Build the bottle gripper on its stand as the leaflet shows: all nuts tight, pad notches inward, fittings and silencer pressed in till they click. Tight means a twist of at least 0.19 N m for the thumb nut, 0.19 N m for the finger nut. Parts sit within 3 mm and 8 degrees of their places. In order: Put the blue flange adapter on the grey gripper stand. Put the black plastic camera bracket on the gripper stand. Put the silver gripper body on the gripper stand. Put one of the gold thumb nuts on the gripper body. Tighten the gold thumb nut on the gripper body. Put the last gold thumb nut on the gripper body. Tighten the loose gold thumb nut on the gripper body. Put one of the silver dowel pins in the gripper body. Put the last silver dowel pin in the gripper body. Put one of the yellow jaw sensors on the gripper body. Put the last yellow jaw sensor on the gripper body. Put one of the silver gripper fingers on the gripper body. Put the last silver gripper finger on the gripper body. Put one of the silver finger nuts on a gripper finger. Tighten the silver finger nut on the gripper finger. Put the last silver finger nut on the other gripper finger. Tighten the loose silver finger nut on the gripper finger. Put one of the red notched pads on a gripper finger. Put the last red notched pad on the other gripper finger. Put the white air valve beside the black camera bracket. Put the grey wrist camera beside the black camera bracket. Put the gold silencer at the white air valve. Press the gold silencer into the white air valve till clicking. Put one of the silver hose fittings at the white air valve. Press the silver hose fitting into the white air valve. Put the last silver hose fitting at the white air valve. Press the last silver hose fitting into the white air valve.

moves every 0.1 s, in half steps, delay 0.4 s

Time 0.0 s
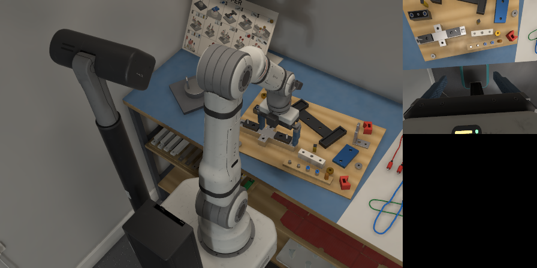C550 R532788483500600500578500437110e497665426

hold
B500500502
B500500509
B500500519
B500500532
R498500500 B500500544
R498500502 B500501557
B500501568
B501501578
B501502587
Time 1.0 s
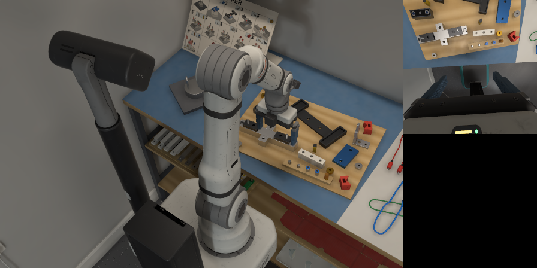C550 R529788484500600500580500440110e496665427

B502502598
R498500502 B501501607
B501503614
R498500502500498500500 B502504620
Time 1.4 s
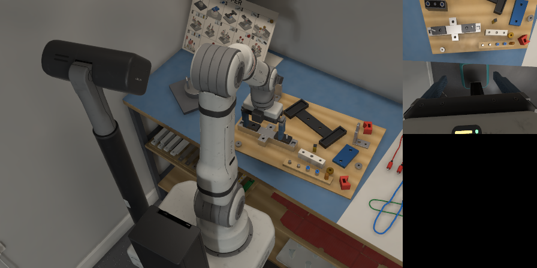C550 R517788490500600500587500451110e491665429

B500503622
B500504624
B502509619
B502508614
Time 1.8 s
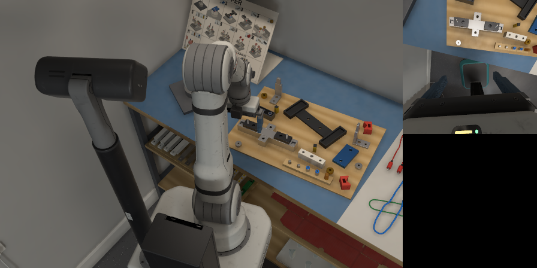C550 R497788496500600500595500470110e485665431

B499505610
B501508609
B502512599
B500509593
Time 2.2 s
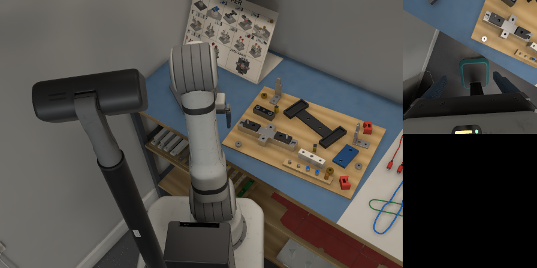C550 R471788499500600500600500497110e477665432

B501509591
R507496495 B504513577
B502511564
B499508555
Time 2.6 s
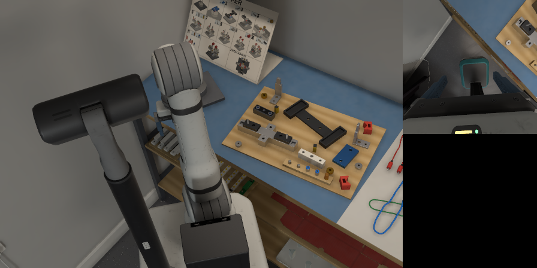C550 R448789494500600499598500520110e470665431

B500511547
R495502503500502500500 B499513536
B498511529
hold
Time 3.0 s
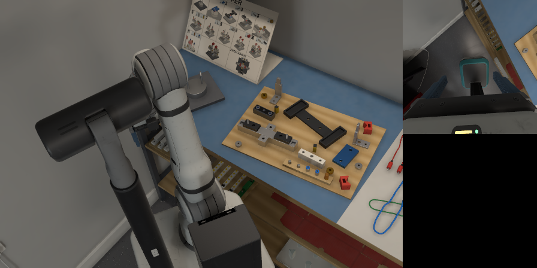C550 R432788488500600499592500539110e465665430

hold
R495502503
hold
hold
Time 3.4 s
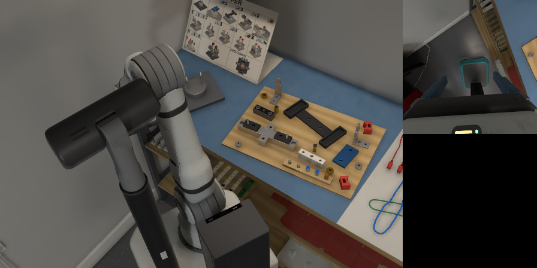C550 R426788484500600500590501544110e463665429

hold
hold
hold
hold
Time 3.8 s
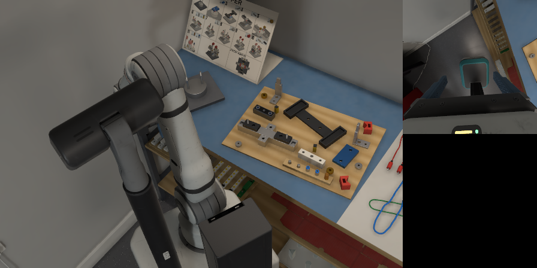C550 R426788485500600500589501545110e462665430

hold
hold
B502500503
B508500515
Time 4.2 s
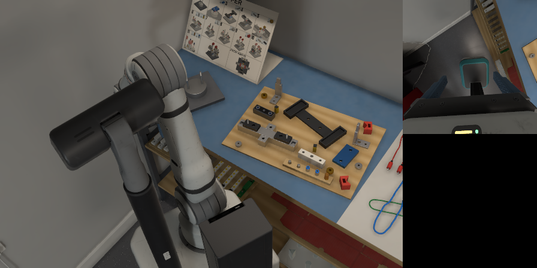C550 R426788484500600500589501545110e462665430

B517500533
B525501553
R498500498 B532502563
B534502569
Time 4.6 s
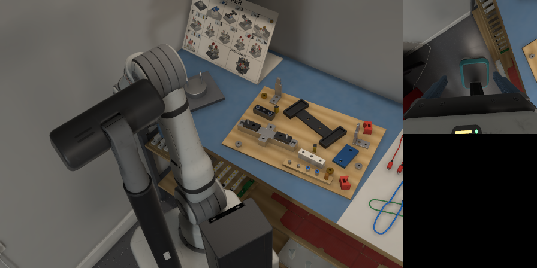C550 R424788485499600500589501546110e461665431

B531501567
R502498498 B524501555
B513503533
hold
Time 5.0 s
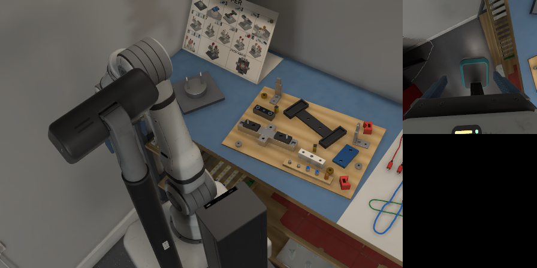C550 R406788487500600499582501558110e451665438

R504498499
hold
hold
hold
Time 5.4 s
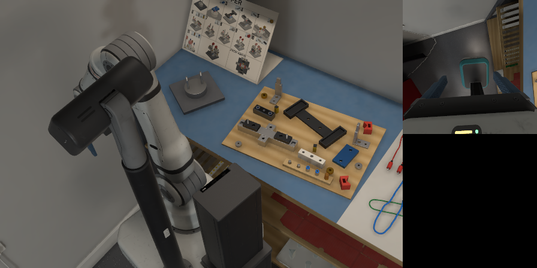C550 R396788487500600499576500565110e445665442

hold
hold
hold
R508490510500502500460 B500500500
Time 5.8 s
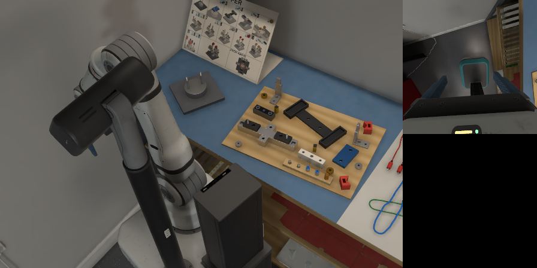C550 R396788487500600499576501565110e446665442

R521480523500504500460
R549474548500510500460
R575476568500514500460
R597482581500518500467
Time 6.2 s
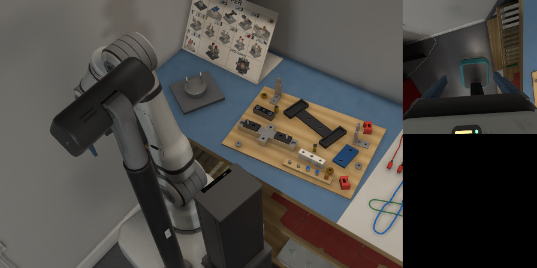C550 R397788487500600499576500565110e446665442

R608488586500520498500
R617496583500522498500
R620500578500524498500
R626504571502526498500
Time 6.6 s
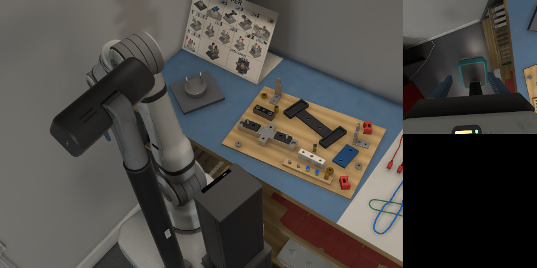C550 R410783499499600499581501558075e451664442

R627508563502526498500
R631512558500528498500
R632514552500528498500
R635518547500530498500
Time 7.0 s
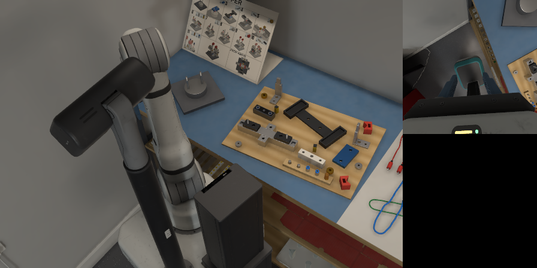C550 R434783515499600499590502544060e455665447

R637522539501530496500
R639524531501530496500
R638528525500532498500
R638530516500532498500
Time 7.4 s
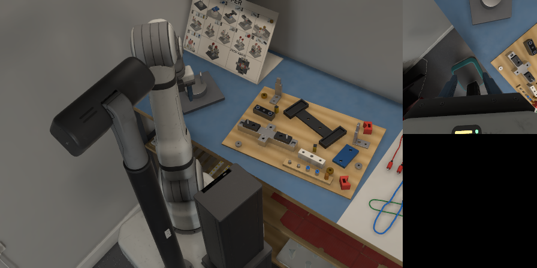C550 R460785525498600499597502525060e460666455

R639532510500532498500
R638534504500532498500
R638536498500532498500
R638538490500530498500
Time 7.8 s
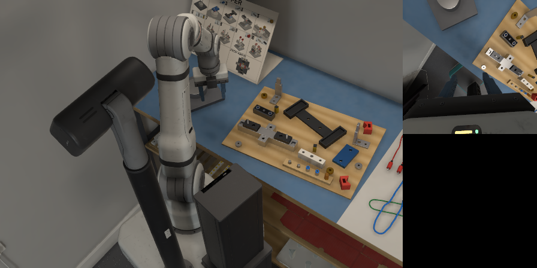C550 R488790531498600500600502504060e470670464

R637540481500530498500
R635542475498530498500
R634544470498530498500
R631546466500530498500
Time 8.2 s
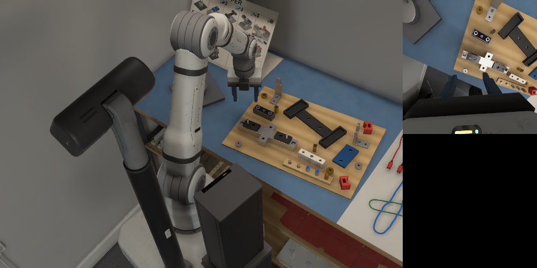C550 R516797530498600500598502482060e483675471

R628548459500530498500
R625550452500528498500
R622552447500526498500
R619554443500524498500
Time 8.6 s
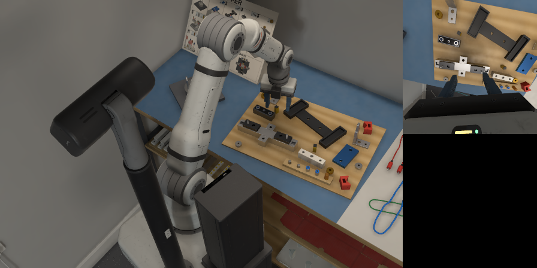C550 R542806525499600500592501462060e499683475

R614556437498524498500
R609562434498522498500
R601566434500520498500
R582566443500518500500
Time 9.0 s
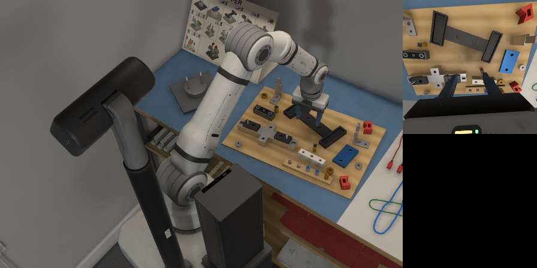C550 R567816514499600501584501445060e515692473

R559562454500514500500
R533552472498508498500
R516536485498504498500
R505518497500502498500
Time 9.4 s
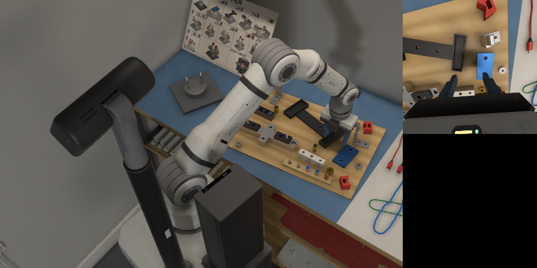C550 R587828501499600501575501434060e530704470

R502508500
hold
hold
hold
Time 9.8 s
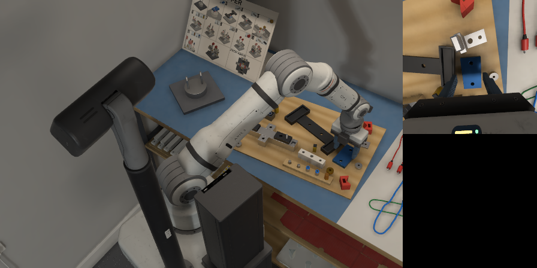C550 R592836497499600500572501431060e535710469

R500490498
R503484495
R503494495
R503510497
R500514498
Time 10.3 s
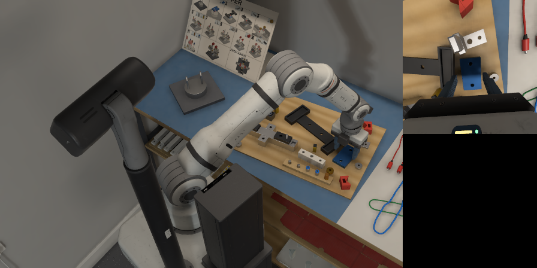C550 R592836497500600500572501431060e535710469

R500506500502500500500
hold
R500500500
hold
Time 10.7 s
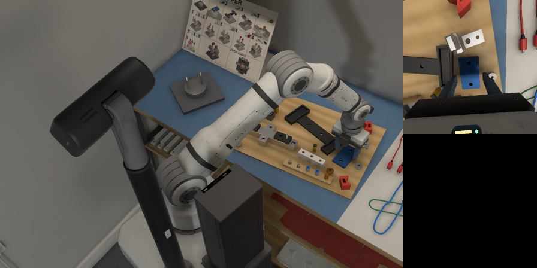C550 R593837497500600500572501431060e536710468

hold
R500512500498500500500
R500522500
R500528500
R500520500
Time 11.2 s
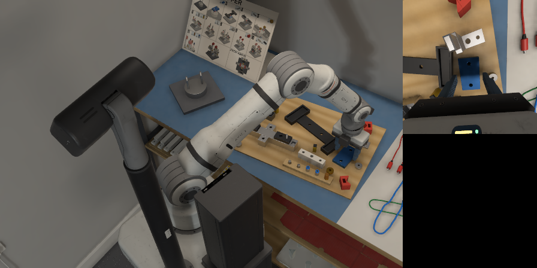C550 R593837497499600501572501431060e536710468

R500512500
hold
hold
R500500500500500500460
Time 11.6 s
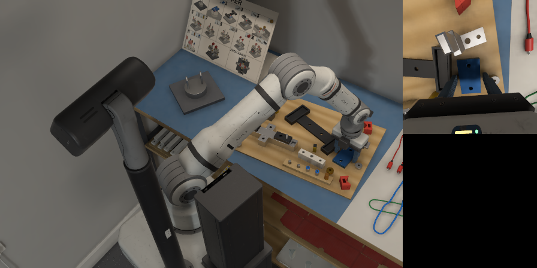C550 R593841497500600500572501431060e537713469

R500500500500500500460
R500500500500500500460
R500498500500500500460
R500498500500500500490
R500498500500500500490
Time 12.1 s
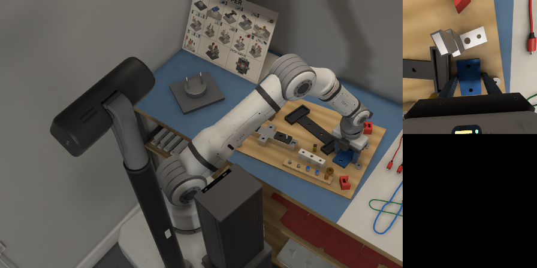C550 R593842497500600500572501431056e538714469

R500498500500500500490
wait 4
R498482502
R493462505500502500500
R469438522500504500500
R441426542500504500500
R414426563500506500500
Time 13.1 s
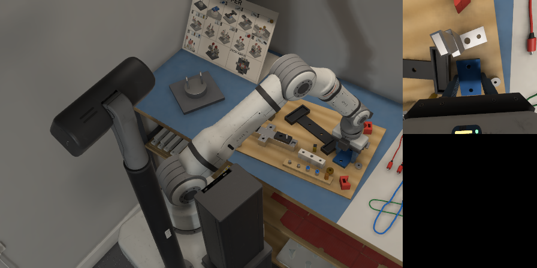C550 R593842497499600500572501431049e537713469

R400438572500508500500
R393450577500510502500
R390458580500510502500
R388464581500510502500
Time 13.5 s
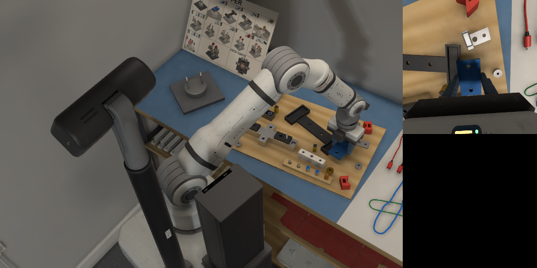C550 R585829502500600501571500429049e527702471

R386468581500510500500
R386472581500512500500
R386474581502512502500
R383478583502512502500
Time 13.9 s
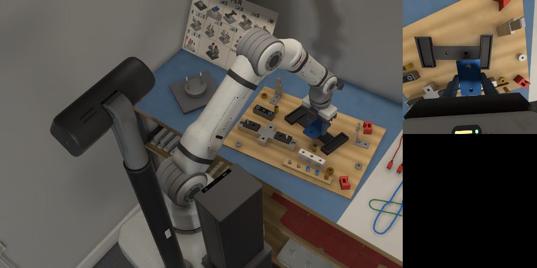C550 R563820518500600500566500424049e513693478

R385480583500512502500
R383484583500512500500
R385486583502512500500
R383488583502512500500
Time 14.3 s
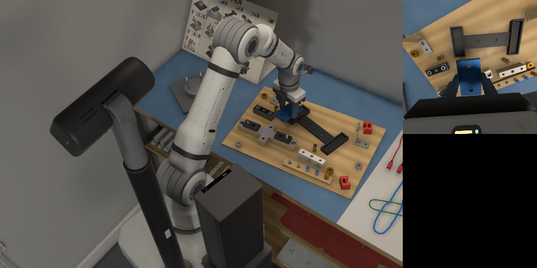C550 R540814534500600500559500419049e499689484

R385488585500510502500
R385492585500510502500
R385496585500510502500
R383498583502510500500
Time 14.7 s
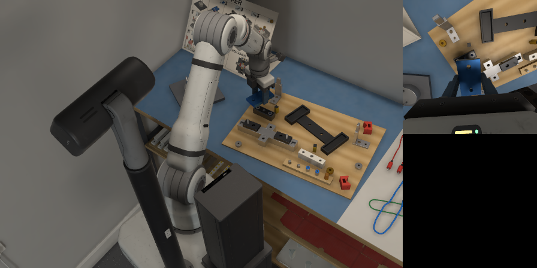C550 R517811551500600500552500415049e486689491

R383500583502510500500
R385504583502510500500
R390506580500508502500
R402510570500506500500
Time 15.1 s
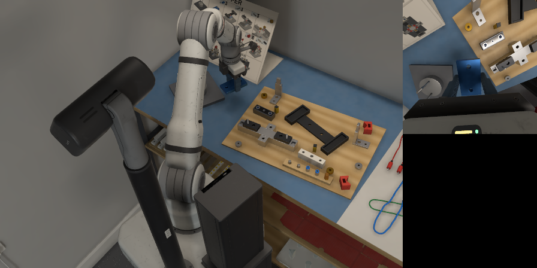C550 R493809568499600499546500411049e474693500

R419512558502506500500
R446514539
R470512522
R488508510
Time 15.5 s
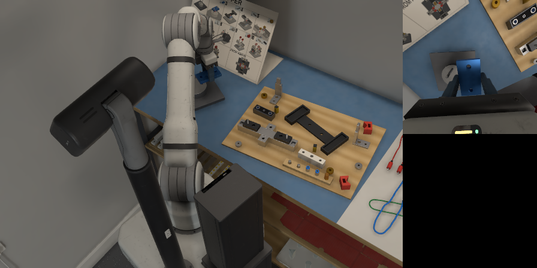C550 R470810584499600499540499408049e463702508

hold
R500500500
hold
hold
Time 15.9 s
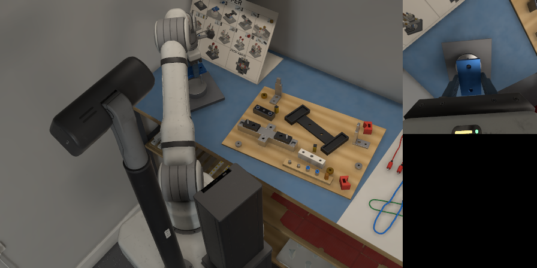C550 R460813591499600500538500408049e459707512

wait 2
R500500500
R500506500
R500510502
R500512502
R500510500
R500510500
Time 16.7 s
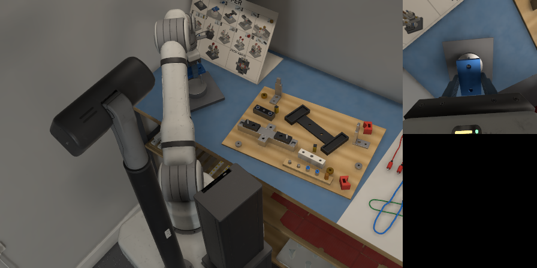C550 R460814592499600500538500408049e459707512

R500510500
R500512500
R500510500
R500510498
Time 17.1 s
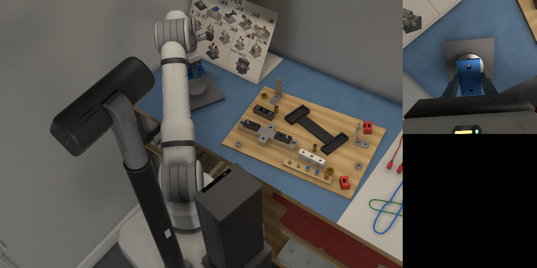C550 R460816592499600500538500408049e459708513

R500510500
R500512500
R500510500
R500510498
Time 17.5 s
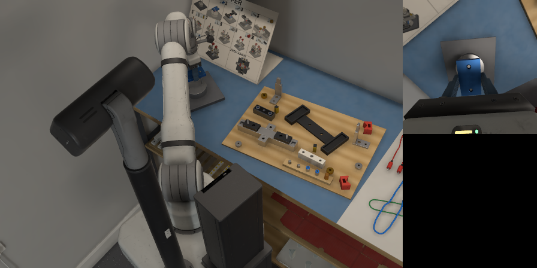C550 R460819592499600500538500408049e459710514

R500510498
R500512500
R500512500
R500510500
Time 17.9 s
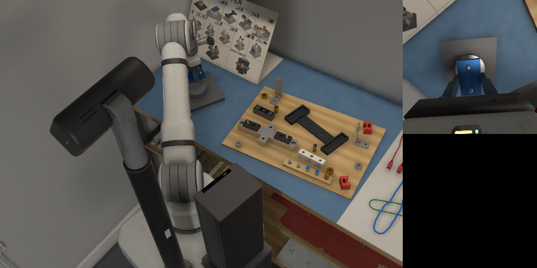C550 R460821592499600500538500408049e459711515

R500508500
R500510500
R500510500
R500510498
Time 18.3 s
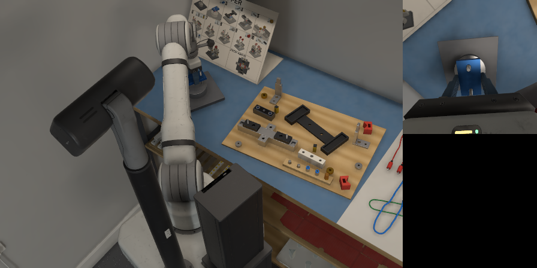C550 R460824592499600500538500408049e459712516

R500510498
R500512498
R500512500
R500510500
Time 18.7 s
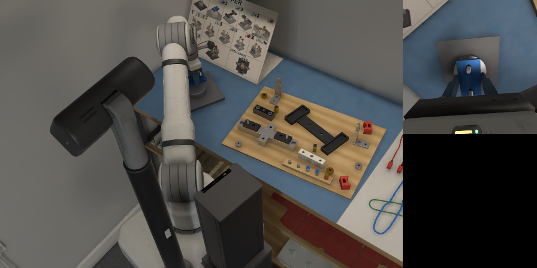C550 R460826592499600500538500408049e459713516

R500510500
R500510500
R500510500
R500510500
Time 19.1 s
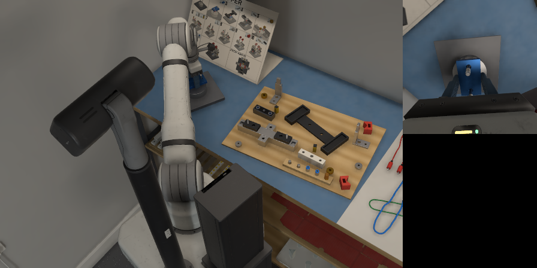C550 R460829592499600500538500408049e459715517

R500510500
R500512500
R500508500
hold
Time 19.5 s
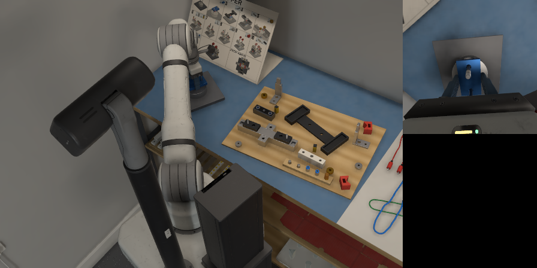C550 R460831592499600500538500408049e459716518

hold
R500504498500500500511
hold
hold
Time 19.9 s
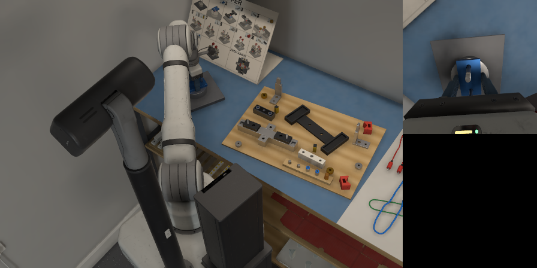C550 R460833592499600500538500408049e459717519

hold
R500502498
hold
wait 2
R500486498
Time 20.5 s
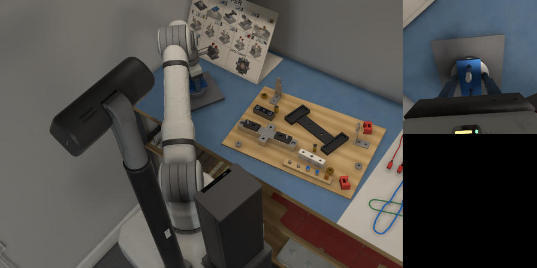C550 R460833592499600500538500408060e459717519

R502466498500502500500
R507430497500506500500
R519406490500512500500
R547400474500520500500
R577416456500526500500
R600442445500530502500
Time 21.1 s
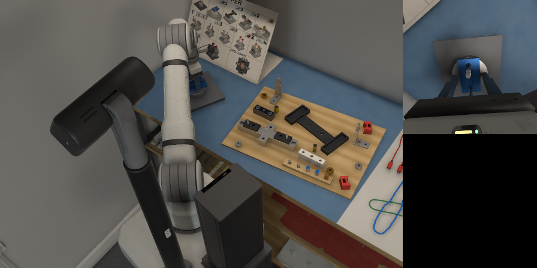C550 R460826592499600500537500407060e459713516

R612466439498534502500
R617488436498538500500
R619500434498540498500
R617510434500540500500
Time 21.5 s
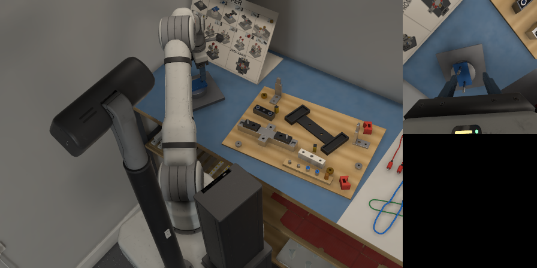C550 R474809584499600501521501402060e466700507

R617516434500540500500
R617522436500542500500
R615528435498542498500
R615532435498542500500
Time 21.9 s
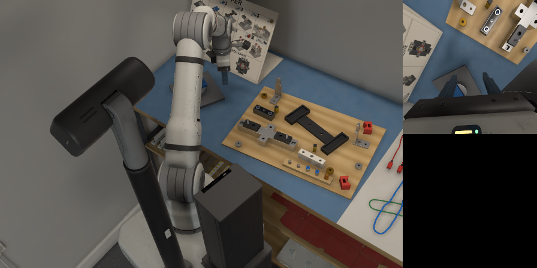C550 R497809571499600500493500400060e478694500

R614534437498542500500
R614536437500542500500
R612538437500540498500
R612540437500540498500
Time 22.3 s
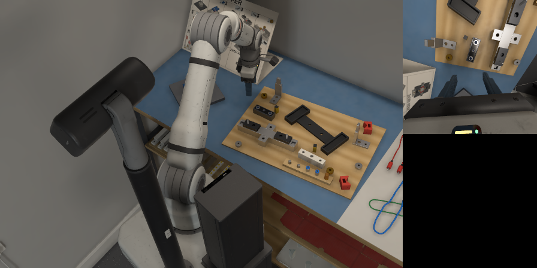C550 R521814558499600500465500406060e491694495

R612540439500538498500
R610542438498534500500
R605542441498530500500
R589540450500524498500
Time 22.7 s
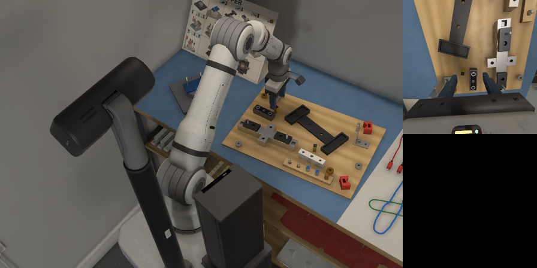C550 R544822545499600501439500421060e505698491

R570536460500518498500
R545528473500510498500
R528522486500506500500
R512514494
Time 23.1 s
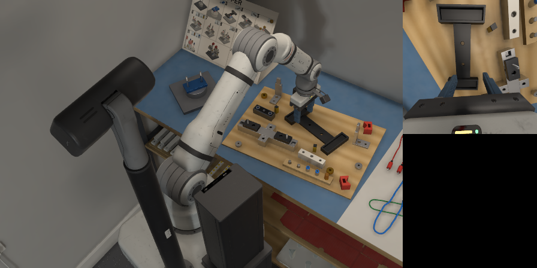C550 R565830533499600500423499436060e518706488

hold
hold
hold
hold
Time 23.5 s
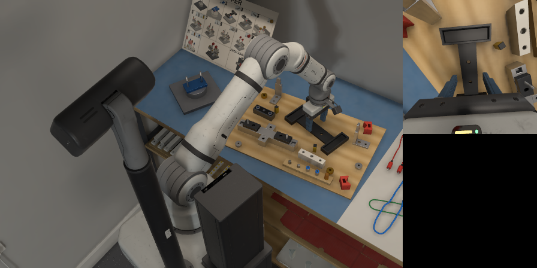C550 R572835529499600501420499440060e523710486

R498516500
R498530500498500498500
R498536500
R500528502
R500516500
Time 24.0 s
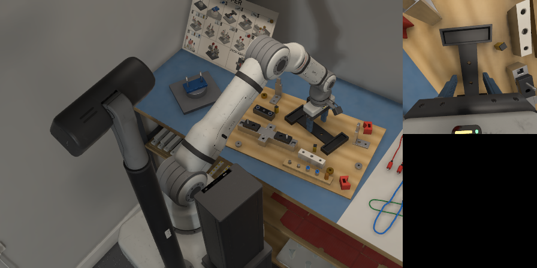C550 R572836529499600501420500440060e523711487

R500506500
hold
R498500500500500500460
R500500500500500500460
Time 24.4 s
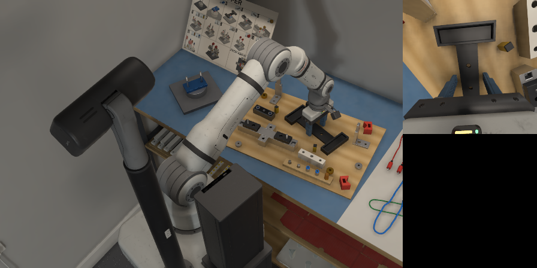C550 R572842529500600500420500440060e525715488

R500500500500500500460
R500498500500500500460
R500500500500500500460
R500500500500500500490
R500500500500500500490
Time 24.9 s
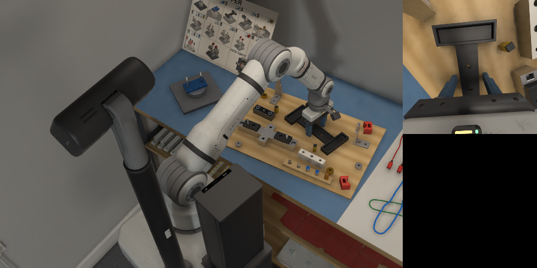C550 R572842529500600500420500440053e525715488

R500500500500500500490
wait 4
R500482502
R495462503500496500500
R479430512500488500500
R456410523500480500500
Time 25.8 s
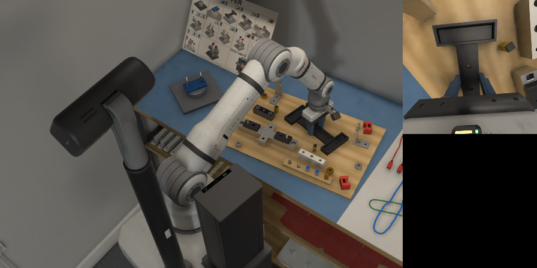C550 R572842529500600500420500440043e525715488

R429404542500474500500
R406418553500468502500
R392434560500464502500
R388446563500460502500
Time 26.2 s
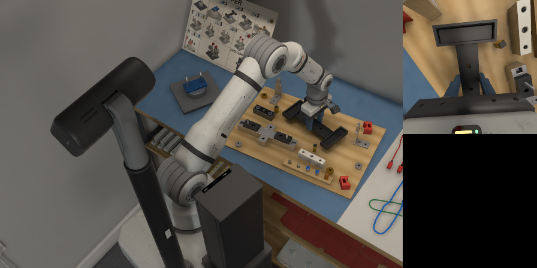C550 R567830532500600500425500434043e519706487

R383458564500458500500
R380468568500458500500
R378474567500458502500
R378478567502456502500
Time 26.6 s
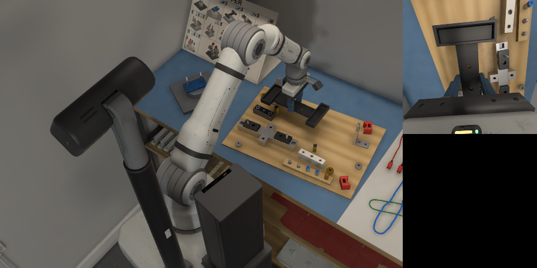C550 R547816543500600500443500418043e504696489

R378484569502454500500
R378490569502454500500
R378494569500456502500
R378496567500458502500
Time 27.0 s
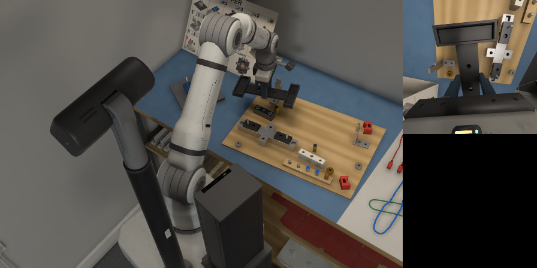C550 R523810557500600500470500404043e491692493

R378500569500460500500
R376504569500460500500
R378506569502464500500
R383508564502468502500
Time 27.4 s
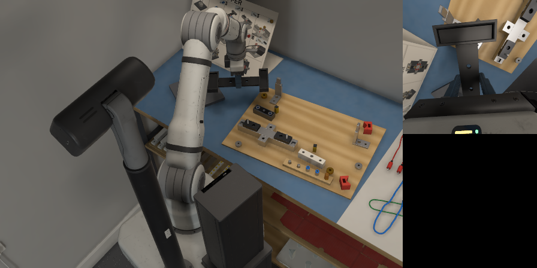C550 R498809571499600500502500400043e478694500

R398512555500474502500
R418514547500480500500
R444514533502486500500
R467510517502492500500
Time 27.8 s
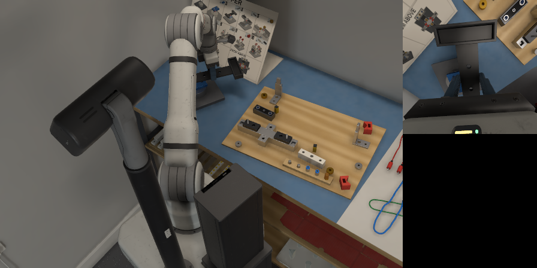C550 R473810584500600500527500404043e466700507

R486506507
hold
hold
hold
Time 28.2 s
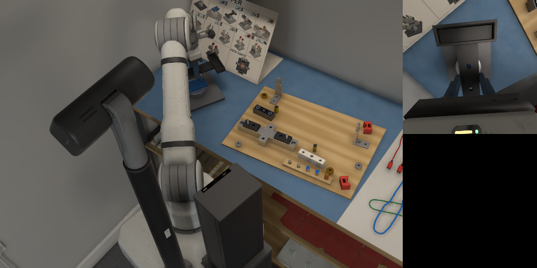C550 R460813591500600500538500407043e459706512

hold
hold
R500500500
hold
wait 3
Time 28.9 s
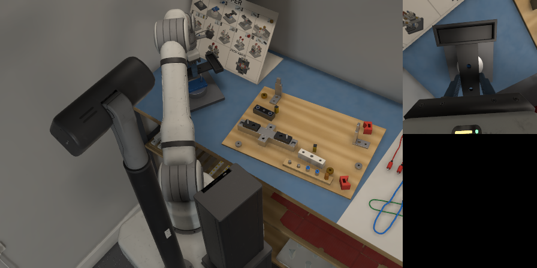C550 R460813592500600500538500407043e459707512

R500502498
R500506498
R500510498
R500510500
R500512500
R500510500
R500510498
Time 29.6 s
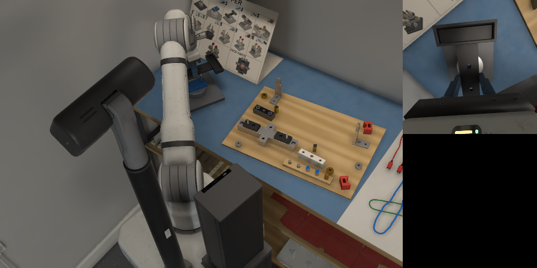C550 R460814592500600500538500407043e459707513

R500510500
R500510500
R500510500
R500510500
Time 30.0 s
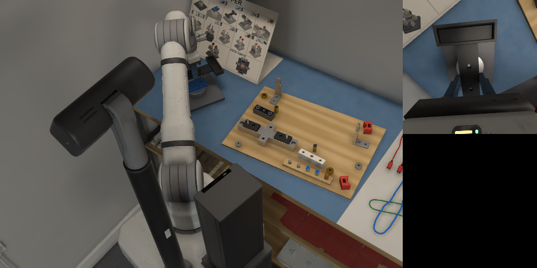C550 R460817592500600500538500407043e459709514

R500510498
R500510500
R500510498
R500510500
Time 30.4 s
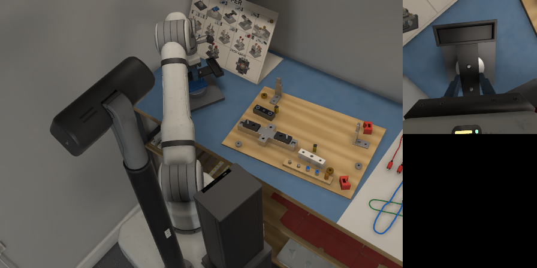C550 R460819592500600500538500407043e459710514

R500510500
R500510500
R500510500
R500510500
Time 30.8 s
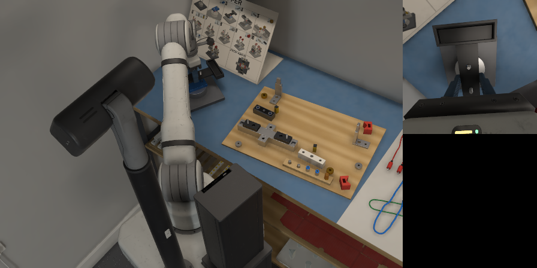C550 R460822592500600500538500407043e459711515

R502510500
R500510498
R500510498
R500510498
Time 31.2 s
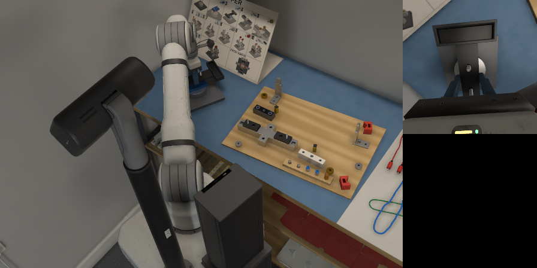C550 R460824592500600500538500407043e459713516

R500510500
R500510500
R500510500
R500510500
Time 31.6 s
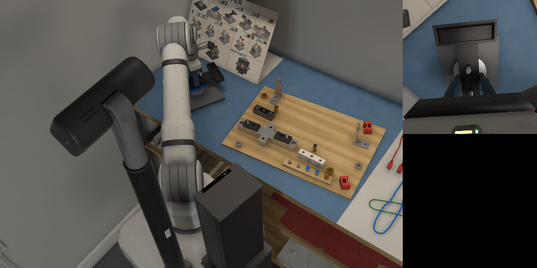C550 R460827592500600500538500407043e459714517

R500508500
R500506500
hold
hold
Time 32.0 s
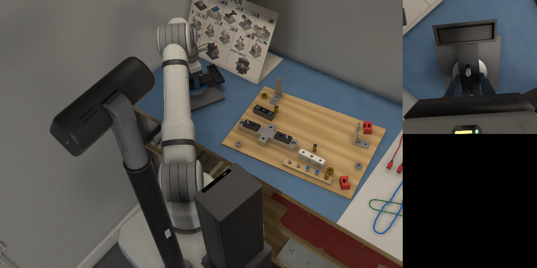C550 R460829592500600500538500407043e459715517

R500498500
hold
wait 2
R500500500500500500511
hold
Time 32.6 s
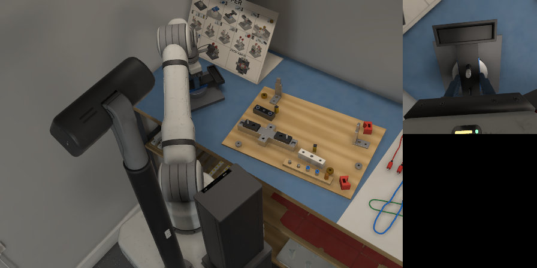C550 R460830592500600500538500407043e459715518

hold
hold
hold
hold
R500486500
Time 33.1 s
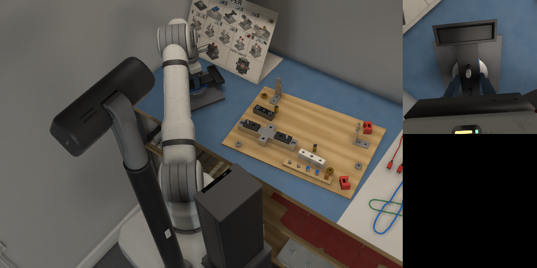C550 R460830592500600500538500407054e459716518

R502468498
R510438490500506500500
R524418477500512500540
R550420450500522500540
R574440426500530500540
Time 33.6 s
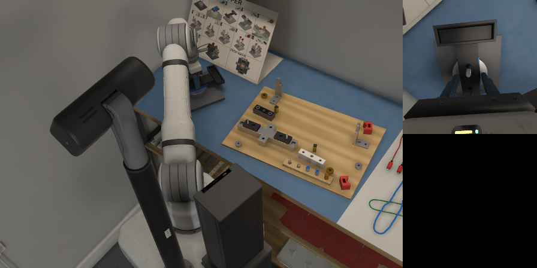C550 R460827592500600500538500407054e459714517

R592468410500536500540
R597488405500538500535
R597506403498540500500
R596516402498542500500
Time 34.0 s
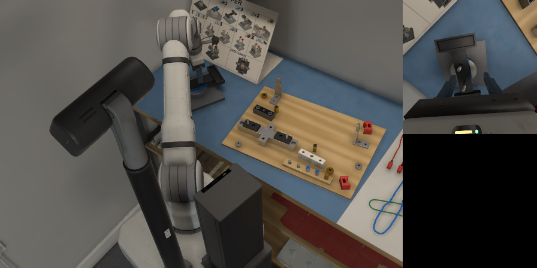C550 R469813583500600500524501403073e464700507

R596524402498542500500
R596528402500542500500
R595530404500542500500
R595534406498540500500
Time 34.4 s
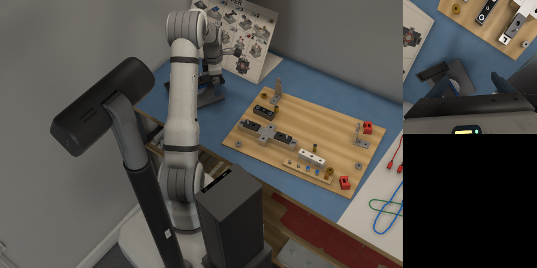C550 R488813564500600501496500400108e474691497

R592536408498538500500
R589538411498534500500
R577534423500528500500
R563530438500520500500
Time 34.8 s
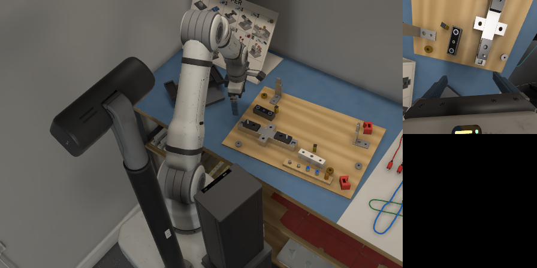C550 R508819544499600501468500405108e485688491

R542524458498512498500
R524520477498506498500
R510512490
hold
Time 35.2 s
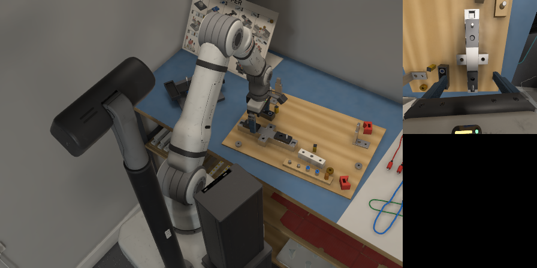C550 R523826528499600501449500414108e496689486

R500500500500500500500
hold
hold
R500500500
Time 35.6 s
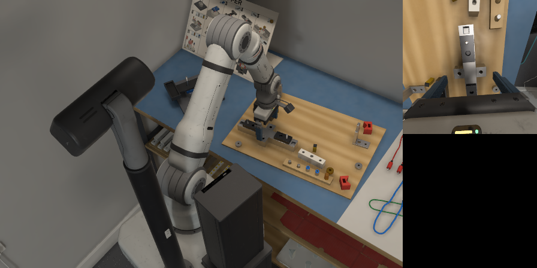C550 R527829525500600500447500415108e499691486

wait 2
R500514500
R500528500
R498544500
R500548500
R498542500
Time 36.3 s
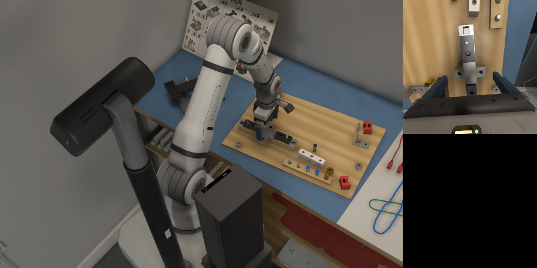C550 R527829525500600500447500415108e499691487

R500528500
hold
R500504500
hold
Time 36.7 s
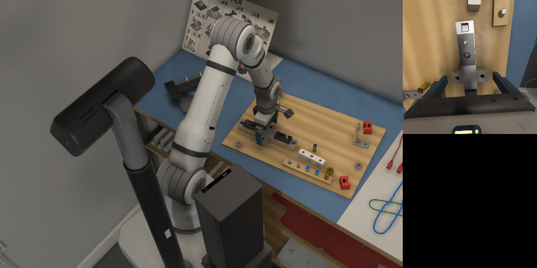C550 R527838525500600500447500415108e503697491

R500500500500500500460
R500498500500500500460
R500498500500500500460
R500500500500500500460
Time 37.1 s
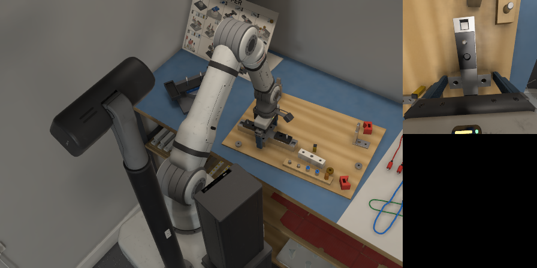C550 R527840525500600500447500415108e503698492

R500500500500500500490
R500500500500500500490
R500500500500500500490
hold
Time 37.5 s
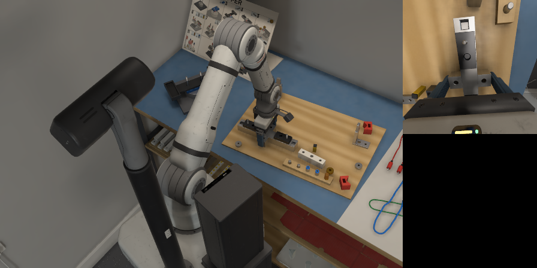C550 R527840525500600500447500415090e503698492

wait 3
R500486500
R495466505500502500500
R479438522500506500500
R460416542500512500500
R439414564500518500500
R425424578500520500500
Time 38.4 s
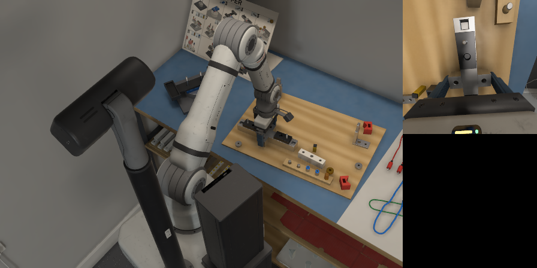C550 R526838525499600500446500416090e502696491

R415436586500522500500
R413442589502524500500
R410448591502526500500
R408454590500526500500
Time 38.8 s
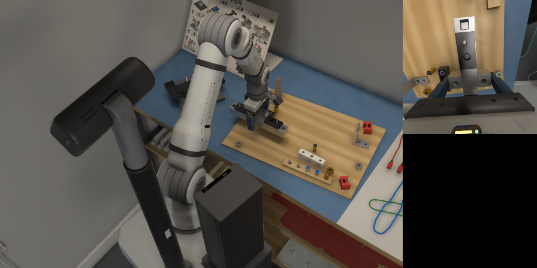C550 R515822537500600500437499422090e490688489

R408460592500526500500
R407466594502526500500
R407470594502526500500
R405476594502524502500
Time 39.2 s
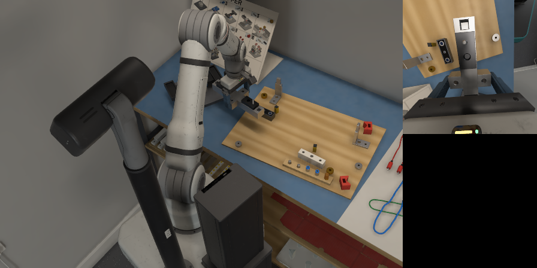C550 R497812555500600500424500435090e478687492

R407486594502522502500
R411496589500520500500
R423508577500516500500
R439518562502512500500
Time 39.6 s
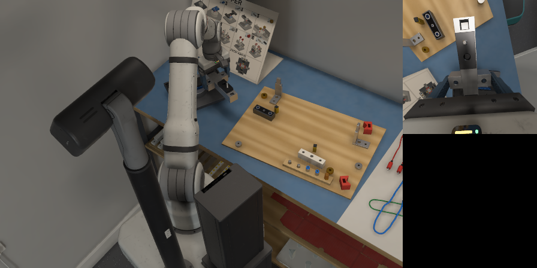C550 R478806574500600500414499450090e468692500

R463522537502508500500
R482518516
R495510505
hold
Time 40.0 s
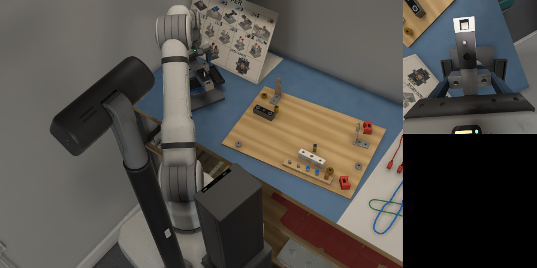C550 R462808590500600499408499460090e460703509

hold
hold
hold
hold
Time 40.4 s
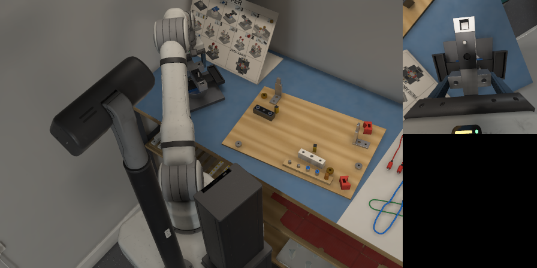C550 R460811592500600500408499462090e459706512

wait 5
R500498498
R501502496
R501506496
R502506498
R502506498
R500506500
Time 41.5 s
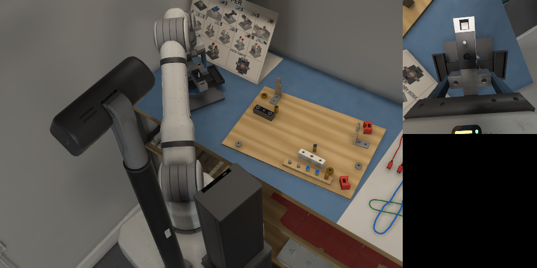C550 R460812592500600500408499462090e459706512

R500508498
R500508498
R500508498
R500506498
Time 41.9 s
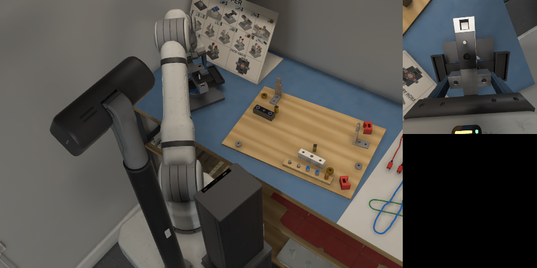C550 R460814592499600500408499462090e459707512

R500508498
R500508498
R500508498
R500506498
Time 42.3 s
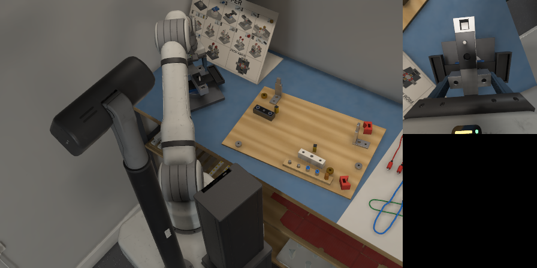C550 R460817592499600500408499462090e459708513

R500506498
R500506498
R500506498
R500506498
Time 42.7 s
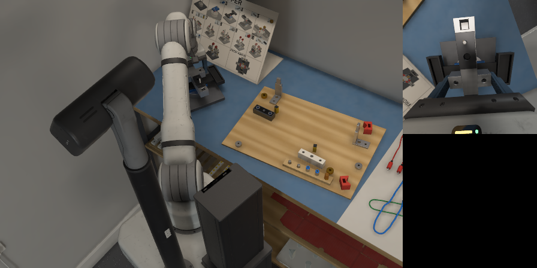C550 R460819592499600500408499462090e459709514

R500508498
R500508498
R500508498
R500506498
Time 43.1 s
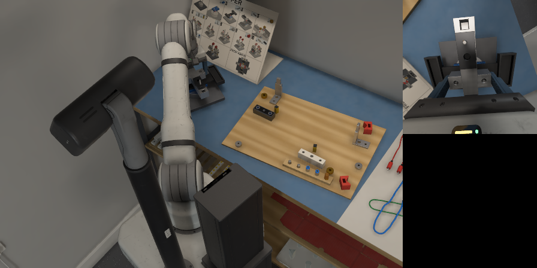C550 R460821592499600500408499462090e459711515

R500506498
R500506498
R500504498
R500500498
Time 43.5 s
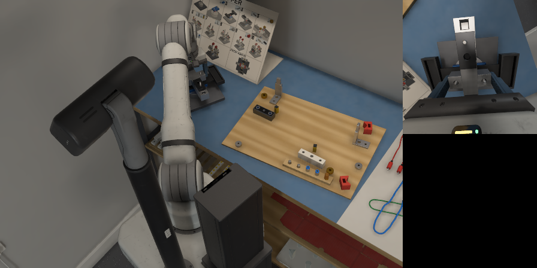C550 R460824592499600500408499462090e459712516

hold
hold
R500502498500500500510
hold
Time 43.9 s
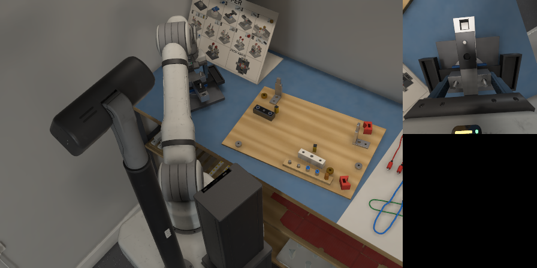C550 R460825592500600500408500462090e459713516

hold
hold
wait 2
R500484500
R500466500
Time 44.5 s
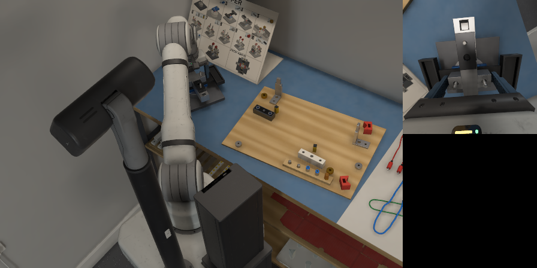C550 R460826591500600500408500462100e459713516

R504438499500498500500
R517424496500496500500
R558436488500490500500
R599464479500484500460
R623496472498478500460
R627514473500476500460
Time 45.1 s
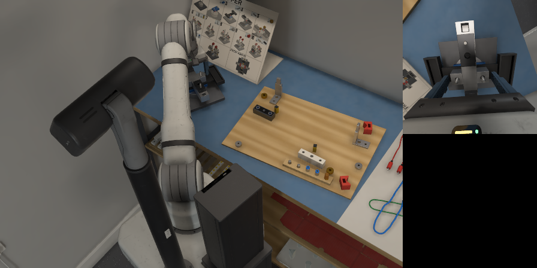C550 R460817591500600500408500461100e460707513

R625528473500474500460
R623536474500472500460
R621544474500472500464
R618550475500474500500
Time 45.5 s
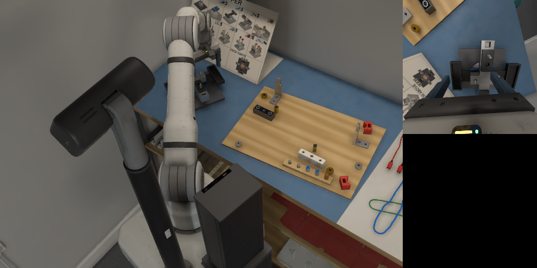C550 R480812587500600500413499450087e471704509

R614554474500476500500
R606556476500476498500
R586554480500482498500
R565552486500486498500
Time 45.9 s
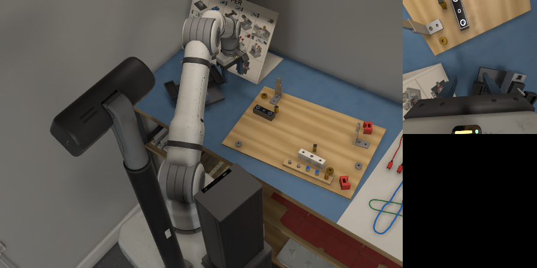C550 R505819582499600500424499435051e485708509

R539540490500492500500
R520528494500496500500
R506514499
hold
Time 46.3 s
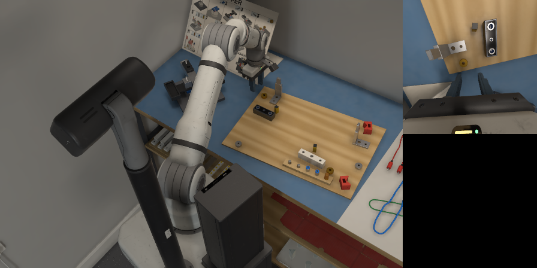C550 R525831577499600500435499424038e496716510

R500502500
hold
hold
hold
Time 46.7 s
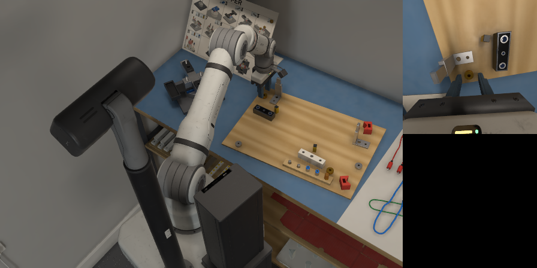C550 R529836576499600500437499422038e498719511

hold
R500500502
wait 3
R500512502
R499524506
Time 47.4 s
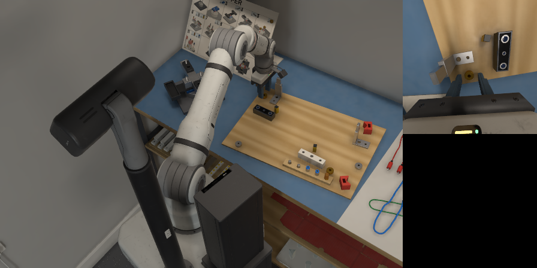C550 R528836577499600500437499422038e498719511

R497528503
R500522502
R500512500
hold
hold
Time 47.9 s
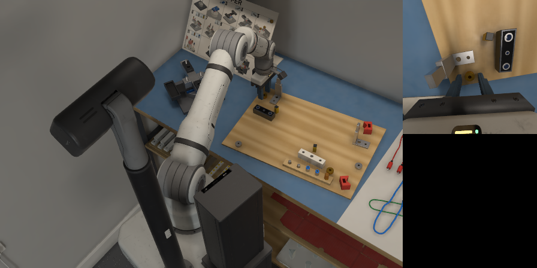C550 R528840577499600500437499423038e498722513

R500498500500500500462
R500500500
hold
hold
hold
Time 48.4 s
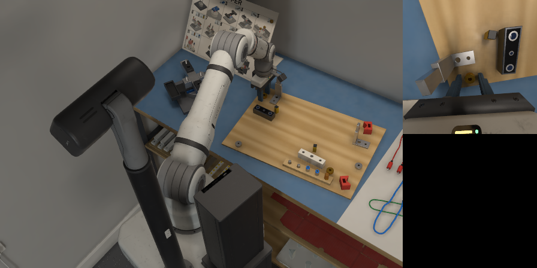C550 R528841577499600500437499422038e498723513

hold
hold
hold
hold
hold
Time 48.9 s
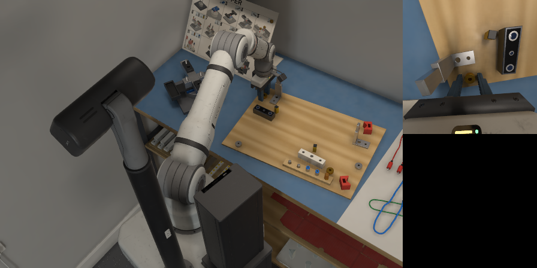C550 R528842577499600500437499423025e498724513

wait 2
R500484500500498500500
R496468501500494498500
R478442505500480498500
R452428512500464500500
R423420522500448500500
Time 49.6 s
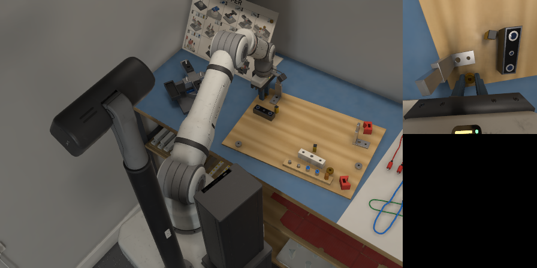C550 R528841577499600500437499422022e498723513

R406428526500436500500
R393438529498428500500
R388448532500424502500
R384456534500422502500
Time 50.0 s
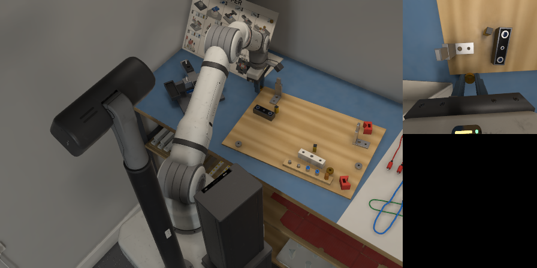C550 R520827580500600501456500410022e491714511

R382464533500422502500
R382472531500428500500
R387478530500436500500
R402488527500448500500
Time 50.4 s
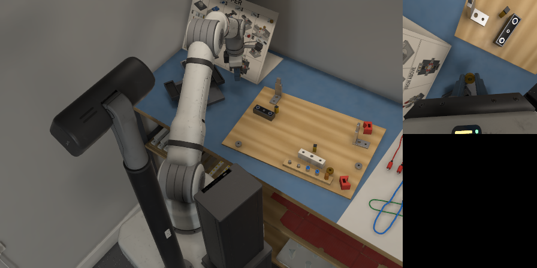C550 R497816586499600500507500400022e479707510

R421496523500462500500
R447504515500478502500
R467504509500488502500
R485504503
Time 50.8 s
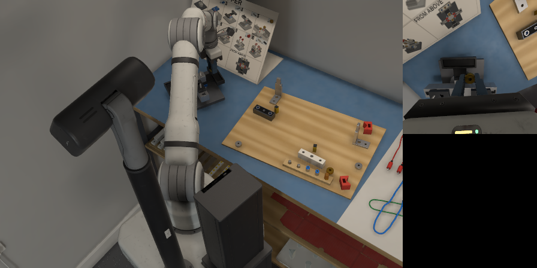C550 R475812592500600500551500414022e467707512

R496502501
hold
hold
R500500500
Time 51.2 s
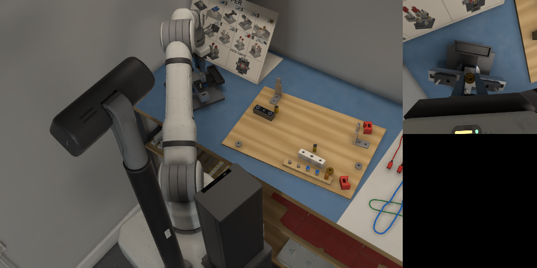C550 R467813595499600499560500420022e463709514

hold
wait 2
R500502500
R500506500
R500510500
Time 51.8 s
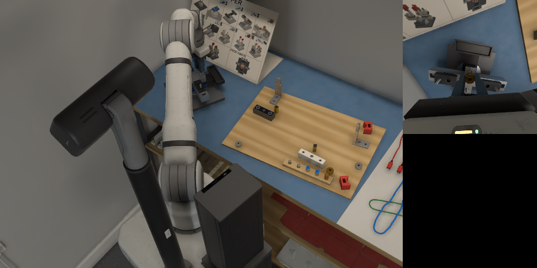C550 R467813595499600500560500420022e463709514

R498510500
R498510498
R500512498
R500512498
R500512500
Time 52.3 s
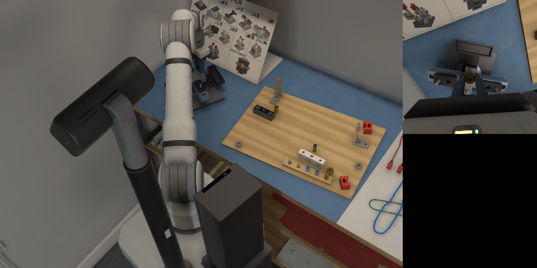C550 R467815595499600500560500420022e463710514

R500512500
R500512500
R500508500
hold
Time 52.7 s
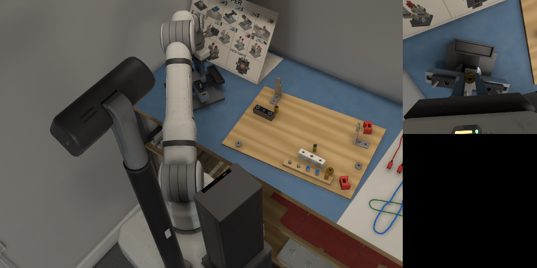C550 R466817594499600500560500420022e463711515

hold
R498500500500544500500
R500496500500588500500
R500496500500610500500
R500496500500612500500
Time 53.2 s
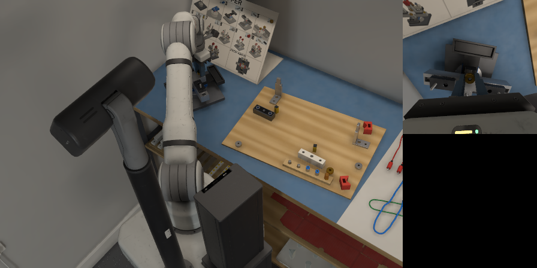C550 R467818595499600500560500420022e463712515

R500496500500612500500
R500496500500612500500
R500496498500612500500
R500496498500614500500
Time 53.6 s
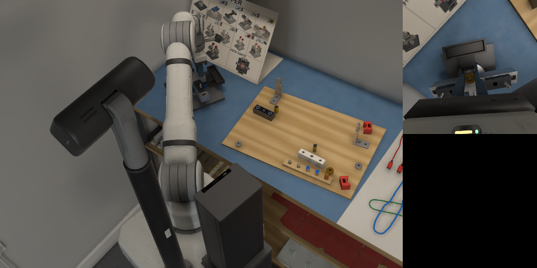C550 R467818595499600500507500400022e463712515

R500496498500614500500
R500496498498606500510
R500496498498570500509
R500498498500522500500
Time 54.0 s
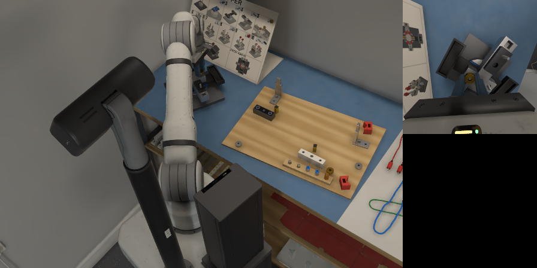C550 R467819595499600500434500425022e463712515

R500500500500458500500
R500500500500410500500
R500500500500384500500
R500500500500380500500
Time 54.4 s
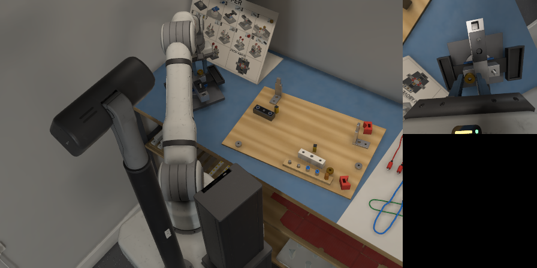C550 R467818595499600500403499475031e463712515

R500500500500382500500
R500500500500382500500
R500500498500380500500
R500500498500380500500
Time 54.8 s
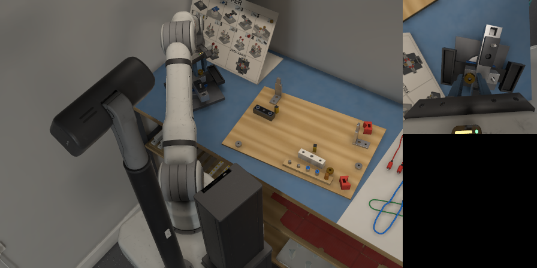C550 R467818595499600500435499424031e463712515

R500498500500382500500
R500500500500382500500
R500500500500380500500
R500500498500380500500
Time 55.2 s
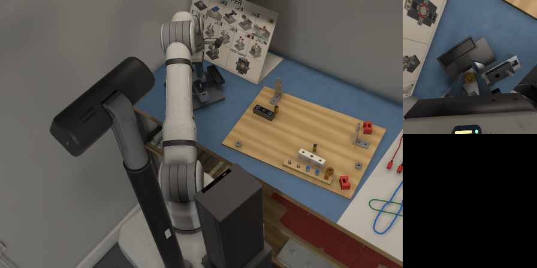C550 R467818595500600500513500401031e463712515

R500498500500382500500
R500500500500382500500
R500500500500380500500
R500500500500380500500
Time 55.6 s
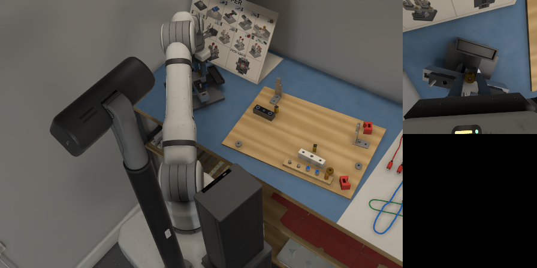C550 R467818595500600500582500443031e463711515

R500498500500382500500
R500500500500382500500
R500500500500380500500
R500500500500380498500
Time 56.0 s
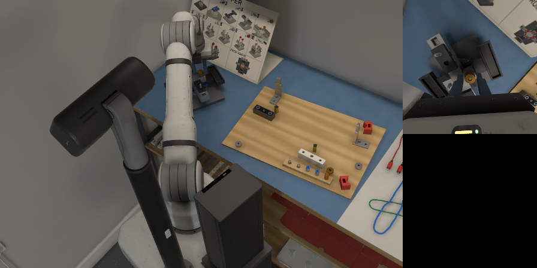C550 R467818595499600500598501522031e463711515

R500498500500382498500
R500498500500382500500
R502500500500382500500
R502500498500388500481
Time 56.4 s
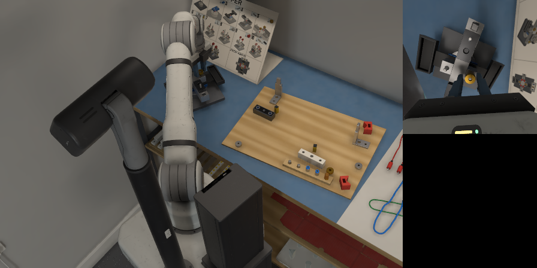C550 R467818595499600500549501587031e463712515

R500500498500428500500
hold
R500500500500496500500
hold
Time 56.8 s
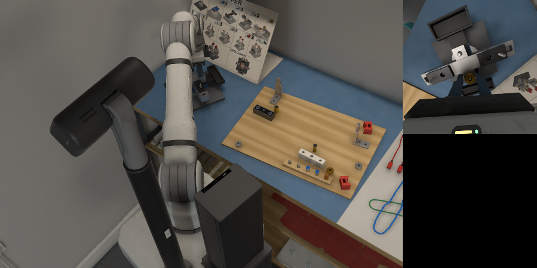C550 R467818595500600500470500595031e463712515

hold
hold
hold
R500500500500546500500
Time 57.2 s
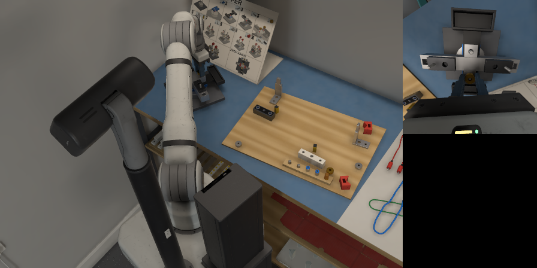C550 R467818595500600500449500586022e463712515

R500500500500592500500
R500500500500616500500
R500500500500618500500
R500500498500618500500
R500500498500618500500
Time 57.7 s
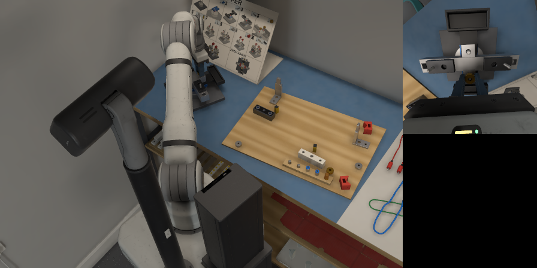C550 R467818595499600500477500597022e463712515

R500500498500618500500
R500500498500620500500
R500500498500620500500
R500500498500618500500
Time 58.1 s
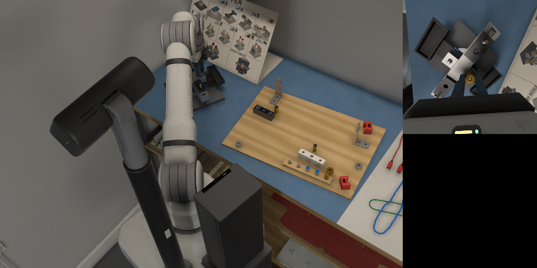C550 R467818595499600500556500583022e463712515

R500500498500618500500
R500500498500620500500
R498500498500620500500
R498500498500618500500
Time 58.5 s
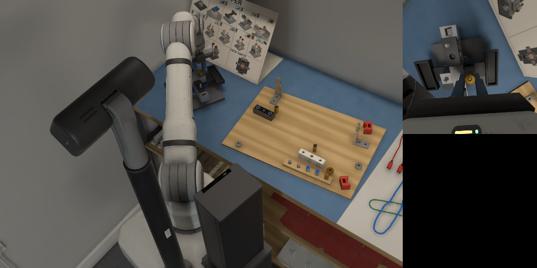C550 R467818595500600500599500514022e463712515

R498500498500618500500
R498500498500618500500
R498500498500620502500
R498500498500620500500
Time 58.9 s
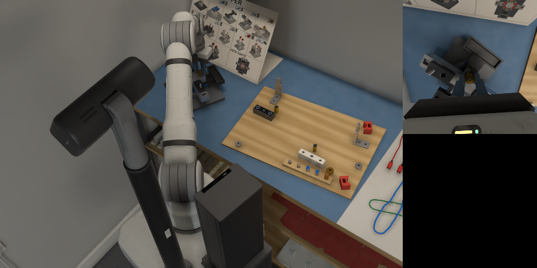C550 R467818595500600500577500436022e463712515

R498500498500620500500
R498500500500618500500
R498500500500618500500
R498500500500618500500
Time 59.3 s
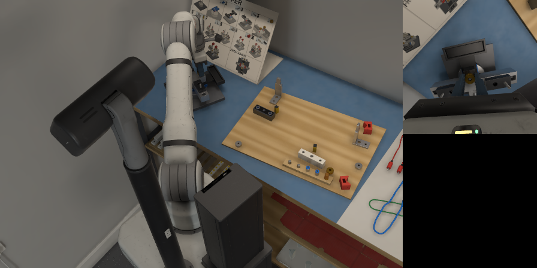C550 R467818595500600500505500400022e463712515

R498500500500620500500
R498500500500612500510
R498500500500574500509
R500500500500524500500
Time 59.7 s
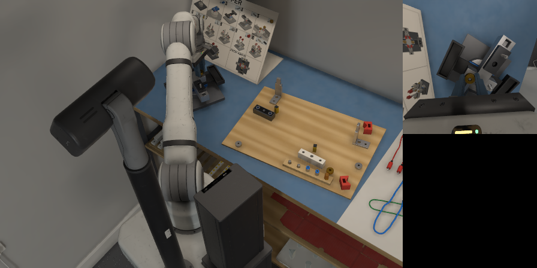C550 R467818595500600500430499429022e463712515

R500500500500460500500
R502500500500410500500
R500500500500384500500
R500498500500380500500
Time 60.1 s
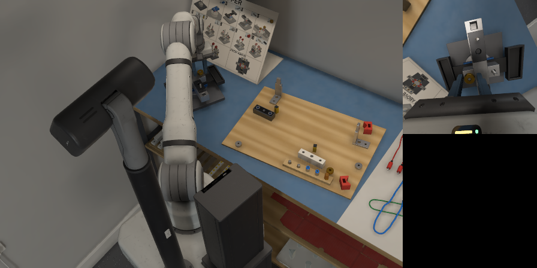C550 R467818594500600499403499474031e463712515

R500498500500380500500
R500500500500382500500
R500500500500382502500
R500500500500380502500
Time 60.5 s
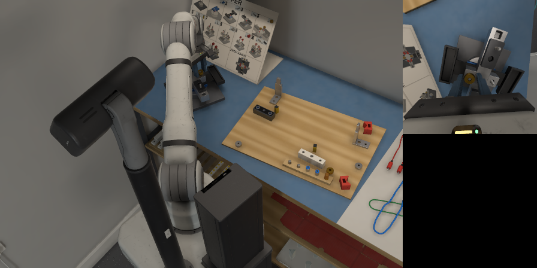C550 R467819595500600500444499417031e463712515

R502498500500380500500
R500500498500382500500
R500500500500382500500
R500500500500380500500
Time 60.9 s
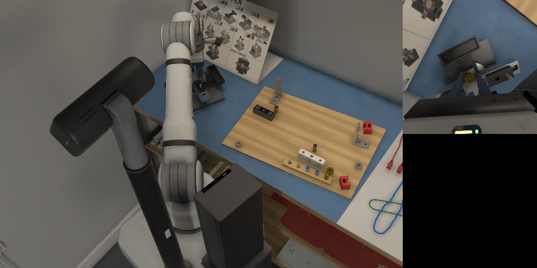C550 R467818595499600500523500403031e463712515

R500500500500380500500
R500500498500382500500
R500500500500382500500
R500498500500382500500
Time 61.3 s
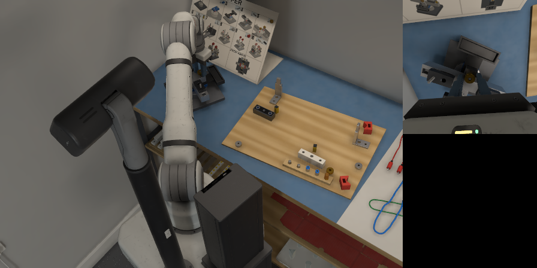C550 R467819595499600500588500452031e463712515

R500498500500380500500
R500498500500380500500
R500500500500380500500
R500500500500382500500
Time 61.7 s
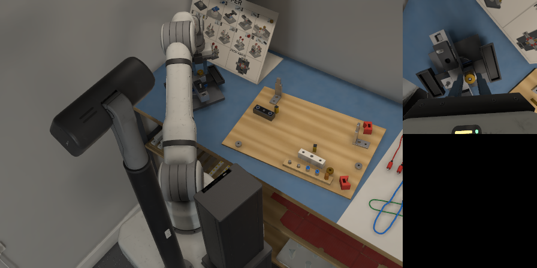C550 R467819595499600500595501532031e463712515

R500500500500382500500
R500500500500382500500
R500500500500380500500
R500500500500388500481
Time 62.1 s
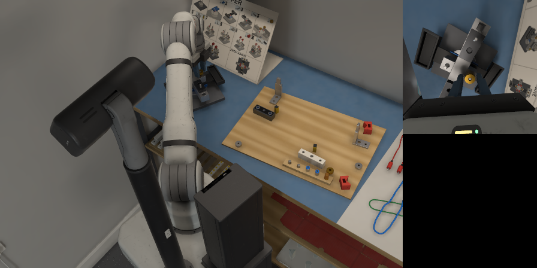C550 R467818595499600500540501592031e463712515

R500498500502428500500
hold
R500498500500496500500
hold
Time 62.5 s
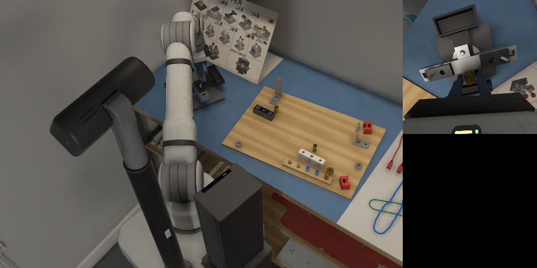C550 R467819595500600499460500592030e463712516

hold
hold
hold
R500500500500546500500
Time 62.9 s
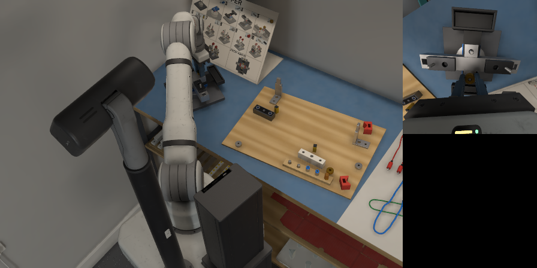C550 R467819595499600500449500586022e463712515

R500500500500592500500
R500500500500616500500
R500500500500618500500
R500500498500620500500
R500500498500620500500
R500500498500618500500
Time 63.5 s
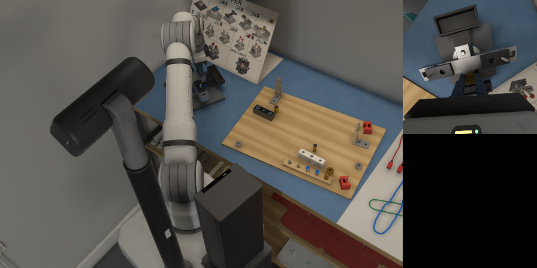C550 R467819595499600500497500600022e463712515

R500500498500618500500
R500500498500620500500
R500500498500620500500
R500500498500620500500
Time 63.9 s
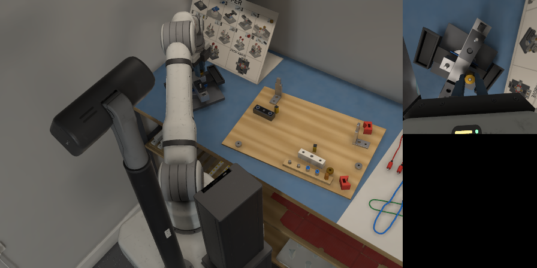C550 R467819595499600500572500570022e463712515

R500500498500618500500
R498500498500618500500
R498500498500620500500
R498500498500620500500
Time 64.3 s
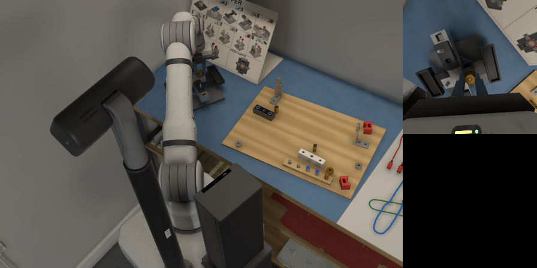C550 R467819595499600500600501493022e463712515

R498500498500618500500
R498500498500618502500
R498500498500620502500
R498500498500620500500
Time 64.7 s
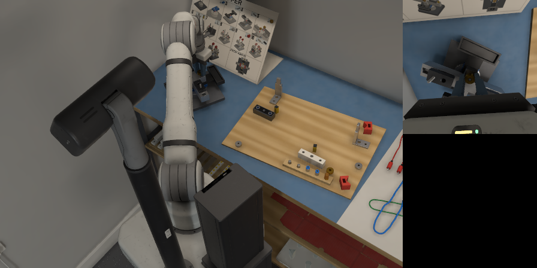C550 R467819595500600500562500422022e463712515

R498500500500620500500
R498500500500618500500
R498500500500618500500
R498500500500620500500
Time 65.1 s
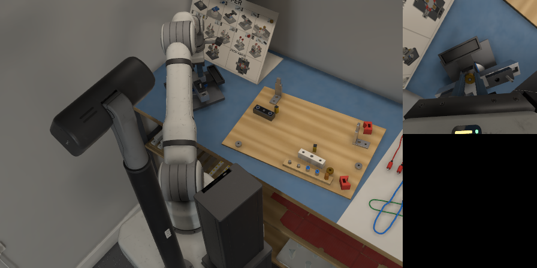C550 R467819595500600500484500401022e463712515

R498500500500612500510
R498500500500574500509
R500500500500524500500
R500498500500460500500
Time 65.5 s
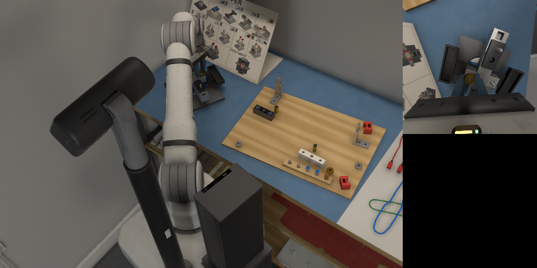C550 R467819595500600500416500445022e463712515

R502498500500410500500
R500498500500384500500
R500500500500380500500
R500500500500382502500
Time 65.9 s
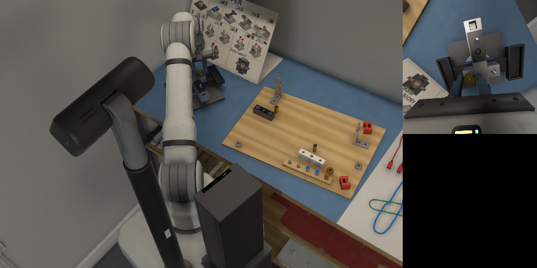C550 R467819595500600500406500465031e463712516

R500500500500382502500
R502500500500382500500
R500500500500380500500
R500500500500380500500
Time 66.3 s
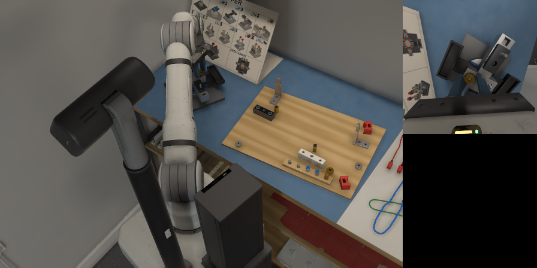C550 R466819595500600500462500408031e463712516

R500500500500382500500
R500498498500382500500
R500498498500382500500
R500500500500380500500
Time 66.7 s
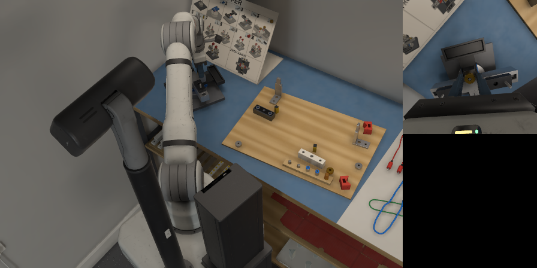C550 R467819595499600500543500409031e463712516

R500500500500382500500
R500500500500382500500
R500498500500382500500
R500500500500380500500
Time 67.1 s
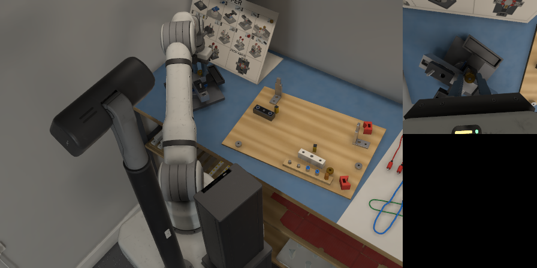C550 R467819595500600500595500470031e463712515

R500500500500380500500
R500500500500382500500
R500500500500382500500
R500500500500382500500
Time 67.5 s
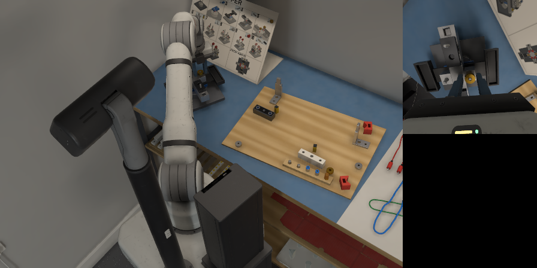C550 R467819595499600500586501550031e463712515

R500500500500380500500
R500498500500380500500
R500498500500388500481
R500498500502428500500
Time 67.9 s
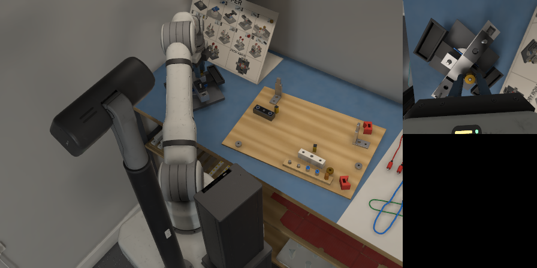C550 R467819595499600500521501598031e463712516

hold
R500500500
hold
hold
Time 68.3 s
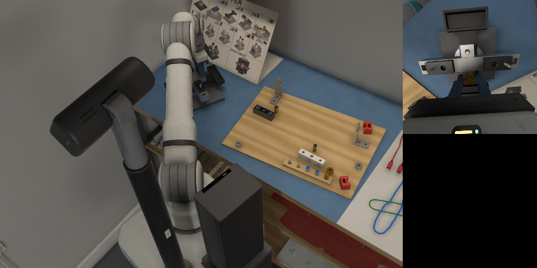C550 R467819595499600500451500587023e463712516

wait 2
R500500500500546500500
R500500500500592500500
R500500500500616500500
R500500498500618500500
R500500498500618500500
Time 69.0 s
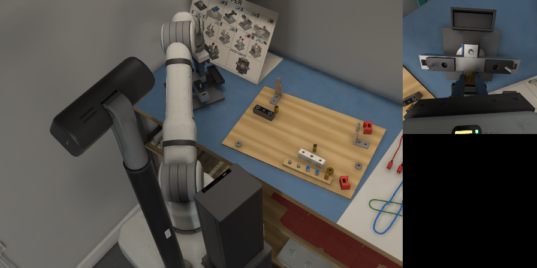C550 R467819595499600500452500587022e463712515

R500500498500618500500
R500500498500618500500
R500500498500620500500
R500500498500620500500
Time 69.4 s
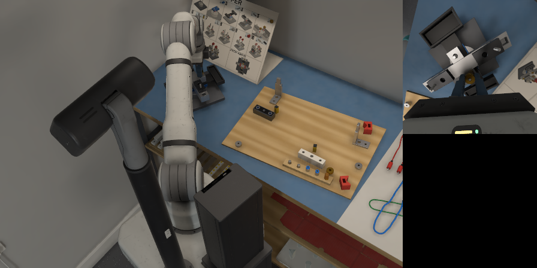C550 R467819595499600500529500596022e463712515

R500500498500618500500
R500500498500618502500
R498500498500620502500
R498500498500620500500
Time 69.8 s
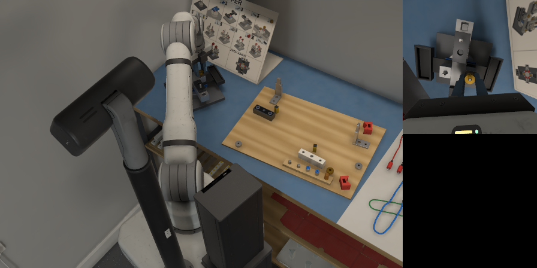C550 R467819595500600500590500543022e463712515

R498500498500618500500
R498500498500618502500
R498500498500618502500
R498500498500620500500
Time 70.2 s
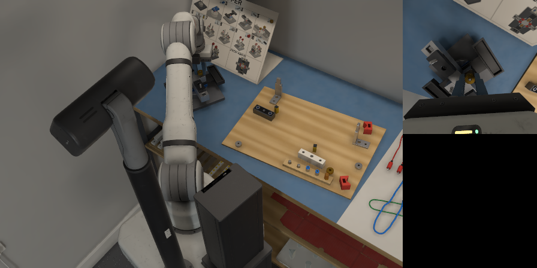C550 R467819595500600500593500462022e463712516

R498500498500620500500
R498500498500618500500
R498500500500618500500
R498500500500620500500
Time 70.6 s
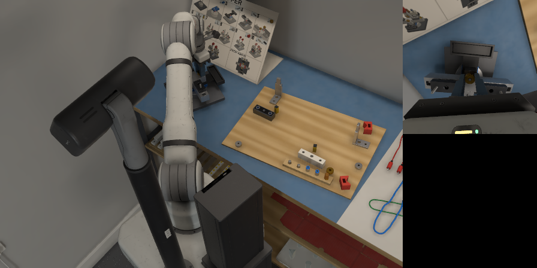C550 R467819595500600500535500406022e463712516

R498500500500620500500
R498500500500618500500
R498500500500610500510
R498500500500574500509
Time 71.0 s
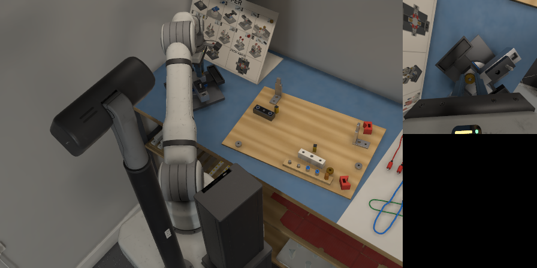C550 R467819595500600500454499411022e463712516

R500500500500524500500
R500500500500460500500
R500500500500410500500
R500500500500386500500
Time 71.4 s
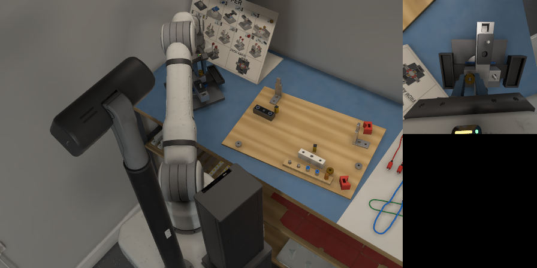C550 R467819594499600500405499469029e463712516

R500500500502382500500
R502500500500382500500
R500498500500380500500
R500500500500380500500
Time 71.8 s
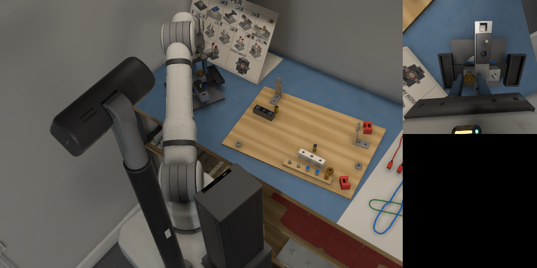C550 R466819595500600499421499439031e463712516

R500500500500382500500
R500500498500382500500
R500498500500382500500
R500498500500382500500
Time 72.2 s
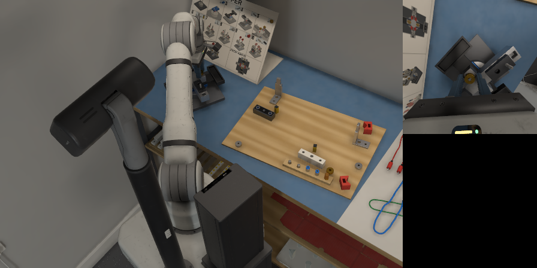C550 R467819595500600500492500400031e463712516

R500498500500382500500
R500500498500380500500
R500500498500380500500
R500500500500382500500
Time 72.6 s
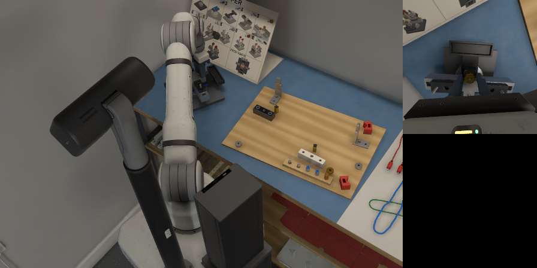C550 R467819595499600500568501426031e463712515

R500500500500382500500
R500500500500382500500
R500500500500382498500
R500500500500382498500
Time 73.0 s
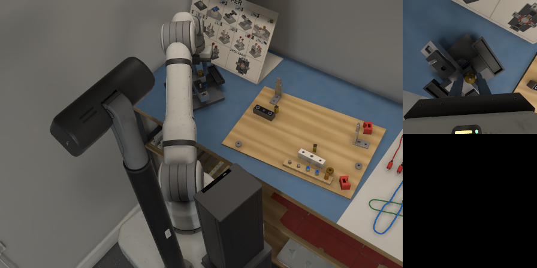C550 R467819594499600500600501501031e463712515

R500500500500380500500
R500500500500380500500
R502498500500382500500
R500498500500382500500
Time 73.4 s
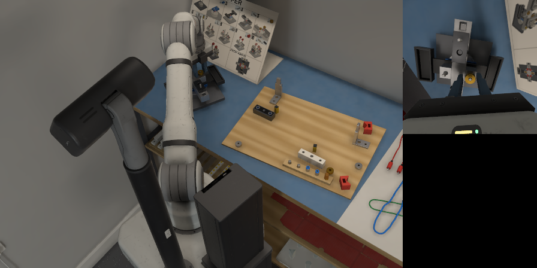C550 R467819595500600500567500574031e463712516

R500498500500390500481
R500500500500428500500
hold
hold
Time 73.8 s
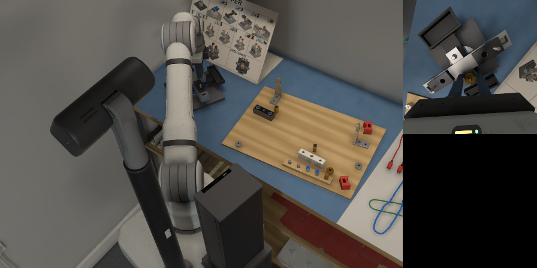C550 R467819595499600500491500600031e463712516

hold
hold
hold
R500500500500546500500
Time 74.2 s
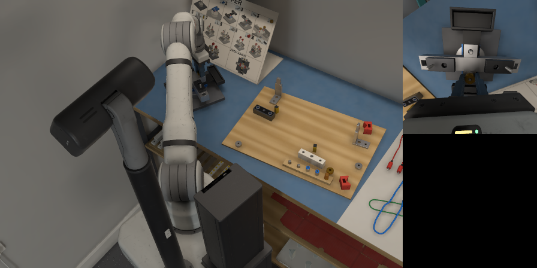C550 R467819595499600500451500587022e463712516

R500500500500590500500
R500500500500616500500
R500500500500618500500
R500500498500618500500
R500500498500618500500
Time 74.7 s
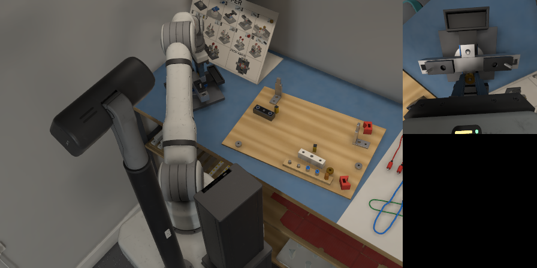C550 R467819595499600500479500598022e463712516

R500500498500618500500
R500500498500618500500
R500500498500618500500
R500500498500620500500
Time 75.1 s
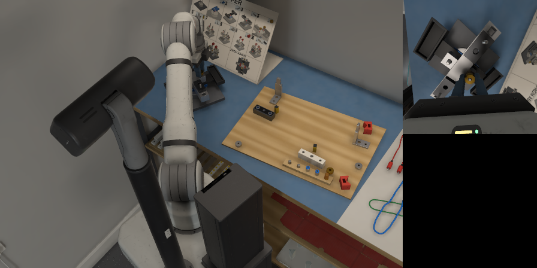C550 R467819595499600500557501582022e463712516

R500500498500620500500
R498500498500618500500
R498500498500618500500
R498500498500618500500
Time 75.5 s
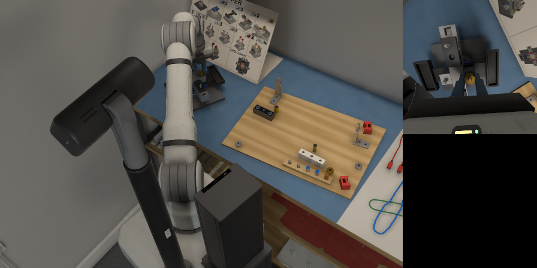C550 R467819595499600500599501513022e463712516

R498500498500618500500
R498500498500618500500
R498500498500620500500
R498500498500620502500
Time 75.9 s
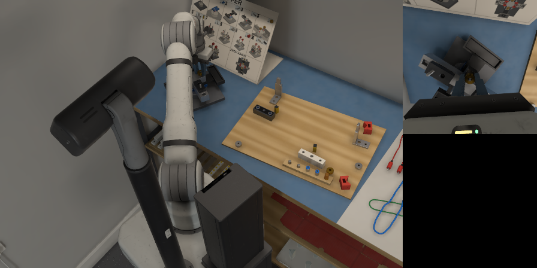C550 R467819595500600500577500436022e463712516

R498500498500618502500
R498500500500618500500
R498500500500618500500
R498500500500618500500
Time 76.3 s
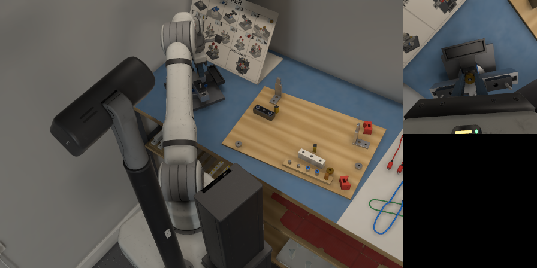C550 R467819595500600500504500400022e463712516

R498500500500618500500
R498500500500612500510
R498500500500574500509
R500500500500524500500
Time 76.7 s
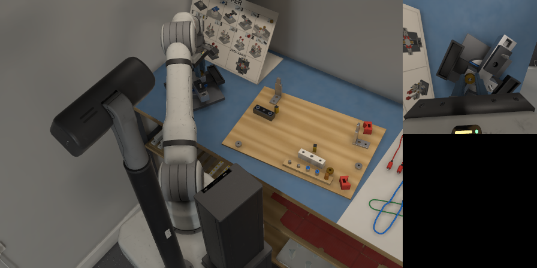C550 R467819595500600500430500429022e463712516

R500500500500460500500
R502500500500412500500
R500500500500386500500
R500500500500380500500
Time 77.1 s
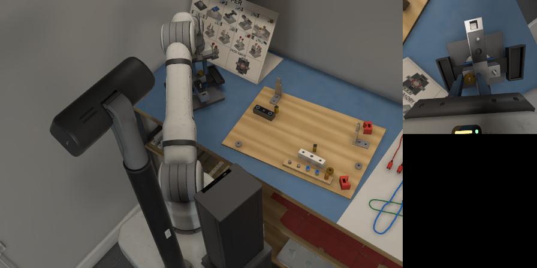C550 R466819595500600500404500474031e463712516

R500500500500380500500
R500498500500382500500
R500498498500382500500
R500500498500382500500
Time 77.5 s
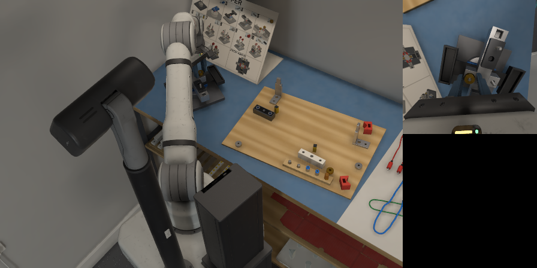C550 R467820595500600500443500418031e463712516

R500500500500382500500
R500500500500382500500
R500500500500382500500
R500500500498382500500
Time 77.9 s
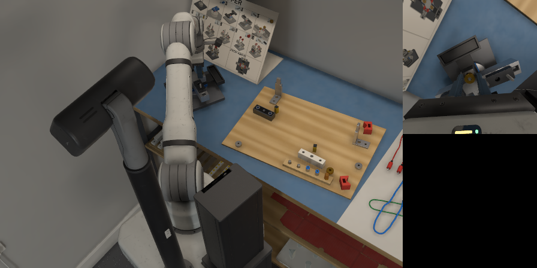C550 R467819594500600500522500403031e463712515

R500500500498382500500
R500500500500382500500
R500498500500382500500
R502498500500382500500
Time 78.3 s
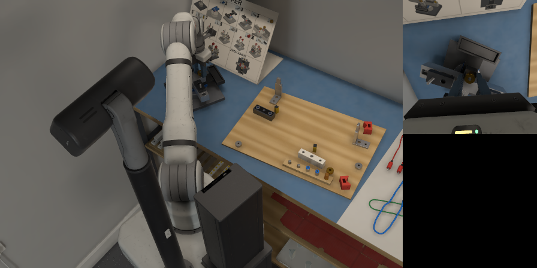C550 R467819595499600500587500450031e463712516

R500500500500382500500
R500500500500382500500
R500498498500382500500
R500500500500382500500
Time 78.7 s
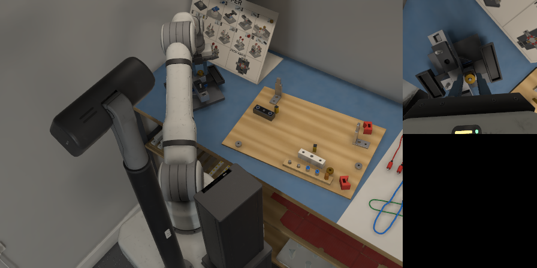C550 R467819595500600500595501530031e463712516

R500500500500382500500
R500500500500380500500
R500498500500380500500
R500500500500390500481
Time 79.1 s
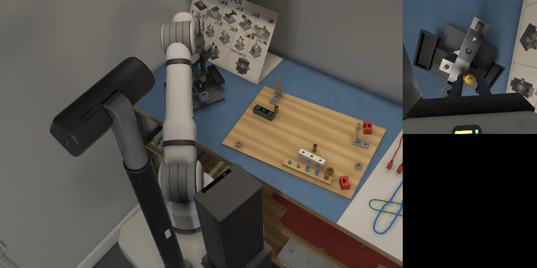C550 R467819595499600500542501591031e463712516

R500500500500430500500
R500500500500472500500
hold
hold
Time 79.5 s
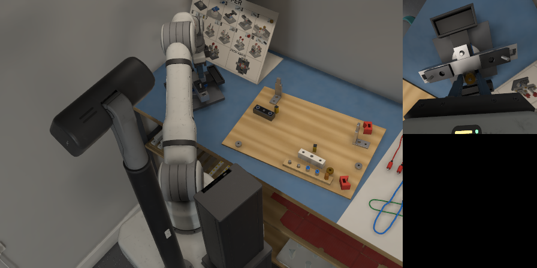C550 R467819595500600499463500593031e463712516

hold
hold
hold
R500500500500548500500
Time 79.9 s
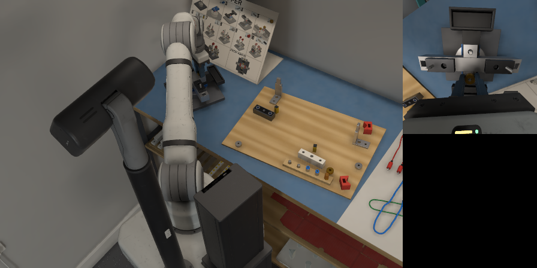C550 R467819595500600499452500588022e463712516

R500500500500596500500
R500500500500622500500
R500500498500624500500
R500500498500624500500
R500500498500626500500
R500500498500626500500
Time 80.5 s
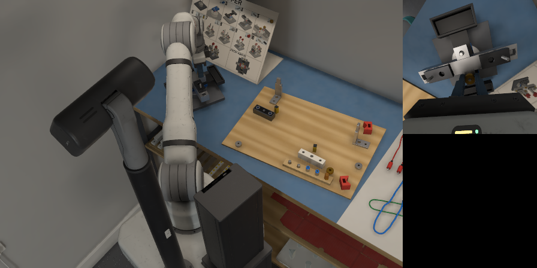C550 R467820595499600499503501600022e463713516

R500500498500626500500
R500500498500624500500
R500500498500624500500
R500500498500626500500
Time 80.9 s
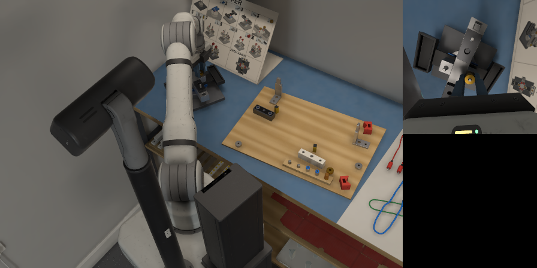C550 R467820595499600500578501562022e463712516

R498500498500626500500
R498500498500626500500
R498500498500620500500
R498500498500600500500
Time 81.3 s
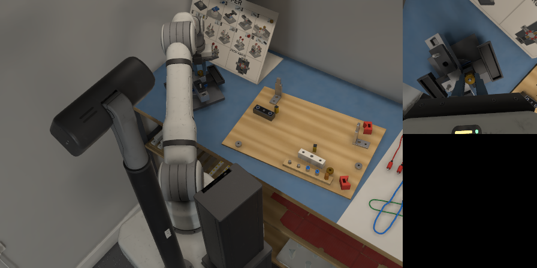C550 R467820595499600500598501480022e463712516

R498500498500576500500
R498500498500562500500
R498498498500560500500
R498498498500560500500
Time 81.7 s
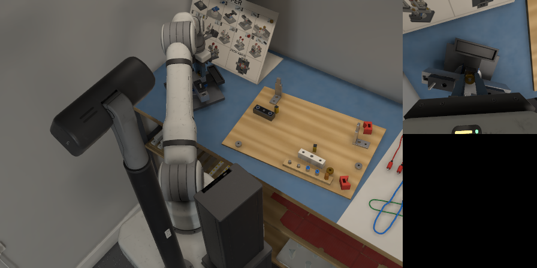C550 R467820595500600500553500415022e463712516

R498498498500560500500
R498498500500560500500
R498498500500560500500
R498498500500558500500
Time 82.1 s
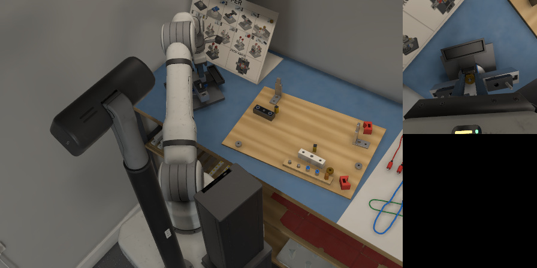C550 R467820595500600500512500401022e463712516

R498498500500558502500
R498498500500560502500
R498498500500560500500
R498498500500560500500
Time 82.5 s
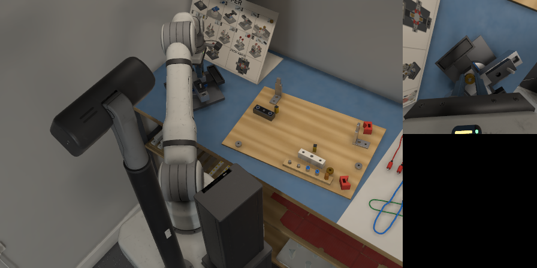C550 R467820595500600500470500405022e463712516

R498498500500558500500
R498498500500560500500
R498498500500560500500
R498498500500560500500
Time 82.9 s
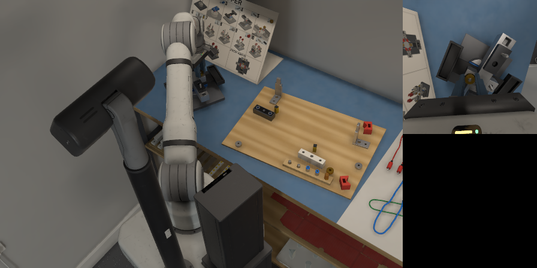C550 R467820595500600500434500425022e463712516

R498498500500556500500
R498498500500538500500
hold
R500500500500492500500
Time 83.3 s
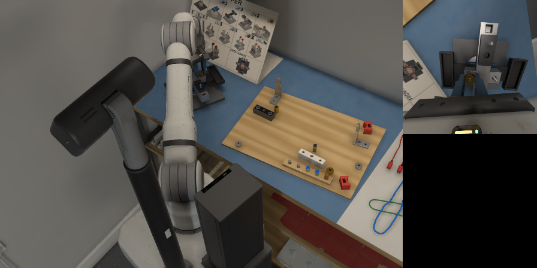C550 R467820595500600500409499458022e463712516

hold
hold
hold
hold
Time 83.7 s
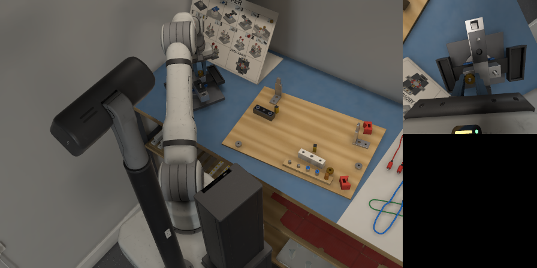C550 R467820595500600500404500471022e463712516

R500500500500498500510
R500500500500498500509
hold
hold
hold
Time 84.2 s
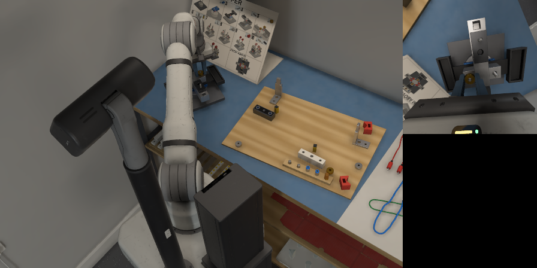C550 R467820595500600500405500469025e463712516

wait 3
R500482498
R506466493500496500500
R529456470500486500500
R559462439500476500500
R582470416500466500500
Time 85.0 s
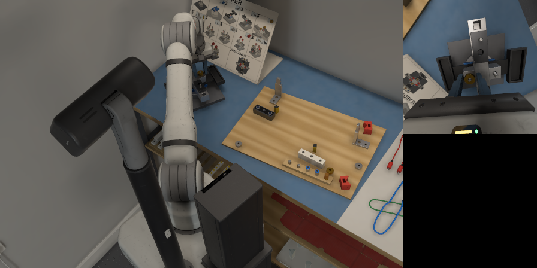C550 R467820595500600500405500468031e463712515

R593480404500460500500
R596490402500454500500
R597496403500450500500
R598502401498446500500
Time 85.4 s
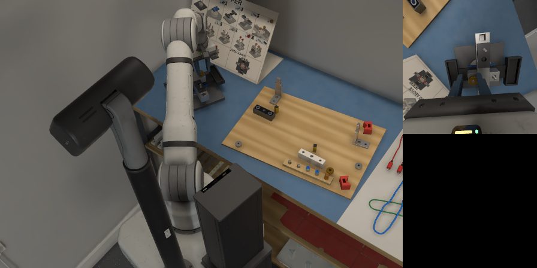C550 R474812587500600500410500457031e468701508

R596504400498444500500
R596508400498442500500
R596510400500440500500
R596512400500440500500
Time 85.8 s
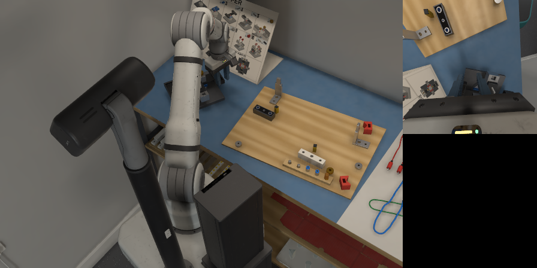C550 R494810567499600501428500430031e478691497

R596514402500438498500
R596518402498438498500
R596520402498438498500
R596522402498438500500
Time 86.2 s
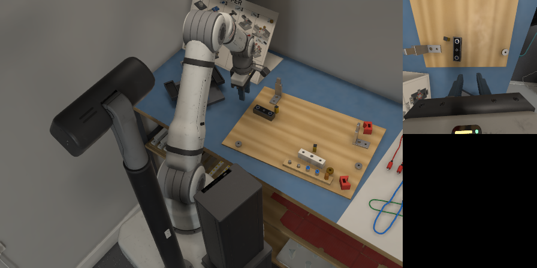C550 R513812547499600501462500408031e488686487

R596524402500440500500
R594526402498442500500
R593528404498442498500
R593530406500444498500
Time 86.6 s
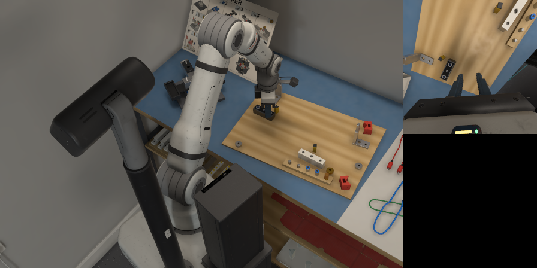C550 R533816527499600501504501400031e499685479

R595534406500448498500
R595538406498452498500
R587542411498456498500
R574544424498466500500
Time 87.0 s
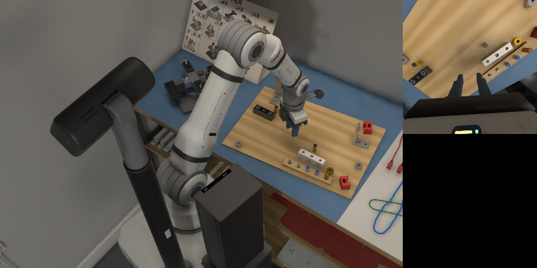C550 R552821507499600501544501410031e512688471

R558542441500474500500
R537536463500482498500
R518528482498490498500
R505516495498496498500
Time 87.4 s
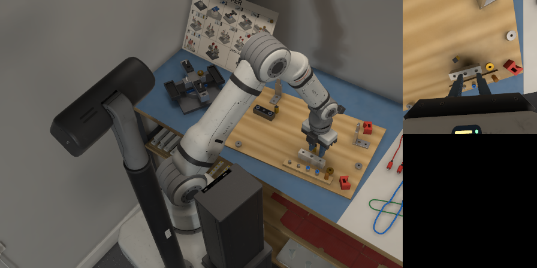C550 R570829489499600501570501429031e525695463

R502506500
R500500500500500500500
R500500500
hold
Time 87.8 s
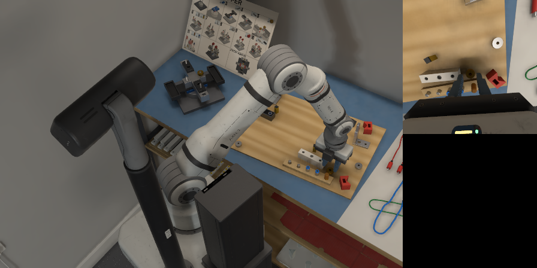C550 R576836481499600501577501437031e530700461

hold
hold
R500512502
R498524502
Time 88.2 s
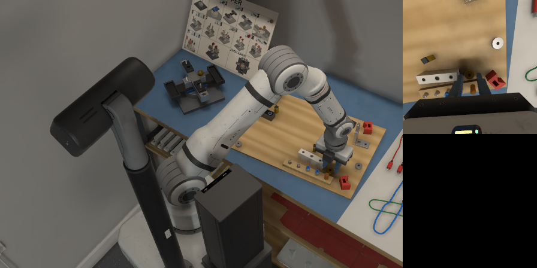C550 R577836482500600501577501437031e531700461

R498528502
R500522500
R500512500
hold
hold
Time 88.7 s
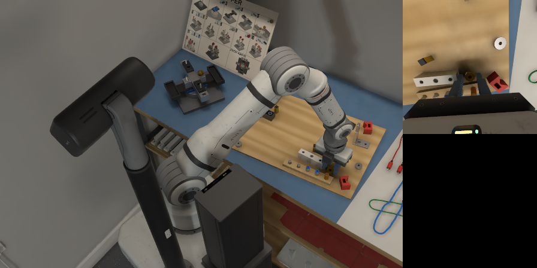C550 R576840482500600501577501437031e532702462

R500500500500500500469
hold
hold
hold
hold
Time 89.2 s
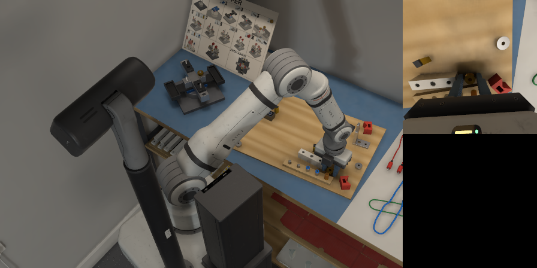C550 R576842482500600501577501437031e533703463

hold
R500482500
R498462502500498500500
R488430510500496500500
R472412524500492500500
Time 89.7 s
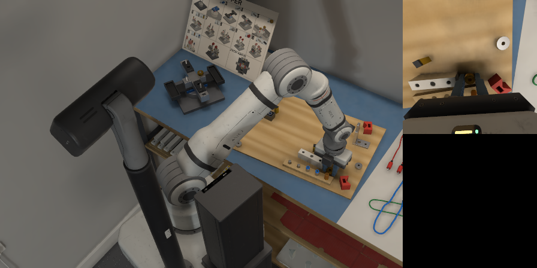C550 R576842482500600501577501437024e533703463

R446412549500484500500
R421426569500478500500
R406442582500474502500
R401450586500472502500
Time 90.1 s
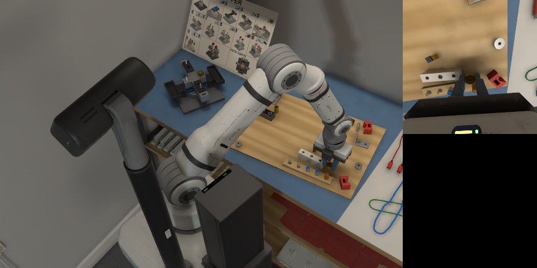C550 R574830484500600501579501439024e526695461

R398458588500470502500
R398462590500470500500
R396466590500468500500
R398468590502466502500
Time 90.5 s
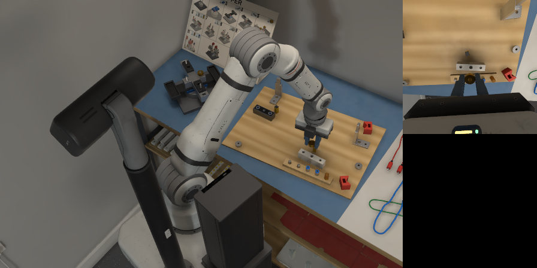C550 R557817499500600500589500453024e510685466

R398472590502464502500
R396474590502464502500
R396476591500464500500
R396478591500464500500
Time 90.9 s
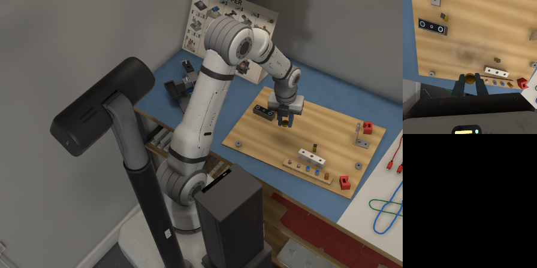C550 R536809517500600500597500474024e496680472

R395482593502464502500
R395484593502464502500
R395488593500464502500
R393492593500464500500
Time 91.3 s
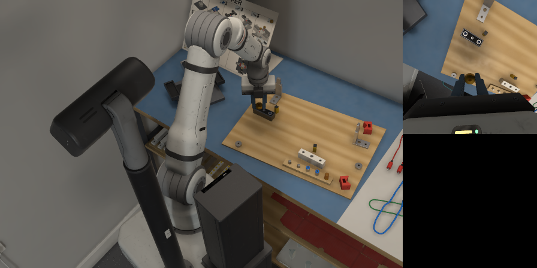C550 R515804535500600500600500499024e485679478

R393496593502464500500
R394498591502466500500
R396504591502468502500
R395510593500470502500
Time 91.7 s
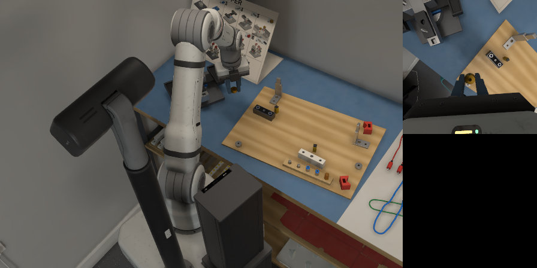C550 R494802554500600499597500524024e475682486

R398520592500472502500
R401528586502476500500
R416536572502480500500
R436540555502484500500
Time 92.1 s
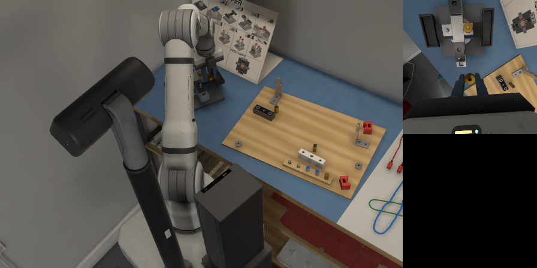C550 R472802572500600500589501546024e465689497

R464538533
R484530517502494500500
R495518505
hold
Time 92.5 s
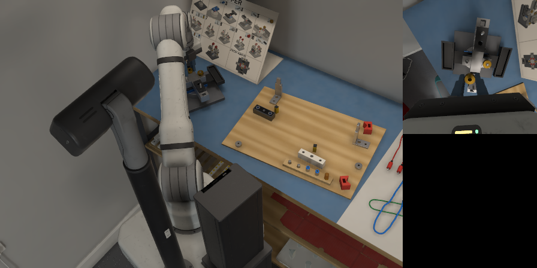C550 R455808587500600499581500559024e457701508

R500502500
hold
hold
hold
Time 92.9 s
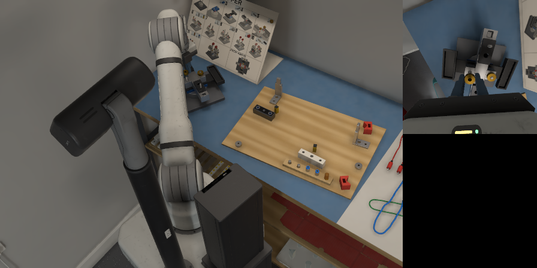C550 R453813589500600500579500561024e455705511

hold
R500502500
R502506500
R502510500
R502510500
R500512500
R500512498
R500512498
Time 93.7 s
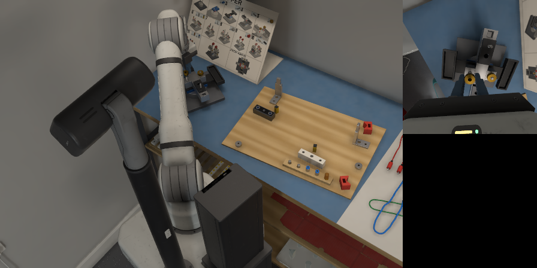C550 R453814589500600500579500561024e456705511

R500510500
R500510500
R500510500
R500508500
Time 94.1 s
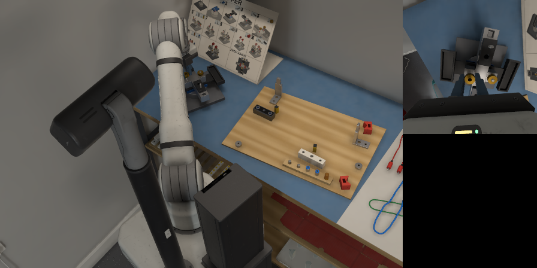C550 R453816589500600500579500561024e456706512

hold
R500500500500500500500
hold
hold
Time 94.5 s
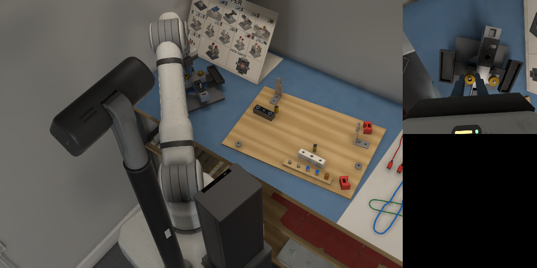C550 R453818589500600500579500561024e456707513

R500498500500548500500
R500496500500596500500
R500496500500622502500
R500496500500622502500
R500496500500624500500
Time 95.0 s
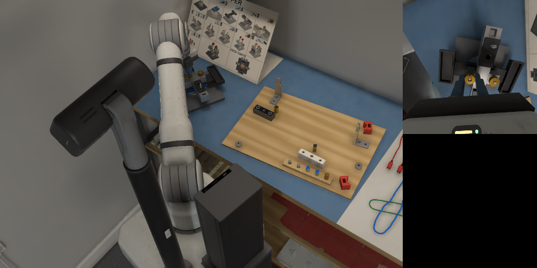C550 R453819589500600500585500552024e456707513

R500496500500624500500
R500496500500624502500
R500496500500624502500
R500496500500624500500
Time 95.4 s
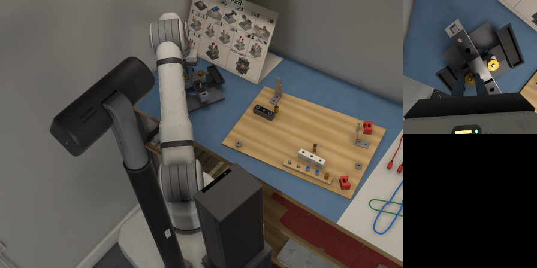C550 R453819589500600500595500470023e456707513

R500496500500624500500
R500496502500622500500
R500496502500624500500
R500496502500624500500
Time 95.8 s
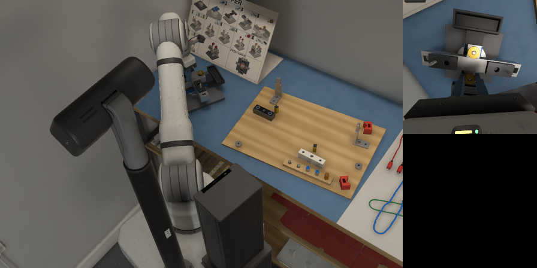C550 R453819589499600500539500408023e456708513

R500496502500624500500
R500496502500624500500
R500496502500616500510
R500496502500576500508
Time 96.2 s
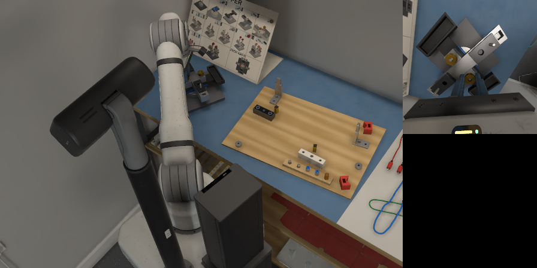C550 R453819589499600500455499411023e456708513

R500496502500524500500
R500496502502458500500
R500500498500408500500
R500500498500382500500
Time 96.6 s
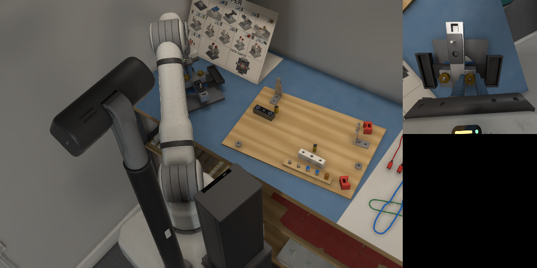C550 R453819589499600499406499465024e456708513

R500500500500378500500
R500502500500378500500
R500500498500378500500
R500500498500378500500
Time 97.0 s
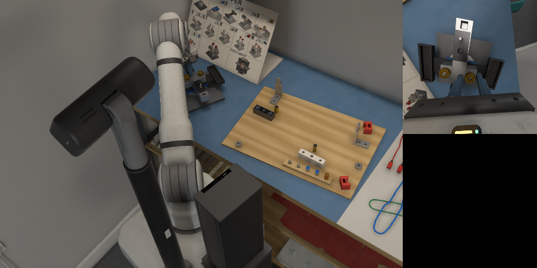C550 R453818589499600500434500424031e456707513

R500498500500378500500
R500500500500378500500
R500500500500378500500
R500500500500378500500
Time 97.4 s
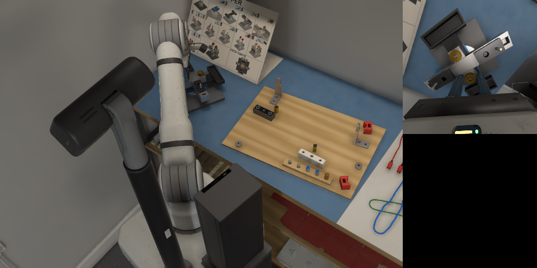C550 R453818589499600500514500401031e456707513

R500498500500378500500
R500500500500378500500
R500500500500378500500
R500500500500378500500
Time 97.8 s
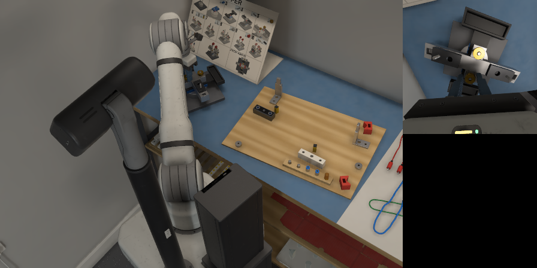C550 R453818589499600500584501445031e456707513

R500500498500378500500
R500500498500378500500
R500498500500378500500
R500498500500378500500
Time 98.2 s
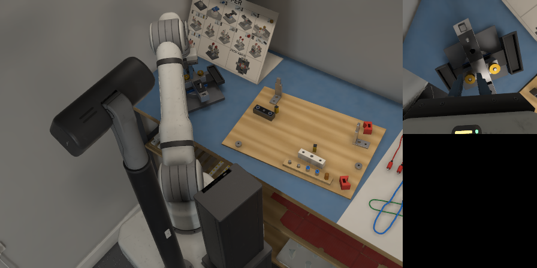C550 R453818589499600500596501527031e456708513

R500500500500376500500
R500500500502376500500
R500500500502386500481
R500500498500426500500
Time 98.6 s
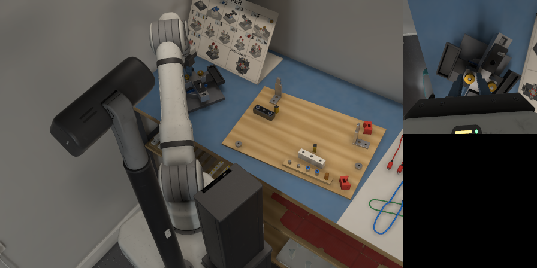C550 R453818589499600499543501590031e456708513

hold
hold
hold
hold
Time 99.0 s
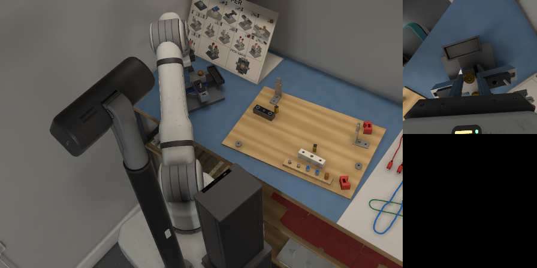C550 R453818589499600500470500596025e456708513

hold
R500500502500548500500
R500500502500594500500
R500500502500620500500
R500500502500622500500
R500500500500622500500
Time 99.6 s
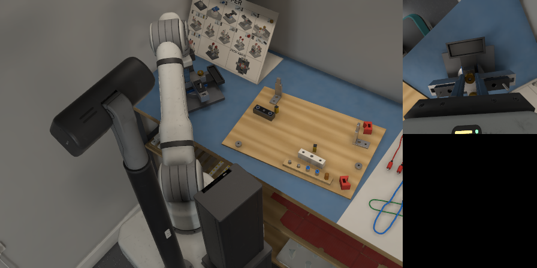C550 R453818589499600499470500595024e456708513

R500500500500624500500
R500500500500624500500
R500500500498622500500
R500500500498622500500
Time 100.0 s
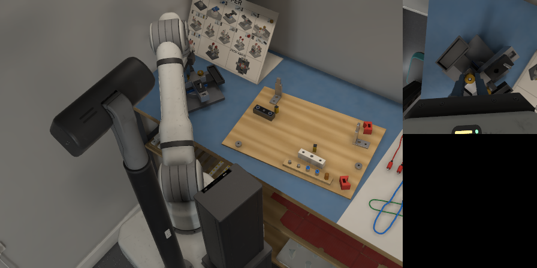C550 R453818589499600500549501587024e456707513

R500500500500622500500
R500500500500622500500
R500500500500622500500
R500500500500622500500
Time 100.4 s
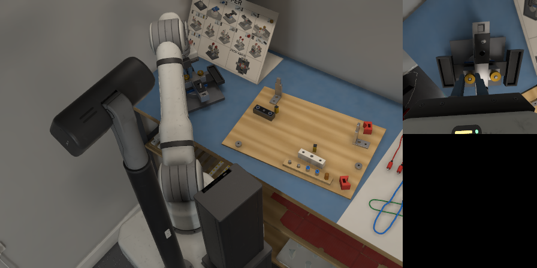C550 R453818589499600500598501520024e456708513

R500500500500622500500
R500500500500622500500
R500500500500622500500
R500500502500624500500
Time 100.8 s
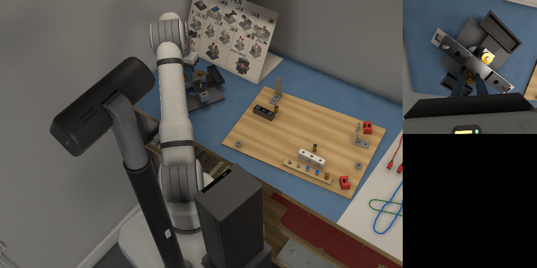C550 R453818589499600500579500439024e456708513

R500500502500624500500
R500500502500622500500
R500500502500622500500
R500500502500622500500
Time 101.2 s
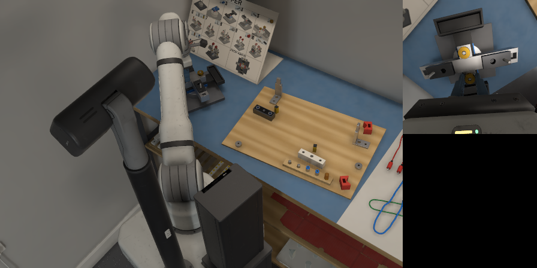C550 R453818589499600500506500400024e456708513

R500500502500614500510
R500500502500576500507
R500500502500524500500
R500500502500458500500
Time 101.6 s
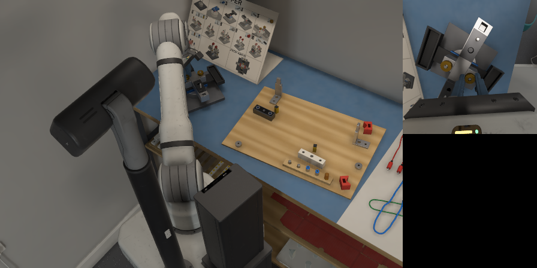C550 R453819589499600500428499430024e456708513

R500500500500408500500
R500500498500382500500
R500500498500378500500
R500500500500378500500
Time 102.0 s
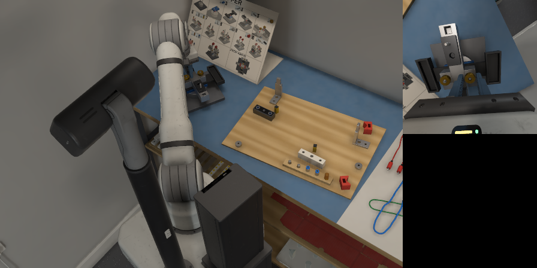C550 R453819589500600500407500464031e456708513

R500498500500378500500
R500500500500378500500
R500500500500378500500
R500500500500378500500
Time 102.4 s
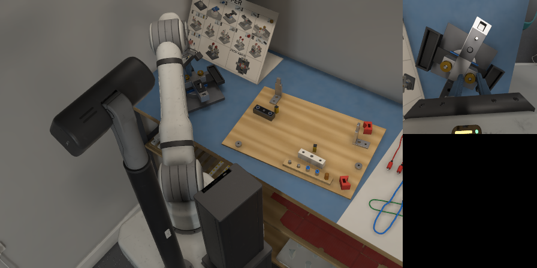C550 R453819589500600500461500408031e456708513

R500498500500378500500
R500498500500378500500
R500500500500378500500
R500500500500378500500
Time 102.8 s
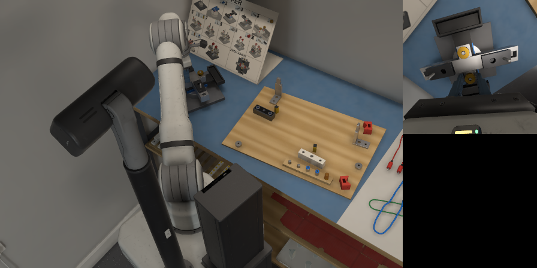C550 R453819589500600500544500410031e456708513

R500500498500378500500
R500498498500378500500
R500500500500378500500
R500500500500378500500
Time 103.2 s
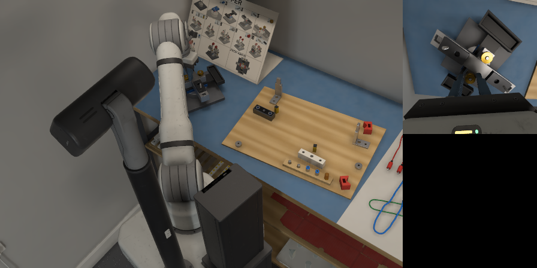C550 R453819589499600500597501474031e456708513

R500500500500378500500
R500500500500378500500
R502500500500378500500
R500500500502378500500
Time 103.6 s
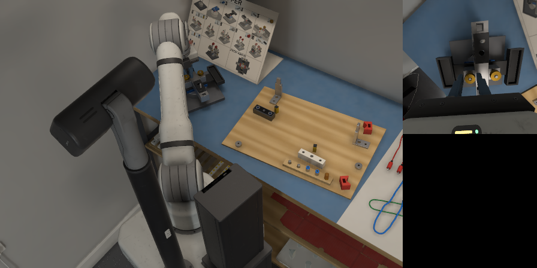C550 R453819589499600500583501556031e456708513

R500498500502386500481
R500498498500426500500
hold
hold
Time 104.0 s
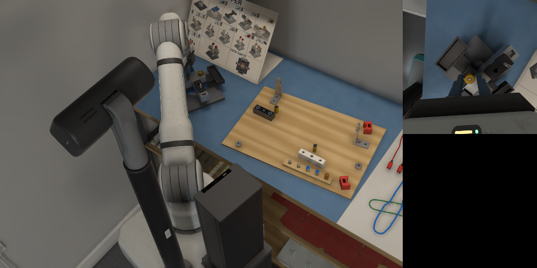C550 R453819589499600499512501599031e456708513

hold
hold
hold
hold
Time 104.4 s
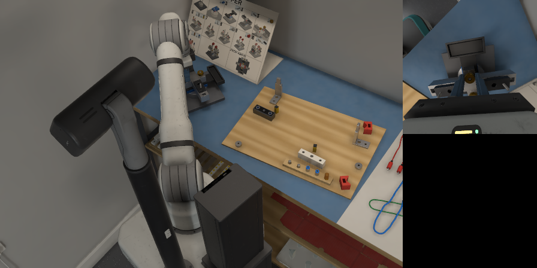C550 R453818589499600499469500595024e456708513

R500500502500546500500
R500502502500594500500
R500502502500620500500
R500502502500622500500
R500502502500622498500
R500502502500622500500
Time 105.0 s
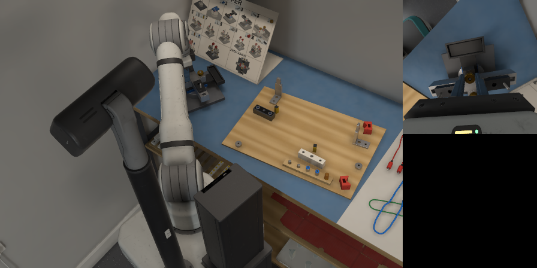C550 R453818589499600499489501599024e456708513

R500502502500624500500
R500502502500624500500
R500502502500622500500
R500502502500622500500
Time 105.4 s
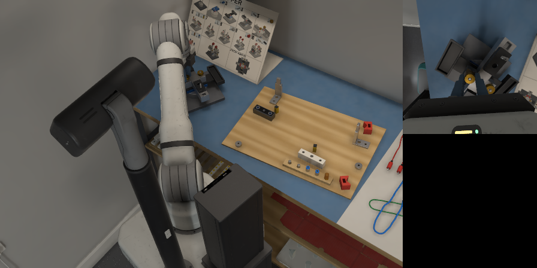C550 R453819589499600500567501574024e456708513

R500502502500624500500
R500502502500624500500
R500502502500622500500
R500502502500622500500
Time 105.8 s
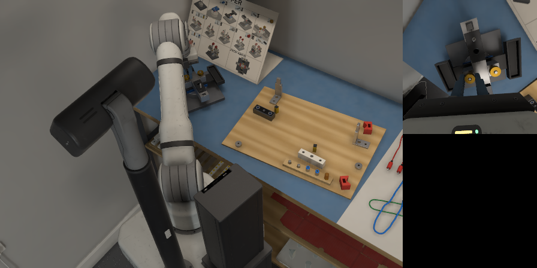C550 R453819589499600500600501499024e456708513

R500502502500624500500
R500502502500624500500
R500502502500624500500
R500502502500622500500
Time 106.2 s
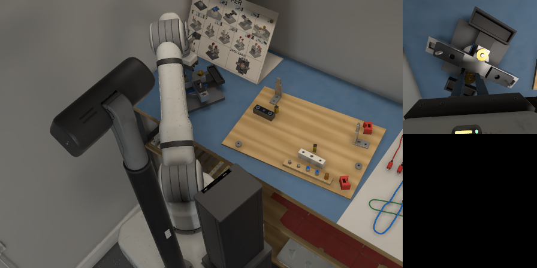C550 R453819589499600500565500424024e456708513

R500502502500622500500
R500502502500622500500
R500502502500624502500
R500502502500616502510
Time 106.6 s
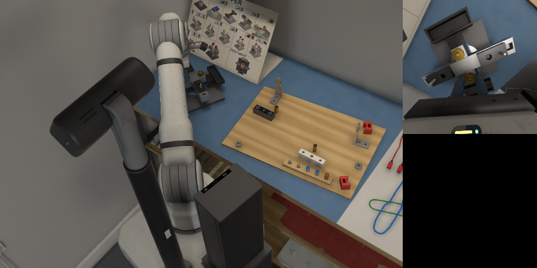C550 R453819589500600500485500401024e456708513

R500502502500578500507
R500502500500526500500
R500500498500458500500
R500498498500408500500
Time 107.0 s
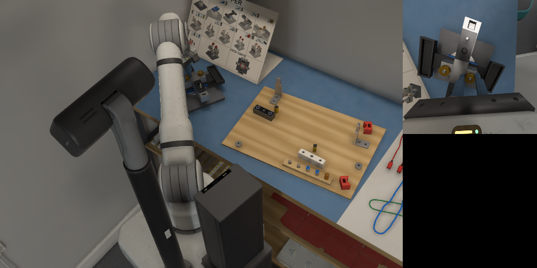C550 R453819589499600500416499446024e456708513

R500498500500382500500
R500500500500378500500
R500500500500378500500
R500500500500378500500
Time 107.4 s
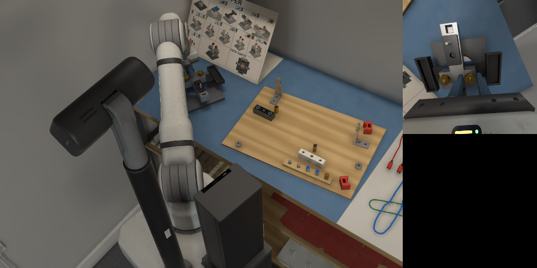C550 R453819589499600500414499449031e456708513

R500500500500378500500
R500500500500378500500
R500500500500378500500
R500498500500378500500
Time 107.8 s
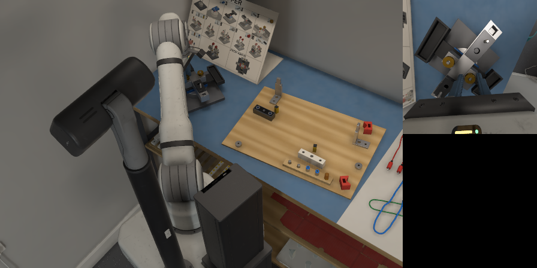C550 R453819589500600500482500402031e456708513

R500498500500378500500
R500500500500378500500
R500500500500378500500
R500500500500378500500
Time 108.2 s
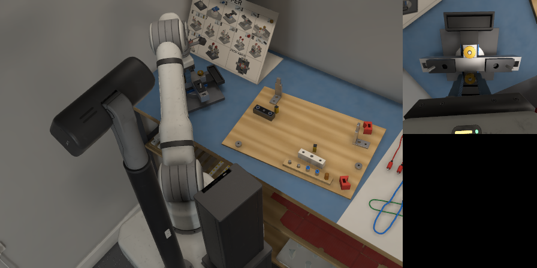C550 R453819589500600500562500422031e456708513

R500498500500378500500
R500500498500378500500
R500500500500378500500
R500500500500378500500
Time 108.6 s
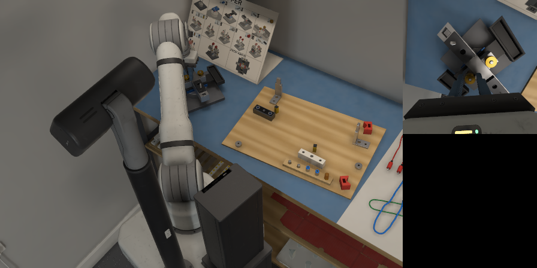C550 R453819589499600500600501496031e456708513

R500500500500380500500
R500500498500380500500
R500500500500378500500
R500498500502386500481
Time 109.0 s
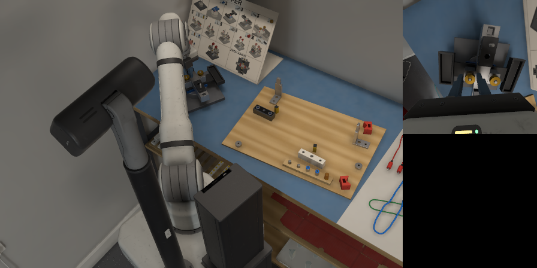C550 R453819589499600500569501572031e456708513

R500500500502426500500
hold
hold
R502500502500500500500
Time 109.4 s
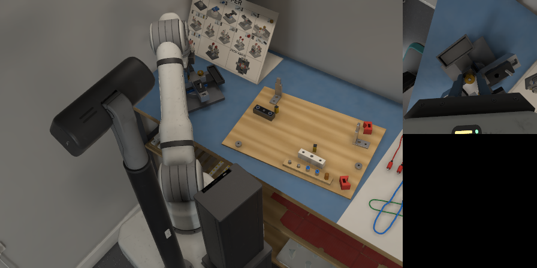C550 R453819589499600499492501600031e456708513

hold
hold
hold
hold
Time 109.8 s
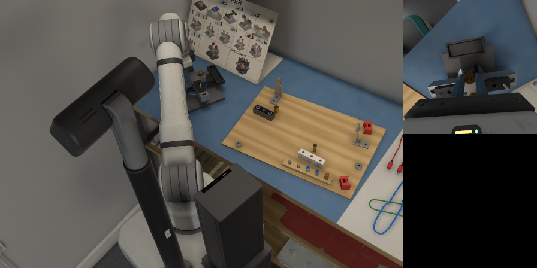C550 R453819589499600500470500595023e456708513

R502500502500548500500
R502500502500594500500
R500500500500620500500
R500500502500622500500
R500500502500624500500
R500500502498622500500
R500500502498622500500
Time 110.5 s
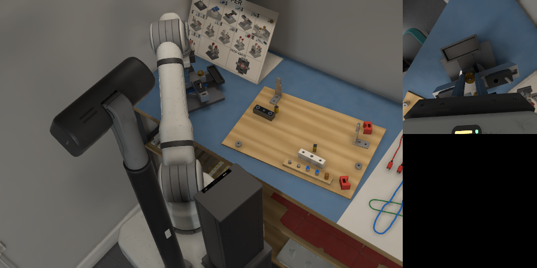C550 R453819589499600500510500600022e456708513

R500500502500622500500
R500500502500624500500
R500500502500624500500
R500500502500622500500
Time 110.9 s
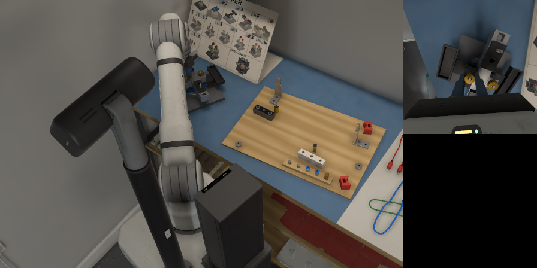C550 R453819589499600500581501558022e456708513

R500500502500622500500
R500500502500622500500
R500500502500622500500
R500500502500622500500
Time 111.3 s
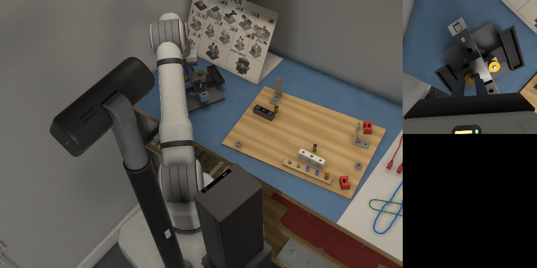C550 R453819589499600499597501476022e456708513

R500500502500622500500
R500500502500622500500
R500500502500622500500
R500500500500624500500
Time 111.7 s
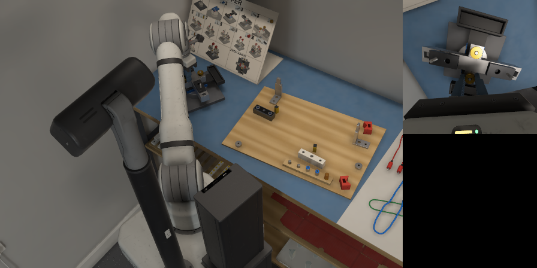C550 R453819589499600500547500412022e456708513

R500500500500624500500
R500500500498622500500
R500500500498614500510
R500500500500576500509
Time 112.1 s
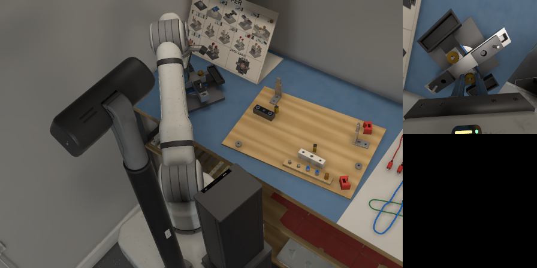C550 R453819589499600500464500407022e456708513

R500500500500524500500
R500500500500458500500
R500500500500408500500
R500500500500382500500
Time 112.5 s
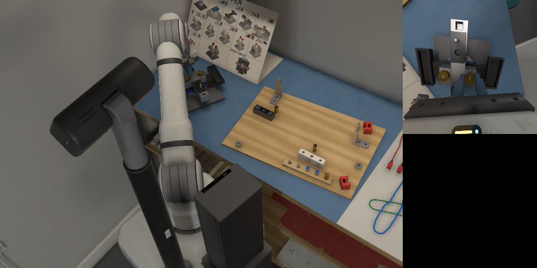C550 R453819589499600500407499462022e456708513

R500500500500378500500
R500500500500378500500
R500500500500378500500
R500498500500378500500
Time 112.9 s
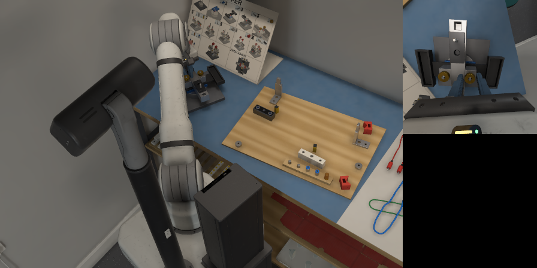C550 R453819589499600500426499432031e456708513

R500498500500380500500
R500500500500380500500
R500500498500378500500
R500500498500378500500
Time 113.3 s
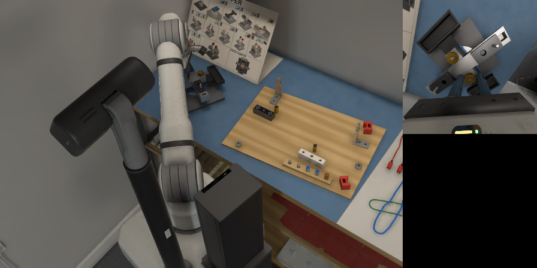C550 R453819589500600500503500400031e455708513

R500500500500378500500
R500500500500378500500
R500500500500378500500
R500498500500378500500
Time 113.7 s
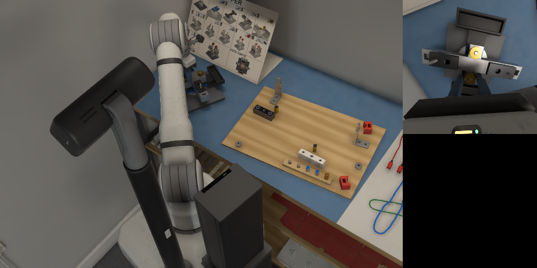C550 R453819589499600500577500436031e456708513

R500498500500380500500
R500500500500380500500
R500500500500378500500
R502500500500378500500
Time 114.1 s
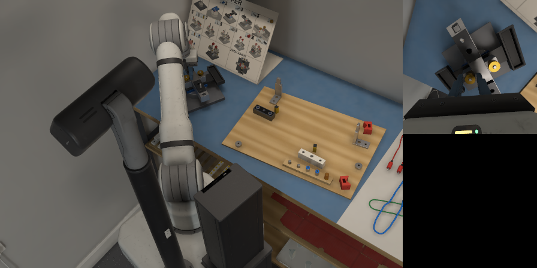C550 R453819589499600500599501516031e456708513

R502500500500378500500
R500500498500378500500
R500500498502386500481
R500498500502426500500
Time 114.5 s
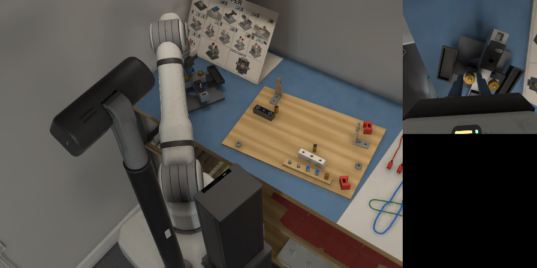C550 R453819589499600500553501585031e456708513

hold
R500500500
hold
hold
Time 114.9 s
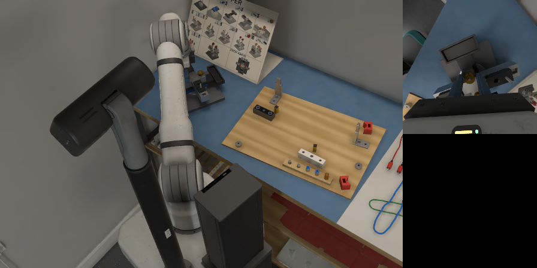C550 R453819589499600500476500597030e456708513

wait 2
R500500502500546500500
R500500502500594500500
R500500502500620500500
R500500502500622500500
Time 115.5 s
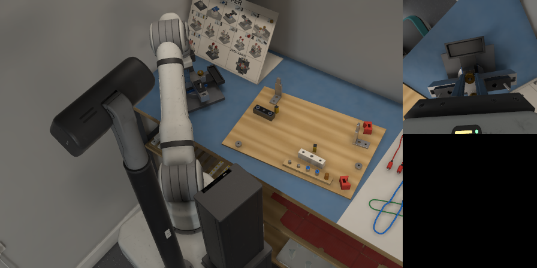C550 R453819589499600500471500596022e456708513

R500500502500622500500
R500500502498622500500
R500500502498622500500
R500500502500624500500
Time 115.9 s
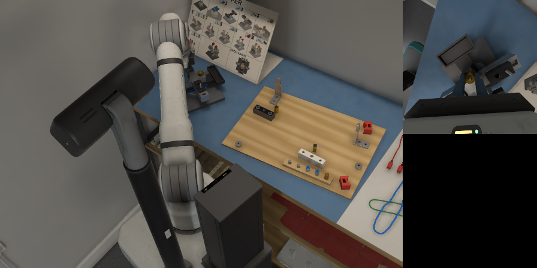C550 R453819589499600500532500595022e456708513

R500500502500624500500
R500500502500622500500
R500500502500622500500
R500500502500622500500
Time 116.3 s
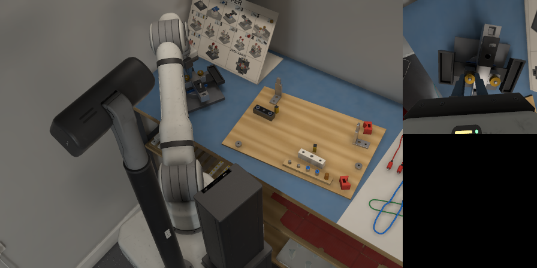C550 R453819589499600499592501539022e456708513

R500500502500624500500
R500500502500624500500
R500500502500622500500
R500500502500622500500
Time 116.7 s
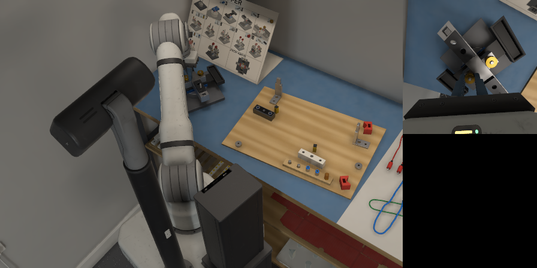C550 R453819589499600500590501456022e456708513

R500500502500622500500
R500500502500622500500
R500500500500622500500
R500500500500624500500
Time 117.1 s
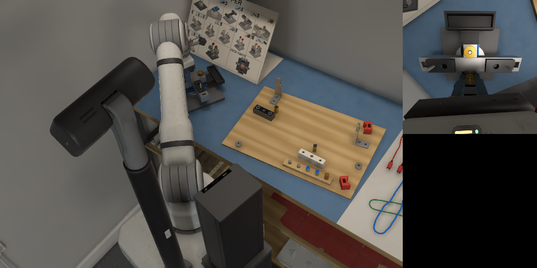C550 R453819589499600500527500404022e456708513

R500500500500622500500
R500500500500614500510
R500500500500576500509
R500500500500524500500
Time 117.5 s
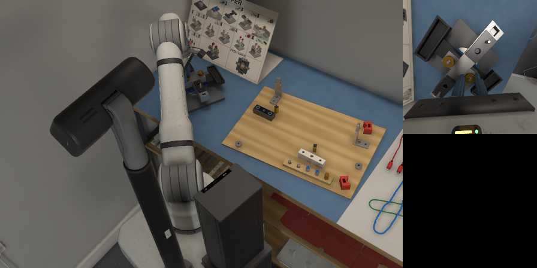C550 R453819589499600500445500417022e456708513

R500500500500458500500
R500500500500408500500
R500500500500384500500
R500500500500380500500
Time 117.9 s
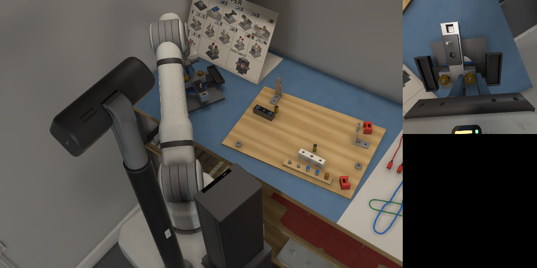C550 R453819589500600500406500467031e456708513

R500500500500378500500
R500500500500378500500
R500498500500378500500
R500498498500380500500
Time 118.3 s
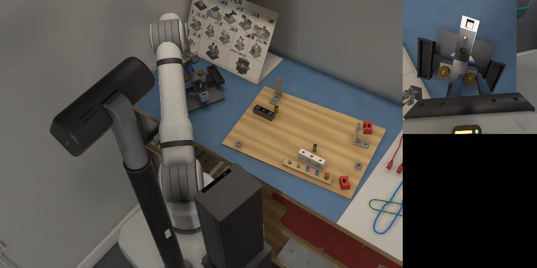C550 R453820589499600500442500418031e456708513

R500498498500380500500
R500500500500378500500
R500500500500378500500
R500500500500378500500
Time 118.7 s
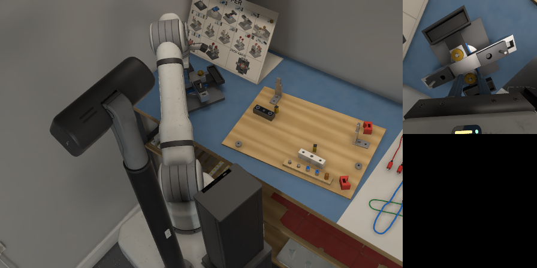C550 R453819589499600500523500403031e456708513

R500500500500380500500
R502500500500380500500
R500500500500380500500
R500500500500378500500
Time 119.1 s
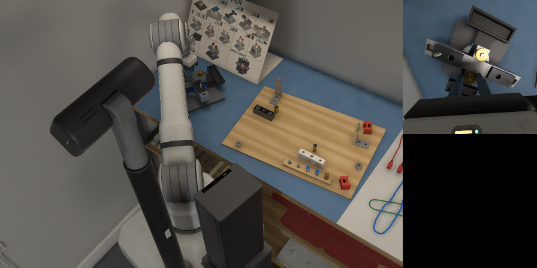C550 R453819589499600500588501453031e456708513

R500500500500378500500
R500500500500378500500
R500498500502380500500
R500498498502380500500
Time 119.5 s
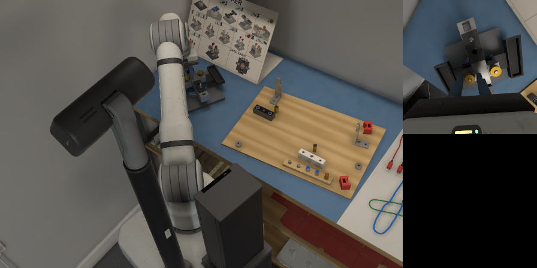C550 R453819589499600500594501535031e456708513

R500500498500378500500
R500500500500386500481
R500500502500426500500
hold
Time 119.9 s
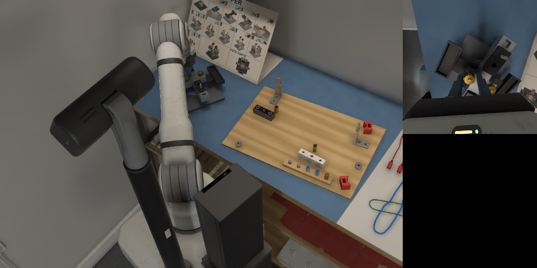C550 R453819589499600500536501593031e456708513

hold
hold
hold
hold
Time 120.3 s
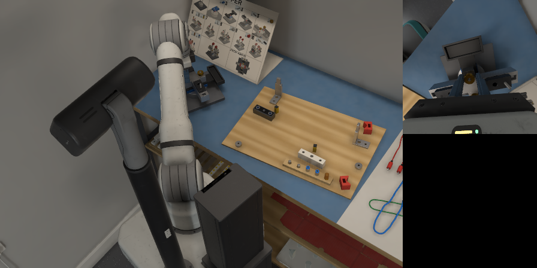C550 R453820589499600499472501596024e456708513

R502498502502544500500
R502498502500588500500
R502498502500612500500
R502498500500614498500
R502500500500614500500
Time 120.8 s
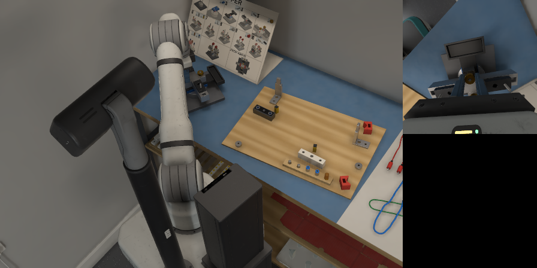C550 R453820589499600499481501598024e456708513

R502500500500614500500
R500500500500614500500
R500500500500614500500
R500500500500612500500
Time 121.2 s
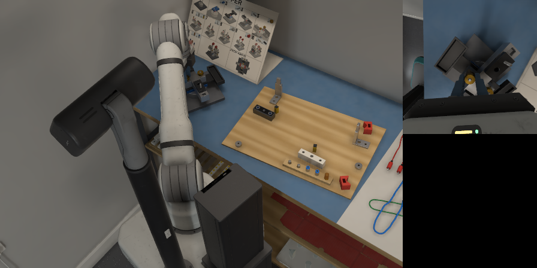C550 R453820589499600500556501583024e456708513

R500500500498612500500
R500500500498612500500
R500500500500612500500
R500500500500614500500
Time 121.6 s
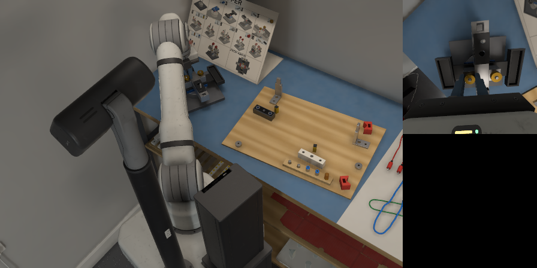C550 R453820589499600500598501519024e456708513

R500500500500610500500
R500500500500592500500
R498500500500572500500
R498498500500562500500
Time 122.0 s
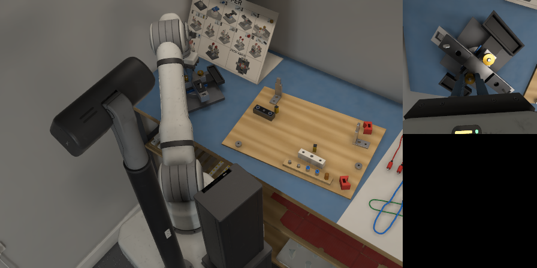C550 R453820589499600500583500444023e456708513

R498498500500560500500
R498498500500560500500
R498498500500560500500
R498498502500560500500
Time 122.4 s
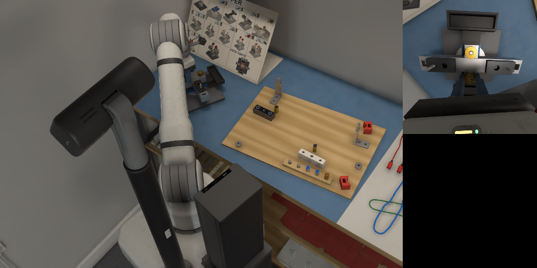C550 R453820589499600500540500408023e456708513

R498498502500560500500
R498498502500558500500
R498498502500558500500
R498498502500560500500
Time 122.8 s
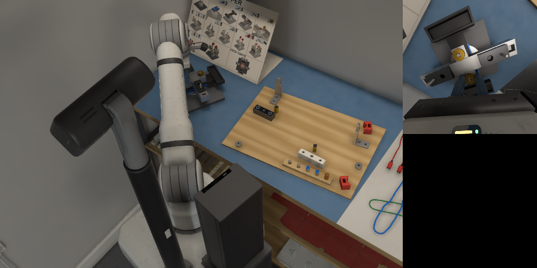C550 R453820589499600500499500400023e456708513

R498498502500558500500
R498498502500546500500
R500500500500492500500
hold
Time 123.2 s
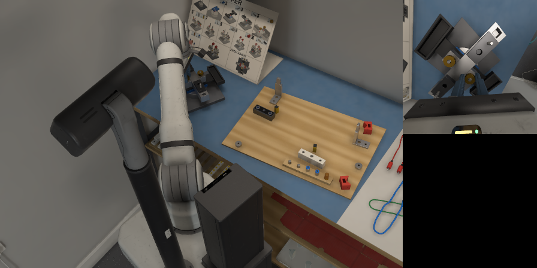C550 R453820589500600500459500409023e456708513

hold
hold
hold
R502500498500502500500
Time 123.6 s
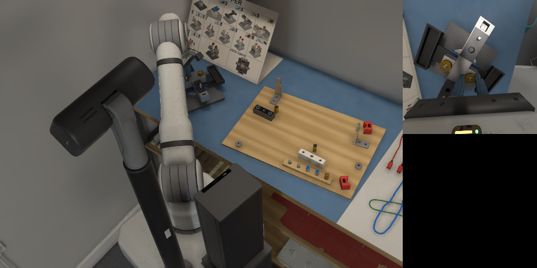C550 R453820589500600500453500412024e455708513

R500500498500506500500
R500500498500508500500
R500500498500510500500
R500500500500512500500
R500500500500510500500
hold
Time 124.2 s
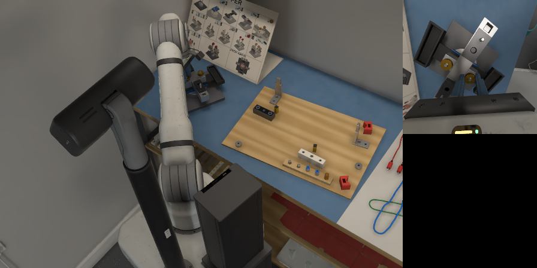C550 R453820589500600500451500413024e456708513

R500500500500504500500
hold
hold
R500500500500502500510
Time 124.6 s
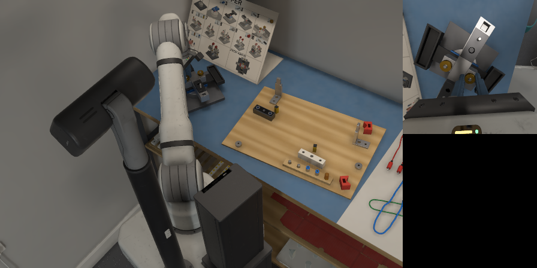C550 R453820589500600500447500415024e455708513

R500500500500502500507
hold
hold
hold
hold
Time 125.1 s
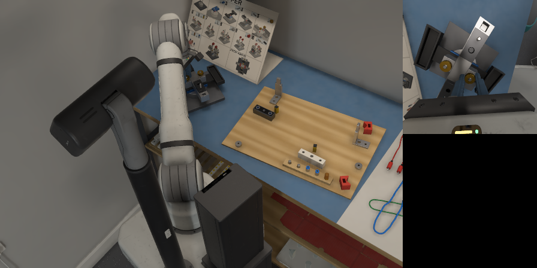C550 R453820589500600500446500416027e456708513

R500482498
R505462495
R527442471500502500500
R553436444500506500493
R578448417500508500500
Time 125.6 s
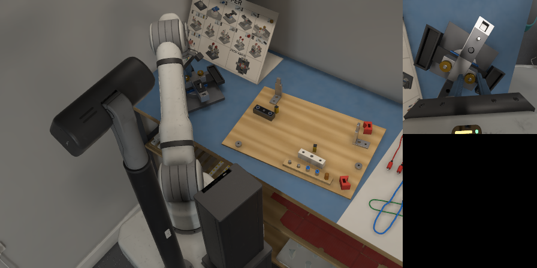C550 R453820589500600500446500416031e456708513

R591466404500508500500
R597488397498510500500
R599498397498512500500
R597508397498512500500
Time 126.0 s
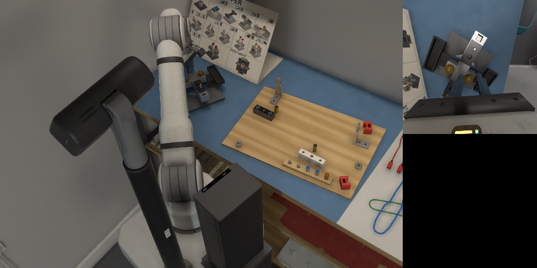C550 R460809582500600500444500417030e460696503

R597512397500512500500
R597518395500512500500
R597522397500512500500
R597528397498512500500
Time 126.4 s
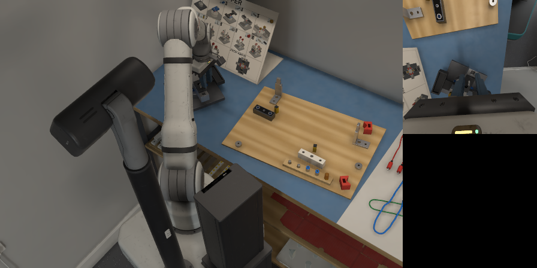C550 R479806561499600500438500422024e470685491

R596530399498514498500
R596532399498514498500
R596534400500512500500
R596538400500512500500
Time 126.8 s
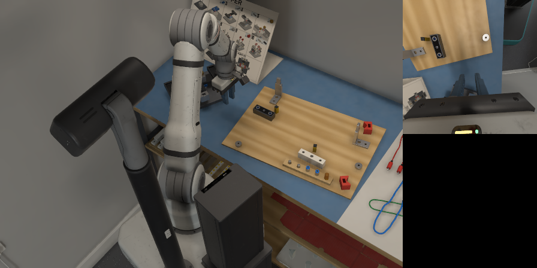C550 R499810540499600501431500427024e480681483

R596542400498512500500
R594546402498510498500
R591548405498508498500
R577548419498508498500
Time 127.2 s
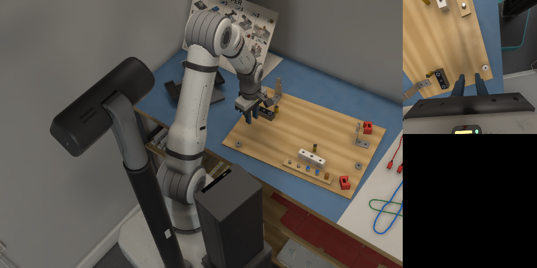C550 R518817520499600501425500434024e492681477

R562544434498506500500
R540538460500504500500
R521530478
R510516494
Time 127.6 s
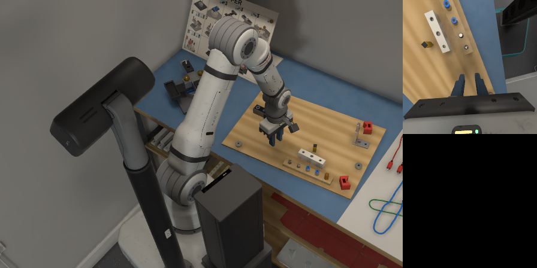C550 R536826500499600501421500439024e507686472

R502508498
hold
hold
hold
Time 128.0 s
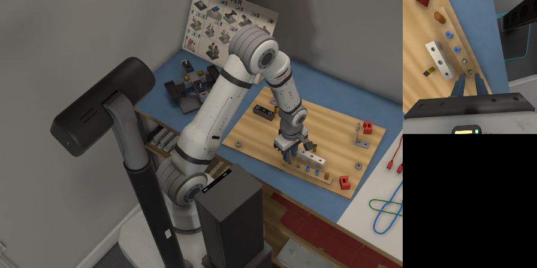C550 R544834492499600501419500441024e514690471

R498510502
R498522502
R498526500
R498522500
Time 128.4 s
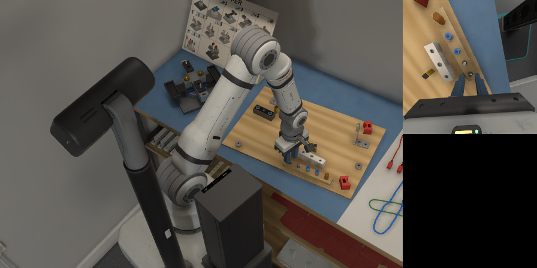C550 R544834492499600501419500441024e515690471

R500512500500500498500
hold
hold
R498500500500500500476
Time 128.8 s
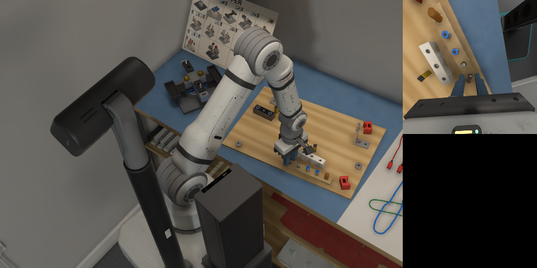C550 R543838492499600501419500441024e517693473

hold
R500500500
hold
hold
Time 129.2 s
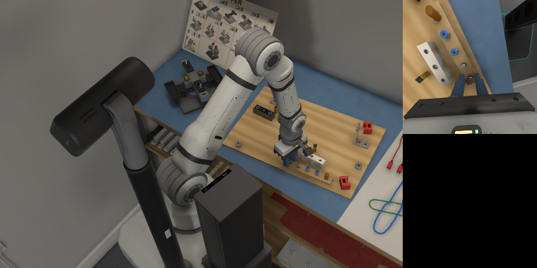C550 R543839492500600501419500441023e517694473

hold
hold
hold
R500484500
R497464503
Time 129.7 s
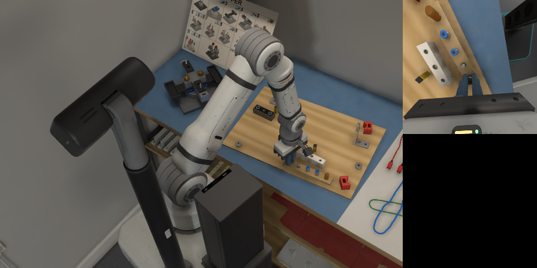C550 R543839492500600501419500441009e517694473

R484438519500502500500
R465422539
R443420563498504500500
R427426578500506502500
R419436588500508502500
R416442592500508502500
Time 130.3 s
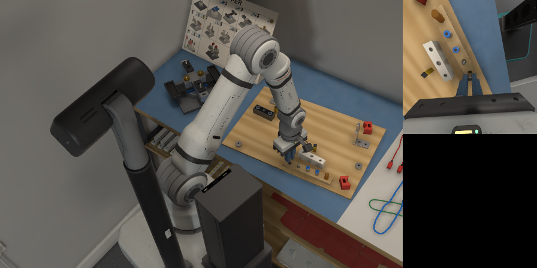C550 R542831495500600501419501442009e509686471

R415448596500508500500
R415450598502508500500
R413454597502508502500
R413458597502508502500
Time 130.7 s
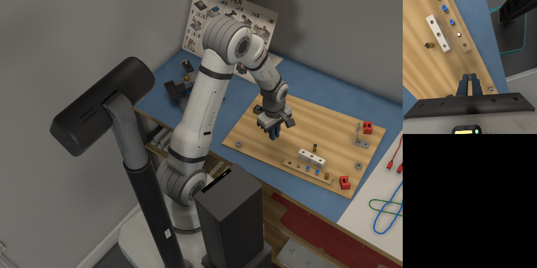C550 R527816511500600500416500445009e493679473

R412462599502508502500
R410466601500508500500
R410472601500508500500
R410480601500508500500
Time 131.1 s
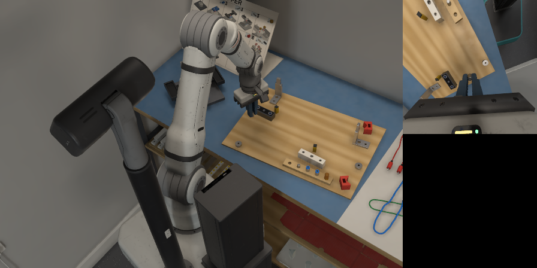C550 R509806530500600500413500450009e481677476

R410488601502508502500
R408498600502508502500
R410516599502506502500
R418536590500506500500
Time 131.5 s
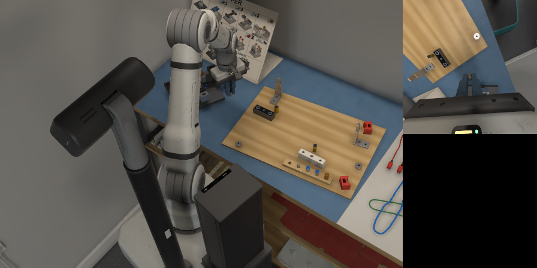C550 R491799550501600499411500455009e472680484

R437552572502506500500
R457560548502504500500
R480550524
R493536511
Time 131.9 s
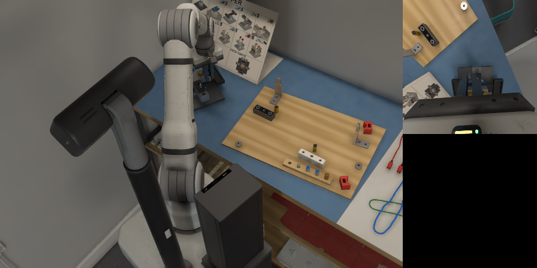C550 R473800570500600500409500459009e465689497

R499518504
R500508500
hold
hold
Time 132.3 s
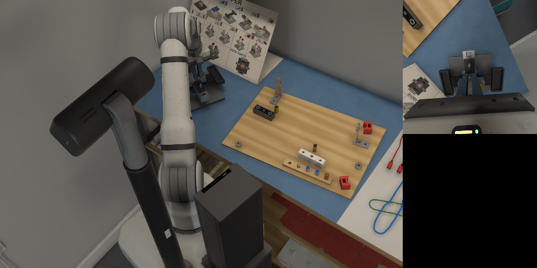C550 R465810579500600500408500462009e462697505

hold
hold
hold
R500502500
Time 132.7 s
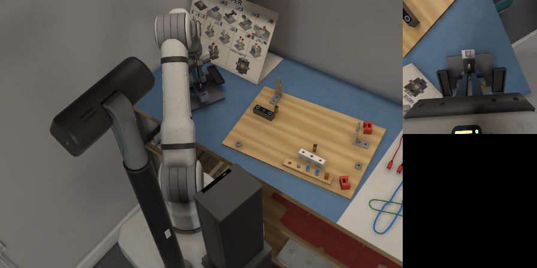C550 R465812579500600500408500462009e462698505

R500508500
R500512500
R502512500
R502510500
R500510500
R500512500
R500514500
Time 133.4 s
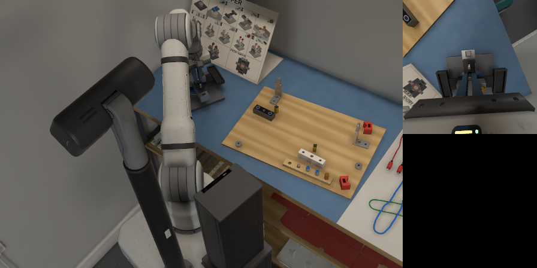C550 R465814579500600500408500462009e462699506

R500514502
hold
R500500502500500500500
hold
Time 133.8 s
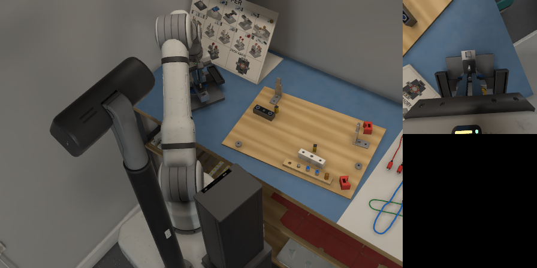C550 R465816579500600500408500462009e462700507

hold
R500500500500500500511
hold
hold
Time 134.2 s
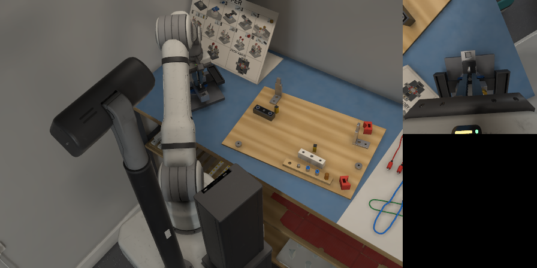C550 R465817579500600499408500462009e462700507

R500500500
hold
hold
R500484500
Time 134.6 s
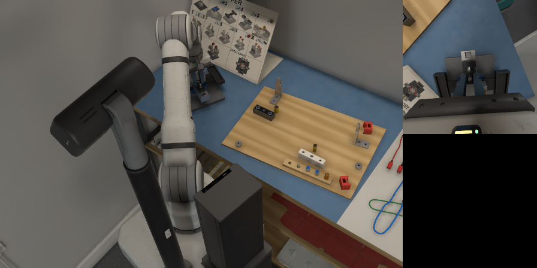C550 R465817579500600499408500462020e462700507

R505466495
R524446475
R549440447500500500504
R573452422
R586470409
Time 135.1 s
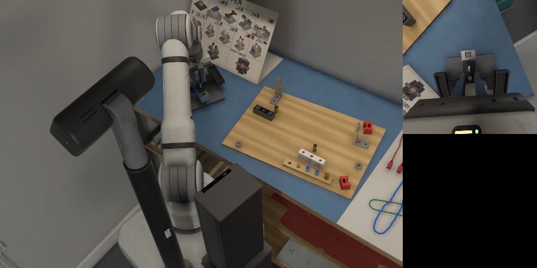C550 R465814579500600499408500462020e462699506

R592490402500502500500
R594500400
R594510400
R594516400
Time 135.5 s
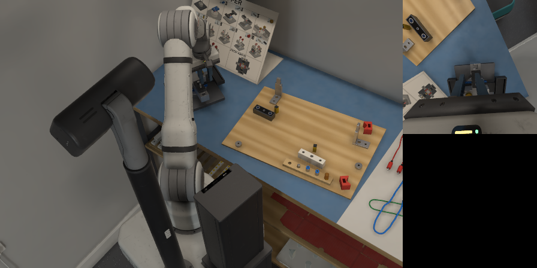C550 R478805565500600500408500462024e468687494

R592522402
R592524402
R592528402500502500500
R592532402
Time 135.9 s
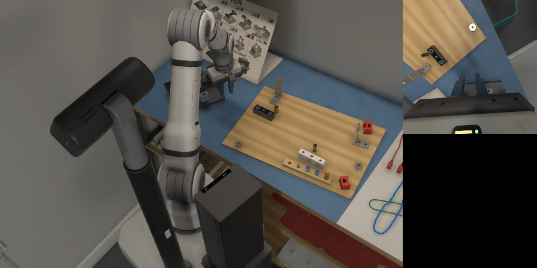C550 R497807545499600500407500463024e477681484

R591536404
R591538404
R591540405
R591542405498502498500
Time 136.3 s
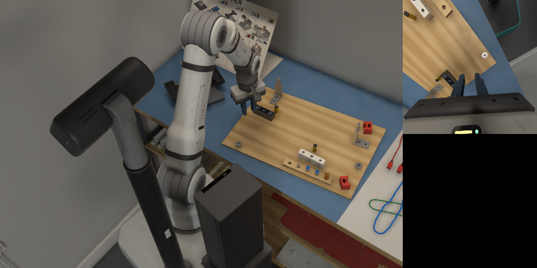C550 R516812525499600501407499463024e487679477

R586546407
R583550412
R572550426
R556546443
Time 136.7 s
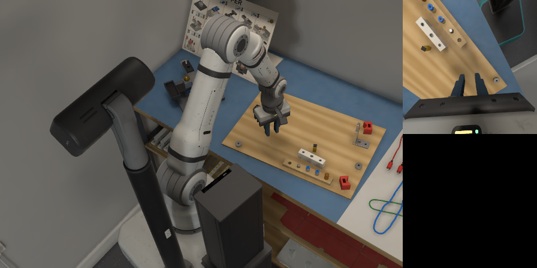C550 R534820506499600501407500464024e501682472

R535538465
R518530482
R508518493
hold
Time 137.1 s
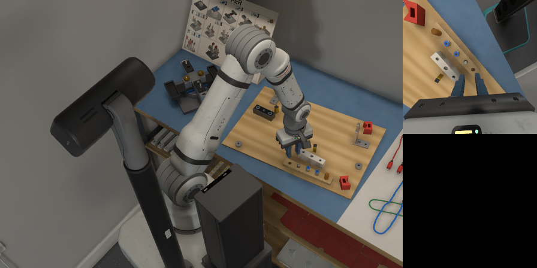C550 R548830490499600501407500464024e514688467

hold
hold
hold
R500512500
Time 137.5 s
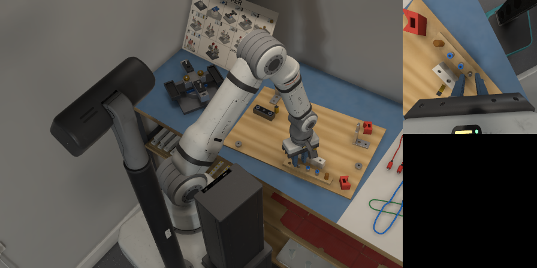C550 R551834488500600500407500464024e518691467

R498524500
R498528500
R500520500
R500512500
hold
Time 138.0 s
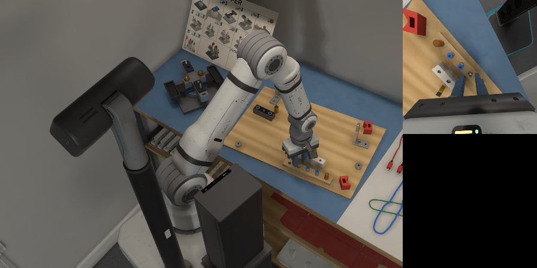C550 R551836488500600500407500464024e519693468

hold
R500498500500500500476
hold
hold
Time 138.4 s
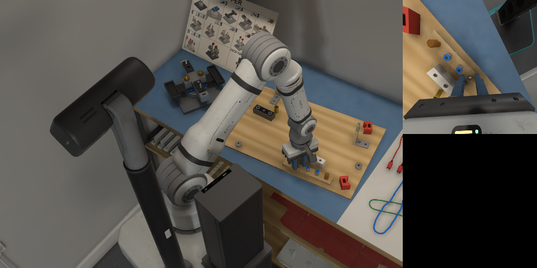C550 R551839488500600500407500464024e521695469

hold
hold
hold
hold
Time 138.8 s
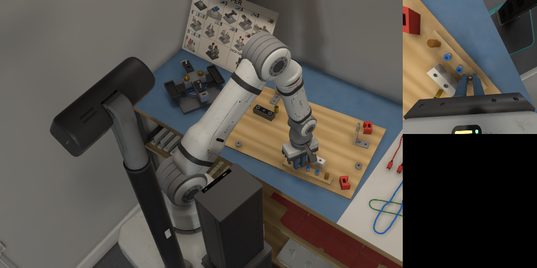C550 R551839488500600500407500464009e521695469

hold
R500484500
R497466503
R484440519
R466426542
R446428568
R429440587
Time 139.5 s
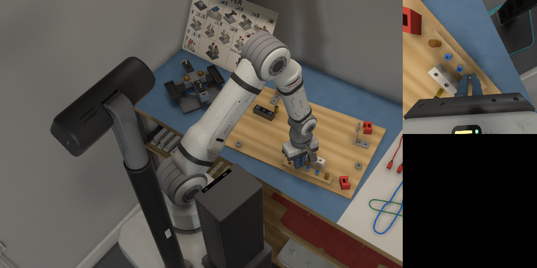C550 R551836488500600500407500464008e519692468

R421454597
R418460601
R416468602
R415470604
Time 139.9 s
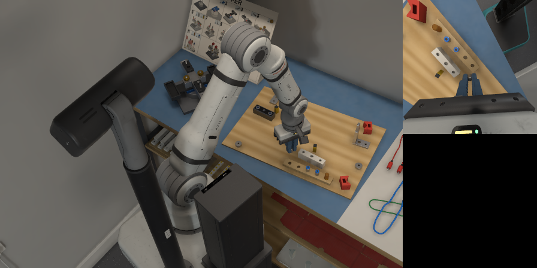C550 R541822500500600500407500464008e505683470

R415476604502498502500
R415478604
R415482604
R415484604
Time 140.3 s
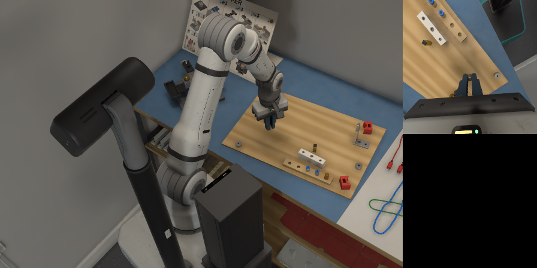C550 R524815520500600500407500464008e492681477

R415488606
R415490606
R413492606
R413492604
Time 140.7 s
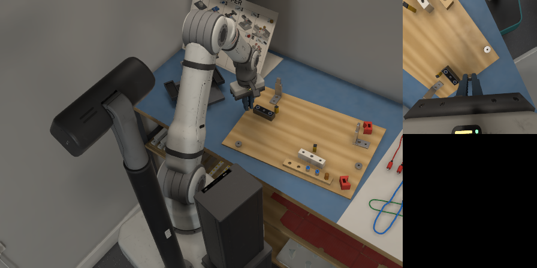C550 R507811541500600500407500463008e483683485

R415494604502498500500
R415498606
R415500606
R415502604
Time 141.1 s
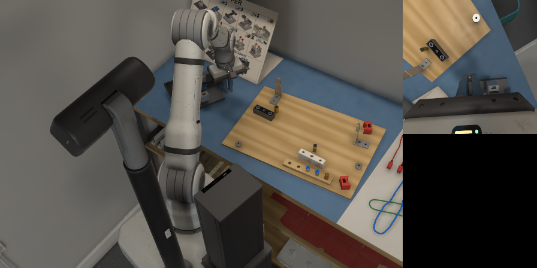C550 R489809562500600500407500463008e474689495

R418504603
R421508599
R430512585
R444514567
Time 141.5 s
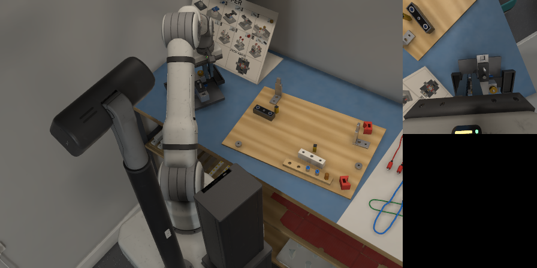C550 R472808584500600500407500463008e465699506

R463512545
R479510528
R491508512
hold
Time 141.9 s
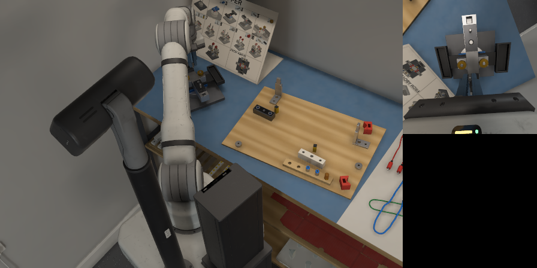C550 R457810601500600500407500462008e458713516

hold
hold
R502500500
hold
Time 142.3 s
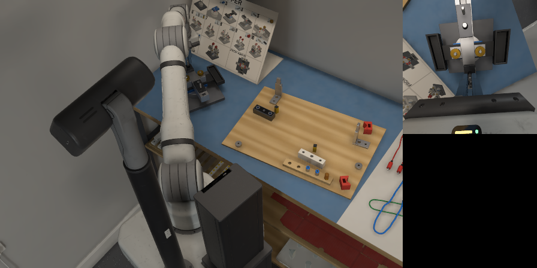C550 R454812605499600500407500462008e456718519

R500500500
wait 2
R500502500
R500506500
R500508498
R500510498498500500500
R500510500
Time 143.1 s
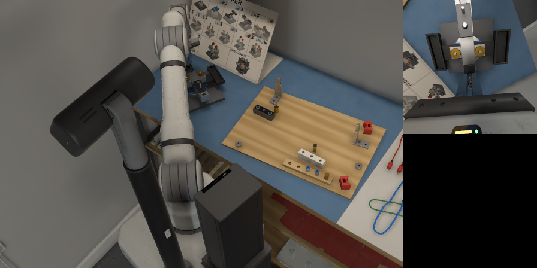C550 R454812605499600500407500462008e456718519

R500510500
R500510500
R500508498
R500510500
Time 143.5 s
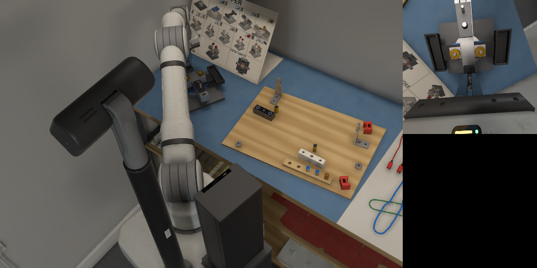C550 R455814604500600500407499462008e456719519

R500510500
R500508500
hold
hold
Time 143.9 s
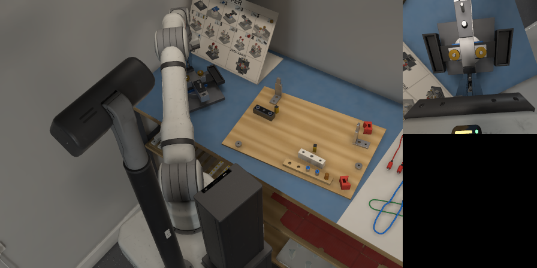C550 R454816604500600499407499462008e456720520

R500502500500500500512
hold
hold
hold
hold
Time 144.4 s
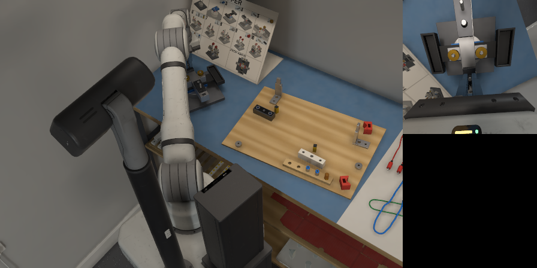C550 R454817605500600500407499462008e456721520

hold
hold
hold
R502482498
R508466493
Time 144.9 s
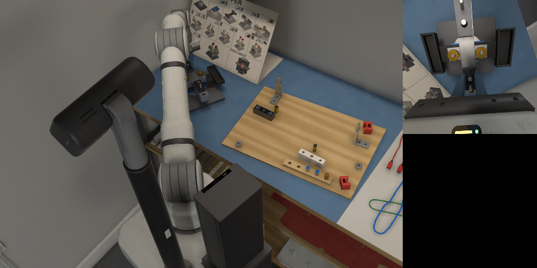C550 R454817605500600500407499462020e456721520

R538458469500504500500
R569464440500510500506
R594470418500514500500
R602480408500516500500
R605492407500518500500
R607498405500518500500
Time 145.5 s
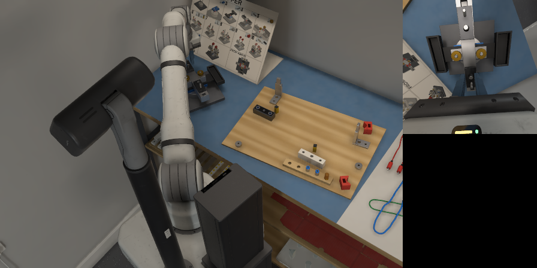C550 R459811601500600500407500464020e460712515

R607502405500520500500
R607506407498520500500
R607510407498522500500
R607512407498522500500
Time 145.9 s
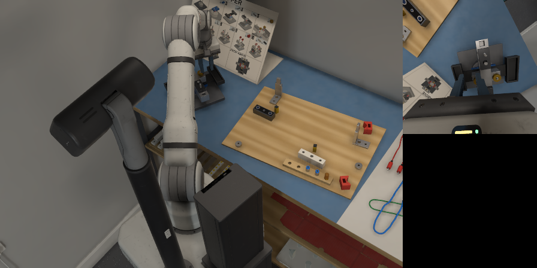C550 R480808583499600501403499475026e471697504

R607514407500522500500
R607516407500522498500
R607518407498522498500
R605520407498522500500
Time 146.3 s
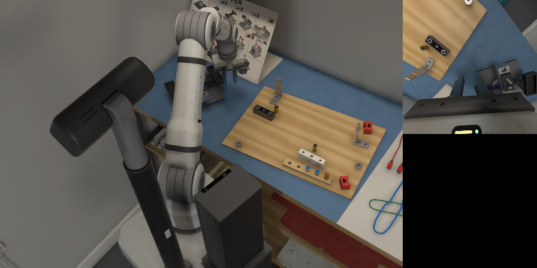C550 R501810564499600500401499490026e481690495

R604522409500522500500
R604524409500520500500
R604528409498520498500
R604532409498518500500
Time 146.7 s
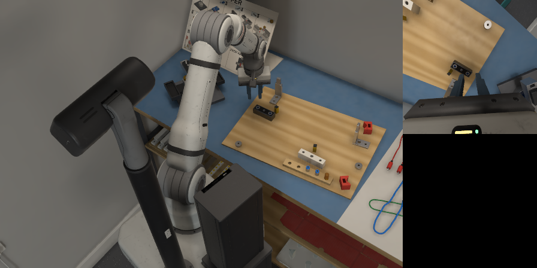C550 R523813545499600500400499505026e493688487

R602536410498518500500
R599538414500516500500
R584540425500512498500
R568540441500510498500
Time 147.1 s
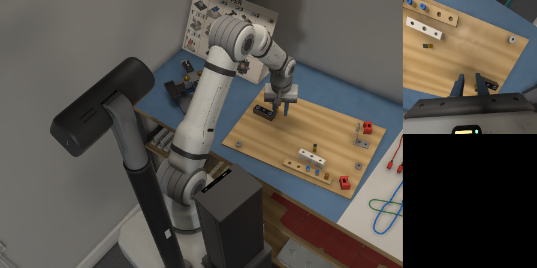C550 R544818526499600501402499520026e506690480

R541534462
R523526480498504500500
R510516494
hold
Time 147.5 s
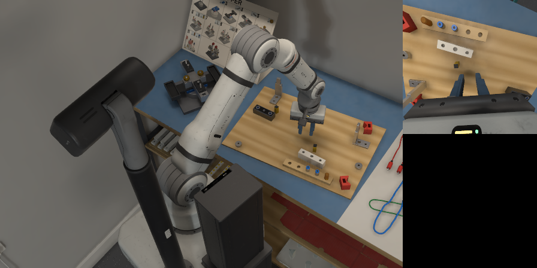C550 R563826509499600501405499530026e519695474

hold
hold
hold
R498512500500502498500
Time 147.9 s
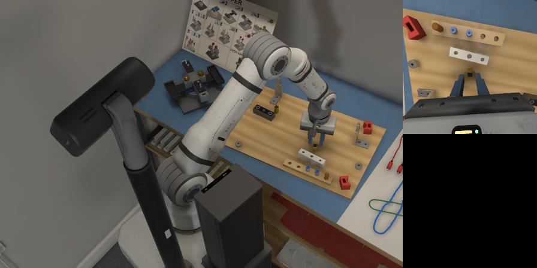C550 R567831506499600500405499532026e522698474

R496522499500506498500
R496526499
R500522502
R500514500
hold
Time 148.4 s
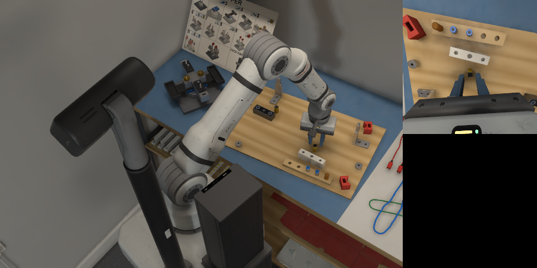C550 R567833506500600500406500533026e523699475

hold
R500498500500500500474
hold
hold
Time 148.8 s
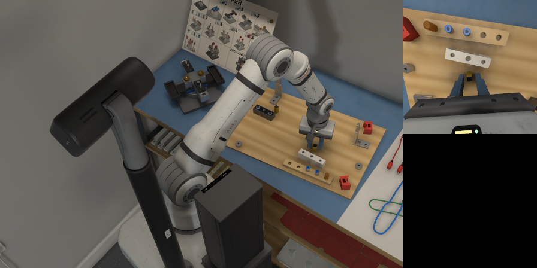C550 R567837506500600500406500535026e524701476

R500500500
hold
hold
hold
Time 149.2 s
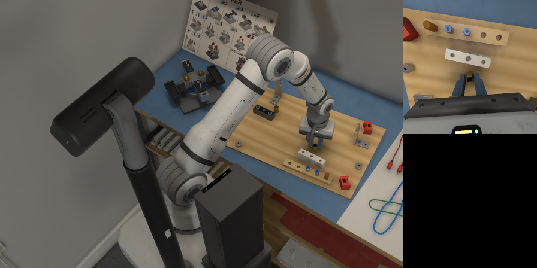C550 R567836506500600500406500535012e524701476

hold
R500484500
R493466505500498500500
R469444520500492500500
R441434536500486500500
R414434555500482500500
R400444564500480502500
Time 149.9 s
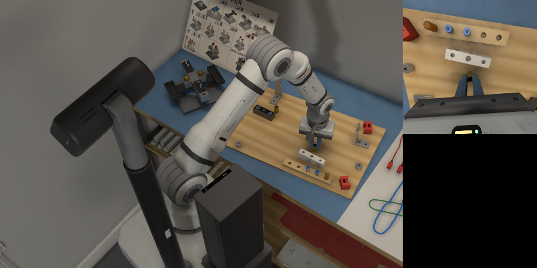C550 R567835506500600501406500535011e522699475

R393454568500478502500
R390462570500476502500
R386468571500472502500
R385474573500472502500
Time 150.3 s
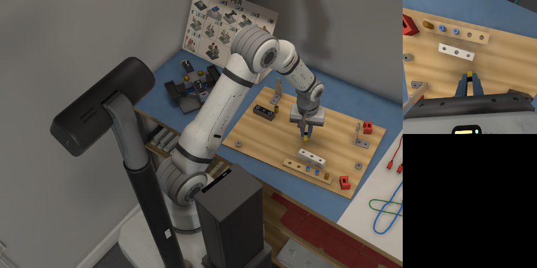C550 R554822514501600501403500525011e509689476

R385476575500472500500
R385480573502472500500
R385484573502472500500
R385488573500472502500
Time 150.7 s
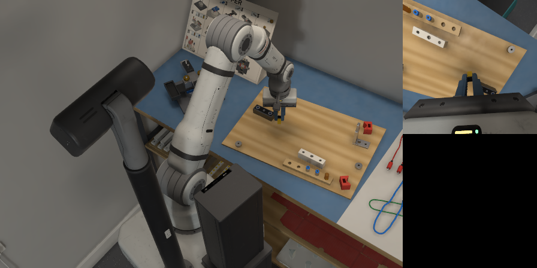C550 R531815528500600500400500507011e494684481

R385490575500472502500
R385494575500474502500
R385498573502476502500
R390502570502478500500
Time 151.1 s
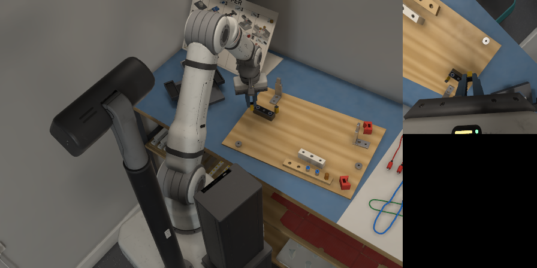C550 R508811543500600500401501488011e482684486

R404506563502484500500
R421508550500488500500
R447510533500492502500
R469510520
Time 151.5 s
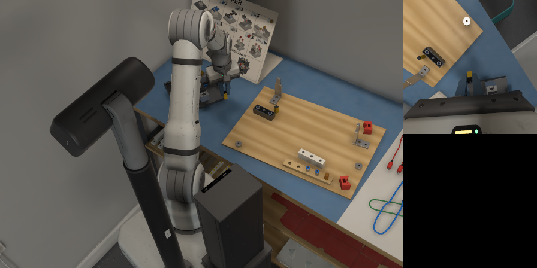C550 R485810557500600500405500470011e470687493

R488508510
hold
R500502500
hold
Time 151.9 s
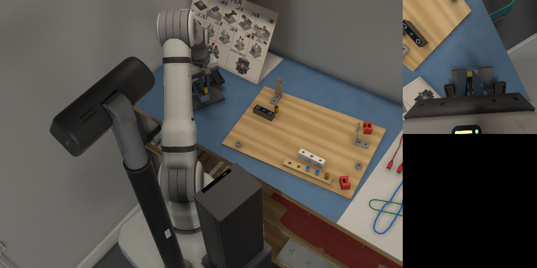C550 R471811566500600499407500463011e465691498

R500500498500498500500
hold
hold
hold
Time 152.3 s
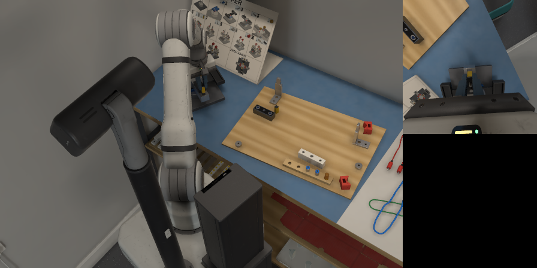C550 R470812567499600500407499463011e464691499

R500504500
R500508500
R500512498502498500500
R502512498
R502510498
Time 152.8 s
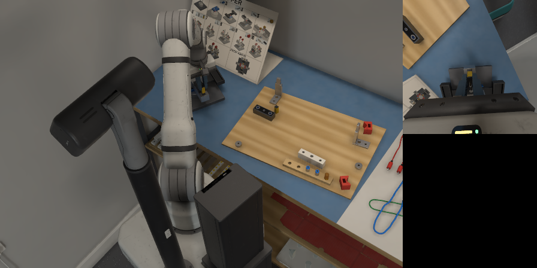C550 R470812567499600500408499462011e464691499

R500510500
R498510500
R500512500
R500512500
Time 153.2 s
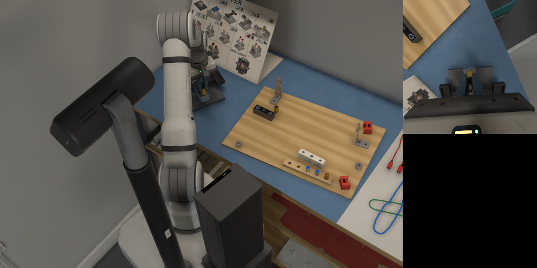C550 R470815567499600501408500461011e465692500

R500512500
hold
hold
R500502500500500500511
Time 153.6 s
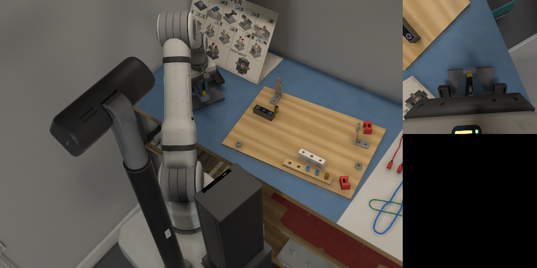C550 R470817567499600501408500461011e465693501

hold
hold
hold
hold
hold
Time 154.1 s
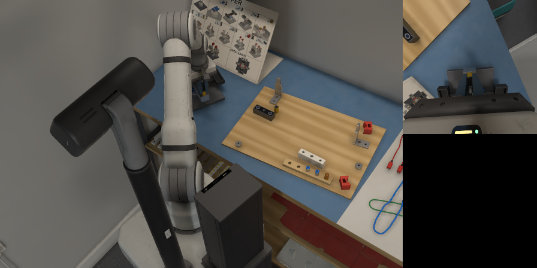C550 R470818567499600501408500461012e465694501

R502482500500498500500
R509464498500492500500
R547456492500470500500
R590462483500444500504
R619484481500422500500
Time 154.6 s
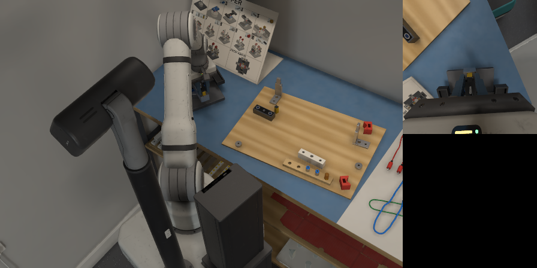C550 R470817567499600501408500461022e465693501

R624502478498410498500
R619520479498404498500
R615526482500404498500
R613532482500404500500
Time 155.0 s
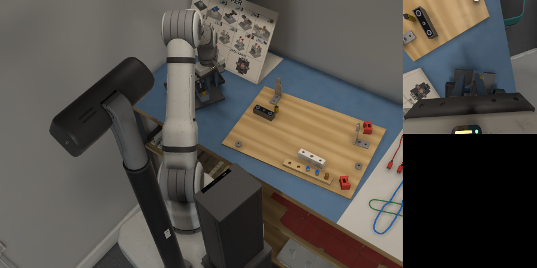C550 R485810565499600501426500432026e472689496

R611536482500404498500
R611542482500404498500
R611548482500408498500
R602550482498422500500
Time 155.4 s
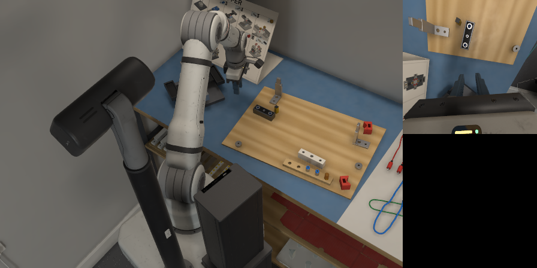C550 R508815561499600501484500401026e484693497

R585550486498438500500
R553542491500458498500
R528532496500476498500
R509516498500490498500
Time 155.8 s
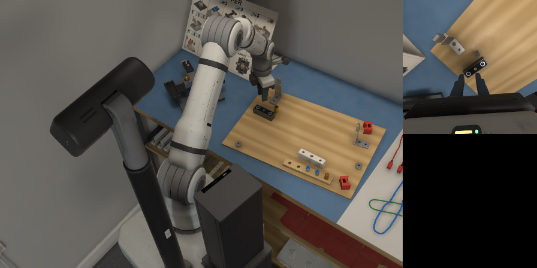C550 R531824557499600500545501411026e498701499

R502506498
hold
R500500500
hold
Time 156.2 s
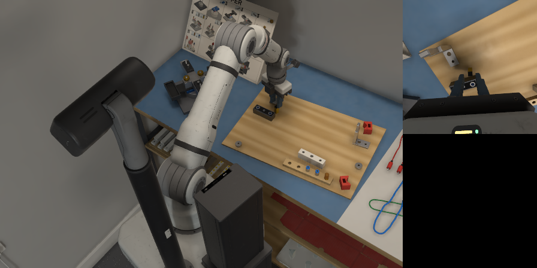C550 R538831556499600500562500422026e503707500

hold
hold
R500510502
R500522502
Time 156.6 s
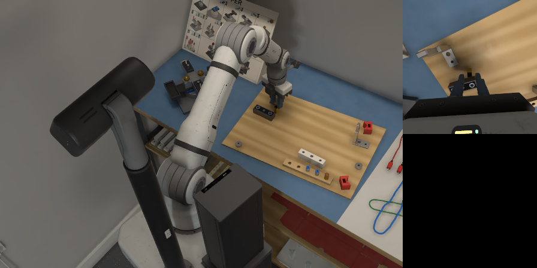C550 R538831556500600500562500422026e503707500

R500528500
R500522500
R500512500
hold
hold
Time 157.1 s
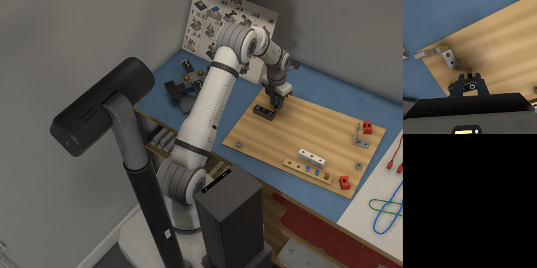C550 R538834556500600500562500422026e504709501

R500500500500500500474
hold
hold
hold
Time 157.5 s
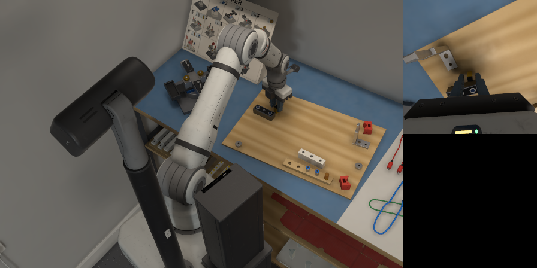C550 R538836556500600500562500422026e504710502

hold
hold
hold
hold
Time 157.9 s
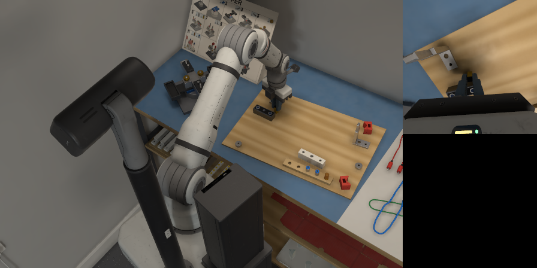C550 R538836556500600500562500422011e504710502

R498484500500498500500
R493464503500496500500
R471440520500488500500
R445428537500478500500
R420426556500470500500
R406430563500464500500
R398438570500458500500
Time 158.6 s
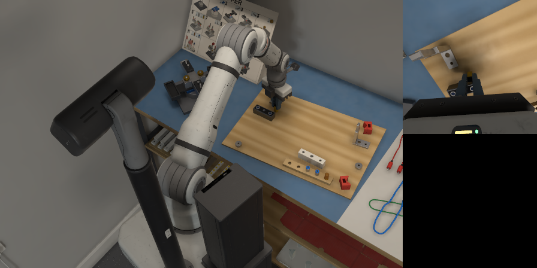C550 R537832556500600500564500423011e502706501

R396442571500456500500
R394448571500454502500
R394450573500452502500
R393456575500452500500
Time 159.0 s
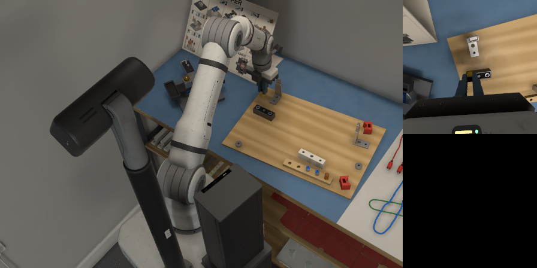C550 R521817567500600500579500439011e489700502

R391460574500452500500
R389466574500450500500
R389470576502452502500
R389480576502454502500
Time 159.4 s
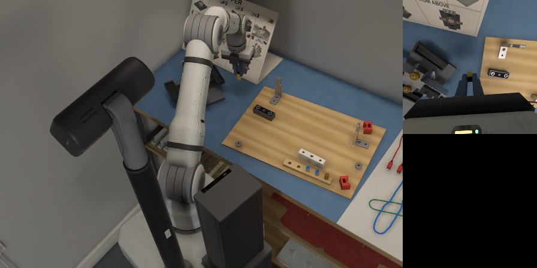C550 R499806582500600500595500468011e477701506

R388490578502456500500
R389508576500458500500
R396526571500462500500
R418546555500470500500
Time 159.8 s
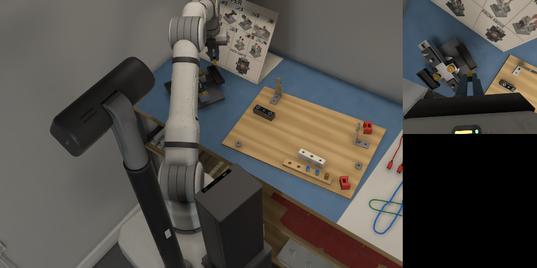C550 R477800597500600500600500502011e466708513

R444556539502478500500
R471550520502486500500
R488536510
R497518503500498500500
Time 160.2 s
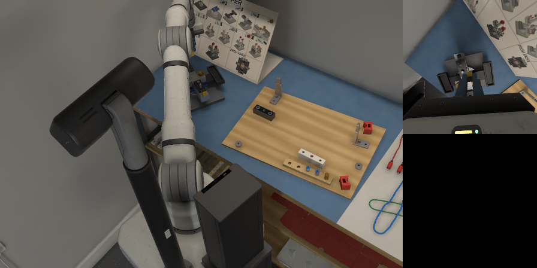C550 R455802612500600499595500530011e456726522

R502506500
hold
R502500498
hold
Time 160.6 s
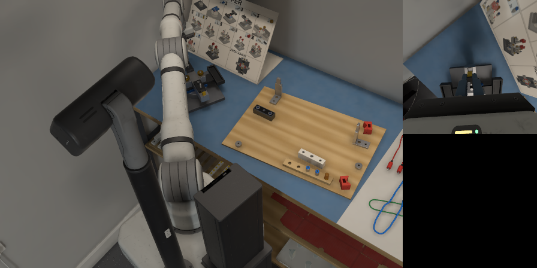C550 R449811616500600500592500538011e454734525

hold
hold
R500502500
R500506500
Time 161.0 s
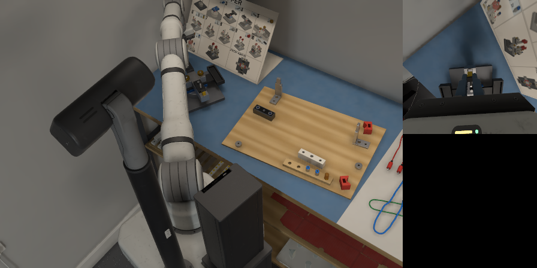C550 R450812616500600500592500538011e454734525

R500510500
R500510500
R500510500500502500500
R502512500
R502512500
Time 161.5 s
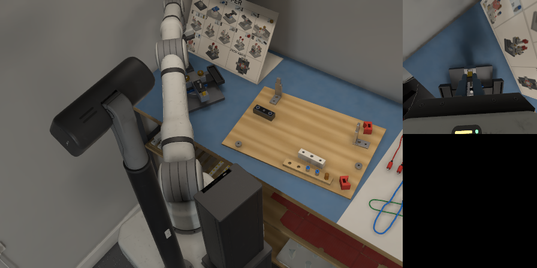C550 R450813616500600500592500538011e454735525

R500512500
R500510498
R500512498
R500508498
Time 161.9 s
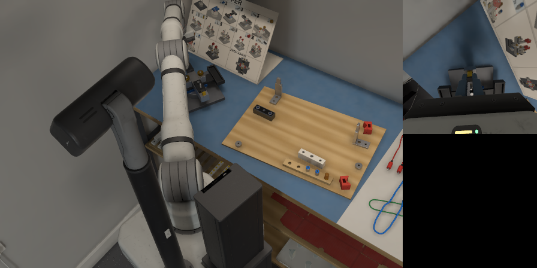C550 R450815616500600500593500537011e454736526

hold
hold
R500502498498500500511
hold
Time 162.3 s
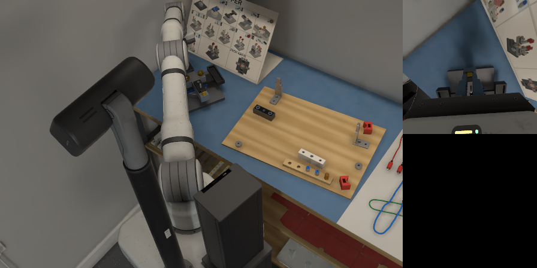C550 R450817616500600500593500538011e454737526

hold
hold
hold
hold
hold
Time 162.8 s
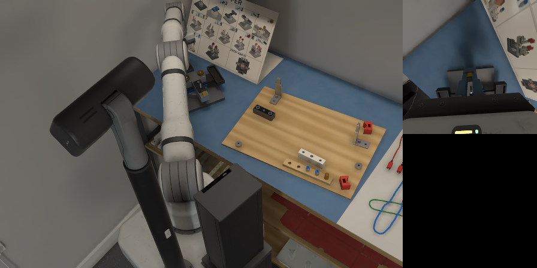C550 R450818616500600499593500538017e454737526

hold
R500482500
R505464497502498500500
R526438483502496500500
R553426465500494500522
R582428446500490500500
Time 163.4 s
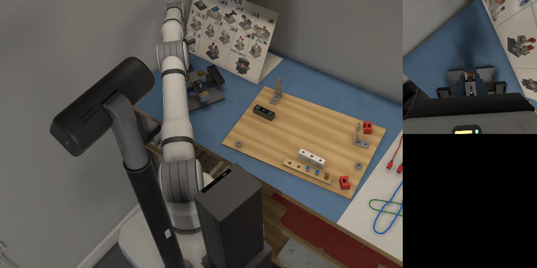C550 R450817616500600499593500538022e454737526

R599446432500488500500
R609464426500488500500
R613474425498488500500
R615482423498486500500
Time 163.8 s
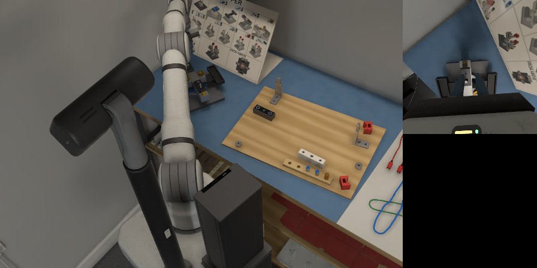C550 R459804610500600500591500541034e459721520

R615488423498486500500
R616494421500484500500
R614498423500484500500
R615502423498484500500
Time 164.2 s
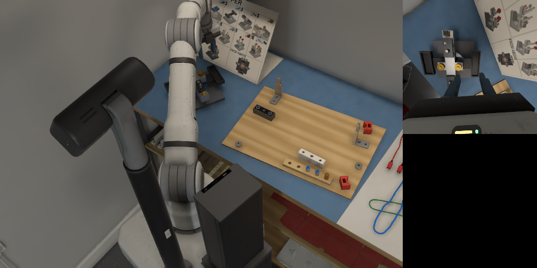C550 R482798595500600500587500550044e470704510

R615504423498484500500
R615506423500484500500
R614508421500484500500
R614510421500484498500
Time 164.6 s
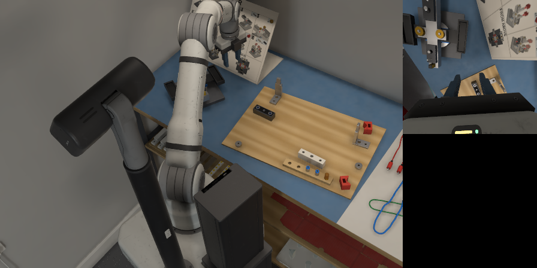C550 R505798579499600500581500559044e481696501

R615514423498484498500
R615514425498484500500
R614516423498484500500
R614516423500484500500
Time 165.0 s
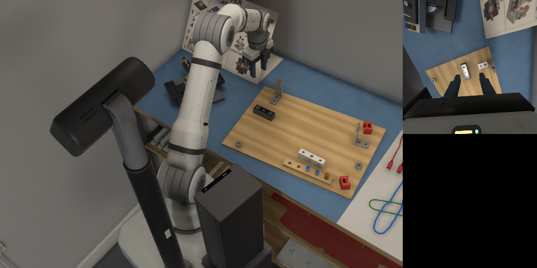C550 R528799563499600501574500568044e492692493

R614518423500484498500
R615518425500484498500
R614520423500484498500
R614520423500486500500
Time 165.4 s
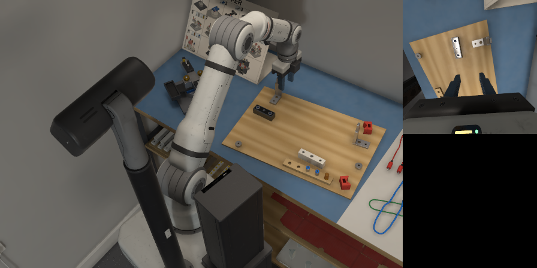C550 R551803548499600500565500576044e504693487

R614522423500488500500
R613522427498488498500
R608524428498488498500
R594522437500490500500
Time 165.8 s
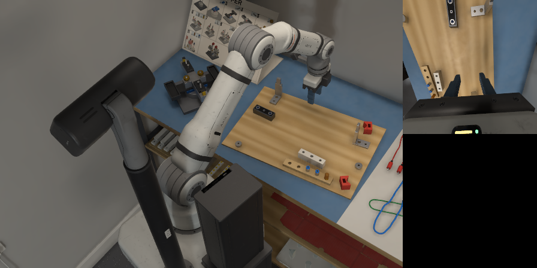C550 R575807532499600501557500582044e516698480

R577522448500494500500
R551518466500496498500
R529514480
R512508492
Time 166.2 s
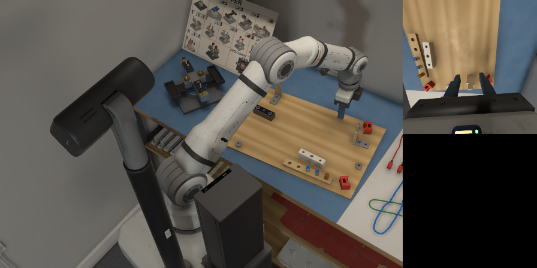C550 R596811518499600501550500587044e529706474

R505504497
hold
hold
hold
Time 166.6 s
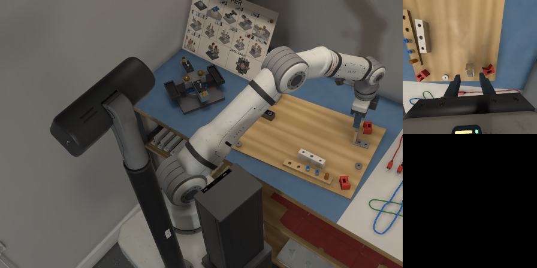C550 R604814512499600501548499588044e533710472

R500512502
R500526502
R500546502
R500556500500502500500
R498558500
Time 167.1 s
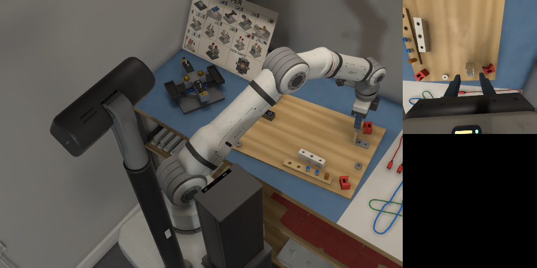C550 R604815513500600501548499588044e534711472

R498552500
R500538500
R500524500
R500510500
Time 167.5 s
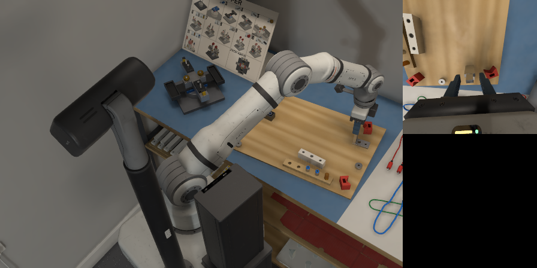C550 R604825513500600501549499587044e536716474

R500504500
hold
R500500500498500500460
R498500500500500500460
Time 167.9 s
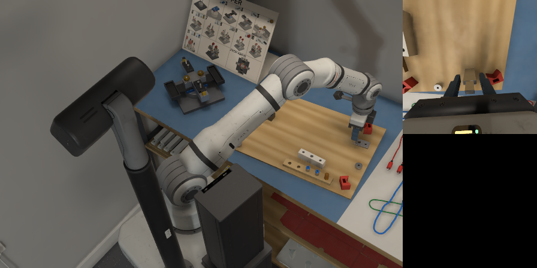C550 R604831513500600501549499587044e538719475

R498500502500500500460
R500500500500500500460
R500500500500500500467
hold
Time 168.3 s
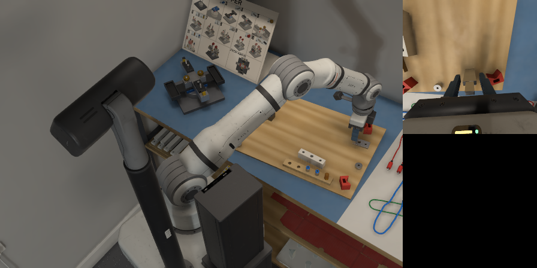C550 R604831513500600501549500587042e538719475

R500500500
hold
hold
R500484500
R495464503
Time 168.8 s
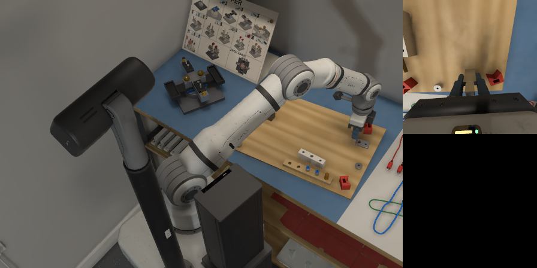C550 R604831513500600501549500587027e538719475

R472438514500504500500
R442422528500508500500
R413420542500512500500
R396430551500514502500
R387444557500514502500
R384452560500516502500
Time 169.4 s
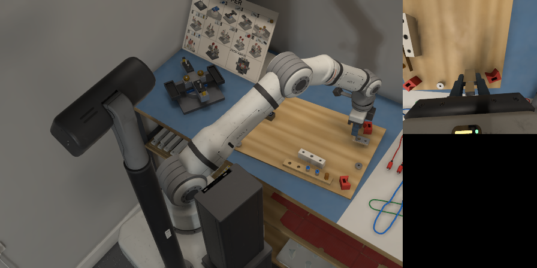C550 R600823515500600501551499586027e532711475

R380458559500516500500
R378462559500518500500
R378466559500518502500
R378470561500518502500
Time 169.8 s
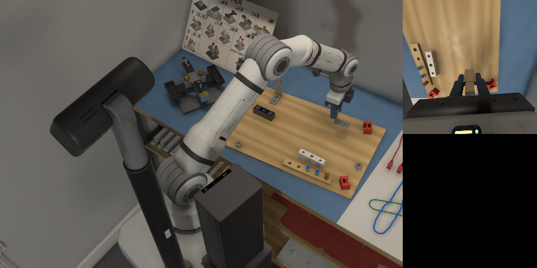C550 R579810525500600501558500581027e518697478

R378474561500518502500
R377476563500520500500
R378478561500520500500
R376482560500518502500
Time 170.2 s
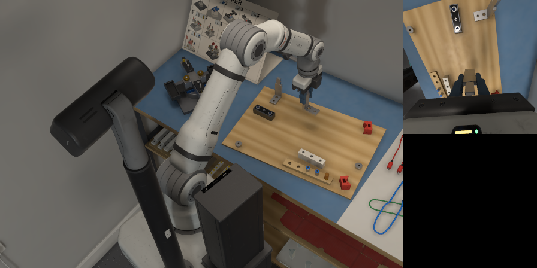C550 R555802537500600500568500573027e503689481

R376484560502518502500
R375486562502518502500
R377488563500518500500
R377492563500518500500
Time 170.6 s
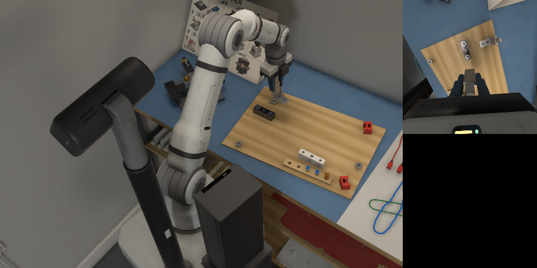C550 R530798549500600500578500563027e490685485

R375496562500518502500
R376498560502516502500
R378500561502514500500
R383504558500512500500
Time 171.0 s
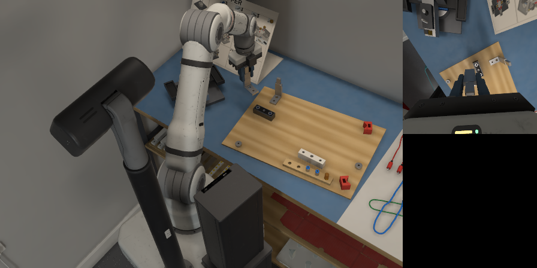C550 R505795562500600500585500553027e478685490

R396508551500510502500
R417512543500508502500
R444512529502506500500
R466510515
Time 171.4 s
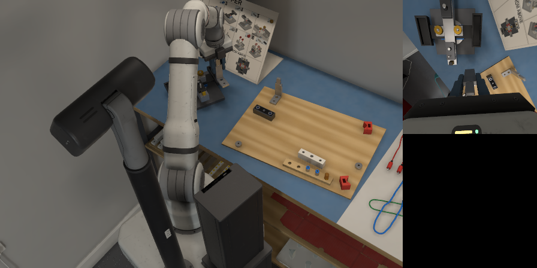C550 R480795574500600500590500543027e467689497

R486506507
hold
R500502500
hold
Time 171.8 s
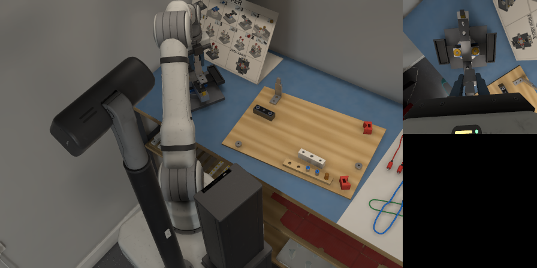C550 R465798582500600500592500538027e461693501

hold
hold
hold
R500502500
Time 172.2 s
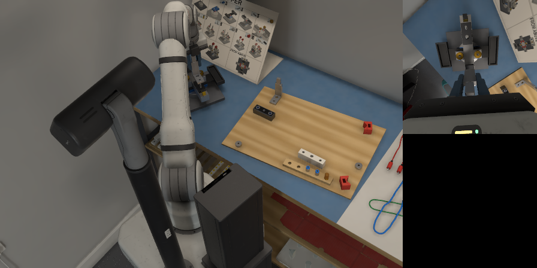C550 R463798582500600500592500538027e461694502

R500506500
R502510500
R500510498
R500510498
R500510500
R500512500
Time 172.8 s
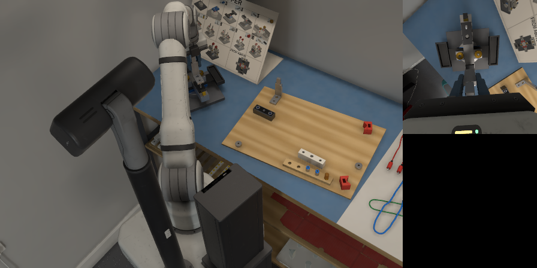C550 R463799582500600500592500538027e461694502

R500512500
R500510498
R500510500
R500512500
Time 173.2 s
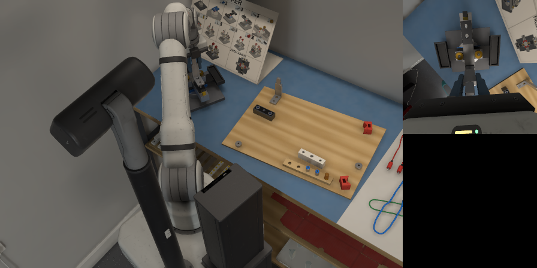C550 R463802582500600500592500538027e461695503

R500512500
R500510498
R500510498
R500508500
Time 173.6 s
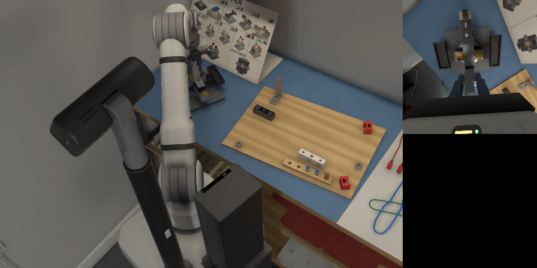C550 R463804582500600500592500538027e461696504

R500504500
hold
hold
R500502500500500500511
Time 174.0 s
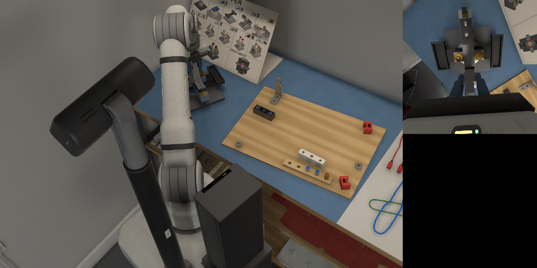C550 R464807582500600500592500538027e461697505

hold
hold
hold
hold
hold
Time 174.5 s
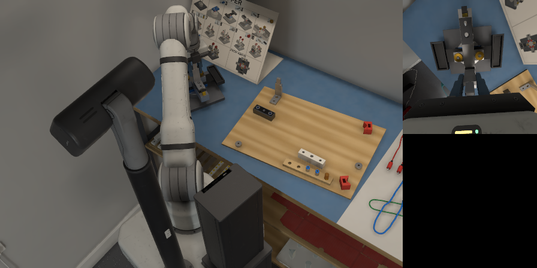C550 R463807582500600500592500538033e461697505

R500482500
R500462500
R500430500
R504410499500502500500
R527404498500506500500
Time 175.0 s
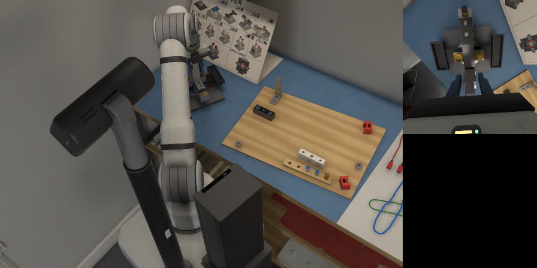C550 R463806582500600500592500538038e461697504

R558418497500514500506
R597454495500526502500
R622490494500536502500
R635518491498544500500
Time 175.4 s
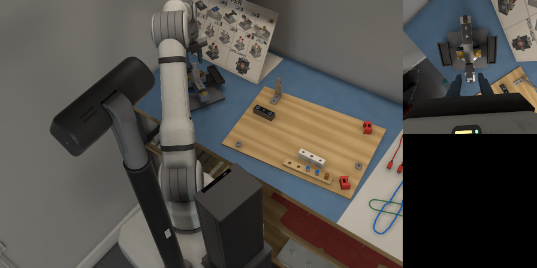C550 R465790582500600500593500537038e462690498

R635528493498546500500
R633536493500550500500
R633542493500552500500
R631548492500552498500
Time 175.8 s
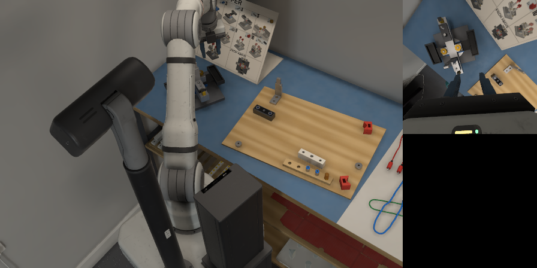C550 R488785581499600500599501514044e472690497

R626554493500550498500
R621562492500546498500
R612566492500542500500
R592566494500534500500
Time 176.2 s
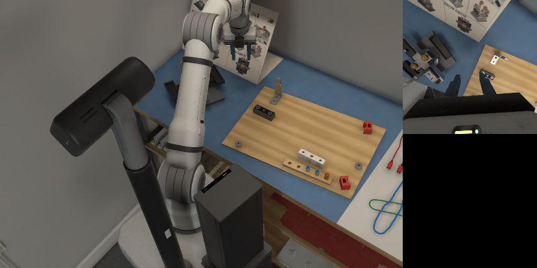C550 R514793579499600500598501479044e485697500

R568562497500526498500
R539548499500516498500
R518532500500508498500
R506516499
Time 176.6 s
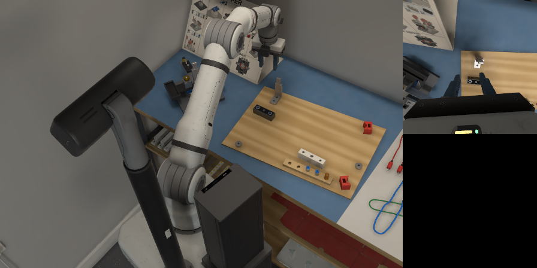C550 R537806578498600500587501451044e498708504

hold
R500502500
hold
hold
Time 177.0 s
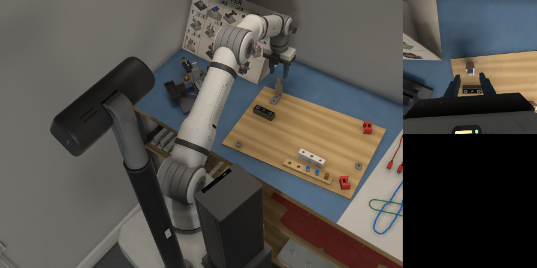C550 R543814578499600500583500445044e502713506

R498512500
R498526500
R500546498500502500500
R500556498
R500560498
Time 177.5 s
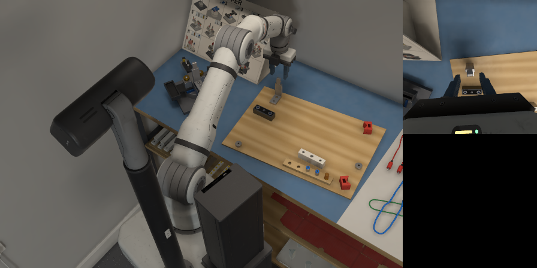C550 R543815578500600500583500445044e502714506

R500552500
R500538500
R500524500
R500512500
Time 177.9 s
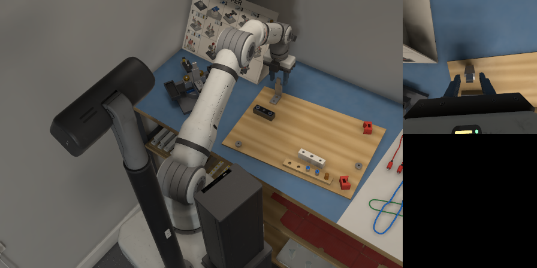C550 R543825577500600500583500444044e503719508

hold
hold
R500498500502500500460
R500498500502500500460
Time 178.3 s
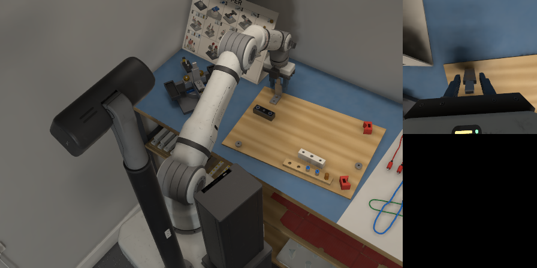C550 R543831577500600500583500444044e504722510

R500500500500500500460
R500500500498500500462
hold
hold
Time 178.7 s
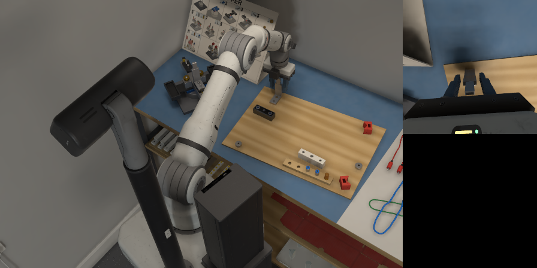C550 R543831578499600501583501444038e504722509

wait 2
R498484500502502500500
R494466501502508500500
R476438507500524500500
R450422513498542502500
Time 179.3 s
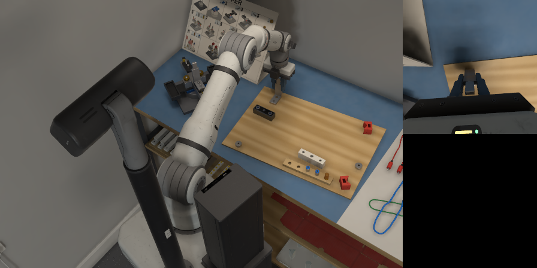C550 R543831578500600500583500444027e504722510

R420418521500560502500
R400426527500574500500
R391436529500582500500
R389446531500586502500
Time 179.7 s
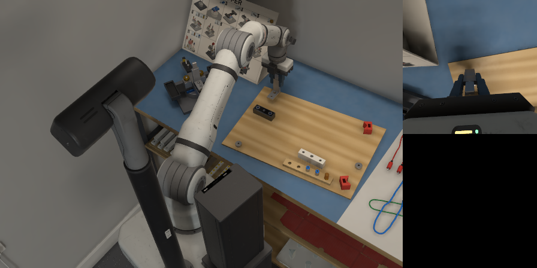C550 R538821579499600500573501432027e500715508

R389456531500588502500
R389460531500588502500
R389466531500588500500
R389470531500588500500
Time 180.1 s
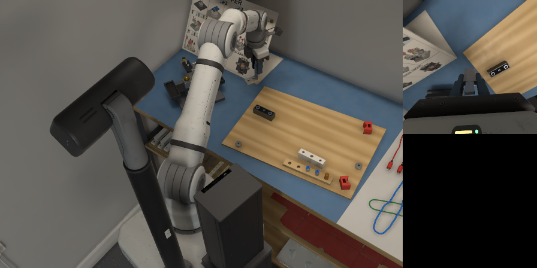C550 R517807584500600500526501404027e488706507

R384474532500590500500
R380478533500588502500
R378484532500584502500
R380488533500576500500
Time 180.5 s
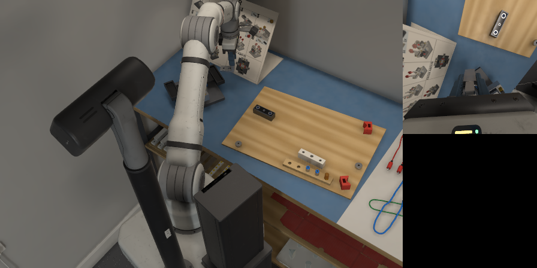C550 R494800591500600500466500406027e476703508

R395494530500562500500
R415500522502546500500
R444506514502528502500
R465506509502516500500
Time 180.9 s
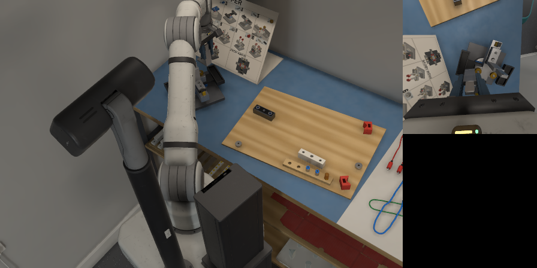C550 R470797597500600500420499441027e464705511

R485506505500508500500
hold
hold
R502500498
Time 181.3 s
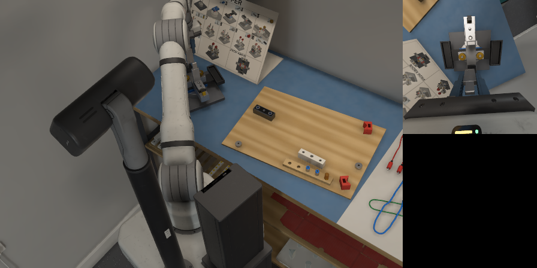C550 R457797601499600500408499461027e458708513

hold
R500500500
hold
hold
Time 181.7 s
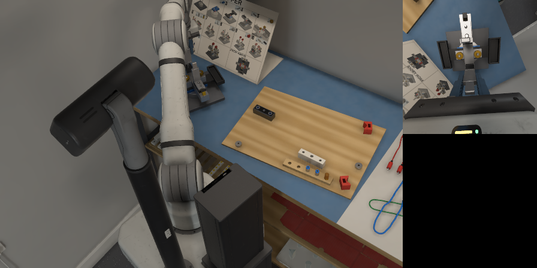C550 R456798601499600500407499462027e457709513

hold
R500502500
R500508500
R500512500498500500500
R500512500
R500510500
R500510500
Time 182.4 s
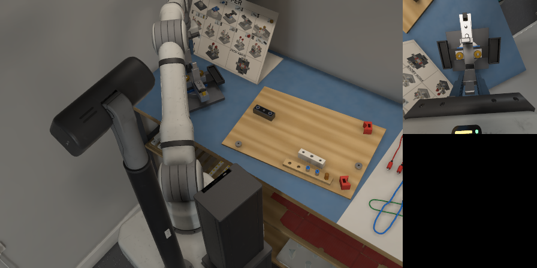C550 R456799601499600500407500462027e457709514

R500510500
R500510500
R500512500
R500512500
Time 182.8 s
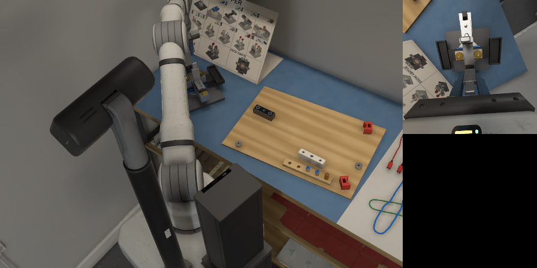C550 R456801601500600499407499462027e457710515

R500510500
R500510500
R500510500
R500510500
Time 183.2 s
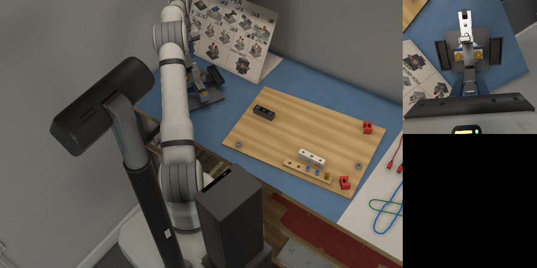C550 R456804601500600499407499462027e457712515

hold
hold
R500500500
hold
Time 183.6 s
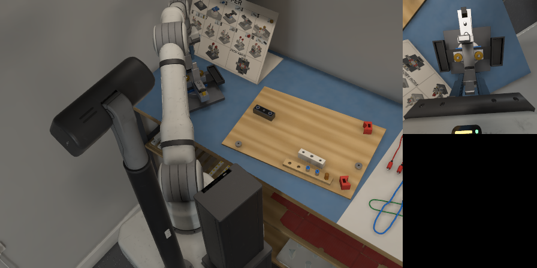C550 R456806601500600499407499462027e457713516

hold
R500502500500500500511
hold
hold
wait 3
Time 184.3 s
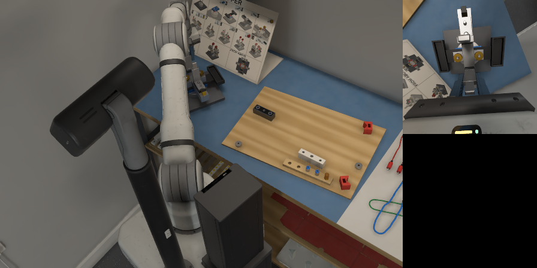C550 R456807601500600499407499462034e457713516

R502480500
R502458500
R502424498500498500500
R505404487500494500500
R525412450500482500500
R547440408500466502500
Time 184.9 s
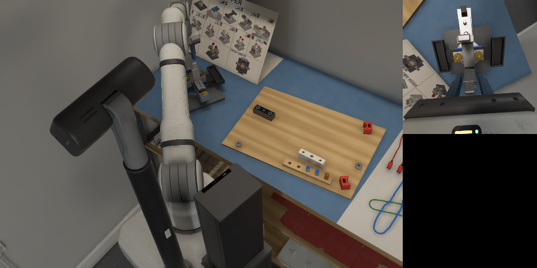C550 R456804601500600499407499462038e457711515

R563476381500454502500
R567502374500448500500
R565524373498444500500
R565534375498440500500
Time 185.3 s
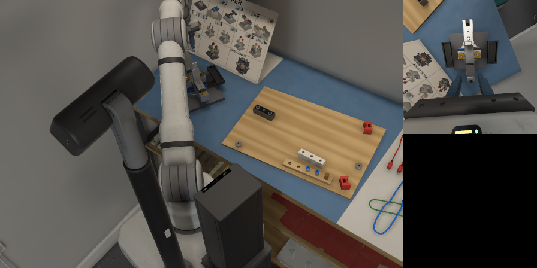C550 R459788595500600499411499455038e460697505

R564544377500436500500
R563552381500434500500
R561560382500434500500
R560568388498436500500
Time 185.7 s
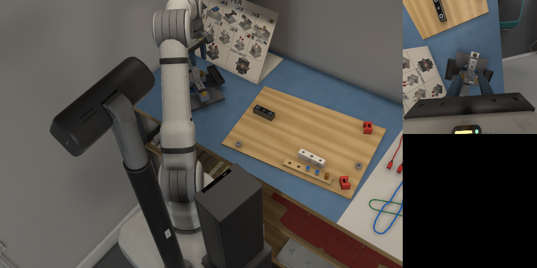C550 R472789570499600500433499425038e466683489

R557576392498436500500
R554584397500438498500
R550594405500442498500
R545600416500448500500
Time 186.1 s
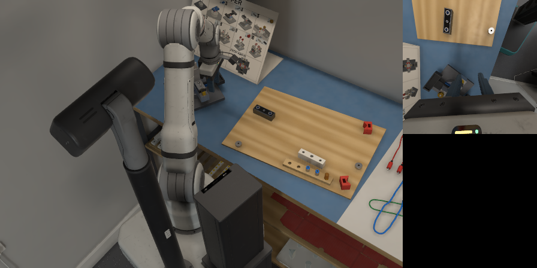C550 R485800546499600500473500404038e471677480

R534598438498458500500
R522588458500468500500
R509566477500480498500
R504542491500488498500
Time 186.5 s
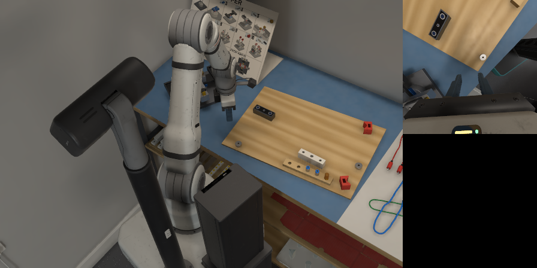C550 R496818526499600501515501401038e480681483

R500520498
R500508500
R500502500
hold
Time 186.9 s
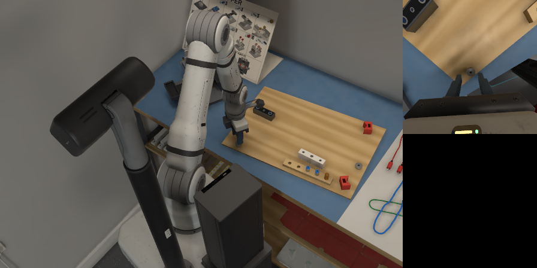C550 R500835518499600500534500406038e487689491

hold
hold
R500510500
R500522502
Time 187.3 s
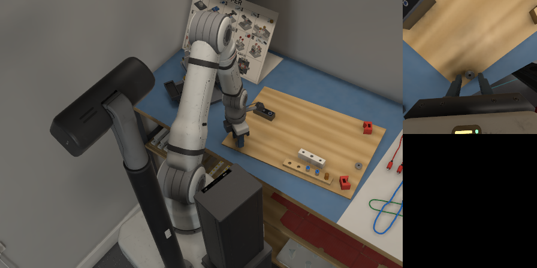C550 R500837518500600500536500407038e487690492

R500526502
R500520500
R500510498
R500504500
hold
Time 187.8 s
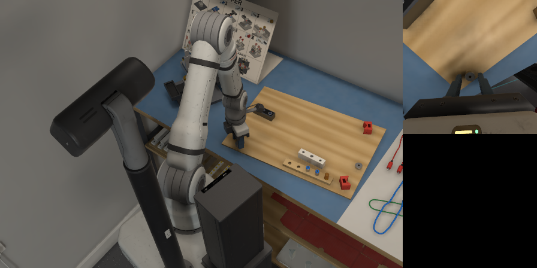C550 R500840519500600500536500407038e488692494

R500500500500500500462
hold
hold
hold
hold
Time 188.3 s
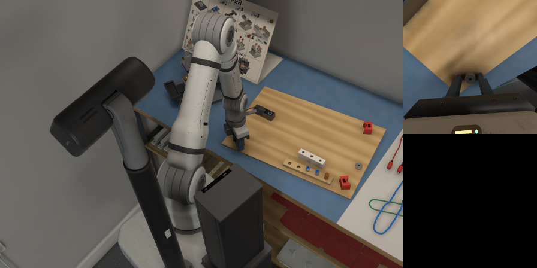C550 R500841519500600500536500407038e489693495

hold
hold
hold
R500486500500498500500
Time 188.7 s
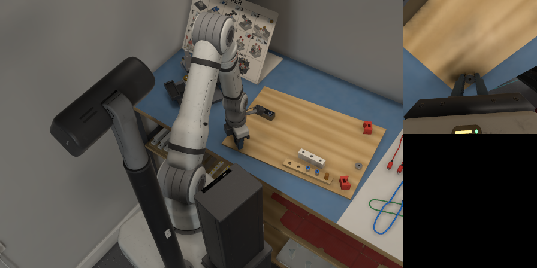C550 R500841518500600500536500407024e489693495

R497466503500494500500
R487438520500480500500
R477420540500464500500
R463414564500448500500
R453420582500436500500
R444430594498428500500
R440440601500424502500
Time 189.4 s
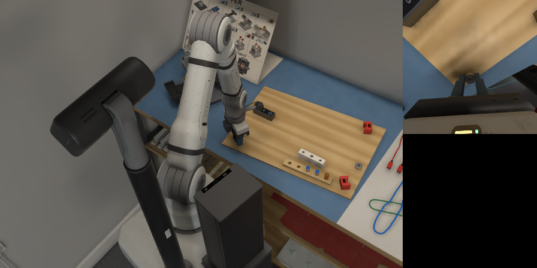C550 R498833521500600501544501410024e484686489

R438450605500422502500
R437456607500424500500
R437466607500428500500
R440474605502436500500
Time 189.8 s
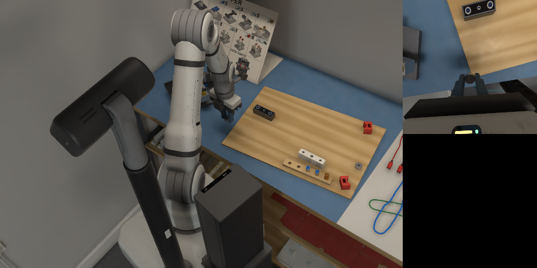C550 R488817537500600500579500439024e473682487

R447486591502448502500
R457492574502462500500
R471500549500476500500
R483504531500488500500
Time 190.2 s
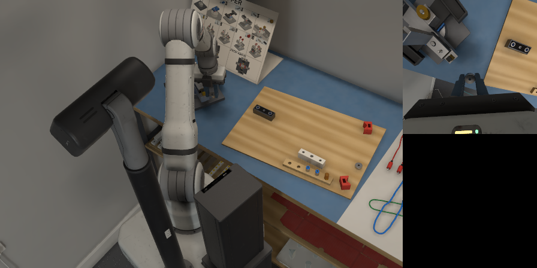C550 R476809559500600499599500487024e466687494

R493506513
R497502503502498500500
hold
R500500500
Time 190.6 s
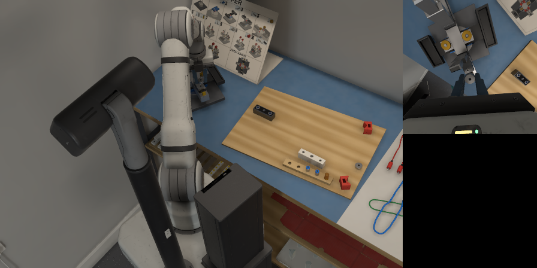C550 R468807572500600499599500512024e463692500

hold
hold
hold
hold
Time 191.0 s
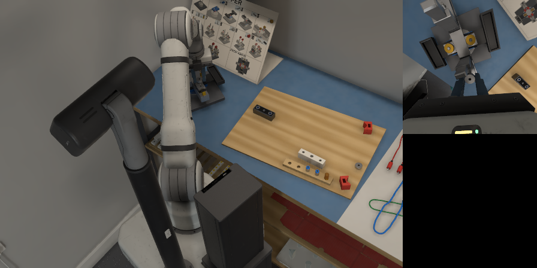C550 R467808573499600500599501513024e463692500

R500504500
R500508500
R502510500
R502510500
R500510500
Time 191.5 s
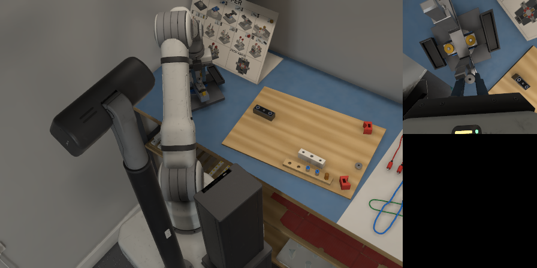C550 R467808574499600500599501513024e463693501

R500510500
R500510500
R500510500
R500510500
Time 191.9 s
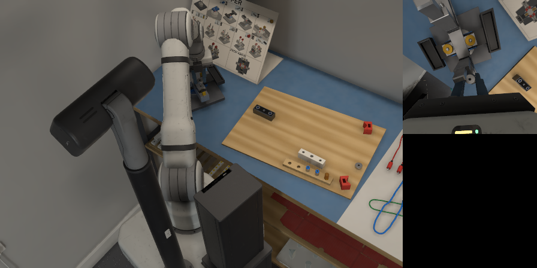C550 R467811574499600500599501513024e463694502

R500508500
hold
R500502500
hold
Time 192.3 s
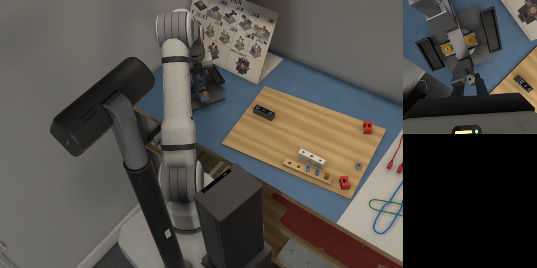C550 R467813574499600500599501513024e463695503

hold
R500500500500548500500
R500498500500596500500
R500498500500622500500
R500498500500624500500
R500498500500624500500
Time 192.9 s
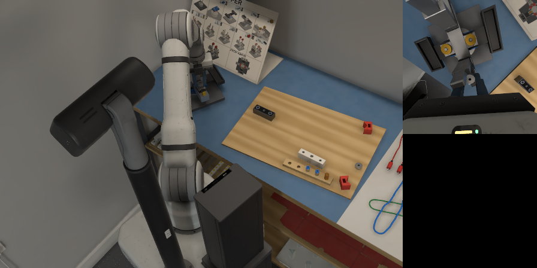C550 R467813574499600500600501503023e463695503

R500498500500624500500
R500498500500624500500
R498498500500624500500
R498498500500624500500
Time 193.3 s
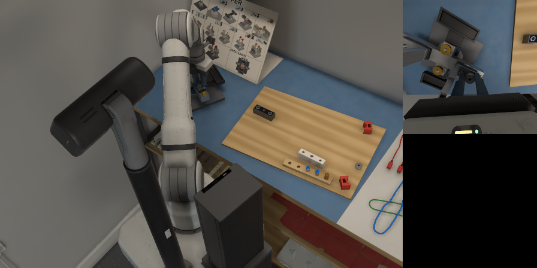C550 R467813574500600500567500426023e463695503

R498498502500624502500
R498498502502624502500
R498498502502624500500
R500498502500624500500
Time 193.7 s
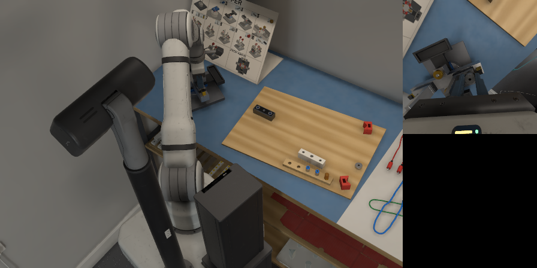C550 R467813573500600500487500401023e463695503

R500498502500616500510
R500498502500576500505
R500498502502524500500
R500500500500458500500
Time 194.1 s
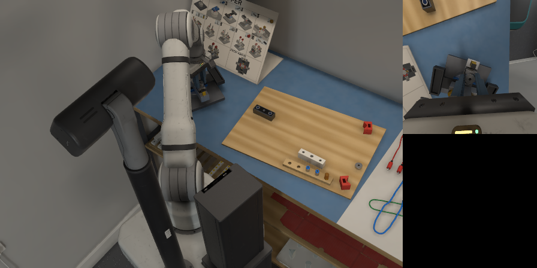C550 R467813573500600500416500446023e463695503

R500500500500408500500
R500500500500380500500
R500500500500374500500
R500498498500376500500
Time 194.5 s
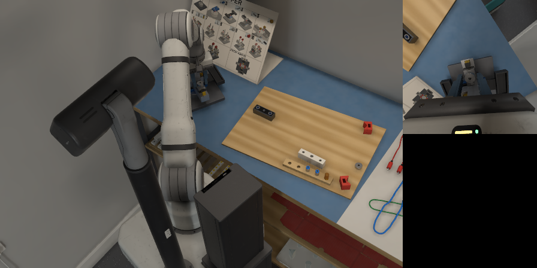C550 R467813574499600500406500466028e463695503

R500498500500376500500
R500500500500376500500
R500500500500376500500
R500500500500376500500
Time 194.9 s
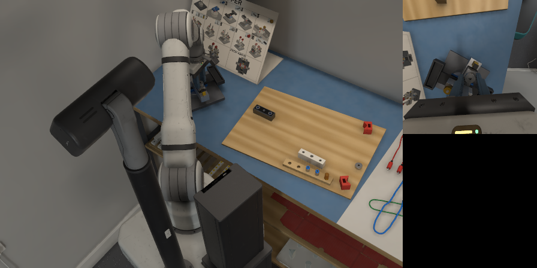C550 R467813574499600500464500407028e463695503

R500500500500376500500
R500500500500374500500
R500500500500374500500
R500498500500376500500
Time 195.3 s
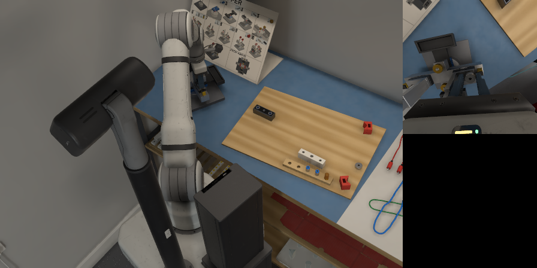C550 R467813574499600500548500412028e463695503

R500498500502376500500
R500500500502376500500
R500500498500376498500
R500500498500376498500
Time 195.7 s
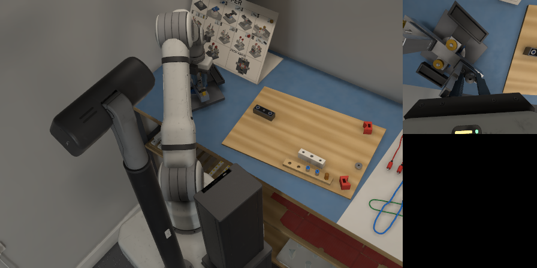C550 R467813574499600500598501480028e463695503

R500500500500376498500
R502500500500376500500
R500500500500376500500
R500500500500376500500
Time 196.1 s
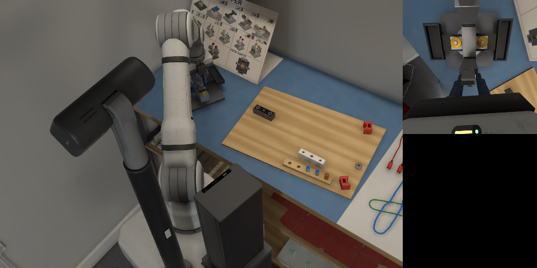C550 R467813573499600500578500562028e463695502

R500498500500384498484
R500498500500424500500
hold
hold
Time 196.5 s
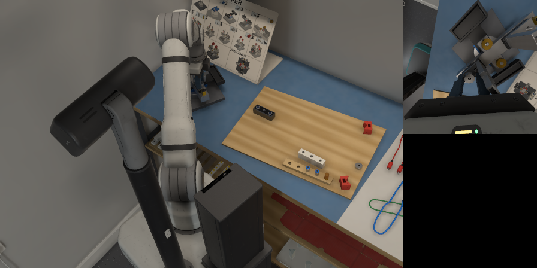C550 R467813574499600500503500600028e463695503

hold
hold
hold
R500500502502548500500
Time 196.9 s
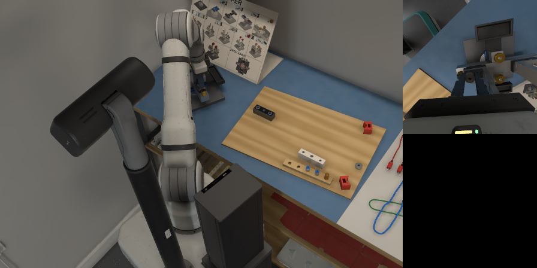C550 R467813573499600500470500595023e463695503

R500500502500594500500
R500500502500620500500
R500502502500624500500
R500502502500626500500
R500502502500626500500
R500500500500624500500
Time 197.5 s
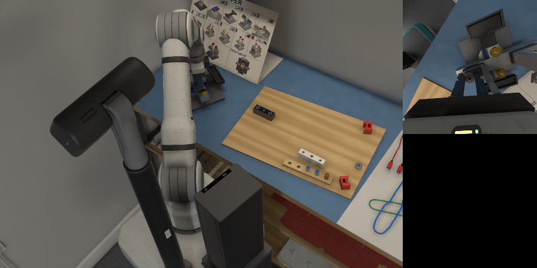C550 R467813573499600500511500599023e463695503

R500500500500624500500
R500500500500624500500
R500502500500626500500
R500502500500626502500
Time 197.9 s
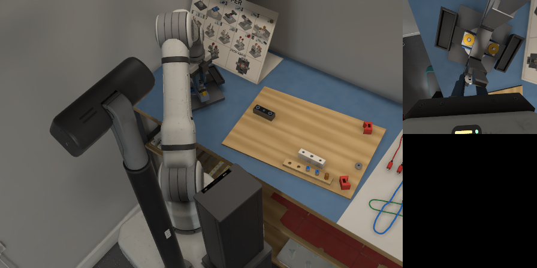C550 R467813573500600500583500556022e463695503

R500502500500624502500
R500502500500624500500
R500502500500624500500
R500502500500624500500
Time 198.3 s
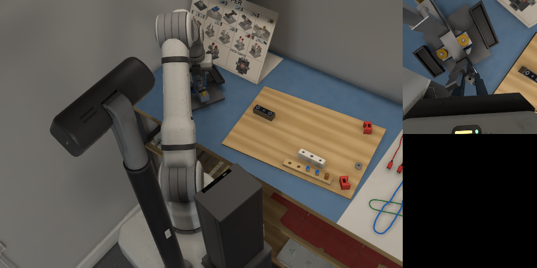C550 R467813573500600500596500472022e463695503

R500502500500624500500
R500502502502624500500
R500502502502624500500
R500502502500624502500
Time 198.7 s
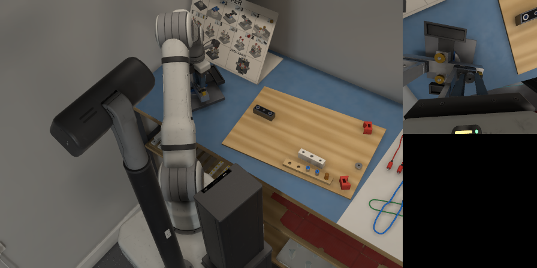C550 R467813573500600500541500409022e463695503

R500502502500626502500
R500502502500626500500
R500502502500616500510
R500502502502576500506
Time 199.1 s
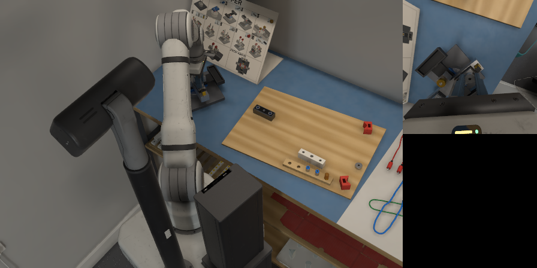C550 R467813573500600500457500410022e463695503

R500502502502524500500
R500498500500458500500
R500496498500406500500
R500498500500380498500
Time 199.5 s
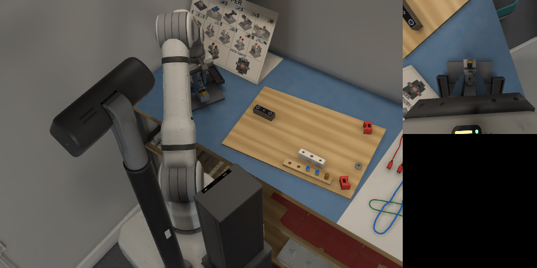C550 R467813574499600500404499470027e463695503

R500500500500376498500
R500500500500376500500
R500500500500376500500
R500498500500376500500
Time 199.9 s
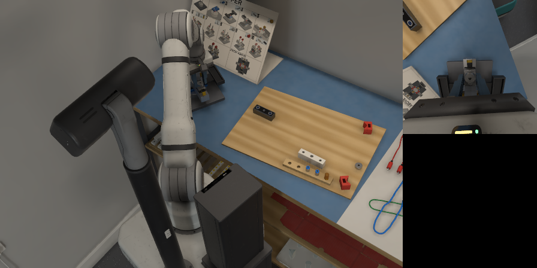C550 R467813574499600500421499439028e463695503

R500498500500376500500
R500500500500376500500
R502500498500376498500
R500500498500376498500
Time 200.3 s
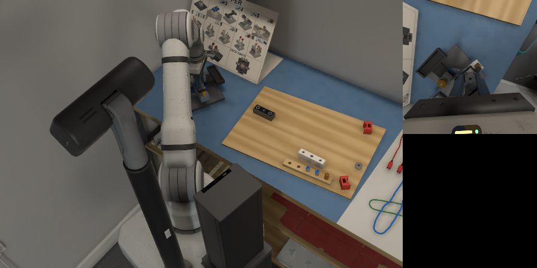C550 R467813574499600501496500400028e463695503

R500500500500376500500
R500500500500376500500
R500500500500374500500
R500498500500374498500
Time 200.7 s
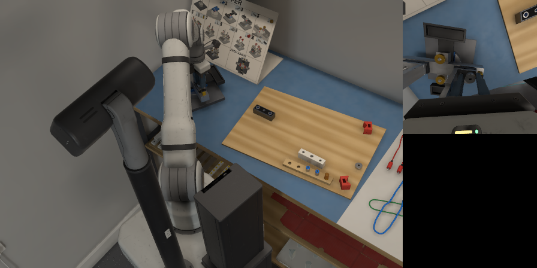C550 R467813574500600500574501432028e463695502

R500500500500376498500
R500500500500376500500
R500500500500376500500
R500498500500376500500
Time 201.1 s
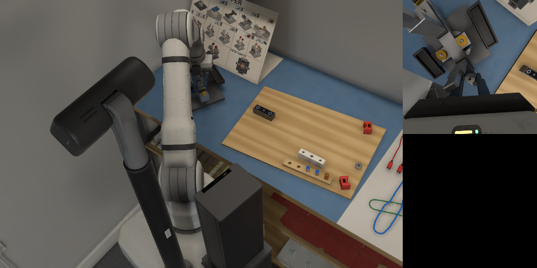C550 R467813574499600500599501513028e463695503

R500500500500376498500
R500500500500376498500
R500500500500384500484
R500500500500424500500
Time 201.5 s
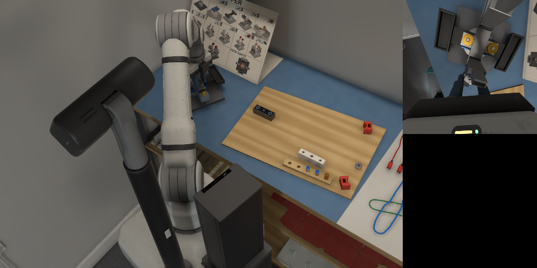C550 R467813574499600500554500584028e463695503

hold
hold
hold
hold
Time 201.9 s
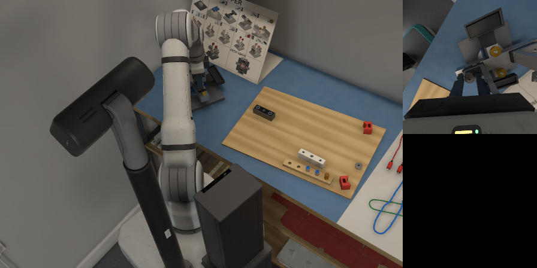C550 R467813574499600500475500597028e463695503

hold
R500500502500548500500
R500500502500596500500
R500500502500622500500
R500500502500624500500
R500500502502626500500
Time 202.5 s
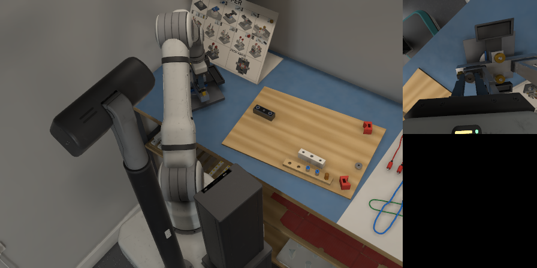C550 R467813573500600500472500596022e463695503

R500500502502626500500
R500500502500626502500
R500500502500626502500
R500500502500626500500
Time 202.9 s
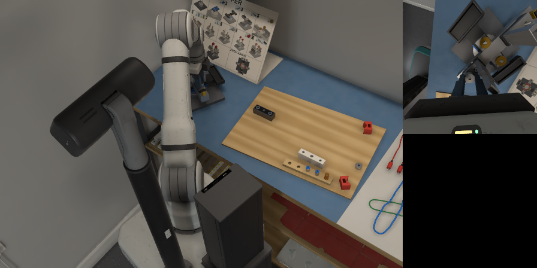C550 R467813573500600500551500586022e463695503

R500500502500626500500
R500500502502626500500
R500500502502626500500
R500500502500626500500
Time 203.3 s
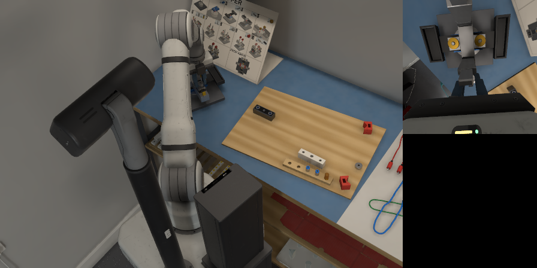C550 R467813573500600500599501516022e463695503

R500500502500624502500
R500500502502624500500
R500500502502624500500
R500500502502624500500
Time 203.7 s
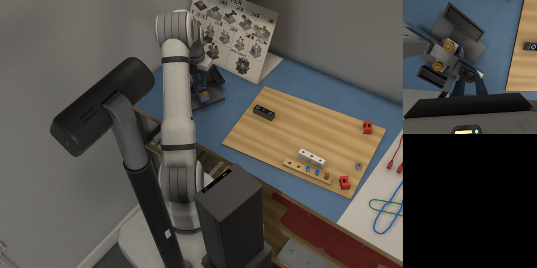C550 R467813573500600500576500435022e463695503

R500500502500624500500
R500500502500626500500
R500500500502626500500
R500500500502624500500
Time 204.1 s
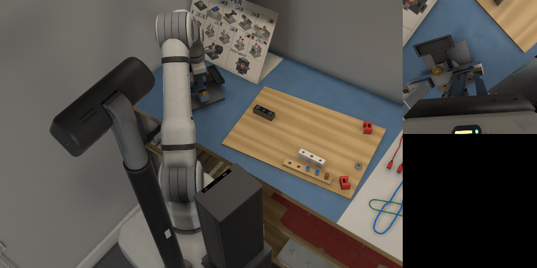C550 R467813573500600500499500400022e463695503

R500500500502616500510
R500500500500576500506
R500500500500526500500
R500500500500458500500
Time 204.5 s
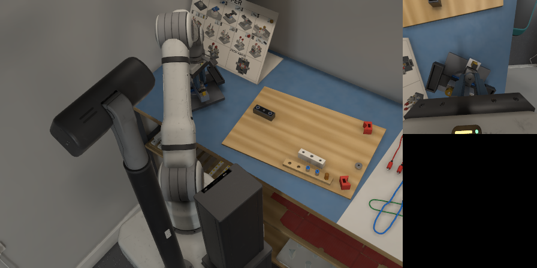C550 R467813573500600500423500437022e463695503

R500498500502406500500
R500498500500380500500
R500498500500376500500
R500500500500376500500
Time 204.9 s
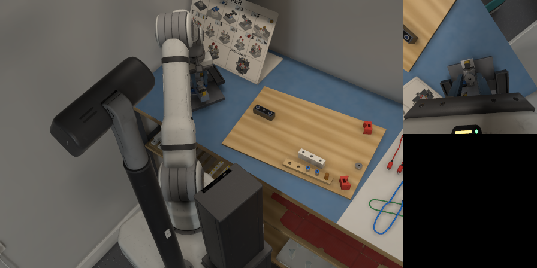C550 R467814574500600500404500473028e463695503

R500500500500376500500
R500500500500376500500
R500500500500376500500
R500500500500376500500
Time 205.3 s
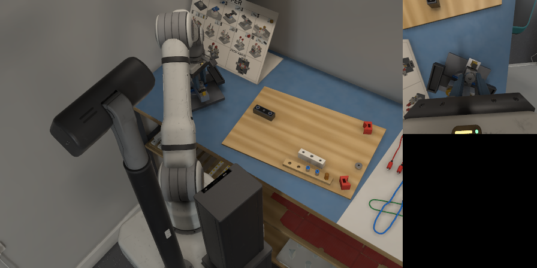C550 R467813574499600500454500411028e463695503

R502498500500376500500
R500498500500376500500
R500500500500376500500
R500500498500376498500
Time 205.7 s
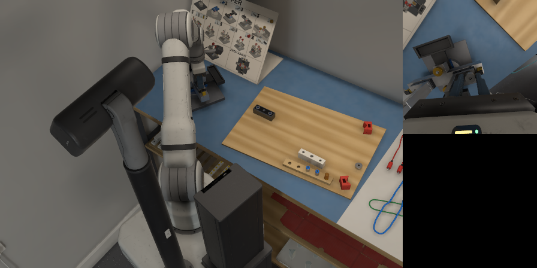C550 R467813574499600500538500408028e463695503

R500500500502376498500
R500500500500376500500
R500500500500376500500
R500500500500376500500
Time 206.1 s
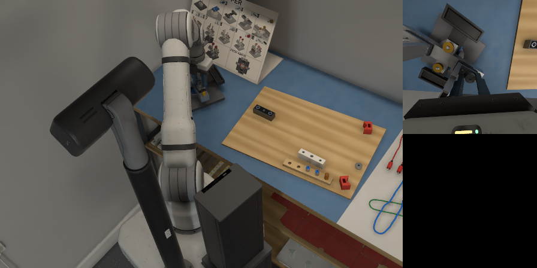C550 R467813574499600500595501469028e463695503

R500498500500376500500
R500498500500376498500
R500500500500376498500
R500500498500374500500
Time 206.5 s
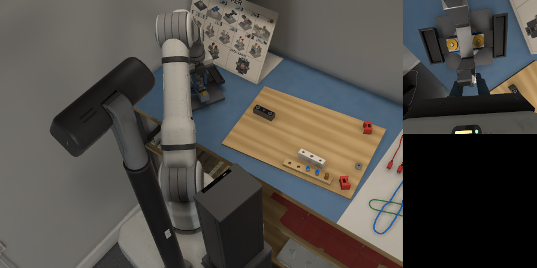C550 R467813574499600500585501553028e463695503

R500500498500384500484
R500500500500424500500
hold
hold
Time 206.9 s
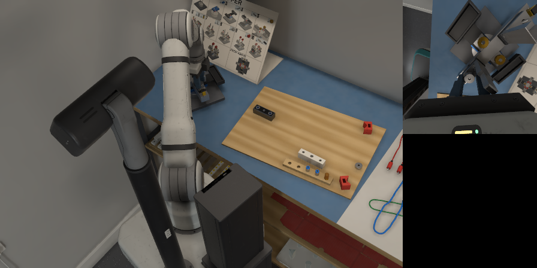C550 R467813574500600500514500599028e463695503

hold
hold
hold
R500500502502548500500
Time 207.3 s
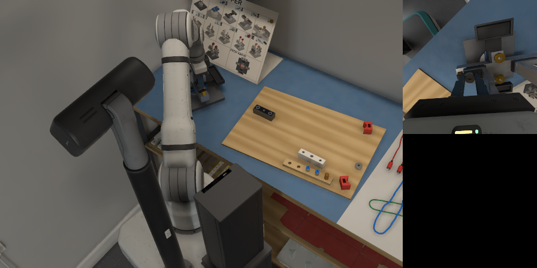C550 R467813573500600500470500595023e463695503

R500500502502596500500
R500500502502622500500
R500500502500622500500
R500500500500624500500
R500500500500624500500
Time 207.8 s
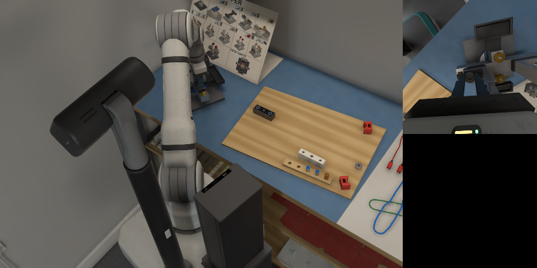C550 R467813573500600500490500600022e463695503

R500500500500624500500
R500500500500624500500
R500500500500624500500
R500500500500624500500
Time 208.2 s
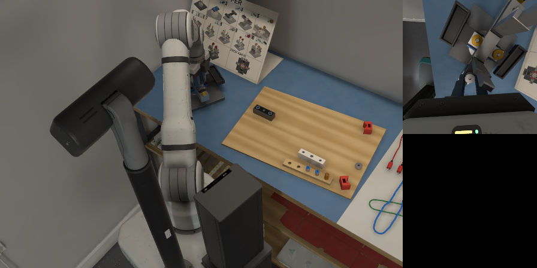C550 R467813573500600500569500572022e463695503

R500500500502624500500
R500500500502624500500
R500500500500624502500
R500500500500624502500
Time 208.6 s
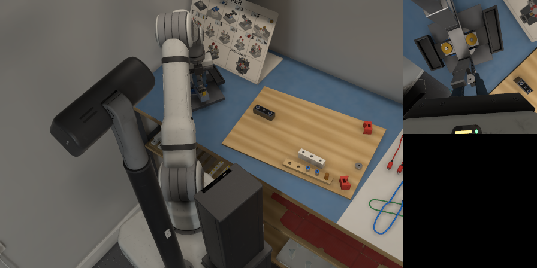C550 R467813573500600500600500494022e463695503

R500500500500624502500
R500500500500624500500
R500500502500626500500
R500500502500626500500
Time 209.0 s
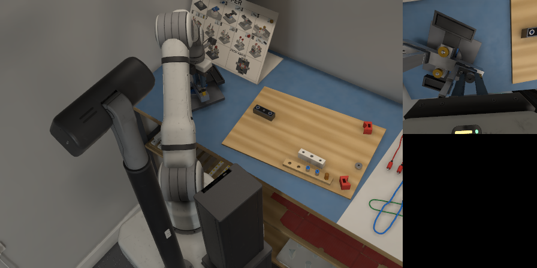C550 R467813573499600500560500420022e463695503

R500500502500624500500
R500500502500624500500
R500500502500624500500
R500500502500616500510
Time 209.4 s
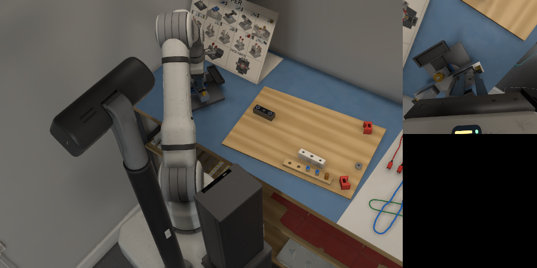C550 R467813573499600500477500403022e463695503

R500500502500576500506
R500500502500524500500
R500500500500458500500
R500498500500406500500
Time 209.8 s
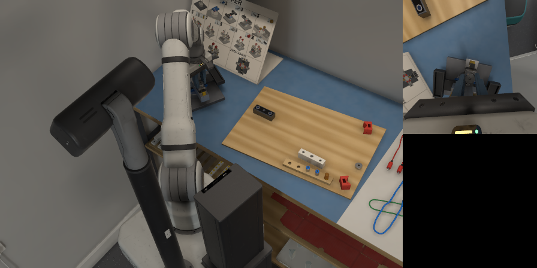C550 R467813573500600500411500454022e463695503

R500498500500380500500
R500498500500376500500
R500500498500376500500
R500500498500376500500
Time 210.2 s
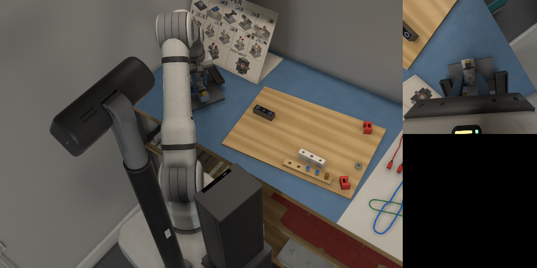C550 R467814574500600500410500457028e463695503

R500500500500376500500
R500500500500376500500
R500500500500376500500
R500498500500376500500
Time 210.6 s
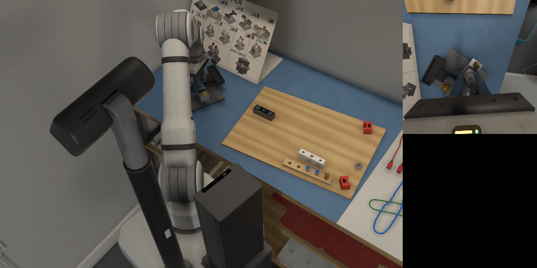C550 R467813573500600500475500403028e463695503

R500498500500376500500
R500500500500376500500
R500500500500376500500
R500500500500376500500
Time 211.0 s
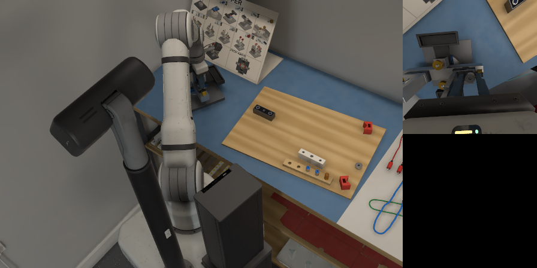C550 R467813574499600500558500418028e463695503

R500500500500376500500
R500500500500376498500
R500500500502376498500
R500498500500376500500
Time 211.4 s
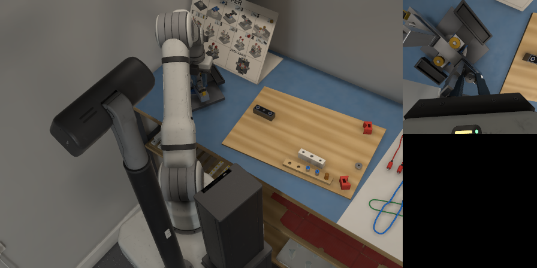C550 R467813574499600500600501491028e463695503

R500498498500376500500
R502500500500376500500
R500500500500376500500
R500500500500384498484
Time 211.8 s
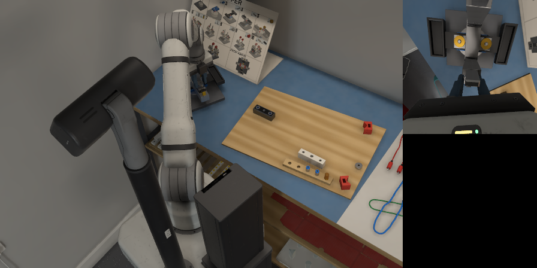C550 R467813574499600501571500570028e463695503

R500500500500426498500
R500500500500470500500
hold
hold
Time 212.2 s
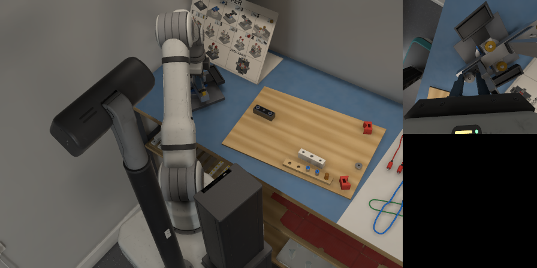C550 R467813574499600500493500600028e463695503

hold
hold
R500498502502550500500
R500498502502596500500
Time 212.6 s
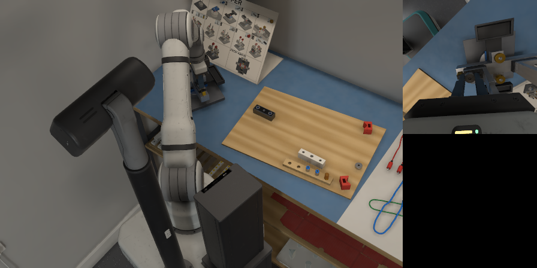C550 R467813573499600500470500595022e463695503

R500498502500622500500
R500498502500624500500
R500498502500624500500
R500498500500624500500
R500498500500624500500
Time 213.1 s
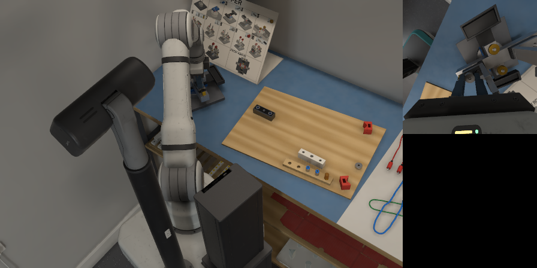C550 R467813573500600500522500597022e463695503

R500498500500624500500
R500500500500624500500
R500500500500624500500
R500500500502626500500
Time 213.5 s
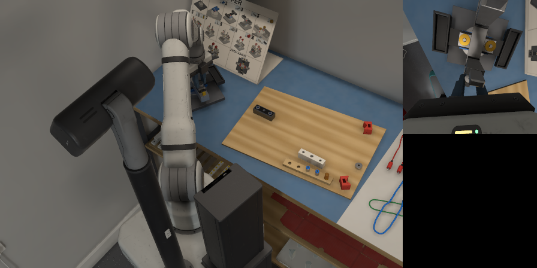C550 R467813573500600500589500546022e463695503

R500500500502626500500
R500500500500624502500
R500500500500624502500
R500500502500624502500
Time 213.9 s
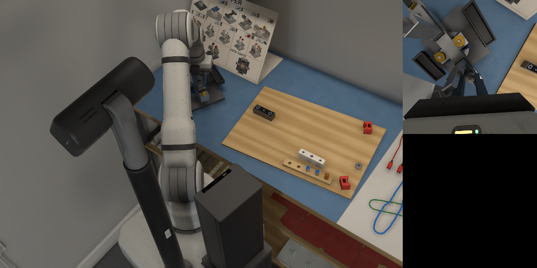C550 R467814573500600500592500462022e463695503

R500500502500624500500
R500500502500624500500
R500500502500624500500
R500500502500624500500
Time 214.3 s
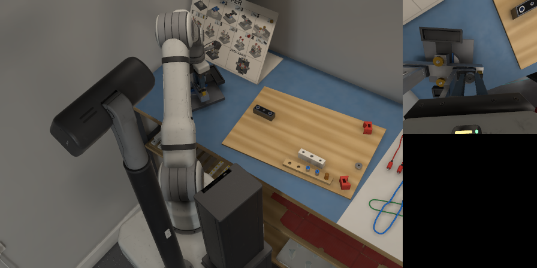C550 R467814573499600500530500405022e463695503

R500500502500624500500
R500500502500624500500
R500500502500618500510
R500500502500578500506
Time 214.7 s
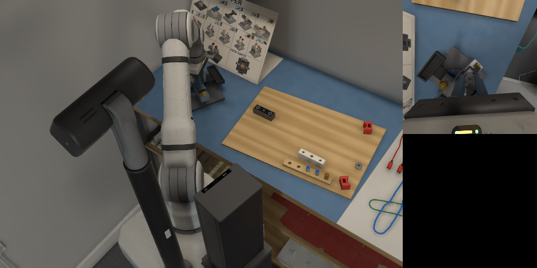C550 R467814573499600500447500415022e463695503

R500500500500524500500
R500498498500458500500
R500498498500408500500
R500498500500382500500
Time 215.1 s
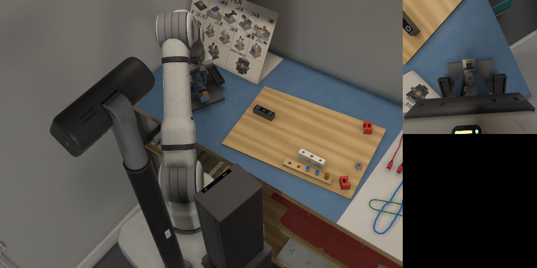C550 R467814574499600500403499475032e463695503

R500500500500376500500
R500500500500376500500
R500500500500376500500
R500500500500376500500
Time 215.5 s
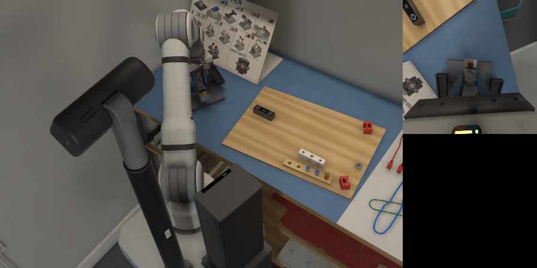C550 R467813573499600500427500431028e463695503

R500500500500376500500
R500500500500376500500
R500500500500378500500
R500500500500378500500
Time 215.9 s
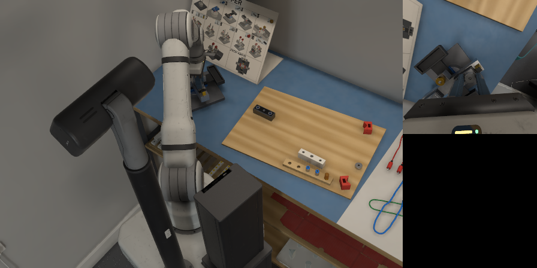C550 R467813574500600500505500400028e463695503

R500498500500376500500
R500498500500376500500
R500498500500376500500
R500500500500378500500
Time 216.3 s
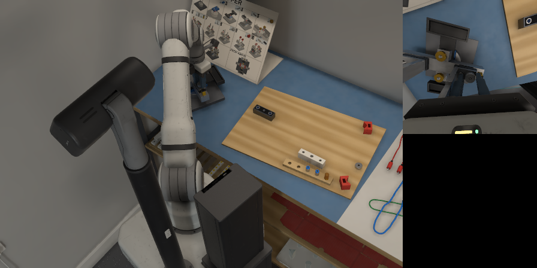C550 R467814574499600500579501439028e463695503

R500500500500378500500
R500500500502376500500
R500500498502376498500
R502500498500376498500
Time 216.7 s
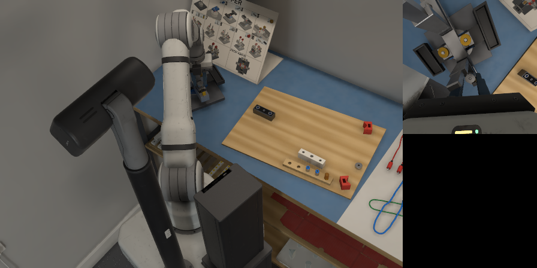C550 R467813574499600500598501521028e463695503

R500500500500378498500
R500500500500378500500
R500500500500384500484
R500498500500424500500
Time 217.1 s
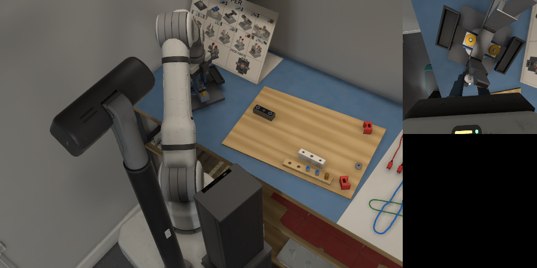C550 R467813573500600500548500588028e463695503

hold
hold
hold
hold
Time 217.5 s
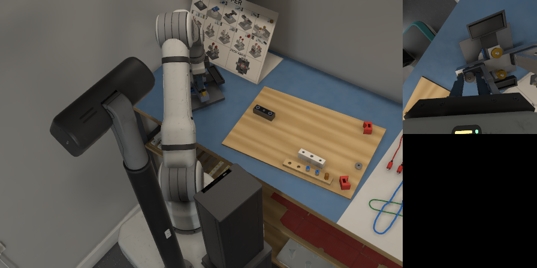C550 R467813574499600500476500597028e463695503

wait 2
R500500502500544500500
R500500502500590500500
R500500502500614500500
R500500502500616500500
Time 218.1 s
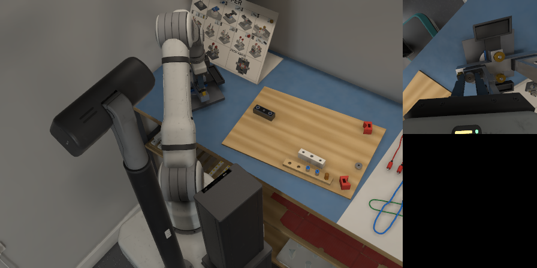C550 R467813573499600500474500597023e463695503

R502500500500616500500
R500500500500618500500
R500500500500618500500
R500500500500616500500
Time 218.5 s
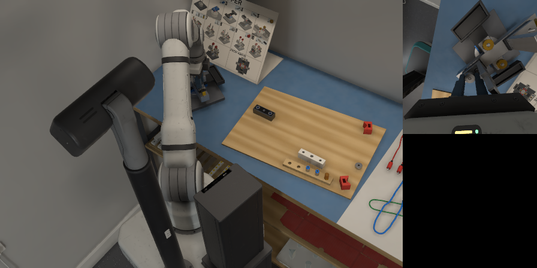C550 R467814573499600500541500591022e463695503

R500500500500616500500
R500500500500616500500
R500500500500616500500
R500500500500616500500
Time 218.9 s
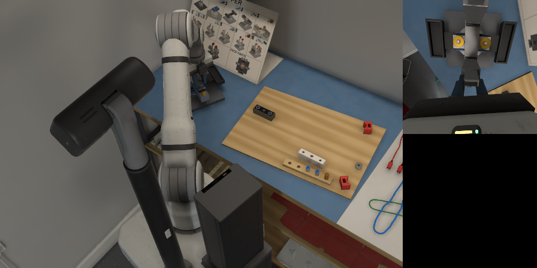C550 R467814574499600500595501532022e463695503

R500500500500616500500
R500500500500612500500
R500500500500594500500
R500500500500574500500
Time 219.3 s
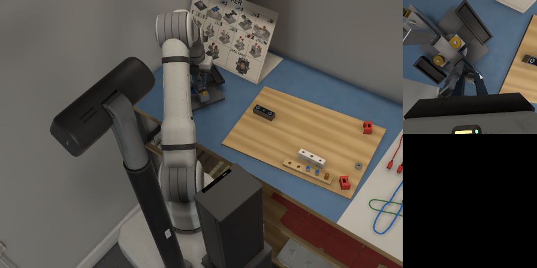C550 R467814574500600500589500454022e463695503

R500500500500564500500
R500500500500560500500
R500500502502560500500
R500500502502560500500
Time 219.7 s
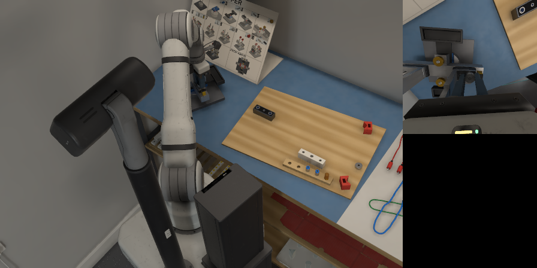C550 R467814573500600500541500409022e463695503

R500500502500560502500
R500500502500558502500
R500500502500558500500
R500500502500560500500
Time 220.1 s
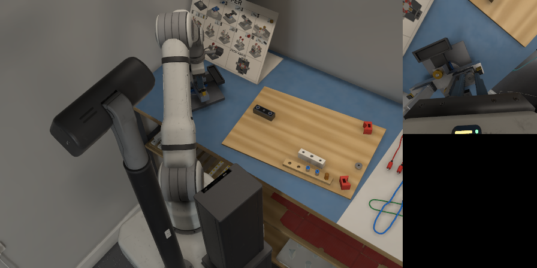C550 R467814573500600500499500400022e463695503

R500500502502562500500
R500500502502558500500
R500500502502546500500
R500500500500482500500
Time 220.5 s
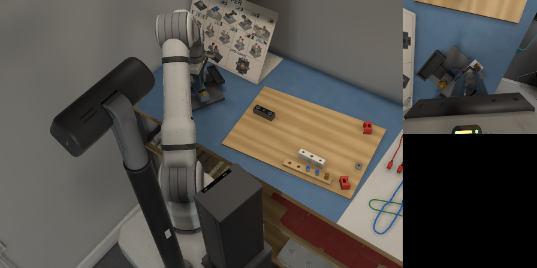C550 R467814573499600500460499408022e463695503

hold
hold
R500500500500498500500
hold
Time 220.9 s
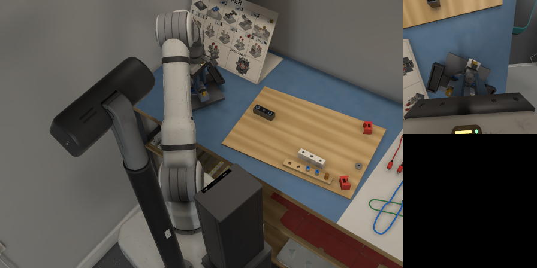C550 R467814573499600500441500419022e463695503

R500500500500498500510
R500500500500498500506
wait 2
R500500500500500500500
hold
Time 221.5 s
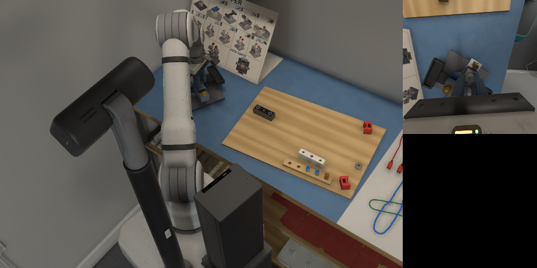C550 R467814573499600500448500415023e463695503

hold
hold
hold
hold
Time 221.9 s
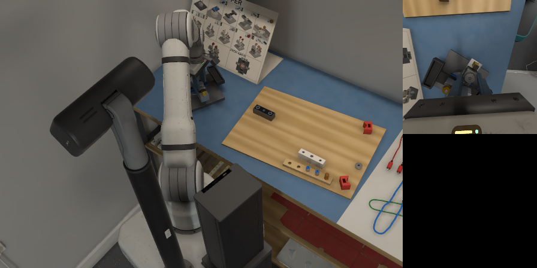C550 R467814573499600500448500414028e463695503

R500482500
R500460500
R500428500
R503404497
R519392488500496500500
R541398472500492500510
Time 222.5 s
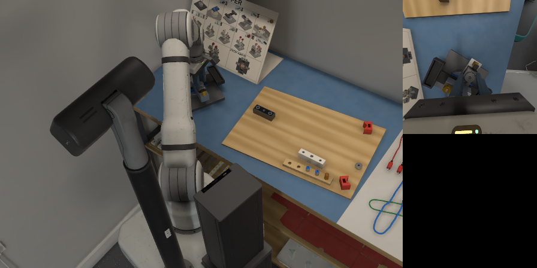C550 R467810574499600500448500414028e463693501

R575432449498484500500
R599466432498478500500
R614492421498474500500
R616502421500470500500
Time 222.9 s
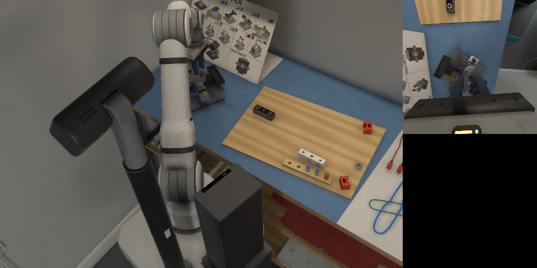C550 R471790571499600500451500413031e464684491

R616510419500468500500
R616514421500466500500
R616518421498466498500
R615522423498464498500
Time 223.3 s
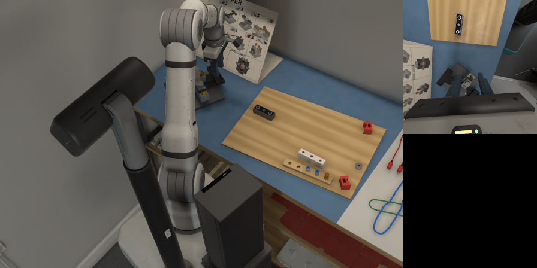C550 R492786556499600500467500406038e473678481

R614526423498462498500
R614530423500462500500
R614534423500462500500
R614536423498462498500
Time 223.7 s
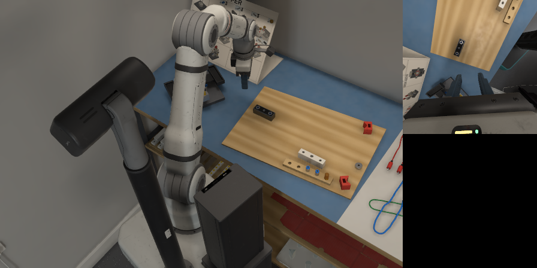C550 R515790540499600500490500400038e482676474

R613538425498460498500
R613540427498460498500
R611544426500462500500
R611548426500462498500
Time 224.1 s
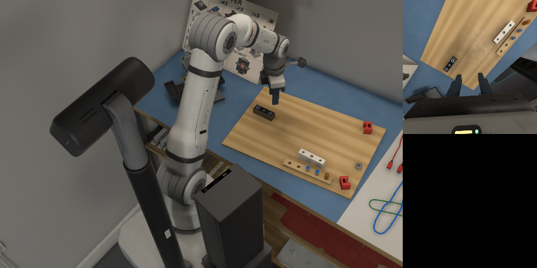C550 R538796525499600500517501401038e493678470

R609552426500464498500
R608554428498464498500
R608558430498466498500
R605562431498468498500
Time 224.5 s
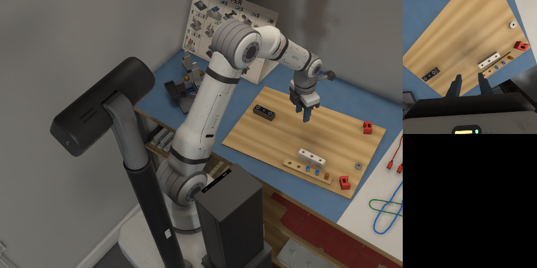C550 R561805510499600501543501410038e507683467

R601568432500470498500
R594574437500472500500
R577574450500478500500
R557570464498484498500
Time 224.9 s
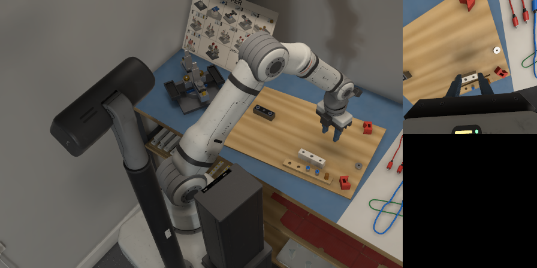C550 R582816495499600500563501423038e523693464

R533554481498490498500
R514538493500494498500
R504518499
R500508500
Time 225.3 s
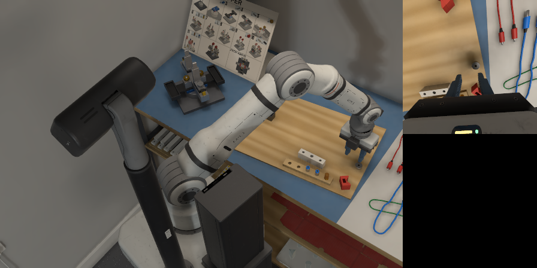C550 R598831484499600500575501434038e537707460

hold
hold
hold
R503490505500498500500
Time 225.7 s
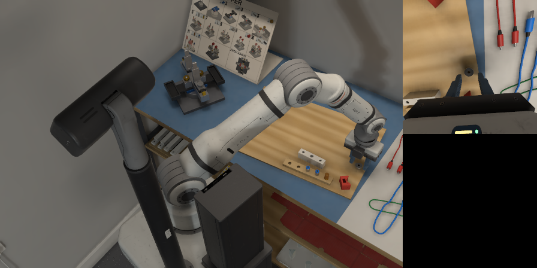C550 R600836483500600501577501436038e539711460

R504484509
R504494511500498500500
R503512507
R502516502
hold
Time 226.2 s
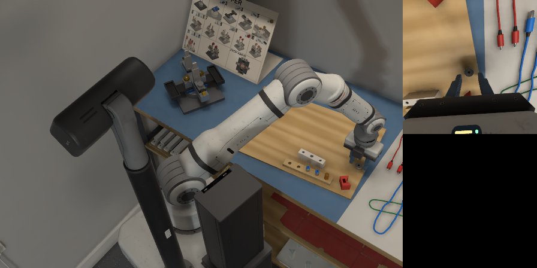C550 R600835483500600501577501436038e539710460

hold
hold
R502500500
hold
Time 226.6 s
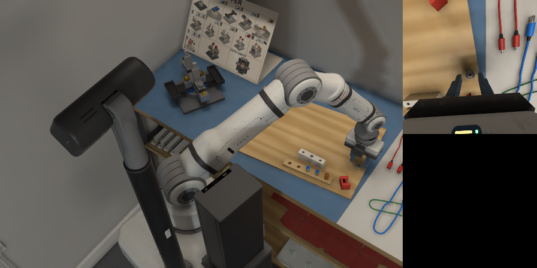C550 R601836485500600501578501437038e540712461

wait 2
R500510500
R500520500
R500526500
R500522500
R500512500
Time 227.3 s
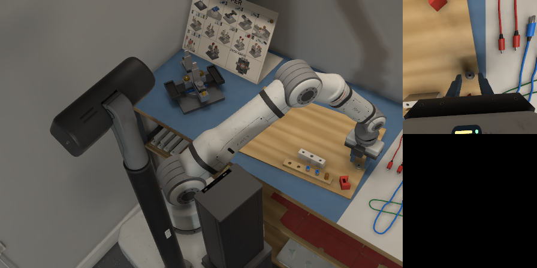C550 R601836485500600501578501437038e540712461

hold
hold
R500500500500500500462
hold
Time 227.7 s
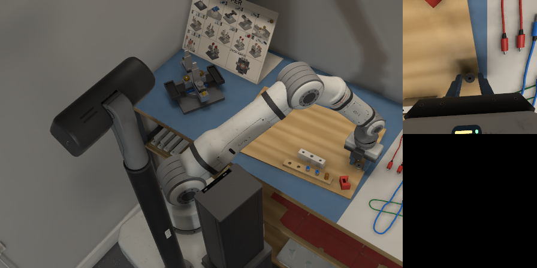C550 R601841485500600501578501437038e542715462

hold
hold
hold
hold
hold
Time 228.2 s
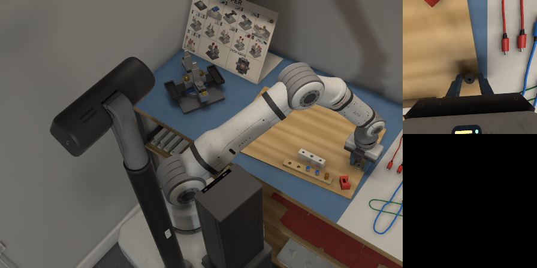C550 R601841485500600501578501437030e542715462

hold
R498484502500498500500
R493464505
R475436521500494500500
R452422539500490500500
R432416559498484500500
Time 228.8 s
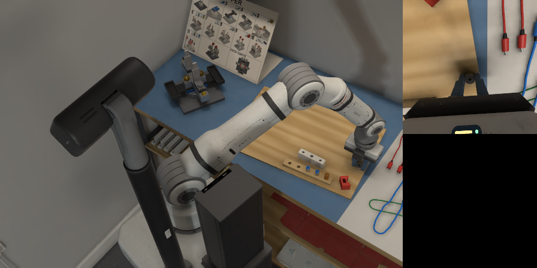C550 R601841485500600501578501437024e541715462

R417422570498482502500
R411428577500482502500
R409432578500480502500
R406434580500478500500
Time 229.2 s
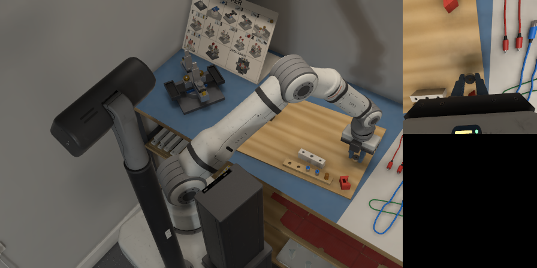C550 R595828490500600501581500441024e532703464

R405436579500478502500
R405438579502478502500
R404440581502476502500
R404442581500476500500
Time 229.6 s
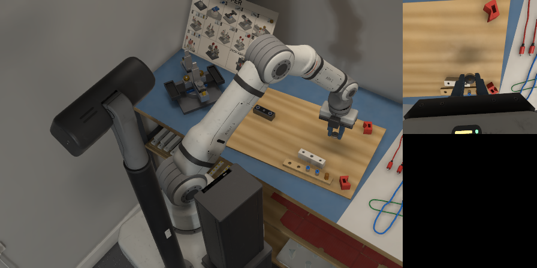C550 R577814505500600500588500453024e517691469

R404444583500476500500
R404446583500474502500
R404446583502474502500
R404448583502474500500
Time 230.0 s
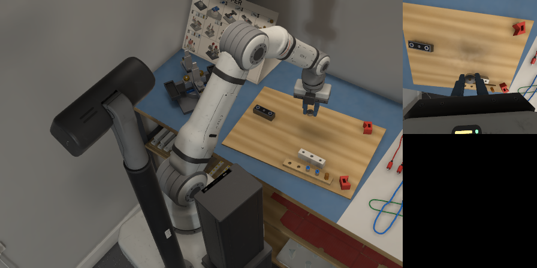C550 R557801521500600500595500468024e503684473

R402450583500474500500
R399452584500472502500
R399454584500472502500
R399458584502474502500
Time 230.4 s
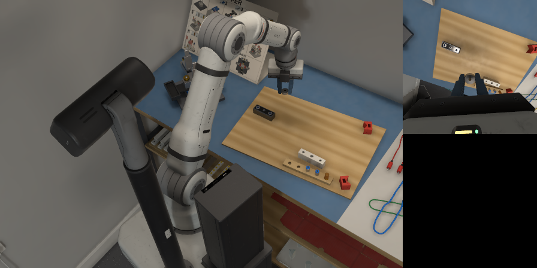C550 R538790538500600500599500485024e491680476

R399460586502474500500
R399464586500474500500
R399470586500474500500
R396476588500474502500
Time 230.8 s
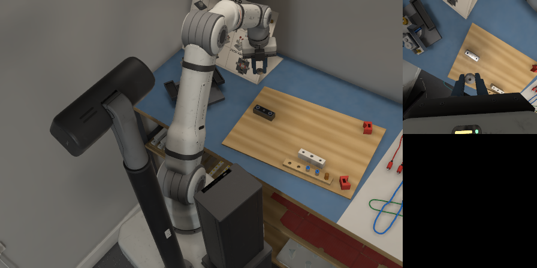C550 R517780555500600499600500504024e482680481

R396480588502474502500
R396488590502476500500
R396498588502476500500
R396516588500476500500
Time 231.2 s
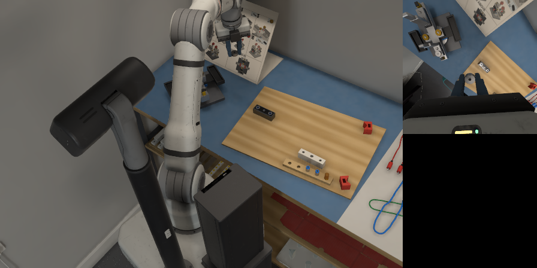C550 R497773572500600499597500522024e474684490

R399532584500478502500
R407556578500480500500
R417578568502480500500
R437602554502482500500
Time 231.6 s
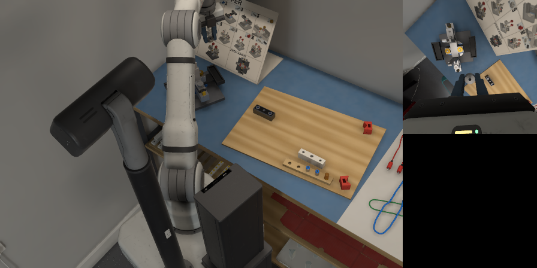C550 R476772590500600500592500539024e465695502

R454614539502484502500
R474608523502486500500
R489590512502488500500
R497564503
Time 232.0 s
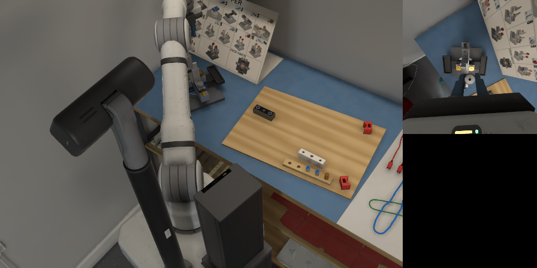C550 R457784605500600499585501552024e457712516

R500540500500496500500
R500520500500498500500
hold
hold
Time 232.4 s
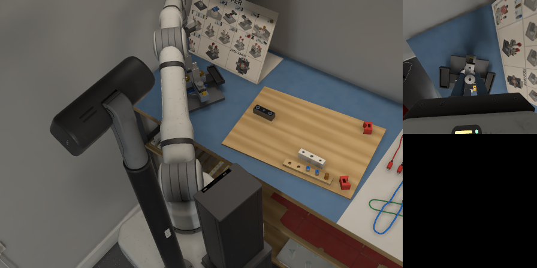C550 R452804610500600499580501560024e455722521

hold
hold
hold
hold
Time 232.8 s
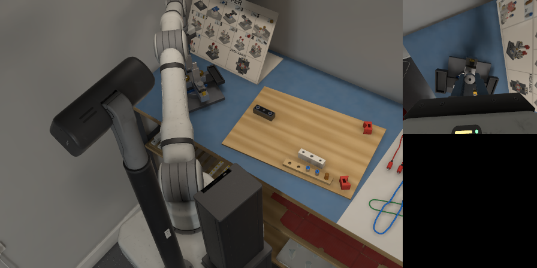C550 R452808610499600499579501561024e455723521

R500502500
R500506500
R500512500
R500512498
R500512498
R500510500
R500512500
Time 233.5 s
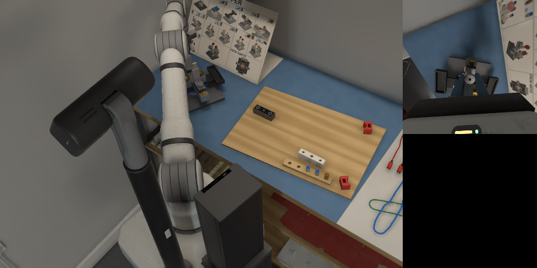C550 R452810610499600499579501561024e455724522

R500512500
R500510498
hold
hold
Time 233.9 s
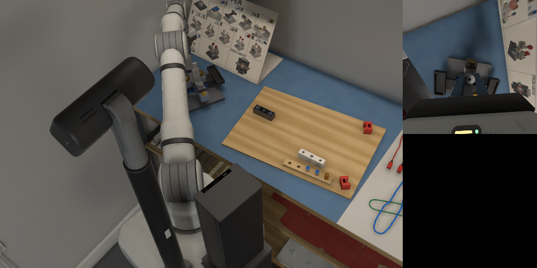C550 R452812610499600499579501561024e455725522

R502500498500548500500
R502498498500596500500
R502498498500622500500
R500498498500624500500
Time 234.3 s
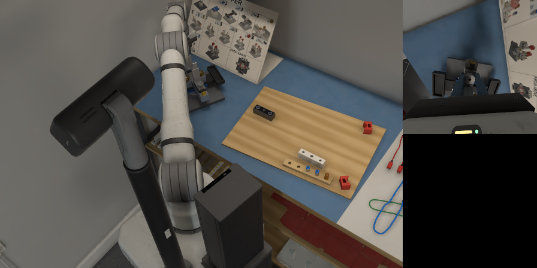C550 R452813610499600500579501561024e455725522

R500498498500626500500
R500498498500626500500
R500498498500624500500
R500498498500624500500
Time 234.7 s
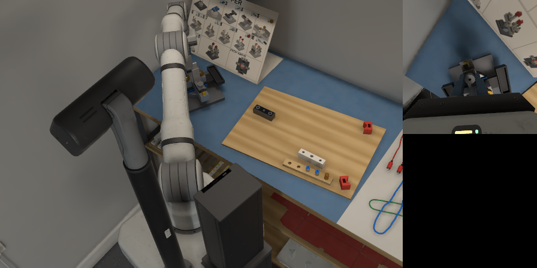C550 R452813610499600500600501492024e455725522

R500498500500624500500
R500498500500624500500
R500498500500624500500
R500498500500624500500
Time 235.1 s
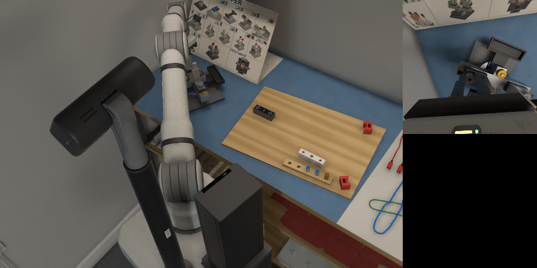C550 R453813610499600500558500418024e455725522

R500498500500624500500
R500498500500624500500
R500498502500624500500
R500498502500616500510
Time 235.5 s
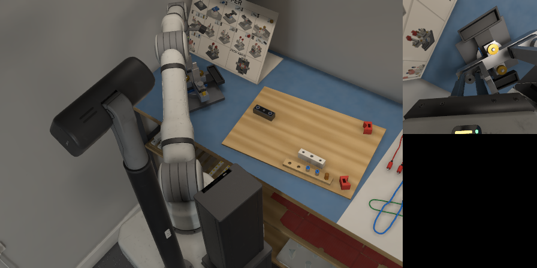C550 R453813610499600500475500403024e455725522

R500498502500576500505
R500498502500524500500
R500500500500458500500
R500500500500408500500
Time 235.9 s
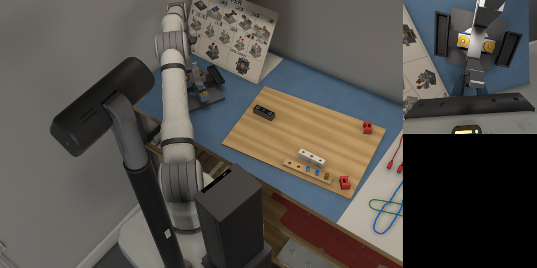C550 R452813610500600500411499455024e455725522

R500498500500382500500
R500498500500378500500
R500498498500378500500
R500500498500378500500
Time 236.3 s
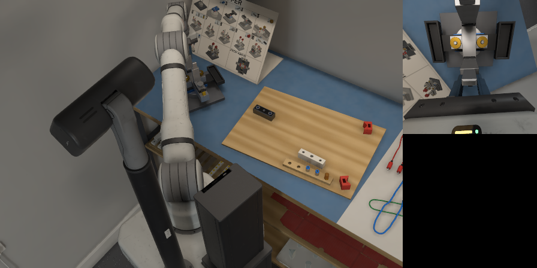C550 R452813610500600500420500440029e455725522

R500500500500378500500
R500500500500378500500
R500500500498378500500
R500500498498378500500
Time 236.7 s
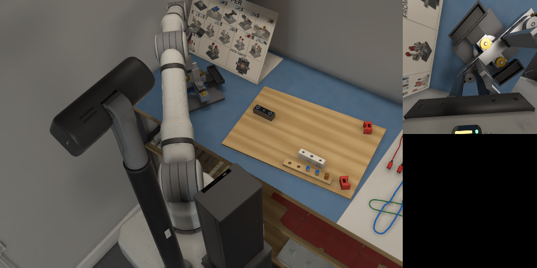C550 R452813610500600500493500400029e455725522

R500500500500378500500
R500498500500378502500
R502498500500378500500
R502500500500378500500
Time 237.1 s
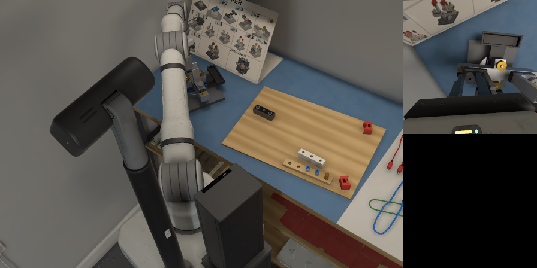C550 R452813610500600499570500429029e455725522

R500500500500378500500
R500500498500378500500
R500500500500378500500
R500500500500378500500
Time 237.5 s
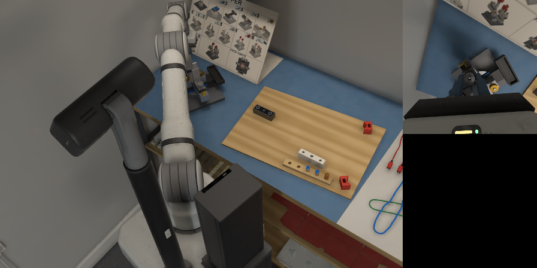C550 R453813610499600500600501506029e455725522

R500500500500378500500
R500500500500378500500
R500498500500378500500
R500498500500386500483
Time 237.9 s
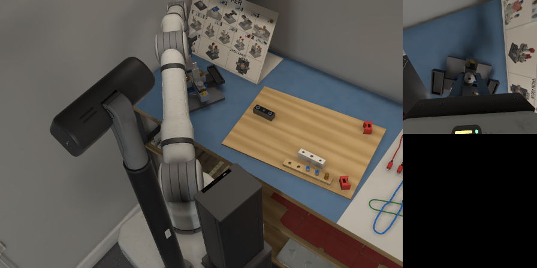C550 R452813610499600500561501579029e455725522

R500498500500426500500
R500500500500470500500
R500500500
hold
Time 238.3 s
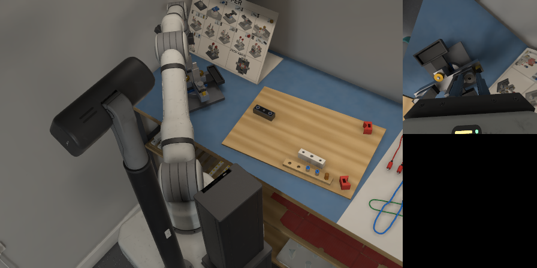C550 R452813610499600499482501598029e455725522

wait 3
R500500500500546500500
R500500500500594500500
R500500500500618500500
R500500500500620500500
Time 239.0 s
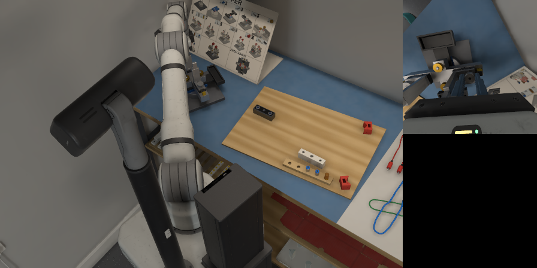C550 R452813610500600499469500595023e455725522

R500500500500622500500
R500500500500622500500
R500500500500622500500
R500500502500622500500
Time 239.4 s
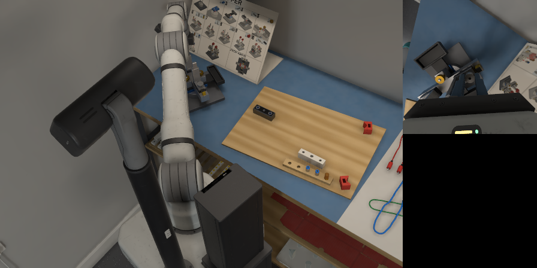C550 R452813610499600499530501595022e455725522

R500500502500622500500
R502500502500622500500
R502500502500622500500
R502500502500622500500
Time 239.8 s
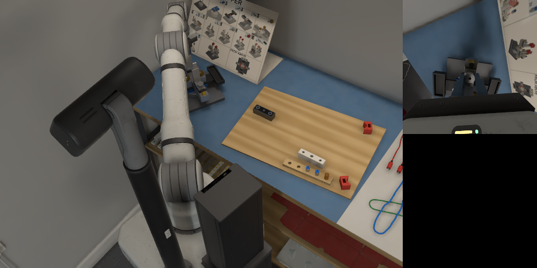C550 R452813610499600500592501540022e455725522

R502500500500622498500
R502500500500622498500
R502500500500622500500
R502500500500622500500
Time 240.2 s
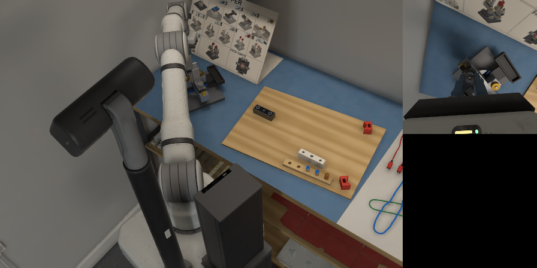C550 R452813610499600499591501458022e455725522

R502500500500622500500
R502500500500622500500
R502500500500622500500
R502500500498622500500
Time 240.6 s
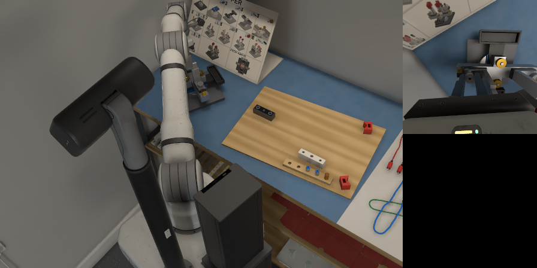C550 R452813610499600500528500404022e455725522

R502500500498622500500
R502500500500616498510
R502500500500576498506
R502500498500524500500
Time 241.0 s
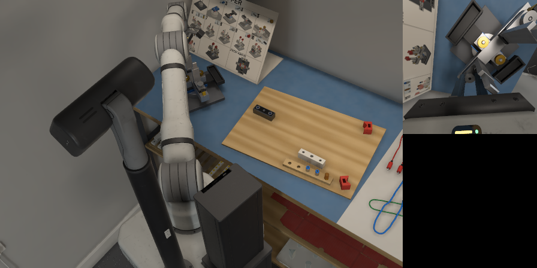C550 R452813610499600500446499416022e455725522

R500500498500458500500
R500498500500408500500
R498498500500382500500
R500500500500378500500
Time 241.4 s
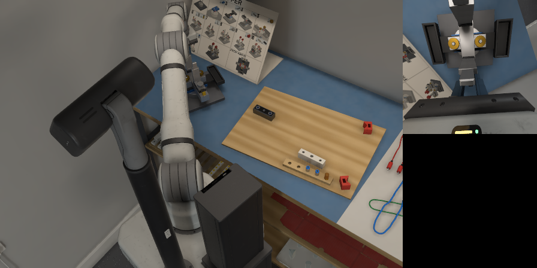C550 R452813610499600500406499466028e455725522

R500500500500378500500
R500500500500378500500
R500500500500378500500
R500498500500378500500
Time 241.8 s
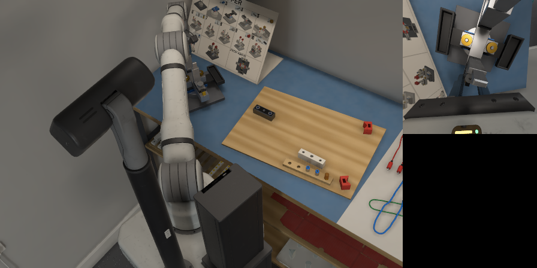C550 R452813610499600500443499418028e455725522

R500498498500378500500
R500500500500378500500
R500500500500378500500
R500500500500378500500
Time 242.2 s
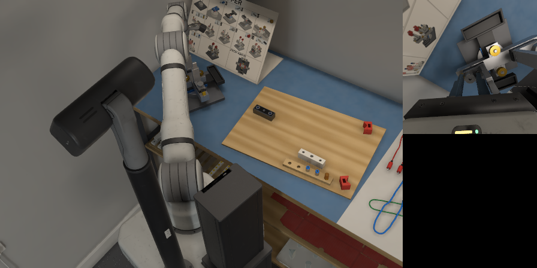C550 R452813610499600500525500403028e455725522

R500500498500378500500
R500500498500378500500
R500498500500378500500
R500498500500378500500
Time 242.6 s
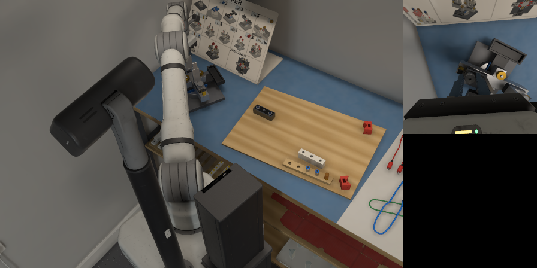C550 R452813610499600500589500455028e455725522

R500500500500378500500
R500500500500378500500
R500500500500378500500
R500500500500378500500
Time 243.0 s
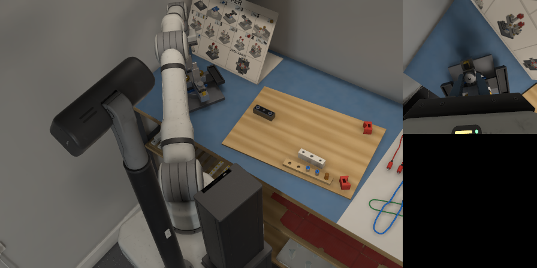C550 R452813610499600500593501538028e455725522

R500500500500378500500
R500498500500386500484
R500498500500426500500
hold
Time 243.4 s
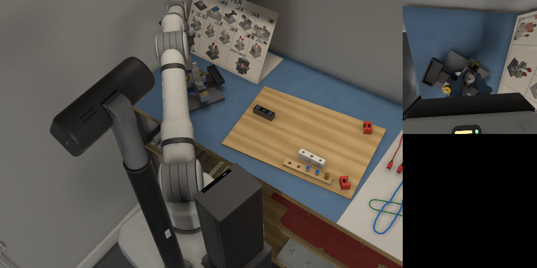C550 R452813610499600499532501595028e455725522

hold
hold
hold
hold
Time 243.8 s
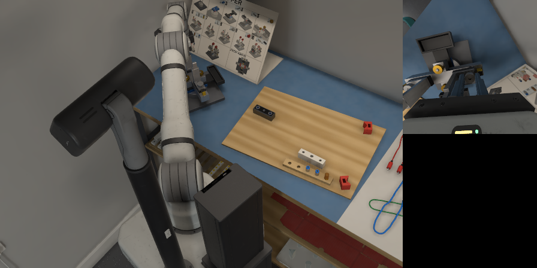C550 R452813610499600499469501595023e455726522

R500500500502546500500
R500500500500592500500
R500500500500618500500
R500500500500622500500
R500500500500622500500
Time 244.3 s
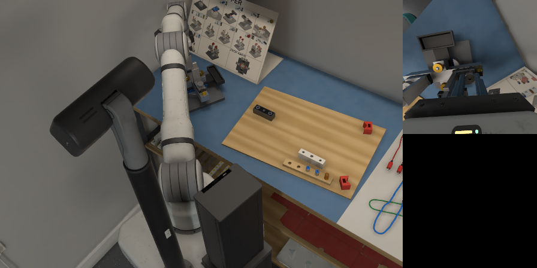C550 R452813610499600499478500598022e455725522

R500500500500622500500
R502500500500622500500
R502500500500622500500
R502500500498622500500
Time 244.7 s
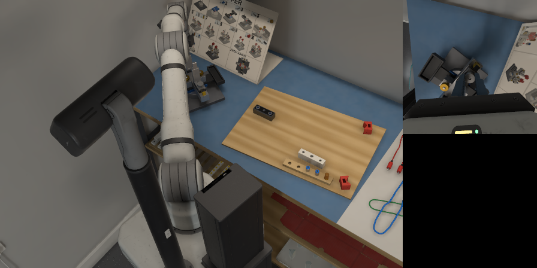C550 R452813610499600500558501581022e455725522

R502500500498622500500
R502500500500622500500
R502500500500622498500
R502500500500622498500
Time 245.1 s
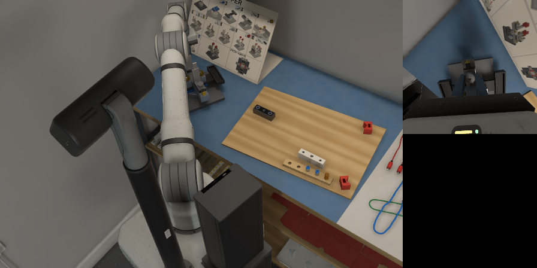C550 R452813610499600500600501510022e455725522

R502500500500622500500
R502500500500624500500
R502500500500624500500
R502500500500622500500
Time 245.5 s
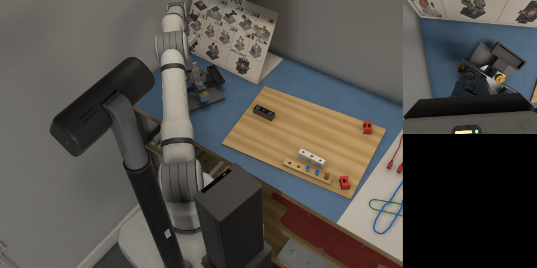C550 R452813610499600500573500431022e455725522

R502500500500622498500
R502500500500622498500
R502500500500622500500
R502500500500622500500
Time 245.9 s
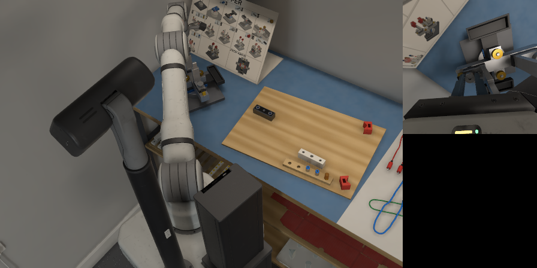C550 R452813610499600500496500400022e456725522

R502500500500614500510
R502500500500576500506
R502500500500524500500
R500500500500458500500
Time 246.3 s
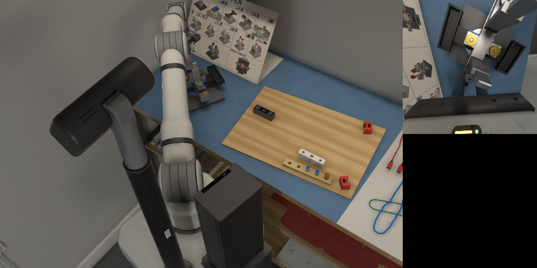C550 R452813610499600500422499438022e455725522

R498498500500408500500
R498498500500382500500
R500498498500378500500
R500500498500378500500
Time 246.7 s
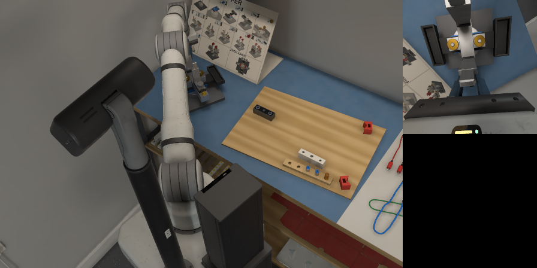C550 R453813610499600500410499456028e456725522

R500500500500378500500
R500500500500378500500
R500500500500378500500
R500498500500378500500
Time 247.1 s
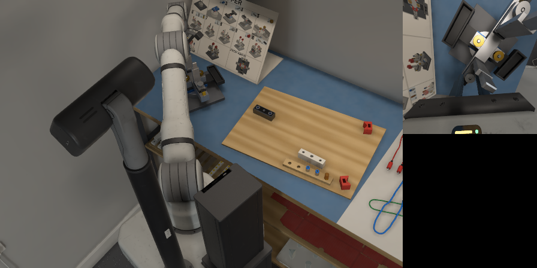C550 R453813610499600500472500404028e455725522

R500498500500378500500
R500500500500378500500
R500500498500378500500
R500500498500378500500
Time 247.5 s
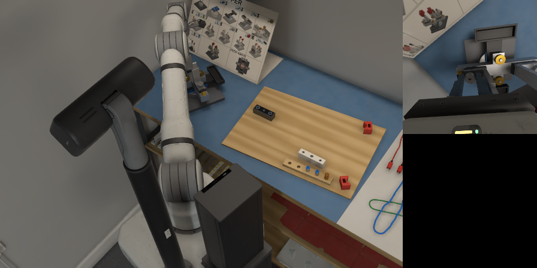C550 R452813610499600500554500416028e455725522

R500500500500378500500
R500500500500378500500
R500500500500378500500
R500498500500378500500
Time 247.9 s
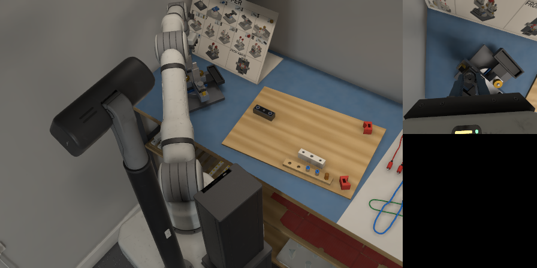C550 R452813610499600500599501485028e455725522

R500498500500378500500
R500500500500378500500
R500500500500378500500
R500500500500378500500
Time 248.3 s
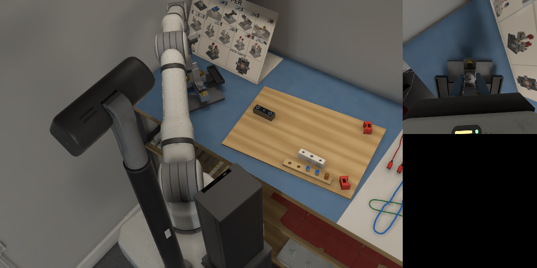C550 R452813610499600500576501565028e455725522

R500498500500386500484
R500500500500426500500
hold
hold
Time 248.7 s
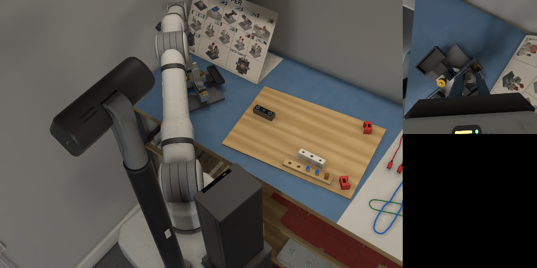C550 R452813610499600499501501600028e455726522

hold
hold
hold
R500498500502548500500
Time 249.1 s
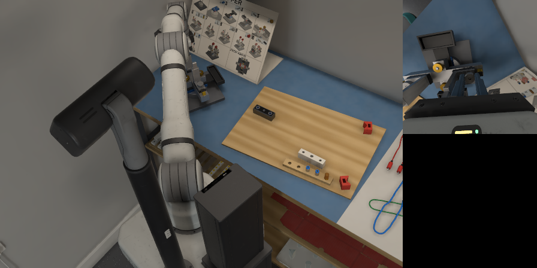C550 R452813610499600499469501595022e455726522

R500498500502594500500
R500498500500618500500
R500500500500620500500
R500500500500622500500
R500500500500622500500
R500500500500622500500
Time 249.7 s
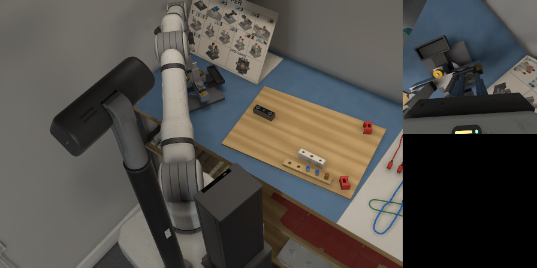C550 R452813610499600499510501600022e455725522

R500500500500622500500
R500500500500622500500
R502500500500622500500
R502500500498622500500
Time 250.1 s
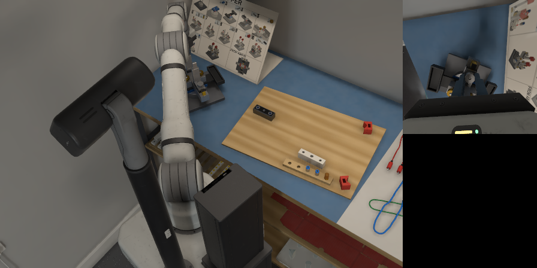C550 R452813610499600500581501559022e455725522

R502500500498622500500
R502500500500622500500
R502500500500622498500
R502500500500624498500
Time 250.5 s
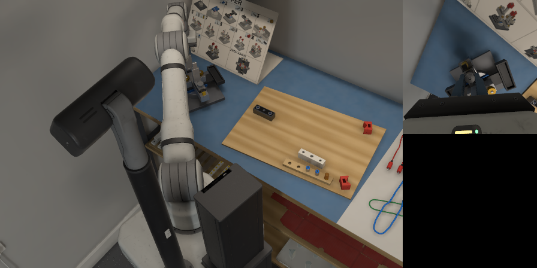C550 R452813610499600500597501478022e455725522

R502500500500624498500
R502500500500622500500
R502500500500622500500
R502500500500622500500
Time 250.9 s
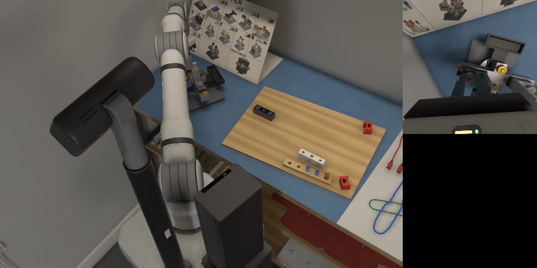C550 R452813610499600499547500412022e455725522

R502500500500622500500
R502500500500622500500
R502500500500614500510
R502500500498576500506
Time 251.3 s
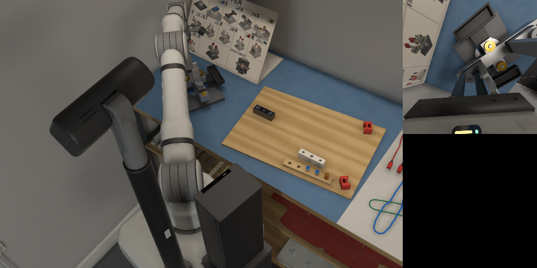C550 R452813610499600500464499407022e455725522

R502500500498524500500
R500498500500458500500
R498498500500408500500
R498498500500382500500
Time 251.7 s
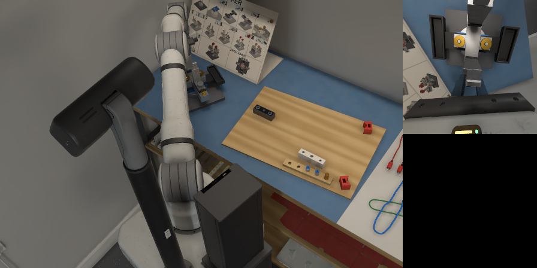C550 R452813610499600500408499461022e455725522

R500500500500378500500
R500498500500378500500
R500498498500378500500
R500500498500378500500
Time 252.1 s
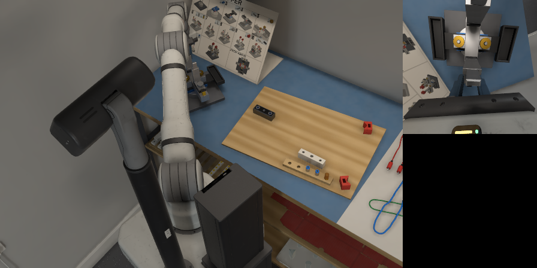C550 R452813610499600499427499432028e455726522

R500500500500378502500
R500500500500380502500
R500500500500380500500
R500500500500378500500
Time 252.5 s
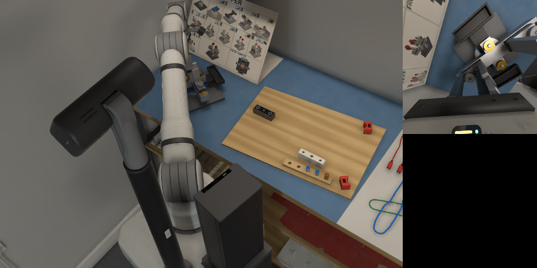C550 R452813610500600499503499400028e455725522

R500498500500378500500
R500500500500378500500
R502500500500378500500
R500500498500378500500
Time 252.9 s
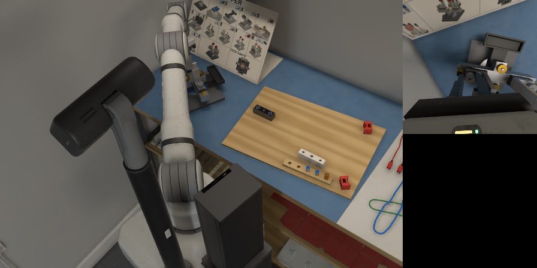C550 R452813610500600500577500436028e455725522

R500500498500378500500
R500498500500378500500
R500498500500380500500
R500500500500380500500
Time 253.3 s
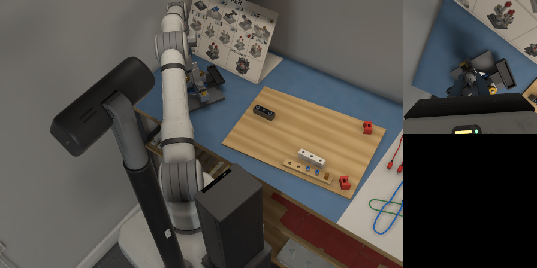C550 R452813610500600500599501516028e455725522

R500500500500378500500
R500500500500378500500
R500500500500386500484
R500500500500426500500
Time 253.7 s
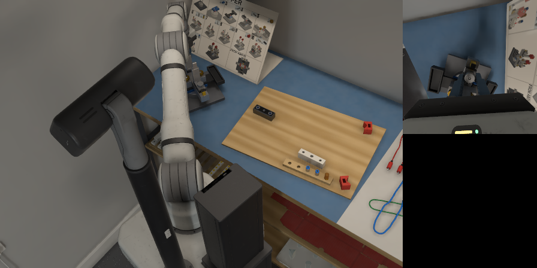C550 R452813610499600500553501585028e455725522

hold
hold
hold
hold
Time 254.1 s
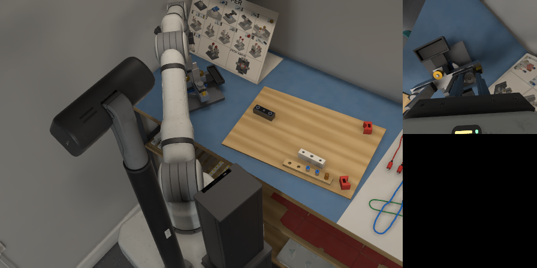C550 R452813610499600500475500597025e455725522

hold
R500498500500546500500
R500498500500594500500
R500498500500618500500
R500498500500620500500
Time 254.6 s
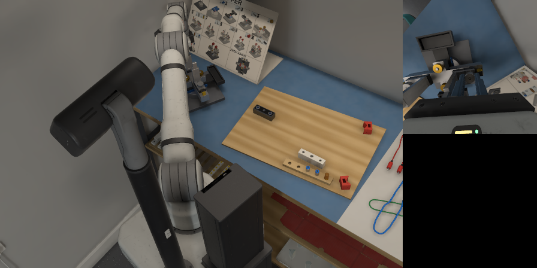C550 R452813610499600499471500596022e455725522

R500498500500622500500
R500498500500622500500
R500498500500622500500
R500500500500622500500
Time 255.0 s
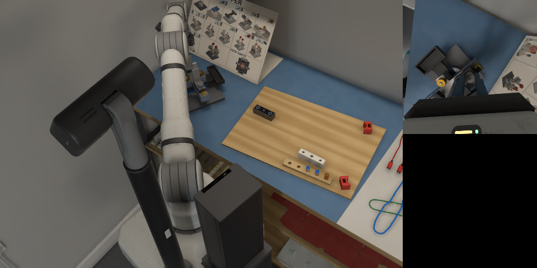C550 R452813610499600500541501591022e455725522

R500500500500622500500
R500500500500622500500
R502500500500622500500
R502500500500622500500
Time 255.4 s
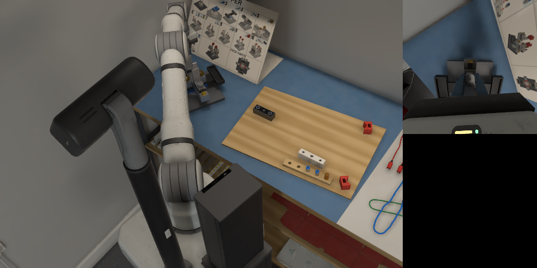C550 R452813610499600500596501529022e455725522

R502500500498620500500
R502500500498620500500
R502500500500622500500
R502500500500622498500
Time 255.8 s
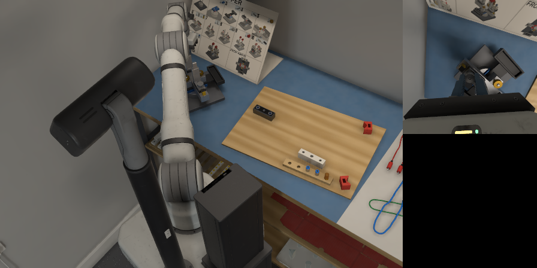C550 R452813610499600500585501447022e455725522

R502500500500622498500
R502500500500622498500
R502500500500622500500
R502500500500622500500
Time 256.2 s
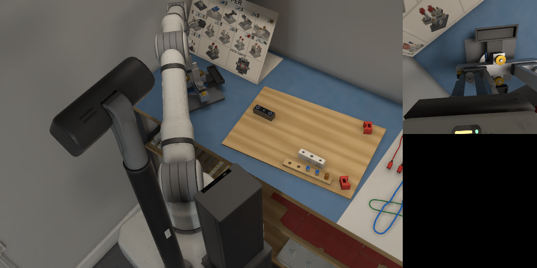C550 R452813610499600500516500401022e455725522

R502500500500622500500
R502500500500614500510
R502500500500574500506
R500500500500524500500
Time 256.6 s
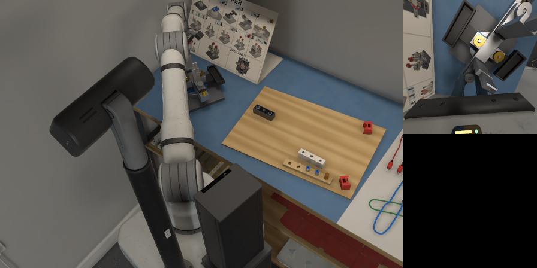C550 R452813610499600500437499423022e455725522

R500498500500460500500
R500498498500408500500
R500498498500382500500
R500500500500378500500
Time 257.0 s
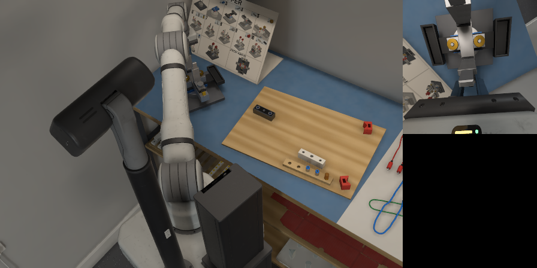C550 R453813610499600500406499466028e456725522

R500500500500380500500
R500500500500380500500
R500500500500378500500
R500500500500378500500
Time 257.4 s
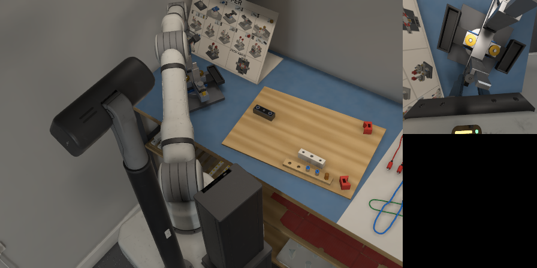C550 R453813610499600500452499412028e455725522

R500500500500378500500
R500498500500380500500
R500498500500380500500
R500500498500378500500
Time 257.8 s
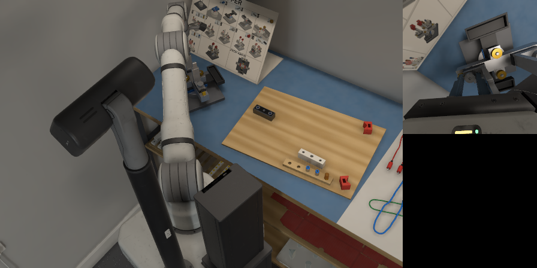C550 R452813610499600500534500406028e455725522

R500500498500378500500
R500500500500378500500
R500500500500380500500
R500500500500380500500
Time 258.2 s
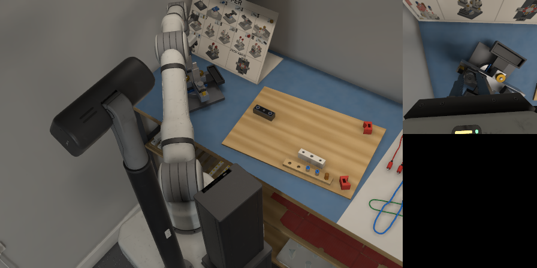C550 R452813610499600500593500463028e455725522

R500498500500378500500
R500498500500378500500
R500500500500378500500
R500500500500380500500
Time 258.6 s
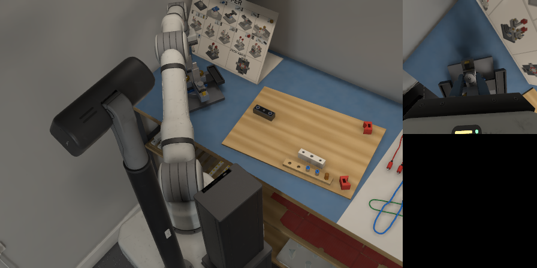C550 R452813610499600500589501545028e455725522

R500500500500380500500
R500500500500386500484
R500500500500426500500
hold
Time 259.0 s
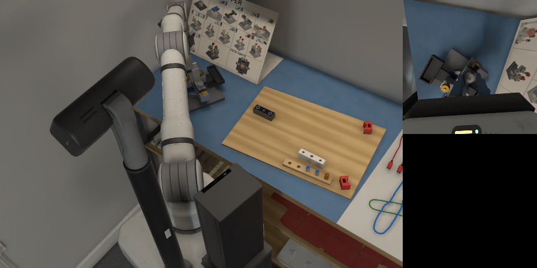C550 R452813610499600499525501597028e455725522

R500498500
hold
hold
hold
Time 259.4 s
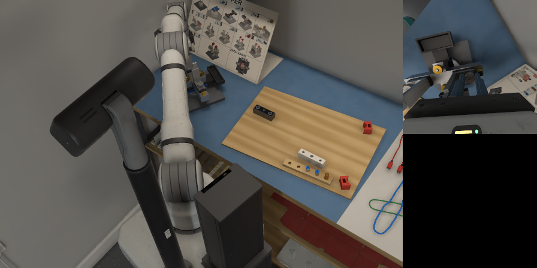C550 R452813610499600499472501596023e455726522

hold
R500498500500542500500
R500498500500586500500
R500498500500610500500
R500498500500612500500
R500498500500612500500
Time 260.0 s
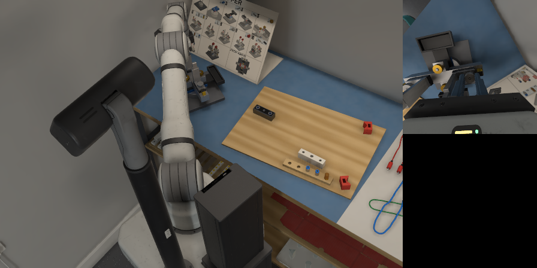C550 R452813610499600499481501598023e455726522

R500498500500612500500
R500498500500612500500
R500498500500614500500
R500498500500614498500
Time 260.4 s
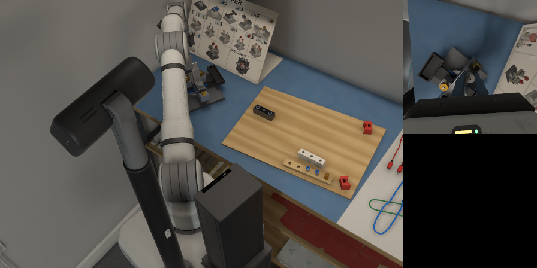C550 R452813610499600499555501583022e455725522

R500498500500612498500
R500498500500612500500
R500498500500612500500
R500498500500614500500
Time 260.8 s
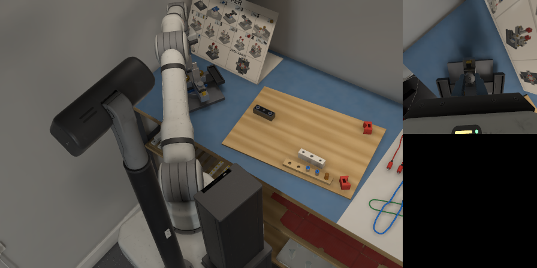C550 R452813610499600500598501519022e455725522

R500498500500610500500
R500498500500592500500
R500498500500574500500
R500498500500562500500
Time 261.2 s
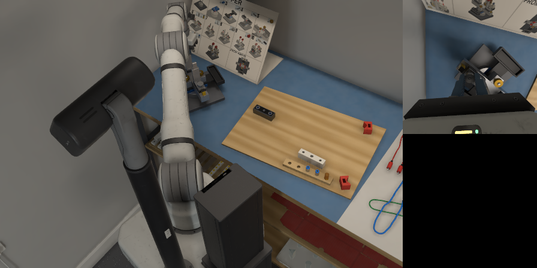C550 R452813610499600500583500444022e455725522

R500498500500560500500
R500498500500560500500
R500498500500560500500
R500498500500560500500
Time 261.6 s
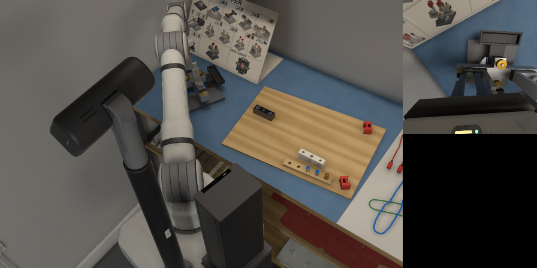C550 R452813610499600500540500408022e455725522

R500498500500558500500
R500498500500546500500
R500500500500492500500
hold
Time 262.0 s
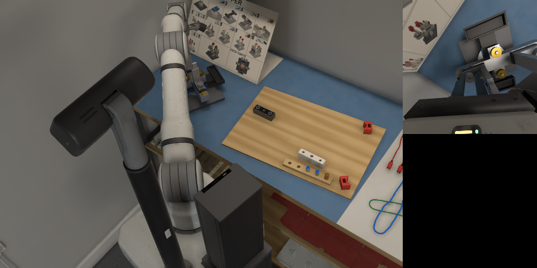C550 R452813610499600500500500400022e455725522

hold
hold
hold
R500500500500498500510
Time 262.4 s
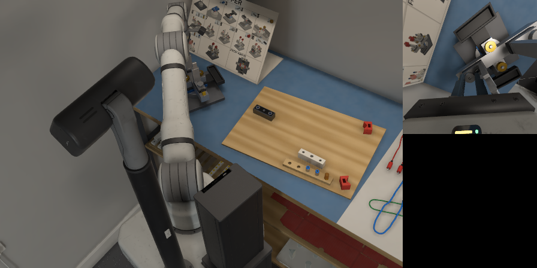C550 R452813610499600499493499400022e455725522

R500500500500498500506
hold
hold
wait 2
R500482498
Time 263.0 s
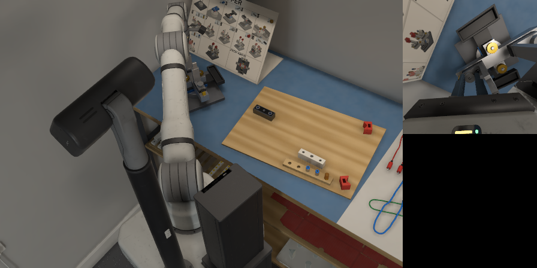C550 R452814610499600499493499400028e455726522

R500462498
R500428500
R502406498
R513386495
R530388484
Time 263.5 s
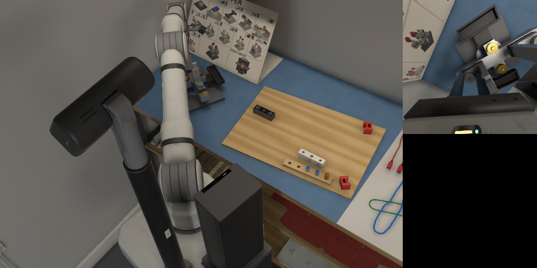C550 R452811610499600499494499400028e455724521

R567416466
R600454448500502500526
R620480439
R625492436
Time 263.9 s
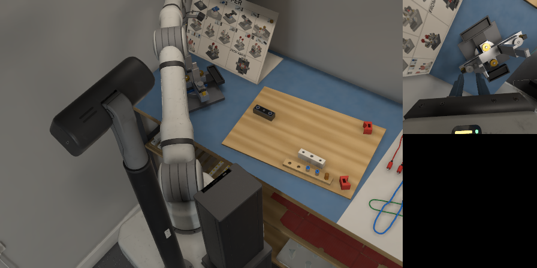C550 R454792609499600500494500400028e457715517

R625500438500502500500
R625506438
R623510437498502500500
R623512435498502500500
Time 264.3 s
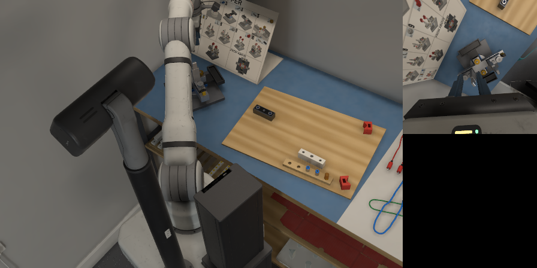C550 R474783599499600500493500400040e467701508

R623516437
R623518437500504498500
R623522437
R622524439
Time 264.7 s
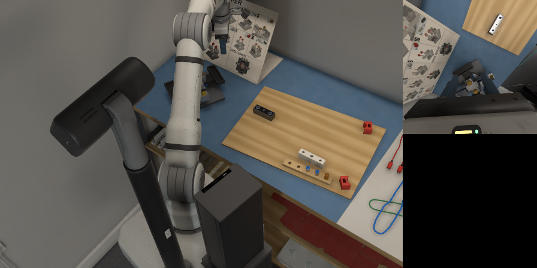C550 R499785586499600500492500400054e479695500

R622528439498502500500
R620528439500504500500
R620530439
R621532437500502498500
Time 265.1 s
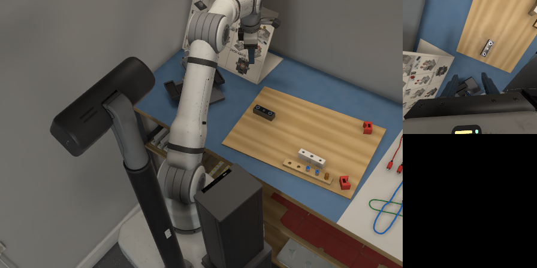C550 R524789573499600501490500401054e490694495

R620536439498502498500
R618538440498504500500
R618540440500504500500
R618542440
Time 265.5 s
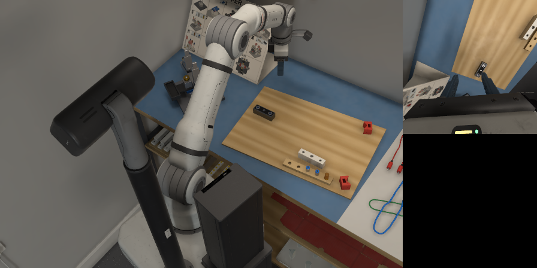C550 R548795561499600501488501401054e503697491

R618544440500502498500
R615548442
R613552443500502498500
R611558443
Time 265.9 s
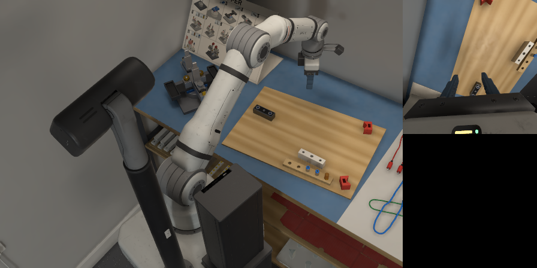C550 R573803549499600501486500401054e517705488

R609562444500502500500
R602566447500502500500
R583568457
R560564468500502498500
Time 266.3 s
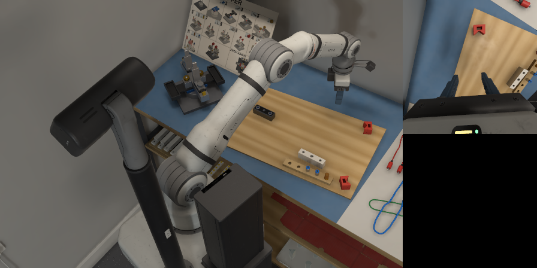C550 R596813537499600501485501401054e531718484

R534550485
R516534493
R504518499
hold
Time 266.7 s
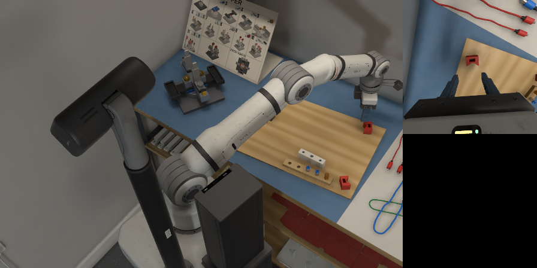C550 R615826527499600501484501401054e542737481

hold
hold
hold
R500510502
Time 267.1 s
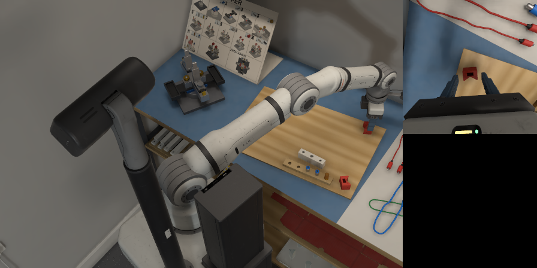C550 R618832525499600501483501401054e543742480

R498520500
R498530500
R498532500
R500530500
R500520500
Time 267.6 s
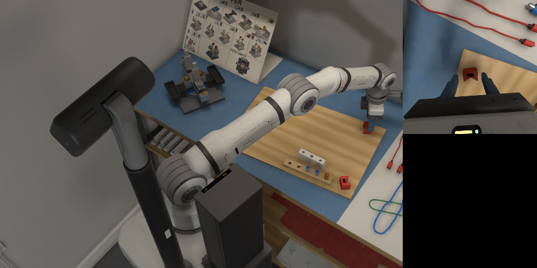C550 R618834525499600501483501401054e544743481

R500510500
hold
hold
R500498500500500500460
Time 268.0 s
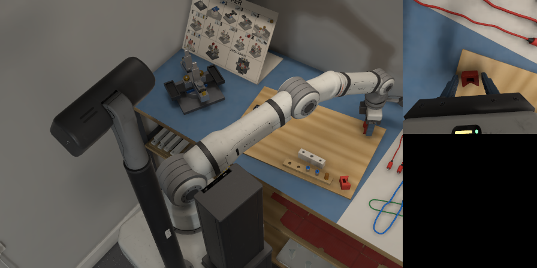C550 R618840525499600501483501401054e544746481

R500498500500500500460
R500500500500500500460
R500500500500500500460
R500500500500500500460
hold
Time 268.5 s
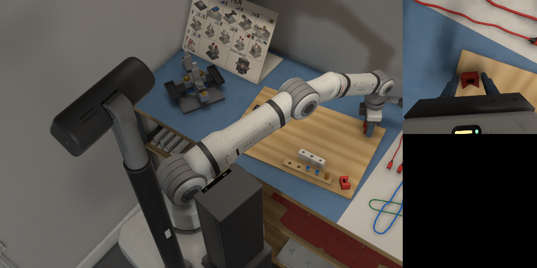C550 R618840525499600501483501401053e544746481

hold
hold
R498484500500502500500
R494462501
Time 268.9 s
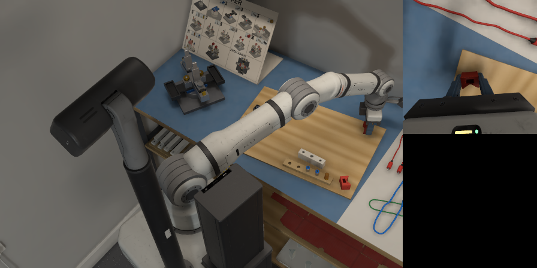C550 R618840525499600501483501401037e544747481

R477430509500506500500
R455410519498510500500
R428402529498516500500
R407408532500518500500
R393420538500520502500
R387430540500520502500
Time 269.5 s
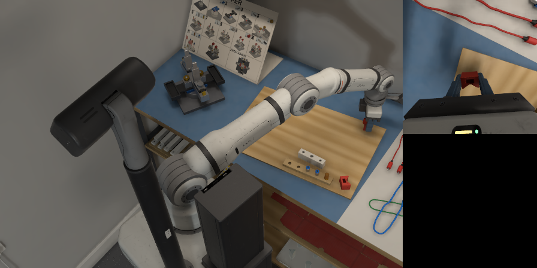C550 R615831526500600501480501402037e541734481

R381438545500522502500
R379442545500524502500
R377448544500526502500
R377452546500526502500
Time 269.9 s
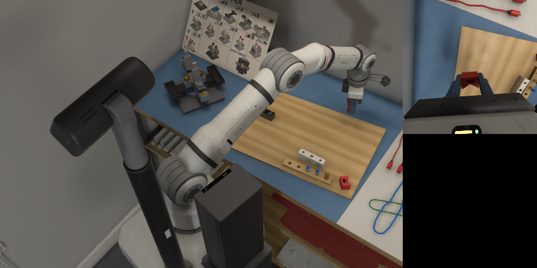C550 R596813533500600501468501405037e527712483

R375456548500526500500
R375458548500526500500
R373464547500526502500
R373466545500526502500
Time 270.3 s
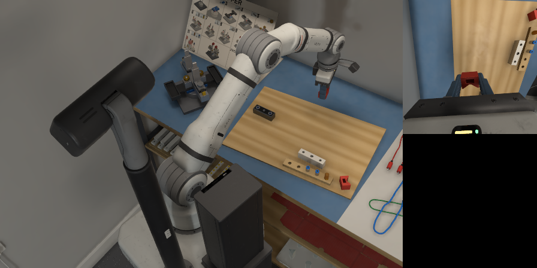C550 R572802542500600500452500412037e512698485

R373470547502526502500
R373470547502526500500
R372474549500524500500
R370478549500524502500
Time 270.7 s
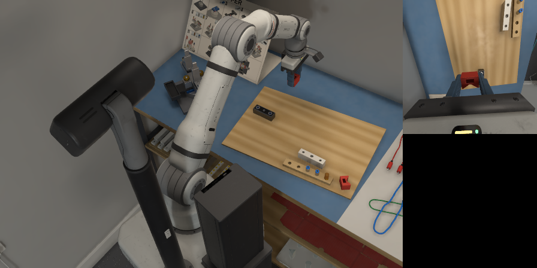C550 R546794552500600500437500422037e497690486

R370482549500524502500
R371484547500524502500
R371486547500522500500
R370490549502522500500
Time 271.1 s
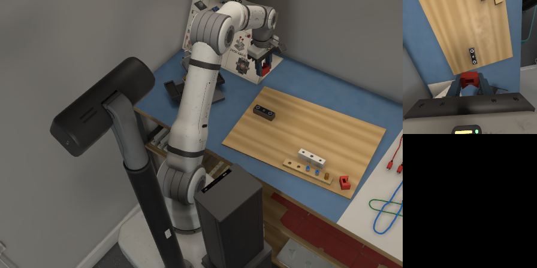C550 R520789561500600500424500435037e484685488

R370496549502520500500
R375500546500518502500
R391504539500514502500
R411508533500512502500
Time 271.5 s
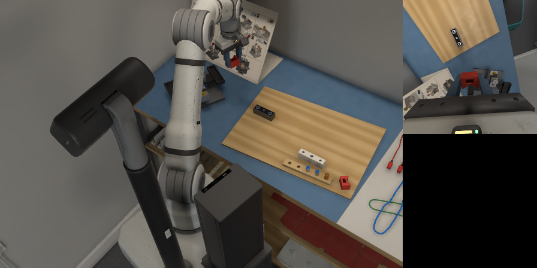C550 R494786571500600500415500448037e472685491

R440510521502508500500
R464512513
R487508505
R498504502
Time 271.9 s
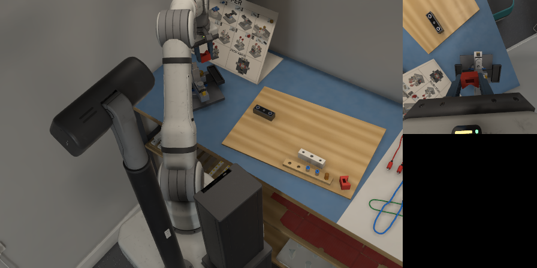C550 R470786580500600500409500459037e463689497

R500502500
hold
hold
hold
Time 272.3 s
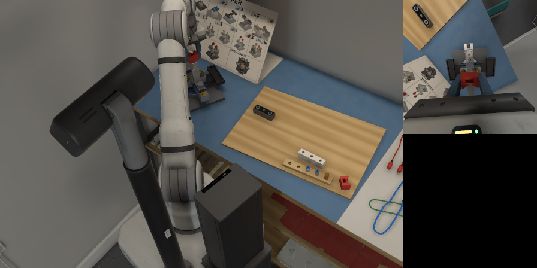C550 R463788582500600500408500461037e461690498

hold
R500502500
R500506500
R500510500
R502510500500498500500
R502510498
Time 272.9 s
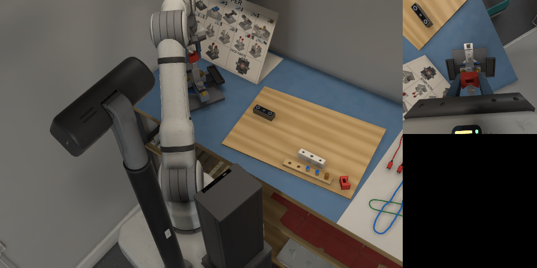C550 R463788582500600500408500461037e461690498

R500510498
R500512500
R500512500
R500512500
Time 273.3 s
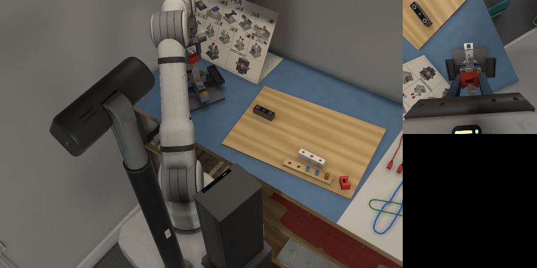C550 R463790582500600500408500460037e461691499

R500510500
R500510500
R500510500
R500510500
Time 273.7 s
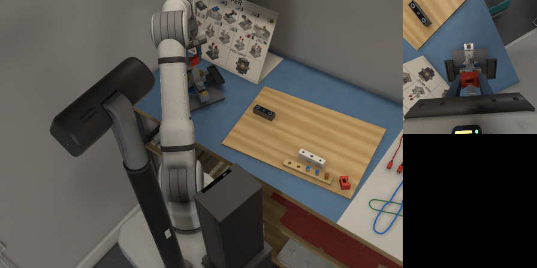C550 R463793582500600500408500460037e461692500

R500510500
R500512500
R500512500
R500512500
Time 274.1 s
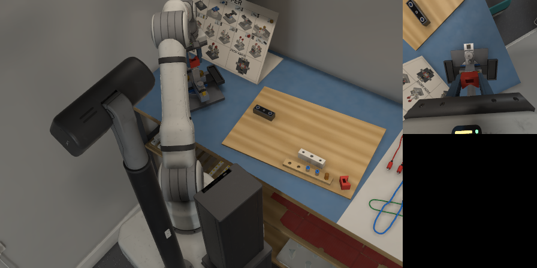C550 R463795582500600500408500460037e461692500

R498510500
R500508500
R500504500
hold
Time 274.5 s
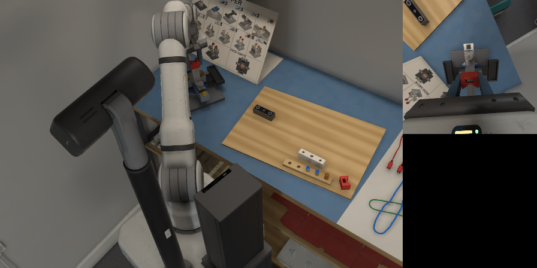C550 R463797582500600500408500460037e461693501

hold
R500502500500500500511
hold
hold
hold
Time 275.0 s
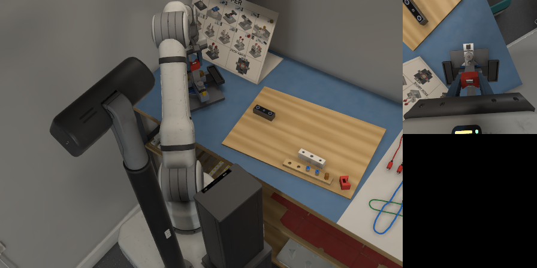C550 R463798582500600500408500460037e461694502

hold
hold
R500484500
R500462500
R505432497
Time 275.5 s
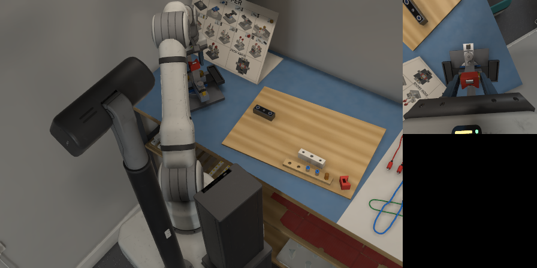C550 R463798582500600500408500460048e461694502

R513414487500496500500
R546426457500490500500
R578454427500486500506
R600480408500482500500
R601492406500478500500
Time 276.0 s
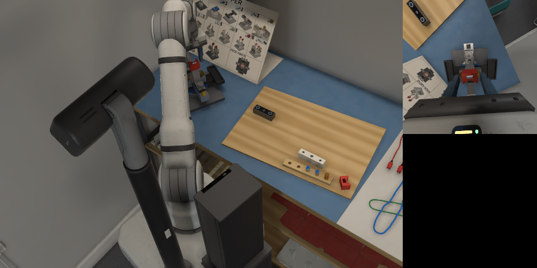C550 R464789582500600500408500460048e461689497

R601504406498476500500
R601510406498476500500
R603514406498474500500
R601516406498472500500
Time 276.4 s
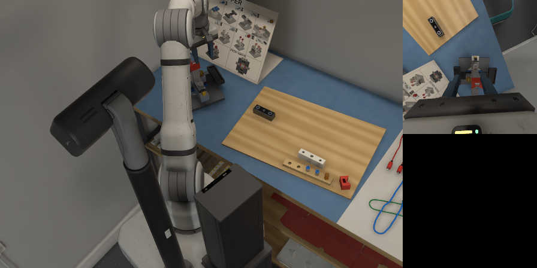C550 R479781567499600501413500450053e468679483

R599522405498472498500
R599526407500472498500
R599528407500470500500
R600530408498470500500
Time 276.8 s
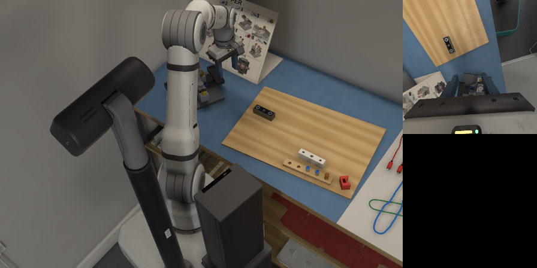C550 R500783548499600501423499436054e476674473

R600534408498470498500
R598538409498468498500
R596540409498468498500
R598542411498470500500
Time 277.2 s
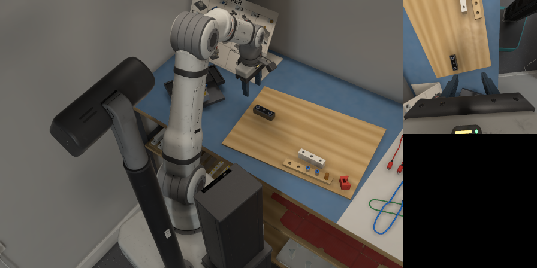C550 R520788529499600501438500421054e483673466

R598544411500470500500
R598548411500470500500
R596550411498472498500
R595554413498474498500
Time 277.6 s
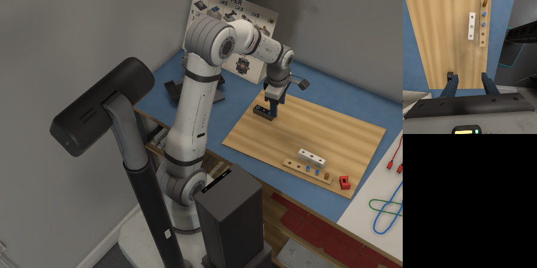C550 R540796511499600501457500410054e493674462

R593558414498474498500
R592564416500476498500
R590570420500476498500
R582574426498478498500
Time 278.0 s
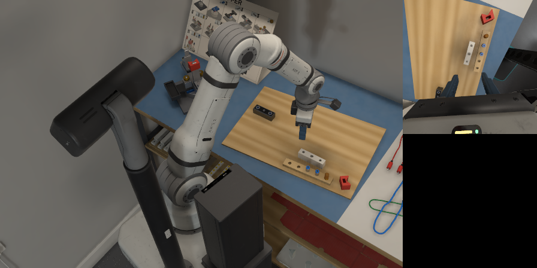C550 R559805493499600501476500403054e508680458

R566574441498484500500
R548568458498488500500
R528554476498492498500
R513536489500494498500
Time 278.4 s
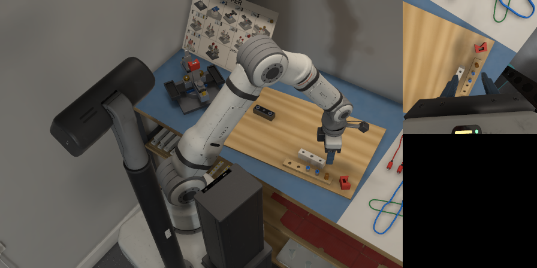C550 R577818476499600501493501400054e524690454

R504518499
R502508500
hold
R500500502
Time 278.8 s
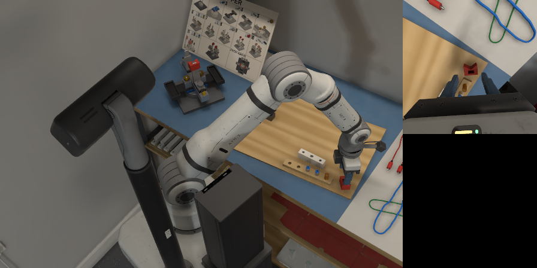C550 R585831468499600500501500400054e533698452

hold
hold
R500500500
hold
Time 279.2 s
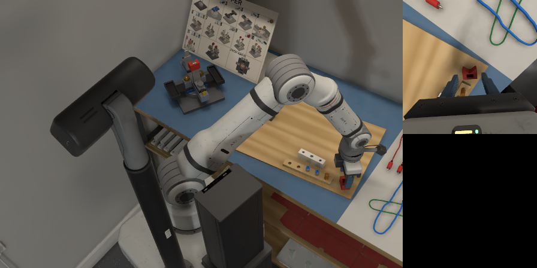C550 R586833468500600501501501400054e533699452

hold
R500510500
R500520500
R500530500
R500532500
R498528500
R500520500
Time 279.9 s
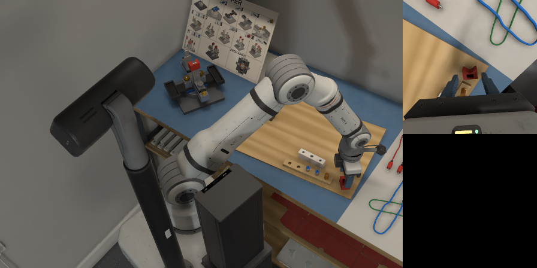C550 R586834468500600501501501400054e534700452

hold
hold
R498500500
R498500500500500500460
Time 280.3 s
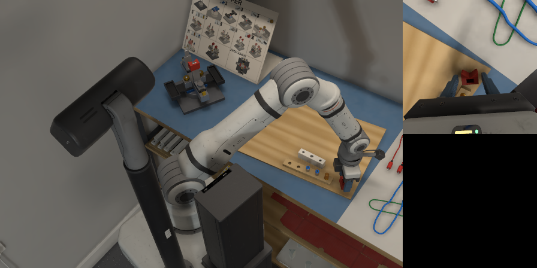C550 R586840468500600501501501400054e537704453

R500500500500500500460
R500500500500500500460
R500500500500500500460
R500500500500500500490
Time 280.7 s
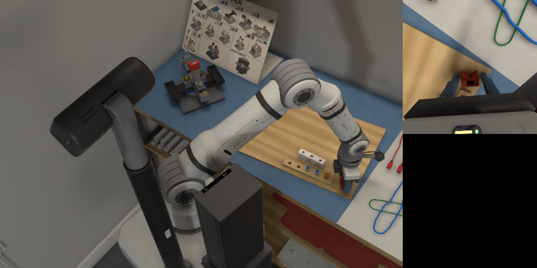C550 R586841468500600501501501400054e537704453

R500500500500500500490
R500500500500500500490
hold
hold
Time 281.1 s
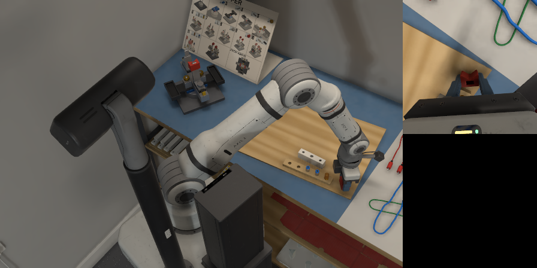C550 R586841468500600501501501400037e537704453

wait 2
R498482500
R495460505500502500500
R481428520500508500500
R463410539498512500500
R441404561498516500500
R426410576500520500500
R417422586502522502500
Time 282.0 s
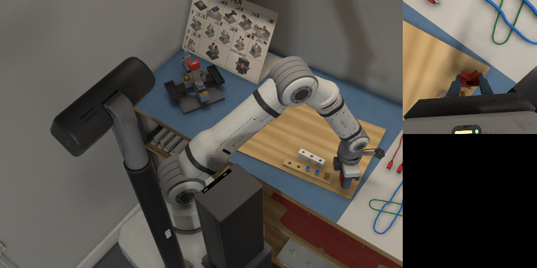C550 R584833469500600501499501400037e533699453

R412432591502522502500
R409440595500524502500
R407446596500526502500
R406450598502528502500
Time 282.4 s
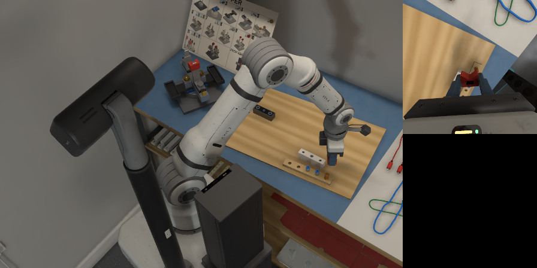C550 R571815483500600500486500401037e516685457

R404454598502528500500
R404458600502528500500
R402462601500528500500
R404466601500528502500
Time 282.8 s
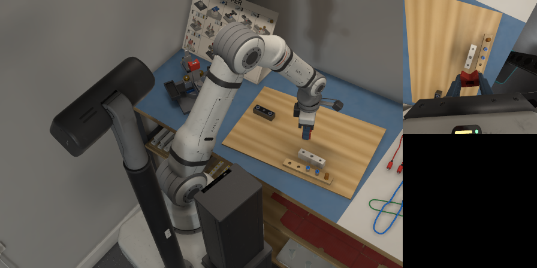C550 R552804502500600500469500405037e501678463

R402468601502530502500
R401470603502530502500
R401472603502530500500
R401476605502528500500
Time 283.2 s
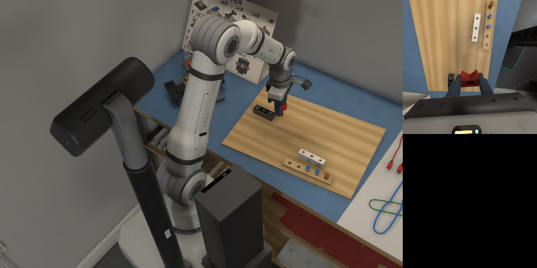C550 R532796522500600499451500413037e489675468

R401478605502528502500
R401482605500528502500
R401484605500528502500
R399488604502528500500
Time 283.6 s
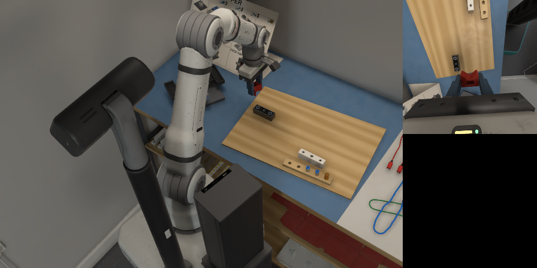C550 R512790543500600500434500425037e480676475

R399488604502526500500
R399492603502524500500
R401496605500524502500
R401500603500522500500
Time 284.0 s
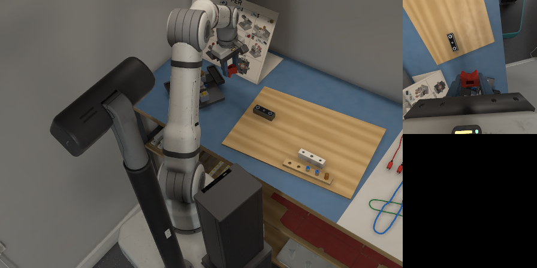C550 R492786563500600500421499439037e473681486

R404504600502520500500
R415508588502516500500
R431512573502512500500
R454514549502508500500
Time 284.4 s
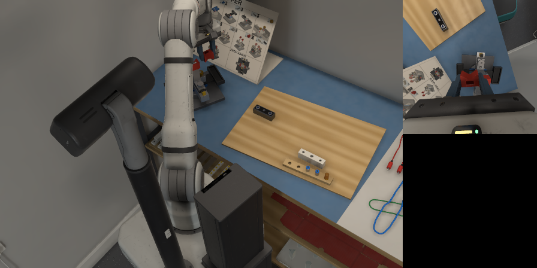C550 R472785584500600499412499453037e465691499

R473514529
R489508512
hold
R500502500
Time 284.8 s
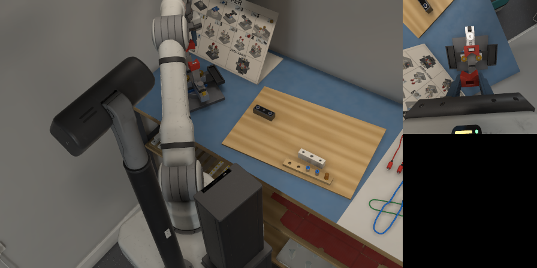C550 R457787599500600499408500462037e458703510

hold
hold
hold
hold
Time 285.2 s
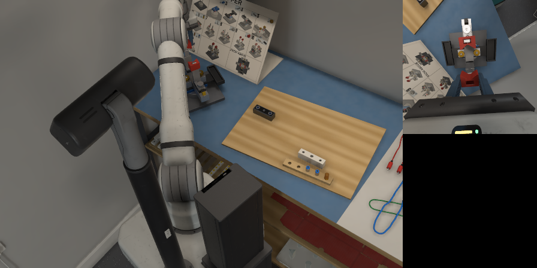C550 R456788601500600500408500462037e457705511

R500500500
R500506500
R500510498
R500512498
R502510500
R500510500
R500510500
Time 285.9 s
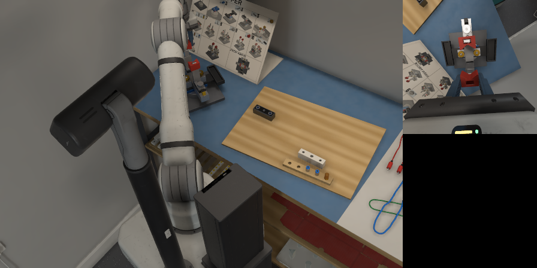C550 R456789601500600500408500462037e457705511

R500510498
R500512500
R500512500
R500510500
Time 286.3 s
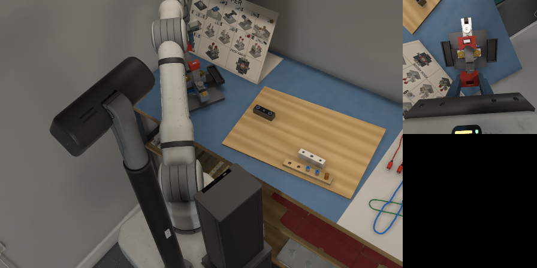C550 R456791601500600500408500462037e457706512

R500510500
R500510500
R500510500
R500510500
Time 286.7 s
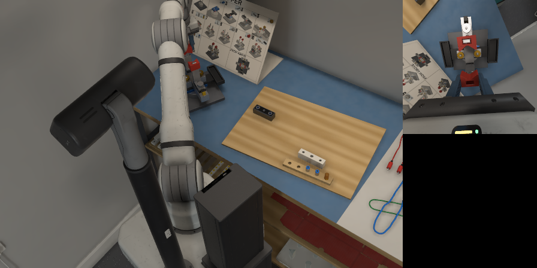C550 R456794601500600500408500462037e457707512

R500512500
R500512500
R500510500
R500508500
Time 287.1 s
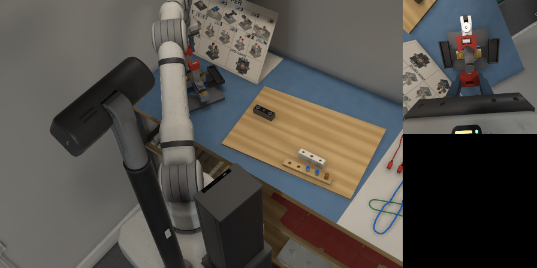C550 R456796601500600500408500462037e457708513

hold
hold
R500502500500498500511
hold
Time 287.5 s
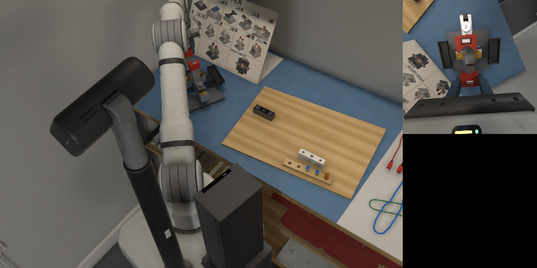C550 R456798601500600500408500462037e457708513

hold
hold
hold
hold
hold
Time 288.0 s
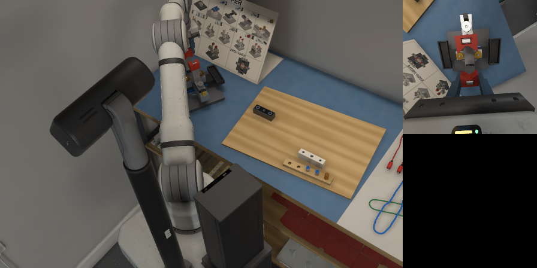C550 R456798601500600500408500461043e457708513

hold
R500484498
R500464498
R503432497
R513416489
R544426459500496500500
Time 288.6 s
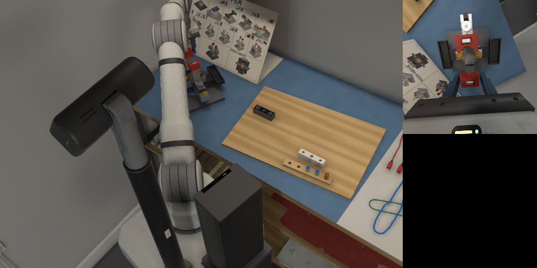C550 R456798601500600500408500461048e457708513

R574456424498494500490
R595482406498492500500
R597496403500490500500
R595508404500488500500
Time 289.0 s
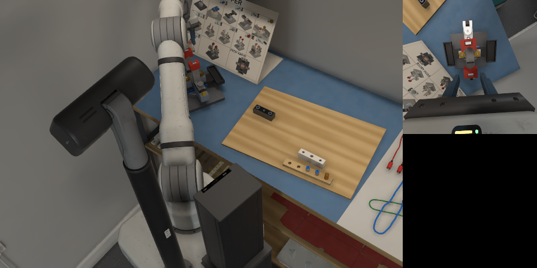C550 R459784597500600500408500460048e459700507

R596512402500488500500
R595518404498488500500
R597522405498486500500
R595526406498486500500
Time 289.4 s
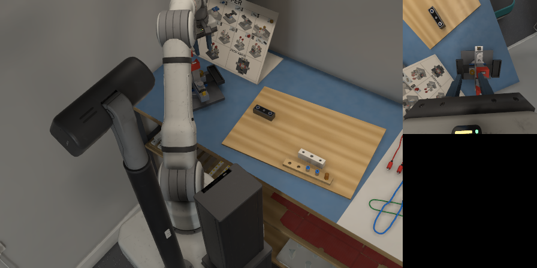C550 R478782578500600501411500454038e467687494

R595528406500486500500
R595532406500486500500
R595536406498486500500
R592540408498486498500
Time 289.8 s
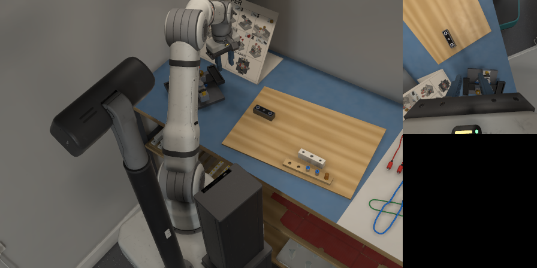C550 R498787559499600500416500446038e475680483

R592542410500486498500
R592544410500486500500
R592546410498486500500
R589552411498486500500
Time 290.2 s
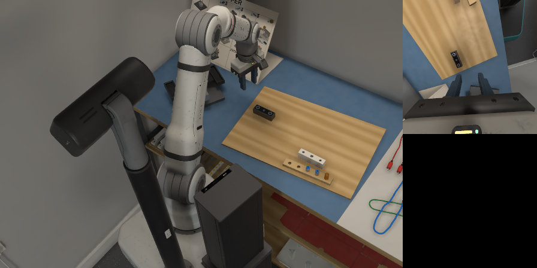C550 R517794540499600500422500438038e483677476

R587554413498486498500
R587558413500488498500
R587564415500488498500
R582570418500488500500
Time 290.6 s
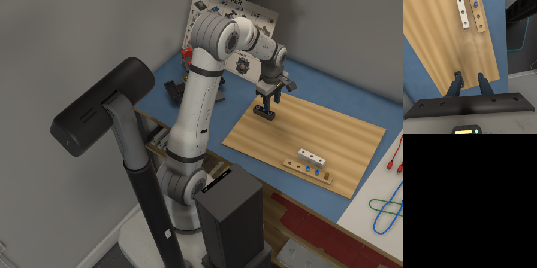C550 R535803522499600500428500431038e494679472

R576574425498490500500
R560572442498492500500
R544568459498494498500
R523552479
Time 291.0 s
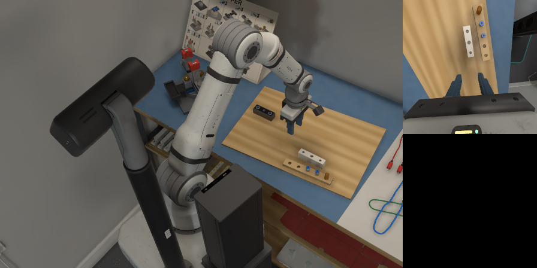C550 R553816505499600501434500424038e508685469

R510536490500498498500
R502518498
hold
hold
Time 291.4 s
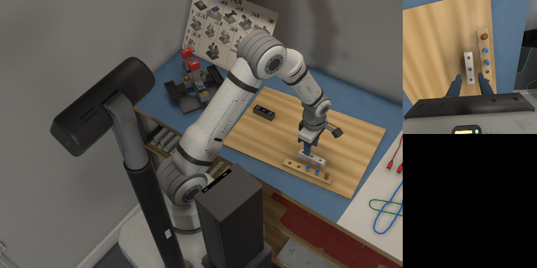C550 R562830495499600500438500422038e520693468

hold
R500500500
hold
hold
R500516500
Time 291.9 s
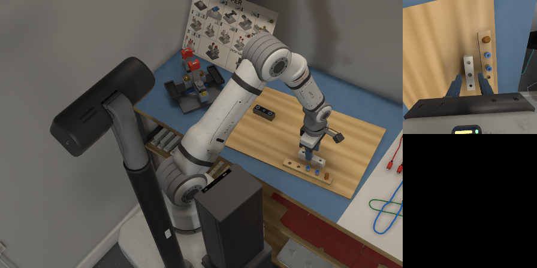C550 R563832495500600501438500421038e521694469

R500530500
R500536500
R502528500
R500516500
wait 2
R500500500500500500462
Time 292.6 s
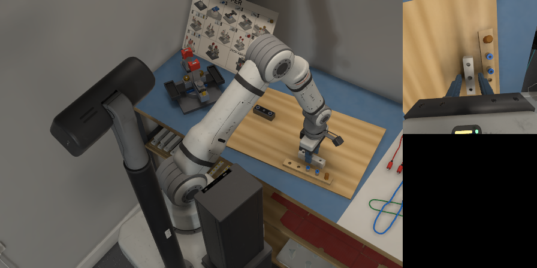C550 R563838495500600500438500421038e524699471

hold
hold
hold
hold
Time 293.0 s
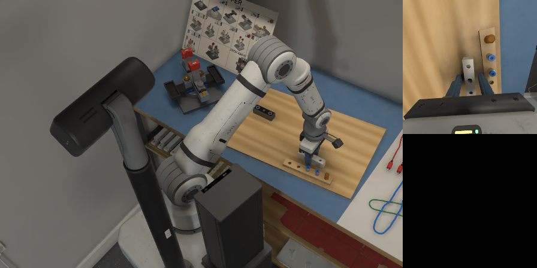C550 R563839495500600501438500421038e525699471

hold
hold
hold
R500482502
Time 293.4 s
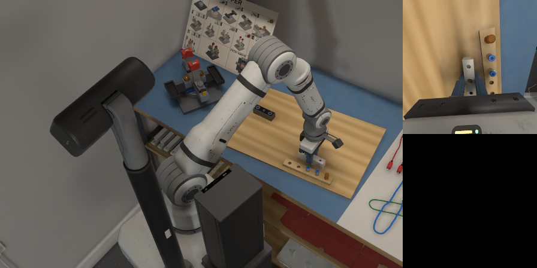C550 R563839495500600500438500421022e525699471

R494464509500502500500
R474446533500504500500
R452440561500508500500
R433442588500510500500
R422452600500512500500
R417462606500514502500
R416468608500516502500
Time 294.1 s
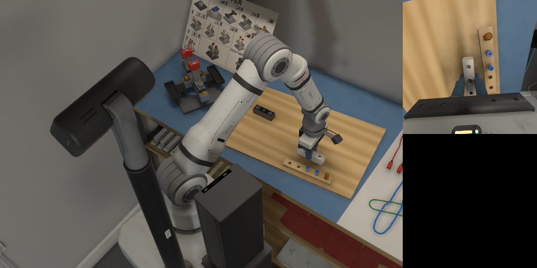C550 R560832499500600501437500423022e517693472

R418474611500518500500
R416480610502518500500
R416484610502518500500
R416484610502518502500
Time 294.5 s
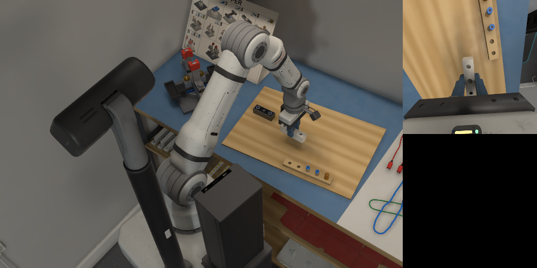C550 R544822519500600500430500429022e504689480

R416486610500518502500
R416490610500518500500
R414494610502516500500
R414496612502516500500
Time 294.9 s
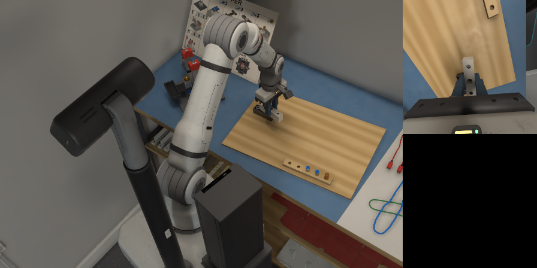C550 R527818541500600500421500438022e494691490

R416498610502516500500
R416500610500516500500
R416502608500514500500
R419506605502512500500
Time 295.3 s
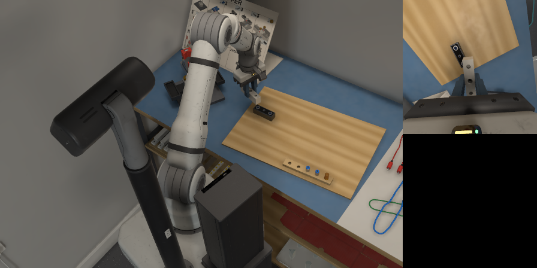C550 R510816564500600500415500448022e484697501

R430510593502510500500
R442512575502508500500
R462512551502506500500
R477510530
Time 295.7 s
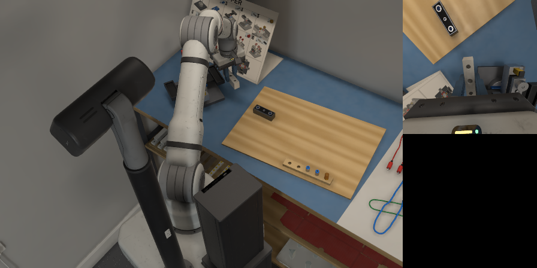C550 R493816586500600499410500457022e475708512

R491506512
hold
R502502500
hold
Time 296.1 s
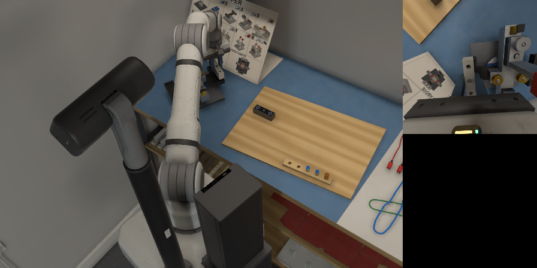C550 R482819600500600500407500462022e470718518

hold
hold
hold
R500500498
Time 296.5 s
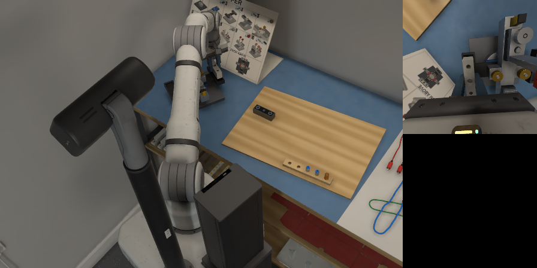C550 R481820601500600500407500462022e470719519

R500504498
R500508498
R500510498
R500510500
R500510500
R500510500
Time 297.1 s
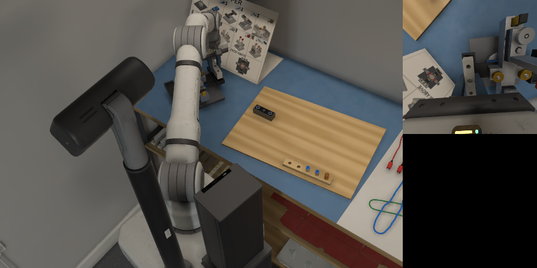C550 R481820601500600500407500462022e470719519

R500510500
R500510500
R500510500
hold
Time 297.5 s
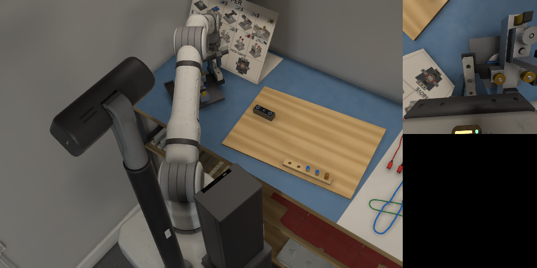C550 R481823600500600500407500462022e470720519

R500504498
hold
hold
R500500500
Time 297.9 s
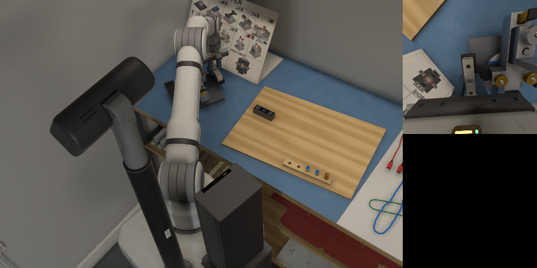C550 R481825601500600500407500462022e471721520

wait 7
R500500500500500500510
hold
hold
hold
hold
hold
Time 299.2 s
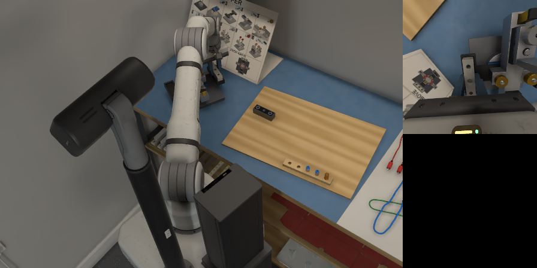C550 R481825600500600500407500462027e470721520

R500486500
R503472497
R516454481500496500500
R537448461500490500512
R561462436500482500500
R580486417500476502500
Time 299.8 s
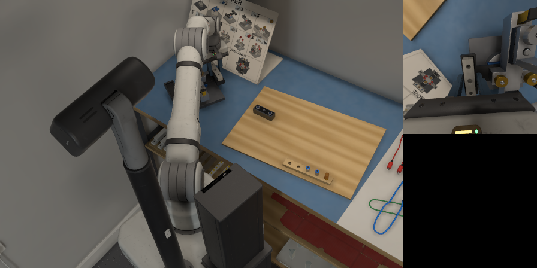C550 R481823601500600500407500462032e470720519

R588510407498472502500
R591520405498470500500
R586530407500468500500
R586534409500468500500
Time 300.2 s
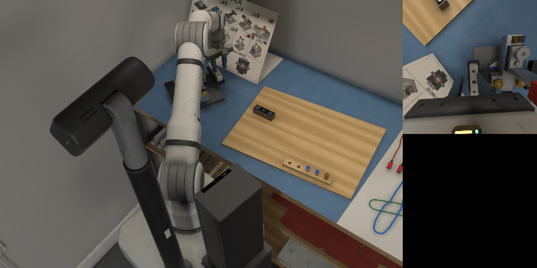C550 R490815591500600501411500454040e476708511

R583542412500470500500
R579544419498472498500
R567544431498478498500
R551540446498484500500
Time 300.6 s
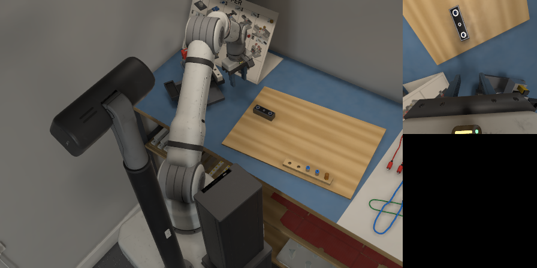C550 R508820572499600501423500436044e486702504

R530534466500492500500
R516524483500496500500
R506514493
R502506498
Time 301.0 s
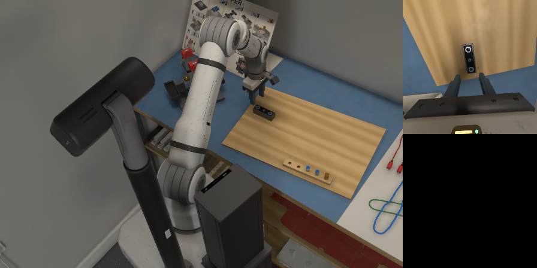C550 R523829557500600500435500424044e496702501

R500502500
hold
hold
R500514500
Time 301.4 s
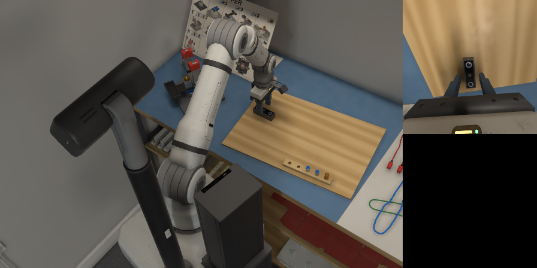C550 R526833554499600500438500422044e498704501

R500526502
R500530502
R500524502
R500514500
hold
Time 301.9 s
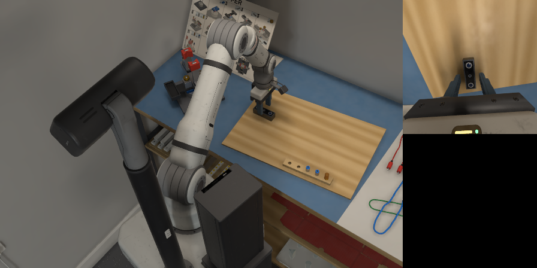C550 R526835553499600500438500422044e498706502

hold
R500500500500500500460
R500500500500500500460
R500500500500500500460
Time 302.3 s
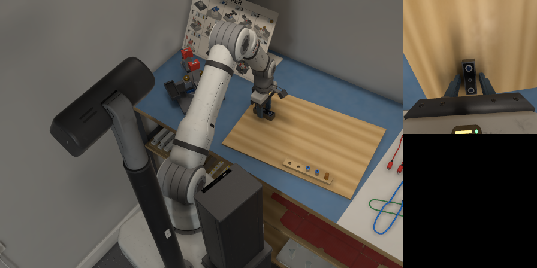C550 R526839554499600500438500422044e499708503

R500500498500500500460
hold
R500500500
hold
hold
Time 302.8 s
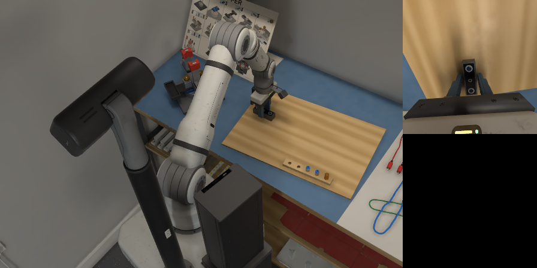C550 R526839554499600500438500422028e499708503

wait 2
R498482500500496500500
R489464495500490500500
R458444487500472500500
R423434477500454500500
R395430475500436500500
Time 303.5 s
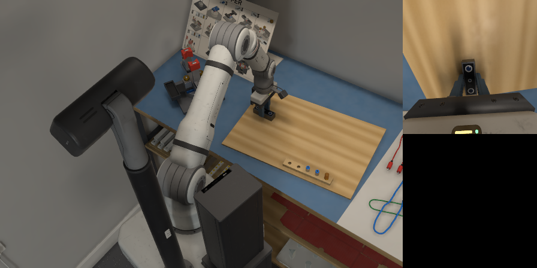C550 R526839554499600500438500421027e499707503

R382432478500422500500
R376438487500414500500
R376440497498408500500
R378444506498406502500
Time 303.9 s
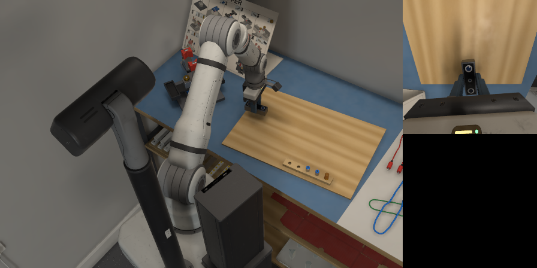C550 R513826550500600500463500407027e489695497

R380448514498406502500
R382452523500406502500
R384456532500406502500
R386462542500406502500
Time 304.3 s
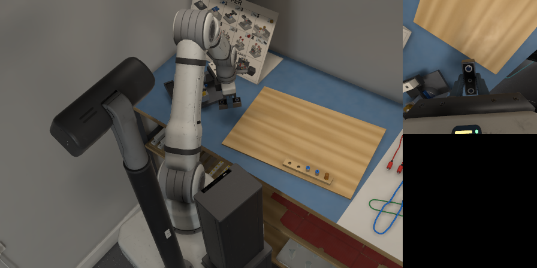C550 R488814549500600500525500403027e474685490

R388468553500406500500
R389480567500408500500
R394494581500410500500
R410522593500414502500
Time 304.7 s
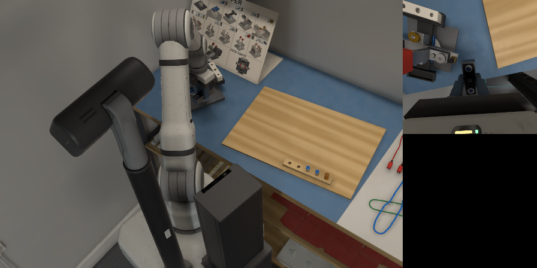C550 R465805555500600500579500439027e462682488

R428548595500420502500
R456568578500434502500
R477572556502450500500
R493558529502470500500
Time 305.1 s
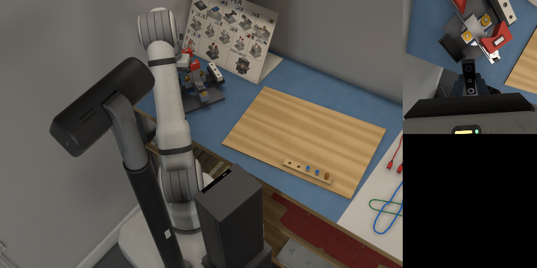C550 R444804570500600499600500498027e451690497

R499540512502484500500
R503520505502492500500
hold
hold
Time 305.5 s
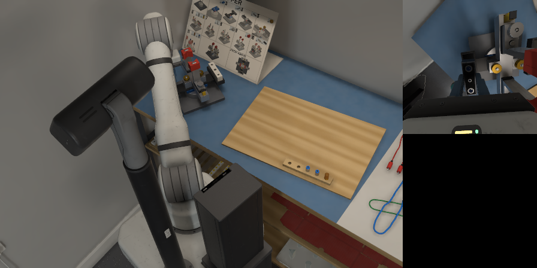C550 R437817582500600499594501534027e447703509

R500500498
hold
hold
hold
R500502500
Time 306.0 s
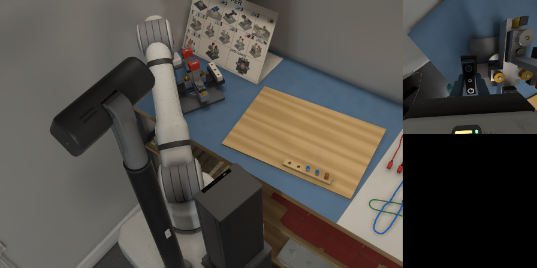C550 R437820583500600500593500538027e447705510

R500506500
R500510500
R500510500
R500510498
R500510500
R500510500
R500510500
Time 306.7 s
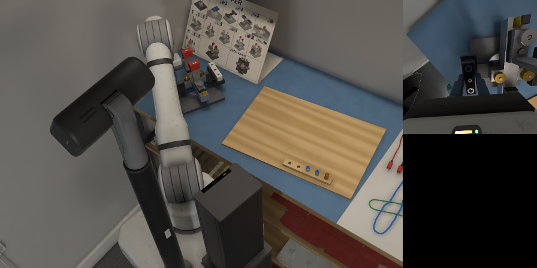C550 R437821583500600500593500538027e447706511

R500510498
R500510498
R500508500
R500504500
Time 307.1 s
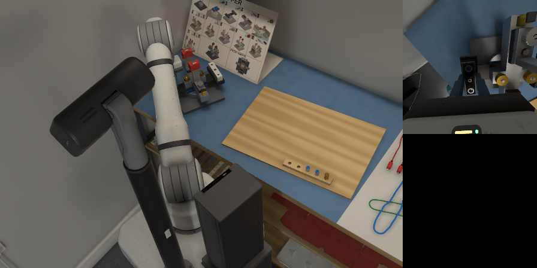C550 R437824583500600500593500538027e447707512

hold
hold
R500500500
hold
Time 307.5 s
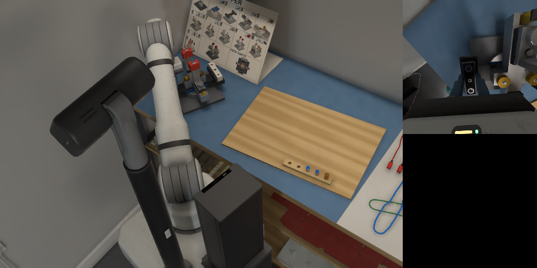C550 R437825583500600500593500538027e447708512

hold
hold
R500500500500500500511
hold
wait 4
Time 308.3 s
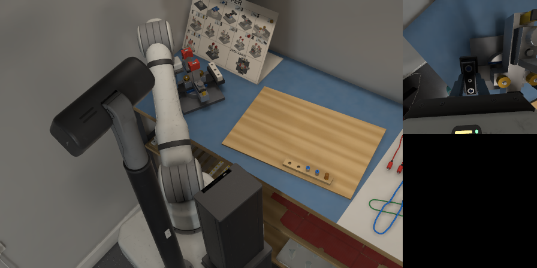C550 R437825583500600500593500538033e447708512

R500484500
R503466495
R514440472
R529426443500502500490
R548430412
R565448392
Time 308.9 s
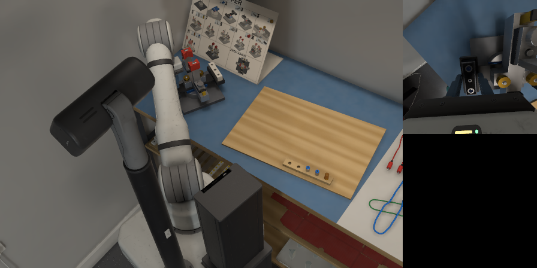C550 R437823583500600500593500538038e447706511

R579468384
R585480386
R591488387
R594494390
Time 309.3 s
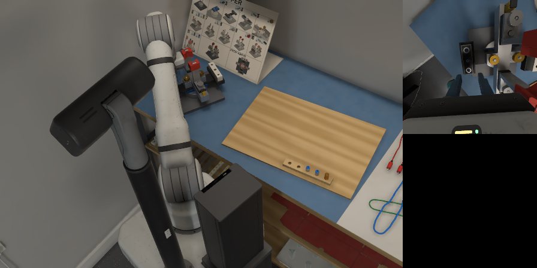C550 R444810570500600500593500537032e453690497

R598502393
R601506396
R607510399
R608512401
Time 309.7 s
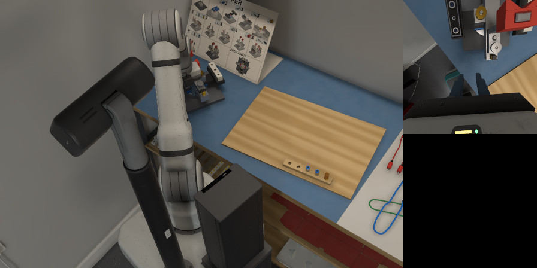C550 R461807547499600500593500537028e461678483

R611516406
R612518410
R616520413
R617522415
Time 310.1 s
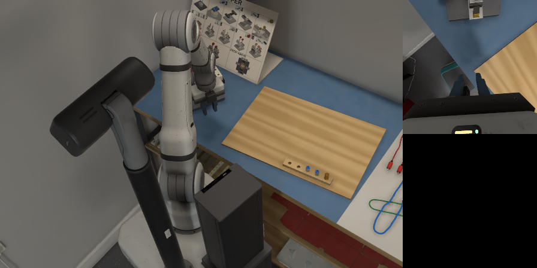C550 R482808526499600500593501537028e471673473

R621524418
R622526421
R625528425498502498500
R627530428
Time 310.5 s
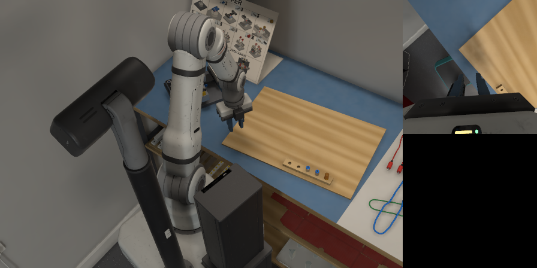C550 R504812508499600500593501537028e483673467

R628530432
R629532435
R630534441
R629536447
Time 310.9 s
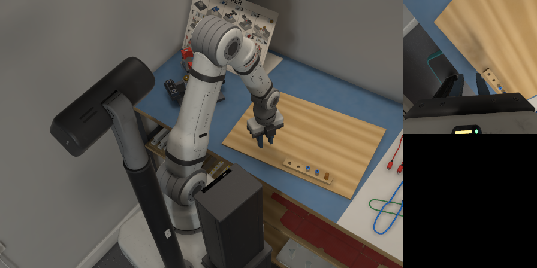C550 R529817493499600500593501536028e499677463

R614536456
R596534466
R564530479
R539524490
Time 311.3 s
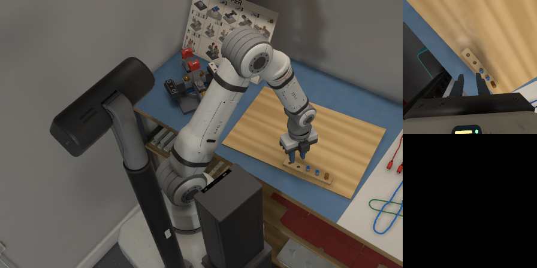C550 R554823480499600500593500536028e516685458

R517514498
R506506499
hold
R500502500
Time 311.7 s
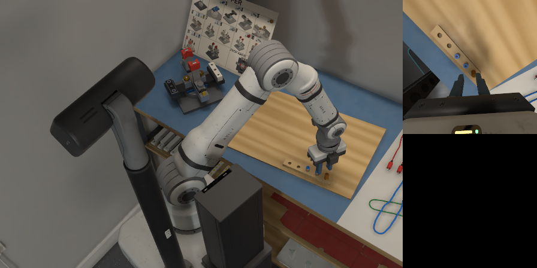C550 R571829474499600500593500536028e526692456

hold
hold
hold
R500516500
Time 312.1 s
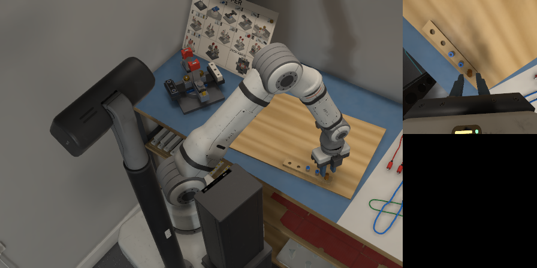C550 R572831474500600500593500536028e526693456

R500534502
R498540502
R500530500
R498516500
R500506500
hold
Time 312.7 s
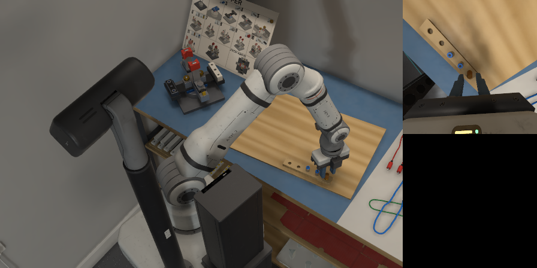C550 R572835474500600500593500536028e529697458

R500500500502500500472
hold
hold
hold
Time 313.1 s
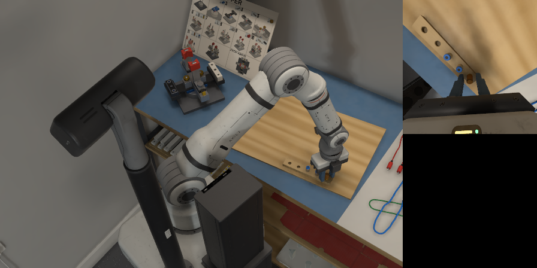C550 R572838474500600500593500536028e531698458

hold
hold
hold
hold
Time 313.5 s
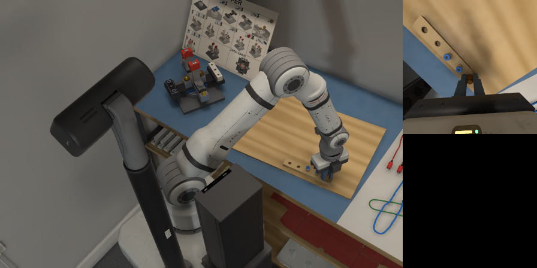C550 R572838474500600501593500536013e531698458

R500482500
R497464503
R483440523
R464428549
R446430578
R432444595
R425458606500500502500
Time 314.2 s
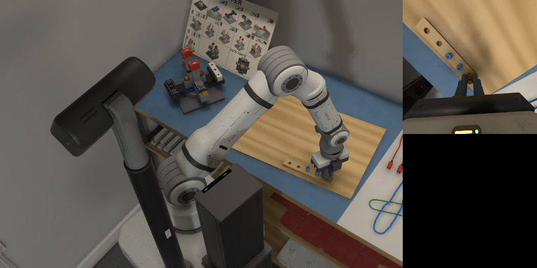C550 R572834474500600501593500536012e527694457

R422464610
R420470609
R420476609
R422480612
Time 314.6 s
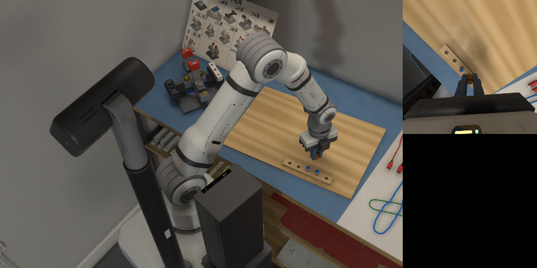C550 R560821490500600500593500536012e513686464

R421482614500498500500
R419484613
R419486613
R422488612
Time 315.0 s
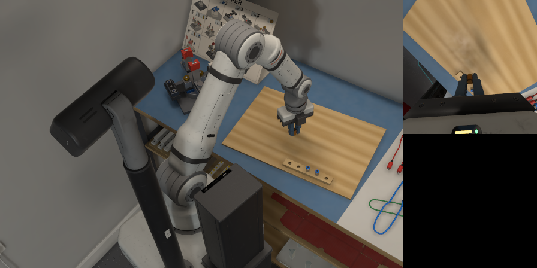C550 R544815512500600500593500536012e502684474

R422492612
R419494613
R419496613502498502500
R419498613
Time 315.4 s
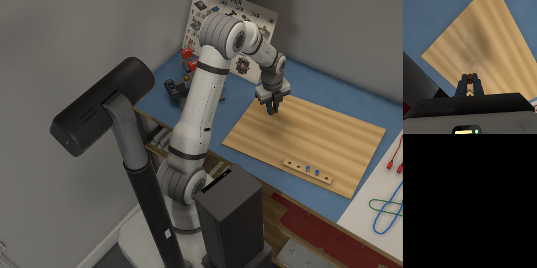C550 R528812535500600499593500537012e492686484

R422500612
R422502612
R420502611
R420506611
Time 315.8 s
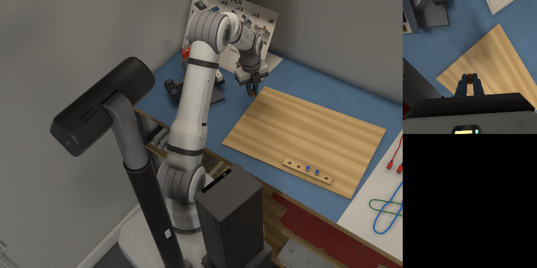C550 R512810558500600499593501538012e484692495

R423510606
R434512592
R449512575
R466514550
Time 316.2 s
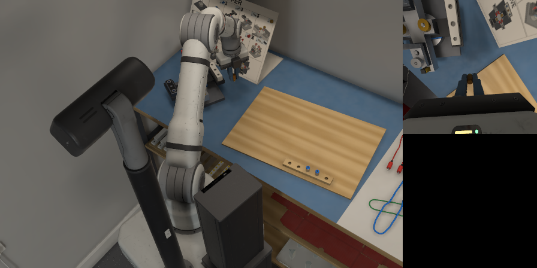C550 R496811580499600499593501538012e476702507

R479514530
R491508512
R497502503
hold
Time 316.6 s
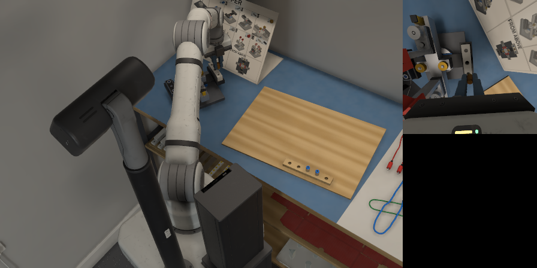C550 R483813598499600499593501538012e471714516

hold
hold
R502500500
hold
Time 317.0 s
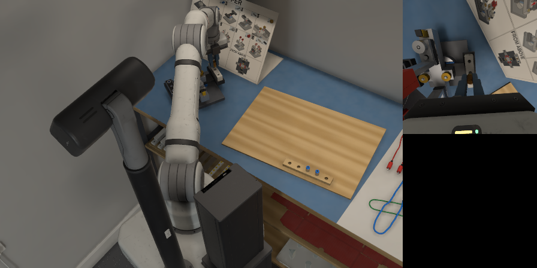C550 R481815600499600500593501538012e470716517

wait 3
R500504500
R500508500
R500510500
R500508500
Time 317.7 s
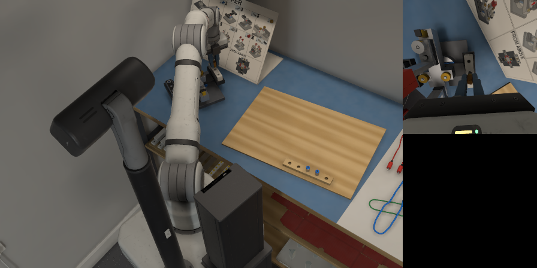C550 R481815601499600500593501538012e470716517

R500508500
R502508500
R502510500
R500510500
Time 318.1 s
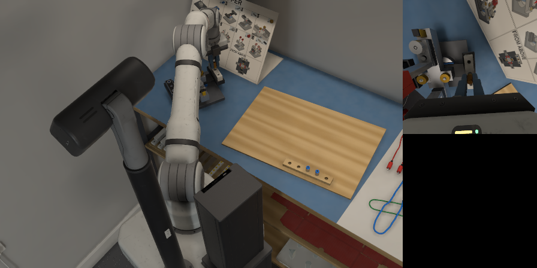C550 R481816601499600500593501538012e470717518

R500510500
R500514500
hold
hold
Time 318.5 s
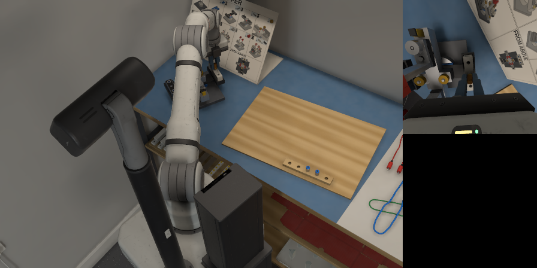C550 R481818601499600500593501538012e471718518

R500500500
hold
hold
hold
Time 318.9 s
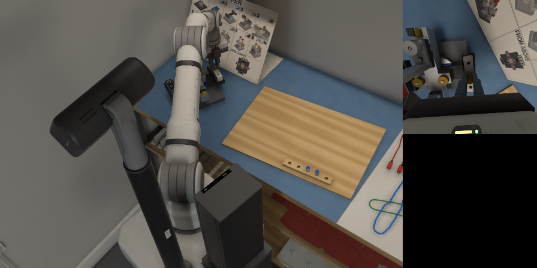C550 R481819601499600500593501538012e471719519

R500500500500500500510
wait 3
R500490500
R500470498
R500460498
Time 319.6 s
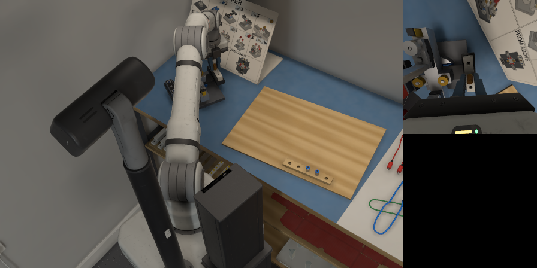C550 R481819601499600500593501538022e471719519

R500470498
hold
hold
R500500500500500500478
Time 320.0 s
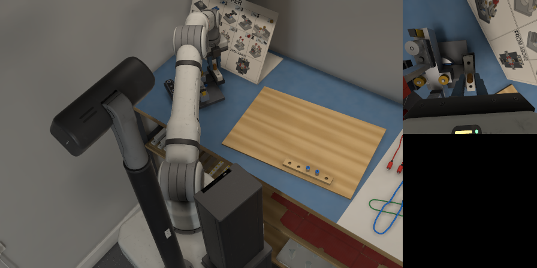C550 R481816601499600500593501538022e470716517

R500500500
hold
hold
hold
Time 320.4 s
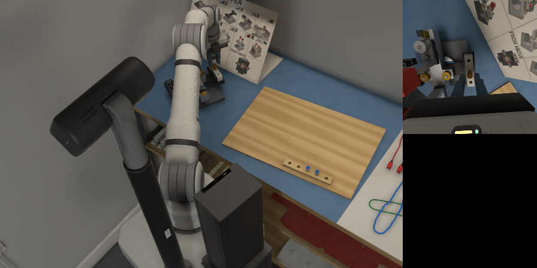C550 R481813601499600500593501538022e470716517

hold
hold
R500502500
R500508500
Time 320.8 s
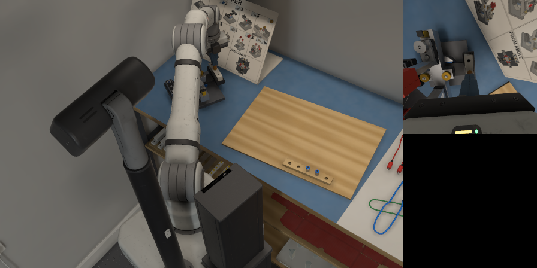C550 R481813601499600500593501538000e470716517

R500510500
R500514500
R500518500
R500524500
R500528500
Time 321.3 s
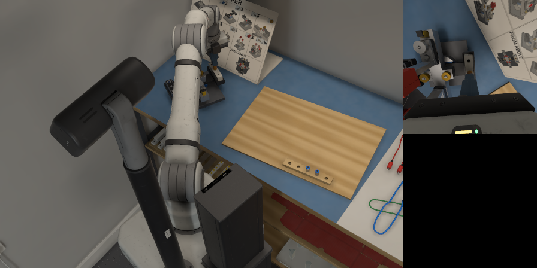C550 R481813601499600500593501538000e470716517

R502530500
hold
R502532500
hold
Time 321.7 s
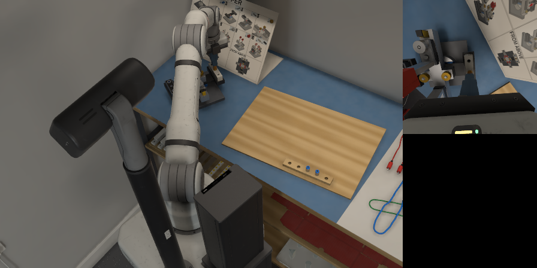C550 R481814601499600501593501538000e470716517

hold
R502516500
R503498497
R518476473
R537456445500500500528
R556456412
R567476394
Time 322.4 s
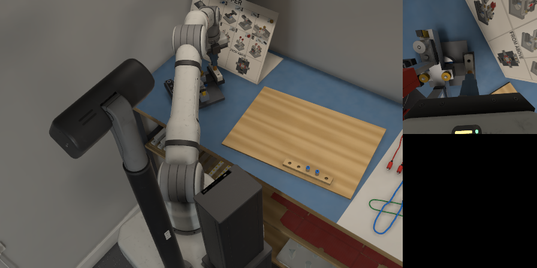C550 R481814601499600500593501538000e470716517

R574492387
R575496386
R575502384
R575506384
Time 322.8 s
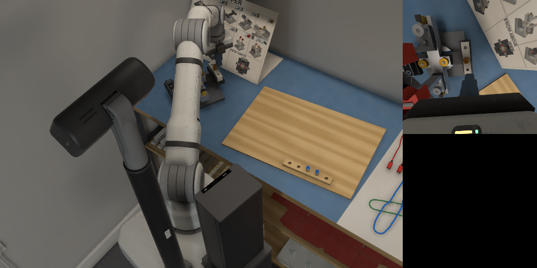C550 R490807588499600500593501538007e475701507

R575510384498502498500
R575514386
R573516385
R575518386
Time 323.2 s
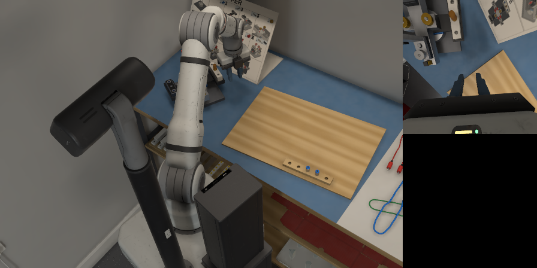C550 R505807565499600500593501538028e482690494

R575520386
R574524387
R574526387
R572528387
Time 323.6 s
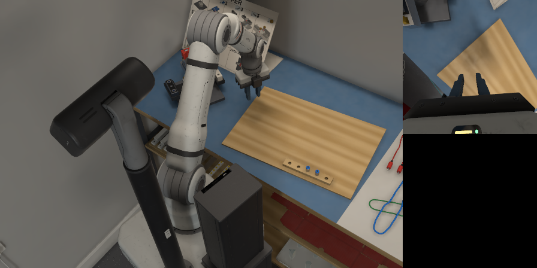C550 R520810541500600500593500537028e490684483

R572532387500502500500
R572536389
R571540391
R570542397
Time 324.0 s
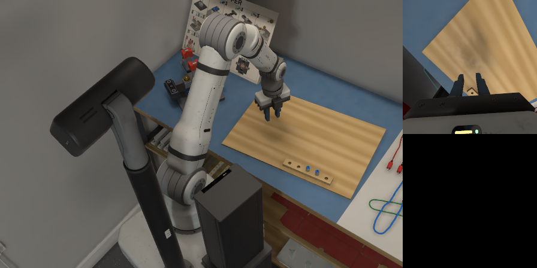C550 R535815518500600500593500537028e499683474

R558544413
R546542432
R530536459
R515528479
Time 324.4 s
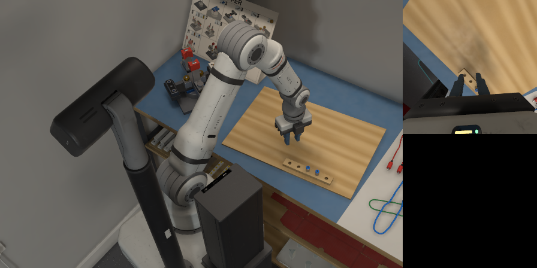C550 R549822496499600501593500536028e512685466

R506516493
R502506498
R500502500
hold
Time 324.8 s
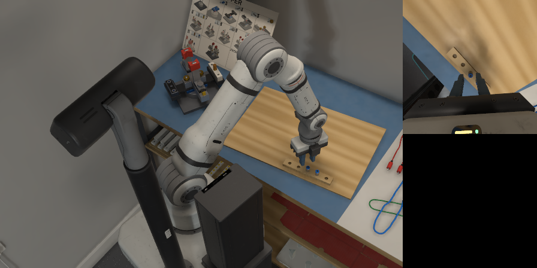C550 R557830484499600501593500536028e520690463

hold
hold
R498514500
R498530500
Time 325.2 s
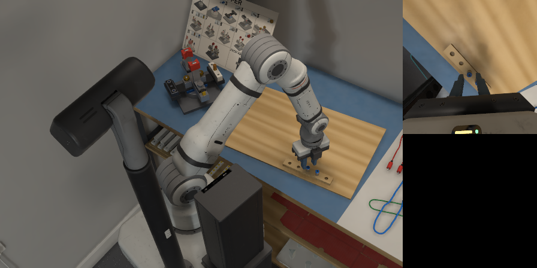C550 R558832483500600501593500536028e521691463

R498534500
R500526500
R500516500
hold
hold
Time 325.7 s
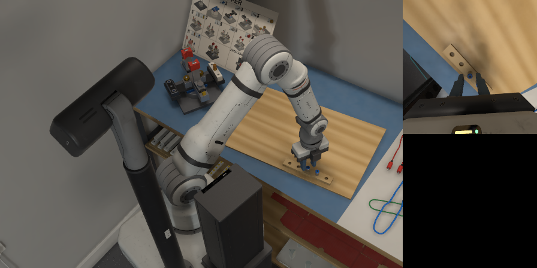C550 R558836483500600501593500536028e523694465

R500498500500500500472
hold
hold
hold
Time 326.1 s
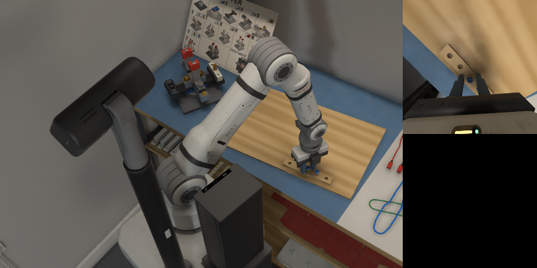C550 R558839483500600501593500536028e524695465

hold
hold
hold
hold
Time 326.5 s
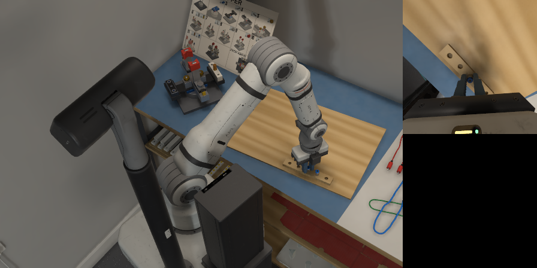C550 R558839483500600501593500536013e524695465

R500484500
R497464505
R482438527
R464426553
R445430582
R433444600
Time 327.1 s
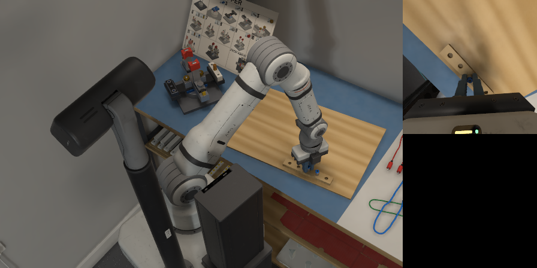C550 R558835483500600501593500536012e522693464

R426458611
R425466614
R423472616
R423476616
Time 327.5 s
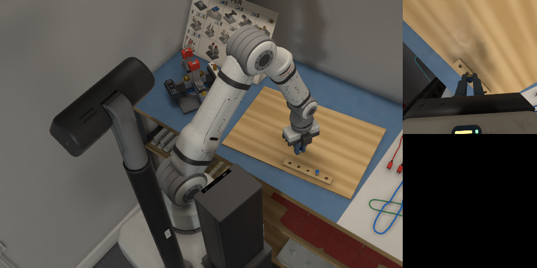C550 R548822498500600500593500536012e509684468

R422480618500498502500
R422482618
R422486618
R422488618502500500500
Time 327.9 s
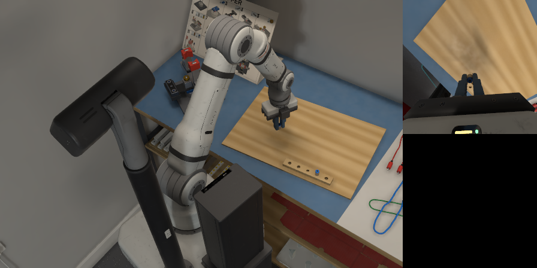C550 R532815521500600500593500536012e497683477

R422492618
R422494618
R422498618502498500500
R422500618
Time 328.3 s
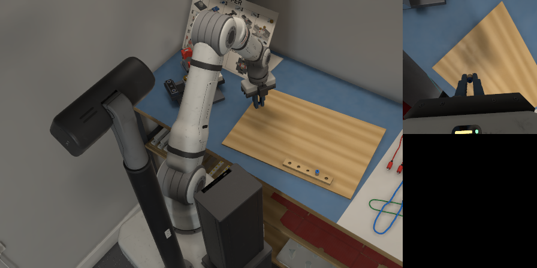C550 R517812545500600499593500537012e488687488

R423504616
R424508612
R433510598
R447512580
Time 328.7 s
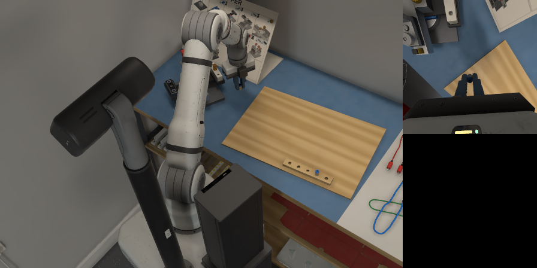C550 R501811568500600500593500538012e480694499

R465512556
R479512532
R491508514
hold
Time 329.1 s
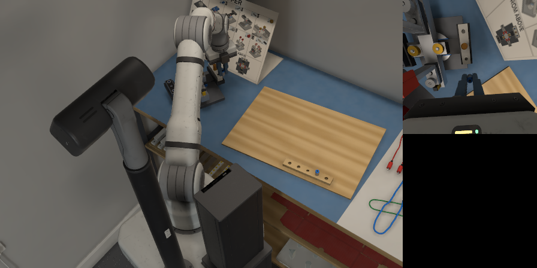C550 R487813588500600500593500538012e473706511

hold
hold
hold
hold
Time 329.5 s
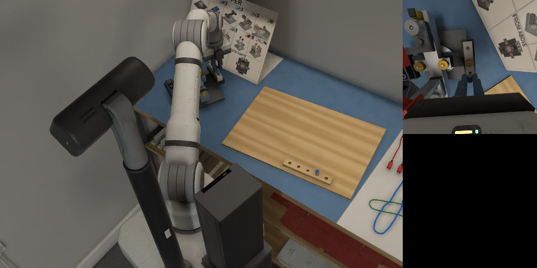C550 R484815593500600500593500538012e472710513

hold
R502502500
R502508498
R502512498
R500512498
R500510500
R500510500
R500512500
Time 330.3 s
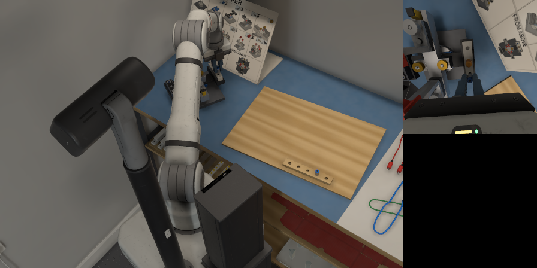C550 R485816593500600500593500538012e472710514

R500512500
R500512498
hold
hold
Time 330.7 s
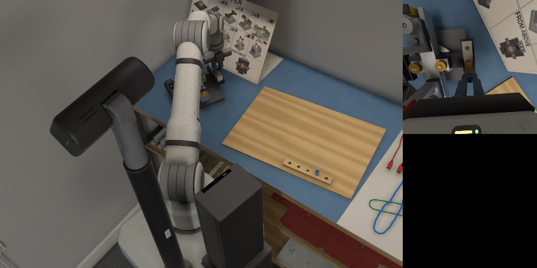C550 R485818593500600500593500538012e472711514

R500500500
hold
hold
hold
hold
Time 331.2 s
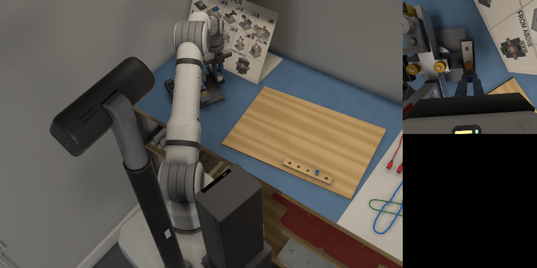C550 R485819593500600500593500538012e472712515

hold
R500500500500500500510
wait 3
R500490500
R500472500
R500466500
R500478500
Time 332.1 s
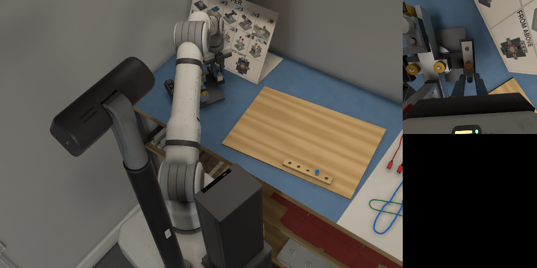C550 R485819593500600500593500538022e472712515

hold
hold
R500500500500500500478
hold
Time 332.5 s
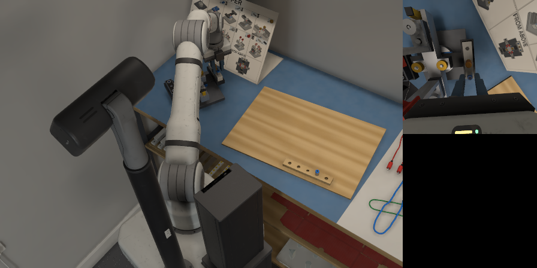C550 R484814593500600500593500538022e472710513

hold
hold
hold
hold
hold
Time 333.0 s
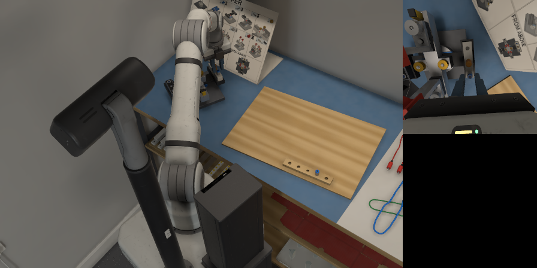C550 R484814593500600500593500538018e472710513

R500504500
R500510500
R500512500
R500514500
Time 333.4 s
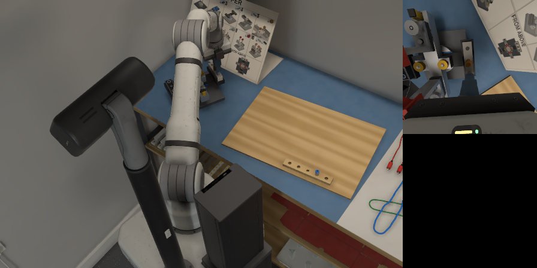C550 R484814593500600500593500538000e472710513

R500520500
R500524500
R500530500
R500534500
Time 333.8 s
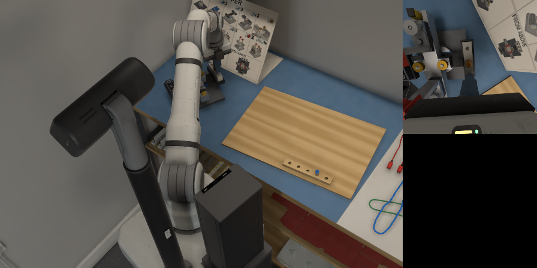C550 R484815593500600501593500538000e472710514

hold
hold
R500516500
R503496497
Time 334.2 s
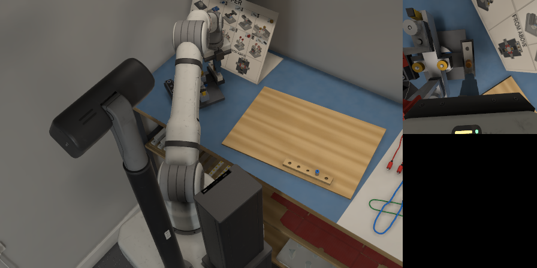C550 R484815593500600501593500538000e472710514

R512466484
R526436465
R548436431
R569464403500500500528
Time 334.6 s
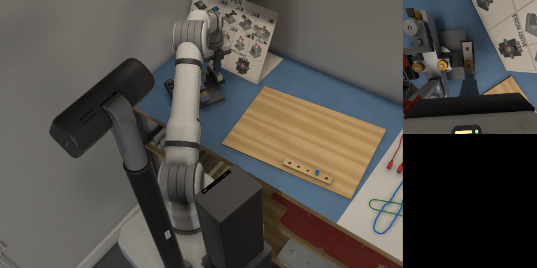C550 R484815593500600500593500538000e472710513

R579488386
R581496383
R581502383
R581508385498502500500
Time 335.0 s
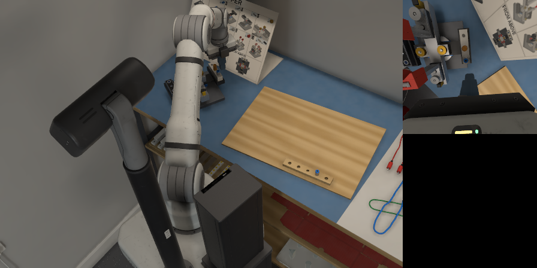C550 R493805581500600501593500538000e476698503

R581512387
R581514387
R581518385
R581520385
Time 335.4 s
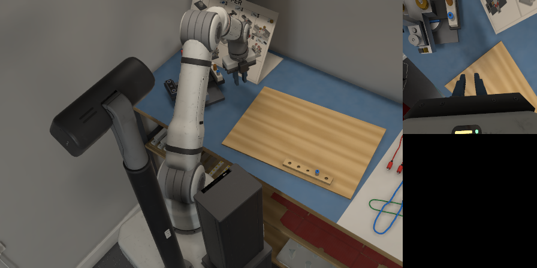C550 R510806557499600501593500537028e483687491

R581522387
R581524387
R579528386
R578532388500502500500
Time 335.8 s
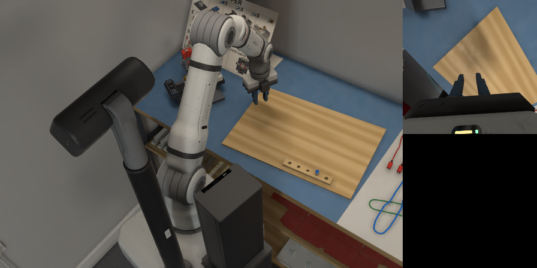C550 R526809534499600501593500537028e492683480

R580534389
R580538389
R578542390
R572546397
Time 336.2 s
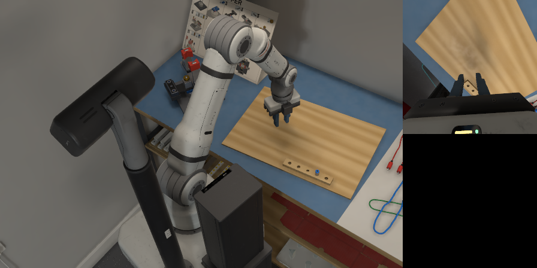C550 R542815511499600501593500536028e502682471

R563548412
R550546431
R532540458
R517530479
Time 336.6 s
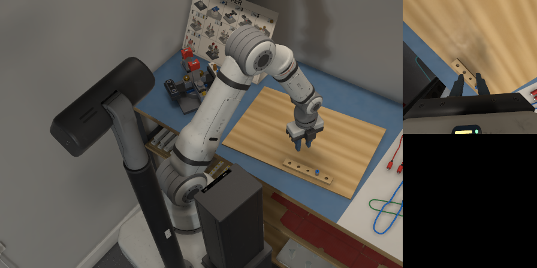C550 R558823489499600501593501536028e515686463

R506518493
hold
R500502500
hold
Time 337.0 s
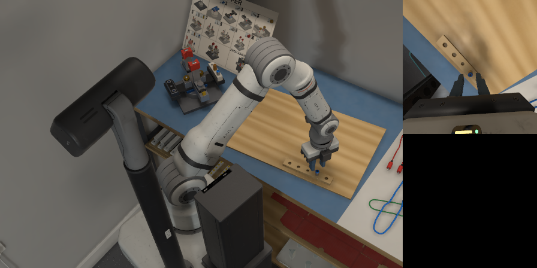C550 R565831479499600501593500536028e523692459

hold
R500514500
R498528502
R498534502
R500528502
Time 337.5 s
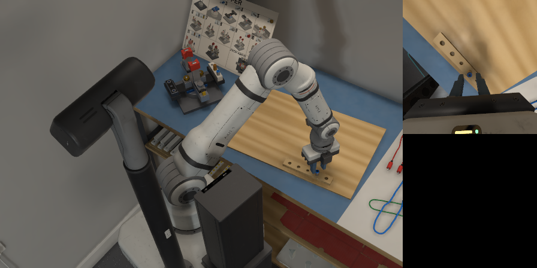C550 R565832478499600501593500536028e524692460

R500516500
hold
hold
R500498500500500500472
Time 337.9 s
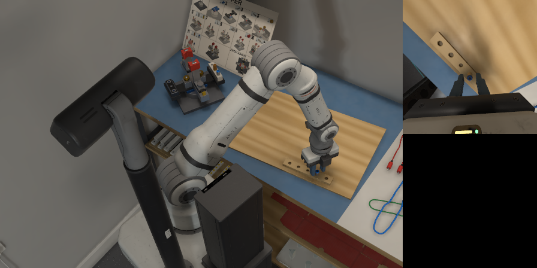C550 R565837479499600501593500536028e527696461

hold
hold
hold
hold
hold
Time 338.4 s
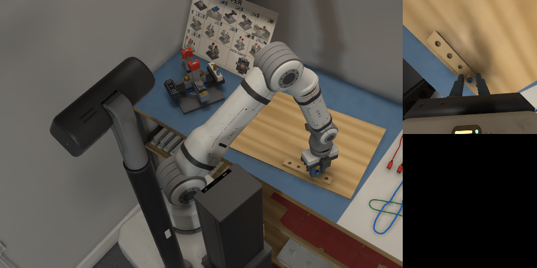C550 R565839479499600501593500536028e528697462

hold
hold
R500482500
R499462506
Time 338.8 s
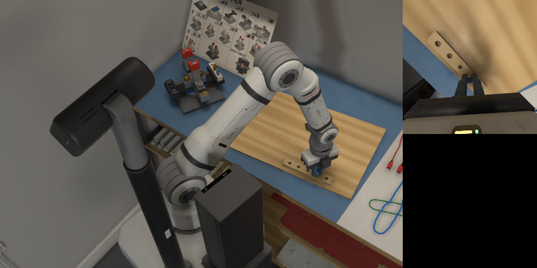C550 R565838479499600501593500536012e528697461

R493438531
R484428564
R474430599
R465440619
R459450628500500500500
R455456629
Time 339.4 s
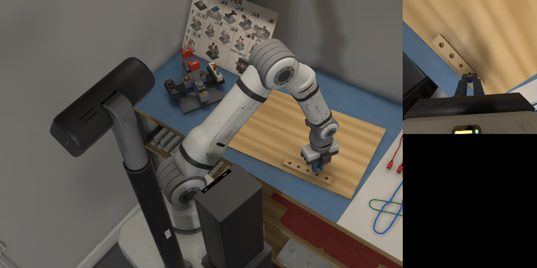C550 R564830482500600501593500536012e520690462

R447462628
R443466627
R439468626
R437472625
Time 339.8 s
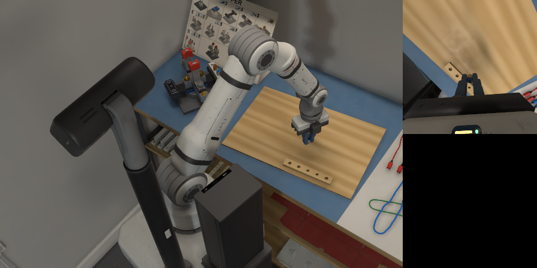C550 R557818506500600500593500536012e509687472

R434474623
R428476621502498500500
R424480618
R421482618
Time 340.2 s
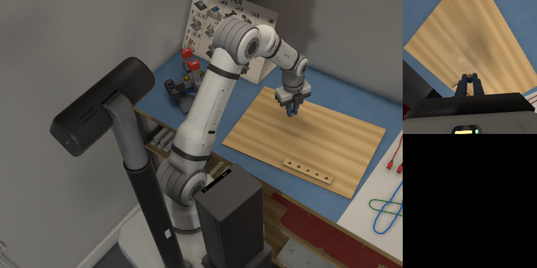C550 R545811532500600500593500536012e501688482

R417486615
R413488614
R410492609500498502500
R407496606
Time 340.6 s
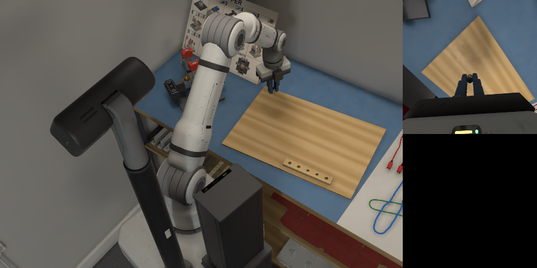C550 R530806556500600500593500537012e493693493

R403504603
R400508601
R397516594
R397524586
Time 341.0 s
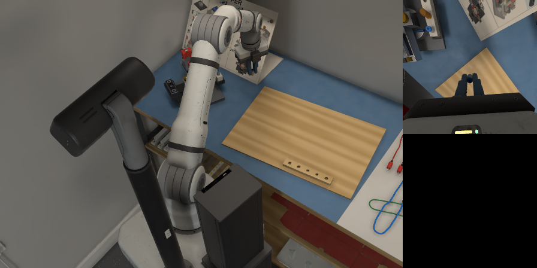C550 R513804579499600499593501538012e484701504

R409534570
R427540551
R455536529
R477528513
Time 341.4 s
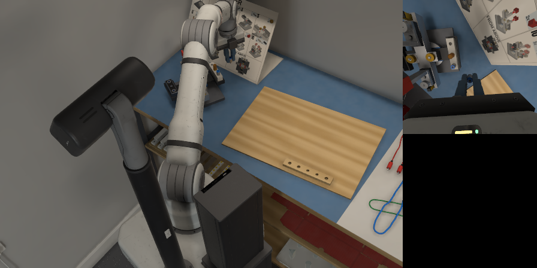C550 R492806599499600499593501538012e474715516

R491516504
hold
R502502500
hold
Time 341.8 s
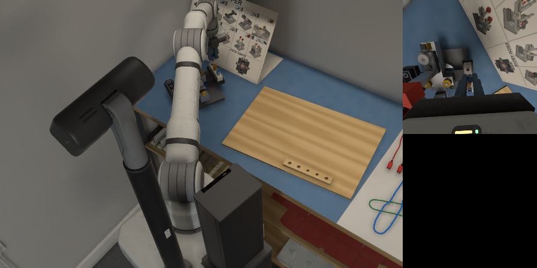C550 R479813608499600499593501538012e469724521

hold
hold
hold
R500502498
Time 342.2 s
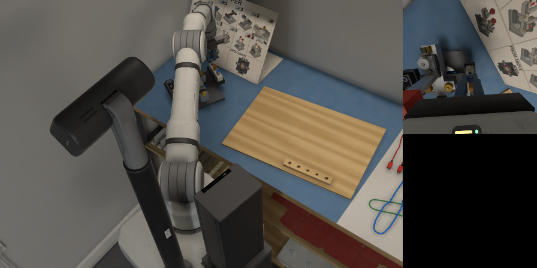C550 R478815608499600500593501538012e469725522

R500506498
R500510498
R500512498
R500512498
R500510498
R500510500
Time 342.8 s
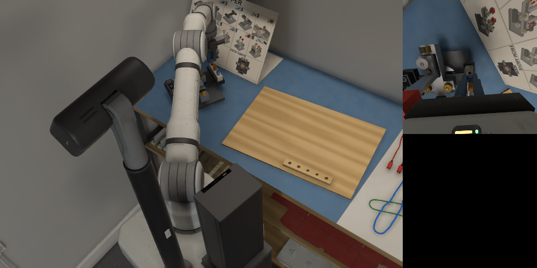C550 R478815608499600500593501538012e469725522

R500512500
R500514498
hold
hold
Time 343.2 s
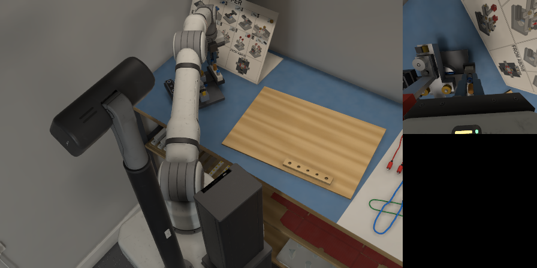C550 R478818608499600500593501538012e469726522

R500500500
hold
hold
hold
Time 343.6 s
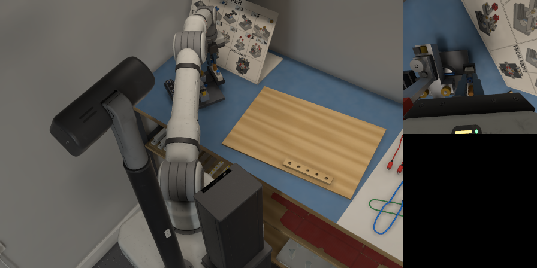C550 R478819608499600500593501538012e469726522

hold
hold
R500500498500500500510
hold
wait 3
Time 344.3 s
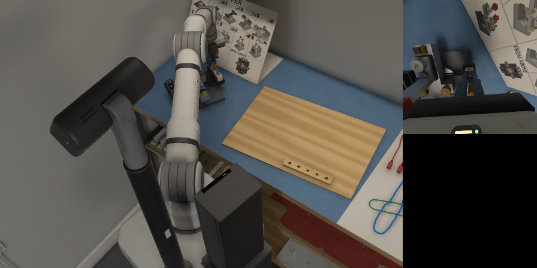C550 R478819608499600500593501538012e469727522

hold
R500490500
R500474500
R500466500
R500478500
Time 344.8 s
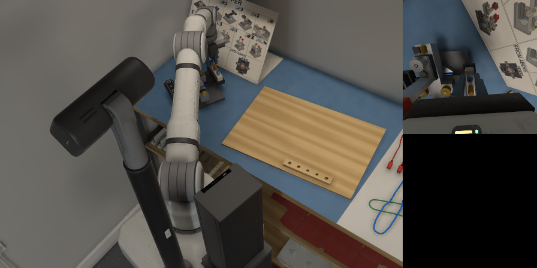C550 R478819608499600500593501538022e469726522

hold
hold
R500500500500500500478
hold
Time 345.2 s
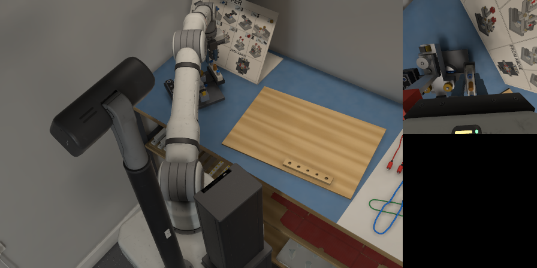C550 R478814608499600500593501538022e469724521

hold
hold
hold
hold
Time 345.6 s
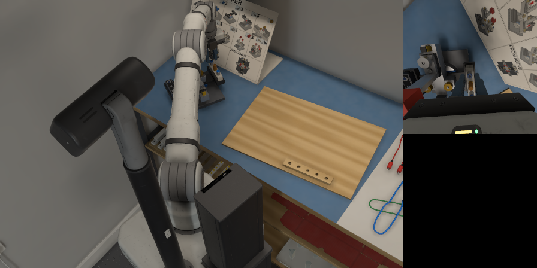C550 R478814608499600500593501538013e469724521

hold
R500504500
R500510500
R500512500
R500514500
R500520500
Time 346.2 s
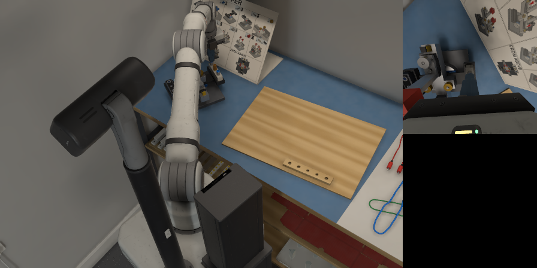C550 R478814608499600500593501538000e469724521

R500524500
R500530500
R500534500
R500534500
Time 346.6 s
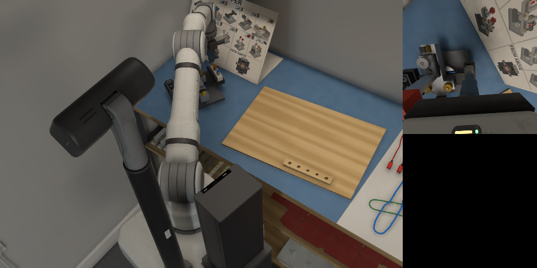C550 R478815608499600500593501538000e469725522

hold
hold
R500516500
R502494498
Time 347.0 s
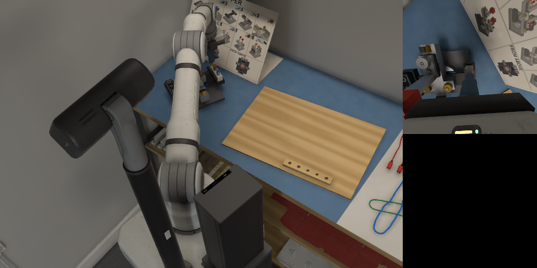C550 R478815608499600501593501538000e469725522

R509454488498502500500
R517410469500506500540
R531388441502510500540
R545398418500514500540
R557414400500516500540
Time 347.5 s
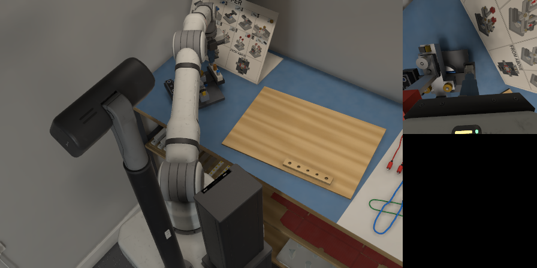C550 R479815608499600499593501538000e469723521

R561426391500516500540
R565438383498516500540
R564450385498516500540
R560466395498514500540
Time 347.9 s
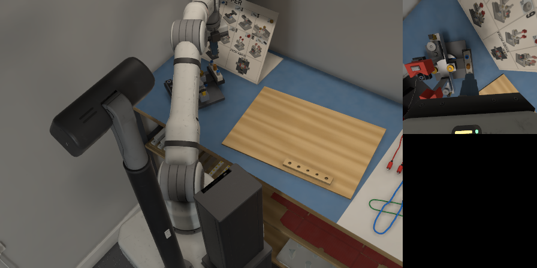C550 R486794595499600500595501531000e472701507

R551480411498510500539
R537494436498506500500
R521502462
R510504482
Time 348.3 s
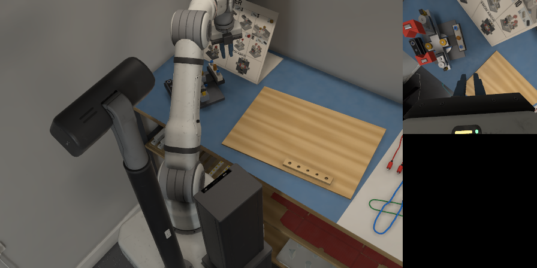C550 R498783572499600501598501520026e476684489

R503504495
hold
hold
hold
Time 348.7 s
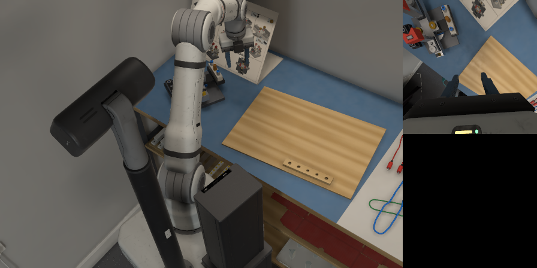C550 R505782561499600500599501516060e478680483

hold
hold
hold
hold
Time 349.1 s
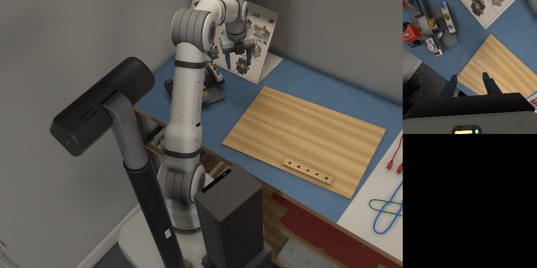C550 R505782560499600500599501516060e478680483

hold
hold
hold
hold
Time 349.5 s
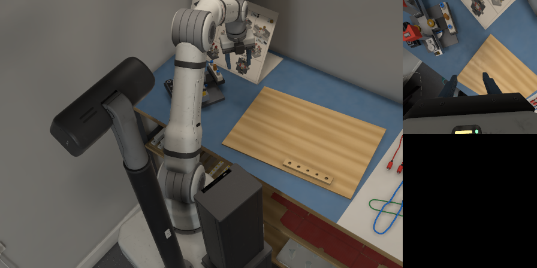C550 R505782560500600500599501516060e478680483

hold
hold
hold
hold
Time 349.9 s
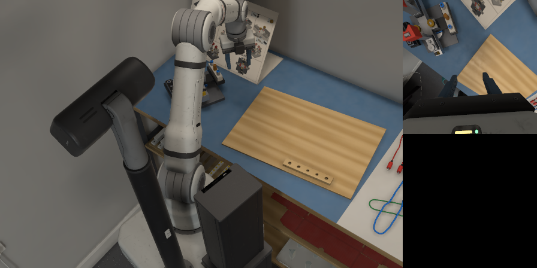C550 R505782560500600500599501516060e478680483

done
